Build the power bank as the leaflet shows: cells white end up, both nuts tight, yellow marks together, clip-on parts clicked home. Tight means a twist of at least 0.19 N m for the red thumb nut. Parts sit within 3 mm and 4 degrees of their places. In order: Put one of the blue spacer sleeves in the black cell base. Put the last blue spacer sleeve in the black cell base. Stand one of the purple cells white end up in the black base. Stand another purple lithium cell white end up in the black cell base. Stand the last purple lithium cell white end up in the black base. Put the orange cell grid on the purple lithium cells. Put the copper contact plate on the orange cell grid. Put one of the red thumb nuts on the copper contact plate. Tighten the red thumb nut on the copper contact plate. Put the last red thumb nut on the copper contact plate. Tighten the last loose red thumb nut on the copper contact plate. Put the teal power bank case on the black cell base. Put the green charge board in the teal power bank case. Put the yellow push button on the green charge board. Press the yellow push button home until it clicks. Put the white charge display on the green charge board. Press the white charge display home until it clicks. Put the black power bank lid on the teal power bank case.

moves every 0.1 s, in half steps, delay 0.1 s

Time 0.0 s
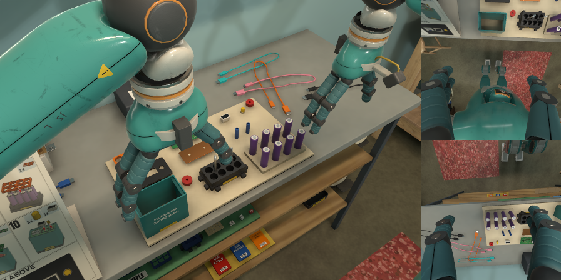C548 R559605365499600499414499448126t500425646i512574647m488574647e626557336 L486588313500600499586501551126t500575645i512426647m488426647e430564278

hold
B501498500
B503493500
B506486501
B510480501
B512474501
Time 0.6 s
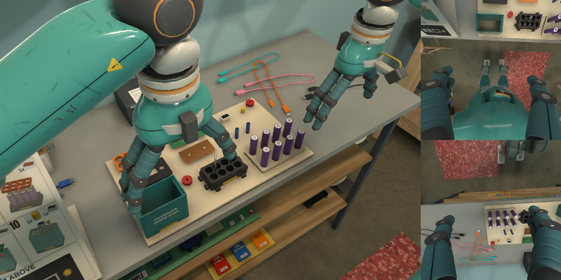C548 R562605370499600499414499448126t500425646i512574647m488574647e629557341 L489588318500600500586501551126t500575645i512426647m488426647e434564283

B514470502
B515468502
B516467502
B515467502
B514470502
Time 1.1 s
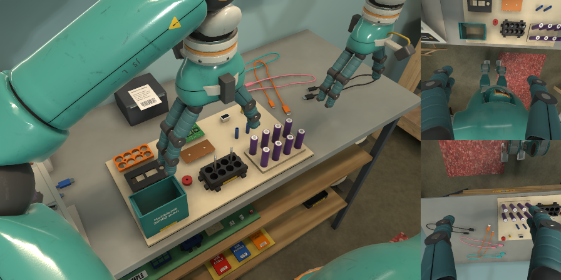C548 R572605387499600499415499448126t500425646i512574647m488574647e639557357 L500588334499600499586501552126t500575645i512426647m488426647e444564298

B513473501
B511477501
B508483501
B504490501
hold
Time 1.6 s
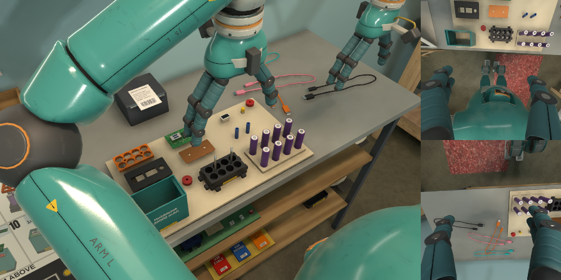C548 R578605397499600499415499447126t500425646i512574647m488574647e646557368 L507588344499600499585501552126t500575645i512426647m488426647e451564308

hold
hold
hold
hold
hold
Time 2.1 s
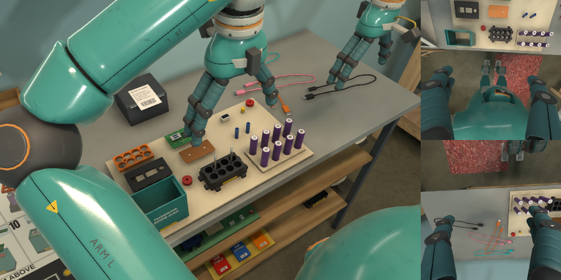C548 R578605397499600499415499447126t500425646i512574647m488574647e646557368 L506588344499600499585501552126t500575645i512426647m488426647e451564308

hold
hold
E510494
E532479
E555464
E563458
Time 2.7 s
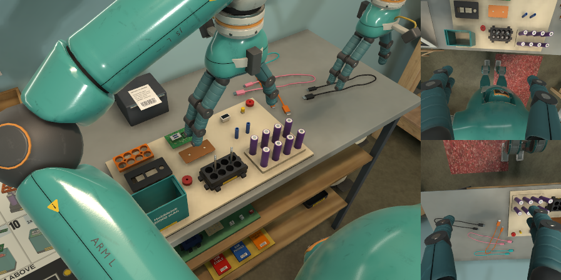C548 R578605397499600499415499447126t500425646i512574647m488574647e646557368 L506588344499600499585501552126t500575645i512426647m488426647e451564308

E550467
hold
hold
hold
hold
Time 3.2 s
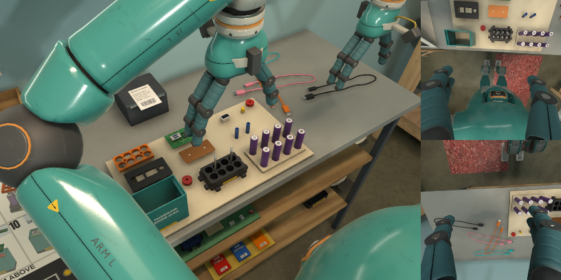C548 R578605397499600499415499447126t500425646i512574647m488574647e646557368 L506588344499600499585501552126t500575645i512426647m488426647e451564308

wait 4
R502498501500502500500
R507496504501506503500
R509494508502508504500
R512492511501510506500
R514490512502514508500e518510495
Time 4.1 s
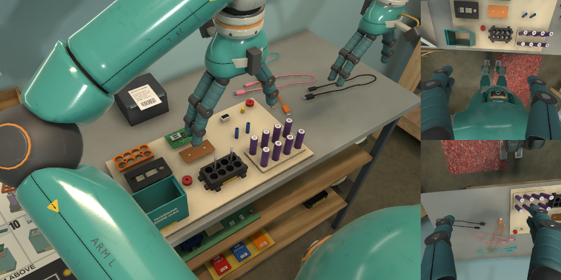C548 R580604398497600500412497452126t500425646i512574647m488574647e648559368 L506588344499600499585501552126t500575645i512426647m488426647e451564308

R517490514502516508500e522512493
R520488513502518508500e525516495
R521488516502520511500e527522499
R521490519501522513500e529528500
R521492519500524514500e528532502
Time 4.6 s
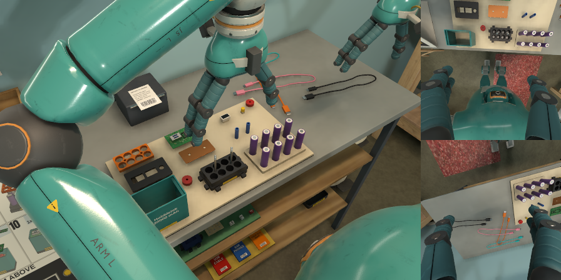C548 R585601403487599503406488469126t500425646i512574647m488574647e655564367 L506588344500600499585501552126t500575645i512426647m488426647e451564308

R518492519499526516500e527534503
R517492521496526517500e522536507
R514496522493526517500e519542511
R508500520493524517500e516546516
R502502518493522517500e511548519
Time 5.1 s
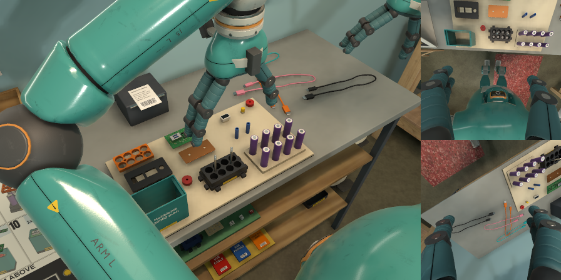C548 R588599408472596504404472493126t500425646i512574647m488574647e661576370 L506588344500600499585501552126t500575645i512426647m488426647e451564308

R495504518491522518500e503548524
R485506519489522517500e496548528
R475504517487518516500e487546534
R467504514486516514500e480546537
R459504511487514513500e471542541
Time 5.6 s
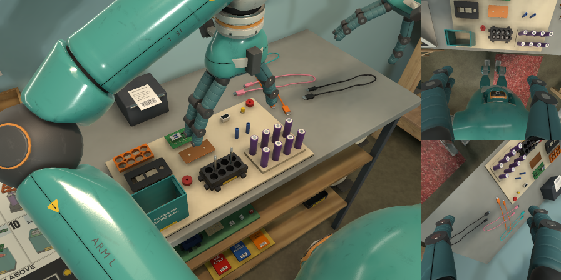C548 R583600413457590500410458515126t500425646i512574647m488574647e659589378 L506588344499600499585501552126t500575645i512426647m488426647e451563308

R448506509486508510500
R438506507488502507500
R431512502491496503500e446518541
R425516498493490500500e443510542
R420522495497482498500e438506538
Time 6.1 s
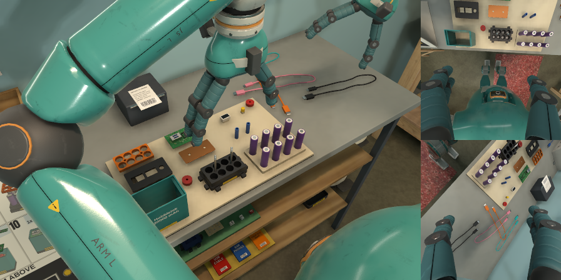C548 R565603414454588490412456519126t500425646i512574647m488574647e645596390 L506588344499600499585501552126t500575645i512426647m488426647e451564308

R417526491501476496500e433498535
R422532487503472492500e438492528
R429530484505470489500e436486524
R435530483508470488500e439482519
R438528481511470488500e442476514
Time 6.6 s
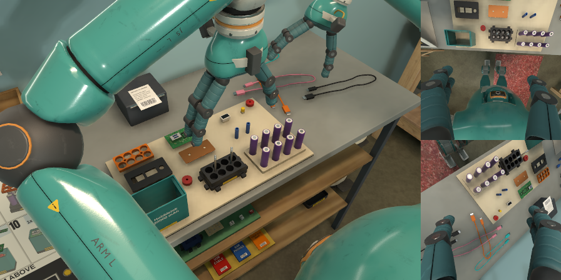C548 R545611410466592482407464494126t500425646i512574647m488574647e627593398 L506588344499600499585501552126t500575645i512426647m488426647e451564308

R444524480511472488500e445472511
R450522481511474488500e447474508
R455520485512476486500e447472503 Le499498497
R461518486512478486500e450468500
R469514489512480486500e456470497
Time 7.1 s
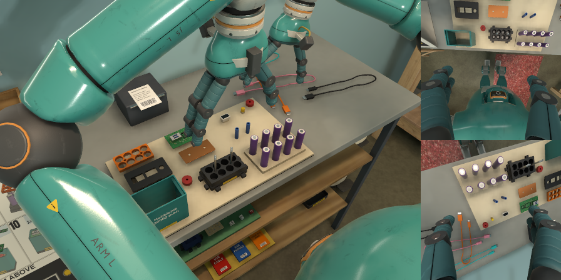C548 R532617405483597485408479467126t500425646i512574647m488574647e611585400 L506588344499600499585501552126t500575645i512426647m488426647e451563307

R474510492512482489500e462472496
R478510493512484489500e467476495
R482506495511486491500e471472493
R486506496509488489500e474474492
R488504497508490491500e476480493
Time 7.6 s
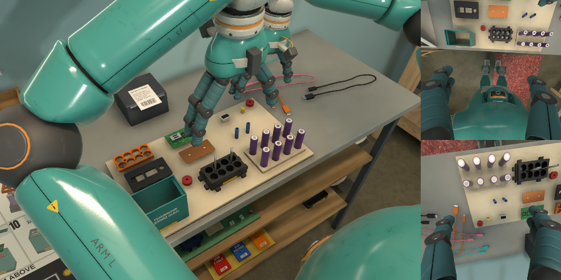C548 R526619403495600494412493452126t500425646i512574647m488574647e602578398 L506588344499600499585501552126t500575645i512426647m488426647e451563307

R491502499507492493500e483482493
R494504498505492496500e489486495
R496500499504496498500
hold
R500500500501498498500
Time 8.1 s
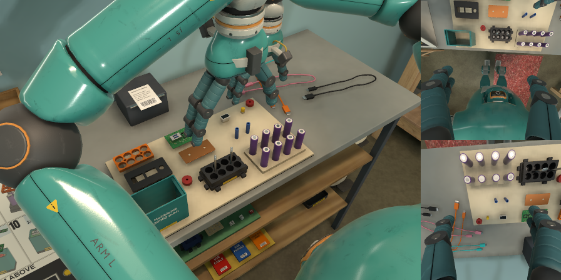C548 R525620403499600498415498448126t500425646i512574647m488574647e599575397 L506588344499600499585501552126t500575645i512426647m488426647e451563307

hold
R500500500500500500500
hold
R498502499t500504500i500496500m500496500 L499502502t500496500i500504500m500504500
R492512497500496500500t500512500i500488500m500488500 L491508506t500488500i500512500m500512500e494500494
R484526494500490500500 L481520511t500488500i500512500m500512500e488496482
R472548488500482500500t500510499i500489499m500489499 L464536522t500497501i500502501m500502501e479494470
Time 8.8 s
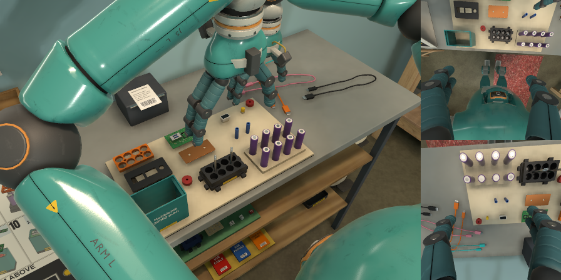C548 R524622403499600498416499445116t500433646i512566647m488566647e597576397 L505589345499600499585501552117t500568646i512434647m488434647e450563305

R463566483500476500500t500507499i500490499m500490499 L450550532t500489502i500508502m500508502e475494462
R458574480500474500500t500506500i500489500m500489500 L441558535t500500499i500502500m500502500e474500463
R459570482500476500500t500506500i500488500m500488500 L437562537t500500499i500502499m500502499e475514476
R468554486500480500500t500506500i500487500m500487500 L436564539t500503499i500497499m500497499
R481534492500488500500t500508500i500488500m500488500 L437564540t500488502i500508501m500508501
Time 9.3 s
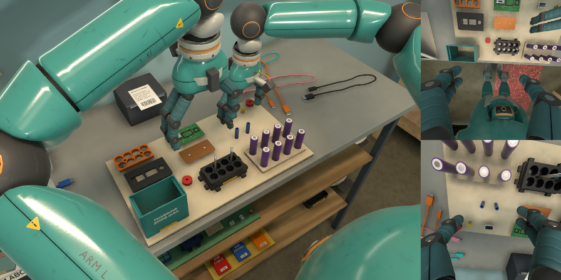C548 R514639398500600498430499429089t500444646i512549647m488549647e588585398 L490604353500600499585501552107t500563646i512439647m488439647e443566299

R491516496502494501500t500508500i500488500m500488500 L436564539t500499499i500500499m500500499
Rt500509500i500488500m500488500 L436564539t500492500i500506500m500506500
R501500498t500509500i500488500m500488500 L436566539t500506499i500496499m500496499
Rt500509500i500488500m500488500 L437564537503500499500t500504499
Rt500509500i500488500m500488500 L436564539
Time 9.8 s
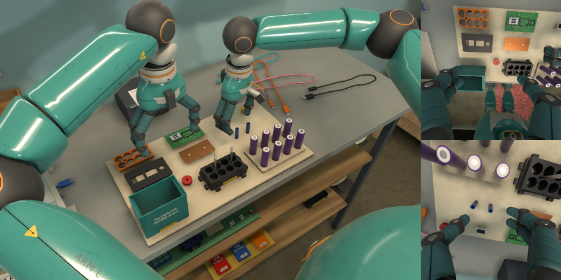C548 R512642397500600499433499426059t500456646i512532647m488532647e587586398 L473622364500600499586500552100t500559646i512442647m488442647e438577299

Rt500512500i500488500m500488500 L436564539
Rt500512500i500494500m500494500 L436566539e497532512
Rt500512500i500495500m500495500 L438564538e500528514
Rt500512500i500496500m500496500 L441560535
Rt500506500i500499500m500499500 L445556533
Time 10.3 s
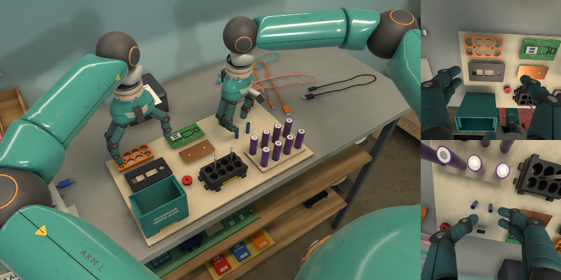C548 R512642397500600499433499426030t500472646i512520647m488520647e587586398 L455640375501600499586500552106t500562645i512439647m488439647e437586303

Rt500507498i500493498m500493498 L459542526
Rt500503500i500499500m500499500 L476526515
Rt500506499i500496499m500496499 L490512508
Rt500513496i500491497m500491497 L496502502
Rt500501500i500499500m500499500
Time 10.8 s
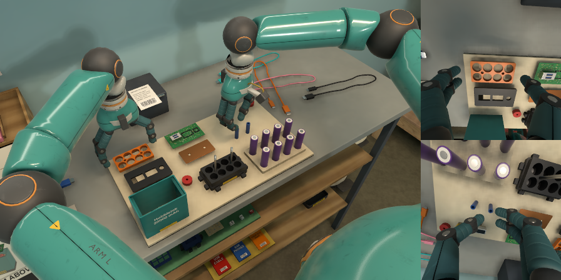C548 R512642397500600499433499426017t500481645i512515646m488515646e587586398 L447648380501600500586500552106t500562645i512439647m488439647e438590305

Rt500498501i500503501m500503501
Ri500506502m500506502
hold
hold
hold
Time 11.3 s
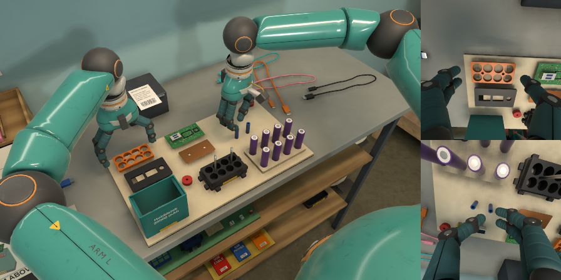C548 R512642397500600499433499426017t500482645i512516646m488516646e587586398 L447648380500600500586500552106t500562645i512439647m488439647e438590305

hold
R500508500
R501518503
R501526503
R501530503
R500524500
R500514500
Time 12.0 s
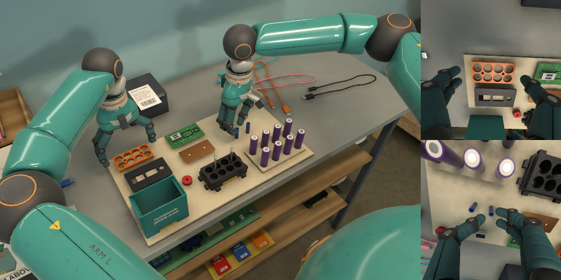C548 R512648398500600499433499426017t500482645i512516646m488516646e587589399 L447648380500600500586500552106t500562645i512439647m488439647e438590305

hold
hold
R500500500t500503500i500497500m500497500
Rt500504500i500496500m500496500
Ri500496500m500496500
Rt500504500i500496500m500496500
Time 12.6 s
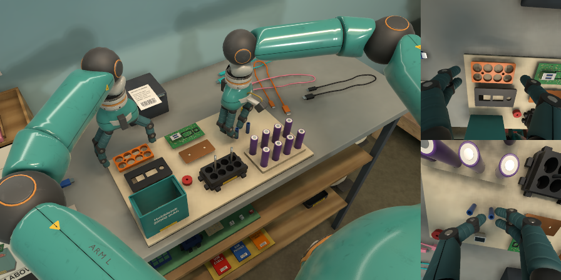C548 R512649397500600499433499426012t500485645i512514646m488514646e587589399 L447648380500600500586500552106t500562645i512439647m488439647e438590305

Rt500504500i500496500m500496500
Rt500504500i500496500m500496500
Rt500504500i500495500m500495500
Rt500499500i500501500m500495500
Ri500501500m500495500
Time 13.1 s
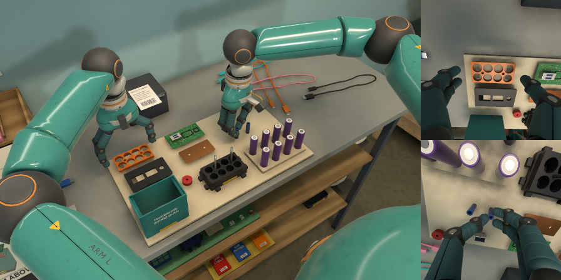C548 R512649397500600499433499426003t500489645i512510647m488508646e587589399 L447648380500600500586500552106t500562645i512439647m488439647e438590305

Rt500503499i500497499m500499499
Rt500505498i500494498m500499498
Rm500500499
hold
Rt500503499
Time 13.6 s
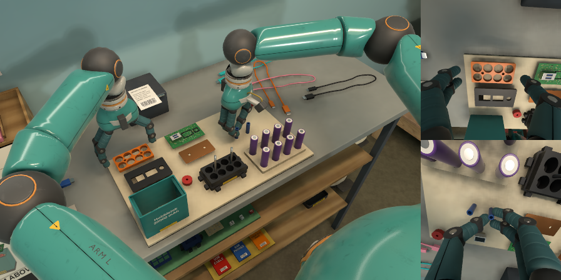C548 R512649397500600499433499426001t500490645i512510647m488505645e587589399 L447648380500600500586500552106t500562645i512439647m488439647e438590305

hold
R500498500
R499488497
R497474491
R489458476500498500500e488472492
R481446461t500502500i500496499m500501501
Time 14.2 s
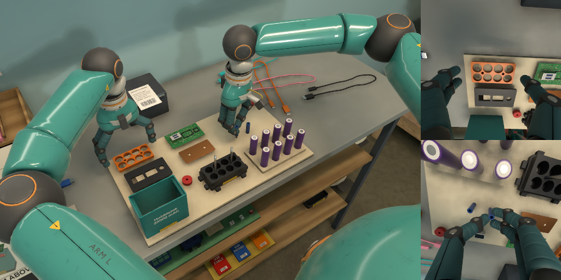C548 R511644395500600499433499426001t500490645i512510647m488505645e586586398 L447648380500600500586500552106t500562645i512439647m488439647e438590305

R474438445500496500500
R471440435500494500500m500501500
R468446428500494500500t500502499
R468456426498494499500e458472477
R466470425498494499500e454474475
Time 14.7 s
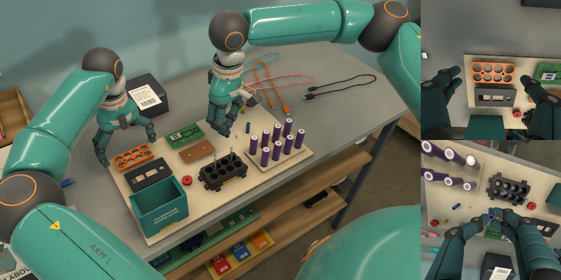C548 R503629377500600499437499422002t500490645i512510647m488506646e577578393 L447648380500600500586500552106t500562645i512439647m488439647e438590305

R467486430500496500500
R474494445499496502500
R486500467
R494498484
hold
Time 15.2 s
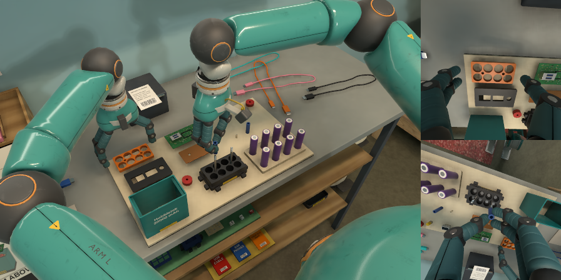C548 R498627364500600498439499421002t500490645i512510647m488506646e569575389 L447648380500600500586500552106t500562645i512439647m488439647e438590305

R500500500
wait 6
R500502500
R500502500499500502500
R501504503
R501504503496500502500
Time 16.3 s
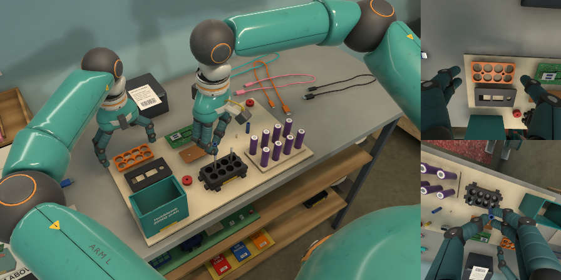C548 R498627364499600498439498421002t500490645i512510647m488506646e570576390 L447648380500600500586500552106t500562645i512439647m488439647e438590305

R502506501
R502510501497500501500
R500516500
R500524500
R500536500
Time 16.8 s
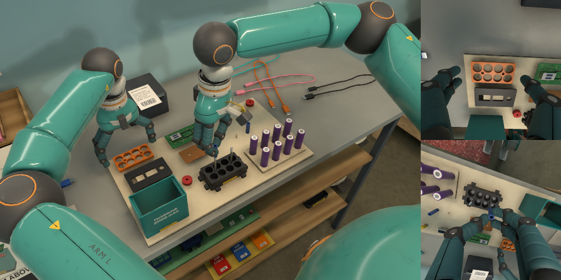C548 R498630365498600496439495421002t500490645i512510647m488506646e570579391 L447648380500600500586500552106t500562645i512439647m488439647e438590305

R500544500
R500546500499498502500e503518507
R500544500
R500532500
R500518500
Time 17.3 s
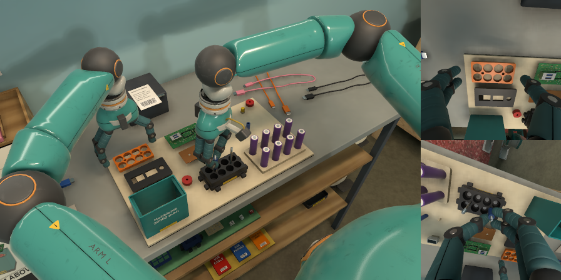C548 R498642365498600495440495420002t500490645i512510647m488506646e570584392 L447648380500600500586500552106t500562645i512439647m488439647e438590305

hold
hold
R500502500
hold
hold
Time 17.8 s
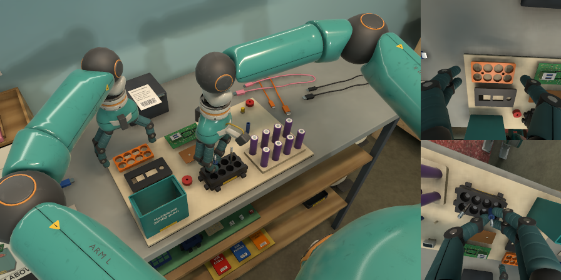C548 R498643365498600495440495420001t500490645i512510647m488506646e570584393 L447648380500600500586500552106t500562645i512439647m488439647e438590305

hold
Rt500501500i500498499
Rt500499500i500499500
Rt500498500i500502500m500502500
Rt500497500i500503500m500503500
Rt500496500i500504500m500505500
Rt500496500i500505500m500506501
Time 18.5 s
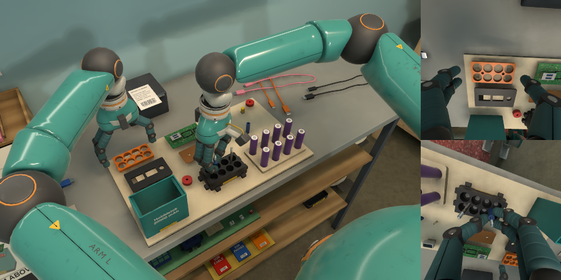C548 R498643365498600495440495420006t500487645i512512647m488508645e570585393 L447648380500600500586500552106t500562645i512439647m488439647e438590305

Rm500506501
Ri500502500
hold
Rm500502500
R500492500i500500499
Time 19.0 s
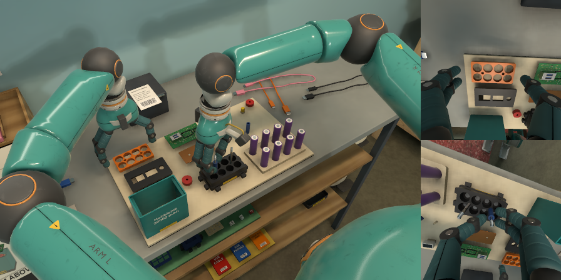C548 R498643365498600495440495420014t500484645i512516647m488515646e570584393 L447648380500600500586500552106t500562645i512439647m488439647e438590305

R500480500
R502462501
R504444505
R509438518t500498500i500501500m500501500
R520450535501500498500
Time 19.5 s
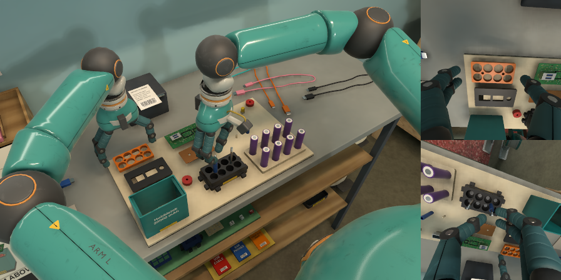C548 R499632367498600495440495420015t500484645i512516646m488516646e572580392 L447648379500600500586500552106t500562645i512439647m488439647e438590305

R531468554m500501500e539482509
R540486570503498499500
R545498580504496498500
R547504581
R546512579501498498500
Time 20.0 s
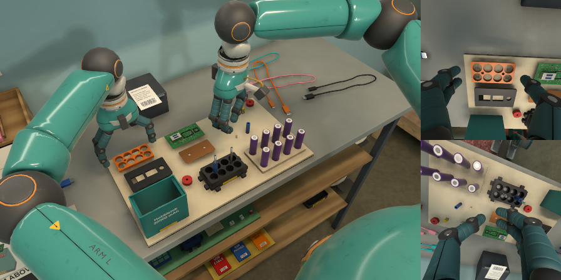C548 R510628386499600497442497419018t500482645i512516646m488517646e585579396 L447648380500600500586500552106t500562645i512439647m488439647e438590305

R541528568503498499500
R535544559504498498500e536520512
R528556548e527524511
R522554536501498498500e521522509
R512540522
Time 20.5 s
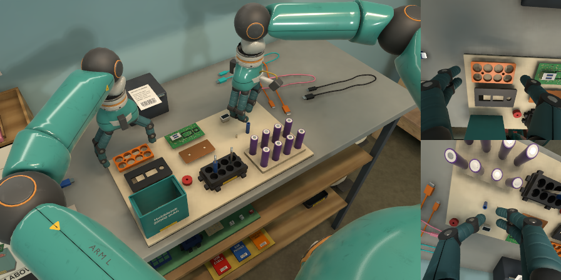C548 R518639401500600498443498418018t500482645i512516646m488517646e594585399 L447648380500600500586500552106t500562645i512439647m488439647e438590305

R507522512
R504510505
hold
R500500500
hold
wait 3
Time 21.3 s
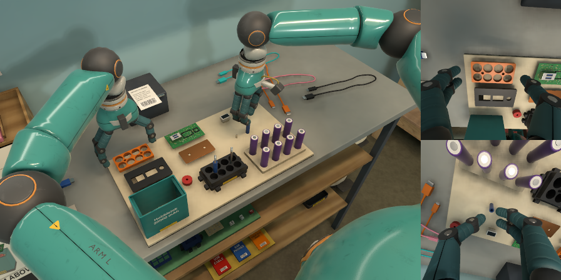C548 R519642402500600498443499418018t500482645i512517646m488517646e594586400 L447648380500600500586500552106t500562645i512439647m488439647e438590305

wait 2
R500508500
R500516500
R501526498
R501528498
R500524500
R500514500
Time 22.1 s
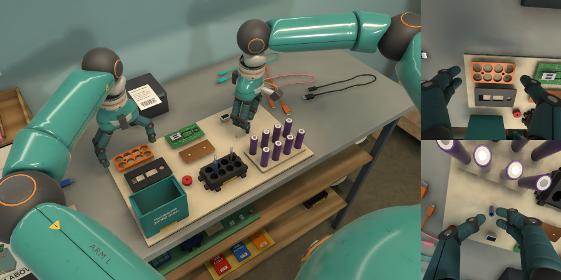C548 R519648402500600498443499418018t500482645i512516646m488517646e594589400 L447648380500600500586500552106t500562645i512439647m488439647e438590305

hold
R500500500
R500500500t500504500i500496500m500496500
hold
Rt500504500i500496500m500495500
Rt500504500i500495500m500495500
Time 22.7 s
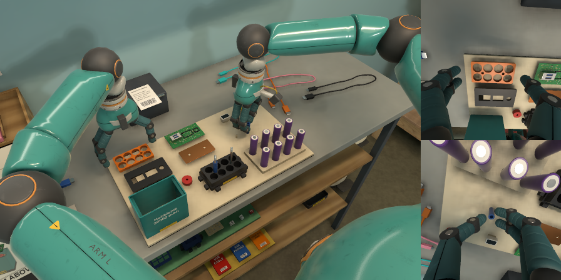C548 R519649402500600498443499418012t500485645i512514646m488514646e595590400 L447648380500600500586500552106t500562645i512439647m488439647e438590305

Rt500504500m500495500
Rt500504500i500495500m500495500
Rt500499500i500499500m500495500
Rt500499500m500495500
Rt500503499i500497499m500499499
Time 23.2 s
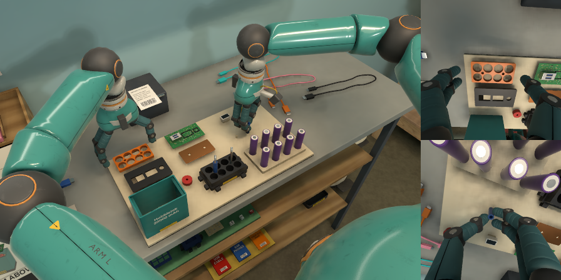C548 R519649402500600498443499418004t500488646i512511647m488507647e595590400 L447648380500600500586500552106t500562645i512439647m488439647e438590305

Rt500506498i500496498m500499498
Rt500505499m500501499
Ri500496498
Ri500495498
Rm500499500
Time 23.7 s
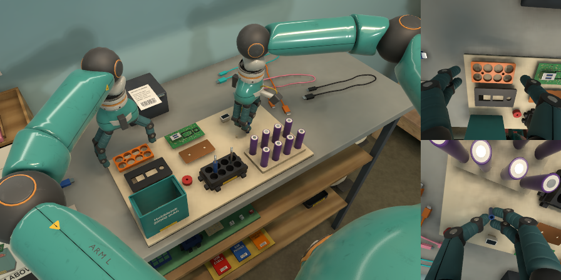C548 R519649402500600498443499418002t500490645i512511647m488506645e595590400 L447648380500600500586500552106t500562645i512439647m488439647e438590305

hold
hold
R498488496500498500500
R497476491500494500500
R489458476500486500500
R483446460500478500500
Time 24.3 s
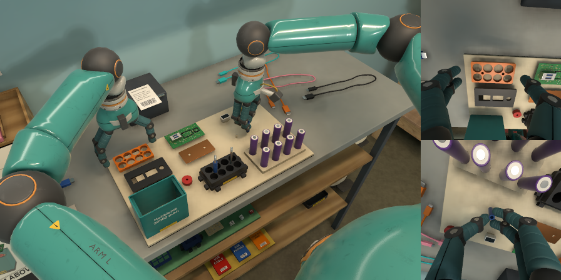C548 R519646401500600499446499416001t500490645i512510647m488505645e594587400 L447648380500600500586500552106t500562645i512439647m488439647e438590305

R478438447500470500500e476466489 Le500498500
R473440436500464500500e468464486
R470446430500460500500
R469456427498458499500
R469470427498458499500
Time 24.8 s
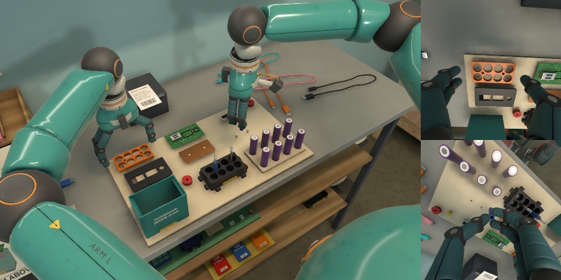C548 R512630384500600499476499403001t500490645i512510647m488505645e585580396 L447648379500600500586500552106t500562645i512439647m488439647e438590305

R472484431500460500500
R479494448500468500500
R486500467500480500500
R494500484500492500500
hold
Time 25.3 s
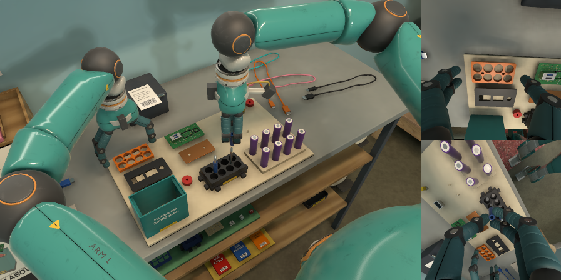C548 R507627370501600499504499400001t500490645i512510647m488505645e577579394 L447648380500600500586500552106t500562645i512439647m488439647e438590305

R500500500
hold
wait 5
R500502500497498501500
R501502503
R501504503494500501500
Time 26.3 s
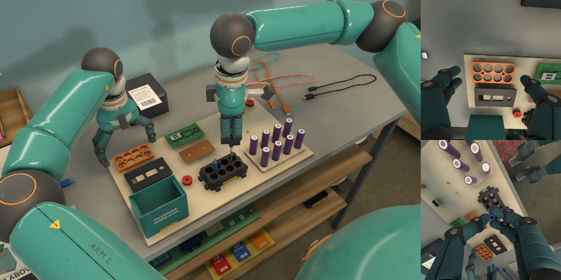C548 R507627370501600498505498400001t500490645i512510647m488505645e577579394 L447648380500600500586500552106t500562645i512439647m488439647e438590305

R502504501
R503506502497500501500
R502510501497500501500e508502503
R502516501497500501500e503504502
R500522500e501508503
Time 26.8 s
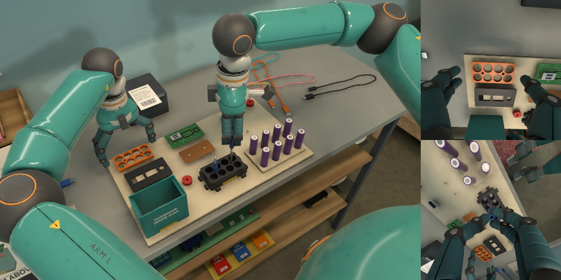C548 R507629370500600495505495400001t500490645i512510647m488505645e579581395 L447648380500600500586500552106t500562645i512439647m488439647e438590305

R500534500
R500546500
R502550501
R500544500
R500530500
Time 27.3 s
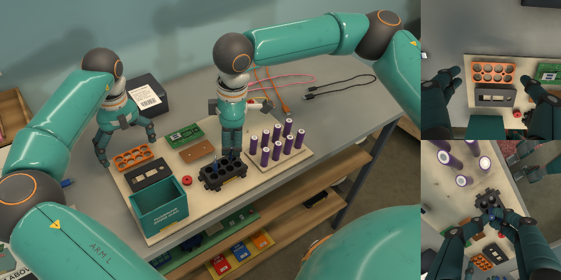C548 R507640370500600494505494400001t500490645i512510647m488505645e579587396 L447648380500600500586500552106t500562645i512439647m488439647e438590305

R500518500
R500508500
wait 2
Rt500502499i500498499
Rt500501500i500500501
Rt500498500i500502500m500502500
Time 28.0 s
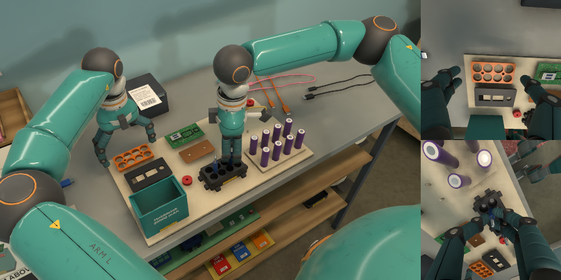C548 R507643370500600494505494400000t500490645i512510646m488505645e579588397 L447648380500600500586500552106t500562645i512439647m488439647e438590305

Rt500497500i500503500m500503500
Rt500495500i500504499m500505500
Rt500495500i500505500m500507501
Ri500502500m500507501
Rm500506501
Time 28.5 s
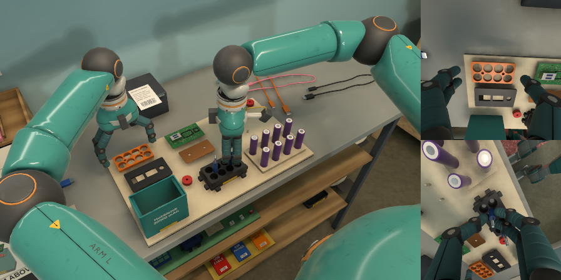C548 R507643370500600494505494400011t500485645i512515646m488510646e579588397 L447648380500600500586500552106t500562645i512439647m488439647e438590305

R500492500
R502480501
R504460505500504500500t500495500i500505500m500506500
R507438507500508500500e509462494 Le500500500
R519436515501514498500
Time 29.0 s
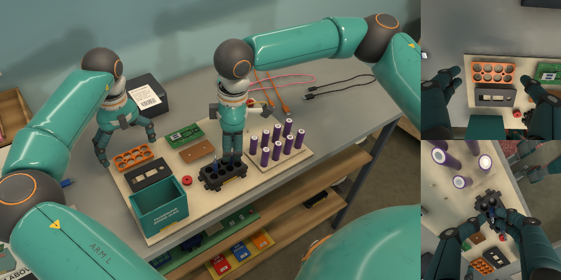C548 R508637371500600494503494400018t500482645i512517646m488517646e580583396 L447648380500600500586500552106t500562645i512439647m488439647e438589305

R536454526503524499500t500498500
R548486537504534498500
R554514541504540498500
R549528538504536498500
R536524526501524498500
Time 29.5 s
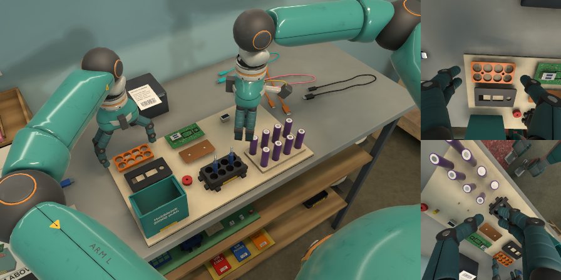C548 R519631380500600498475498403025t500479645i512520646m488520646e593581398 L447648380500600500586500552106t500562645i512439647m488439647e438590305

R519514515501514498500
hold
R500502500
hold
R500500500
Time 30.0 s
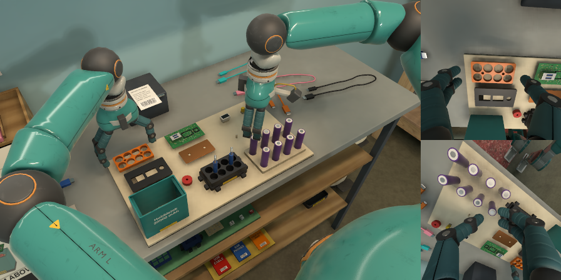C548 R522634382501600499466499406025t500479645i512520646m488520646e596582399 L447648380500600500586500552106t500562645i512439647m488439647e438590305

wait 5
R500508500
R501516498e504500501
R501526498
R500530500
R500524500
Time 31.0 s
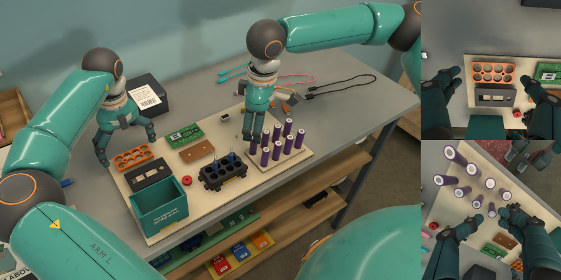C548 R523638382501600499466499406025t500479645i512520646m488520646e596583399 L447648380500600500586500552106t500562645i512439647m488439647e438590305

R500514500
hold
hold
Rt500504500i500496500m500497500
Rt500505500i500495500m500496500
Rt500505500m500496500
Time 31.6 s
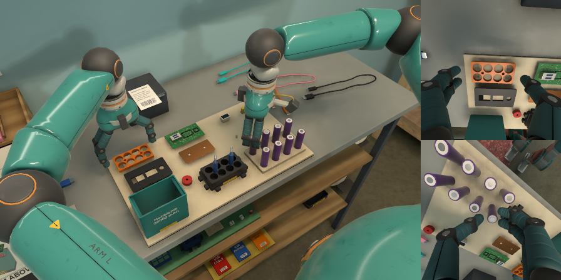C548 R523641382501600499466499406022t500480645i512519647m488519646e596584399 L447648380500600500586500552106t500562645i512439647m488439647e438590305

Rt500505500i500495500m500496500
Rt500505500i500495500m500496500
Rt500505500i500495500m500496500
Rt500501500i500495500m500496500
Rt500504498i500497499m500498499
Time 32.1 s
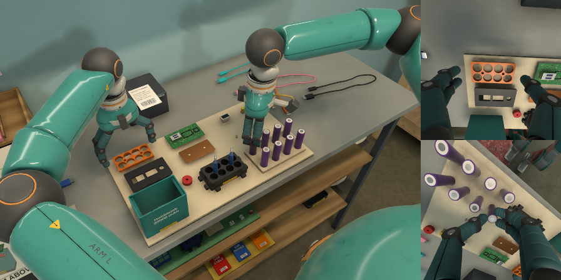C548 R523641382501600499466499406011t500486646i512513647m488515647e596584399 L447648380500600500586500552106t500562645i512439647m488439647e438590305

Rt500511495i500492496m500493497
Rt500519491i500488494m500488495
Rt500519491i500486494m500487495
Ri500486494m500486494
hold
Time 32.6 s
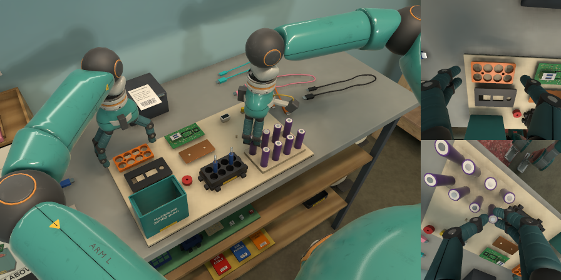C548 R523641382501600499466499406007t500489645i512511646m488513646e596584399 L447648380500600500586500552106t500562645i512439647m488439647e438590305

hold
R495486497500502500500
R487470494500506500500
R472450488500514500500
R456434483500524500500
R441434477500530500500e443460477
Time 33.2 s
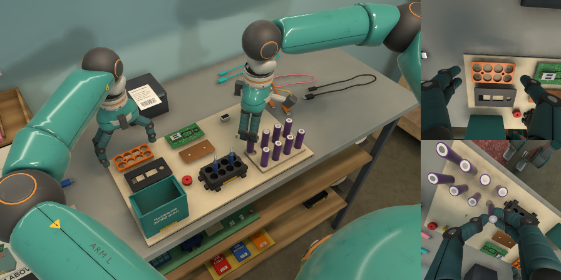C548 R518633380501600498459499409007t500489645i512511646m488513646e589580397 L447648380500600500586500552106t500562645i512439647m488439647e438590305

R431448473500536500500e432464472
R422476470502542501500e423482471
R420506468502542501500e425492469
R432528469500536500500
R449534468499530502500
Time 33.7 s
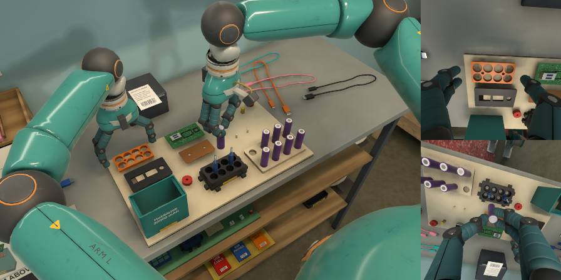C548 R498626372501600498429499429007t500489645i512511646m488513646e569575389 L447648380500600500586500552106t500562645i512439647m488439647e438590305

R477534470501520503500
R498526474502508501500
R507516483500502500500
R505508489
R503504495
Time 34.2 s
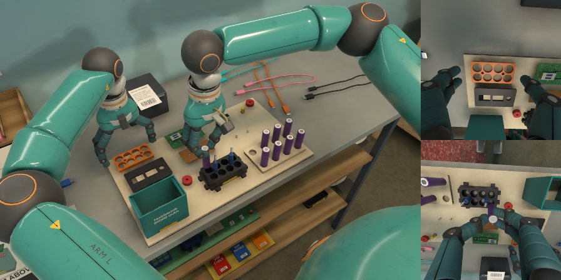C548 R495633366500600499421499439007t500489645i512511646m488513646e566577388 L447648380500600500586500552106t500562645i512439647m488439647e438590305

hold
hold
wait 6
R501500498
R503500499
R504502498
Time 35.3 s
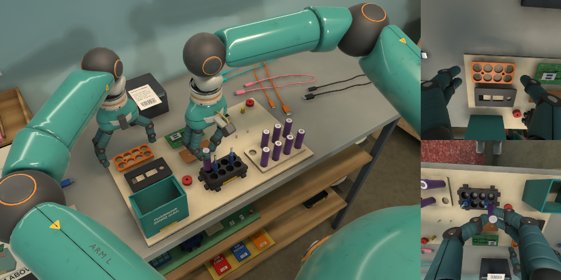C548 R495633365500600498421499439007t500489645i512511646m488513646e567577389 L447648380500600500586500552106t500562645i512439647m488439647e438590305

R504502498499500502500
R503504499
R502506501
R500508500
R500508500
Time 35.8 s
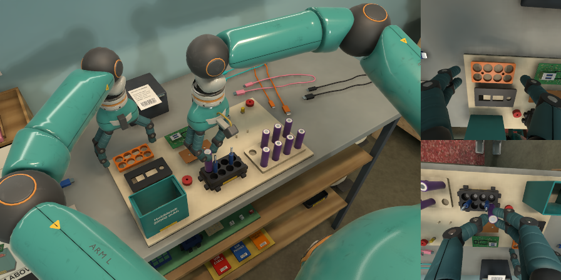C548 R496634365499600498421498439007t500489645i512511646m488513646e568578389 L447648380500600500586500552106t500562645i512439647m488439647e438590305

R501506498
R500504500
hold
hold
hold
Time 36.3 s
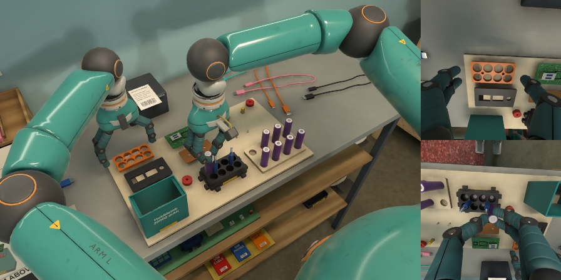C548 R496636365499600498421498439007t500489645i512511646m488513646e568579390 L447648380500600500586500552106t500562645i512439647m488439647e438590305

R500508500
R500514500
R501518498
R501518498t500513494i500490496m500489495
Rt500504499i500497499m500496499
R500502500t500499500i500501500m500501500
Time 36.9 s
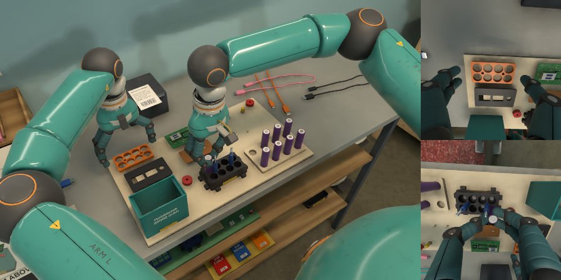C548 R496639365499600498421498439007t500488645i512511646m488513646e567581390 L447648380500600500586500552106t500562645i512439647m488439647e438590305

Rt500498500i500502500m500502500
Rt500497500i500503500m500503500
hold
hold
hold
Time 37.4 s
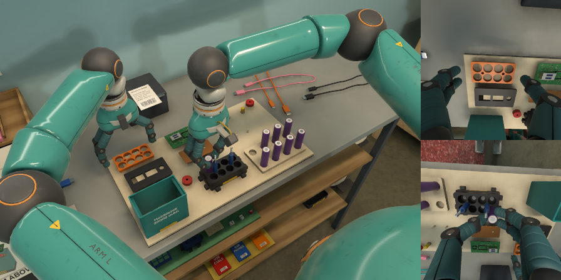C548 R496639365499600498421498439014t500485645i512514646m488517646e567581390 L447648380500600500586500552106t500562645i512439647m488439647e438590305

R500498500m500498500
R500488500
R504474501500498500500t500496500i500504500m500502500e505480496
R517462504500492500500t500495500i500505500m500504500
R535456509500484500500t500495500i500505500
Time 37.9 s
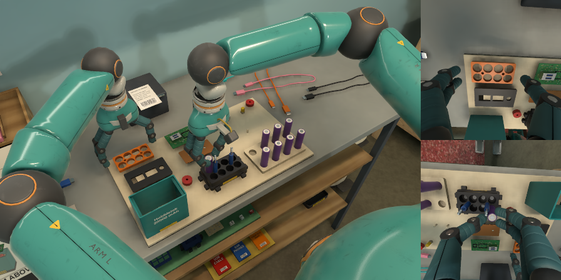C548 R497636365499600498422498437017t500483645i512516646m488517646e569578390 L447648380500600500586500552106t500562645i512439647m488439647e438590305

R558464514500472500500m500503500
R574480518501462498500
R586492519501458498500t500499500
R589500521498456499500e585504523
R580512520498460499500
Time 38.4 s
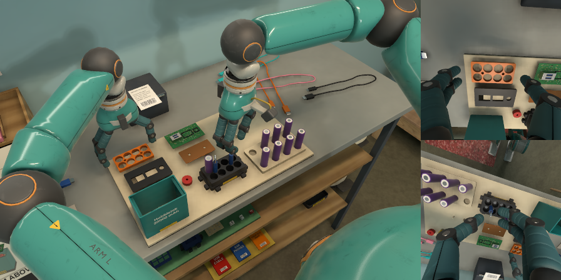C548 R515629369500600499446499416025t500479645i512520646m488520646e589577396 L447648380500600500586500552106t500562645i512439647m488439647e438590305

R567520515499468497500
R547522509499478497500
R526518505500488500500
R511512502500494500500
hold
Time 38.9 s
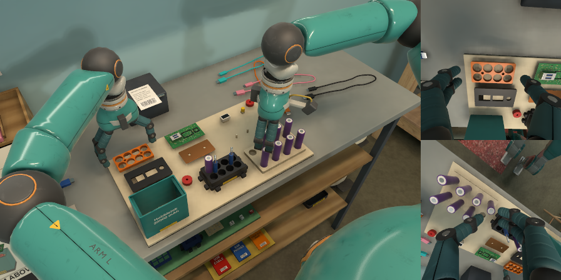C548 R529634373500600498466499406025t500478645i512520646m488520646e600580399 L447648380500600500586500552106t500562645i512439647m488439647e438590305

hold
R500500500
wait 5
R500508500
R500518500
R500526500
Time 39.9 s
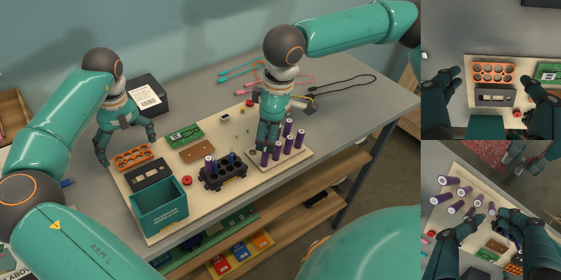C548 R529635373500600498466499406025t500478645i512520646m488520646e600581399 L447648380500600500586500552106t500562645i512439647m488439647e438590305

R498530499
R497524501
R500514500
hold
hold
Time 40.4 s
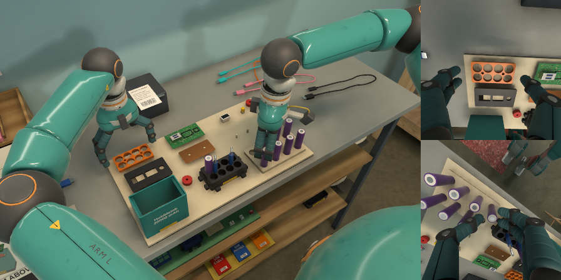C548 R529641373500600498466498406025t500478645i512520646m488520646e599584400 L447648380500600500586500552106t500562645i512439647m488439647e438590305

Rt500504500i500496500m500496500
Rt500505500i500495500
Rt500505500m500496500
Rt500505500i500495500m500495500
Rt500505500i500495500
Rt500505500i500495500m500495500
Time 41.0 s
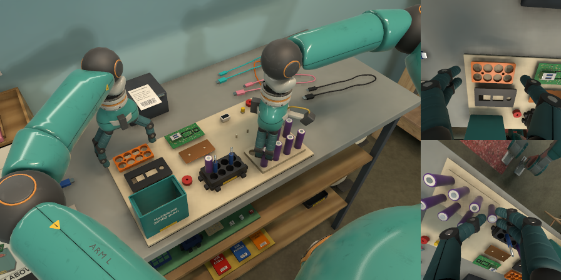C548 R529641373500600498466498406013t500485645i512515647m488515646e599584400 L447648380500600500586500552106t500562645i512439647m488439647e438590305

Rt500501500i500495500m500500501
Rt500504498i500497499m500497499
Rt500511494i500492496m500492496
Rt500517492i500489494m500487494
Rt500513494i500491496m500490496
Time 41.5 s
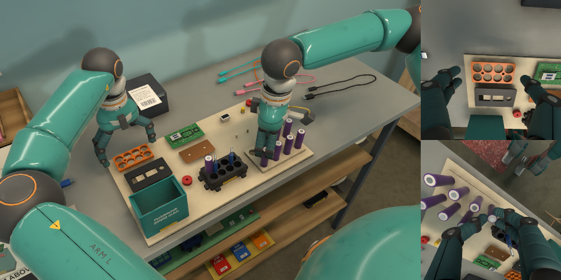C548 R529641373500600498466498406008t500487645i512512646m488513646e599584400 L447648380500600500586500552106t500562645i512439647m488439647e438590305

hold
Ri500491497
Rm500490496
hold
R499498502t500514494i500490496m500489496
R494488501
R488472499500498500500
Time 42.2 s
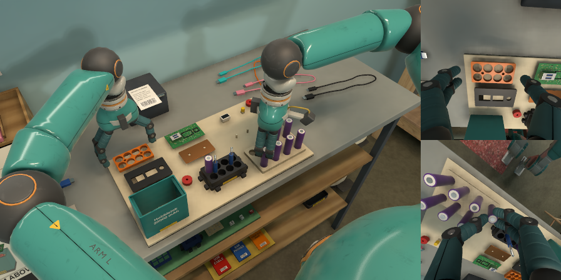C548 R528640373500600498466498406007t500488645i512511646m488513646e599583399 L447648380500600500586500552106t500562645i512439647m488439647e438590305

R474452499500496500500i500489495m500488495e475472491
R458434498500496500500t500515493m500487495
R447424501500494500500
R441424499500492500500
R435432500500492500500i500488495
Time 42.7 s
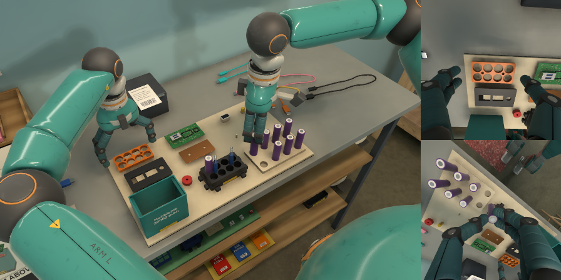C548 R518624373501600498470498404007t500488645i512511646m488513646e588575396 L447648379500600500586500552106t500562645i512439647m488439647e438589305

R431448500502492501500t500516493m500486494
R433484499502492501500t500517492e439490476
R441520499500492500500e447504482
R458554498i500487495
R478572497502498501500
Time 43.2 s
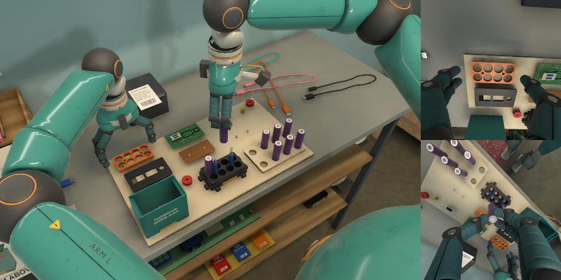C548 R501619372501600497478498403007t500488645i512511646m488513646e572575391 L447648379500600500586500552106t500562645i512439647m488439647e438590305

R494566491502498501500
R502546487
R504528486
R505512489
hold
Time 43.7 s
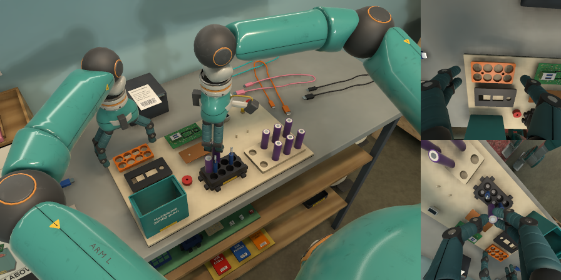C548 R500633369501600498479499402007t500488645i512511646m488513646e571581392 L447648380500600500586500552106t500562645i512439647m488439647e438589305

hold
hold
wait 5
R501502498
R499502497499498502500
R501502496
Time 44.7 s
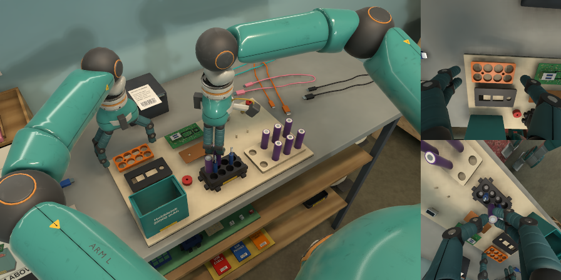C548 R500633369500600498479498402007t500488645i512511646m488513646e572581392 L447648380500600500586500552106t500562645i512439647m488439647e438590305

R499502494497500501500
R498504496
R498504499
R500506500
R500508500
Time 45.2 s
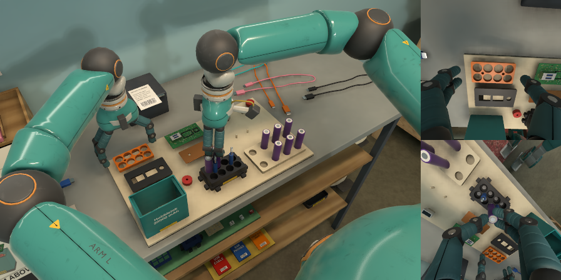C548 R500634368500600497479497402007t500488645i512511646m488513646e572582393 L447648380500600500586500552106t500562645i512439647m488439647e438590305

R500508500
hold
R500502500
hold
Rt500516492i500487494m500485493
hold
Rt500512495i500490496m500488496
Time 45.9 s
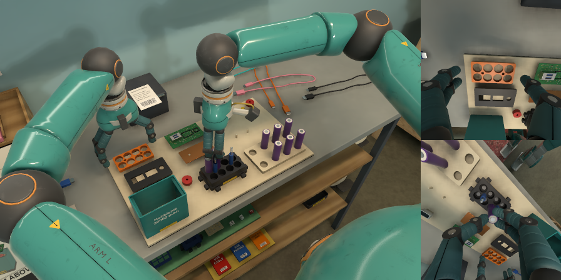C548 R500636368500600497479497402007t500488645i512511646m488513646e572583393 L447648380500600500586500552106t500562645i512439647m488439647e438590305

Rt500504499i500497499m500496499
Rt500499500i500501500m500501500
Rt500498500i500502500m500502500
Rt500498500i500503500m500503500
hold
hold
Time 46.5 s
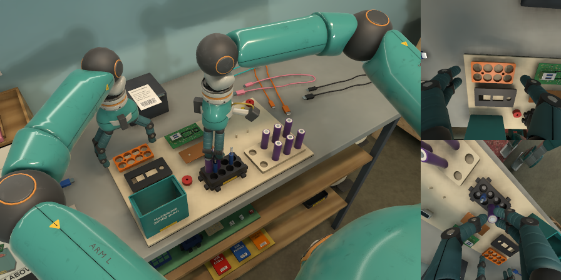C548 R500636368500600497479497402013t500485645i512513646m488516647e572583393 L447648380500600500586500552106t500562645i512439647m488439647e438590305

Ri500502500
R502498501t500498500
R503490502500504500500i500502500
R508480503500512500500t500495500i500504500m500503500
R518470509500530500500t500495500i500505500m500504500e519476501
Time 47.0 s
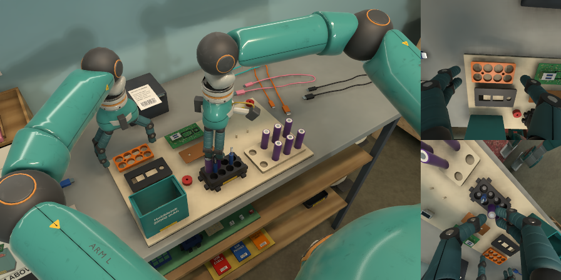C548 R501634368500600497477497403016t500483645i512516646m488517647e573582393 L447648380500600500586500552106t500562645i512439647m488439647e438590305

R531466518501550498500e534468503
R544476527501570498500e545474508
R552490530500584500500e557480512
R556506532500590500500e559490513
R557510533501590498500e560494511
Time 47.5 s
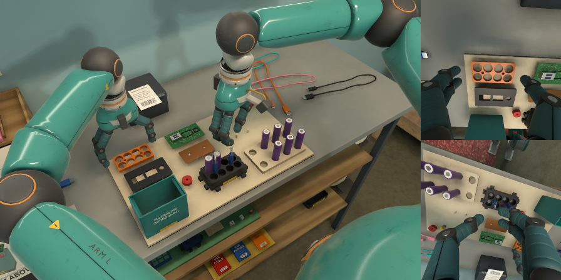C548 R511629375499600498425498433025t500479645i512520646m488520647e586576395 L447648379500600500586500552106t500562645i512439647m488439647e438590305

R556512532501590498500e562490508
R557516530498590499500e560496507
R552516530500586500500e557498504
R549518528500578500500e552496501
R534510520500556500500e539496499 L500500500
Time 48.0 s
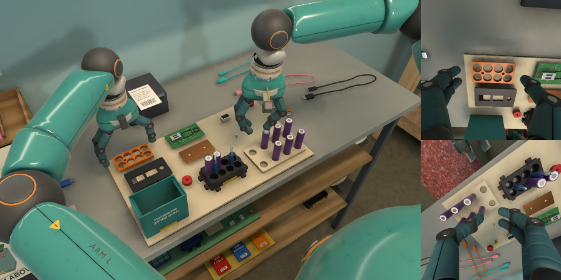C548 R526633384499600499401499511025t500479645i512520646m488520647e602574397 L447648380500600500586500552106t500562645i512439647m488439647e438590305

R521506512500536500500
R510504507
R503500502500504500500
hold
hold
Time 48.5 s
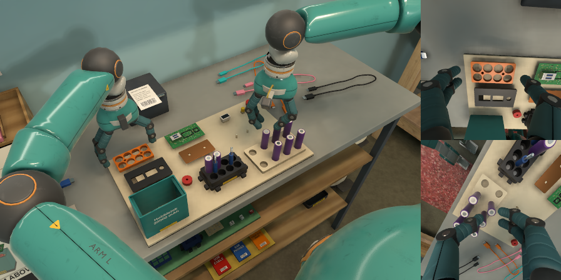C548 R530634386499600499406499534025t500479645i512520646m488520647e606574397 L447648380500600500586500552106t500562645i512439647m488439647e438590305

hold
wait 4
R500508500
R500516500
R500526500501500498500
R500530500
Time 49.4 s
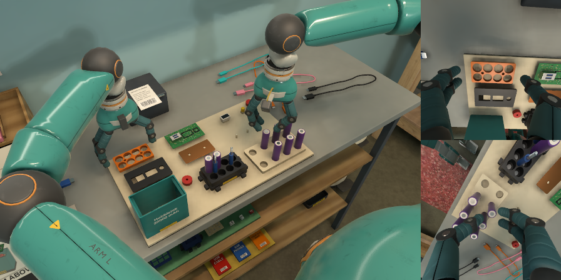C548 R530637386499600500406499533025t500479645i512520646m488520647e605576397 L447648380500600500586500552106t500562645i512439647m488439647e438590305

R500524500
R500514500
hold
R500502500
Rt500504500i500496500m500496500
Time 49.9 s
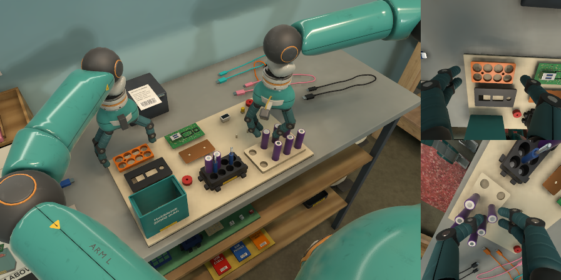C548 R530641386499600500406499533025t500479645i512520646m488520647e605577398 L447648380500600500586500552106t500562645i512439647m488439647e438590305

Rt500505500i500495500m500495500
Rm500495500
Rt500505500i500495500m500495500
Rt500505500i500495500m500495500
Rt500505500i500495500m500495500
Rt500499500i500495500m500499500
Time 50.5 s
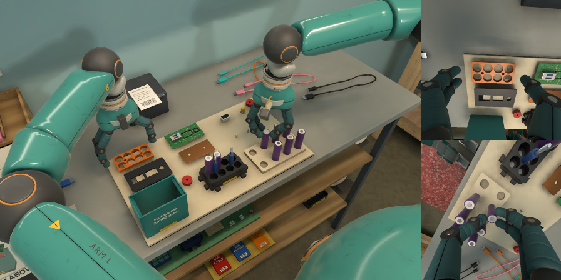C548 R530641386499600500406499533011t500486646i512514647m488514647e605577398 L447648380500600500586500552106t500562645i512439647m488439647e438590305

Rt500504498i500497499m500496498
Rt500511495i500493497m500491496
Rt500518492i500489495m500487495
Rt500514494i500491496m500490496
R498498499500502500500
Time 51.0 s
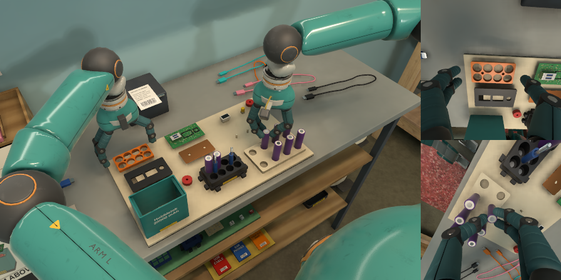C548 R530641386499600500406499533008t500487645i512512646m488512646e605577398 L447648380500600500586500552106t500562645i512439647m488439647e438590305

R492492497500508500500
R484484494500518500500
R466474487500540500500
R447466479500562500500e447468486
R432468472500578500500t500513494i500491496m500489496
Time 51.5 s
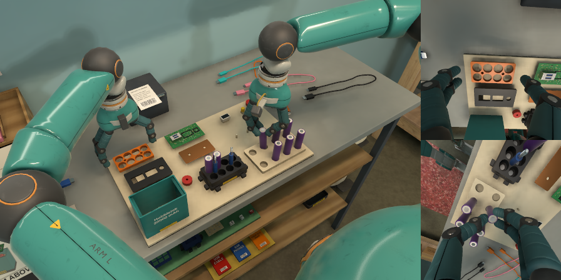C548 R525637384500600500416500554007t500488645i512511646m488513646e597573396 L447648380500600500586500552106t500562645i512439647m488439647e438590305

R425472469500588500500t500515493i500489495m500487495
R426482467500590500500t500517492i500488494m500486494
R432490469502586501500i500487495m500485494e429476470
R449500471502568501500
R471504476502544501500t500517492i500488495
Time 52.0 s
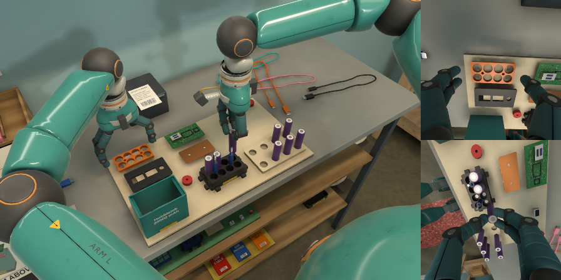C548 R506632375501600500480500598007t500488645i512511646m488513646e578567389 L447648380500600500586500552106t500562645i512439647m488439647e438590305

R488506482502524501500t500515493i500489495m500487494
R499506490t500512495i500492497m500490496
R501504496
R501502498
hold
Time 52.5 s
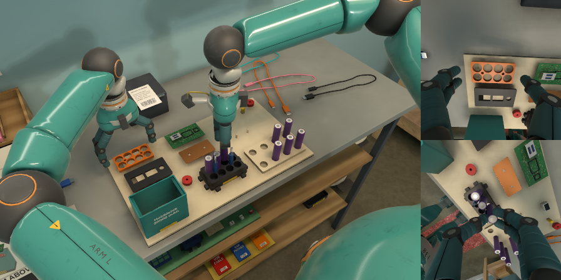C548 R503633372501600501495499600007t500488645i512511646m488513646e576567388 L447648380500600500586500552106t500562645i512439647m488439647e438590305

hold
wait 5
R501500498
R501500496
R502502494502500501500
R503504492503500502500
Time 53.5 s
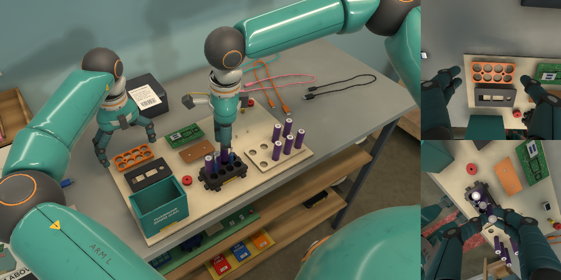C548 R504633371501600501495499600007t500488645i512511646m488513646e576567388 L447648380500600500586500552106t500562645i512439647m488439647e438590305

R502504494
R499504497
R500508500
R500508500
R500506500
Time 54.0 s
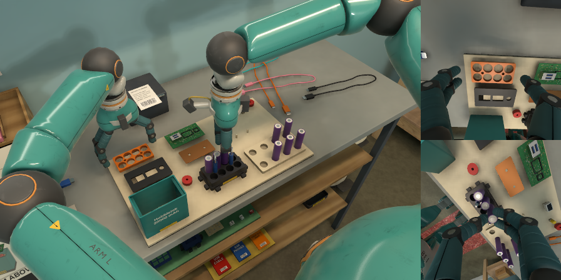C548 R504635370500600503495497600007t500488645i512511646m488513646e576567389 L447648380500600500586500552106t500562645i512439647m488439647e438590305

R500504500
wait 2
R500500500
hold
R500502500
R500508500
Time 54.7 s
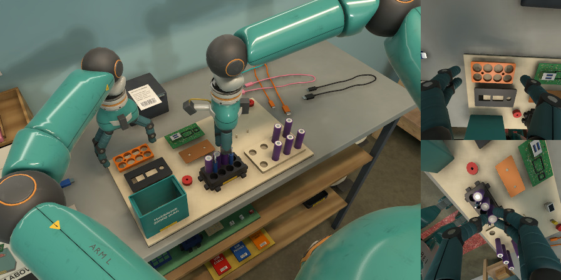C548 R504636370500600503495497600007t500488645i512511646m488513646e576567389 L447648380500600500586500552106t500562645i512439647m488439647e438590305

R500514500
R500518500
R500518500t500509496i500493497m500492497
Rt500503499i500498499m500497499
Rt500499500i500501500m500501500
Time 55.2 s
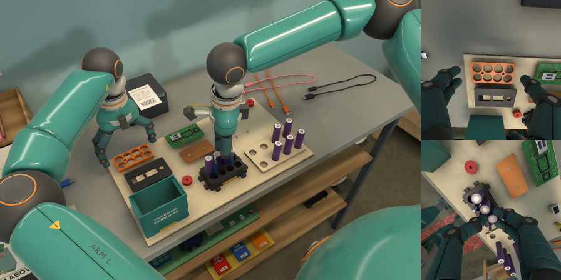C548 R504640370500600503495497600008t500487645i512511646m488513647e575569389 L447648380500600500586500552106t500562645i512439647m488439647e438590305

Rt500498500i500502500m500502500
Rt500497500i500503500m500503500
hold
hold
Ri500502500
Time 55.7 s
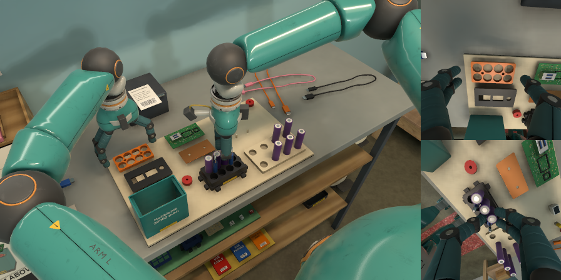C548 R504640370500600503495497600015t500484645i512515646m488516647e575569389 L447648380500600500586500552106t500562645i512439647m488439647e438590305

Ri500501500
R503486499500498500500i500501500
R506472502500494500500t500496500i500504500m500504500
R519458503501476498500t500495500i500505500
R536454507499454497500e540482505
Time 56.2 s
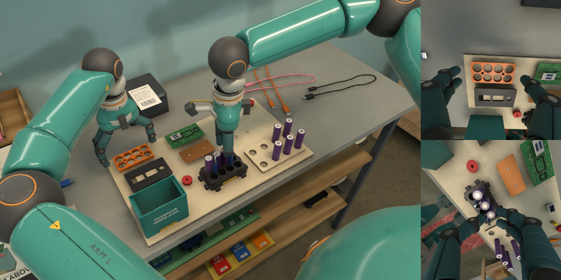C548 R506634370500600503486497599020t500481645i512518646m488519647e578567389 L447648380500600500586500552106t500562645i512439647m488439647e438590305

R555468510497430498500e558492514
R570486513497412498500
R577504515498402499500
R577514515497402498500
R575518514497406498500e574524515
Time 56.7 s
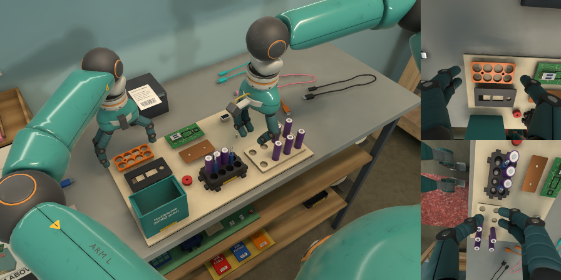C548 R525631374499600500419499558025t500479645i512520646m488520647e597571395 L447648380500600500586500552106t500562645i512439647m488439647e438590305

R569518512498412499500
R552514508498434499500
R532508507498458499500
R514504504501478498500
hold
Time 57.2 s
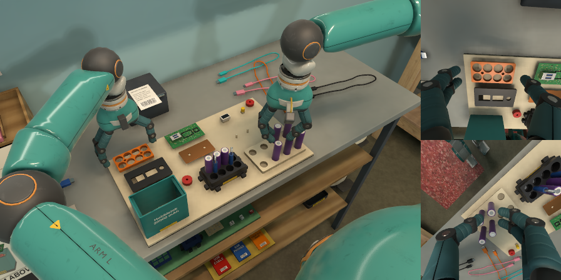C548 R537634377499600499400500508025t500479645i512520646m488520647e610575397 L447648380500600500586500552106t500562645i512439647m488439647e438590305

hold
hold
hold
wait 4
R500508500
R500516500
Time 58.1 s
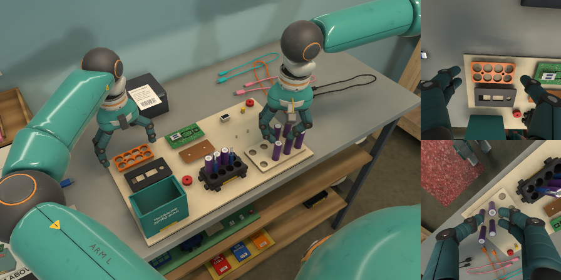C548 R537635377500600500400500508025t500479645i512520646m488520647e609575397 L447648380500600500586500552106t500562645i512439647m488439647e438590305

R500526500
R500530500499500502500
R500524500
R500514500
hold
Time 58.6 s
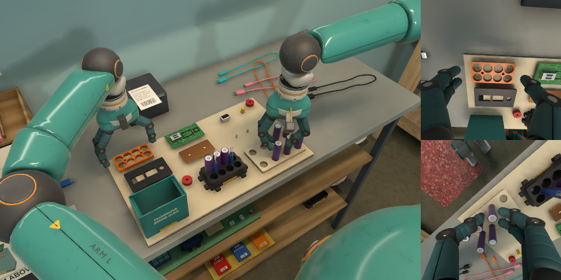C548 R537641377499600499400499508025t500479645i512520646m488520647e609578398 L447648380500600500586500552106t500562645i512439647m488439647e438590305

hold
Rt500504500i500496500m500495500
Ri500495500
Rt500504500m500495500
Rt500504500i500495500m500494500
Rt500504500i500495500m500494500
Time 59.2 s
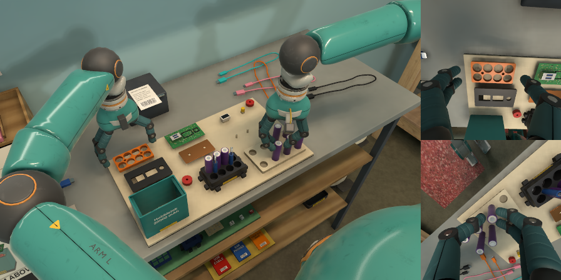C548 R536641377499600499400499508015t500483645i512516646m488515647e609578398 L447648380500600500586500552106t500562645i512439647m488439647e438590305

Rt500504500i500495500m500494500
Rt500499500i500495500m500499499
Rt500499500i500495500m500500499
Rt500502500i500499500m500497499
Rt500510497i500496498m500492498
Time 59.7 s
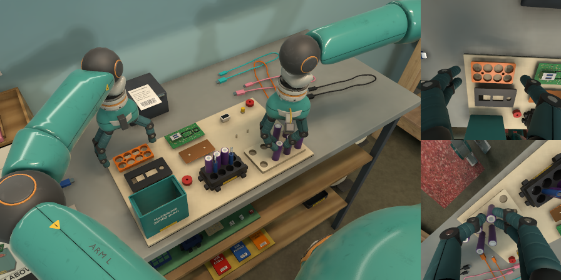C548 R536641377499600499400499508011t500483646i512510647m488513647e609578398 L447648380500600500586500552106t500562645i512439647m488439647e438590305

Rt500516494i500492496m500488496
Rt500515493i500491495m500488495
R496494499500492500500t500514494i500490496m500487495
R487486501500482500500
R472480503501462498500e469492499
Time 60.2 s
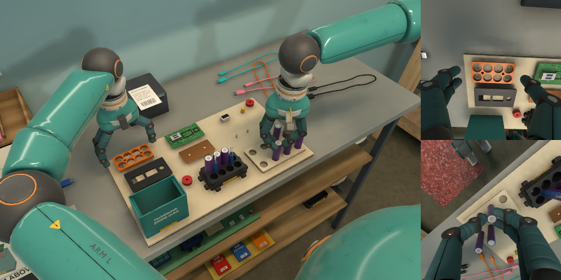C548 R535640377499600499400499502008t500486645i512510646m488511647e608578398 L447648380500600500586500552106t500562645i512439647m488439647e438590305

R456478502500440500500e455494499
R443480503500422500500e447502501
R437484504500412500500t500514494m500486494e438508500
R435484505500408500500t500516493i500488495m500484493e435510497
R437484504500410500500t500517492i500487494m500483492e438512495
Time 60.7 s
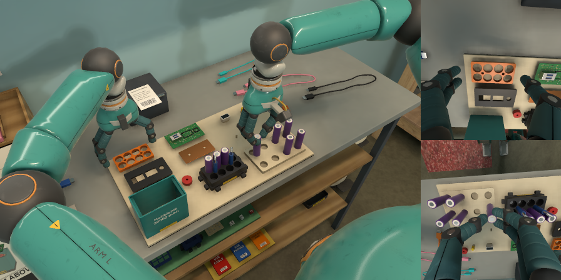C548 R520634377500600498425499434007t500487645i512510646m488511647e593578397 L447648380500600500586500552106t500562645i512439647m488439647e438590305

R441486502500414500500t500518491m500482492e441510492
R448490499500422500500i500487494e449506490
R467494492500442500500
R484502487500464500500
R496506488499482502500t500513495i500491496m500486494
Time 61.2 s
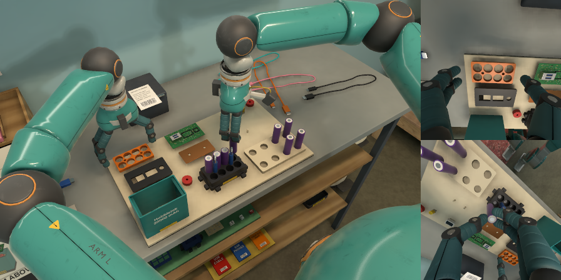C548 R509632376502600498477498403007t500487645i512510646m488511647e581580395 L447648380500600500586500552106t500562645i512439647m488439647e438590305

R504504491t500512495
hold
hold
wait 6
R499500497
R499502497
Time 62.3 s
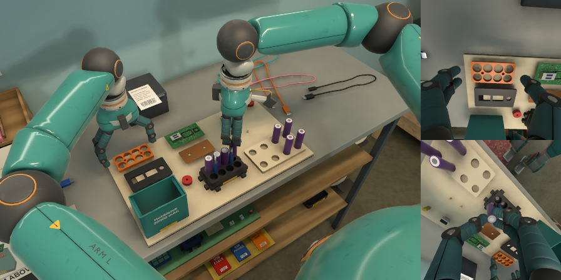C548 R509633375501600497479498402007t500486645i512510646m488511647e581581396 L447648380500600500586500552106t500562645i512439647m488439647e438590305

R499502494
R499502494499500502500
R498504496
R499506497
R501508498
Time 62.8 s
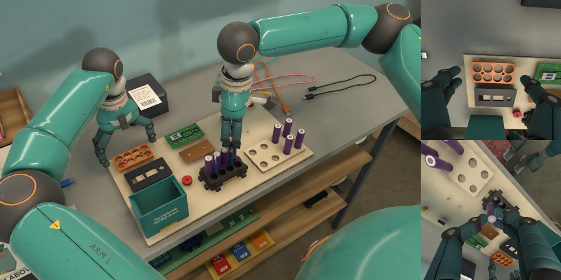C548 R509634374500600497479497402007t500486645i512510646m488511647e581581396 L447648380500600500586500552106t500562645i512439647m488439647e438590305

R500508500
R500506500
R500504500
hold
hold
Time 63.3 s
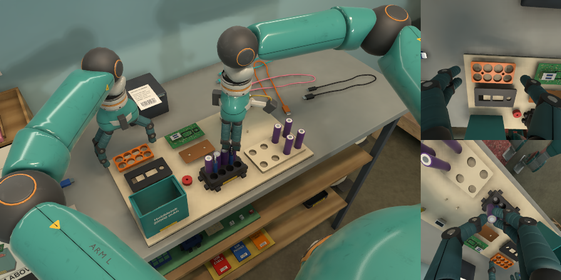C548 R509635374500600497479497402007t500486645i512510646m488511647e581582396 L447648380500600500586500552106t500562645i512439647m488439647e438590305

hold
R500502500
R500504500t500509496i500494497m500489495
Rt500503499i500498499m500496499
Rt500499500i500501500m500501500
R500500500t500498500i500502500m500502500
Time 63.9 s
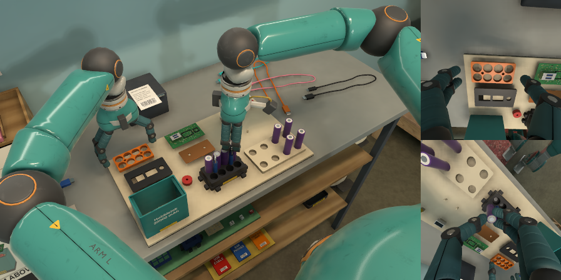C548 R509636374500600497479497402009t500485646i512511646m488512647e581583396 L447648380500600500586500552106t500562645i512439647m488439647e438590305

Rt500497500i500503500m500504500
Ri500503500
Rm500503500
Rt500501500m500503500
R500498500
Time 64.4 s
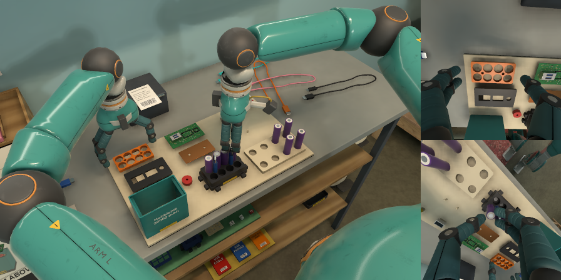C548 R509636374500600497479497402015t500482646i512514646m488515647e581583396 L447648380500600500586500552106t500562645i512439647m488439647e438590305

R502486501
R507474504t500497500i500505500m500506500
R526468515500504500500t500496500i500506500
R548470529500506500500t500496500m500504500
R569486544500508500500e576492512
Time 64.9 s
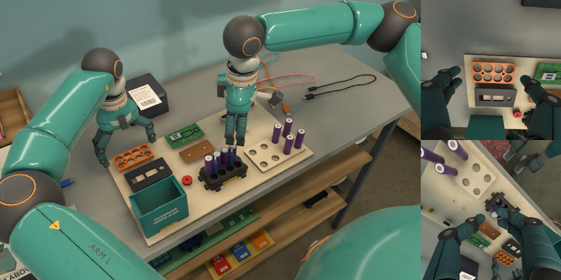C548 R515630377500600497476497403023t500480646i512519646m488520647e587580397 L447648379500600500586500552106t500562645i512439647m488439647e438590305

R585506552501512498500e590500512
R587518553501512498500t500499500e593508509
R579522550501510498500e586512504
R559518537501508498500e565508500
R539512524
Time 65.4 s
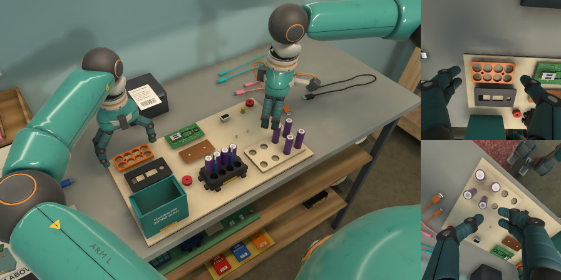C548 R536633390500600498467498406025t500478646i512520646m488521647e610581399 L447648380500600500586500552106t500562645i512439647m488439647e438590305

R518506512
R505502503
hold
hold
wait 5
R500508500500502500500
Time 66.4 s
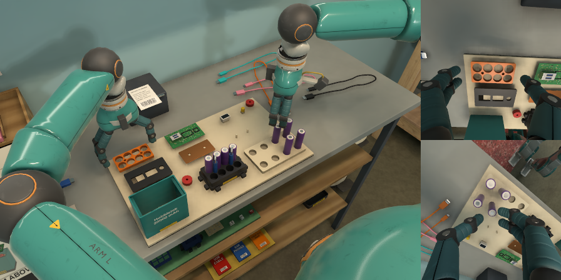C548 R538634392501600499467499406025t500478646i512520646m488521647e612582399 L447648380500600500586500552106t500562645i512439647m488439647e438590305

R500516500
R500526500
R497530501
R497524501
R500514500
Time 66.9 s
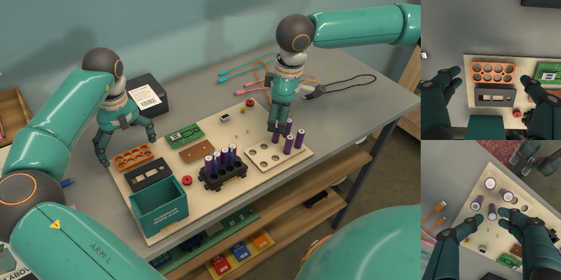C548 R538640392501600499466499406025t500478646i512520646m488521647e612585399 L447648380500600500586500552106t500562645i512439647m488439647e438590305

hold
hold
Rt500505500i500496500m500495500
R500500500i500495500
Rt500505500m500494500
Rt500505500i500495500m500494500
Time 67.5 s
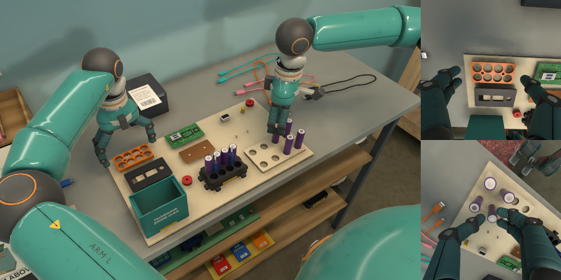C548 R538641392501600499466499406016t500483646i512516646m488516647e612585399 L447648380500600500586500552106t500562645i512439647m488439647e438590305

Rt500505500i500495500m500494500
Rt500505500i500495500m500494500
Rt500500499i500498500m500499500
Rt500508497i500495498m500494497
Rt500515493i500490496m500489495
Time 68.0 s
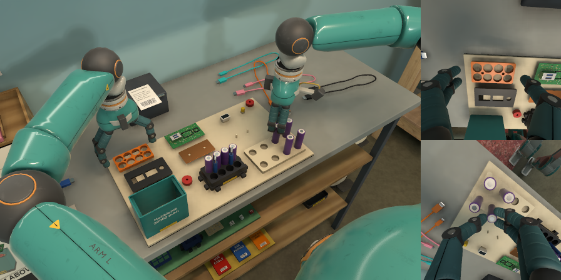C548 R538641392501600499466499406010t500485646i512513647m488513647e612585399 L447648380500600500586500552106t500562645i512439647m488439647e438590305

Rt500520490i500486494m500485493
Ri500486494
R500498500t500518491m500484493
R495490497500502500500i500486494
R488478489500506500500
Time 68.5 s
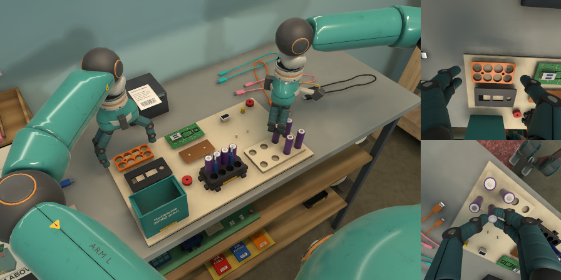C548 R537640392501600498465499406007t500488645i512512646m488512647e612585399 L447648380500600500586500552106t500562645i512439647m488439647e438590305

R473462475500514500500
R459450463500522500500
R449444454500528500500e443464491
R445444449500532500500e437460487
R440442446500534500500e435460483
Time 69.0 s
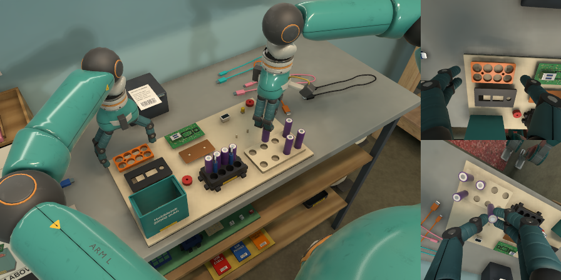C548 R526627381501600498446499416007t500488645i512512646m488512647e599577398 L447648380500600500586500552106t500562645i512439647m488439647e438590305

R440444446500534500500e432462479
R441458444500534500500e432468476
R439474443499534502500e433474475
R440502446499534502500e436486477
R444528451500532500500e441498480
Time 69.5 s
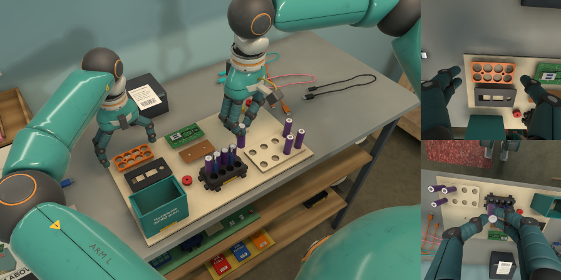C548 R510618366500600498422499438007t500488645i512512646m488512647e581569391 L447648380500600500586500552106t500562645i512439647m488439647e438590305

R451552458500526500500
R459560468502520501500
R468552483501514503500
R475538498499510502500
R486522507
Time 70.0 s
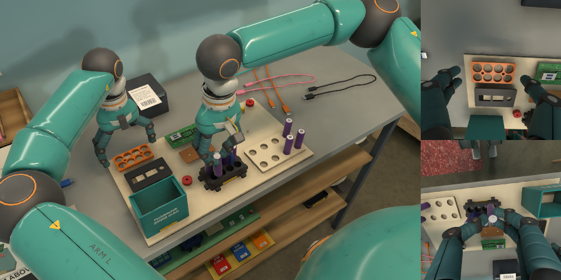C548 R499632359500600498412499453007t500488645i512512646m488512647e569574389 L447648380500600500586500552106t500562645i512439647m488439647e438590305

R493510507
R498502506t500517492i500485493
R501500503
hold
hold
Rt500515493i500487494m500486494
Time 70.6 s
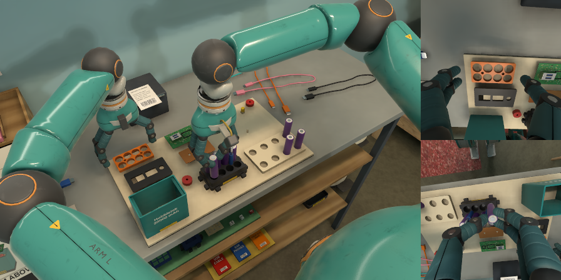C548 R498633360500600498412499453007t500488645i512512646m488512647e569575389 L447648380500600500586500552106t500562645i512439647m488439647e438590305

Rt500512496i500490496m500489496
hold
Rt500512495
hold
hold
hold
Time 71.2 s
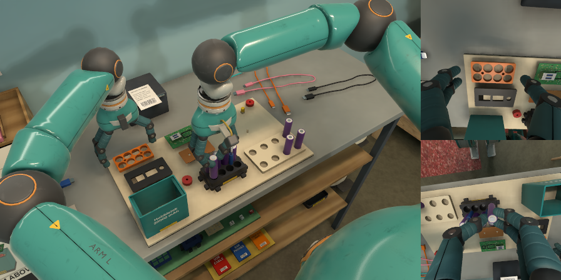C548 R499633360500600498412499453007t500487645i512512646m488512647e569575389 L447648380500600500586500552106t500562645i512439647m488439647e438590305

R499502502
R499504502501500503500
R501504503
R501504503499500502500
R500506500
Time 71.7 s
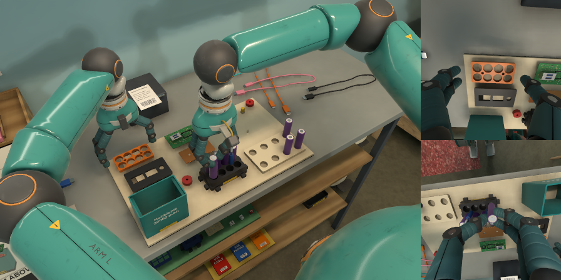C548 R498634360498600498412498453007t500487645i512512646m488512647e569576389 L447648380500600500586500552106t500562645i512439647m488439647e438590305

R498508499
R500508500
R500506500
R500508500t500514493i500488495m500487494
Rt500516493i500487495m500486494
Rt500518492i500486494m500485494
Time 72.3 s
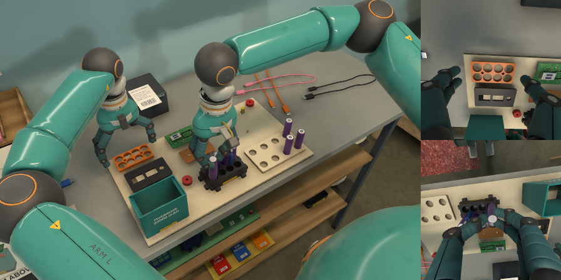C548 R498635360498600498412497453007t500488645i512511646m488511646e569576390 L447648379500600500586500552106t500562645i512439647m488439647e438590305

Rm500485494
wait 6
R500502500
R500498500
R500494500
R500490500t500515493i500488495m500487494
R500492500t500512495i500490496m500489496
R500496500
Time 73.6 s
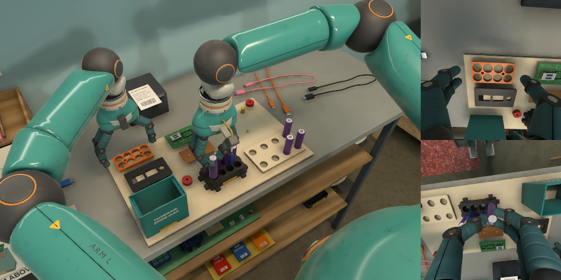C548 R498633360498600498412498453007t500488645i512512646m488512647e569576389 L447648380500600500586500552106t500562645i512439647m488439647e438590305

hold
Rm500489495
hold
hold
hold
hold
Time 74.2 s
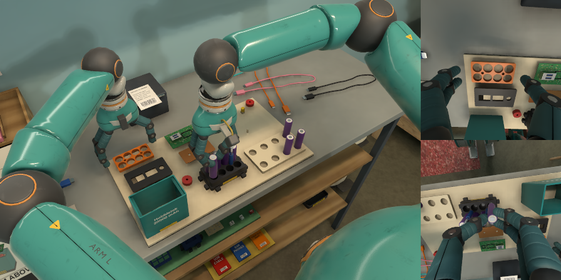C548 R498633360498600498412498453007t500487645i512512646m488512647e569576389 L447648380500600500586500552106t500562645i512439647m488439647e438590305

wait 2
R502500501e501494498
R502502501e501494498
R502502501
R502504501
R502506501
R502508501
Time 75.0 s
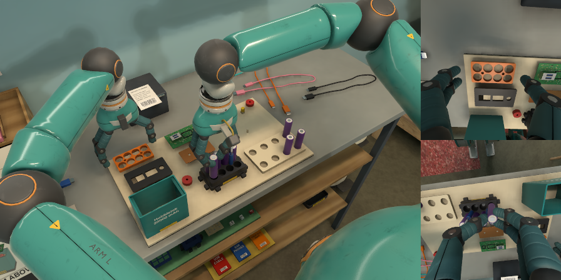C548 R499634361498600498412497453007t500487645i512512646m488512647e570575389 L447648380500600500586500552106t500562645i512439647m488439647e438590305

R500508500
R500506500
R500504500
hold
hold
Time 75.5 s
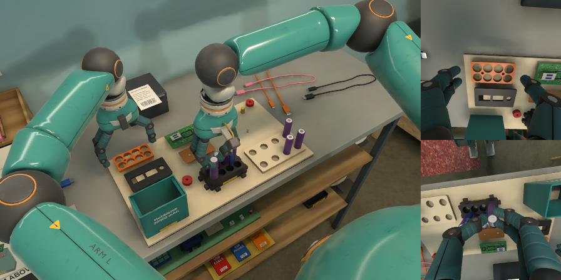C548 R499636361498600498412498453007t500487645i512512646m488512647e570576390 L447648380500600500586500552106t500562645i512439647m488439647e438590305

hold
Rt500506497i500495498m500494498
Rt500501500i500499500m500499500
Rt500499500i500502500m500502500
Rt500498500i500503500m500503500
Rt500497500i500503500m500503500
hold
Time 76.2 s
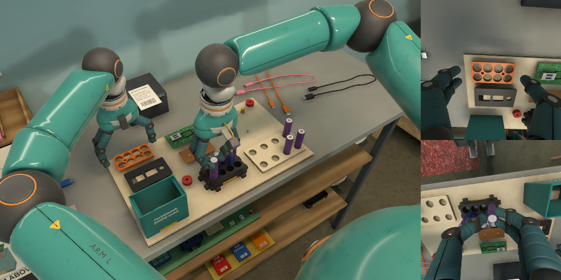C548 R499636361498600498412498453013t500484646i512515646m488515647e570576390 L447648380500600500586500552106t500562645i512439647m488439647e438590305

Rm500502500
hold
R502496501500502500500i500501500
R505488503
R519476508500508500500t500496500i500505500m500504500
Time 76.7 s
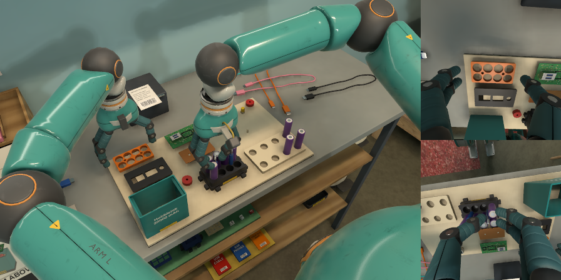C548 R499634361498600498411497454016t500483646i512516647m488516647e570575390 L447648380500600500586500552106t500562645i512439647m488439647e438590305

R538470515500516500500
R555472525500524500500
R572482533499532497500e573482517
R582494535499536497500e584486518
R585504535498538499500e590496517
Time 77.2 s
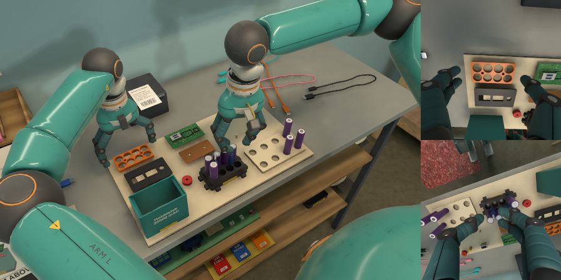C548 R515629368499600499403498477024t500479646i512520647m488520647e587571394 L447648380500600500586500552106t500562645i512439647m488439647e438590305

R585512538500538500500e592502513
R585516538501536498500e587506507
R581516537499536497500e585504502
R576518534499534497500
R562512527501528498500
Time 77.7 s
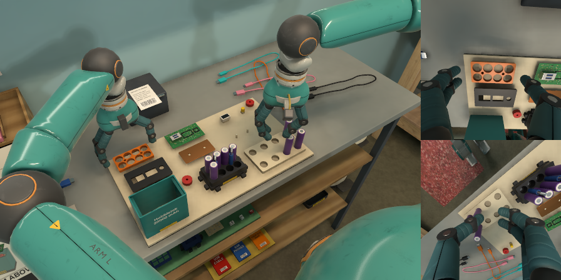C548 R538633379499600500401499512024t500479646i512520647m488520647e612572396 L447648380500600500586500552106t500562645i512439647m488439647e438590305

R543510519499518497500
R524506511498510499500
hold
hold
hold
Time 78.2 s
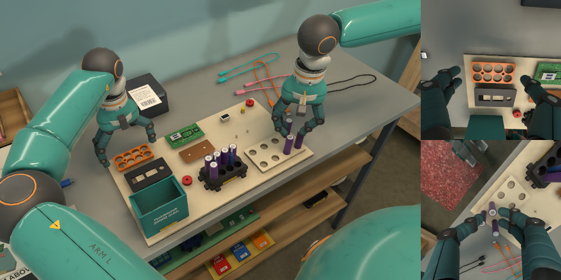C548 R544634381499600499402499522024t500479646i512520647m488520647e619574395 L447648380500600500586500552106t500562645i512439647m488439647e438590305

hold
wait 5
R500508500
R500516500
R500526500
R500530500
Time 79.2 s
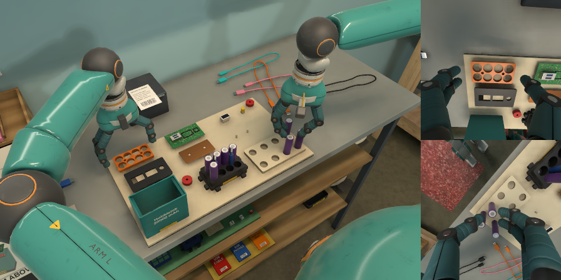C548 R544636381499600499402499521024t500479646i512520647m488520647e619575395 L447648380500600500586500552106t500562645i512439647m488439647e438590305

R502524501501500498500
R502514501
R500506500
hold
Rt500506499i500496500m500495499
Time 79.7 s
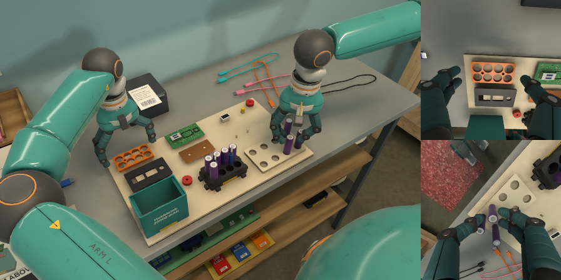C548 R544641381500600500402500521024t500479646i512520647m488520647e618576396 L447648380500600500586500552106t500562645i512439647m488439647e438590305

Ri500495500m500494499
Rt500506500i500495500
Rt500505500i500495500m500495500
Rt500505500i500495500m500496500
Rt500501500i500495500m500501500
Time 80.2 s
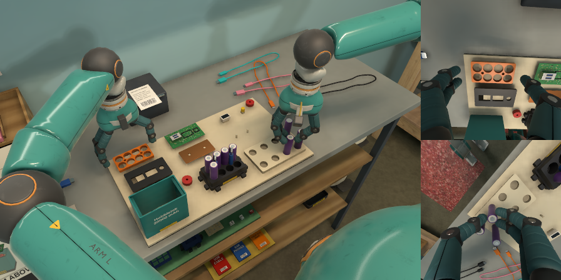C548 R544641381500600500402500521011t500486646i512514647m488515647e618576396 L447648380500600500586500552106t500562645i512439647m488439647e438590305

Rt500501500i500499500m500499500
Rt500508497i500495498m500494498
Rt500514494i500491496m500489496
Rt500515493i500490495m500488495
Ri500490496
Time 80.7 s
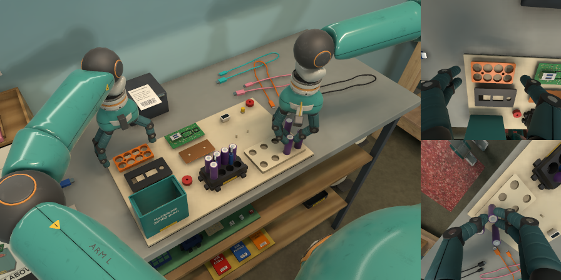C548 R544641382500600500402500521008t500488645i512512646m488514646e618576396 L447648380500600500586500552106t500562645i512439647m488439647e438590305

R498498499t500513494m500488496
R493492496
R482484491
R463476480
R442472468e438478500
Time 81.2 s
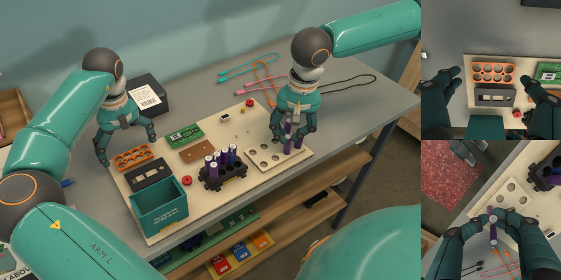C548 R540638379500600500402500521008t500489645i512512646m488514647e613575396 L447648380500600500586500552106t500562645i512439647m488439647e438590305

R428472460e423476497
R420474454e409480492
R417478455e408482487
R416484453
R420494458
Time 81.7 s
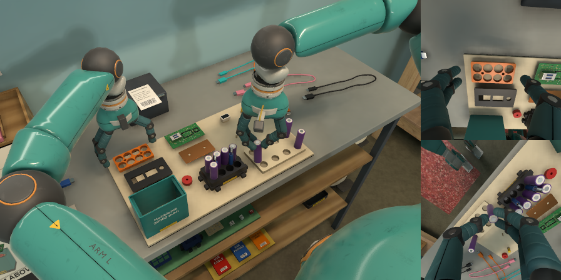C548 R519632367500600500402501521007t500489645i512512646m488514647e589570394 L447648380500600500586500552106t500562645i512439647m488439647e438590305

R427500466
R443504481t500513494i500490496m500486494
R461508498
R478508507t500514494i500489496
R492506509
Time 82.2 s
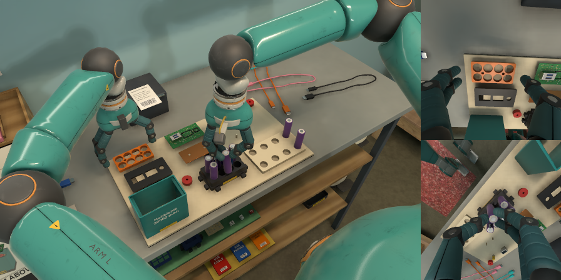C548 R505633362500600499402501521007t500489645i512512646m488514647e575571390 L447648380500600500586500552106t500562645i512439647m488439647e438590305

R498504506
hold
R500500500502500501500
Rt500512495i500491497m500488495
hold
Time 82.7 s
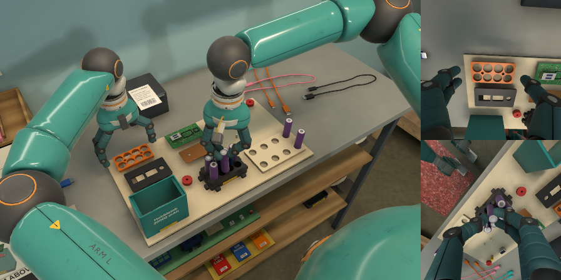C548 R504633363500600500402500521007t500488645i512512646m488514647e575572390 L447648380500600500586500552106t500562645i512439647m488439647e438590305

hold
hold
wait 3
R498500499499500502500
R497500498498500503500
R497500498497500508500
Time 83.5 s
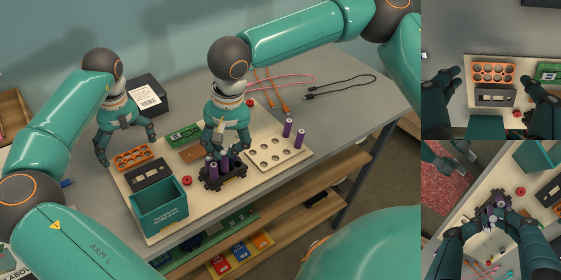C548 R504633363498600499402499521007t500488645i512512646m488514647e575572390 L447648380500600500586500552106t500562645i512439647m488439647e438590305

R497500498497500508500
R497504498498500506500
R498506499e503496499
R500508500
R500508500
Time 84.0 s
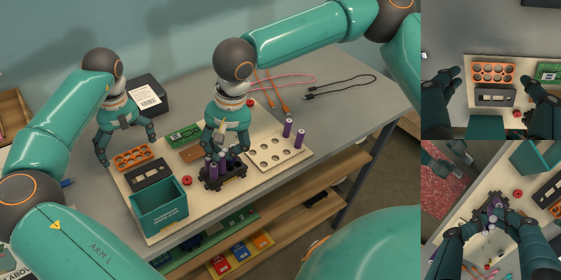C548 R503634363494600498402494521007t500488645i512512646m488514647e577572391 L447648380500600500586500552106t500562645i512439647m488439647e438590305

R500508500
R500504500
hold
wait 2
R500500500t500506498i500496499m500494498
Rt500501500i500499500m500499500
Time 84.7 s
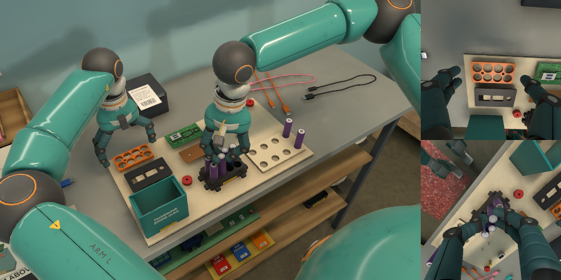C548 R503636363494600498402495521007t500488645i512512646m488514647e577573391 L447648380500600500586500552106t500562645i512439647m488439647e438590305

Rt500499500i500501500m500502500
Rt500497500i500503500m500503500
Rt500497499i500503499m500503499
hold
Rt500498500i500502500m500501500
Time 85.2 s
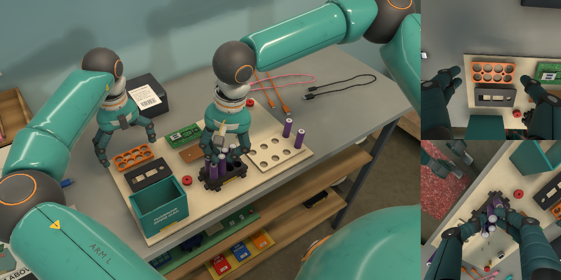C548 R503636363494600498402495521014t500485645i512514646m488517647e577573391 L447648380500600500586500552106t500562645i512439647m488439647e438590305

Rm500499500
R502494501
R505482503t500499500m500499500
R516468513t500495500i500505500m500504500
R533458527m500504500
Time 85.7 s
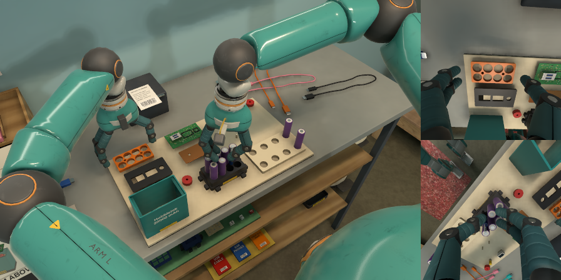C548 R504633363494600498402495521016t500483645i512516646m488517646e579571392 L447648380500600500586500552106t500562645i512439647m488439647e438590305

R551464539499500497500i500504500
R568478550501500496500
R577496558501500496500e579500514
R580508560e583506512
R580516560501500496500e584514510
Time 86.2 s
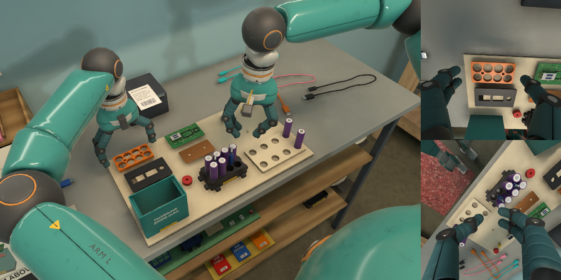C548 R521627376496600498402496521025t500478645i512520647m488520647e599571395 L447648380500600500586500552106t500562645i512439647m488439647e438590305

R580522560e578518506
R577524558501500496500e575518502
R572522555e569516498
R561518545502500497500
R542512530
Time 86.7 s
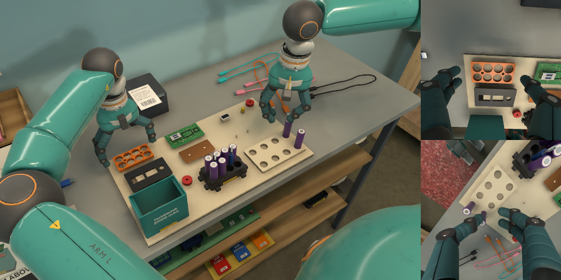C548 R541633392498600499402499521025t500478645i512520647m488520647e619575395 L447648380500600500586500552106t500562645i512439647m488439647e438590305

R522508517
R507502507
hold
R500500500
hold
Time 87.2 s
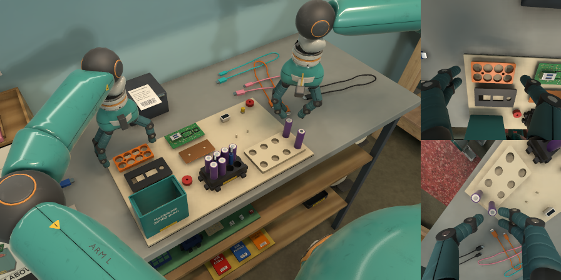C548 R546634396499600500402499521025t500478645i512520647m488520647e622576395 L447648380500600500586500552106t500562645i512439647m488439647e438590305

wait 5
R500508500
R497516501
R497526501
R498530499
R500524500
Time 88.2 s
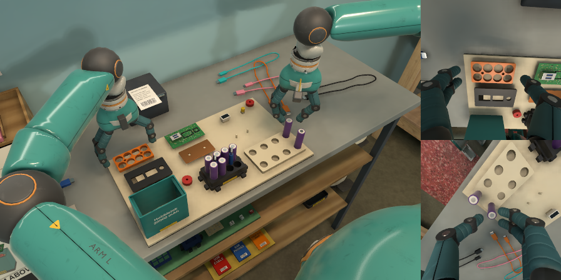C548 R545639396499600500402499521025t500478645i512520647m488520647e621578396 L447648380500600500586500552106t500562645i512439647m488439647e438590305

R500514500
R500506500
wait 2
Rt500505500i500495500m500495500
hold
Rt500505500i500495500m500495500
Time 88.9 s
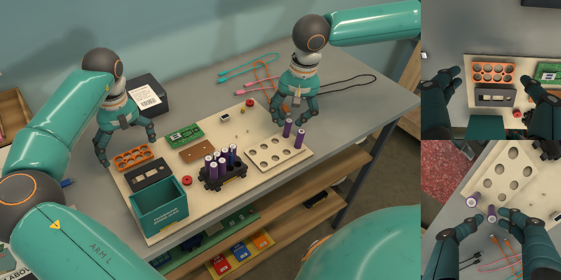C548 R545641396499600500402499521021t500480645i512519647m488519647e621579396 L447648380500600500586500552106t500562645i512439647m488439647e438590305

Rt500505500i500495500m500495500
Rt500505500i500495500m500495500
Rt500505500i500495500m500495500
Rt500499500i500495500m500500499
Rt500504498i500497499m500496498
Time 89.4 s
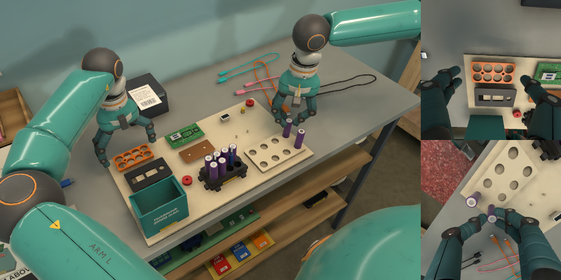C548 R545641396499600500402499521011t500486646i512513647m488514647e621579396 L447648380500600500586500552106t500562645i512439647m488439647e438590305

Rt500512494i500493496m500491496
Rt500519492i500489495m500487495
Rt500514494i500492496m500489496
hold
Ri500491497m500488496
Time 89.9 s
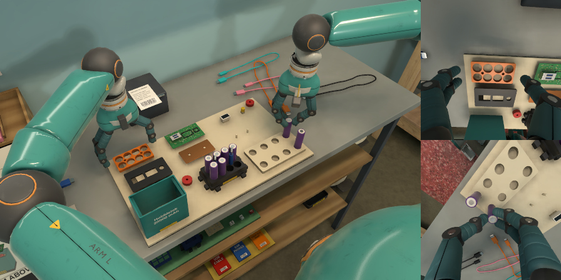C548 R545641396499600500402499521008t500488645i512511646m488514646e621579396 L447648380500600500586500552106t500562645i512439647m488439647e438590305

hold
hold
R494492494t500513494i500490496m500487495
R486484486t500514494
R468476469500498500500
R447472453500496500500i500490495m500486494e446478502
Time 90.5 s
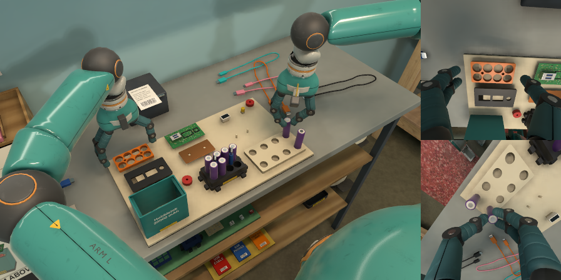C548 R542638392499600500402499521007t500488645i512510646m488513647e618577397 L447648380500600500586500552106t500562645i512439647m488439647e438590305

R435472442500494500500t500515493i500490495e430478501
R429474436498494499500e422478498
R427480432498494499500i500490496e414484496
R427484432e416482490
R428492435499496502500
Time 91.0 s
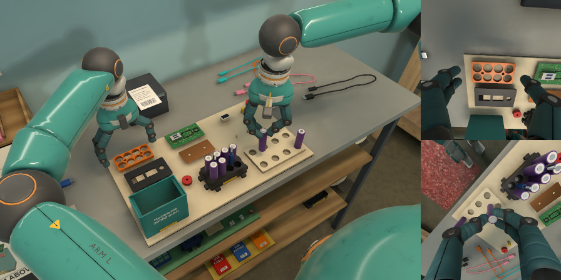C548 R523632374500600499401500516007t500488645i512510646m488513646e596572395 L447648380500600500586500552106t500562645i512439647m488439647e438590305

R432496440501494503500
R443504455
R456506473500498500500
R474508492500498500500
R489508502
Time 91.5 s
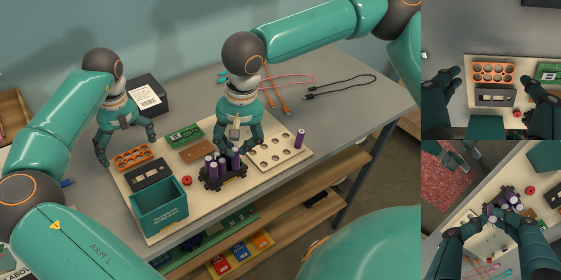C548 R509633364500600499401500513007t500488645i512510646m488513646e580572392 L447648380500600500586500552106t500562645i512439647m488439647e438590305

R497504505
hold
hold
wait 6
R499500502
R496500502501500503500
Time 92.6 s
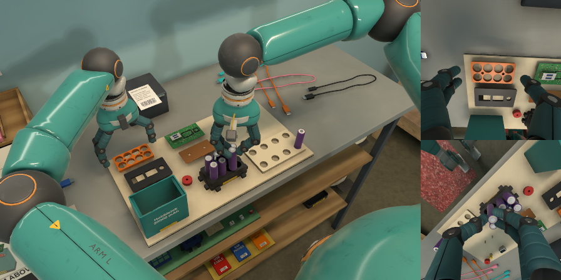C548 R509633365500600499401500513007t500488645i512510646m488513646e580572392 L447648380500600500586500552106t500562645i512439647m488439647e438590305

R495502504501500506500
R495502504501500506500
R496504502
R499506502
R500508500
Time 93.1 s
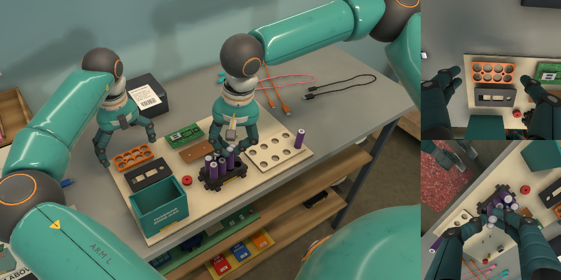C548 R508634366496600500401496513007t500488645i512510646m488513646e580573393 L447648380500600500586500552106t500562645i512439647m488439647e438590305

R500508500
R500508500
R500506500e503496499
hold
hold
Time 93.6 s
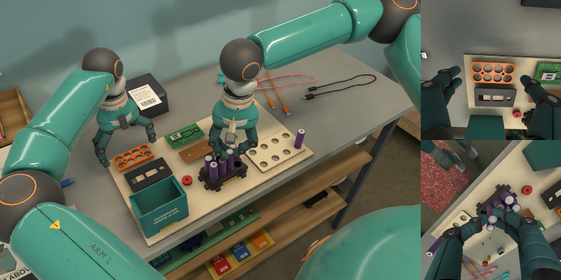C548 R508636366496600500401496513007t500488645i512510646m488513646e580573393 L447648380500600500586500552106t500562645i512439647m488439647e438590305

hold
R500502500
R500504500t500511495i500493497m500489495
Rt500504499i500498499m500496499
Rt500499500i500501500m500501500
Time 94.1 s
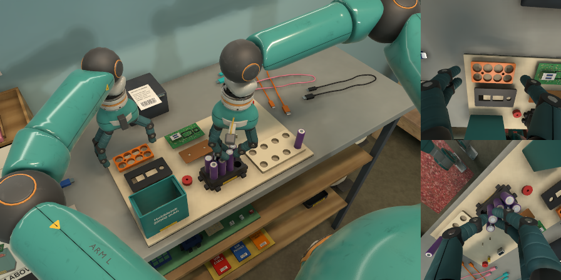C548 R508636366496600500401496513008t500487645i512510646m488514646e580573393 L447648380500600500586500552106t500562645i512439647m488439647e438590305

Rt500498500i500502500m500502500
Rt500497500i500503500m500503500
hold
hold
Ri500502500m500499500
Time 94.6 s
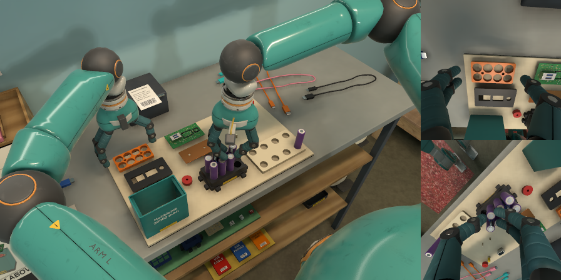C548 R508636366496600500401496513014t500484645i512514646m488517647e580573393 L447648380500600500586500552106t500562645i512439647m488439647e438590305

R500498500t500499500m500499500
R502488501i500502501
R505478503t500495500i500505501m500503500
R519472508500502500500i500505501m500504500
R536472514t500496500
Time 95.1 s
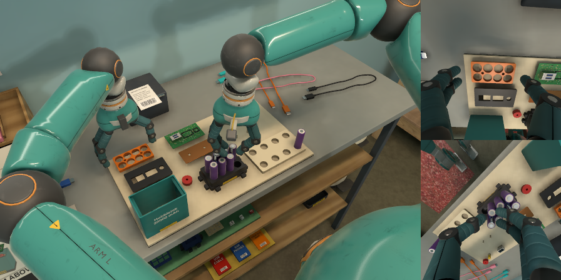C548 R510632367496600500401496513021t500480645i512518647m488518647e582572393 L447648380500600500586500552106t500562645i512439647m488439647e438590305

R557484526498502499500
R575498535499504497500
R584508539499506497500e584502510
R587510539499506497500e592502506
R587510539499504497500e594508503
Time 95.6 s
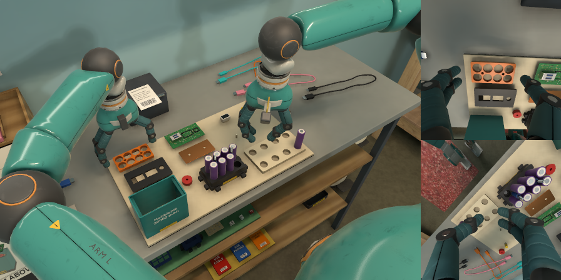C548 R530631376497600500402498517024t500479645i512520647m488520647e604572396 L447648380500600500586500552106t500562645i512439647m488439647e438590305

R584510539499504497500e590510498
R581510537499504497500
R573510534499504497500
R553506525499504497500
R533504515
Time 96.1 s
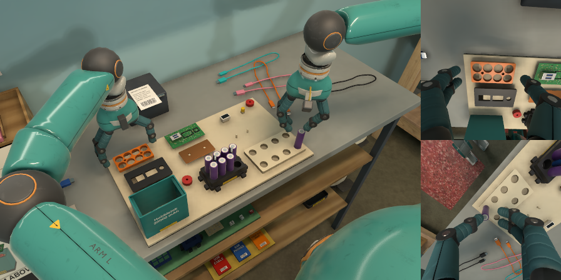C548 R550634385499600500402499521024t500479645i512520647m488520647e625575394 L447648380500600500586500552106t500562645i512439647m488439647e438590305

R516502506
R503500502
hold
R500500500
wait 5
R500508500
R498516499
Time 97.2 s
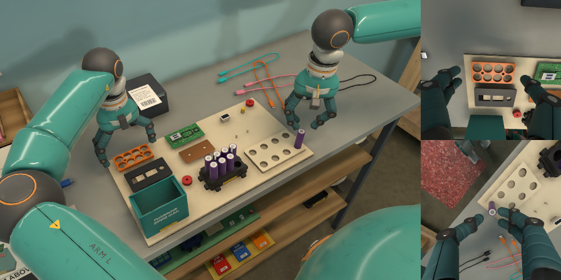C548 R552634386499600500402500521024t500479645i512520647m488520647e627575393 L447648380500600500586500552106t500562645i512439647m488439647e438590305

R498526499
R500530500
R500524500
R500514500
hold
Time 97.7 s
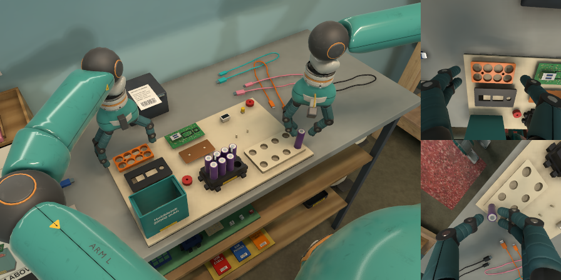C548 R551640386499600500402500521024t500479645i512520647m488520647e627578394 L447648380500600500586500552106t500562645i512439647m488439647e438590305

hold
R500500500t500504500i500495500m500495500
Rt500505500i500494500
Rt500505500i500494500m500494500
Rt500505500i500494500m500494500
Rt500505500i500494500m500494500
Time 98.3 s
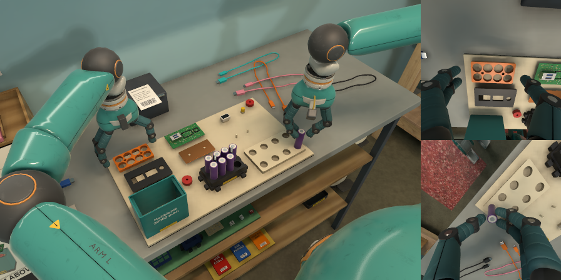C548 R552641386499600500402500521014t500483645i512514647m488515647e627578394 L447648380500600500586500552106t500562645i512439647m488439647e438590305

Rt500505500i500494500m500494500
Rt500501499i500498499m500498499
Rt500508497i500494497m500493497
Rt500515492i500489494m500488494
Rt500520490i500486493m500485493
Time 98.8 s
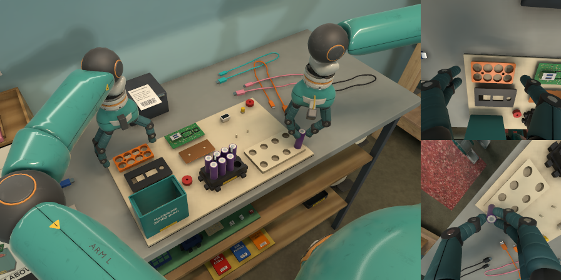C548 R552641386499600500402500521009t500485646i512511647m488512647e627578394 L447648380500600500586500552106t500562645i512439647m488439647e438590305

Rm500485493
R498498499m500485493
R493492496
R485486490t500518492
R464482481
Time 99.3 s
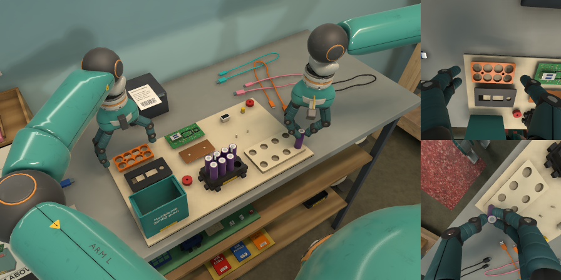C548 R551640386499600500402500521007t500487645i512510646m488512646e625577395 L447648380500600500586500552106t500562645i512439647m488439647e438590305

R443478470e441484509
R427478461e423478507
R419482456e413480505
R417484455e409482500
R419484456
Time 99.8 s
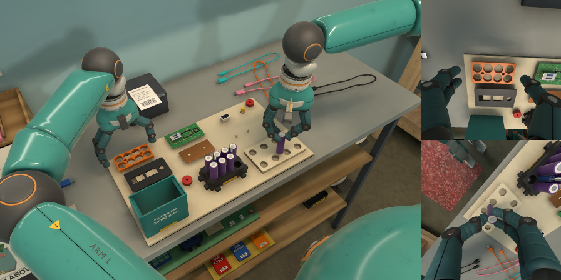C548 R533635376500600500402500521007t500487645i512509646m488512647e603572396 L447648380500600500586500552106t500562645i512439647m488439647e438590305

R423486461
R430490468
R446496483
R463502497
R481506507
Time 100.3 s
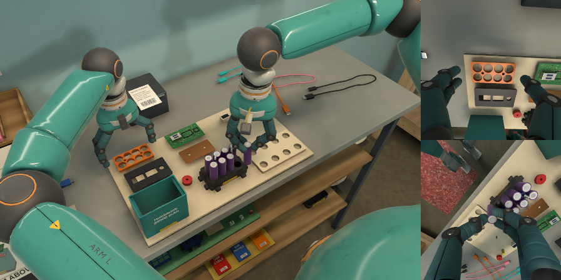C548 R515632368500600499402500521007t500487645i512509646m488512647e585572394 L447648379500600500586500552106t500562645i512439647m488439647e438590305

R492506509
hold
R499500502
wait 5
Ri500488496m500483493
hold
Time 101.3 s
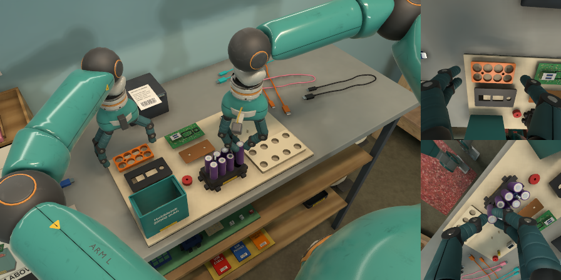C548 R513633369500600499402500521007t500487645i512509646m488512647e585572394 L447648380500600500586500552106t500562645i512439647m488439647e438590305

hold
R498500499501500503500
R496502499
R494502498499500504500
R495504497
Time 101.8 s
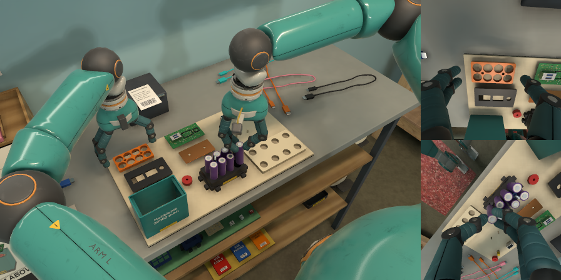C548 R513633369498600499402498521007t500487645i512509647m488512647e585573394 L447648380500600500586500552106t500562645i512439647m488439647e438590305

R498504499
R500506500
R500508500
R501508498
R500506500
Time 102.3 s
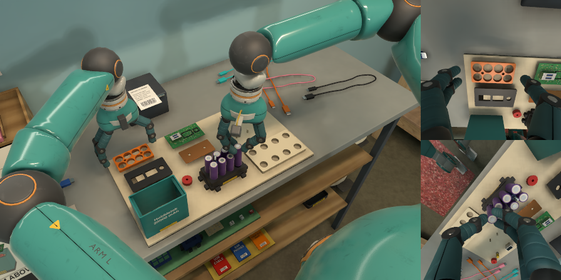C548 R512635368497600499402497521007t500487645i512509647m488512647e585573394 L447648380500600500586500552106t500562645i512439647m488439647e438590305

hold
hold
hold
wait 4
R502502501
R502496501
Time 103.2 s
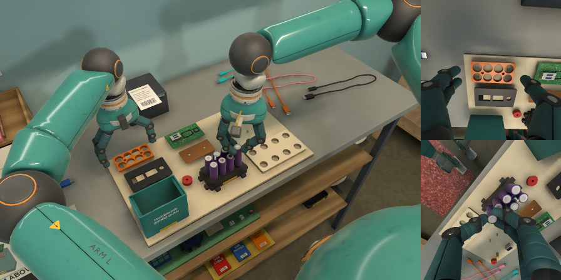C548 R512635368497600499402497521007t500487645i512509647m488512647e585574394 L447648379500600500586500552106t500562645i512439647m488439647e438590305

R500492500e502490497
R500490500
R500492500
hold
hold
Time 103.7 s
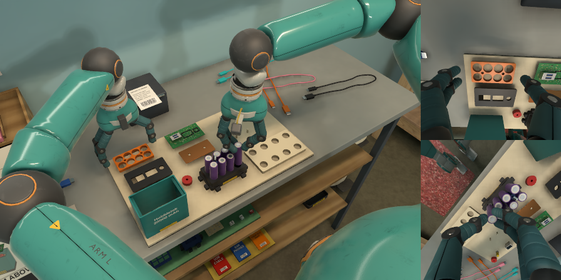C548 R512633369497600499402497521007t500487645i512509647m488512647e585572394 L447648380500600500586500552106t500562645i512439647m488439647e438590305

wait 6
R501500498499500502500
R501502498498500503500
R500502500498500503500
R500502500499500504500
R501502498
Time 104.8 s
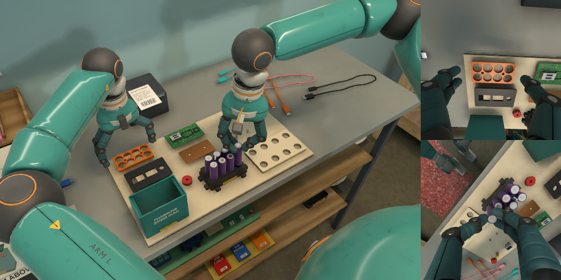C548 R512633368495600498402495521007t500487645i512509647m488512647e587573394 L447648380500600500586500552106t500562645i512439647m488439647e438590305

R501504498499500502500
R500508500
R500508500
R500506500
R500504500
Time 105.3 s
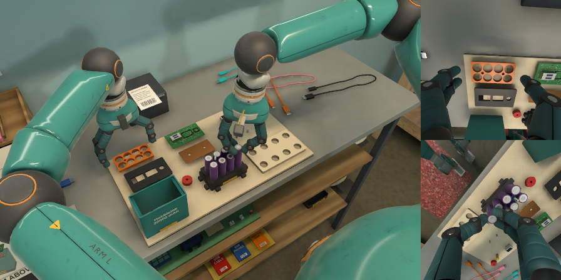C548 R512635368493600498402494521007t500487645i512509647m488512647e587574395 L447648380500600500586500552106t500562645i512439647m488439647e438590305

hold
R500502500
hold
R500500500
hold
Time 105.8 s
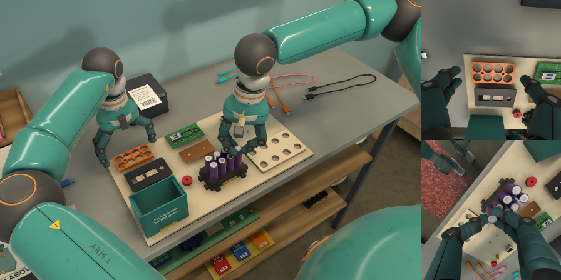C548 R512636368493600498402494521007t500487645i512509647m488512647e587574395 L447648380500600500586500552106t500562645i512439647m488439647e438590305

R500500500
R500502500t500513494i500491496m500487494
R500504500t500504498i500497499m500495498
R500502500t500499500i500501500m500501500
Rt500498500i500502500m500502500
Rt500497500i500504500m500503500
Rm500503500
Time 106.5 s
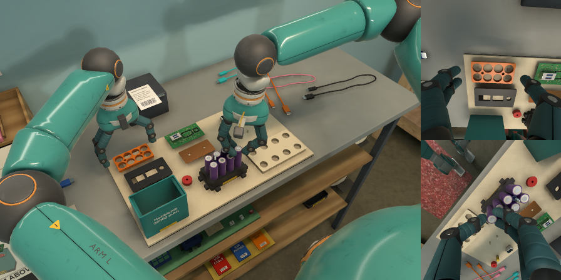C548 R512636368493600498402494521012t500484645i512512647m488514647e587574395 L447648380500600500586500552106t500562645i512439647m488439647e438590305

hold
Rt500501500m500503500
R500498500
R500488500
R501478503500494500500t500497500i500506500m500505500
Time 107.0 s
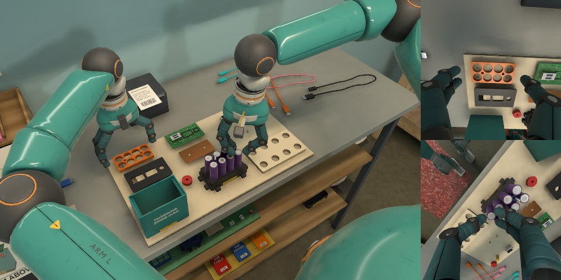C548 R512635368493600498402494521015t500484645i512514647m488517647e587574395 L447648380500600500586500552106t500562645i512439647m488439647e438590305

R503472514501478498500t500490500i500512500m500511500
R506474531503460499500t500490500m500509500
R511488545504438501500m500506500e517508507
R514504558506422499500m500501500e518516509
R516512563505412496500e517524511
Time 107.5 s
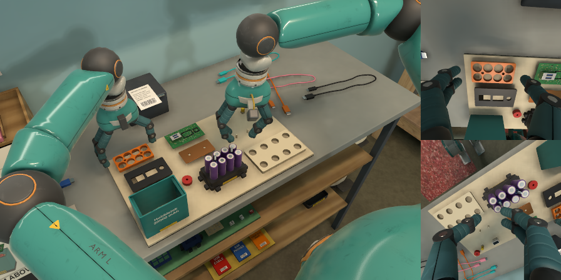C548 R514631378495600498403494476035t500474645i512525647m488526647e591575396 L447648380500600500586500552106t500562645i512439647m488439647e438589305

R516516566505408496500e518530512
R515516568506406499500e517528511
R516514566504406498500e513524509
R515514565504408498500e507522507
R515516565503408499500e507522507
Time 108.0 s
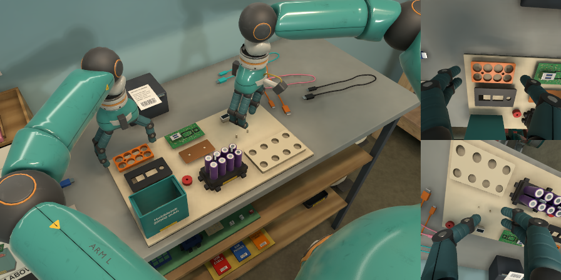C548 R518635396498600498457497410035t500474645i512526647m488526647e595582399 L447648380500600500586500552106t500562645i512439647m488439647e438590305

R516516566504406498500e506520506
R516514563502406497500e504516505
R515514560501412498500e501516503
R513512557501420498500e501516503
R508508542501440498500e499512502
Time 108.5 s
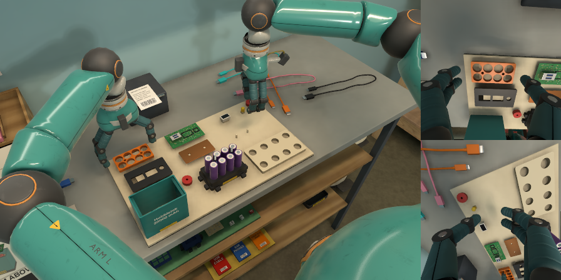C548 R522638413500600498538498408035t500474645i512526647m488526647e596587400 L447648380500600500586500552106t500562645i512439647m488439647e438590305

R505506525501462498500e497506501
R502502511501482498500
R501498503502494501500
hold
hold
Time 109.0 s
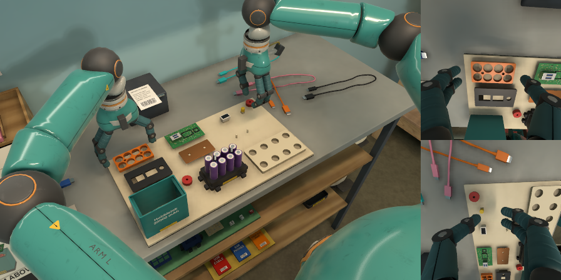C548 R523639417501600499554498416035t500474645i512526647m488526647e596588400 L447648380500600500586500552106t500562645i512439647m488439647e438590305

hold
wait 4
L502508501
L503518499
L503526499498500499500
L503530499
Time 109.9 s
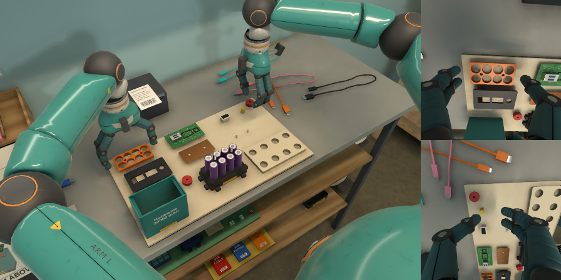C548 R523639417501600499554499416035t500474645i512526647m488526647e596588400 L448651380501600499586500552106t500562645i512439647m488439647e438591306

L502526501
L500514500
hold
hold
Lt500493500i500503500m500503500
Li500504500m500504500
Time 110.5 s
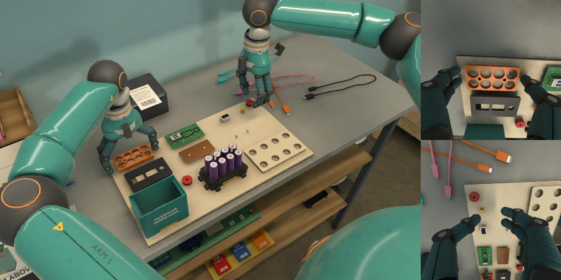C548 R523639417501600499554499416035t500474645i512526647m488526647e596588400 L448655379501600499586500552104t500561645i512440647m488440647e438593306

hold
Lt500498500i500504500m500504500
Li500504500m500504500
Li500504500m500504500
Lt500498500i500504500m500504500
Lt500497500i500504500m500504500
Lt500497500i500504500m500504500
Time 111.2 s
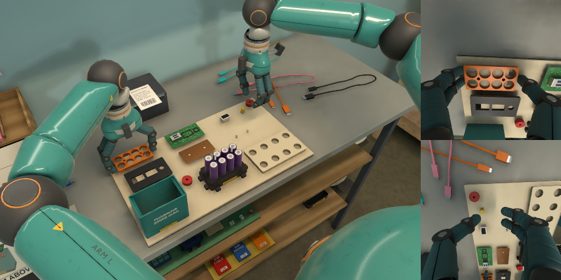C548 R523639417501600499554499416035t500474645i512526647m488526647e596588400 L448655379501600499586500552090t500554645i512447647m488447647e438593306

Lt500501500i500500499m500500499
Lt500494500i500505500m500505500
Lt500487501i500509501m500509501
Lt500481500i500513501m500513501
Lt500483500
Lt500482500i500515500m500515500
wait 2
L506492499
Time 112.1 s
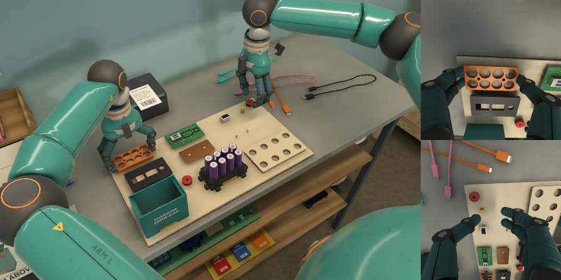C548 R523639417501600499554499416035t500474645i512526647m488526647e596588400 L448655379501600499586500552087t500553646i512449647m488449647e438593306

L514480497
L532464492
L552454487
L567452482
L577452482
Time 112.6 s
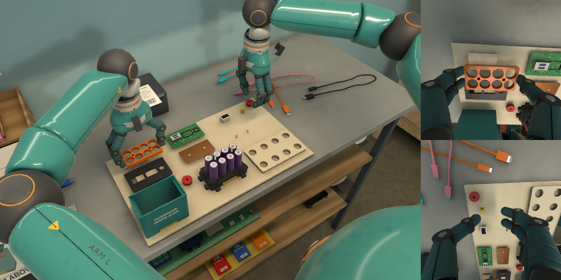C548 R523639417501600499554499416035t500474645i512526647m488526647e596588400 L459645377501600499586500552087t500553646i512449647m488449647e438588305

L583452480
L583452480
L584456479
L585464480
L588478479e522476517
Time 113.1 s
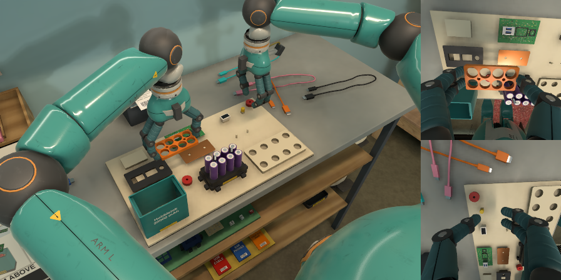C548 R523639417501600499554499416035t500474645i512526647m488526647e596588400 L482633371500600500585500552087t500553646i512449647m488449647e442581308

L589490478
L587504478
L580512481
L558512486
R500500500 L537508491
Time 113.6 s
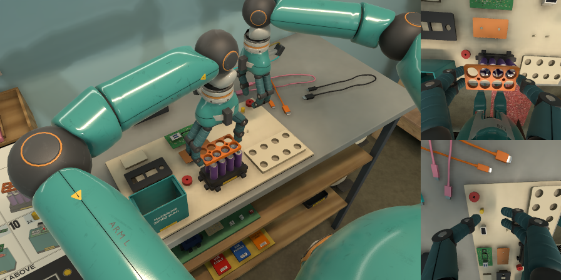C548 R523639417501600499554498416035t500474645i512526647m488526647e595588400 L503634366500600499585500552087t500553646i512449647m488449647e449578314

L517504497
hold
L500500500
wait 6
L498500503
L494502508
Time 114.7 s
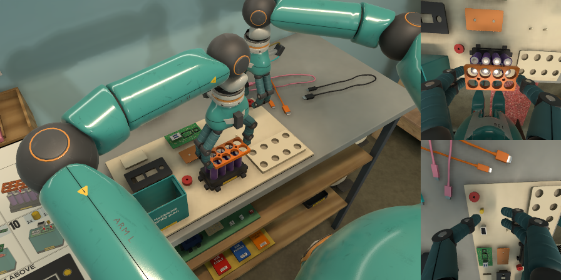C548 R523639417501600499554499416035t500474645i512526647m488526647e596588400 L505634365501600499585500552087t500553646i512449647m488449647e450578315

L491504511
L489506512501500498500
L493508510
L497510505
L499512502502500501500
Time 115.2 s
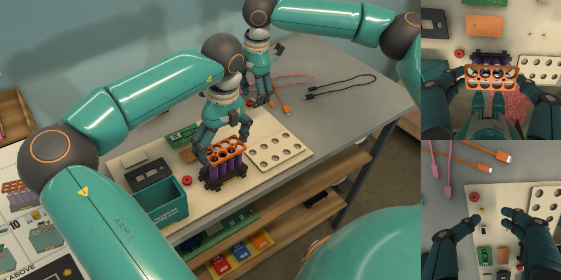C548 R523639417501600499554499416035t500474645i512526647m488526647e596588400 L503636368502600500585499552087t500553646i512449647m488449647e449580315

L500514500
L500514500
L500514500
L500514500
L500514500
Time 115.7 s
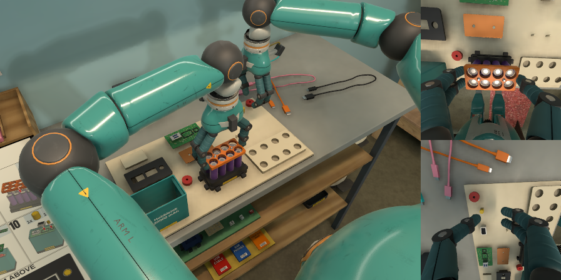C548 R523639417501600499554499416035t500474645i512526647m488526647e596588400 L503640368501600500585499552087t500553646i512449647m488449647e449582316

L500512500
L500508500
L500504500
hold
hold
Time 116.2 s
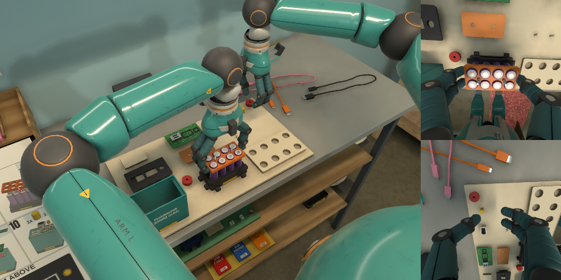C548 R523639417501600499554499416035t500474645i512526647m488526647e596588400 L503642368501600500585499552088t500554646i512449647m488449647e449583316

Lt500491500i500507500m500507500
Lt500499500i500500501m500500501
Lt500502500i500498500m500498500
Lt500503500i500497500m500497500
Lt500504500i500497500m500497500
Lt500507500i500493500m500493500
Lt500505500
hold
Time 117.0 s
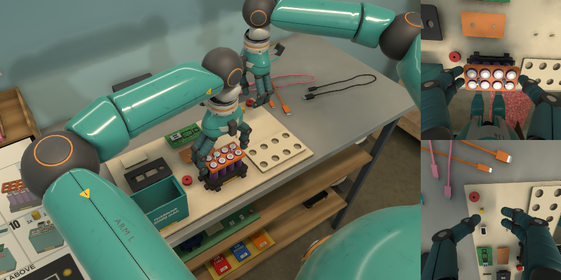C548 R523639417501600499554499416035t500474645i512526647m488526647e596588400 L503642368501600500585499552102t500561646i512442647m488442647e449583316

hold
hold
R500504507 L500492500
R501510517 L500476500
R501520532 L497458505500508500500
R501530549 L492448509500524500500
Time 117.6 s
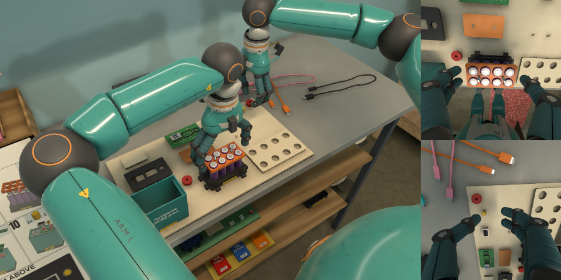C548 R523641420501600499554498416035t500474645i512526647m488526647e595590400 L503637368501600500587499550104t500561646i512440647m488440647e449581315

R502530552 L482456517499548502500t500491500i500507500m500507500e507482500
R499524540 L472474527499576502500t500487500i500511500m500511500e507494504
R499514523 L467492536499594502500
L463500538500602500500t500493500i500511500m500511500
L466508537500602500500i500511500m500511500
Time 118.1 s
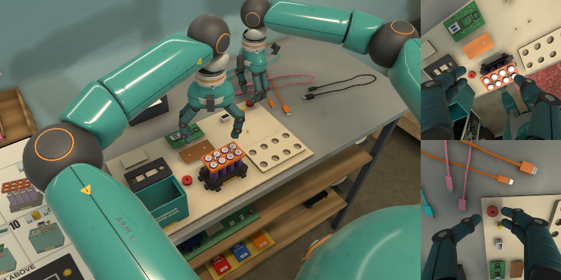C548 R523647429501600498554498416035t500474645i512526647m488526647e591593400 L496630376501600499598499480081t500549646i512451647m488451647e451581317

L465522534502596501500t500497500i500511500m500511500
L469542532502586501500t500495500i500511500m500511500
L475566527499572502500t500492500i500512500m500512500
L481570521499554502500t500492500i500512500m500512500
L488554514502536501500t500490500i500512500m500512500
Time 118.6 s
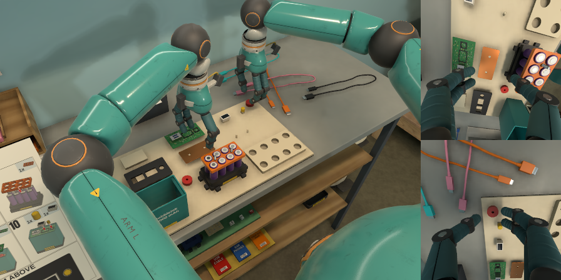C548 R523647429501600498554498416035t500474645i512526647m488526647e592593400 L488643384500600498559498420056t500541646i512468647m488468647e451591320

L493530507502520501500t500488500i500506500m500506500
L497512501t500488500i500505500m500504500
Lt500498499i500503499m500503499
L500500500t500494498i500507498m500507498
Lt500497499i500502499m500502499
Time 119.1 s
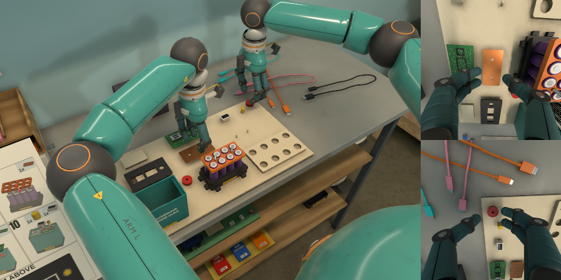C548 R523647429500600499554498416035t500474645i512526647m488526647e592593400 L487647385499600498552499415036t500530645i512477646m488477646e451593320

L500500500t500490499i500505499m500505499
Lt500487497i500508498m500508498
Lt500501501i500498501m500498501
Lt500504501i500495501m500495501
Lt500506502
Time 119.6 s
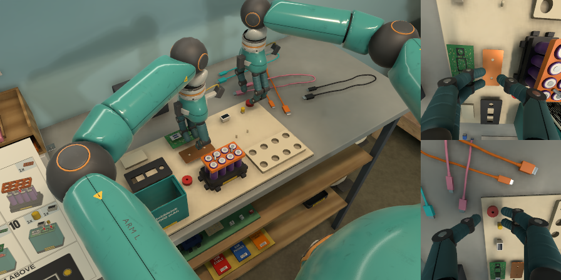C548 R523647429500600498554498416035t500474645i512526647m488526647e592593400 L487647385499600498552499415026t500523645i512480646m488480646e451593321

L500504500
L502514501
L502522501
L502528501500502500500
L503528499
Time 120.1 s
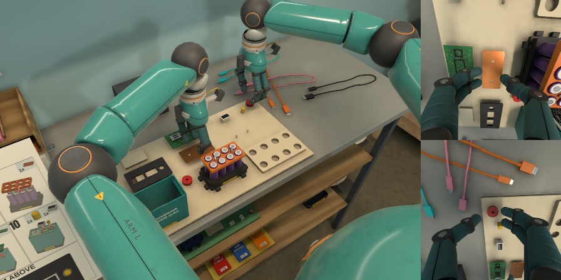C548 R523647429500600498554498416035t500474645i512526647m488526647e592593400 L487652385499600498552499414032t500525645i512477646m488476646e451595321

L503518499
L502506501
hold
L500502500
Lt500497500i500503500m500503500
Lt500496500i500504500m500504500
Lt500496500m500504500
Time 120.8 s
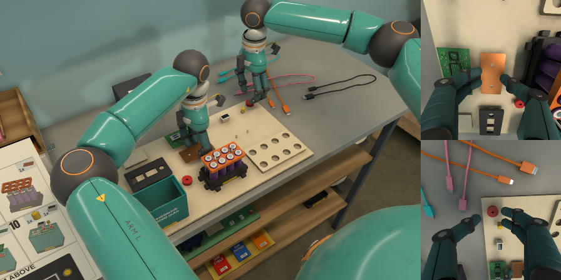C548 R523647429500600499554498416035t500474645i512526647m488526647e592593400 L488654385499600498551499414029t500524645i512478646m488478646e451597321

Lt500495500i500499500m500499500
Lt500496500
Lt500496500
Lt500497499i500504499m500504499
Lt500493497i500508498m500508498
Lt500489495i500511497m500510497
Lt500489496i500509498m500509498
L499500502
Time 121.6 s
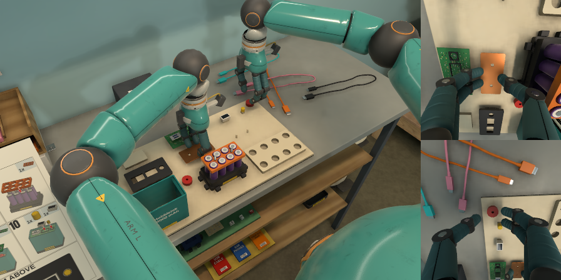C548 R523647429500600498554498416035t500474645i512526647m488526647e592593400 L488654385499600499551499414024t500521645i512480646m488480646e451596321

L499496502
L500480500
L502460497
L509442487
L517434475e498456492
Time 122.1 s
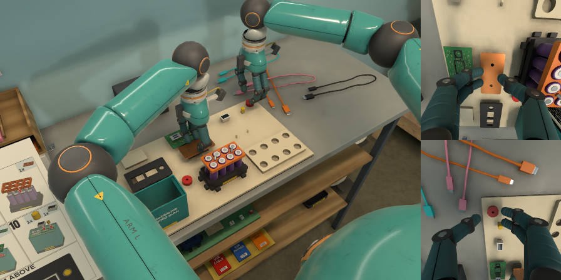C548 R523647429500600498554498416035t500474645i512526647m488526647e592593400 L489646384499600498552499414024t500520645i512479646m488480647e451593320

L528432461
L537442448
L540458443
L540476443
L532492456
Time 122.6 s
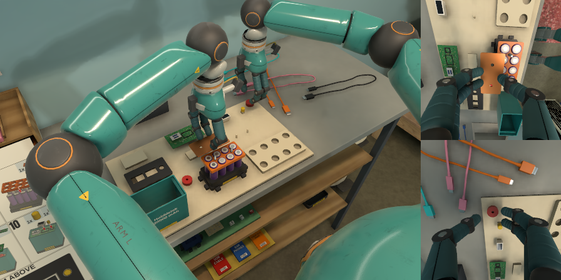C548 R523647429500600498554498416035t500474645i512526647m488526647e592593401 L498633370499600499552500414024t500520645i512479646m488480647e449584316

L520502473
L510504485
L503502495498500499500
hold
hold
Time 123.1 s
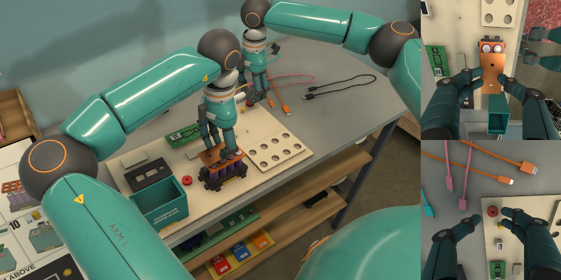C548 R523647429500600498554498416035t500474645i512526647m488526647e592593401 L501633366499600498552499414024t500520645i512479646m488480647e448584315

hold
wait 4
L503500502
L507502504501498498500
L512502508503498499500
L513504509503498499500
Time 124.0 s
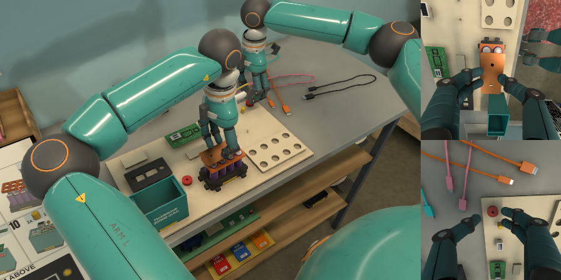C548 R523647429501600498554498416035t500474645i512526647m488526647e592593401 L502634367500600499552499415024t500520645i512479646m488480647e449584316

L510508507
L504510505
L501512503
L500514500
L500512500
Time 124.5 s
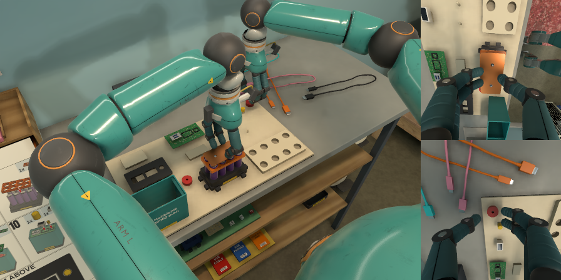C548 R523647429500600498554498416035t500474645i512526647m488526647e592593400 L504637368500600500553500415024t500520645i512479646m488480647e449586317

L500510500
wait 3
Lt500490497i500507498m500507498
Lt500497499i500502499m500502499
Lt500504500i500497500m500497500
Lt500507500i500495500m500495500
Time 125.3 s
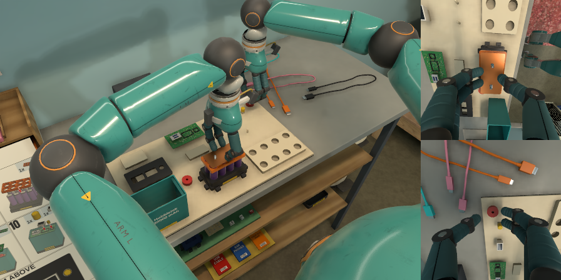C548 R523647429500600498554498416035t500474645i512526647m488526647e592593401 L504638368500600500553500415024t500520645i512479646m488479646e449586318

Lt500508500i500494500m500494500
Lt500505500i500496500m500496500
Lt500501500
hold
L497496498
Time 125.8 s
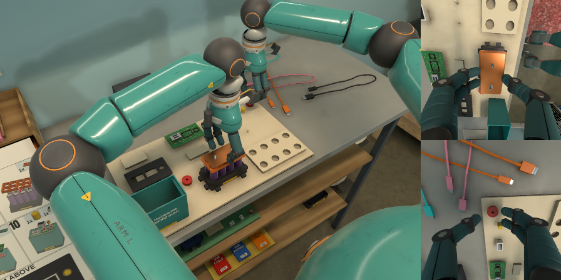C548 R523647429500600498554498416035t500474645i512526647m488526647e592593401 L504638368500600500553500415036t500527645i512474646m488474646e449586318

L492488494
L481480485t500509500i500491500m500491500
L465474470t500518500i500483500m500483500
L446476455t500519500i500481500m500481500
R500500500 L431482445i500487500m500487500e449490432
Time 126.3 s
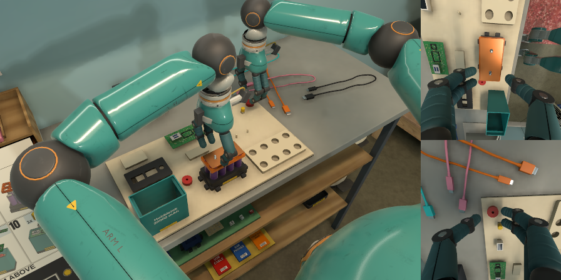C548 R523647429500600498554498416035t500474645i512526647m488526647e592593401 L496633362500600500553500415064t500541645i512461647m488461647e443584310

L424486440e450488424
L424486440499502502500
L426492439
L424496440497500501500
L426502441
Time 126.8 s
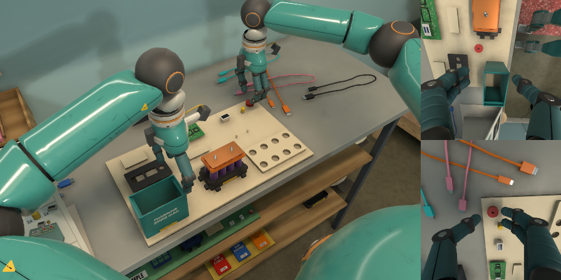C548 R523647429500600498554498416035t500474645i512526647m488526647e592593400 L475630345500600500552500415075t500547645i512455647m488455647e430583287

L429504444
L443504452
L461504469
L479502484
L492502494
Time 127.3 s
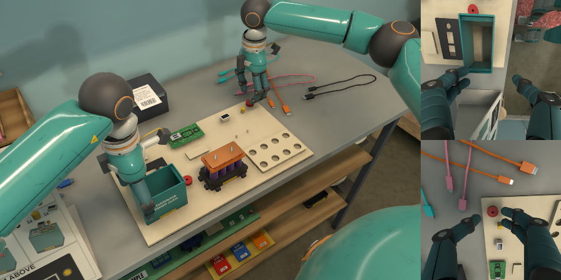C548 R523647429500600498554498416035t500474645i512526647m488526647e592593400 L462631335500600499552499415075t500547645i512454647m488455647e426584271

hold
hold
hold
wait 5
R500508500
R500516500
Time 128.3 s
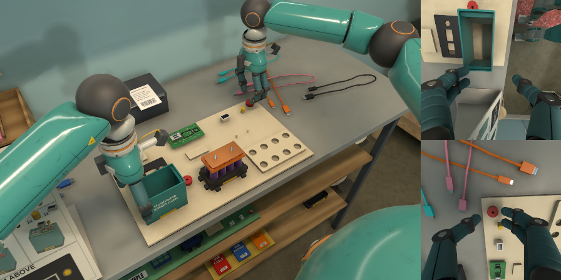C548 R523647429500600498554498416035t500474645i512526647m488526647e592593400 L461631335500600499552499415075t500547645i512454647m488455647e426584271

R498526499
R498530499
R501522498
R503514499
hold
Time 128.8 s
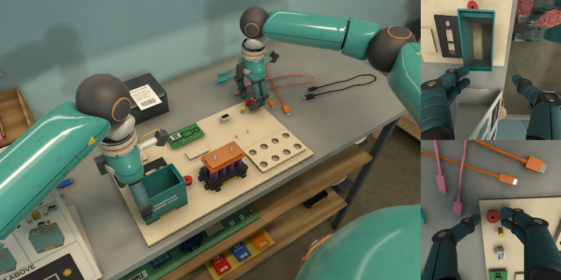C548 R523653429501600498554498416035t500474645i512526647m488526647e592596401 L461631335500600499552499415075t500547645i512454647m488455647e426584271

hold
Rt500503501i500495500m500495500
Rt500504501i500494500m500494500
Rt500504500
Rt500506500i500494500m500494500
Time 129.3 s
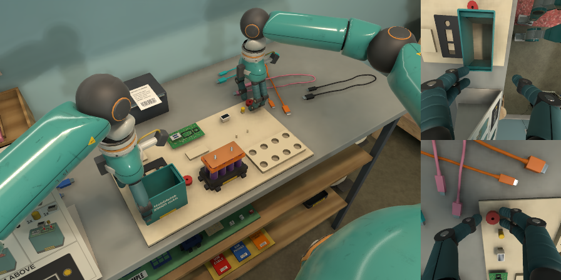C548 R523654429500600498554498416027t500477646i512521647m488521647e592596401 L461631335500600499552499415075t500547645i512454647m488455647e426584271

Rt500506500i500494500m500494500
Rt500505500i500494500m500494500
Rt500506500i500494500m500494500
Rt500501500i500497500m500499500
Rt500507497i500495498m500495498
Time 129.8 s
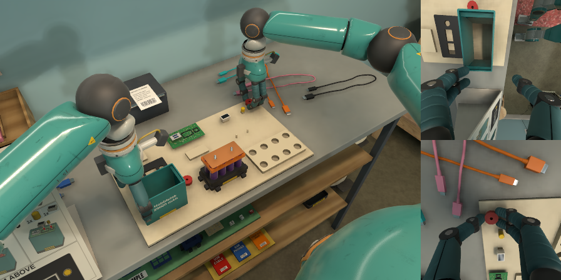C548 R523653429500600499554499416017t500482646i512515648m488516648e592596401 L461631335500600499552499415075t500547645i512454647m488455647e426584271

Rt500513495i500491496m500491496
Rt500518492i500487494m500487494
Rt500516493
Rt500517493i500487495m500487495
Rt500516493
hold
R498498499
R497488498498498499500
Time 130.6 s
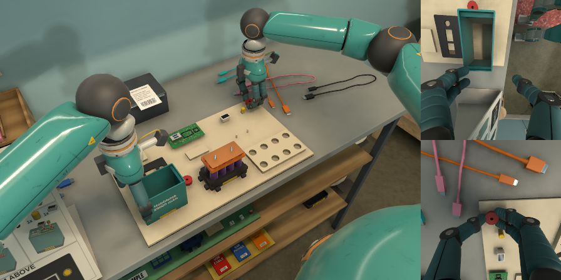C548 R523654429500600498554498416013t500484645i512514646m488514646e592596401 L461631335500600499552499415075t500547645i512454647m488455647e426584271

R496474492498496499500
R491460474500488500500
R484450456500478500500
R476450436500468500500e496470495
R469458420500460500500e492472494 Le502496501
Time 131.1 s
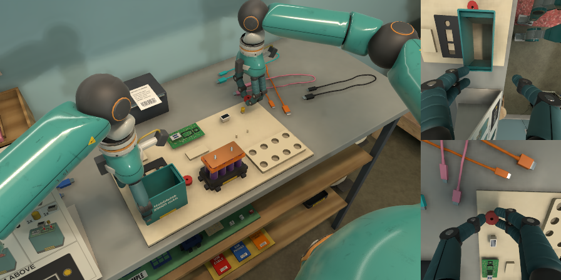C548 R520644422501600498564498423013t500484645i512514646m488514646e591591400 L462631335500600499552499415075t500547645i512454647m488455647e426585271

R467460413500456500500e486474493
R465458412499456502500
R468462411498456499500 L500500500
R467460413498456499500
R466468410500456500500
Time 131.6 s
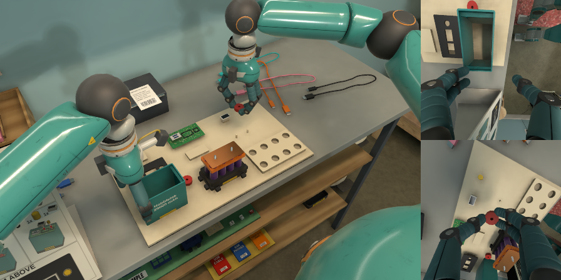C548 R512633398501600499590499456013t500484645i512514646m488514646e584585398 L461631335500600499552499415075t500547645i512454647m488455647e426584271

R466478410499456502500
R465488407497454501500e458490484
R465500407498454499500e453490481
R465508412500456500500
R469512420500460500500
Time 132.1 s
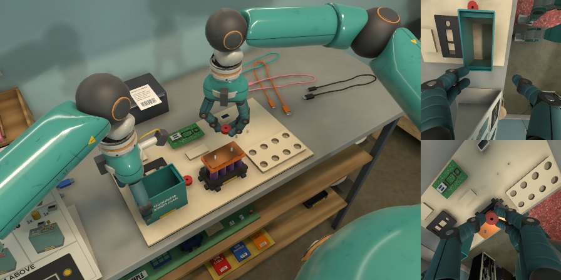C548 R503629373501600500600499498013t500484645i512514646m488514646e572582393 L461631335500600499552499415075t500547645i512454647m488455647e426584271

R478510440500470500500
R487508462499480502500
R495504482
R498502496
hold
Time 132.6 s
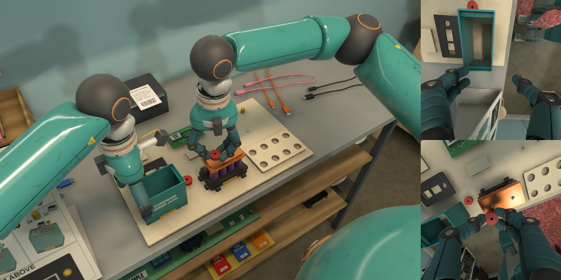C548 R499631361501600500598499519013t500484645i512514646m488514646e566584390 L462631335500600499552499415075t500547645i512454647m488455647e426584271

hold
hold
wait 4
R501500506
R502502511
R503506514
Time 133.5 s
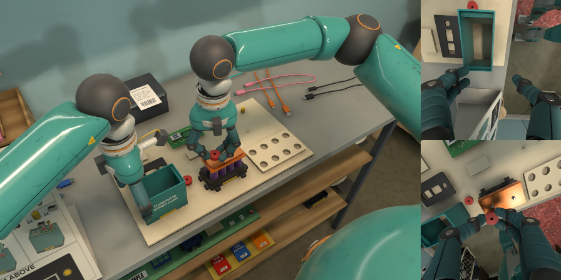C548 R498631362501600500598499518013t500484645i512514646m488514646e567584391 L461631335500600499552499415075t500547645i512454647m488455647e426584270

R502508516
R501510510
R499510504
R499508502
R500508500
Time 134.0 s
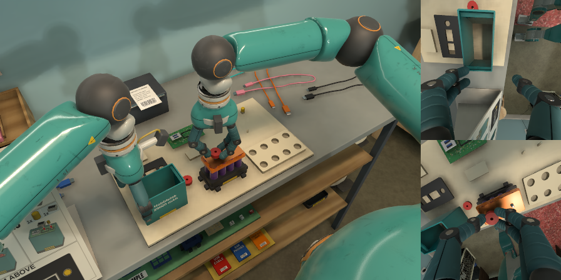C548 R499633364501600500598500518013t500484645i512514646m488514646e568585392 L461631335500600499552499415075t500547645i512454647m488455647e426584270

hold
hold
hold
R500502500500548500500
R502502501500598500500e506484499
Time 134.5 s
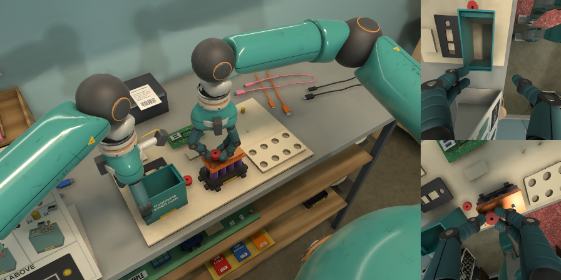C548 R499634364501600500599499514013t500484645i512514646m488514646e568586392 L461631335500600499552499415075t500547645i512454647m488455647e426584270

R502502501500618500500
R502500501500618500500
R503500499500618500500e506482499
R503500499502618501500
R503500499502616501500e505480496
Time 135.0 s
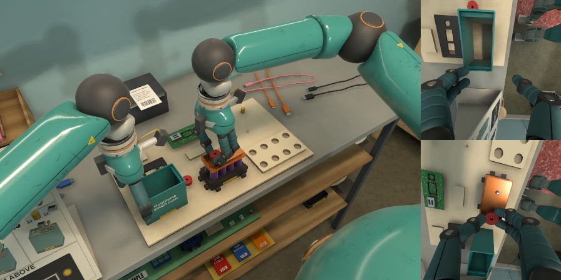C548 R499635364501600499566499424013t500484645i512514646m488514646e569582391 L461631335500600499552499415075t500547645i512454647m488455647e426583270

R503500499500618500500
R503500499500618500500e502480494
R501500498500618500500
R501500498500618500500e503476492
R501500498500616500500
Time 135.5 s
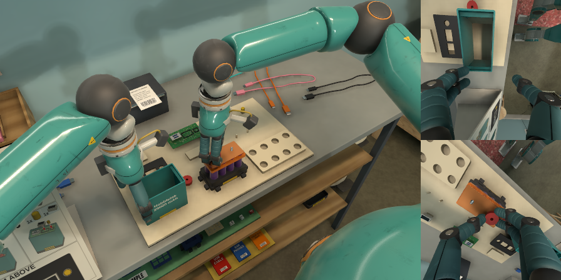C548 R499635364501600500451500413013t500484645i512514646m488514646e570575389 L461631335500600499552499415075t500547645i512454647m488455647e426584271

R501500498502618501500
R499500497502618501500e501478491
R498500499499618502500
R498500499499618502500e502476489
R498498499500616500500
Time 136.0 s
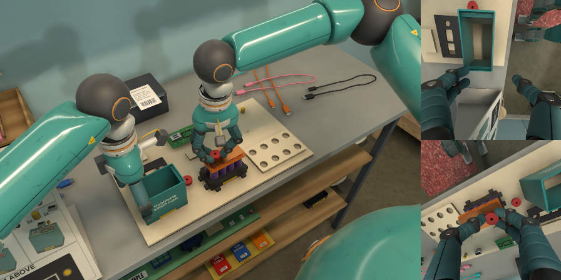C548 R499635364500600499400501506013t500484645i512514646m488514646e570569387 L462631335500600499552499415075t500547645i512454647m488455647e426584271

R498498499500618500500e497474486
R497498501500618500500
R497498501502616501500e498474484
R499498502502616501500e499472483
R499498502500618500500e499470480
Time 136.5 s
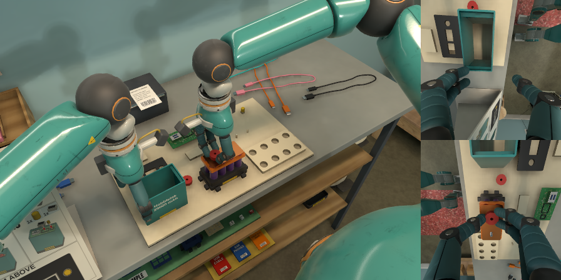C548 R499635363501600500461501592013t500484645i512514646m488514646e570563383 L461631335500600499552499415075t500547645i512454647m488455647e426584271

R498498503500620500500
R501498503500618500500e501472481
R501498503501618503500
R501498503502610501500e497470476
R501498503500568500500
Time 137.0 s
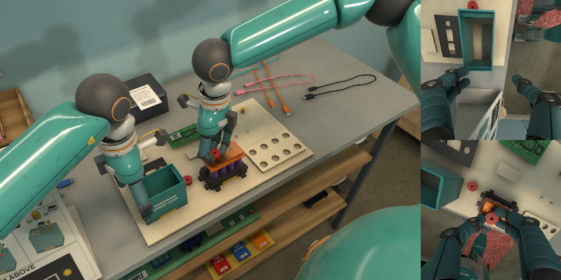C548 R499635364500600500565500576013t500484645i512514646m488514646e569555377 L461631335500600499552499415075t500547645i512454647m488455647e426584270

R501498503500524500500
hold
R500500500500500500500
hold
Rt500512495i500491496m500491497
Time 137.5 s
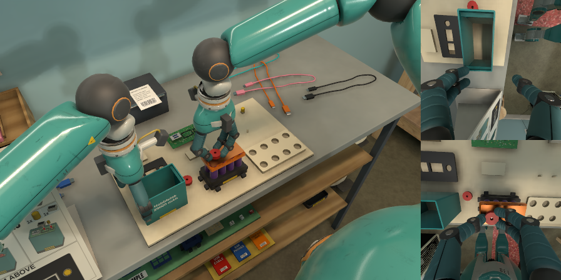C548 R499635364500600499580500560013t500484645i512514646m488514646e569554377 L461631335500600499552499415075t500547645i512454647m488455647e426584271

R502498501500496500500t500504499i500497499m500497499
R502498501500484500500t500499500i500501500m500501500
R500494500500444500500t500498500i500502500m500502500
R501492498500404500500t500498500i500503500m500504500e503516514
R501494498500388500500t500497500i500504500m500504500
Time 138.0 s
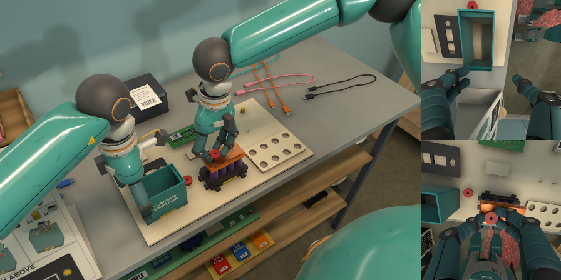C548 R499634364500600499558500581018t500480646i512515647m488517647e570556379 L461631335500600499552499415075t500547645i512454647m488455647e426584271

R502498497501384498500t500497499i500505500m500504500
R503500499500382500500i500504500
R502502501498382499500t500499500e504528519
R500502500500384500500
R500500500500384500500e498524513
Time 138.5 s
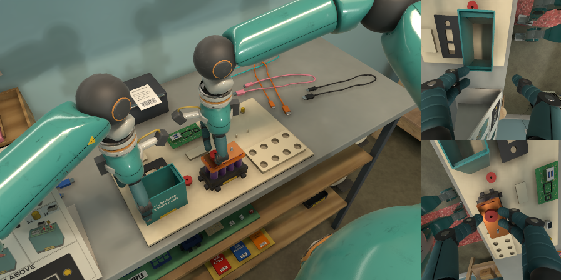C548 R499634364501600499453501588026t500477645i512520647m488521647e571564385 L462631335500600499552499415075t500547645i512454647m488455647e426584271

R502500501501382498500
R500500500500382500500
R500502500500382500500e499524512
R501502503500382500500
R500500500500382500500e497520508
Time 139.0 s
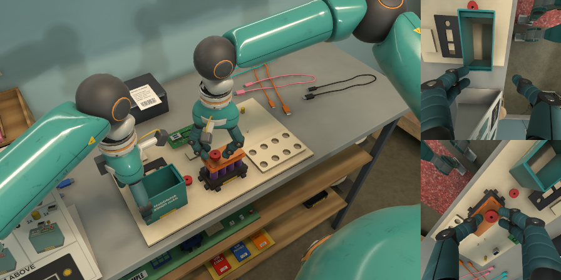C548 R499634364500600500400500497026t500478646i512521647m488521647e571571388 L461631335500600499552499415075t500547645i512454647m488455647e426584270

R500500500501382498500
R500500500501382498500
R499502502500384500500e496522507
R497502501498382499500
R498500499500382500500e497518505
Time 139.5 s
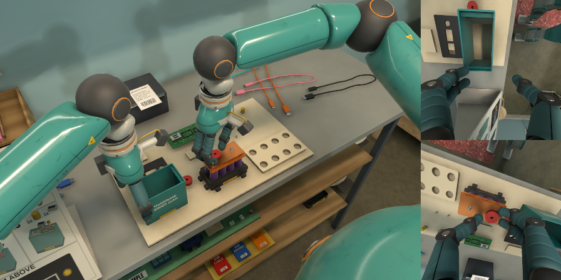C548 R499634364500600499459500409026t500478646i512521647m488521647e570578390 L461631335500600499552499415075t500547645i512454647m488455647e426584271

R498500499500382500500
R498500499500382500500e498514503
R498502499501382498500
R498500499500382500500
R501502498500384500500e499516504
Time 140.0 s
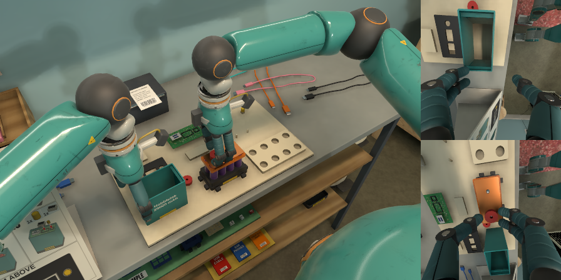C548 R499634364501600500564499424026t500478646i512521647m488521647e568583391 L461631335500600499552499415075t500547645i512454647m488455647e426584270

R501500498500382500500
R498502499500382500500
R498506499500388500500t500505500i500496500m500495500e494514501
R498506499500424500500t500506500i500495500m500494500
R500502500500466500500t500506500i500495500
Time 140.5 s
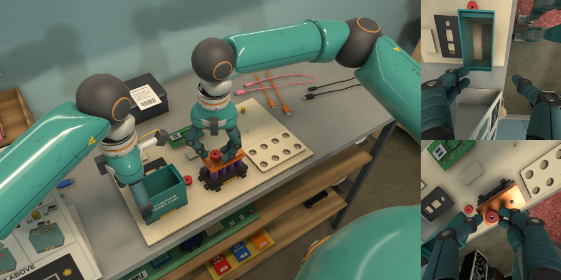C548 R498635364500600499598500518023t500480646i512519647m488519647e568586392 L461631335500600499552499415075t500547645i512454647m488455647e426584271

R500500500500490500500t500506500i500495500m500494500
Rt500504499i500497499m500497499
Rt500510496i500493497m500492497
Rt500515493i500488495m500488495
R500500500500508500500t500517492i500487495m500487494
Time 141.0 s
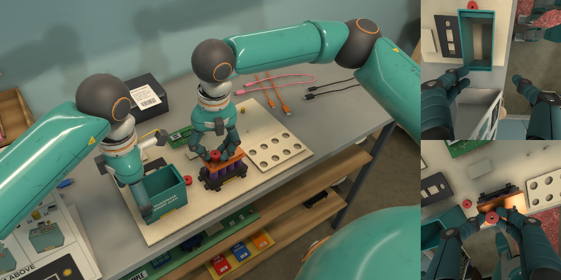C548 R498635364500600499596500526016t500483646i512516647m488516647e568587392 L461631335500600499552499415075t500547645i512454647m488455647e426584271

R500500500500546500500t500517492i500487495m500486494
R500500500500588500500m500486495e499488497
R502498501500608500500t500511495i500491497m500491497
R502498501500612500500t500512495i500490497e504482498
R502500501500612500500t500514494i500489496m500489496
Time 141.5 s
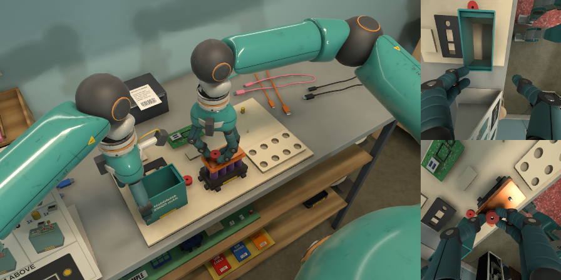C548 R498635364501600499592499462014t500484645i512515646m488515646e568584391 L461631335500600499552499415075t500547645i512454647m488455647e426584271

R502500501500612500500t500516493i500489496m500488496
R502498501500610500500t500517493i500488496e507482497
R502498501500610500500
R503500499502610501500
R503500499500612500500e503480495
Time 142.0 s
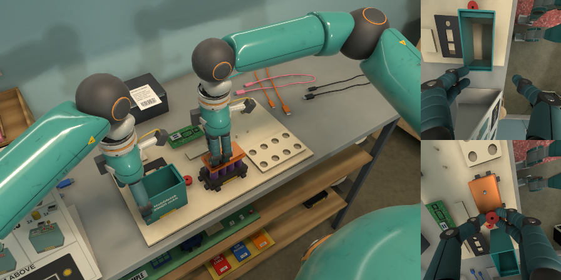C548 R499635364500600499513499401014t500484645i512515646m488515647e569580391 L461631335500600499552499415075t500547645i512454647m488455647e426584270

R503498499500612500500t500515494i500489496
R503498499500612500500t500516493i500488495m500487495
R501498498500612500500e503476492
R501500498500610500500
R501498498500610500500
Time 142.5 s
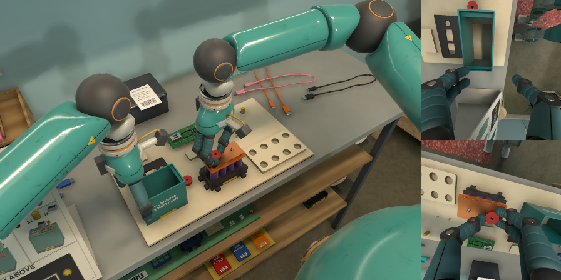C548 R499635364501600499420500440014t500484645i512515646m488515647e570574389 L461631335500600499552499415075t500547645i512454647m488455647e426584271

R501498498500610500500e501478491
R501498498500612500500
R499498497500610500500
R498498499500612500500e499474487
R498498499502612501500
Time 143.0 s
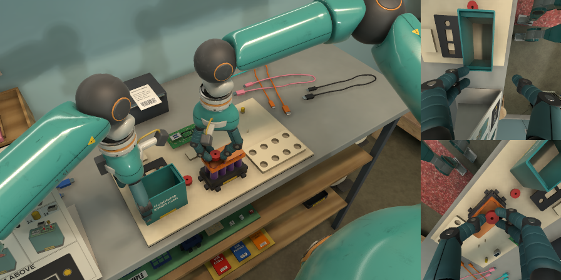C548 R499635364501600499408501540014t500484645i512515646m488515646e570568387 L461631335500600499552499415075t500547645i512454647m488455647e426584271

R498498499502610501500
R498498499500612500500t500515494i500489496m500489496e498474484
R497498501500612500500t500516493i500488496m500488495
R497496501500610500500e498472482
R497498501500610500500
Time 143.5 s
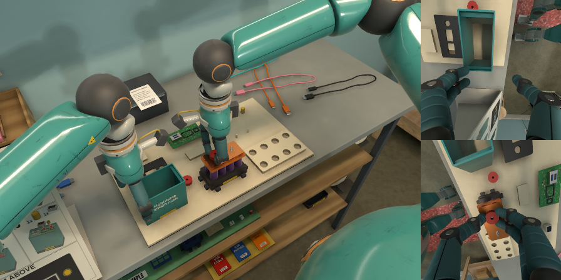C548 R499635363501600499489501599014t500484645i512515646m488515646e570562382 L461631335500600499552499415075t500547645i512454647m488455647e426584271

R499498502502612501500e499472480
R499498502502612501500
R499498502500602500500e499474480
R499496502500564500500
Rt500514494i500490496m500490496
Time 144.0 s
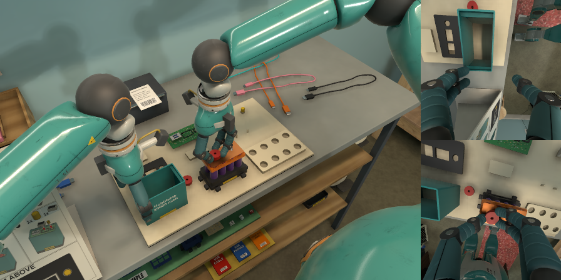C548 R498635364501600499577500564014t500484645i512515647m488515646e569555378 L461631335500600499552499415075t500547645i512454647m488455647e426584271

R500498500500504500500t500512495i500491496m500492497
hold
Ri500491497
Rm500491497
hold
hold
R500496500
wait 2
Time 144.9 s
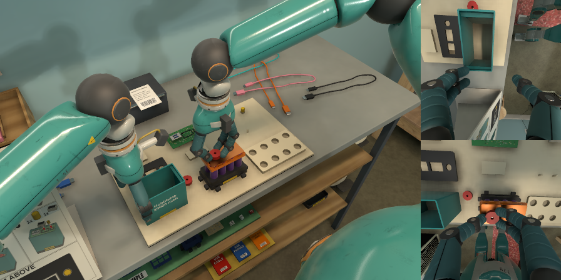C548 R498635364501600499580500561014t500484645i512516647m488515647e569555377 L461631335500600499552499415075t500547645i512454647m488455647e426584271

R500496500500496500500t500509497i500493498m500493498
R500496500500484500500t500503499i500498499m500498499
R501494498500446500500t500499500i500501500m500501500
R503492499500404500500t500498500i500502500m500502500e508518517
R503494499500386500500t500497500i500503500m500503500e507522519
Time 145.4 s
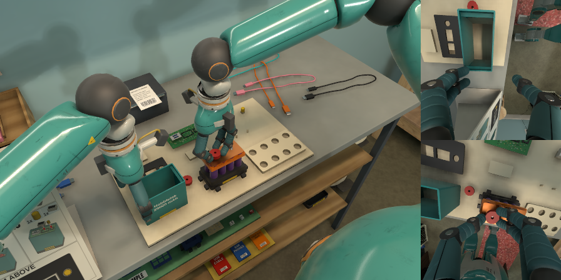C548 R499634363501600500549500587019t500481646i512517647m488517647e570558380 L461631335500600499552499415075t500547645i512454647m488455647e426584271

R503498499500382500500t500497500i500504500m500504500
R503502499500382500500e503528521
R502502501498384499500t500498500
R500500500498382499500e498524513
R500502500500382500500
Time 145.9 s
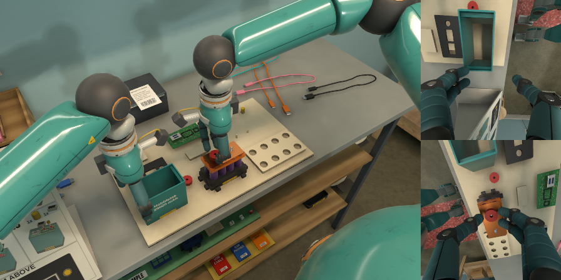C548 R499634364501600499443501582025t500478646i512521647m488521647e570565385 L461631335500600499552499415075t500547645i512454647m488455647e426584271

R500500500500382500500
R502500501500382500500e501524513
R502502501500382500500
R500500500500384500500
R500502500500382500500e496520507
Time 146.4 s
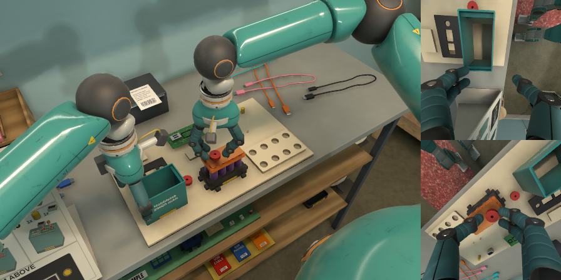C548 R499634364500600499401500485026t500478646i512521647m488521647e570572389 L461631335500600499552499415075t500547645i512454647m488455647e426584271

R499500502500382500500
R499500502501384498500
R498500499500384500500e492520504
R498502499500382500500
R498500499500382500500
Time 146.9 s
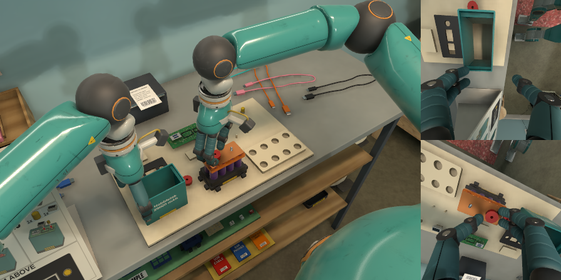C548 R499634364500600499470500405026t500478646i512521647m488521647e570578390 L461631335500600499552499415075t500547645i512454647m488455647e426584271

R498500499500382500500e495518504
R500500500500382500500
R498500499500384500500e494514501
R498504499501382498500
R498500499500382500500e494514501
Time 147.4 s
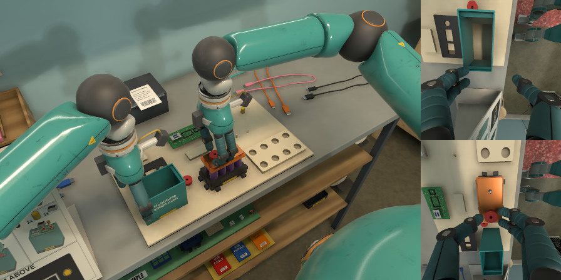C548 R499634364501600500573499431026t500478646i512521647m488521647e568583391 L462631335500600499552499415075t500547645i512454647m488455647e426584271

R500500500500384500500
R501504498500384500500
R499506497500388500500t500505500i500494500m500495500e494516501
R498504499500424500500t500506500m500494500
R498502499500466500500i500494499m500494499
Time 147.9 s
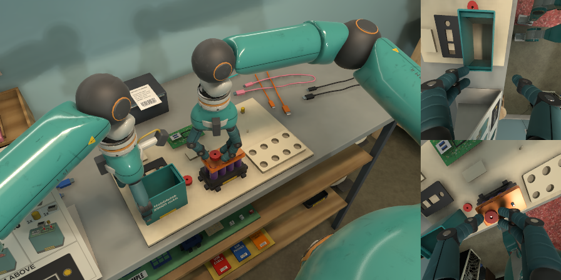C548 R498634364500600499598500522020t500481646i512518647m488518647e567587392 L461631335500600499552499415075t500547645i512454647m488455647e426584270

R500502500500490500500t500501499i500493499m500494499
R500500500500498500500t500505498i500495498m500496498
Rt500512495i500491497m500492497
Rt500518493i500488495m500489496
Rt500518493i500487495m500488496
R500500500
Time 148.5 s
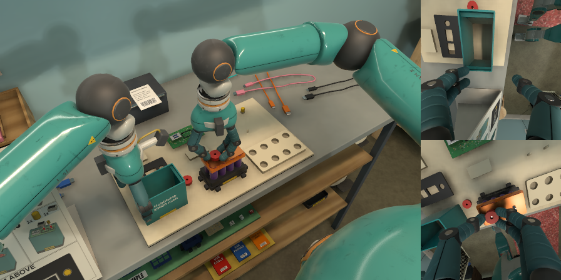C548 R498635364500600499596500526015t500483645i512516647m488515647e567587392 L461631335500600499552499415075t500547645i512454647m488455647e426584270

R500502500i500486495
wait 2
R502502501500546500500
R501502503500592500500e501488498
R501502503500608500500
R502502501500612500500e504480498
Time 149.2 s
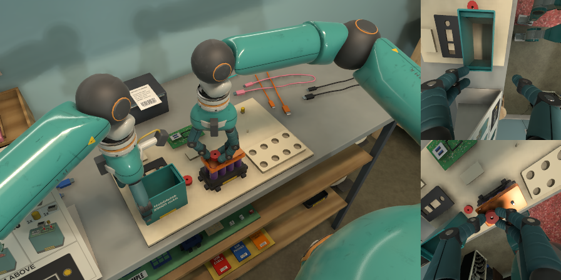C548 R498635364501600499598499483014t500484645i512515647m488515646e568586392 L461631335500600499552499415075t500547645i512454647m488455647e426584271

R502502501500612500500
R503500502500612500500
R503500502500612500500e506488499
R503502502500612500500
R503502499500612500500e505480496
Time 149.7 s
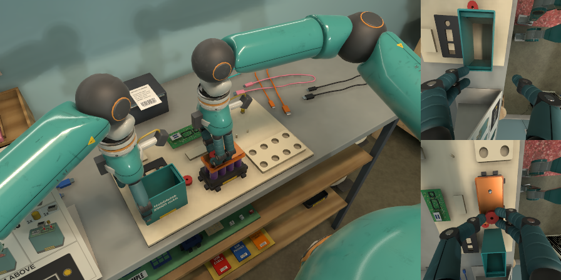C548 R499635364500600499533499406014t500484645i512515647m488515647e569582391 L461631335500600499552499415075t500547645i512454647m488455647e426584270

R503500499500612500500
R503500499500610500500
R503500499500612500500e505482496
R503500499500612500500
R503500499500610500500e503476492
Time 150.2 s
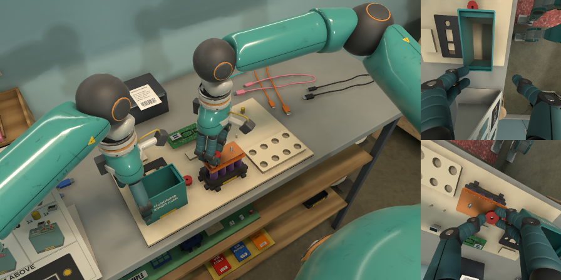C548 R499635364500600499434500425014t500484645i512515647m488515647e570577390 L461631335500600499552499415075t500547645i512454647m488455647e426584271

R501500498500610500500
R501500498500610500500
R501500498500610500500e503478492
R501500498500610500500
R501500498500612500500
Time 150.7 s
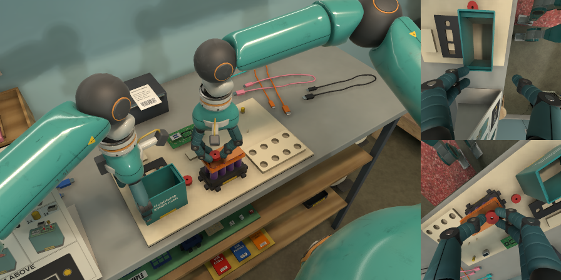C548 R499635364500600499402501520014t500484645i512515647m488515647e570571388 L461631335500600499552499415075t500547645i512454647m488455647e426584270

R498500499500612500500e499476487
R498500499500612500500
R498500499500612500500e498472484
R497500501500612500500
R497498501500610500500
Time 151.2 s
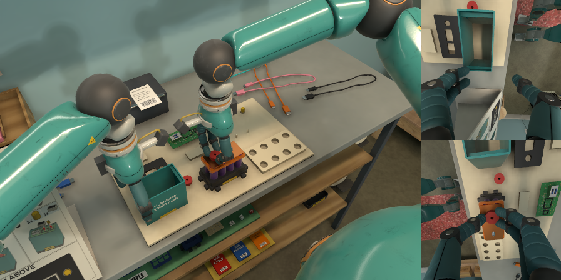C548 R499635363501600499469501595014t500484645i512515647m488515647e570564384 L461631335500600499552499415075t500547645i512454647m488455647e426584271

R499498502500610500500e498472482
R499500502500610500500
R499498502502612501500
R498498503500604500500e496476481
R499498502500564500500
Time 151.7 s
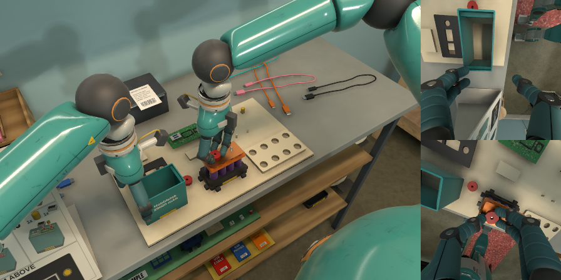C548 R499635363501600499566500575014t500484645i512515647m488515647e569557379 L461631335500600499552499415075t500547645i512454647m488455647e426584271

hold
R502500501
hold
Rt500512495i500491496m500491497
R500498500500496500500t500504499i500497499m500497499
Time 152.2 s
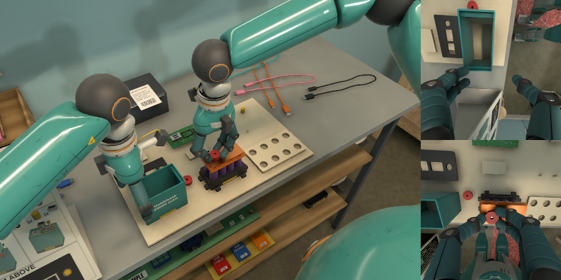C548 R498635363501600499579500561014t500484645i512515647m488515647e569556379 L461631335500600499552499415075t500547645i512454647m488455647e426584271

R500498500500486500500t500499500i500501500m500501500
R502496501500446500500t500498500i500502500m500502500
R502494501500404500500t500497500i500503500m500503500
R502494501500386500500t500497500i500504500m500504500e505522518
R503498499500382500500t500497499i500504500m500504500
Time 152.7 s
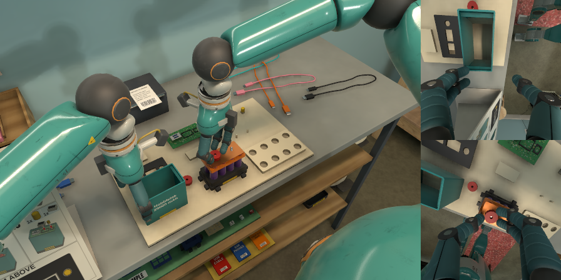C548 R499634364500600499529500596022t500479646i512518647m488518647e570560382 L461631335500600499552499415075t500547645i512454647m488455647e426584271

R502502497500382500500
R501502498500382500500t500499500e500524514
R500500500501382498500
R500500500501382498500
R500502500498384499500e498528513
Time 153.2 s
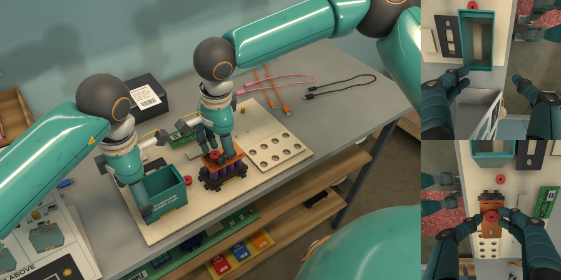C548 R499634363501600500427501568026t500477646i512521647m488521647e570568386 L461631335500600499552499415075t500547645i512454647m488455647e426584271

R501500503498382499500
R501500503500382500500e499520509
R500502500500384500500
R500500500500382500500
R500502500500384500500e497522508
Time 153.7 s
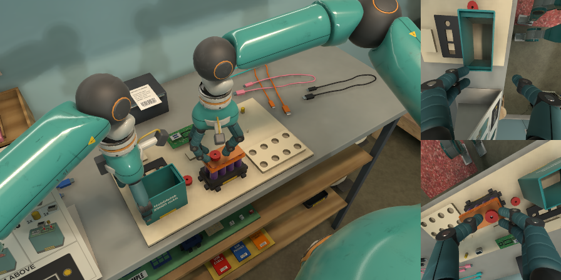C548 R499634364500600499407500463026t500478646i512521647m488521647e570575389 L461631335500600499552499415075t500547645i512454647m488455647e426584271

R500500500500384500500
R498500499500382500500e493516503
R497502501501382498500
R499500502501382498500
R498500499498384499500e499516504
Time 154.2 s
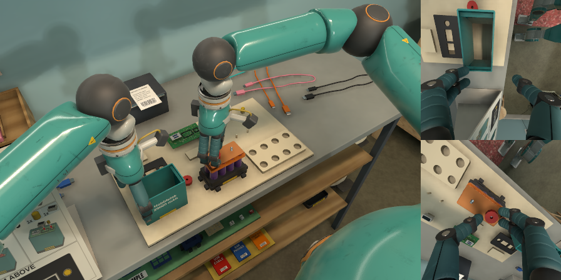C548 R499634364501600500491500400026t500478646i512521647m488521647e569580391 L461631335500600499552499415075t500547645i512454647m488455647e426584271

R498500499498382499500
R498500499500382500500
R500502500500382500500e498516503
R500500500500384500500
R499500497500384500500
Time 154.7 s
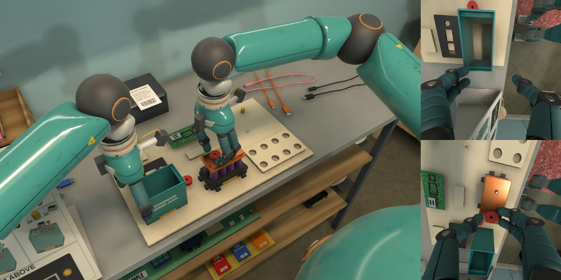C548 R499634364501600499586499449026t500478646i512521647m488521647e568585392 L461631335500600499552499415075t500547645i512454647m488455647e426584271

R499504497500382500500e494516501
R498506499500388500500t500505500i500495500m500495500
R500506500500426500500t500506500i500494500m500494500
R500504500500466500500t500506500i500494500m500494500
R500500500500490500500i500494500m500494500
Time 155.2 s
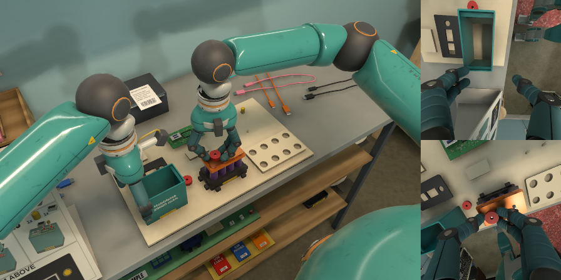C548 R499635364500600500597500525018t500482646i512517647m488516647e567588392 L461631335500600499552499415075t500547645i512454647m488455647e426584270

Rt500502499i500497499m500498499
Rt500508497i500493497m500494498
Rt500514494i500489495m500490496
R498500499500508500500t500518492i500486494m500487495
R500500500500546500500e501488498
R499500502500588500500i500486495
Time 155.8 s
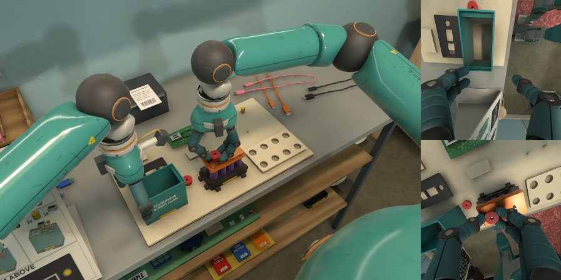C548 R498635364501600500599499512015t500483645i512516647m488514647e567587392 L461631335500600499552499415075t500547645i512454647m488455647e426584271

R501500503500608500500
R501500503500610500500e506482499
R501500503502612501500
R502498501502612501500
R502498501500612500500e504488501
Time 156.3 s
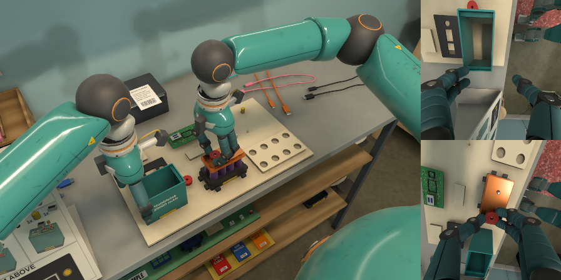C548 R498635364500600500561499421015t500483645i512516647m488514647e568584391 L461631335500600499552499415075t500547645i512454647m488455647e426584271

R503500502500612500500
R503500502500610500500e505480496
R503498499500612500500
R503498499500612500500
R503498499500610500500e503480495
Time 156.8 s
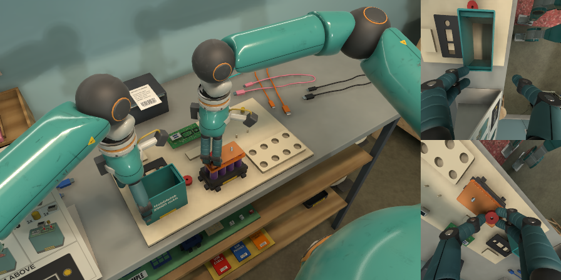C548 R499635364501600499461499408015t500484645i512516647m488514647e569580391 L461631335500600499552499415075t500547645i512454647m488455647e426584271

R503500499500610500500
R504498498502610501500
R502498497500612500500e501474491
R501500498500612500500
R501498498500612500500
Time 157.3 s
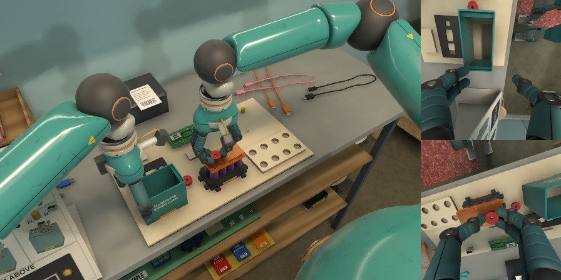C548 R499635364500600499401500489015t500484645i512516647m488514647e570574389 L461631335500600499552499415075t500547645i512454647m488455647e426584271

R501498498500610500500e501478491
R498498499500610500500
R499498497500610500500
R499498497500610500500e499476487
R498498499500610500500
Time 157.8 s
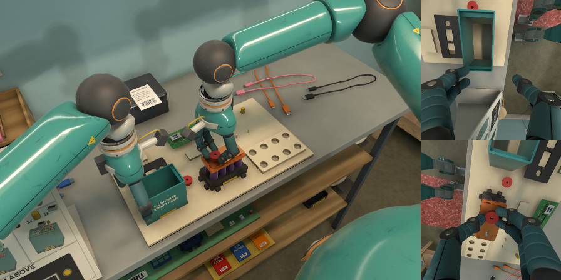C548 R499636364501600499441501581015t500484645i512516647m488514647e570568386 L462631335500600499552499415075t500547645i512454647m488455647e426584271

R498498499500610500500e498472484
R497498501502612501500
R497496501502612501500
R497498501500610500500e499474483
R497498501499612502500
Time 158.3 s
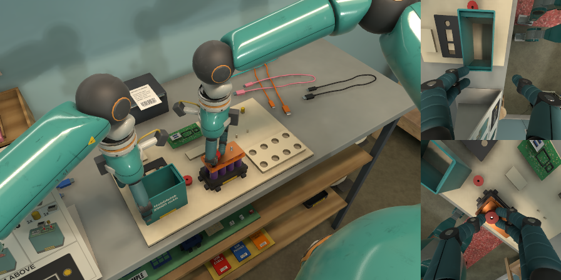C548 R499636363501600499541500591015t500484645i512516647m488514647e570561382 L461631335500600499552499415075t500547645i512454647m488455647e426584271

R499496502500604500500
R499496502500562500500
R499498502500522500500
R500498500
hold
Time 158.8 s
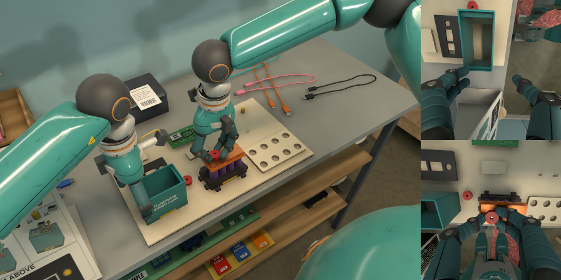C548 R499635364501600499579500561015t500484645i512516647m488514647e569558380 L461631335500600499552499415075t500547645i512454647m488455647e426584271

hold
hold
R500496500
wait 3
R500496500502496501500t500508497i500492497m500494497
R500496500502486501500t500499500i500499500m500499500
R501494498500446500500t500498500i500502500m500502500e504504505
R501492498498404499500t500497500i500503500m500503500
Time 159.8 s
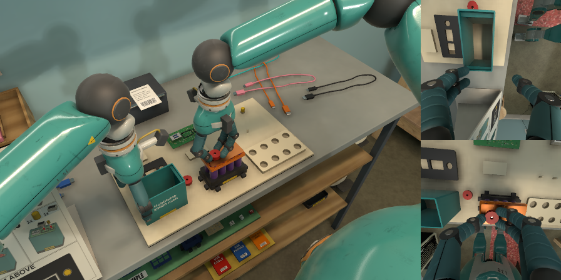C548 R499635364500600500572500569017t500482646i512517647m488515647e570559381 L461631335500600499552499415075t500547645i512454647m488455647e426584271

R503494499500388500500t500497500i500504500m500504500
R502500501500384500500i500504500m500504500e504528519
R502502501501382498500m500504500
R501502498501382498500e500526514
R501502498498382499500
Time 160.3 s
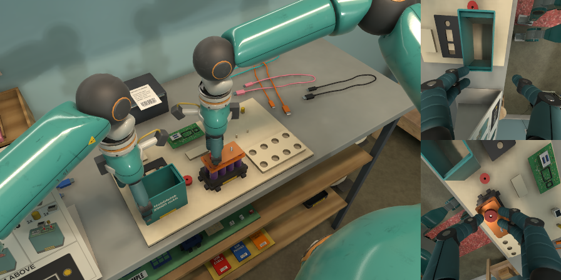C548 R499634364501600500473500596025t500479646i512521647m488520647e570566386 L461631335500600499552499415075t500547645i512454647m488455647e426584271

R502500501498384499500t500499500e498522511
R502500501500384500500
R500500500500382500500
R500502500500382500500e499522509
R499502502500384500500
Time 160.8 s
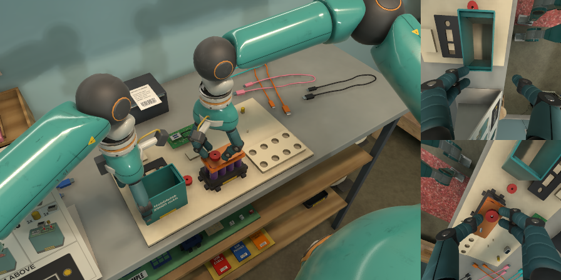C548 R499634364500600499402501519026t500478646i512521647m488521647e570573389 L461631335500600499552499415075t500547645i512454647m488455647e426584271

R501500503500382500500
R499500502500382500500e497516505
R500500500501382498500
R498500499501382498500
R498502499498382499500
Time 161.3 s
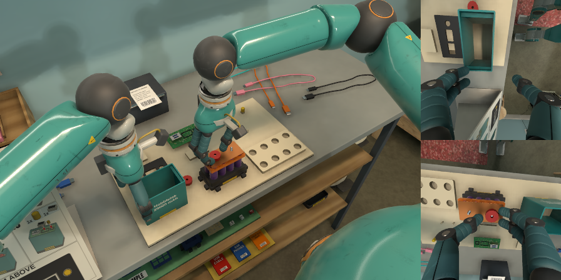C548 R499634364501600500440500420027t500478646i512521647m488521647e569579390 L461631335500600499552499415075t500547645i512454647m488455647e426584271

R499500502500382500500e498514503
R500500500500382500500
R498500499500382500500
R498502499500382500500e496516502
R498500499500382500500
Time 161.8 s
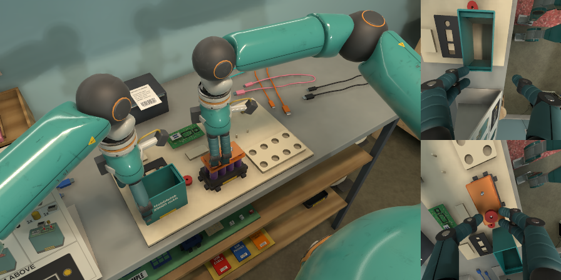C548 R499634364500600499546499411027t500478646i512521647m488521647e568584391 L462631335500600499552499415075t500547645i512454647m488455647e426584271

R499500497500382500500
R499502497500382500500e494516501
R499504497500382500500
R501506498500390500500t500505500i500494500m500495500
R499506497500426500500t500506500e497508501
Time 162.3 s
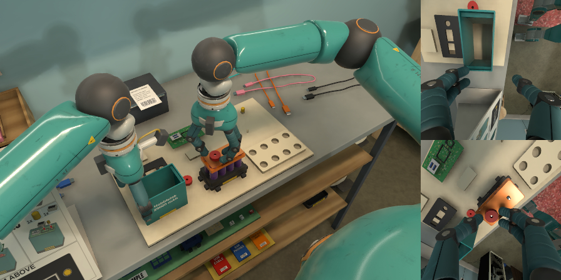C548 R499635364500600499600500502026t500478646i512521647m488521647e567589392 L461631335500600499552499415075t500547645i512454647m488455647e426584270

R498502499500468500500i500493500m500495500
R500500500500490500500t500506500i500496500m500494500
R500500500t500500499i500498499m500494500
Rm500494500
Rt500508497i500492497m500496498
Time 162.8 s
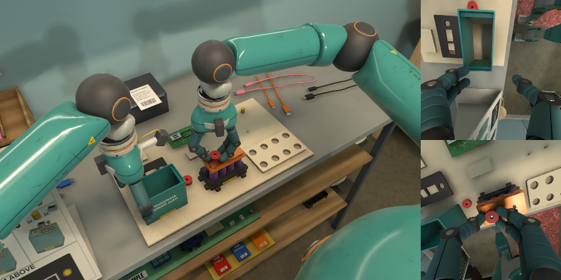C548 R499635364500600499596500526017t500482646i512517648m488514647e567588392 L461631335500600499552499415075t500547645i512454647m488455647e426584271

Rt500519493i500484495m500489495
Rt500523490i500481493m500486493
hold
R500500500m500486493
Rt500521490i500481492
Rt500522490m500485493
Ri500480492
Rt500523489
Rt500512495i500490496m500492497
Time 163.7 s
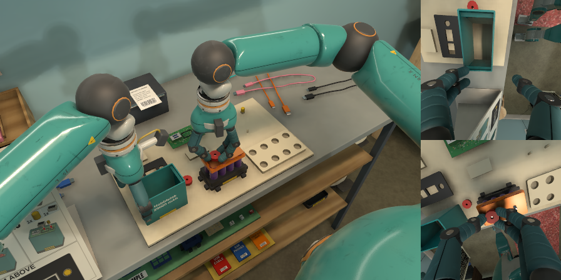C548 R499635364500600499597500526016t500482646i512517648m488514647e567588392 L461631335500600499552499415075t500547645i512454647m488455647e426584271

Rt500499500i500499500m500499500
Rt500498500i500501500m500501500
Rt500497500i500502500m500503500
Rt500497500i500504500m500504500
Rt500496500i500505500m500506500
Rt500497500i500504499m500506500
Ri500502499m500504500
Ri500500499
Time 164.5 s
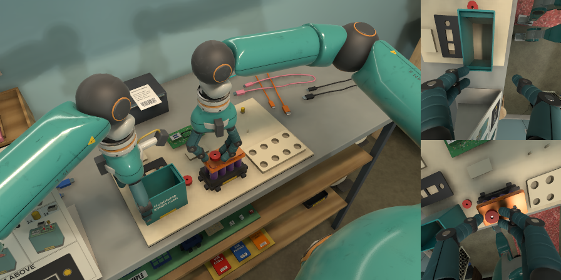C548 R498635364500600499597500526026t500478646i512522647m488521647e567588392 L461631335500600499552499415075t500547645i512454647m488455647e426584271

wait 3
Rt500505500i500495500m500495500
hold
Rt500505500m500495500
Rt500505500i500495500m500495500
Rt500501500i500501500m500495500
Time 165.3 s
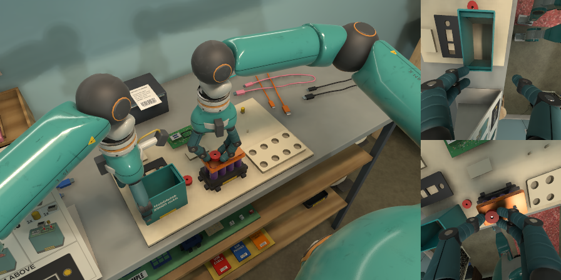C548 R498635364500600499597500526018t500482646i512518647m488517647e567588392 L461631335500600499552499415075t500547645i512454647m488455647e426584271

Rm500495500
Rt500507497i500495498m500496498
Rt500517492i500486495m500489495
Rt500522490i500483494m500485493
hold
R500500500
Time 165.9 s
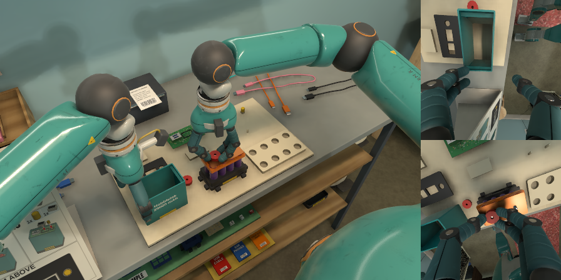C548 R498635364500600499597500526013t500485645i512516646m488513646e567589392 L461631335500600499552499415075t500547645i512454647m488455647e426584271

R499500502500522500500
R499500502500566500500
R499500502500596500500e499486497
R501500503500604500500
R501498503500608500500t500520491i500484494m500485494
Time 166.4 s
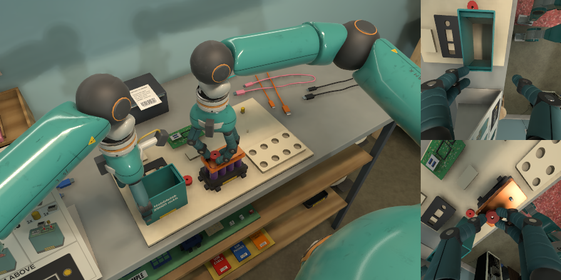C548 R498635364500600499594499465013t500485645i512516646m488513646e567587392 L461631335500600499552499415075t500547645i512454647m488455647e426584271

R501500503500608500500t500523489i500482493m500483493e506484499
R501500503500606500500t500526486i500480491m500481491
R502498501500606500500t500526486i500479491m500480491
R502498501500606500500t500524488i500480492m500482492e503486499
R502498501502606501500t500519491i500485494m500486494
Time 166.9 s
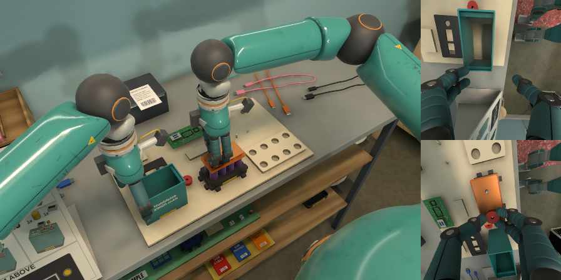C548 R498635365501600499519499402012t500485645i512516646m488513646e568583391 L461631335500600499552499415075t500547645i512454647m488455647e426584271

R503498499502606501500e503478495
R503498499500606500500
R502498501500606500500
R500498500500608500500e505482496
R501498498500606500500
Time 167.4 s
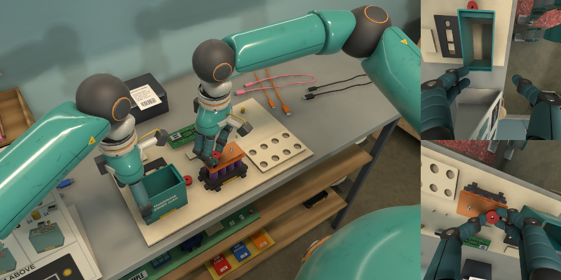C548 R499635365501600499427500432013t500485645i512516646m488513646e569578390 L462631335500600499552499415075t500547645i512454647m488455647e426584271

R501498498500606500500t500522490i500483494m500484493
R501498498500608500500t500524488i500481493m500482492e506478494
R501498498500608500500t500527485i500479491m500480490
R500498500502582501500
R500498500500540500500
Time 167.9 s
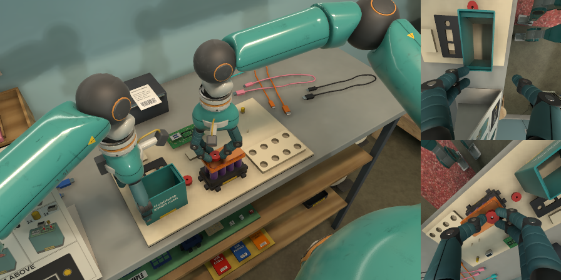C548 R499635364501600499402501518012t500485645i512515646m488513646e570574389 L461631335500600499552499415075t500547645i512454647m488455647e426584271

R499498502500512500500m500480491
hold
hold
R499498502500494500500t500514494i500489496m500489496
R499498502500490500500t500499500i500499500m500499500
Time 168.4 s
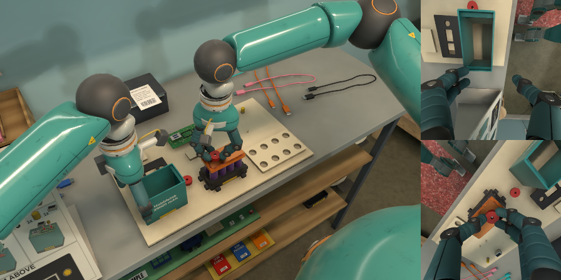C548 R499635364501600499402501520013t500485645i512516646m488513646e570574389 L462631335500600499552499415075t500547645i512454647m488455647e426584271

R499498502500494500500t500498500i500501500m500501500
R500496500500498500500t500498500i500503500m500503500 L501498498
R498490499500494500500t500498500i500504500m500504500 L501488491
R496482499500482500500t500502499i500500499m500500499 L503476481
R489476498501458498500t500493500i500508500m500508500e489490491 L506456463
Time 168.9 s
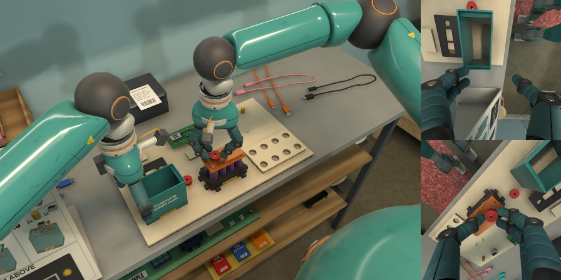C548 R499633364500600499401500511020t500481645i512519646m488517646e570574389 L462628333500600499552499415075t500547645i512454647m488455647e426583269

R482474495501434498500t500492500i500507500m500509500e482494488 L508438448
R476476496499414497500e474504488 L509426439
R473482497499404497500e473512489 L510424435497500501500
R472486496498400499500e473514489 L509426439
R474492495498400499500e472514488 L510434445
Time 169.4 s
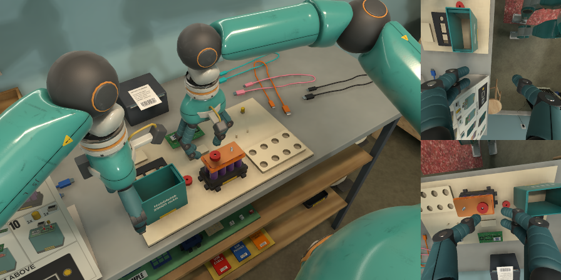C548 R492627363502600499423501437035t500473645i512526646m488525646e563575386 L464609317499600499553499415075t500547645i512454647m488455647e427576258

R473496497498398499500e468514486 L507448457
R472498496498398499500e471514486 L503466473
R472502496498400499500 L501486488498498499500
R474508495498404499500 L499496497
R478524497498414499500 L500500500500500500500
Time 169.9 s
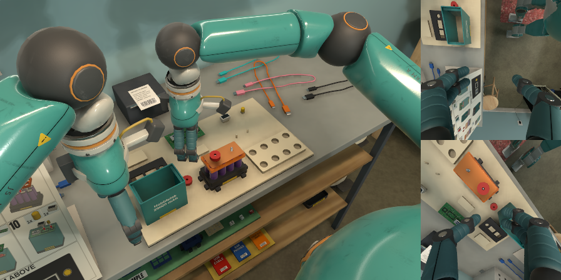C548 R485627362503600499506499400035t500473645i512526646m488526646e555580382 L465601310499600498553499415075t500547645i512454647m488455647e428574254

R482546498498426499500
R487568498500444500500e487536501
R491578499500462500500e491538503
R494566498500476500500e493532503
R496544499500486500500
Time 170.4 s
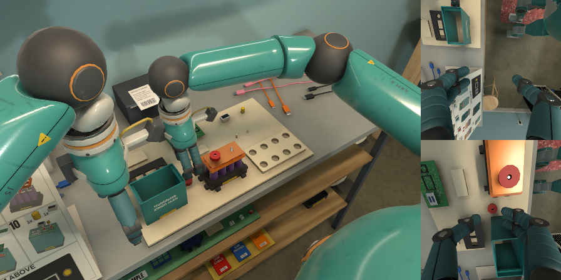C548 R482644361504600499552497414035t500473645i512526646m488526646e552589382 L465601310499600498553499415075t500547645i512454647m488455647e428574254

R498522499500492500500
hold
hold
hold
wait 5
R502508501499500502500
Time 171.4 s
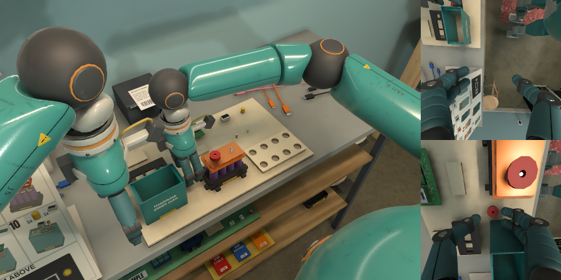C548 R481647361504600500555497416035t500473645i512526646m488526646e551591382 L465601310499600498553499415075t500547645i512454647m488455647e428574254

R502516501498500503500
R503526499
R501530498501500503500
R500524500
R500514500499502502500
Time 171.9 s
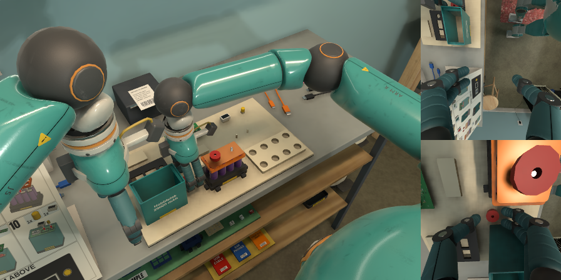C548 R482653361502600499555498416035t500473645i512526646m488526646e553595384 L465601310499600498553499415075t500547645i512454647m488455647e428574254

hold
R500502500500500500500
R500500500t500504500i500496500m500496500
Rt500505500i500495500
Rt500505500m500496500
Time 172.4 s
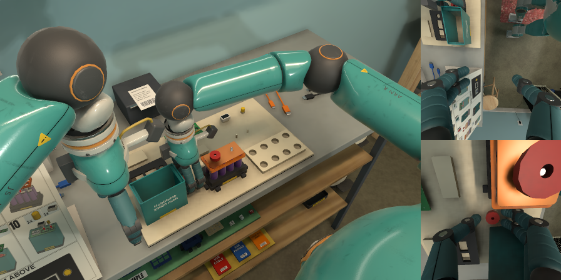C548 R482654361502600498554498416030t500476645i512523646m488523646e553595384 L465601310499600498553499415075t500547645i512454647m488455647e428574254

Rt500505500i500495500m500496500
Rt500505500i500495500m500496500
Rt500505500i500495500m500496500
Rt500505500i500495500m500496500
Rt500505500i500495500m500496500
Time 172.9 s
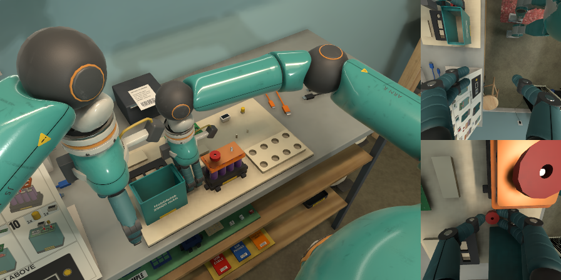C548 R482654361502600499554498416019t500482646i512517647m488519646e553595384 L465601310499600498553499415075t500547645i512454647m488455647e428574254

Rt500501500i500499500m500499500
Rt500506497i500495498m500496498
Rt500512494i500491496m500491496
Rt500517492i500488495m500488495
Rt500515493m500489496
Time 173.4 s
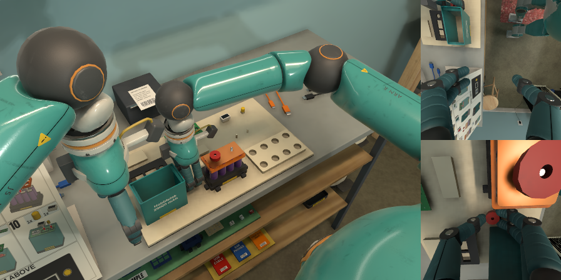C548 R482654361501600499554498416014t500485644i512516646m488515645e553595384 L465601310499600498553499415075t500547645i512454647m488455647e428574254

R500496500t500514494i500487495m500491497
R502484501500498500500i500486495m500494499
R503464502500496500500
R509438501500490500500
R515416503500480500500e512452501
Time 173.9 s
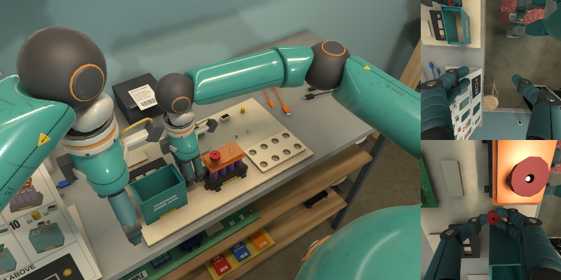C548 R483646361502600499557498418012t500486644i512517646m488515646e554592384 L465601310499600498553499415075t500547645i512454647m488455647e428574254

R524408504500468500500t500512495m500492497e521450504
R534414506498456499500e529458510
R551440510498438499500e541474522
R566472513500420500500t500510496i500488495m500493497e553494533
R574500515501412498500t500509497i500489496m500494498e561512535
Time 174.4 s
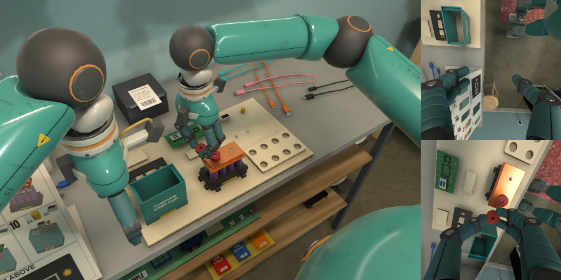C548 R495627364501600499590499457013t500486644i512516646m488515646e564583389 L465601310499600498553499415075t500547645i512454647m488455647e428574254

R574516515501410498500t500511496i500488496m500493498e562520537
R555520510498430499500t500513495i500487495m500492497
R536516507498454499500t500514494m500491497
R518510502499478497500t500511495i500489495m500493497
R504504501t500509496i500491496m500495498
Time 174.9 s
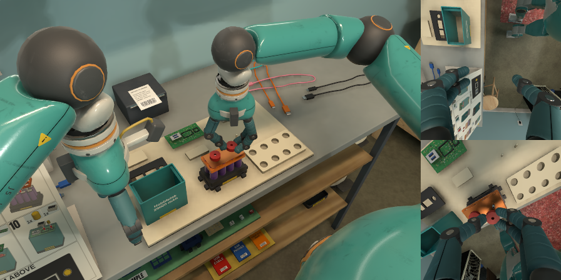C548 R508631367501600500599499511013t500485645i512516646m488515646e575587395 L465601310499600498553499415075t500547645i512454647m488455647e428574254

hold
R500500500500500500500i500491497
R500500500t500509497
hold
hold
hold
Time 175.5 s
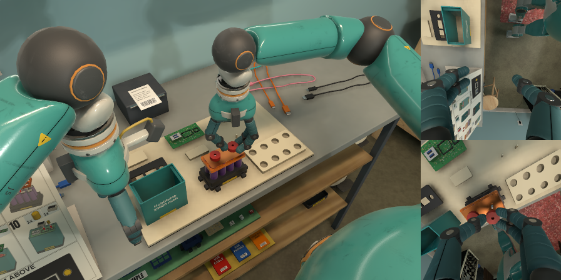C548 R508631367501600500599499511014t500485645i512516646m488515646e575587395 L465601310499600498553499415075t500547645i512454647m488455647e428574254

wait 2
R499502504
R499502509
R500504514499500502500
R500506514
R499510509
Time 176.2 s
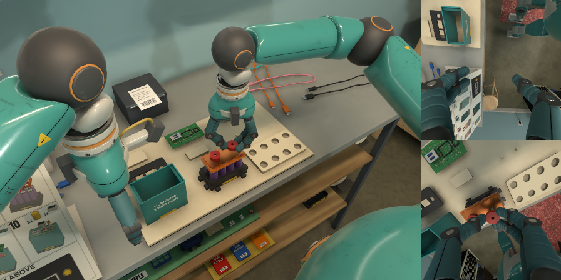C548 R508632369501600500599499511014t500485645i512516646m488515646e576588396 L465601310499600498553499415075t500547645i512454647m488455647e428574254

R499512504
R499510502 L500500500
R500506500
hold
R500502500
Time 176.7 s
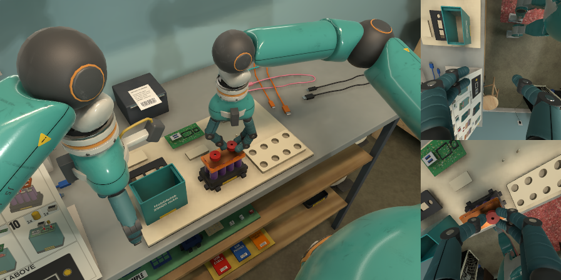C548 R507634370501600500599499511014t500485645i512516646m488515646e576589396 L465601310499600498553499415075t500547645i512454647m488455647e428574254

hold
hold
R499502502500548500500
R501502503500598500500e507488500
R501502503502616501500t500510496i500490497m500494498
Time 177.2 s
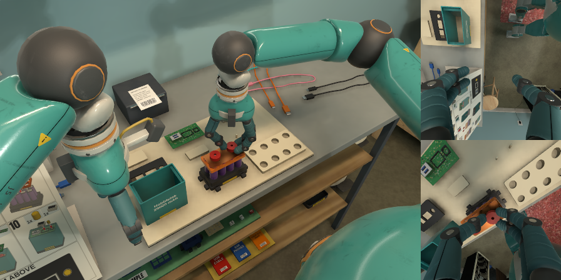C548 R507635370501600499597499475014t500485645i512516646m488516646e577588396 L465601310499600498553499415075t500547645i512454647m488455647e428574254

R501502503502616501500t500512495i500489496m500493497
R502500501499616502500t500513494i500488495m500491497e506484499
R502500501500616500500t500514494i500487495
R502500501500618500500
R502500501500616500500e506484499
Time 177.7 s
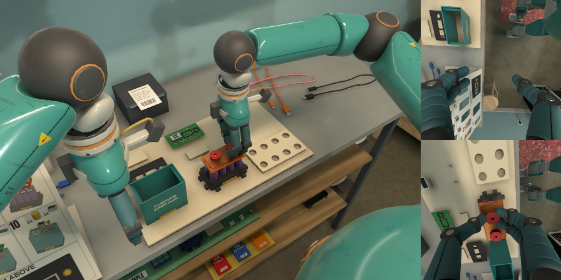C548 R508635371501600499522499402013t500485645i512516646m488515645e578585396 L465601310499600498553499415075t500547645i512454647m488455647e428574254

R503500499502618501500
R503500499502616501500e505480496
R501500498500618500500
R501500498500618500500e503480495
R501500498499616502500
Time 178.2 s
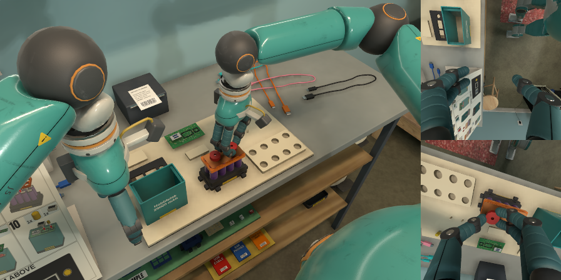C548 R509635370501600500422500438013t500485645i512515646m488515646e579580395 L465601310499600498553499415075t500547645i512454647m488455647e428573254

R499500497500616500500
R498500499500618500500e502480494
R498500499500616500500
R498500499500616500500e503476492
R498500499502616501500
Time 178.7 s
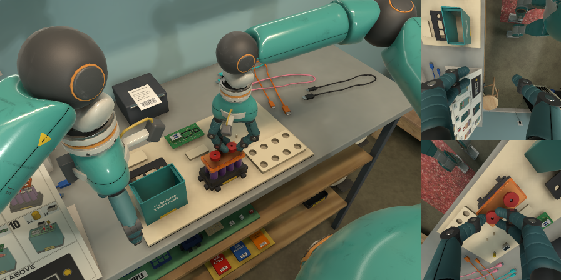C548 R509635370501600499409501541013t500485645i512515646m488515646e580574393 L465601310499600498553499415075t500547645i512454647m488455647e428574254

R498500499502616501500
R497500501500618500500e501478491
R497500501499618502500
R497500501500616500500
R497500501500616500500e497474486
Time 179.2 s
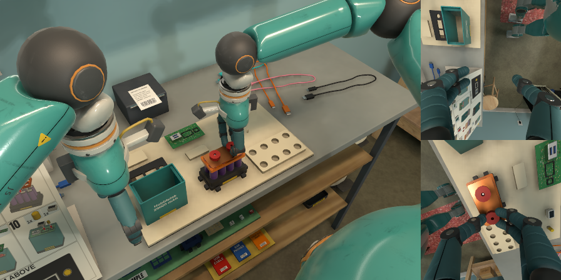C548 R508635369501600499496501600013t500485645i512515646m488515646e580569391 L465601310499600498553499415075t500547645i512454647m488455647e428574254

R496500502500616500500
R498498503502618501500
R498500503502610501500e499476487
R499500502500568500500
R502500501500524500500
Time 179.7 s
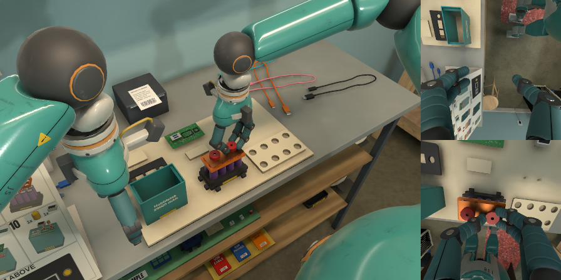C548 R507635369501600500579500561013t500485645i512515646m488515646e579563387 L465601310499600498553499415075t500547645i512454647m488455647e428573254

hold
hold
R499498502500496500500t500511495i500491497m500494498
R499498502500484500500t500504498i500497499m500498499
R502494501500444500500t500499500i500501500m500501500
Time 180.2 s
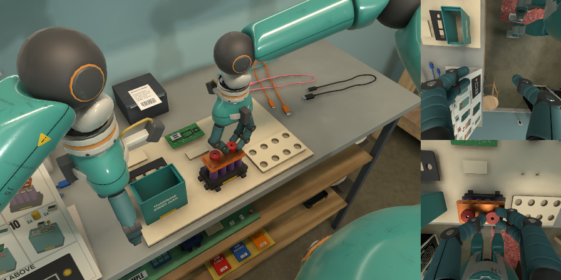C548 R507635369500600500577500563014t500484645i512516646m488515646e579563388 L465601310499600498553499415075t500547645i512454647m488455647e428574254

R502492501500404500500t500498500i500502500m500502500e505516511
R503492499500386500500t500497500i500503500m500504500e503516509
R503496499500384500500e502520511
R503500499500382500500t500499500
R502502501500380500500t500499500m500501500
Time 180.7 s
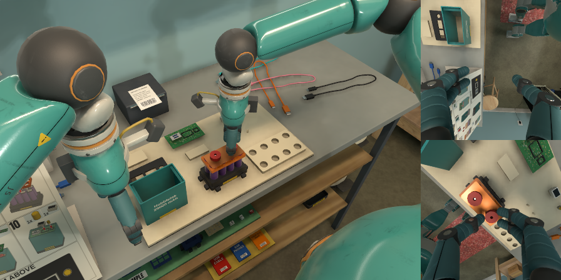C548 R508634369500600500486500599021t500481645i512519646m488519646e580569391 L465601310499600498553499415075t500547645i512454647m488455647e428573254

R502502501501382498500t500498500i500501500e499522509
R500500500501382498500t500498500
R500500500498382499500t500498500
R500500500498382499500t500499500i500501500m500501501e496520507
R502502501500382500500
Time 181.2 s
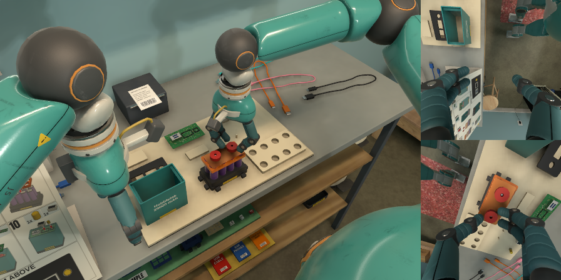C548 R508634370501600499405501531025t500478646i512520646m488520646e580575393 L465601310499600498553499415075t500547645i512454647m488455647e428574254

R500500500500382500500
R499502502500384500500e497518505
R499500502500384500500
R499500502500384500500
R500502500501382498500e495518504
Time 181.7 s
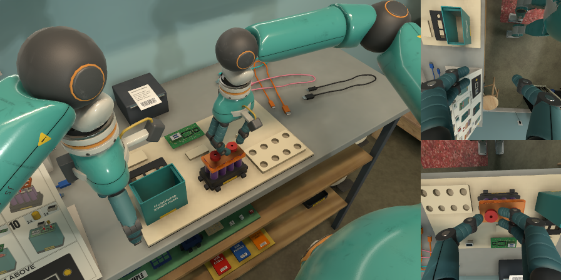C548 R508634370500600499430500428026t500478645i512521646m488521647e579581395 L465601310499600498553499415075t500547645i512454647m488455647e428574254

R498500499500382500500
R498500499500384500500e495514504
R498502499500382500500
R498500499500382500500e494512501
R499500502500382500500
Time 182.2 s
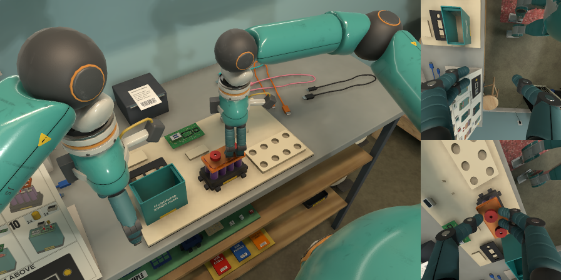C548 R508634370500600499535499406026t500478645i512521646m488521647e578585396 L465601310499600498553499415075t500547645i512454647m488455647e428574254

R500500500500382500500
R499500497500382500500e494514501
R498500499500382500500
R498504499500382500500
R501506498500390500500t500504500i500496500m500495500e499512502
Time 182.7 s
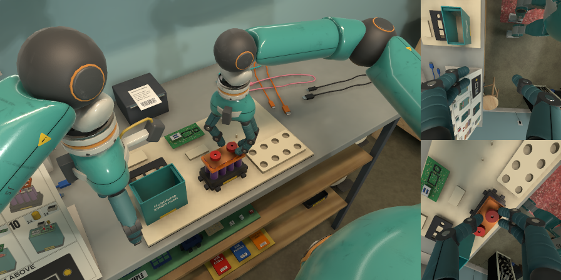C548 R508634370500600499600500490026t500478645i512521646m488521647e577590396 L465601310499600498553499415075t500547645i512454647m488455647e428574254

R499504497500426500500t500505500
R498502499500464500500t500505500i500496500m500495500
Rt500505500i500499500m500494500
Rt500505500i500501500m500499500
Rt500503499i500497499m500497499
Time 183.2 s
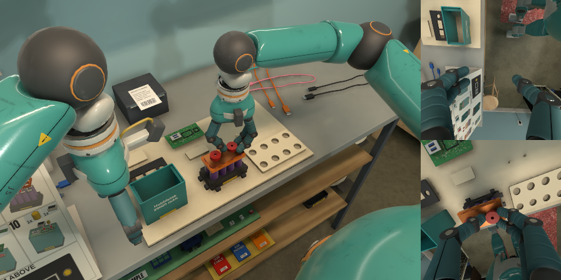C548 R508635370500600499597500525017t500484646i512519647m488517647e576591396 L465601310499600498553499415075t500547645i512454647m488455647e428574254

Rt500508496i500492497m500492496
Rt500513494i500487496m500487495
Rt500515493i500487495m500486494
R499500502500524500500i500488496m500487495
R499500502502570501500t500510496i500492498m500491497
R501500503502600501500e506484499
R501500503500610500500
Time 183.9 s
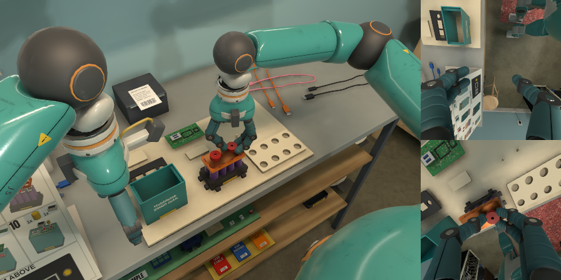C548 R508635370500600500600500491014t500485645i512517646m488515646e577589396 L465601310499600498553499415075t500547645i512454647m488455647e428573254

R501500503500612500500t500512495i500490497m500489496
R501500503500612500500t500514494i500489496m500488496e506484499
R502500501500610500500t500515494i500488496
R502500501500610500500
R502500501500610500500
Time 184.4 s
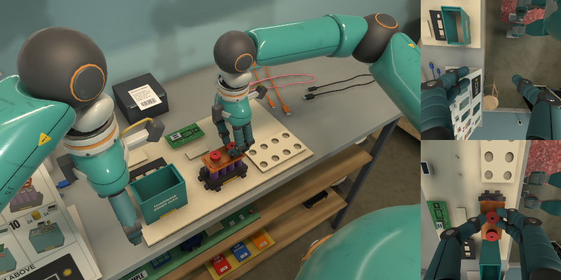C548 R508635370500600500542500409014t500485645i512516646m488515646e578586396 L465601310499600498553499415075t500547645i512454647m488455647e428573254

R503500499500612500500e504482498
R501500498500610500500
R501500498502610501500
R501500498502612501500e505482496
R501500498500612500500
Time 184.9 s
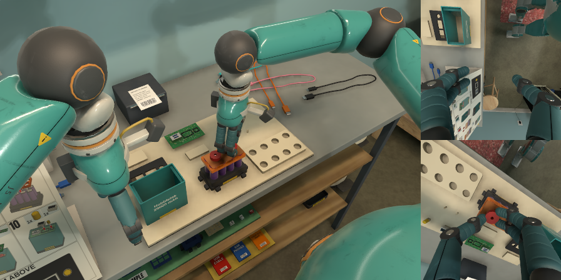C548 R508635370500600500441500419013t500484645i512516646m488514646e579581395 L465601310499600498553499415075t500547645i512454647m488455647e428574254

R499500497499610502500
R499500497499608502500e503480495
R499500497500610500500
R499500497500610500500
R497500498500610500500e500480493
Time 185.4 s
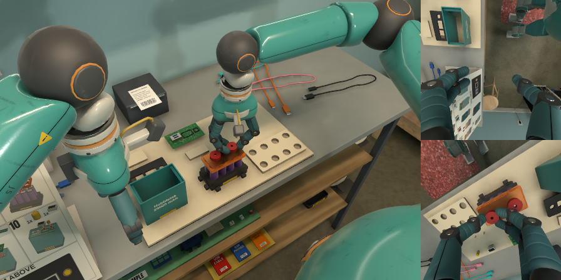C548 R509635370501600500401501511013t500484645i512515646m488514646e580577394 L465601310499600498553499415075t500547645i512454647m488455647e428574254

R497500498500610500500
R497498498502612501500
R497498498501612503500e503478492
R497500501499612502500
R497500501500612500500e498476489
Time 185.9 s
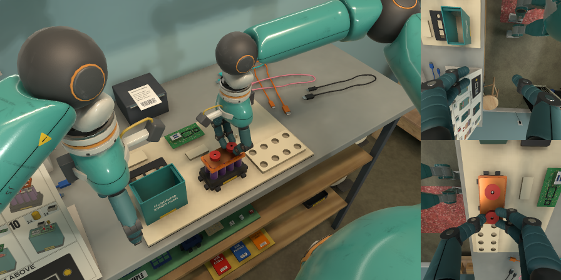C548 R508635369500600500460500592013t500484645i512515646m488514646e580571392 L465601310499600498553499415075t500547645i512454647m488455647e428574254

R497500501500610500500
R496498502502612501500
R496498502500612500500e501476488
R496500502500612500500
R499500502500586500500
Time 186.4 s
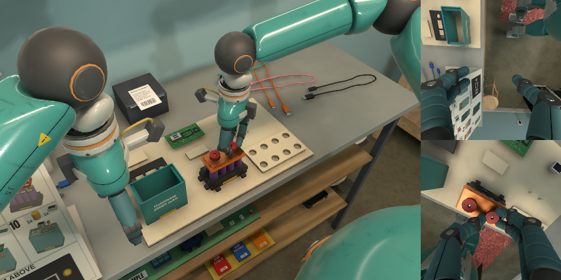C548 R508635369501600499560500580013t500485645i512516646m488514647e579565389 L465601310499600498553499415075t500547645i512454647m488455647e428574254

R499498502500542500500
Rt500513494i500491497m500491496
R500500500t500512495i500493497m500492497
Rt500511495
R500500500502496501500t500505498i500496499m500496499
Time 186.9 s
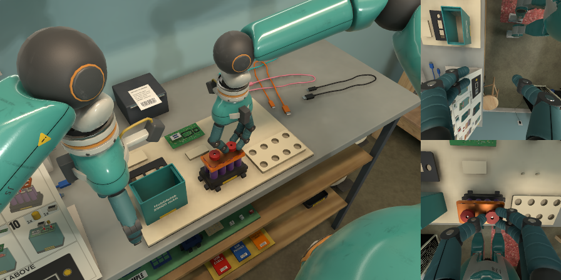C548 R508635369501600499580500559014t500485645i512516646m488515646e579564388 L465601310499600498553499415075t500547645i512454647m488455647e428574254

R502498501502494501500t500500501i500499500m500499500
R502496501500468500500t500499500i500501500m500501500
R502494501500422500500t500498500i500502500m500503500e501510506
R501494503500392500500t500497499i500504500m500504500
R500496500500384500500t500497499i500504500m500504500
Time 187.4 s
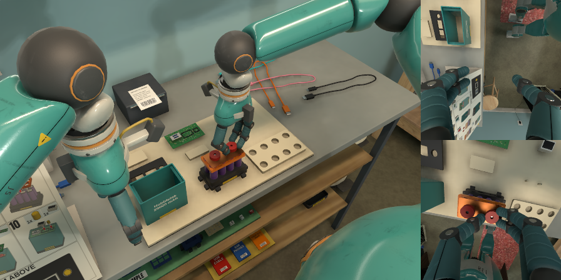C548 R508634370500600500550500587019t500481646i512518647m488517647e580567390 L465601310499600498553499415075t500547645i512454647m488455647e428574254

R501500498498384499500t500498499i500502500e501520510
R503502499499382497500t500498500m500502500
R503502499501382498500
R500502500500382500500
R500500500500380500500e500518507
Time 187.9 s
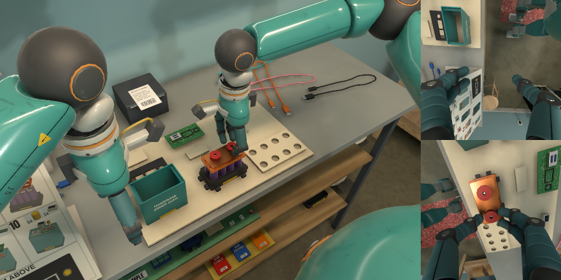C548 R508634370501600500445501583025t500478645i512521647m488520647e580574393 L465601310499600498553499415075t500547645i512454647m488455647e428574254

R502500501500382500500
R502500501500382500500
R501502503500382500500e500520507
R499500502498382499500
R500500500501382498500
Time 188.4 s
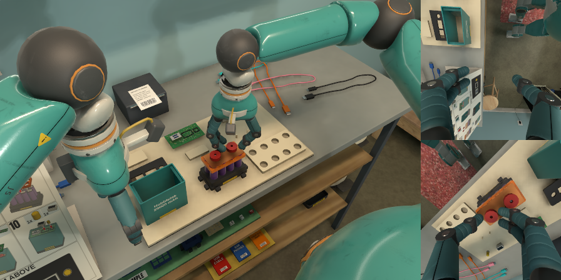C548 R508634370500600499401500487025t500478645i512521647m488521647e580579395 L465601310499600498553499415075t500547645i512454647m488455647e428573254

R498502499500382500500e495518504
R498500499500382500500
R499500502500382500500
R499502502501384498500e495514504
R497500501500384500500
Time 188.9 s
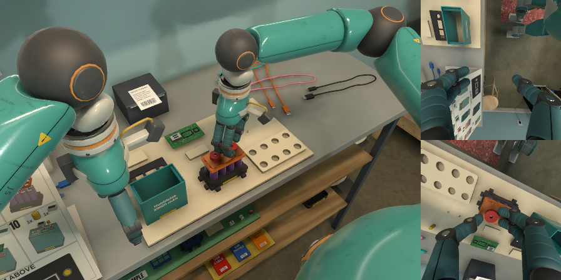C548 R508634370500600499469499405025t500478645i512521647m488521647e578584396 L465601310499600498553499415075t500547645i512454647m488455647e428573254

R498500499500382500500
R500500500500382500500e494512501
R498500499500382500500
R498500499500382500500
R499500497500382500500e493514500
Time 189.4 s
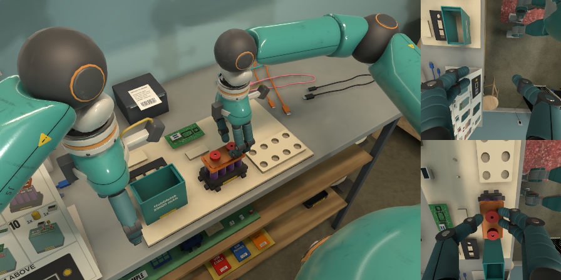C548 R508634370500600499572499430025t500478645i512521647m488521647e577588396 L465601310499600498553499415075t500547645i512454647m488455647e428574254

R501502498500382500500
R501506498500382500500e499512502
R498508499500404500500t500505500i500495500m500494500
R497502501500448500500
R498500499500480500500t500505500i500495500m500494500
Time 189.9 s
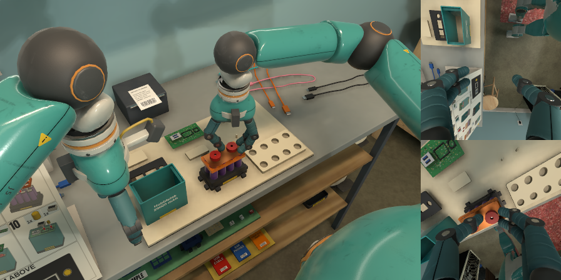C548 R508635370500600499598500521022t500480645i512519647m488519647e576591396 L465601310499600498553499415075t500547645i512454647m488455647e428574254

Rt500505500i500494500m500499499
R500502500t500503499i500497499m500495498
R500502500500500500500t500509496i500492497m500491496
Rt500511495i500491496m500488496
R500500500500524500500
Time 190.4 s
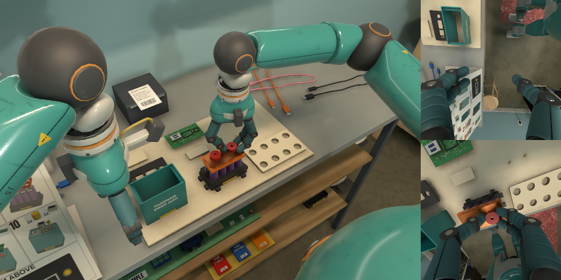C548 R508635370500600499597500525016t500484645i512516647m488517647e576591396 L465601310499600498553499415075t500547645i512454647m488455647e428574254

R499500502500570500500i500491497
R499500502500602500500m500490497e501486498
R499500502500610500500
R501500503500610500500t500512495i500490496m500489496
R502500501500610500500t500514495i500489496m500488496e504482498
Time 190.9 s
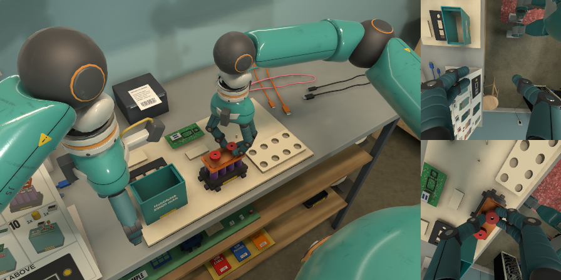C548 R508635370500600499581499442015t500484645i512515646m488516647e577589396 L465601310499600498553499415075t500547645i512454647m488455647e428574254

R502500501502610501500t500515493i500488495m500487495
R502500501502612501500
R502498501500612500500e499486497
R500498500500612500500t500515494
R501498498500612500500
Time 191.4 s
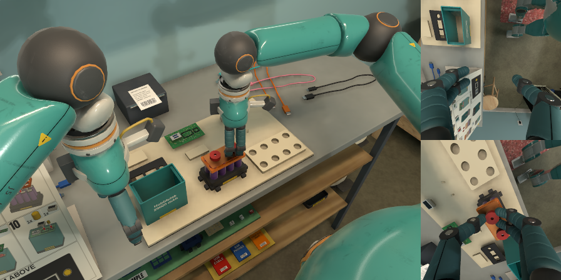C548 R508635370500600500489500401014t500484645i512515646m488515646e578585396 L465601310499600498553499415075t500547645i512454647m488455647e428574254

R501498498500610500500e505482496
R501500498500610500500
R500500500500612500500
R501500498500610500500e505482496
R501498498502610501500
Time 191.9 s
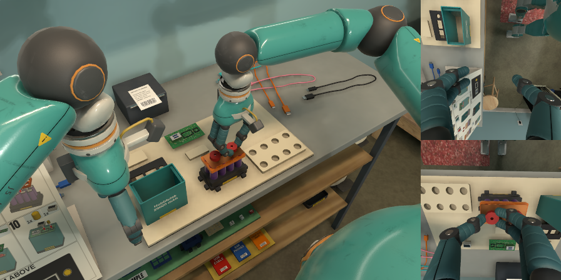C548 R509635370501600499408500460014t500484645i512515646m488515646e579581395 L465601310499600498553499415075t500547645i512454647m488455647e428574254

R499498497502610501500
R498498499499612502500e503480495
R498498499499610502500
R498498499500610500500
R498500499500610500500e501476491
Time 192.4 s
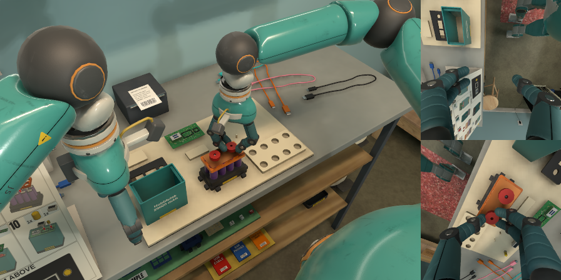C548 R508635370501600499419501559014t500484645i512515646m488515646e580576394 L465601310499600498553499415075t500547645i512454647m488455647e428573254

R498498499500612500500
R498498499500612500500
R497498501502612501500
R497498501502612501500e498476489
R497498501500610500500
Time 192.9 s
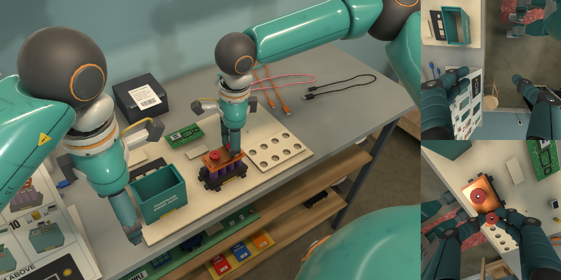C548 R508635369501600500512500599014t500484645i512515646m488515646e579570391 L465601310499600498553499415075t500547645i512454647m488455647e428574254

R497498501499610502500e502476489
R499498502499610502500
R499498502500586500500
R499498502501542498500
Rt500513494i500491497m500490497
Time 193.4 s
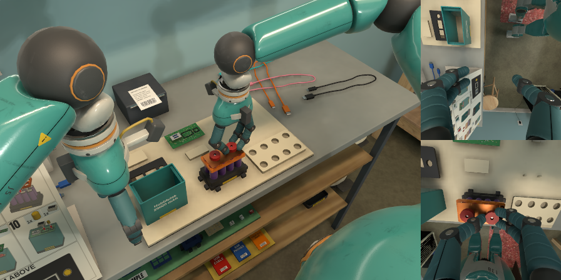C548 R508635369501600499580500560014t500484645i512515646m488515646e579566389 L465601310499600498553499415075t500547645i512454647m488455647e428574254

Rt500511496i500493498m500492498
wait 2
R500498500500496500500t500508497i500494498m500493498
R500498500500486500500t500503499i500498499m500498499
R502496501500446500500t500499500i500501500m500501500e505504503
R502492501500404500500t500498500i500502500m500502500
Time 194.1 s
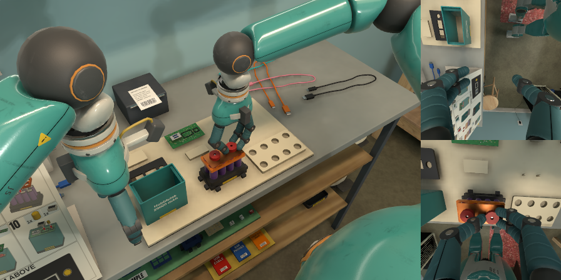C548 R508635369501600499574500568016t500483645i512516647m488516647e579566389 L465601310499600498553499415075t500547645i512454647m488455647e428574254

R503494499500386500500t500497500i500503500m500503500
R502498501500384500500t500497500i500504500m500504500e501520510
R502502501500382500500t500498500
R501500498500382500500
R501500498498382499500e499522509
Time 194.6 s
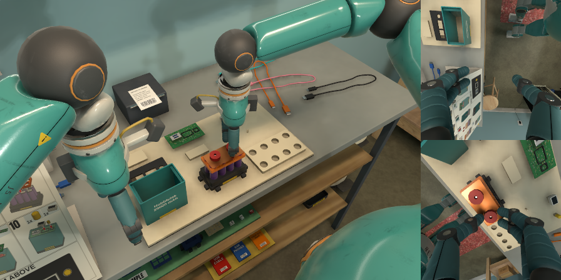C548 R508634370500600500475500597024t500479646i512520647m488521647e580572392 L465601310499600498553499415075t500547645i512454647m488455647e428574254

R500500500500382500500
R502502501500384500500t500499500m500500499
R502502501500384500500e497518505
R500500500501382498500
R500498500501382498500
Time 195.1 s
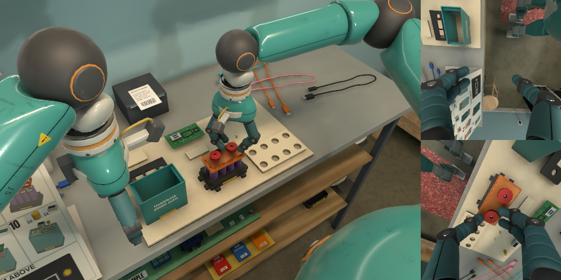C548 R508634370500600500402500520026t500478646i512521647m488521647e579578394 L465601310499600498553499415075t500547645i512454647m488455647e428574254

R499500502500382500500e497518505
R499502502498382499500
R500502500498384499500
R500502500500382500500e498516503
R499498502500382500500
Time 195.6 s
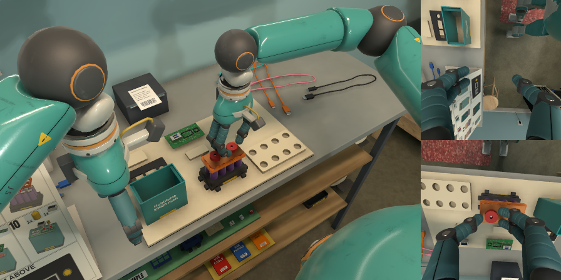C548 R508634370500600499439500421026t500478646i512521647m488521646e579583396 L465601310499600498553499415075t500547645i512454647m488455647e428573254

R497500501500382500500
R498502499500382500500e494512501
R498500499500382500500
R500500500500380500500
R500500500500382500500
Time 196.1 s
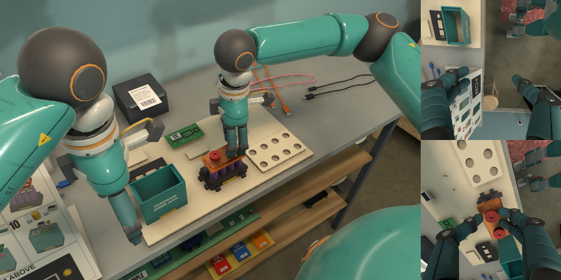C548 R508634370500600499545499410026t500478646i512521647m488521646e577588396 L465601310499600498553499415075t500547645i512454647m488455647e428574254

R498500499500382500500e497508501
R499500497500382500500
R499504497500384500500
R500508500500390500500t500505500i500496500m500496500
R500504500500426500500t500506500i500495500m500495500
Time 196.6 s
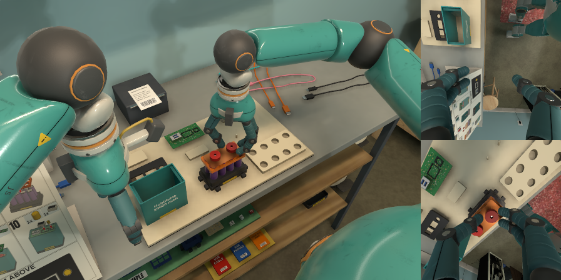C548 R508635370500600499600500500026t500478646i512521647m488521646e576592397 L465601310499600498553499415075t500547645i512454647m488455647e428574254

R498502499500466500500t500506500i500495500
R498500499i500495500m500495500
R500500500500498500500t500504498i500498499m500498499
Rt500509496i500493497m500493497
Rt500515493i500489495m500489495
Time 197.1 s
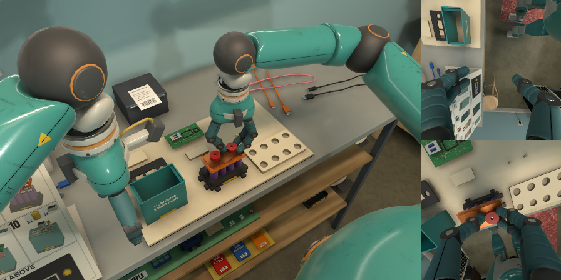C548 R508635370500600499597500525018t500483646i512517647m488517647e576592397 L465601310499600498553499415075t500547645i512454647m488455647e428574254

R500500500500508500500t500517492i500487495m500488495
R500500500500546500500t500516493i500488496m500488496e503488499
R500498500500588500500i500489496
R500498500502608501500t500515494
R501500503502612501500e501486498
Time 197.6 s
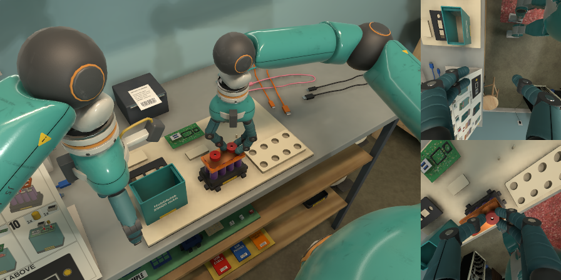C548 R508635370501600499598499481014t500484645i512515646m488517646e577591396 L465601310499600498553499415075t500547645i512454647m488455647e428574254

R501498503500612500500 Le502496497
R502498501500610500500
R502500501500610500500
R502500501500610500500e506486499
R500498500502612501500
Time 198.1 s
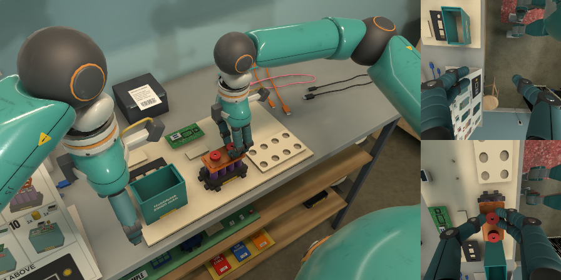C548 R508635370501600499532499405014t500485645i512515646m488516646e578587396 L465601310499600498553499415075t500547645i512454647m488455647e429573254

R500498500502612501500
R500500500500612500500e506484499
R501500498500610500500
R501498498500612500500
R500498500500612500500e507482497
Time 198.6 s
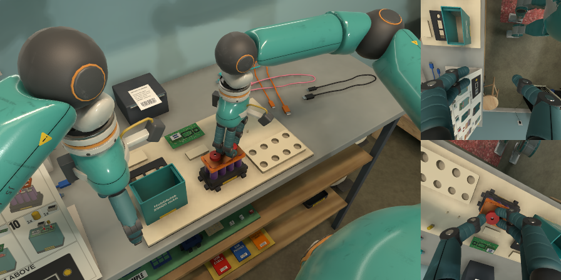C548 R508635370501600500434500425014t500484645i512515646m488516646e579583396 L465601310499600498553499415075t500547645i512454647m488455647e429573254

R500500500500612500500
R499498497502610501500
R499500497502610501500e503480495
R498498499500610500500
R498498499500612500500
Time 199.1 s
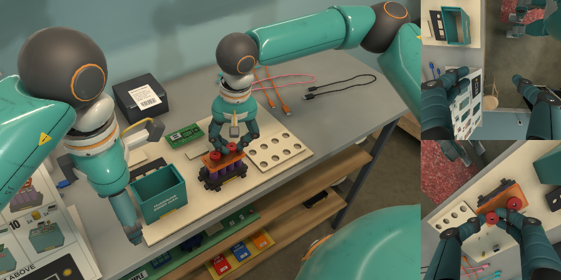C548 R509635370500600500402500521014t500484645i512515646m488516646e579578394 L465601310499600498553499415075t500547645i512454647m488455647e429573253

R498498499500612500500e498478492
R498498499499612502500
R498498499502610501500
R498498499500612500500e498480492
R497498501500612500500
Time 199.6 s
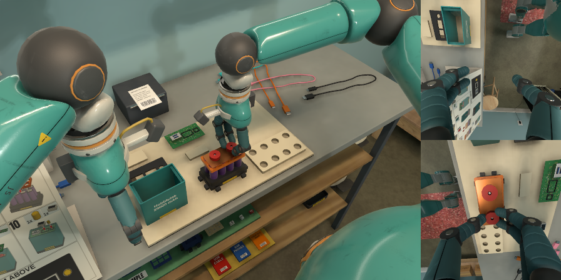C548 R508635369501600500470500595014t500484645i512515646m488516646e579573392 L465601310499600498553499415075t500547645i512454647m488455647e429573254

R497498501502610501500e499476490
R499498502502610501500
R499498502499612502500e502476489
R499498502499604502500
R499498502500566500500
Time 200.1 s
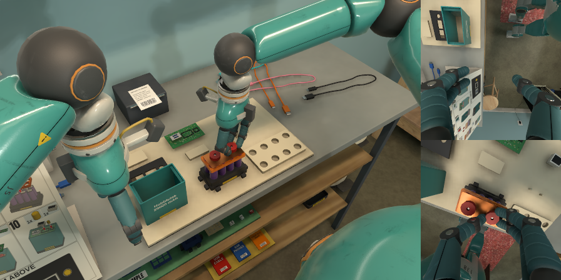C548 R508636369500600499568500574014t500484645i512515646m488516646e579567390 L465601310499600498553499415075t500547645i512454647m488455647e429573254

hold
hold
R500498500500500500500
Rt500511496i500492497m500491497
R500498500500496500500t500504499i500497499m500497499
R500496500500484500500t500499500i500501500m500501500
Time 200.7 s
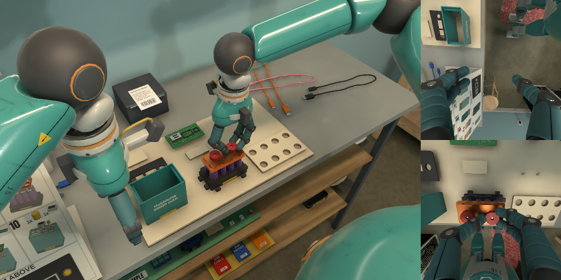C548 R507635369500600499580500560014t500484645i512515646m488516646e579567390 L465601310499600498553499415075t500547645i512454647m488455647e429573254

R500494500500446500500t500498500i500502500m500502500
R502492501500404500500t500497500i500503500m500503500e503512507
R503496499500386500500i500503500m500503500e503512507
R503498499500384500500t500499499m500501500
R503500499500382500500t500498500m500501500
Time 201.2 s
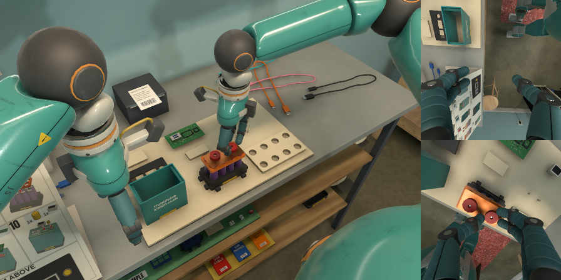C548 R508634369500600499519500598022t500480646i512519646m488520646e580570392 L465601310499600498553499415075t500547645i512454647m488455647e429573254

R502502501500382500500t500498500i500501500
R502502501501382498500i500501500e497522508
R500502500501382498500
R500500500500384500500i500501500e498518506
R502500501498384499500
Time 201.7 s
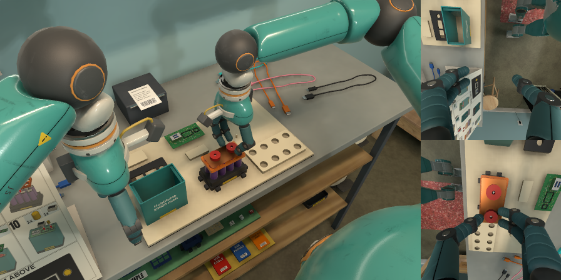C548 R508634370500600500420500560025t500479646i512520646m488520646e579577394 L465601310499600498553499415075t500547645i512454647m488455647e429573253

R500500500500382500500m500501500
R500502500500382500500e498514503
R500500500501384498500
R500500500501384498500
R499500502500382500500
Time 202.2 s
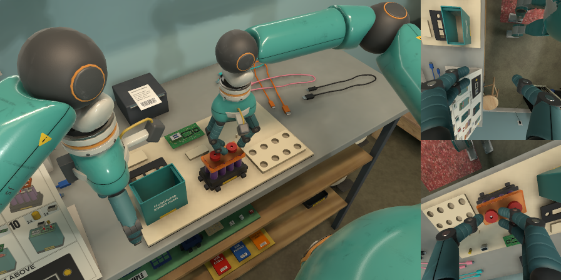C548 R508634370500600500411500454025t500478646i512521646m488521647e579582395 L465601310499600498553499415075t500547645i512454647m488455647e429573254

R499500502498384499500e498514503
R499500502500382500500
R498500499500382500500
R498502499500382500500e496516502
R498500499500384500500
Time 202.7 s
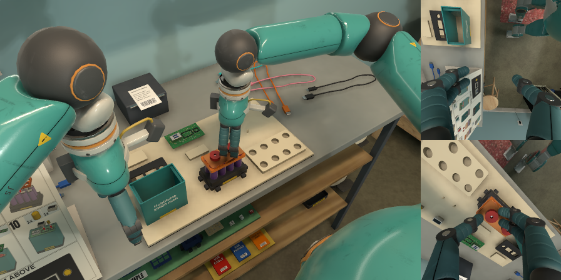C548 R508634370500600499502499400026t500478646i512521646m488521647e578587396 L465601310499600498553499415075t500547645i512454647m488455647e429573254

R500500500501382498500
R498500499501382498500e493512500
R498500499500384500500
R499500497500382500500
R499504497500382500500e497510501
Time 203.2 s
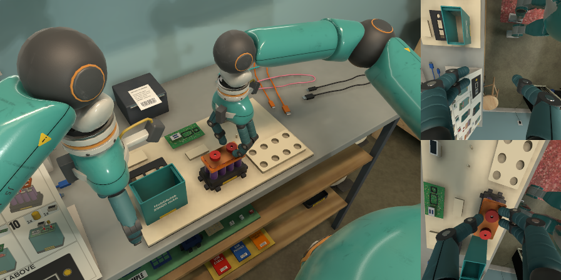C548 R508634370500600500590500457026t500478646i512521646m488521647e576591396 L465601310499600498553499415075t500547645i512454647m488455647e429573254

R499506497500388500500t500504500i500496500m500496500
R501506498498424499500t500505500m500495500
R501504498498466499500t500505500i500495500
R498500499500490500500t500505500i500498500m500495500
Rt500500499i500501500m500495500
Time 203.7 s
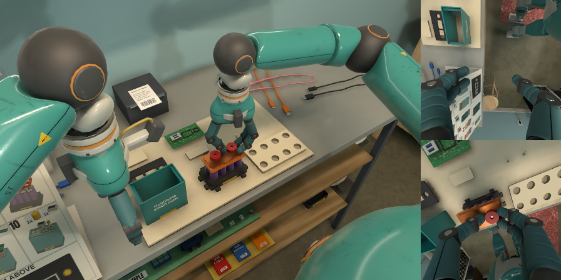C548 R508635370501600499597500525018t500482646i512518647m488517647e576593397 L465601310499600498553499415075t500547645i512454647m488455647e429573254

Rt500499500m500498500
Rt500511496i500490497m500493497
R500500500500508500500t500518493i500485495m500488495
R499500502500546500500t500516494i500487496
R499500502502586501500t500517493i500486495m500487495e503488499
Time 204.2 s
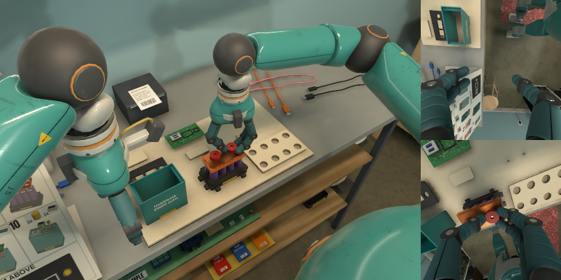C548 R508635369501600499599499511014t500485645i512518647m488515646e576592396 L465601310499600498553499415075t500547645i512454647m488455647e429573254

R499500502502604501500t500519491i500484494m500486494
R501500503500608500500t500520490i500482493m500485493
R501500503500608500500t500519491i500483494m500486494e507486500
R501500503500608500500t500522489i500482493m500485494
R501498503500610500500t500524488i500480492m500483493
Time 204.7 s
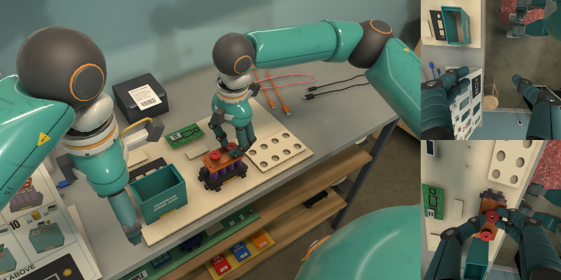C548 R507635370500600500562499421013t500485645i512517646m488514646e577589396 L465601310499600498553499415075t500547645i512454647m488455647e429573254

R503498502500608500500t500527485i500478490m500481491e506484499
R503500502502608501500
R503498502502608501500i500477490
R503498499500608500500t500526486m500482492e506486499
R503500499500608500500
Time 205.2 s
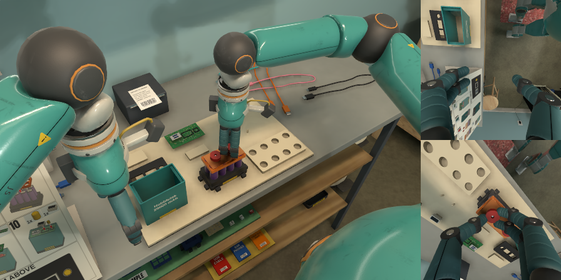C548 R508635371501600500464500407011t500486645i512518646m488511645e578585396 L465601310499600498553499415075t500547645i512454647m488455647e429573254

R503498499500608500500m500485494
R501498498499608502500t500523488i500478491m500488495e504484498
R501498498502608501500t500518491i500482493m500492497
R501500498500606500500t500521490i500480492m500490496e503480495
R499500497500608500500t500518491i500482493m500491496
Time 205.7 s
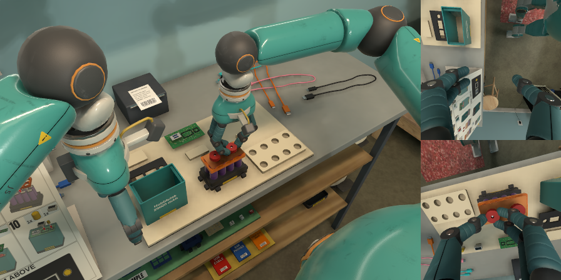C548 R509635371501600500402501482012t500486645i512518646m488512645e579581395 L465601310499600498553499415075t500547645i512454647m488455647e429573253

R499498497500602500500t500521490i500480492m500489496
R499498497502564501500t500523488i500478491m500487495
R498500499t500526486i500476490m500485494
R498500499500504500500m500485493
hold
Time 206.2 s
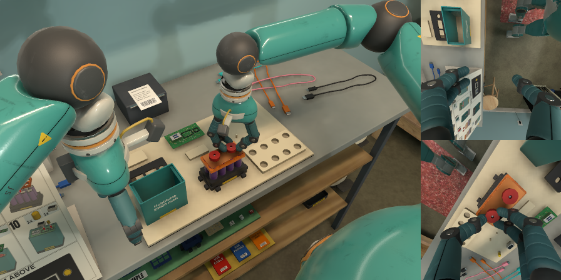C548 R509635370501600500405501530011t500486645i512517646m488511645e580579395 L465601310499600498553499415075t500547645i512454647m488455647e429573254

hold
R498500499500538500500
R497500498500578500500e499484494
R497500498499592502500
R497500498500588500500i500476489m500487494
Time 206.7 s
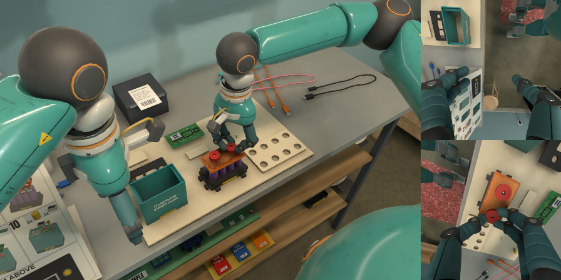C548 R509635370500600499427501569011t500486645i512517646m488510645e580577394 L465601310499600498553499415075t500547645i512454647m488455647e429573254

R497500501500556500500
Rm500489496
R497500501502506501500
Ri500476489
R497500501500500500500
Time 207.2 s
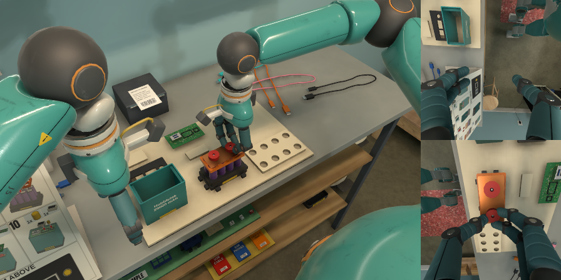C548 R509635370500600500447500585008t500488644i512517646m488508644e580576394 L465601310499600498553499415075t500547645i512454647m488455647e429573254

hold
Ri500474488
Rt500519491i500479492m500493498
R496502499500496500500t500507497i500492498m500498499
R496500499500488500500t500499500i500499500m500501500
R494498501500458500500t500499500i500501500m500502500e500500500
R494496501500424500500t500498499i500502499m500503500
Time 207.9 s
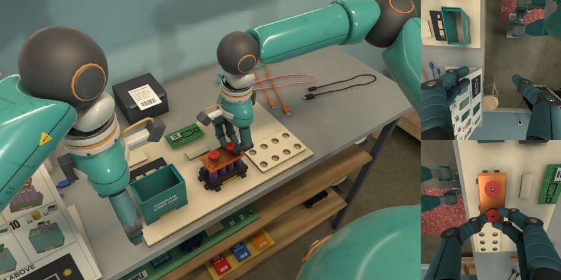C548 R509635370500600500440501580012t500485645i512519647m488508645e580576394 L465601310499600498553499415075t500547645i512454647m488455647e429573254

R496496499500410500500t500498499i500504499m500505500
R497500501500406500500t500496499i500504499m500511501
R499504502500404500500t500495501m500515503e499514504
R497506501500410500500t500501501m500504503
R500506500501440498500t500504499i500496499m500498500
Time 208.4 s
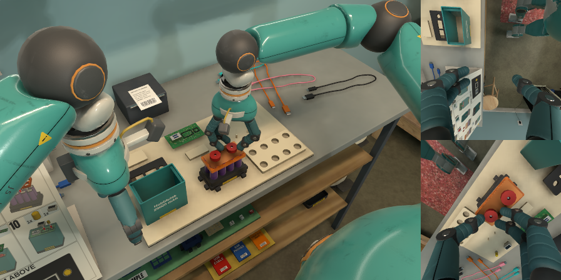C548 R508634370500600500400500508025t500480645i512524646m488519646e579580395 L465601310499600498553499415075t500547645i512454647m488455647e429573253

R501506498499470497500t500506499i500496500m500493499
Rt500506498i500496500m500494498
R500502500500498500500i500496500m500495499
Rt500507498i500496499m500495499
Rt500508498i500496499m500494499
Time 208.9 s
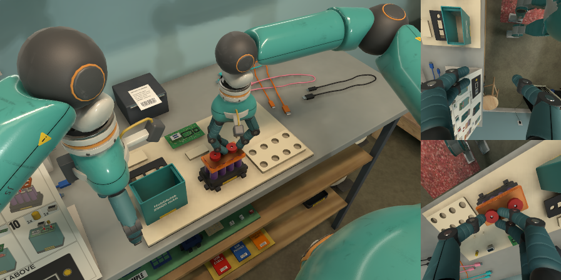C548 R508635370500600500401500488016t500483644i512519646m488514646e579581395 L465601310499600498553499415075t500547645i512454647m488455647e429573253

R498500499t500506498m500495499
Rt500502500i500499500m500499500
Rt500499500i500501500m500501500
Rt500497500i500503500m500503500
hold
Ri500501500
hold
Ri500502501
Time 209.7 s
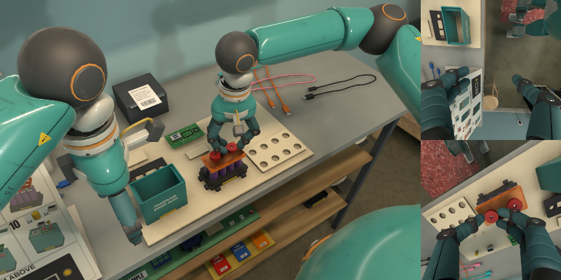C548 R508635370500600500401500488021t500480645i512519645m488517646e579581395 L465601310499600498553499415075t500547645i512454647m488455647e429573253

R499500497t500502501i500499502m500497501
Rt500503501i500498502m500496501
R501502498t500503501i500497501m500496500
Rt500499500i500495500m500494500
Ri500497500m500499500
Rt500512495i500492497m500491496
Rt500523490i500485494m500484493
Rt500530485i500479490m500478489
Rt500523489i500484493m500482492
Rt500522490
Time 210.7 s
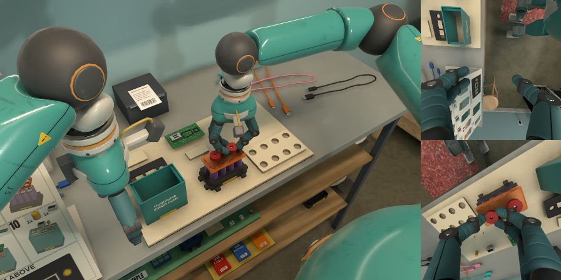C548 R508635370500600500401500488013t500484645i512516646m488513647e579581395 L465601310499600498553499415075t500547645i512454647m488455647e429573253

Rt500524488i500481492m500480491
R500500500500520500500t500527486i500479491m500478489
R500500500500558500500
R501498498500584500500e505482496
R501498496500592500500m500479490
R497498493500594500500t500526486i500477489m500487494
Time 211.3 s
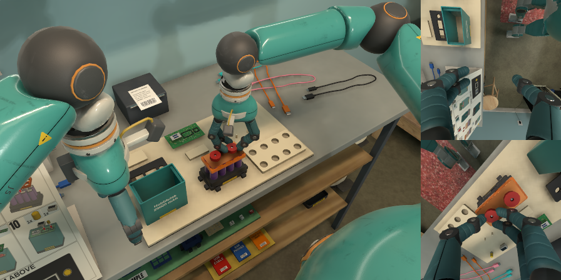C548 R509635370501600500405501532011t500484645i512516647m488508644e580579395 L465601310499600498553499415075t500547645i512454647m488455647e429573254

R496498495500594500500
R496500495499574502500e497484493
R496500495501538503500
R498498499i500479490m500481491
hold
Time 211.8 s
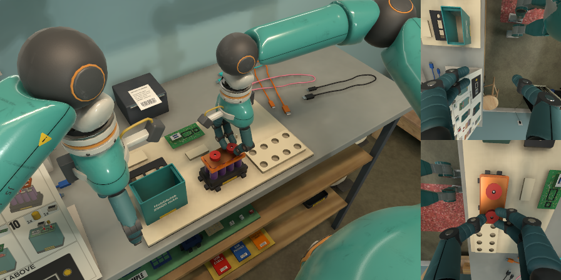C548 R509635369500600500440500580012t500485645i512515646m488512646e580576394 L465601310499600498553499415075t500547645i512454647m488455647e429573254

hold
R498498499500540500500
R497498498500578500500
R498498499500592500500e502482494
R498498499500588500500i500481491m500477490
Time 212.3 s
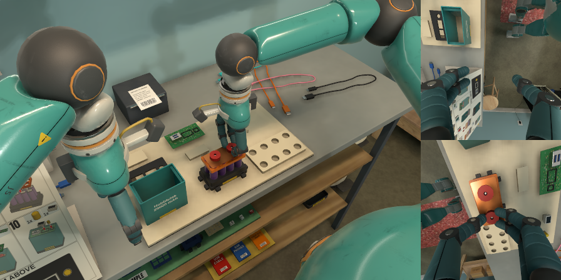C548 R508635369500600500480500598012t500485645i512514646m488514646e580574393 L465601310499600498553499415075t500547645i512454647m488455647e429573254

R498498499500556500500
R500498500
hold
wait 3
R502498501
hold
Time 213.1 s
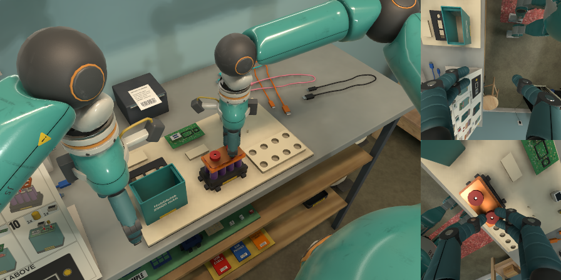C548 R508635369501600500503500600013t500485645i512514646m488514647e579573392 L465601310499600498553499415075t500547645i512454647m488455647e429573254

hold
R503498499499498502500t500514494i500490496m500487495
R503496499499494502500t500499500i500499500m500499500
R502498501500496500500t500498500i500501500m500501500
R502496501t500498500i500503500m500503500 L502502501
R503486499t500498500i500504500m500504500 L502508511
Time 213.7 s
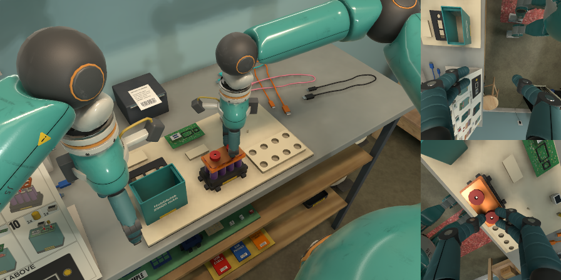C548 R508635369500600500499500600017t500481645i512516647m488515647e580573393 L465601310499600498553499415075t500547645i512454647m488455647e429573254

R502474504500500500500t500496500i500504500m500507500 L502518523
R504466519500490500500i500504500m500505500 L503534543
R507464536500480500500t500499500i500500499m500499500 L505548561
R511476560500470500500t500507499i500494499m500493499 L507556572
R516490580500460500500t500503500i500497500m500496500e524510511 L510560576
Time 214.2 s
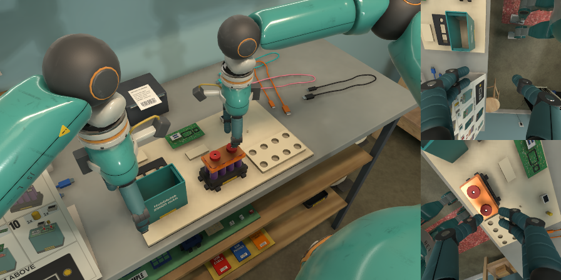C548 R510627375500600500489500599025t500478645i512520646m488520647e584572393 L466610321499600498553499415075t500547645i512454647m488455647e428576265

R521506588498454499500t500506498i500495499m500495498e527516513 L508562578
R520518590500452500500t500514494i500488496m500488495 L507560577
R519532587500454500500t500499501i500500501m500501501 L506558574
R518542584501456498500m500504502 L506552564
R518548582501456498500 L505538547
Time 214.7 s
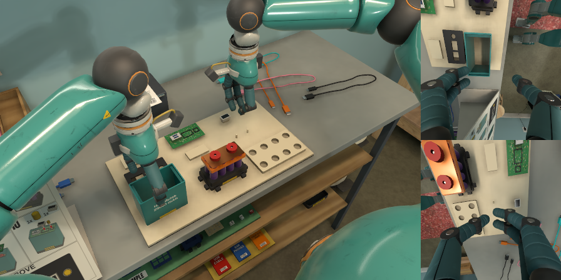C548 R514632399500600498449502586007t500488643i512512645m488512645e590579397 L468626342499600498553498415075t500547645i512454647m488455647e429583283

R517548579502456501500 L502524530
R517544576502458501500t500499500i500501500m500501500 L502510516
R515540568500464500500
R510530550500474500500
R506518531502482501500
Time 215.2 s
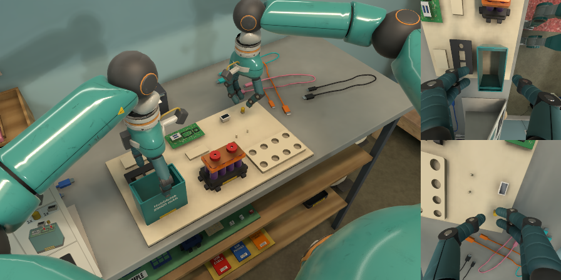C548 R518644419500600498421502561018t500482645i512516647m488517647e590588399 L469631347499600498553499415075t500547645i512454647m488455647e429585286

R503508514
hold
hold
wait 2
R498500499
hold
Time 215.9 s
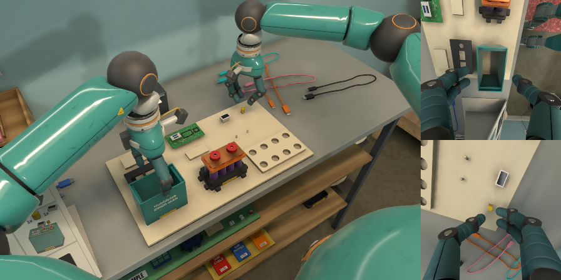C548 R519645422500600499418500557018t500482645i512517647m488517647e591589400 L469631347499600498553499415075t500547645i512454647m488455647e429585286

hold
hold
R500502500
hold
R500500500
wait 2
L500510500
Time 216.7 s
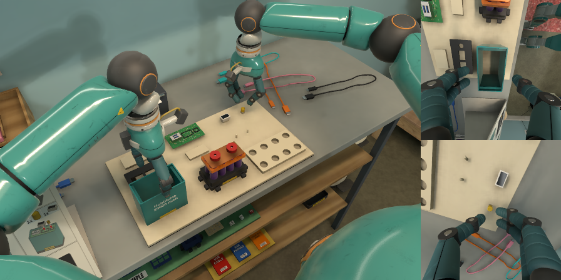C548 R519646422500600499418500557018t500482645i512517647m488517647e590589400 L469631347499600498553499415075t500547645i512454647m488455647e429585286

L502522501
L502534501
L500540500
L500530500e498508496
L499516502e499498497
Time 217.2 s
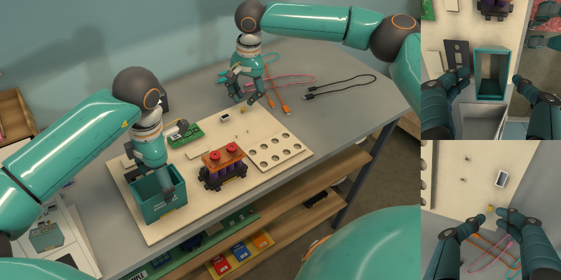C548 R519646422500600499418501557018t500482645i512517647m488517647e590589400 L469639347499600498553499415075t500547645i512454647m488455647e429588286

L499506502e500500500
hold
hold
Lt500495500i500504500m500504500
Li500505500m500505500
Lt500495500i500505500m500505500
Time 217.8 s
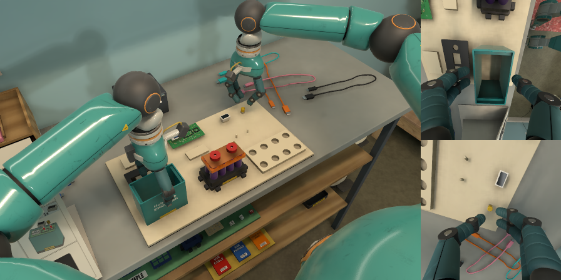C548 R519646422500600499418500557018t500482645i512517647m488517647e590589400 L469639347499600498553499415070t500544645i512457647m488457647e429588286

Lt500495500i500505500m500505500
Lt500495500i500505500m500505500
Lt500495500i500505500m500505500
Lt500495500i500505500m500505500
Lt500495500i500505500m500505500
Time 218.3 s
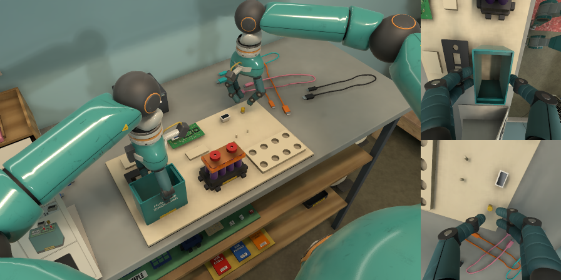C548 R519646422500600499418500557018t500482645i512517647m488517647e590589400 L469639347499600498553499415057t500538645i512464647m488464647e429588286

Lt500501500i500505500m500505500
Lt500497500i500502500m500502500
Lt500488498i500507499m500507499
Lt500479496i500512498m500512498
Lt500478495i500514497m500514497
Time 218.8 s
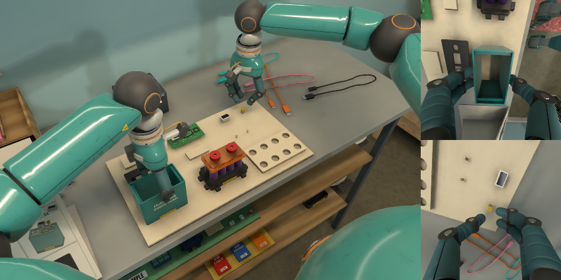C548 R519646422500600499418500557018t500482645i512517647m488517647e590589400 L469639347499600498553499415053t500535645i512466647m488466647e429588286

Lt500478495i500516497m500516497
Li500517496m500517496
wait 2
L503488502
L509472504
L519450511
L529432517
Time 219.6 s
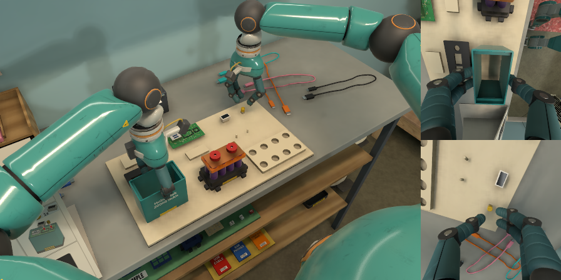C548 R519646422500600499418501557018t500482645i512517647m488517647e590589400 L470635348499600498553499415052t500535645i512466647m488466647e430586288

L538420523
L544422524500502500500
L551428529e541448544
L556444535e546444543
L566466542e549462552
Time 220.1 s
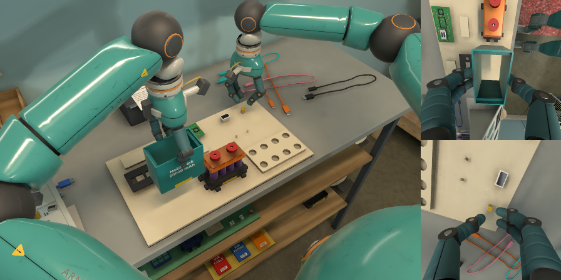C548 R519646422500600499418501557018t500482645i512517647m488517647e590589400 L482615355499600498552499415052t500535645i512466647m488466647e440574300

L574492544500502500500e551484560
Re498494499 L574510544e551496560
L568520543e545502552
L549516530
L533512519
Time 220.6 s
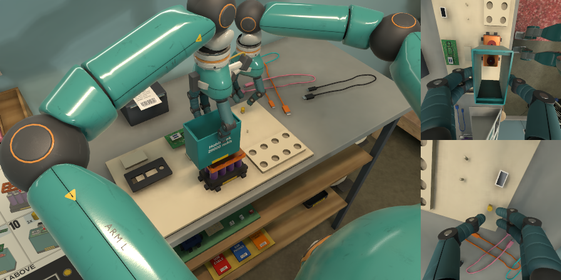C548 R519645422500600499418500557018t500482645i512517647m488517647e590588399 L501615367499600498551499414052t500535645i512466647m488466647e453572315

L513506509
L503502502
hold
hold
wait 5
L500502500
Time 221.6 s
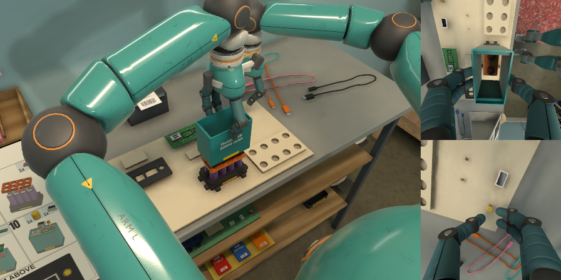C548 R519646422500600499418501557018t500482645i512517647m488517647e590588399 L504617369499600498551499414052t500535645i512466647m488466647e454572316

L500508500500502500500
L500514500
L498516499502500501500
L498522499
L498528499
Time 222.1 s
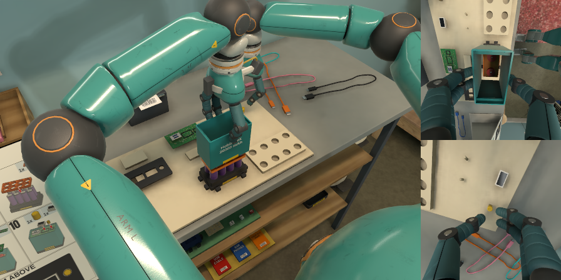C548 R519646422500600499418500557018t500482645i512517647m488517647e590588399 L504620368499600499551500414052t500535645i512466647m488466647e453574316

L500536500
L502542501
L500542500
L500538500
L500528500
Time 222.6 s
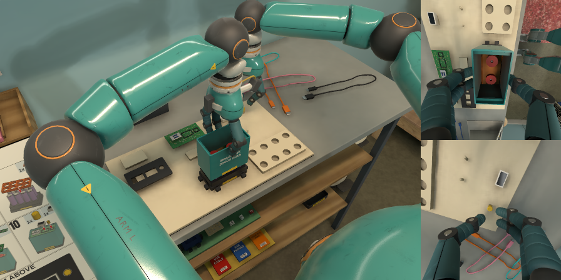C548 R519646422500600499418501557018t500482645i512517647m488517647e590588399 L504631368499600499551500414052t500535645i512466647m488466647e451580317

L501518498
L500510500
L500508500
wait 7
L500504500
L499500502
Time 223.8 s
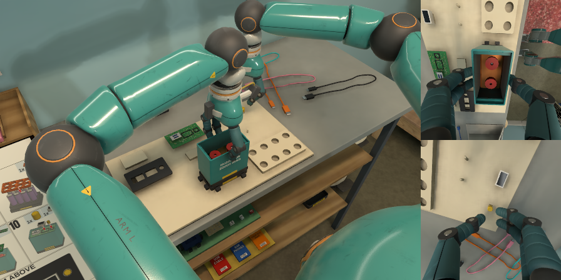C548 R519646422500600499418501557018t500482645i512517647m488517647e590588399 L504633368499600499551500414052t500535645i512466646m488466646e451581317

L499498502
hold
hold
L500500500
L500502500
L500504500
L500506500
hold
L500506500
L500508500
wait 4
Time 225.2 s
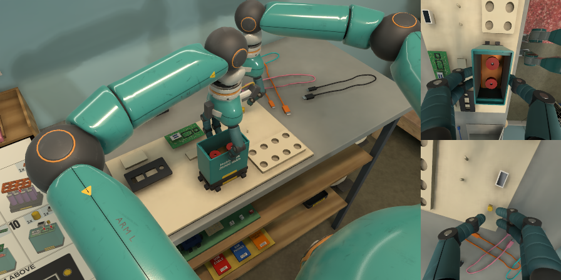C548 R519646422500600499418501557018t500482645i512517647m488517647e590588399 L504633368499600499551500414052t500535645i512466646m488466646e451581317

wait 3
L500504500
L501500498
L501498498
L501496498
L501498498
L500502500
L500504500
L500504500
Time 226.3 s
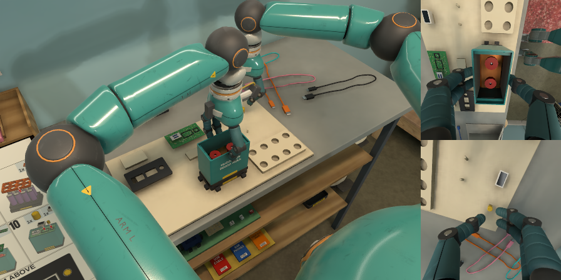C548 R519646422500600499418500557018t500482645i512517647m488517647e590588399 L504633368499600499551500414052t500535645i512466646m488466646e451581317

L500504500
L499504502
hold
L500502500e503492499
hold
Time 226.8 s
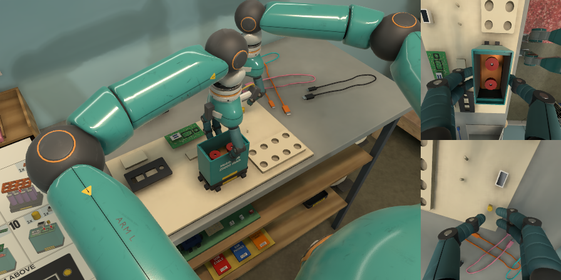C548 R519646422500600499418501557018t500482645i512517647m488517647e590588400 L504634368499600499551500414052t500535645i512466646m488466646e451581317

R500500500
hold
hold
L500502500
L500506500
L500510500
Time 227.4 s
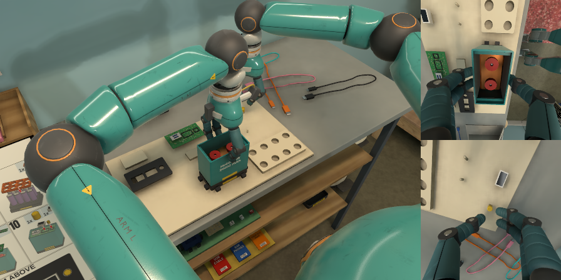C548 R519646422500600499418500557018t500482645i512517647m488517647e590588400 L504635368499600499551500414052t500535645i512466646m488466646e450581317

L500514500
L500514500
L500510500
L500510500
L500508500
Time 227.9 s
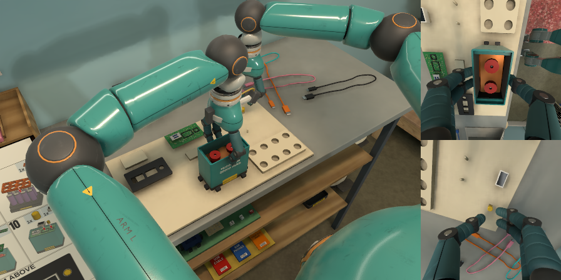C548 R519646422500600499418500557018t500482645i512517647m488517647e590588400 L504637368499600499551500414052t500535645i512466646m488466646e450582317

L500504500
L500498500
L500496500
L500494500
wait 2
L500498500
L500500500t500483496i500512498m500512498
L500500500t500494499i500504500m500504500
Lt500501500i500499500m500499500
Lt500502500i500498500m500498500
Lt500503500i500497500m500497500
Lt500504500i500496500m500496500
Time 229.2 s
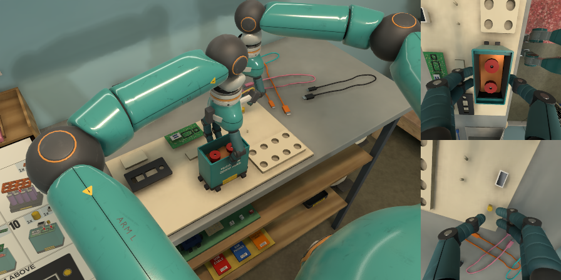C548 R519646422500600499418500557018t500482645i512517647m488517647e590588400 L504636368499600499551500414058t500538646i512464647m488464647e450582317

Lt500511500i500490500m500490500
Lt500508500
hold
hold
R502500501 L500498500
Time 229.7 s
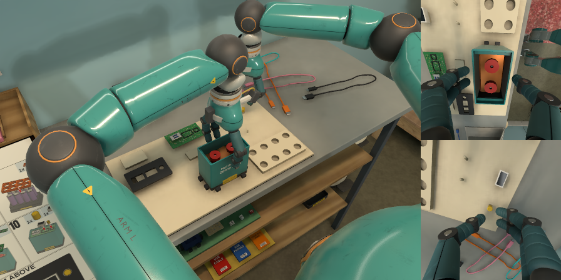C548 R519646422500600499418501557018t500482645i512517647m488517647e590588400 L504637368499600499551500414076t500547646i512454647m488454647e450582317

R512500508 L500486500
R523500516 L499468502
R529500517 L489448509
R528500516 L476438522t500496500i500504500m500504500
R517500511 L457450539t500488500i500512500m500512500
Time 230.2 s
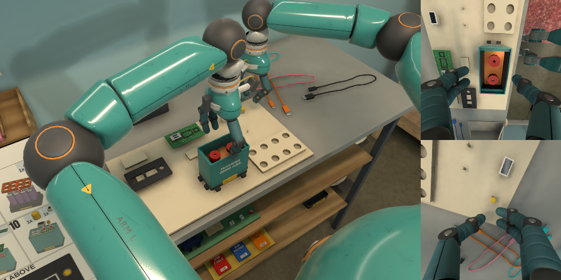C548 R524646426500600499418500557018t500482645i512517647m488517647e595588400 L501626371499600499551500414075t500546646i512454647m488454647e451577316

L443472553
L437506559t500489500i500512500m500512500
R500500500 L438536557t500488500i500512500m500512500
L443560553500500500500t500488500i500512500m500512500
L445572550500498500500t500497499i500503499m500503499
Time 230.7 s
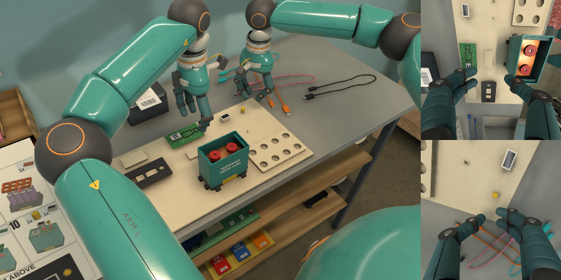C548 R525646426500600499418500557018t500482645i512517647m488517647e596588400 L485630386499600498551499414039t500528646i512472647m488472647e453582320

L450574546t500491497i500508498m500508498
L452570543t500498500i500501500m500501500
L465554532t500491498i500507499m500507499
L477534521t500487496i500510497m500510497
L491514511t500499500i500501500m500501500
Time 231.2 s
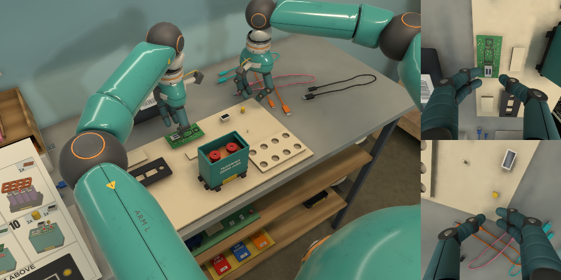C548 R525646426500600499418500557018t500482645i512517647m488517647e596588400 L474646395500600498551499414021t500518643i512480645m488480645e456592324

L498504503t500505502
Lm500495502
Li500498501
hold
hold
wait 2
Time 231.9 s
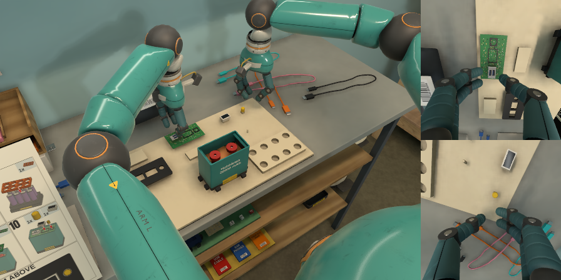C548 R525646426500600499418500557018t500482645i512517647m488517647e596588400 L474647396499600499552499414028t500523645i512478646m488478646e456592324

hold
L501508498
L499516497
L499526497e495508497
L500530500e499508502
L500522500
L500514500
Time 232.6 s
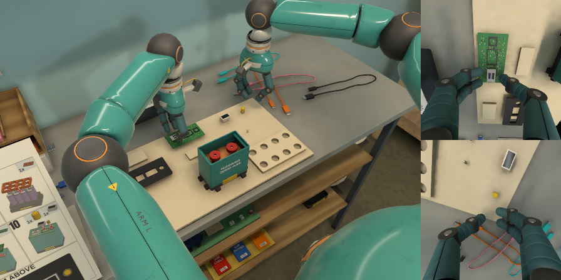C548 R525646426500600499418500557018t500482645i512517647m488517647e596588400 L474652395499600498551499414028t500523645i512478646m488478646e455594324

hold
hold
Lt500497500i500503500m500503500
Lt500496500i500504500m500504500
Lt500496500i500504500
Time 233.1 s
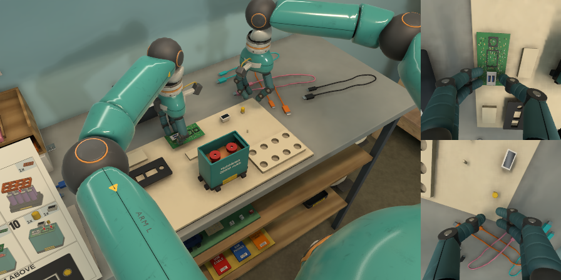C548 R525646426500600499418500557018t500482645i512517647m488517647e596588400 L474653395499600499551499414024t500521645i512480646m488480646e455594324

Lt500496500i500504500m500504500
Lt500496500i500504500m500504500
Lt500496500i500504500m500504500
Lt500496500i500504500m500504500
Lt500501500i500501500m500501500
Lt500496498i500503499m500503499
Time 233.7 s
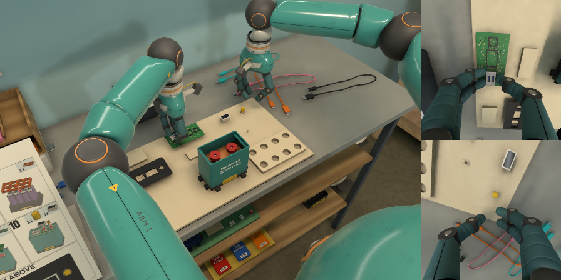C548 R525646426500600499418500557018t500482645i512517647m488517647e596588400 L474653395499600499551499414015t500517646i512485647m488485647e455594324

Lt500491496i500506497m500506497
Lt500487495i500509497m500509497
hold
hold
Li500509497m500509497
hold
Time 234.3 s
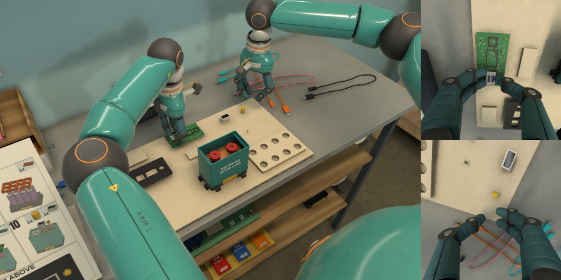C548 R525646426500600499418500557018t500482645i512517647m488517647e596588400 L474653395499600499551499414012t500515645i512486646m488486646e455594324

hold
L503486495
L508470488
L518446476
L530430462
L535420451
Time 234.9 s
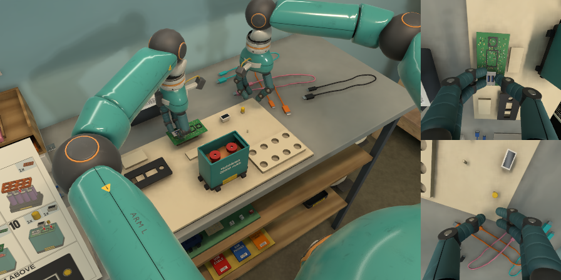C548 R525646426500600499418500557018t500482645i512517647m488517647e596588400 L478643390499600499552500414012t500515645i512486646m488486646e452588321

L539420444
L542430441498502499500
L545446439
L549472434
L548500436e486484478
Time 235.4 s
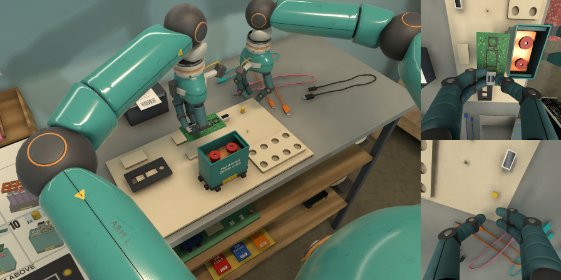C548 R525646426500600499418500557018t500482645i512517647m488517647e596588400 L490627374499600499551500414012t500515645i512486646m488486646e448579314

L539512449e490492486
L525512466
L511510483
hold
hold
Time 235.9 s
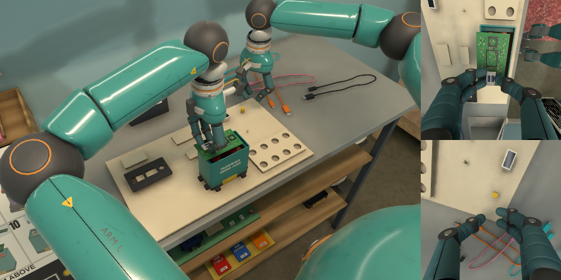C548 R525646426500600499418500557018t500482645i512517647m488517647e596588400 L496629365499600499551499414012t500515645i512486646m488486646e446579311

hold
hold
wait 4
L506500499504500505500
L511500498505500511500
L515500496504500512500
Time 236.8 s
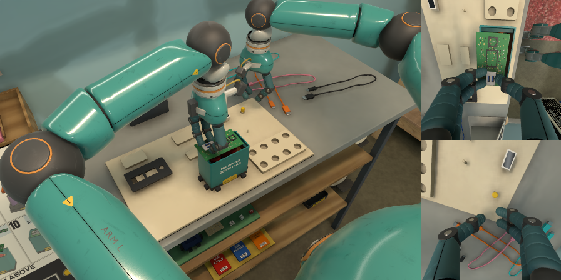C548 R525646426500600499418500557018t500482645i512517647m488517647e596588400 L497629365496600501551503414012t500515645i512486646m488486646e447578312

L515502496505500511500
L510504499504500508500
L504504501
L503504499498500499500
L503504499498500496500
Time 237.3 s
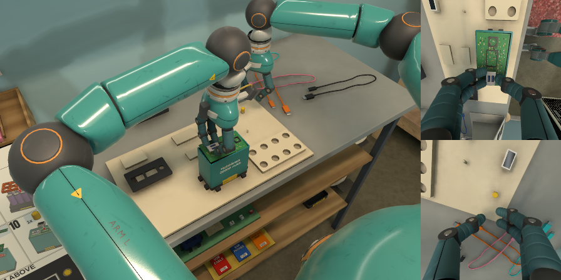C548 R525646426500600499418500557018t500482645i512517647m488517647e596588400 L499630365490599502551507414012t500515645i512486646m488486646e449577314

L502504501497500493500
L499506502497500491500
L497508501495500489500
L496510502495500489500
L498508503
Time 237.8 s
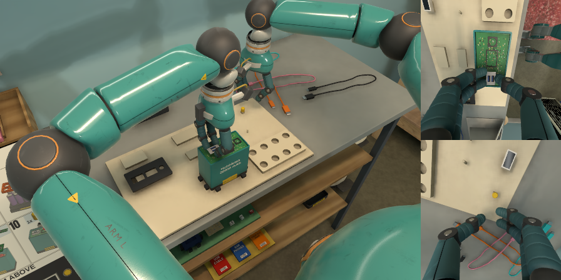C548 R525646426500600499418500557018t500482645i512517647m488517647e596588400 L499632365498600499551500414012t500515645i512486646m488486646e447580313

L500506500
hold
L500502500498500499500
hold
hold
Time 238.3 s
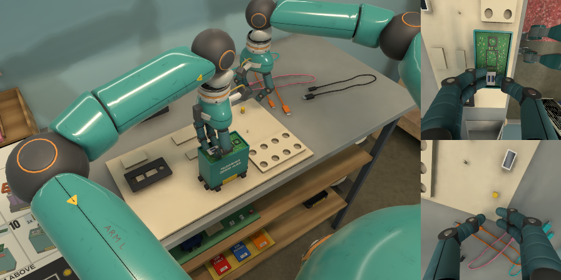C548 R525646426500600499418500557018t500482645i512517647m488517647e596588400 L499632365500600498551499414013t500516645i512485646m488485646e447580313

Lt500495498i500505498m500504498
Lt500501500i500501500m500501500
Lt500502500i500498500m500499500
Lt500502500i500498500m500498500
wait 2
Li500499500
hold
R497500498500498500500 L499494502
R490500493500494500500 L496482502i500499500
R482500488500490500500 L483472501t500508500i500491500m500491500
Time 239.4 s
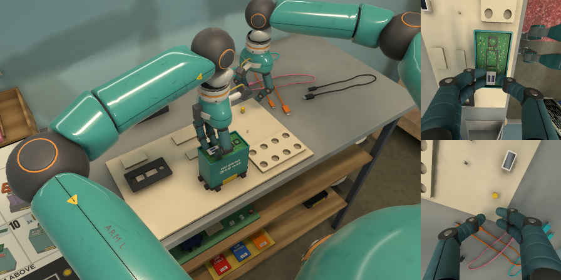C548 R524646425500600499417500555018t500482645i512517647m488517647e595588400 L498631365500600498551498414017t500517645i512483646m488483646e447580313

R477500484500486500500 L460468499t500515500i500485500m500485500
R477500484502486501500 L437476501
R478500486501488503500 L416492504t500509500
R487500491499492502500 L407514506e468510462
R495500497 L407530506
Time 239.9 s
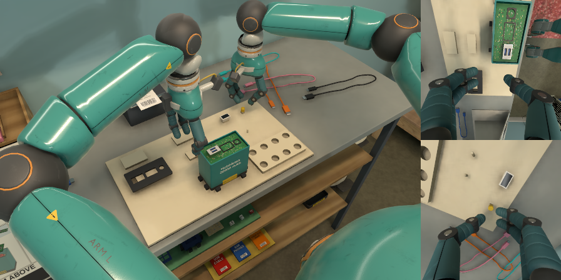C548 R519646422499600499411499546018t500482645i512517647m488517647e591589400 L480627366500600498551498414046t500532645i512469646m488469646e440580305

L411542503
L414552503
L418556503
L422554506502500501500
L436544503
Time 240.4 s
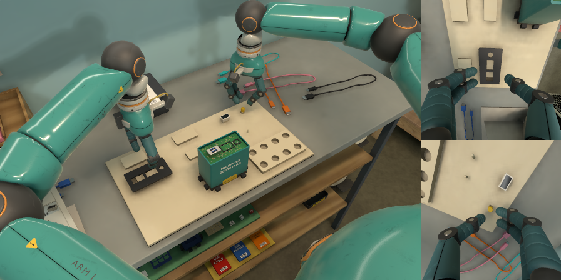C548 R518646422499600499411499546018t500482645i512517647m488517647e591589400 L457641367500600498551498414047t500533645i512468646m488469646e433588297

L456530502
L476516501
hold
L499502502
hold
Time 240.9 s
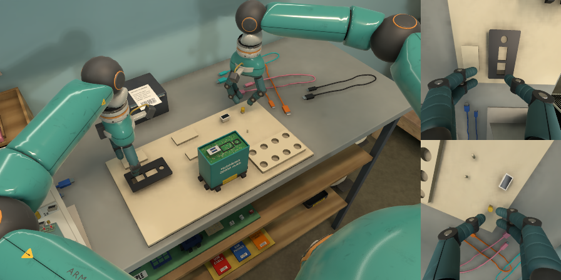C548 R519646422499600499411499546018t500482645i512517647m488517647e591589400 L450646368500600498551499414047t500533645i512468646m488469646e432590296

L500500500
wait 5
R501508498
R501518498
R501526498
R501530498
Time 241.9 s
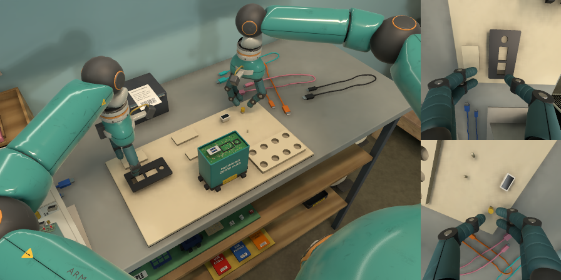C548 R519649421499600499411499546018t500482645i512517647m488517647e591590400 L450646367500600498551499414047t500533645i512468646m488469646e432590296

R500522500
R500512500
R500506500
R500502500
hold
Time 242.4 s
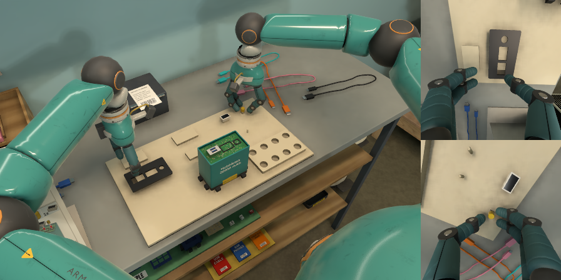C548 R519652421499600499411499546018t500482645i512517647m488517647e592592400 L450646367500600498551499414047t500533645i512468646m488469646e432590296

Rt500504500i500495500m500496500
Rm500495500
Rt500504500i500494500m500495500
Rt500504500i500494500m500495500
Rt500504500i500494500m500495500
Rt500504500i500494500m500495500
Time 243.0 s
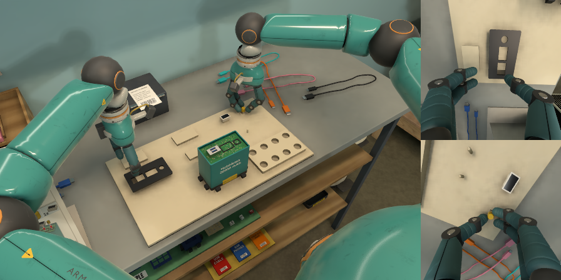C548 R519652421499600499411499546006t500487645i512510647m488510647e592592400 L450646367500600498551499414047t500533645i512468646m488469646e432590296

Rt500499500i500499499m500495500
Rt500502499i500497498m500499499
Rt500505498i500495498m500498499
hold
Rm500499499
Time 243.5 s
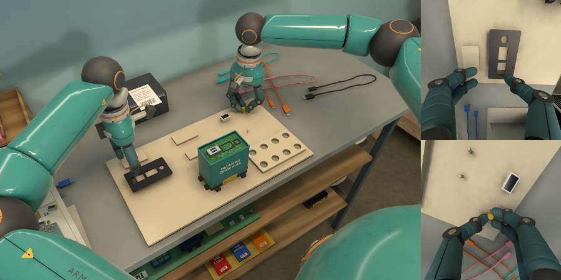C548 R519652421499600499411499546002t500488645i512509647m488506646e592592400 L450646367500600498551499414047t500533645i512468646m488469646e432590296

Ri500494498
hold
R500498500
R499490494501494498500
R496476488501486498500
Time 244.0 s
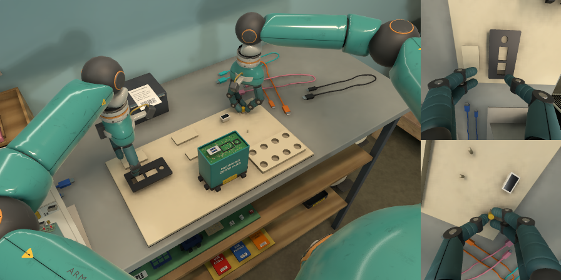C548 R519651421499600499410500544002t500489645i512509648m488505645e591592400 L450646367500600498551499414047t500533645i512468646m488469646e432590296

R493460471500466500500e501472496
R488448453500444500500
R483440438500428500500
R482440430498418499500
R481438427498412499500
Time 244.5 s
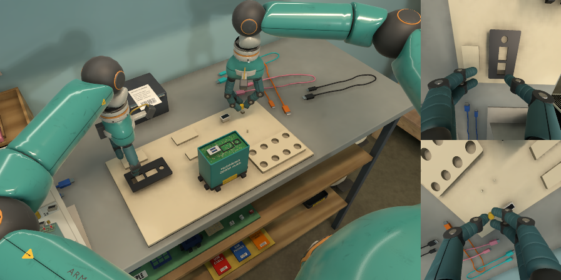C548 R515637407499600499401499490002t500489645i512509648m488506645e590585399 L450645367500600498551499414047t500533645i512468646m488469646e432590296

R481442427498412499500e481472489
R480448425498408499500e476476489
R480460425498410499500e473484489
R480480425498408499500e472494491 Le501494498
R480494425500410500500e471500493
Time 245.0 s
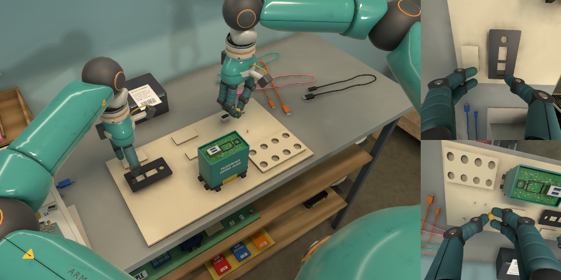C548 R511625387501600499444499417002t500489645i512509648m488506645e584579396 L450646367500600498551499414047t500533645i512468646m488469646e432590296

R481506427498414499500e468508493
R483510436498422499500e468510493
R488508453498442499500e476504493
R492504468498462499500e488504497
R497502486497482501500
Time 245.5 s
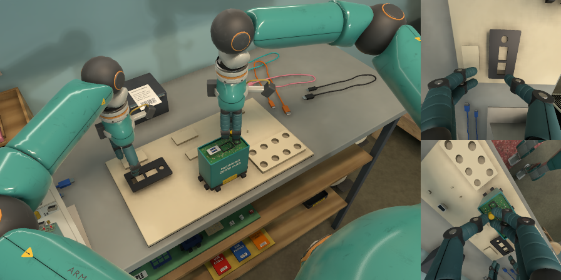C548 R507627372502600499503499400002t500489645i512509648m488506645e577581394 L450645367500600498551499414047t500533645i512468646m488469646e432589296

hold
R500500500500500500500
hold
hold
hold
hold
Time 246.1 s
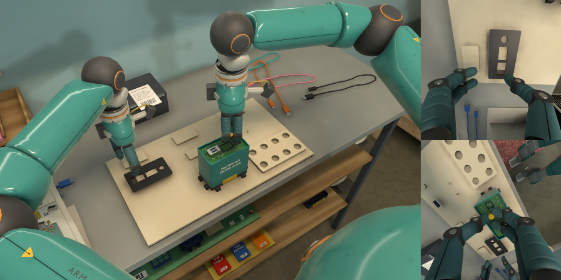C548 R507627371502600498505498400002t500489645i512509648m488506645e577581394 L450646367500600498551499414047t500533645i512468646m488469646e432589296

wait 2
R503502502
R508502503
R512504503498500499500
R513506502
R511510502498500499500
R506512502498500499500
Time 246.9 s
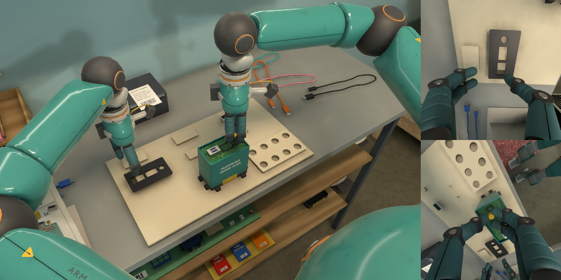C548 R510628372502600498505498400002t500489645i512509648m488506645e579582396 L450646367500600498551499414047t500533645i512468646m488469646e432589296

R504512501
R502510501
R500506500
R500504500t500502499i500495498
Rt500501499i500498499
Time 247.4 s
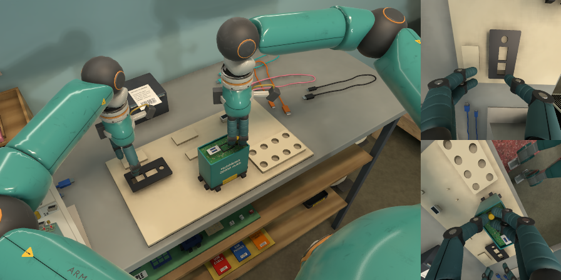C548 R510630372503600497505497400001t500489645i512509647m488505645e580583396 L450646367500600498551499414047t500533645i512468646m488469646e432589296

Rt500499500i500501500m500501500
Rt500498500i500503500m500503500
Rt500497500i500504500m500505500
Rt500495500i500505500m500506501
Rt500494501i500508500m500508502
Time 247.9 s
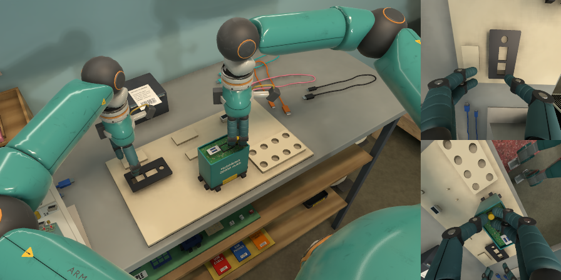C548 R510631372502600497505497400006t500487645i512511647m488508644e580584396 L450646367500600498551499414047t500533645i512468646m488469646e432589296

Rt500493501m500508502
Rt500494501i500504500m500509503
Rt500494501i500500499m500509503
Rm500508502
Rt500495501i500499500m500504501
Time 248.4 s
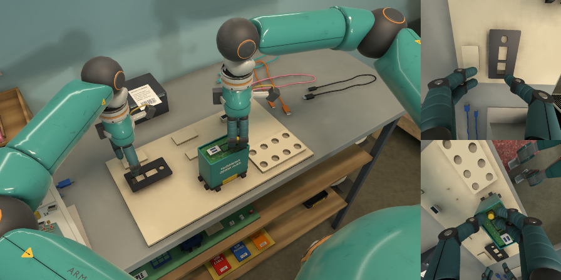C548 R510631372502600497505497400017t500482645i512517646m488515646e580583396 L450646367500600498551499414047t500533645i512468646m488469646e432589296

Rt500495501
R502498501m500504501
R502494501
R502488501502500501500t500495502m500504501
R502482501503500502500m500501501
R500482500t500498501m500498500
R500488500t500504500
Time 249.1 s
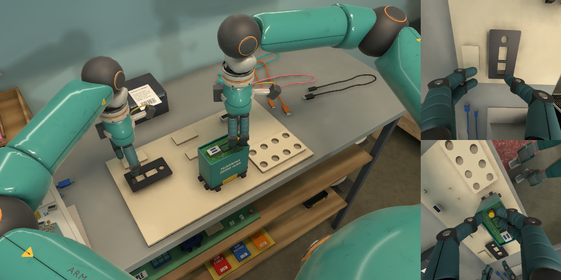C548 R510628372501600498505498400023t500477647i512516647m488519647e580582396 L450646367500600498551499414047t500533645i512468646m488469646e432589296

Rt500505499
R500498500t500505499
hold
hold
R500500493
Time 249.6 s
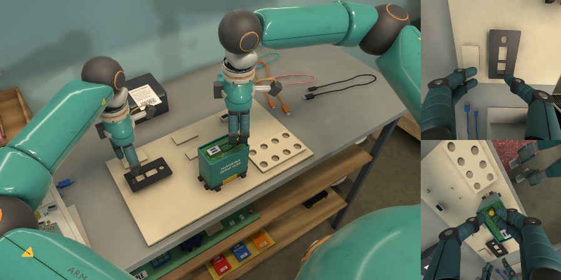C548 R510627372501600498505498400017t500482646i512516647m488517647e580582396 L450646367500600498551499414047t500533645i512468646m488469646e432589296

R502500487
R503500481
R506502477
R506504484
R502508494
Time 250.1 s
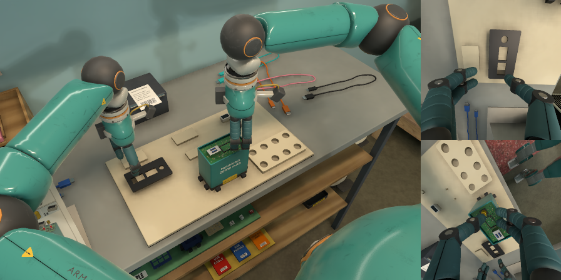C548 R511627367501600499505498400017t500483646i512516647m488517647e580581395 L450646367500600498551499414047t500533645i512468646m488469646e432589296

R500508500
R500508500
hold
hold
hold
R501496503
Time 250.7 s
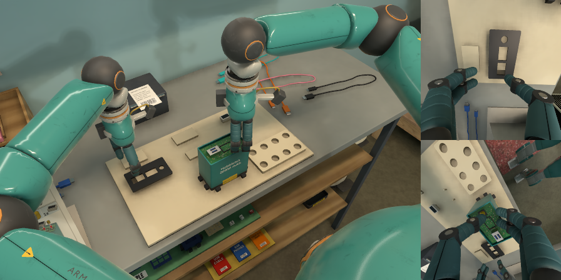C548 R511628367501600499505499400017t500483645i512516647m488517647e580582395 L450646367500600498551499414047t500533645i512468646m488469646e432589296

R498486511499496502500t500495501i500504500m500504500
R496476531499490502500t500494501i500505500m500505500
R493474553500484500500t500495500e506490499
R491488575500476500500e504496501
R490510587500472500500
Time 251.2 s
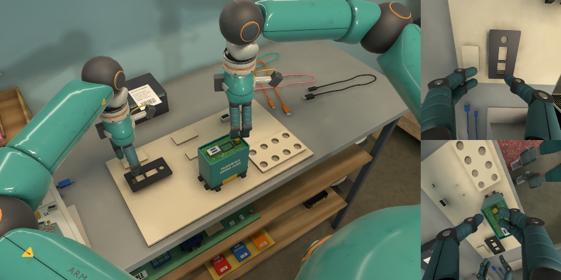C548 R510623378501600498518498402027t500478646i512521647m488521647e581580396 L450645367500600498551499414047t500533645i512468646m488469646e432589296

R492532588500472500500
R490544584502472501500
R490556580503472499500
R491562578503474499500
R492560574502476501500
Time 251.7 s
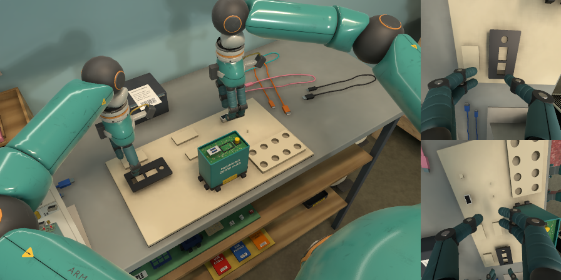C548 R507636401501600498543498410027t500477646i512521647m488522647e580590397 L450645367499600498551499414047t500533645i512468646m488469646e432589296

R493554565502478501500
R495540547500484500500
R496526531500490500500
R499512516502494501500
hold
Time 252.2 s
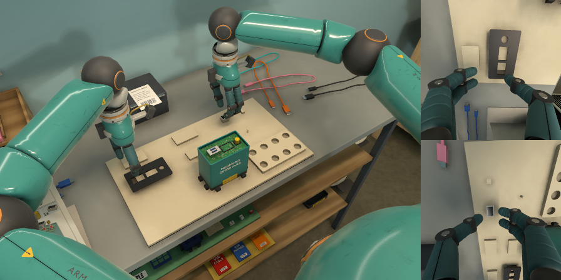C548 R505645413501600498554497416027t500477646i512521647m488522647e578595397 L450646367500600498551499414047t500533645i512468646m488469646e432589296

hold
hold
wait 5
R498508499
R498518499e500502500
R500528500
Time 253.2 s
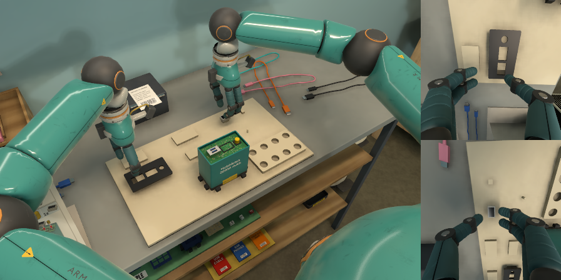C548 R505646413501600498554498416027t500477646i512521647m488522647e578596397 L450646367500600498551499414047t500533645i512468646m488469646e432589296

R500528500
R500524500
R500514500
hold
hold
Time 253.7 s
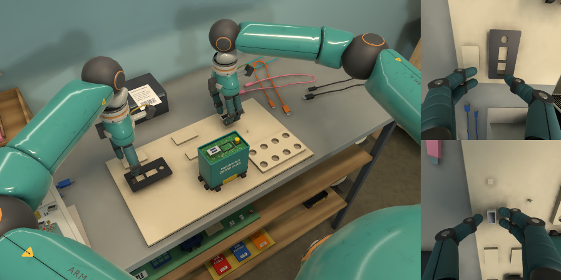C548 R505652413501600498554498416027t500477646i512521647m488522647e578598398 L450646367500600498551499414047t500533645i512468646m488469646e432589296

R500500500t500504500i500495500m500494500
Rt500505500
Rt500505500i500494500m500494500
Rt500505500i500494500m500493499
Rt500505500i500494500m500493500
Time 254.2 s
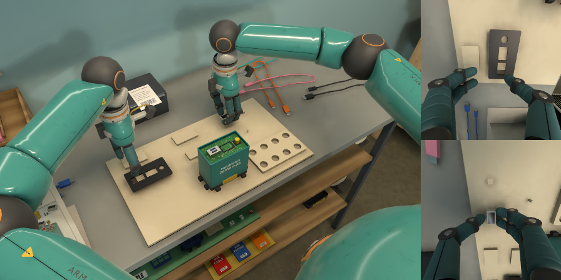C548 R505652413501600498554498416016t500483646i512515647m488515647e578598398 L450646367500600498551499414047t500533645i512468646m488469646e432589296

Rt500505500i500494500
Rt500502499i500498499m500498499
Rt500505497i500496497m500496497
Rt500508496i500494497m500494497
hold
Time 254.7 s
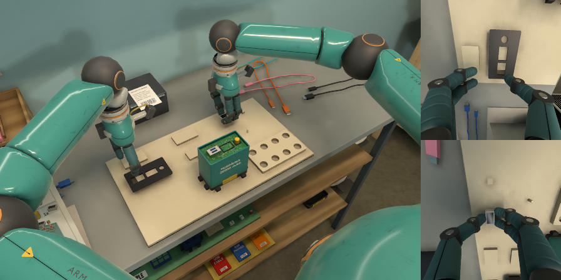C548 R505652413501600498554498416012t500484645i512513646m488513647e578598398 L450646367500600498551499414047t500533645i512468646m488469646e432589296

hold
hold
R499488494
R499474487
R497456469
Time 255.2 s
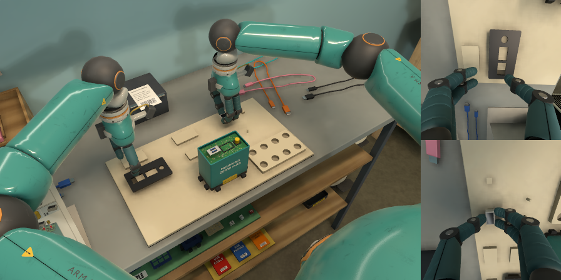C548 R505650411501600498554498416012t500484645i512513647m488513647e578597398 L450646367500600498551499414047t500533645i512468646m488469646e432589296

R494442451
R494434436
R493434428e496460492
R493436423
R494438422498502499500
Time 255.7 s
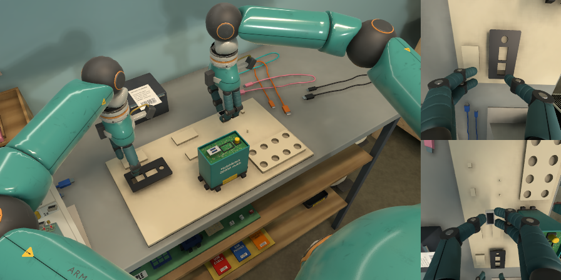C548 R504632394501600499554499416012t500484645i512513647m488513647e577587396 L450646367500600498551499414047t500533645i512468646m488469646e432590296

R492450418
R492466415
R492488415500500500500e479486488
R492506418e478492490
R494512441e481500492
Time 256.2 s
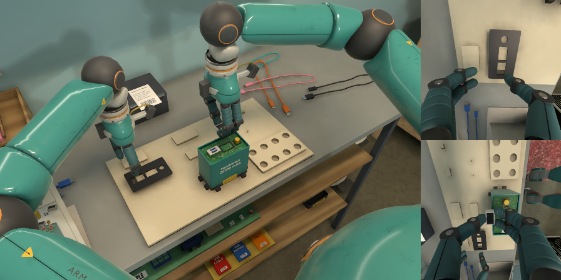C548 R502625371501600500554499416012t500484645i512513647m488513647e572582393 L450645367500600498551499414047t500533645i512468646m488469646e432589296

R497512462e488504497
R499508483e494500498
hold
hold
hold
hold
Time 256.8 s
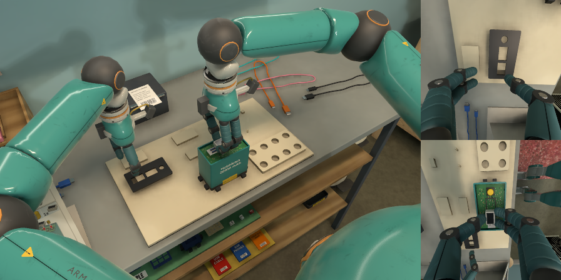C548 R502627366501600499554498416012t500484645i512513647m488513647e570583392 L450646367500600498551499414047t500533645i512468646m488469646e432589296

hold
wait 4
R505500503493500500500
R512502508486500500500
R517508511481502499500
R517512511479502498500
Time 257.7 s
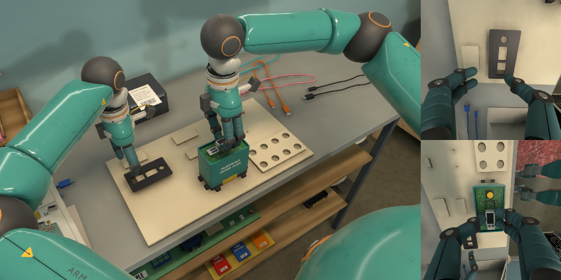C548 R504628367502599490553491416012t500484645i512513647m488513647e574585394 L450646367500600498551499414047t500533645i512468646m488469646e432589296

R512512508487500498500
R505510503494500498500
R502506501
R501504503
R501502503506500502500
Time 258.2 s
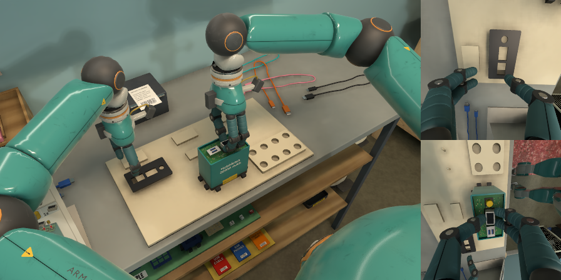C548 R506630368502599483553484417012t500484645i512513647m488513647e576588396 L450646367500600498551499414047t500533645i512468646m488469646e432589296

R500502500512500501500
R499502497517500499500
R501502496520500499500
R501502496514500500500
R499502497510500499500t500505499i500496499m500495498
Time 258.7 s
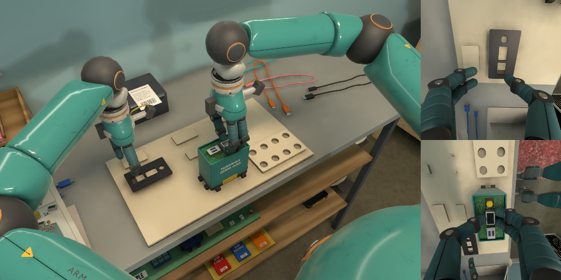C548 R506631368502600497553497415012t500484645i512513647m488513647e574586395 L450646367500600498551499414047t500533645i512468646m488469646e432589296

Rt500502499i500498499m500498499
Rt500499500i500501500m500501500
Rt500498500i500502500m500503500
R499500502t500497500i500504500m500504500
R499498502t500497500m500504500
R500494500
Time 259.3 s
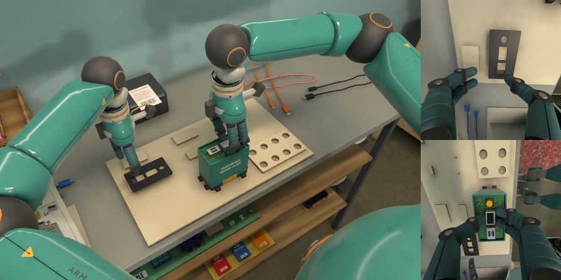C548 R505630368503600499553498415017t500482645i512516647m488516647e574585394 L450646367500600498551499414047t500533645i512468646m488469646e432589296

R500486500499500502500t500499500i500502500m500503500
R500482500
R500486500
R500490500
hold
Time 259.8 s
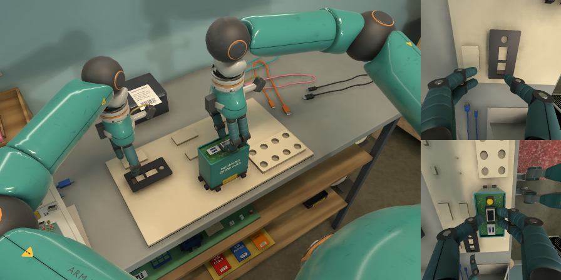C548 R505627368502600499553498415022t500480645i512519647m488519647e574584394 L450646367500600498551499414047t500533645i512468646m488469646e432589296

hold
hold
R504500493
R507500486
R509500482
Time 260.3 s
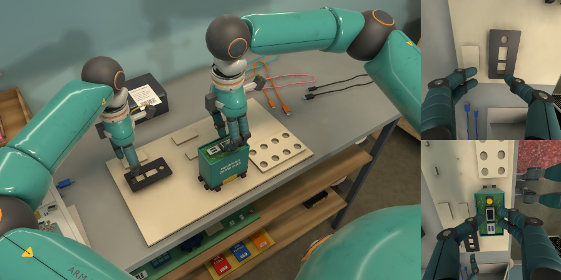C548 R506627367502600499553498415022t500480645i512519647m488519647e574583394 L450646367500600498551499414047t500533645i512468646m488469646e432589296

R512502482
R509506487
R503508495e503500502
R500508500e503498502
R500506500
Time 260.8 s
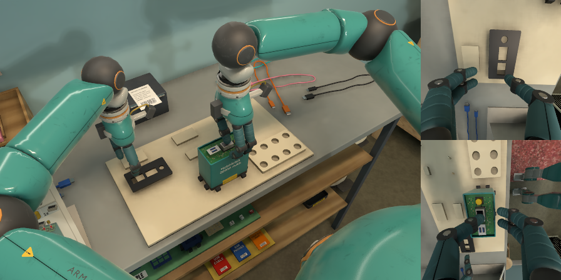C548 R508628364502600499553498415022t500480645i512519647m488519647e575583394 L450646367500600498551499414047t500533645i512468646m488469646e432589296

R500506500
hold
Rt500499501
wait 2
R504494501 L510500499
R512482501t500498501 L520500499
R529468503t500499500 L529498500
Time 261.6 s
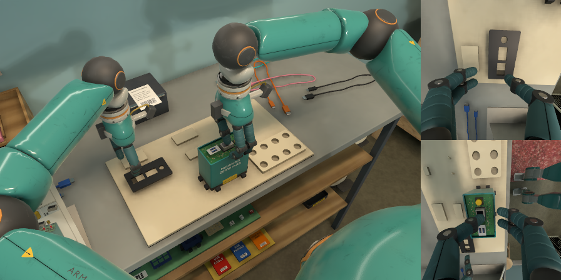C548 R509627364502600499553498415022t500480646i512519647m488519647e576582394 L452646367500600498551499414047t500533645i512468646m488469646e432589296

R548462503t500500499 L534498499
R569470505t500501500 L533500498
R585484506e580492517 L524500499
R593494509e589492514 L513500499
R593496509
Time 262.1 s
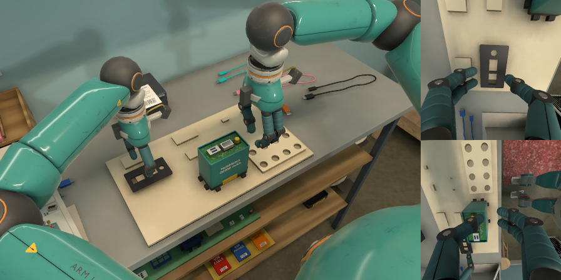C548 R526620366501600500553499415022t500480646i512519647m488519647e594579398 L459645367499600498551499414047t500533645i512468646m488469646e433589298

R593498509498500499500 L500500500
R594500510
R590500509
R579500507
R559500505
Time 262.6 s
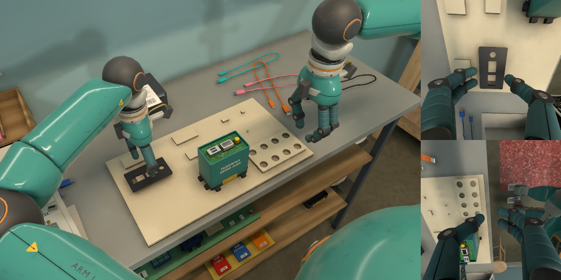C548 R551620368501600500553499415022t500480646i512519647m488519647e620580397 L459645367500600498551499414047t500533645i512468646m488469646e433589298

R537500503
R518500502
R504500501
hold
hold
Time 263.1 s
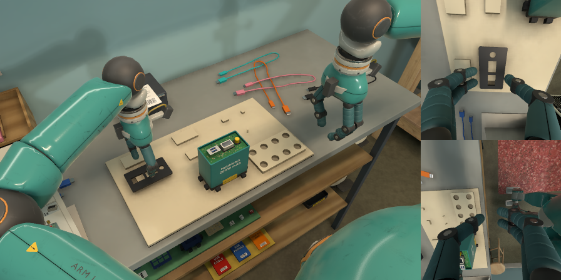C548 R558620369502600500553499415022t500480646i512519647m488519647e625580396 L459645367500600498551499414047t500533645i512468646m488469646e433589298

hold
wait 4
L500510500
L500520500500498500500
L498530499
L500530500
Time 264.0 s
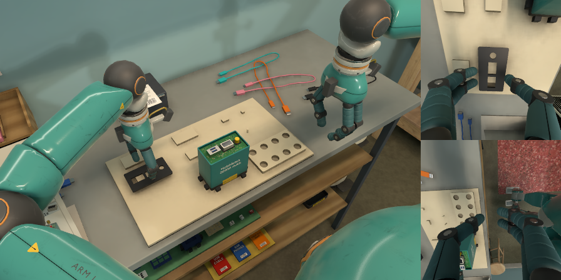C548 R558620369502600499553499415022t500480646i512519647m488519647e625580396 L459649367499600498551499414047t500533645i512468646m488469646e433591298

L501522498
L500512500
hold
hold
Lt500497500i500504500m500504500
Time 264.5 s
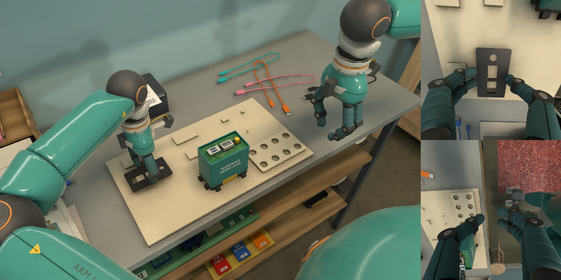C548 R558620369502600500553499415022t500480646i512519647m488519647e625580396 L459652367500600498552499414047t500533645i512468646m488469646e433593298

Lt500496500
Li500504500m500504500
Lt500496500i500504500m500504500
Lt500496500i500504500m500504500
Lt500496500i500504500m500505500
Lt500501500i500505500
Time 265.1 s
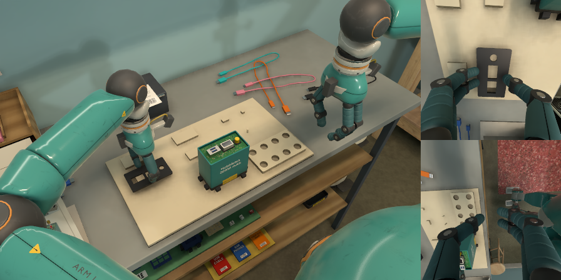C548 R558620369502600499553499415022t500480646i512519647m488519647e625580396 L459652367500600499552499414040t500529645i512472646m488473646e433592298

Lm500505500
Li500505500m500500501
Lt500495499i500502499m500503499
L501500498t500490498i500505498m500506498
L502494497t500486496i500509497m500509497
L504478498t500487497
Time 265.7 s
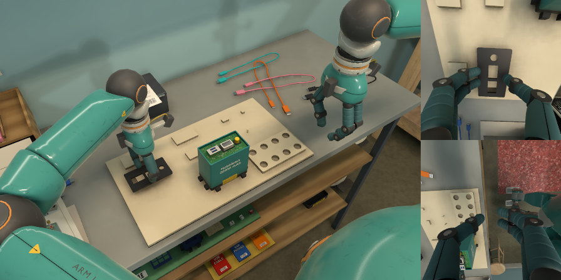C548 R558620369502600499553499415022t500480646i512519647m488519647e625581396 L459652367499600498552499414039t500530645i512474646m488474647e433592298

L509458501i500509498
L522440500
L534426499
L542420499e518456512
L549420499
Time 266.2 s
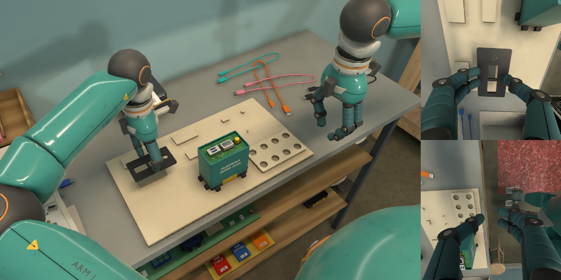C548 R558620369502600499553499415022t500480646i512519647m488519647e625580396 L465637367499600499552499414038t500529645i512474647m488474647e436584300

L559428498
L566446498
L575468499
L585492499500502500500
L585510499
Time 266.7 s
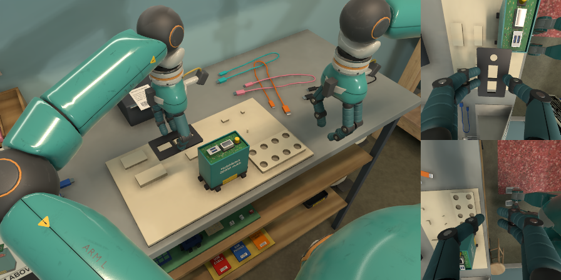C548 R558620369502600499553499415022t500480646i512519647m488519647e625580396 L483623366499600499551499414038t500529645i512474647m488474647e443577307

L577518500e529494532
L558518500
L537512498
L517504499
hold
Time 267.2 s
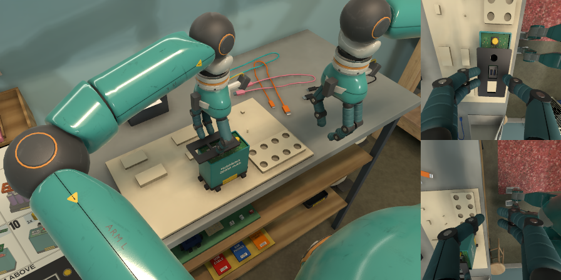C548 R558620369502600500553499415022t500480646i512519647m488519647e625581396 L499626366499600499551499414038t500529645i512474647m488474647e448577313

hold
hold
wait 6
L505500503
L510502507
L515502510502500501500
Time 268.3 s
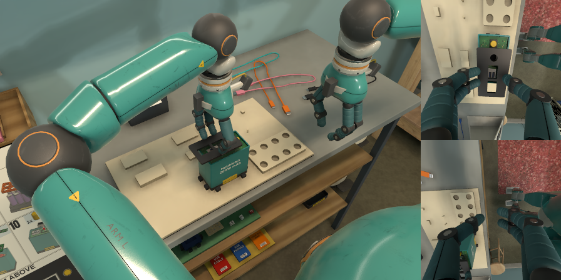C548 R558620369502600500553499415022t500480646i512519647m488519647e625581396 L500626366499600499551499414038t500529645i512474647m488474647e449577314

L518502512
L517506511
L512510508500498500500
L505510503
L502510501
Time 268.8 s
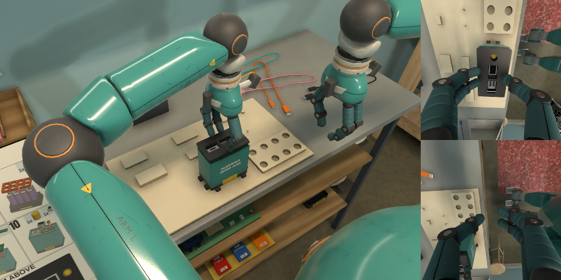C548 R558620369502600499553499415022t500480646i512519647m488519647e625581396 L504628369499600499552500414038t500529645i512474647m488474647e452578317

L500510500
L500508500
L500506500
L500506500
hold
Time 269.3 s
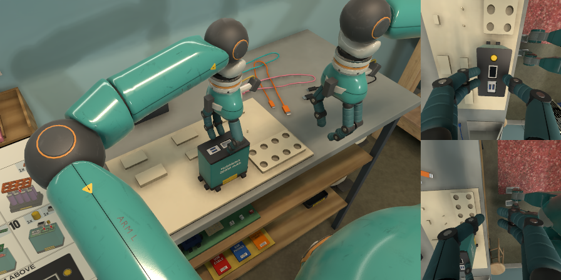C548 R558620369502600500553499415022t500480646i512519647m488519647e625581396 L504630369499600499552500414038t500529645i512474646m488474647e451579317

hold
L500506500
L500510500
L500514500
L500518500500500500500
L500520500
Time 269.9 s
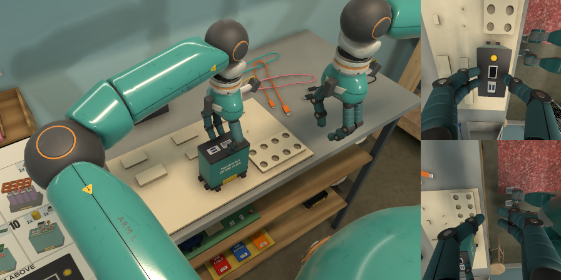C548 R558620369502600500553499415022t500480646i512519647m488519647e625581396 L504630369499600500552501414039t500529645i512474646m488474646e451579317

hold
L499516502
L499512502
L500506500
L500502500
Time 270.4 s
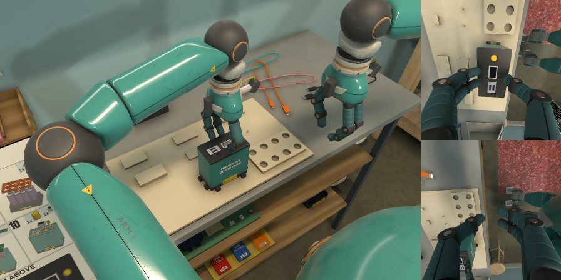C548 R558620369502600499553499415022t500480646i512519647m488519647e625581396 L504630369499600500552501414039t500529645i512474646m488474646e451579317

L502498501
L502496501
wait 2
L500498500
L500502500
Lt500492498i500505499m500505499
Lt500500499i500497500m500497500
Lt500506500i500492500m500492500
Lt500507500i500491500m500491500
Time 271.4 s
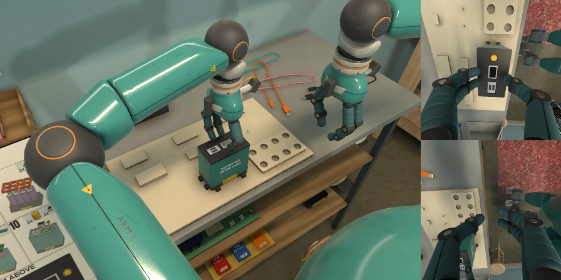C548 R558620369502600500553499415022t500480646i512519647m488519647e625581396 L504630369499600500552500414039t500529645i512473646m488473646e451579317

Lt500508500i500492500
Lt500506500i500496500
Lt500505500i500499500
L500498500t500501500
L497486498t500499500
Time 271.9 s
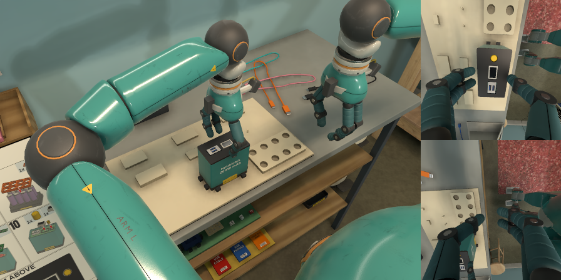C548 R558620369502600499553499415022t500480646i512519647m488519647e625581396 L504631369499600500552500414056t500538645i512465646m488465646e451579317

L490472493t500498500
L472452484
L459434475
L449428468498500499500
L447434467e477470456
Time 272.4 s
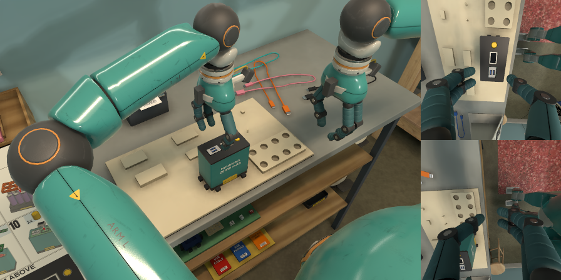C548 R558620369502600499553499415022t500480646i512519647m488519647e625581396 L497618365499600500552500414055t500537645i512465646m488465646e447573310

L457450474e484474466
L473468482e494476477
L488486492e499484487
L497496498
hold
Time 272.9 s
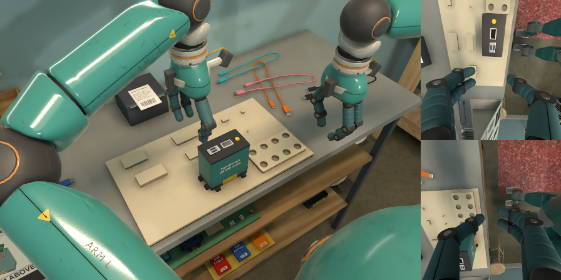C548 R558620369502600499553499415022t500480646i512519647m488519647e625580396 L489609360499600499552500414055t500537645i512465646m488465646e444568303

hold
hold
hold
hold
hold
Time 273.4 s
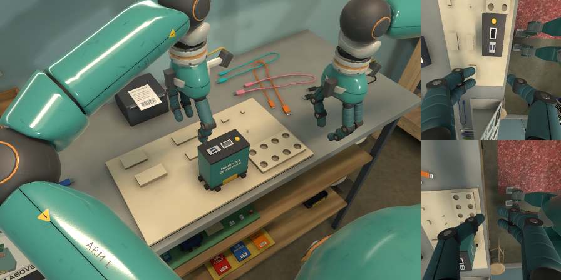C548 R558620369502600499553499415022t500480646i512519647m488519647e625580396 L489609360499600499552500414055t500537645i512465646m488465646e444568303

hold
hold
hold
hold
hold
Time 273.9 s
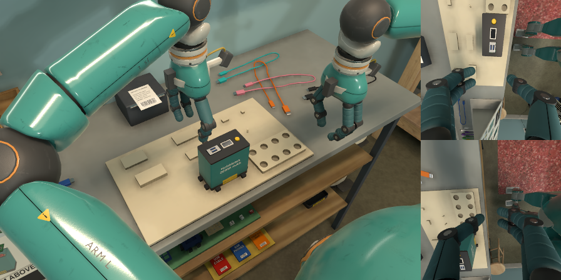C548 R558620369502600499553499415022t500480646i512519647m488519647e625580396 L489609360499600499552500414055t500537645i512465646m488465646e444568303

done
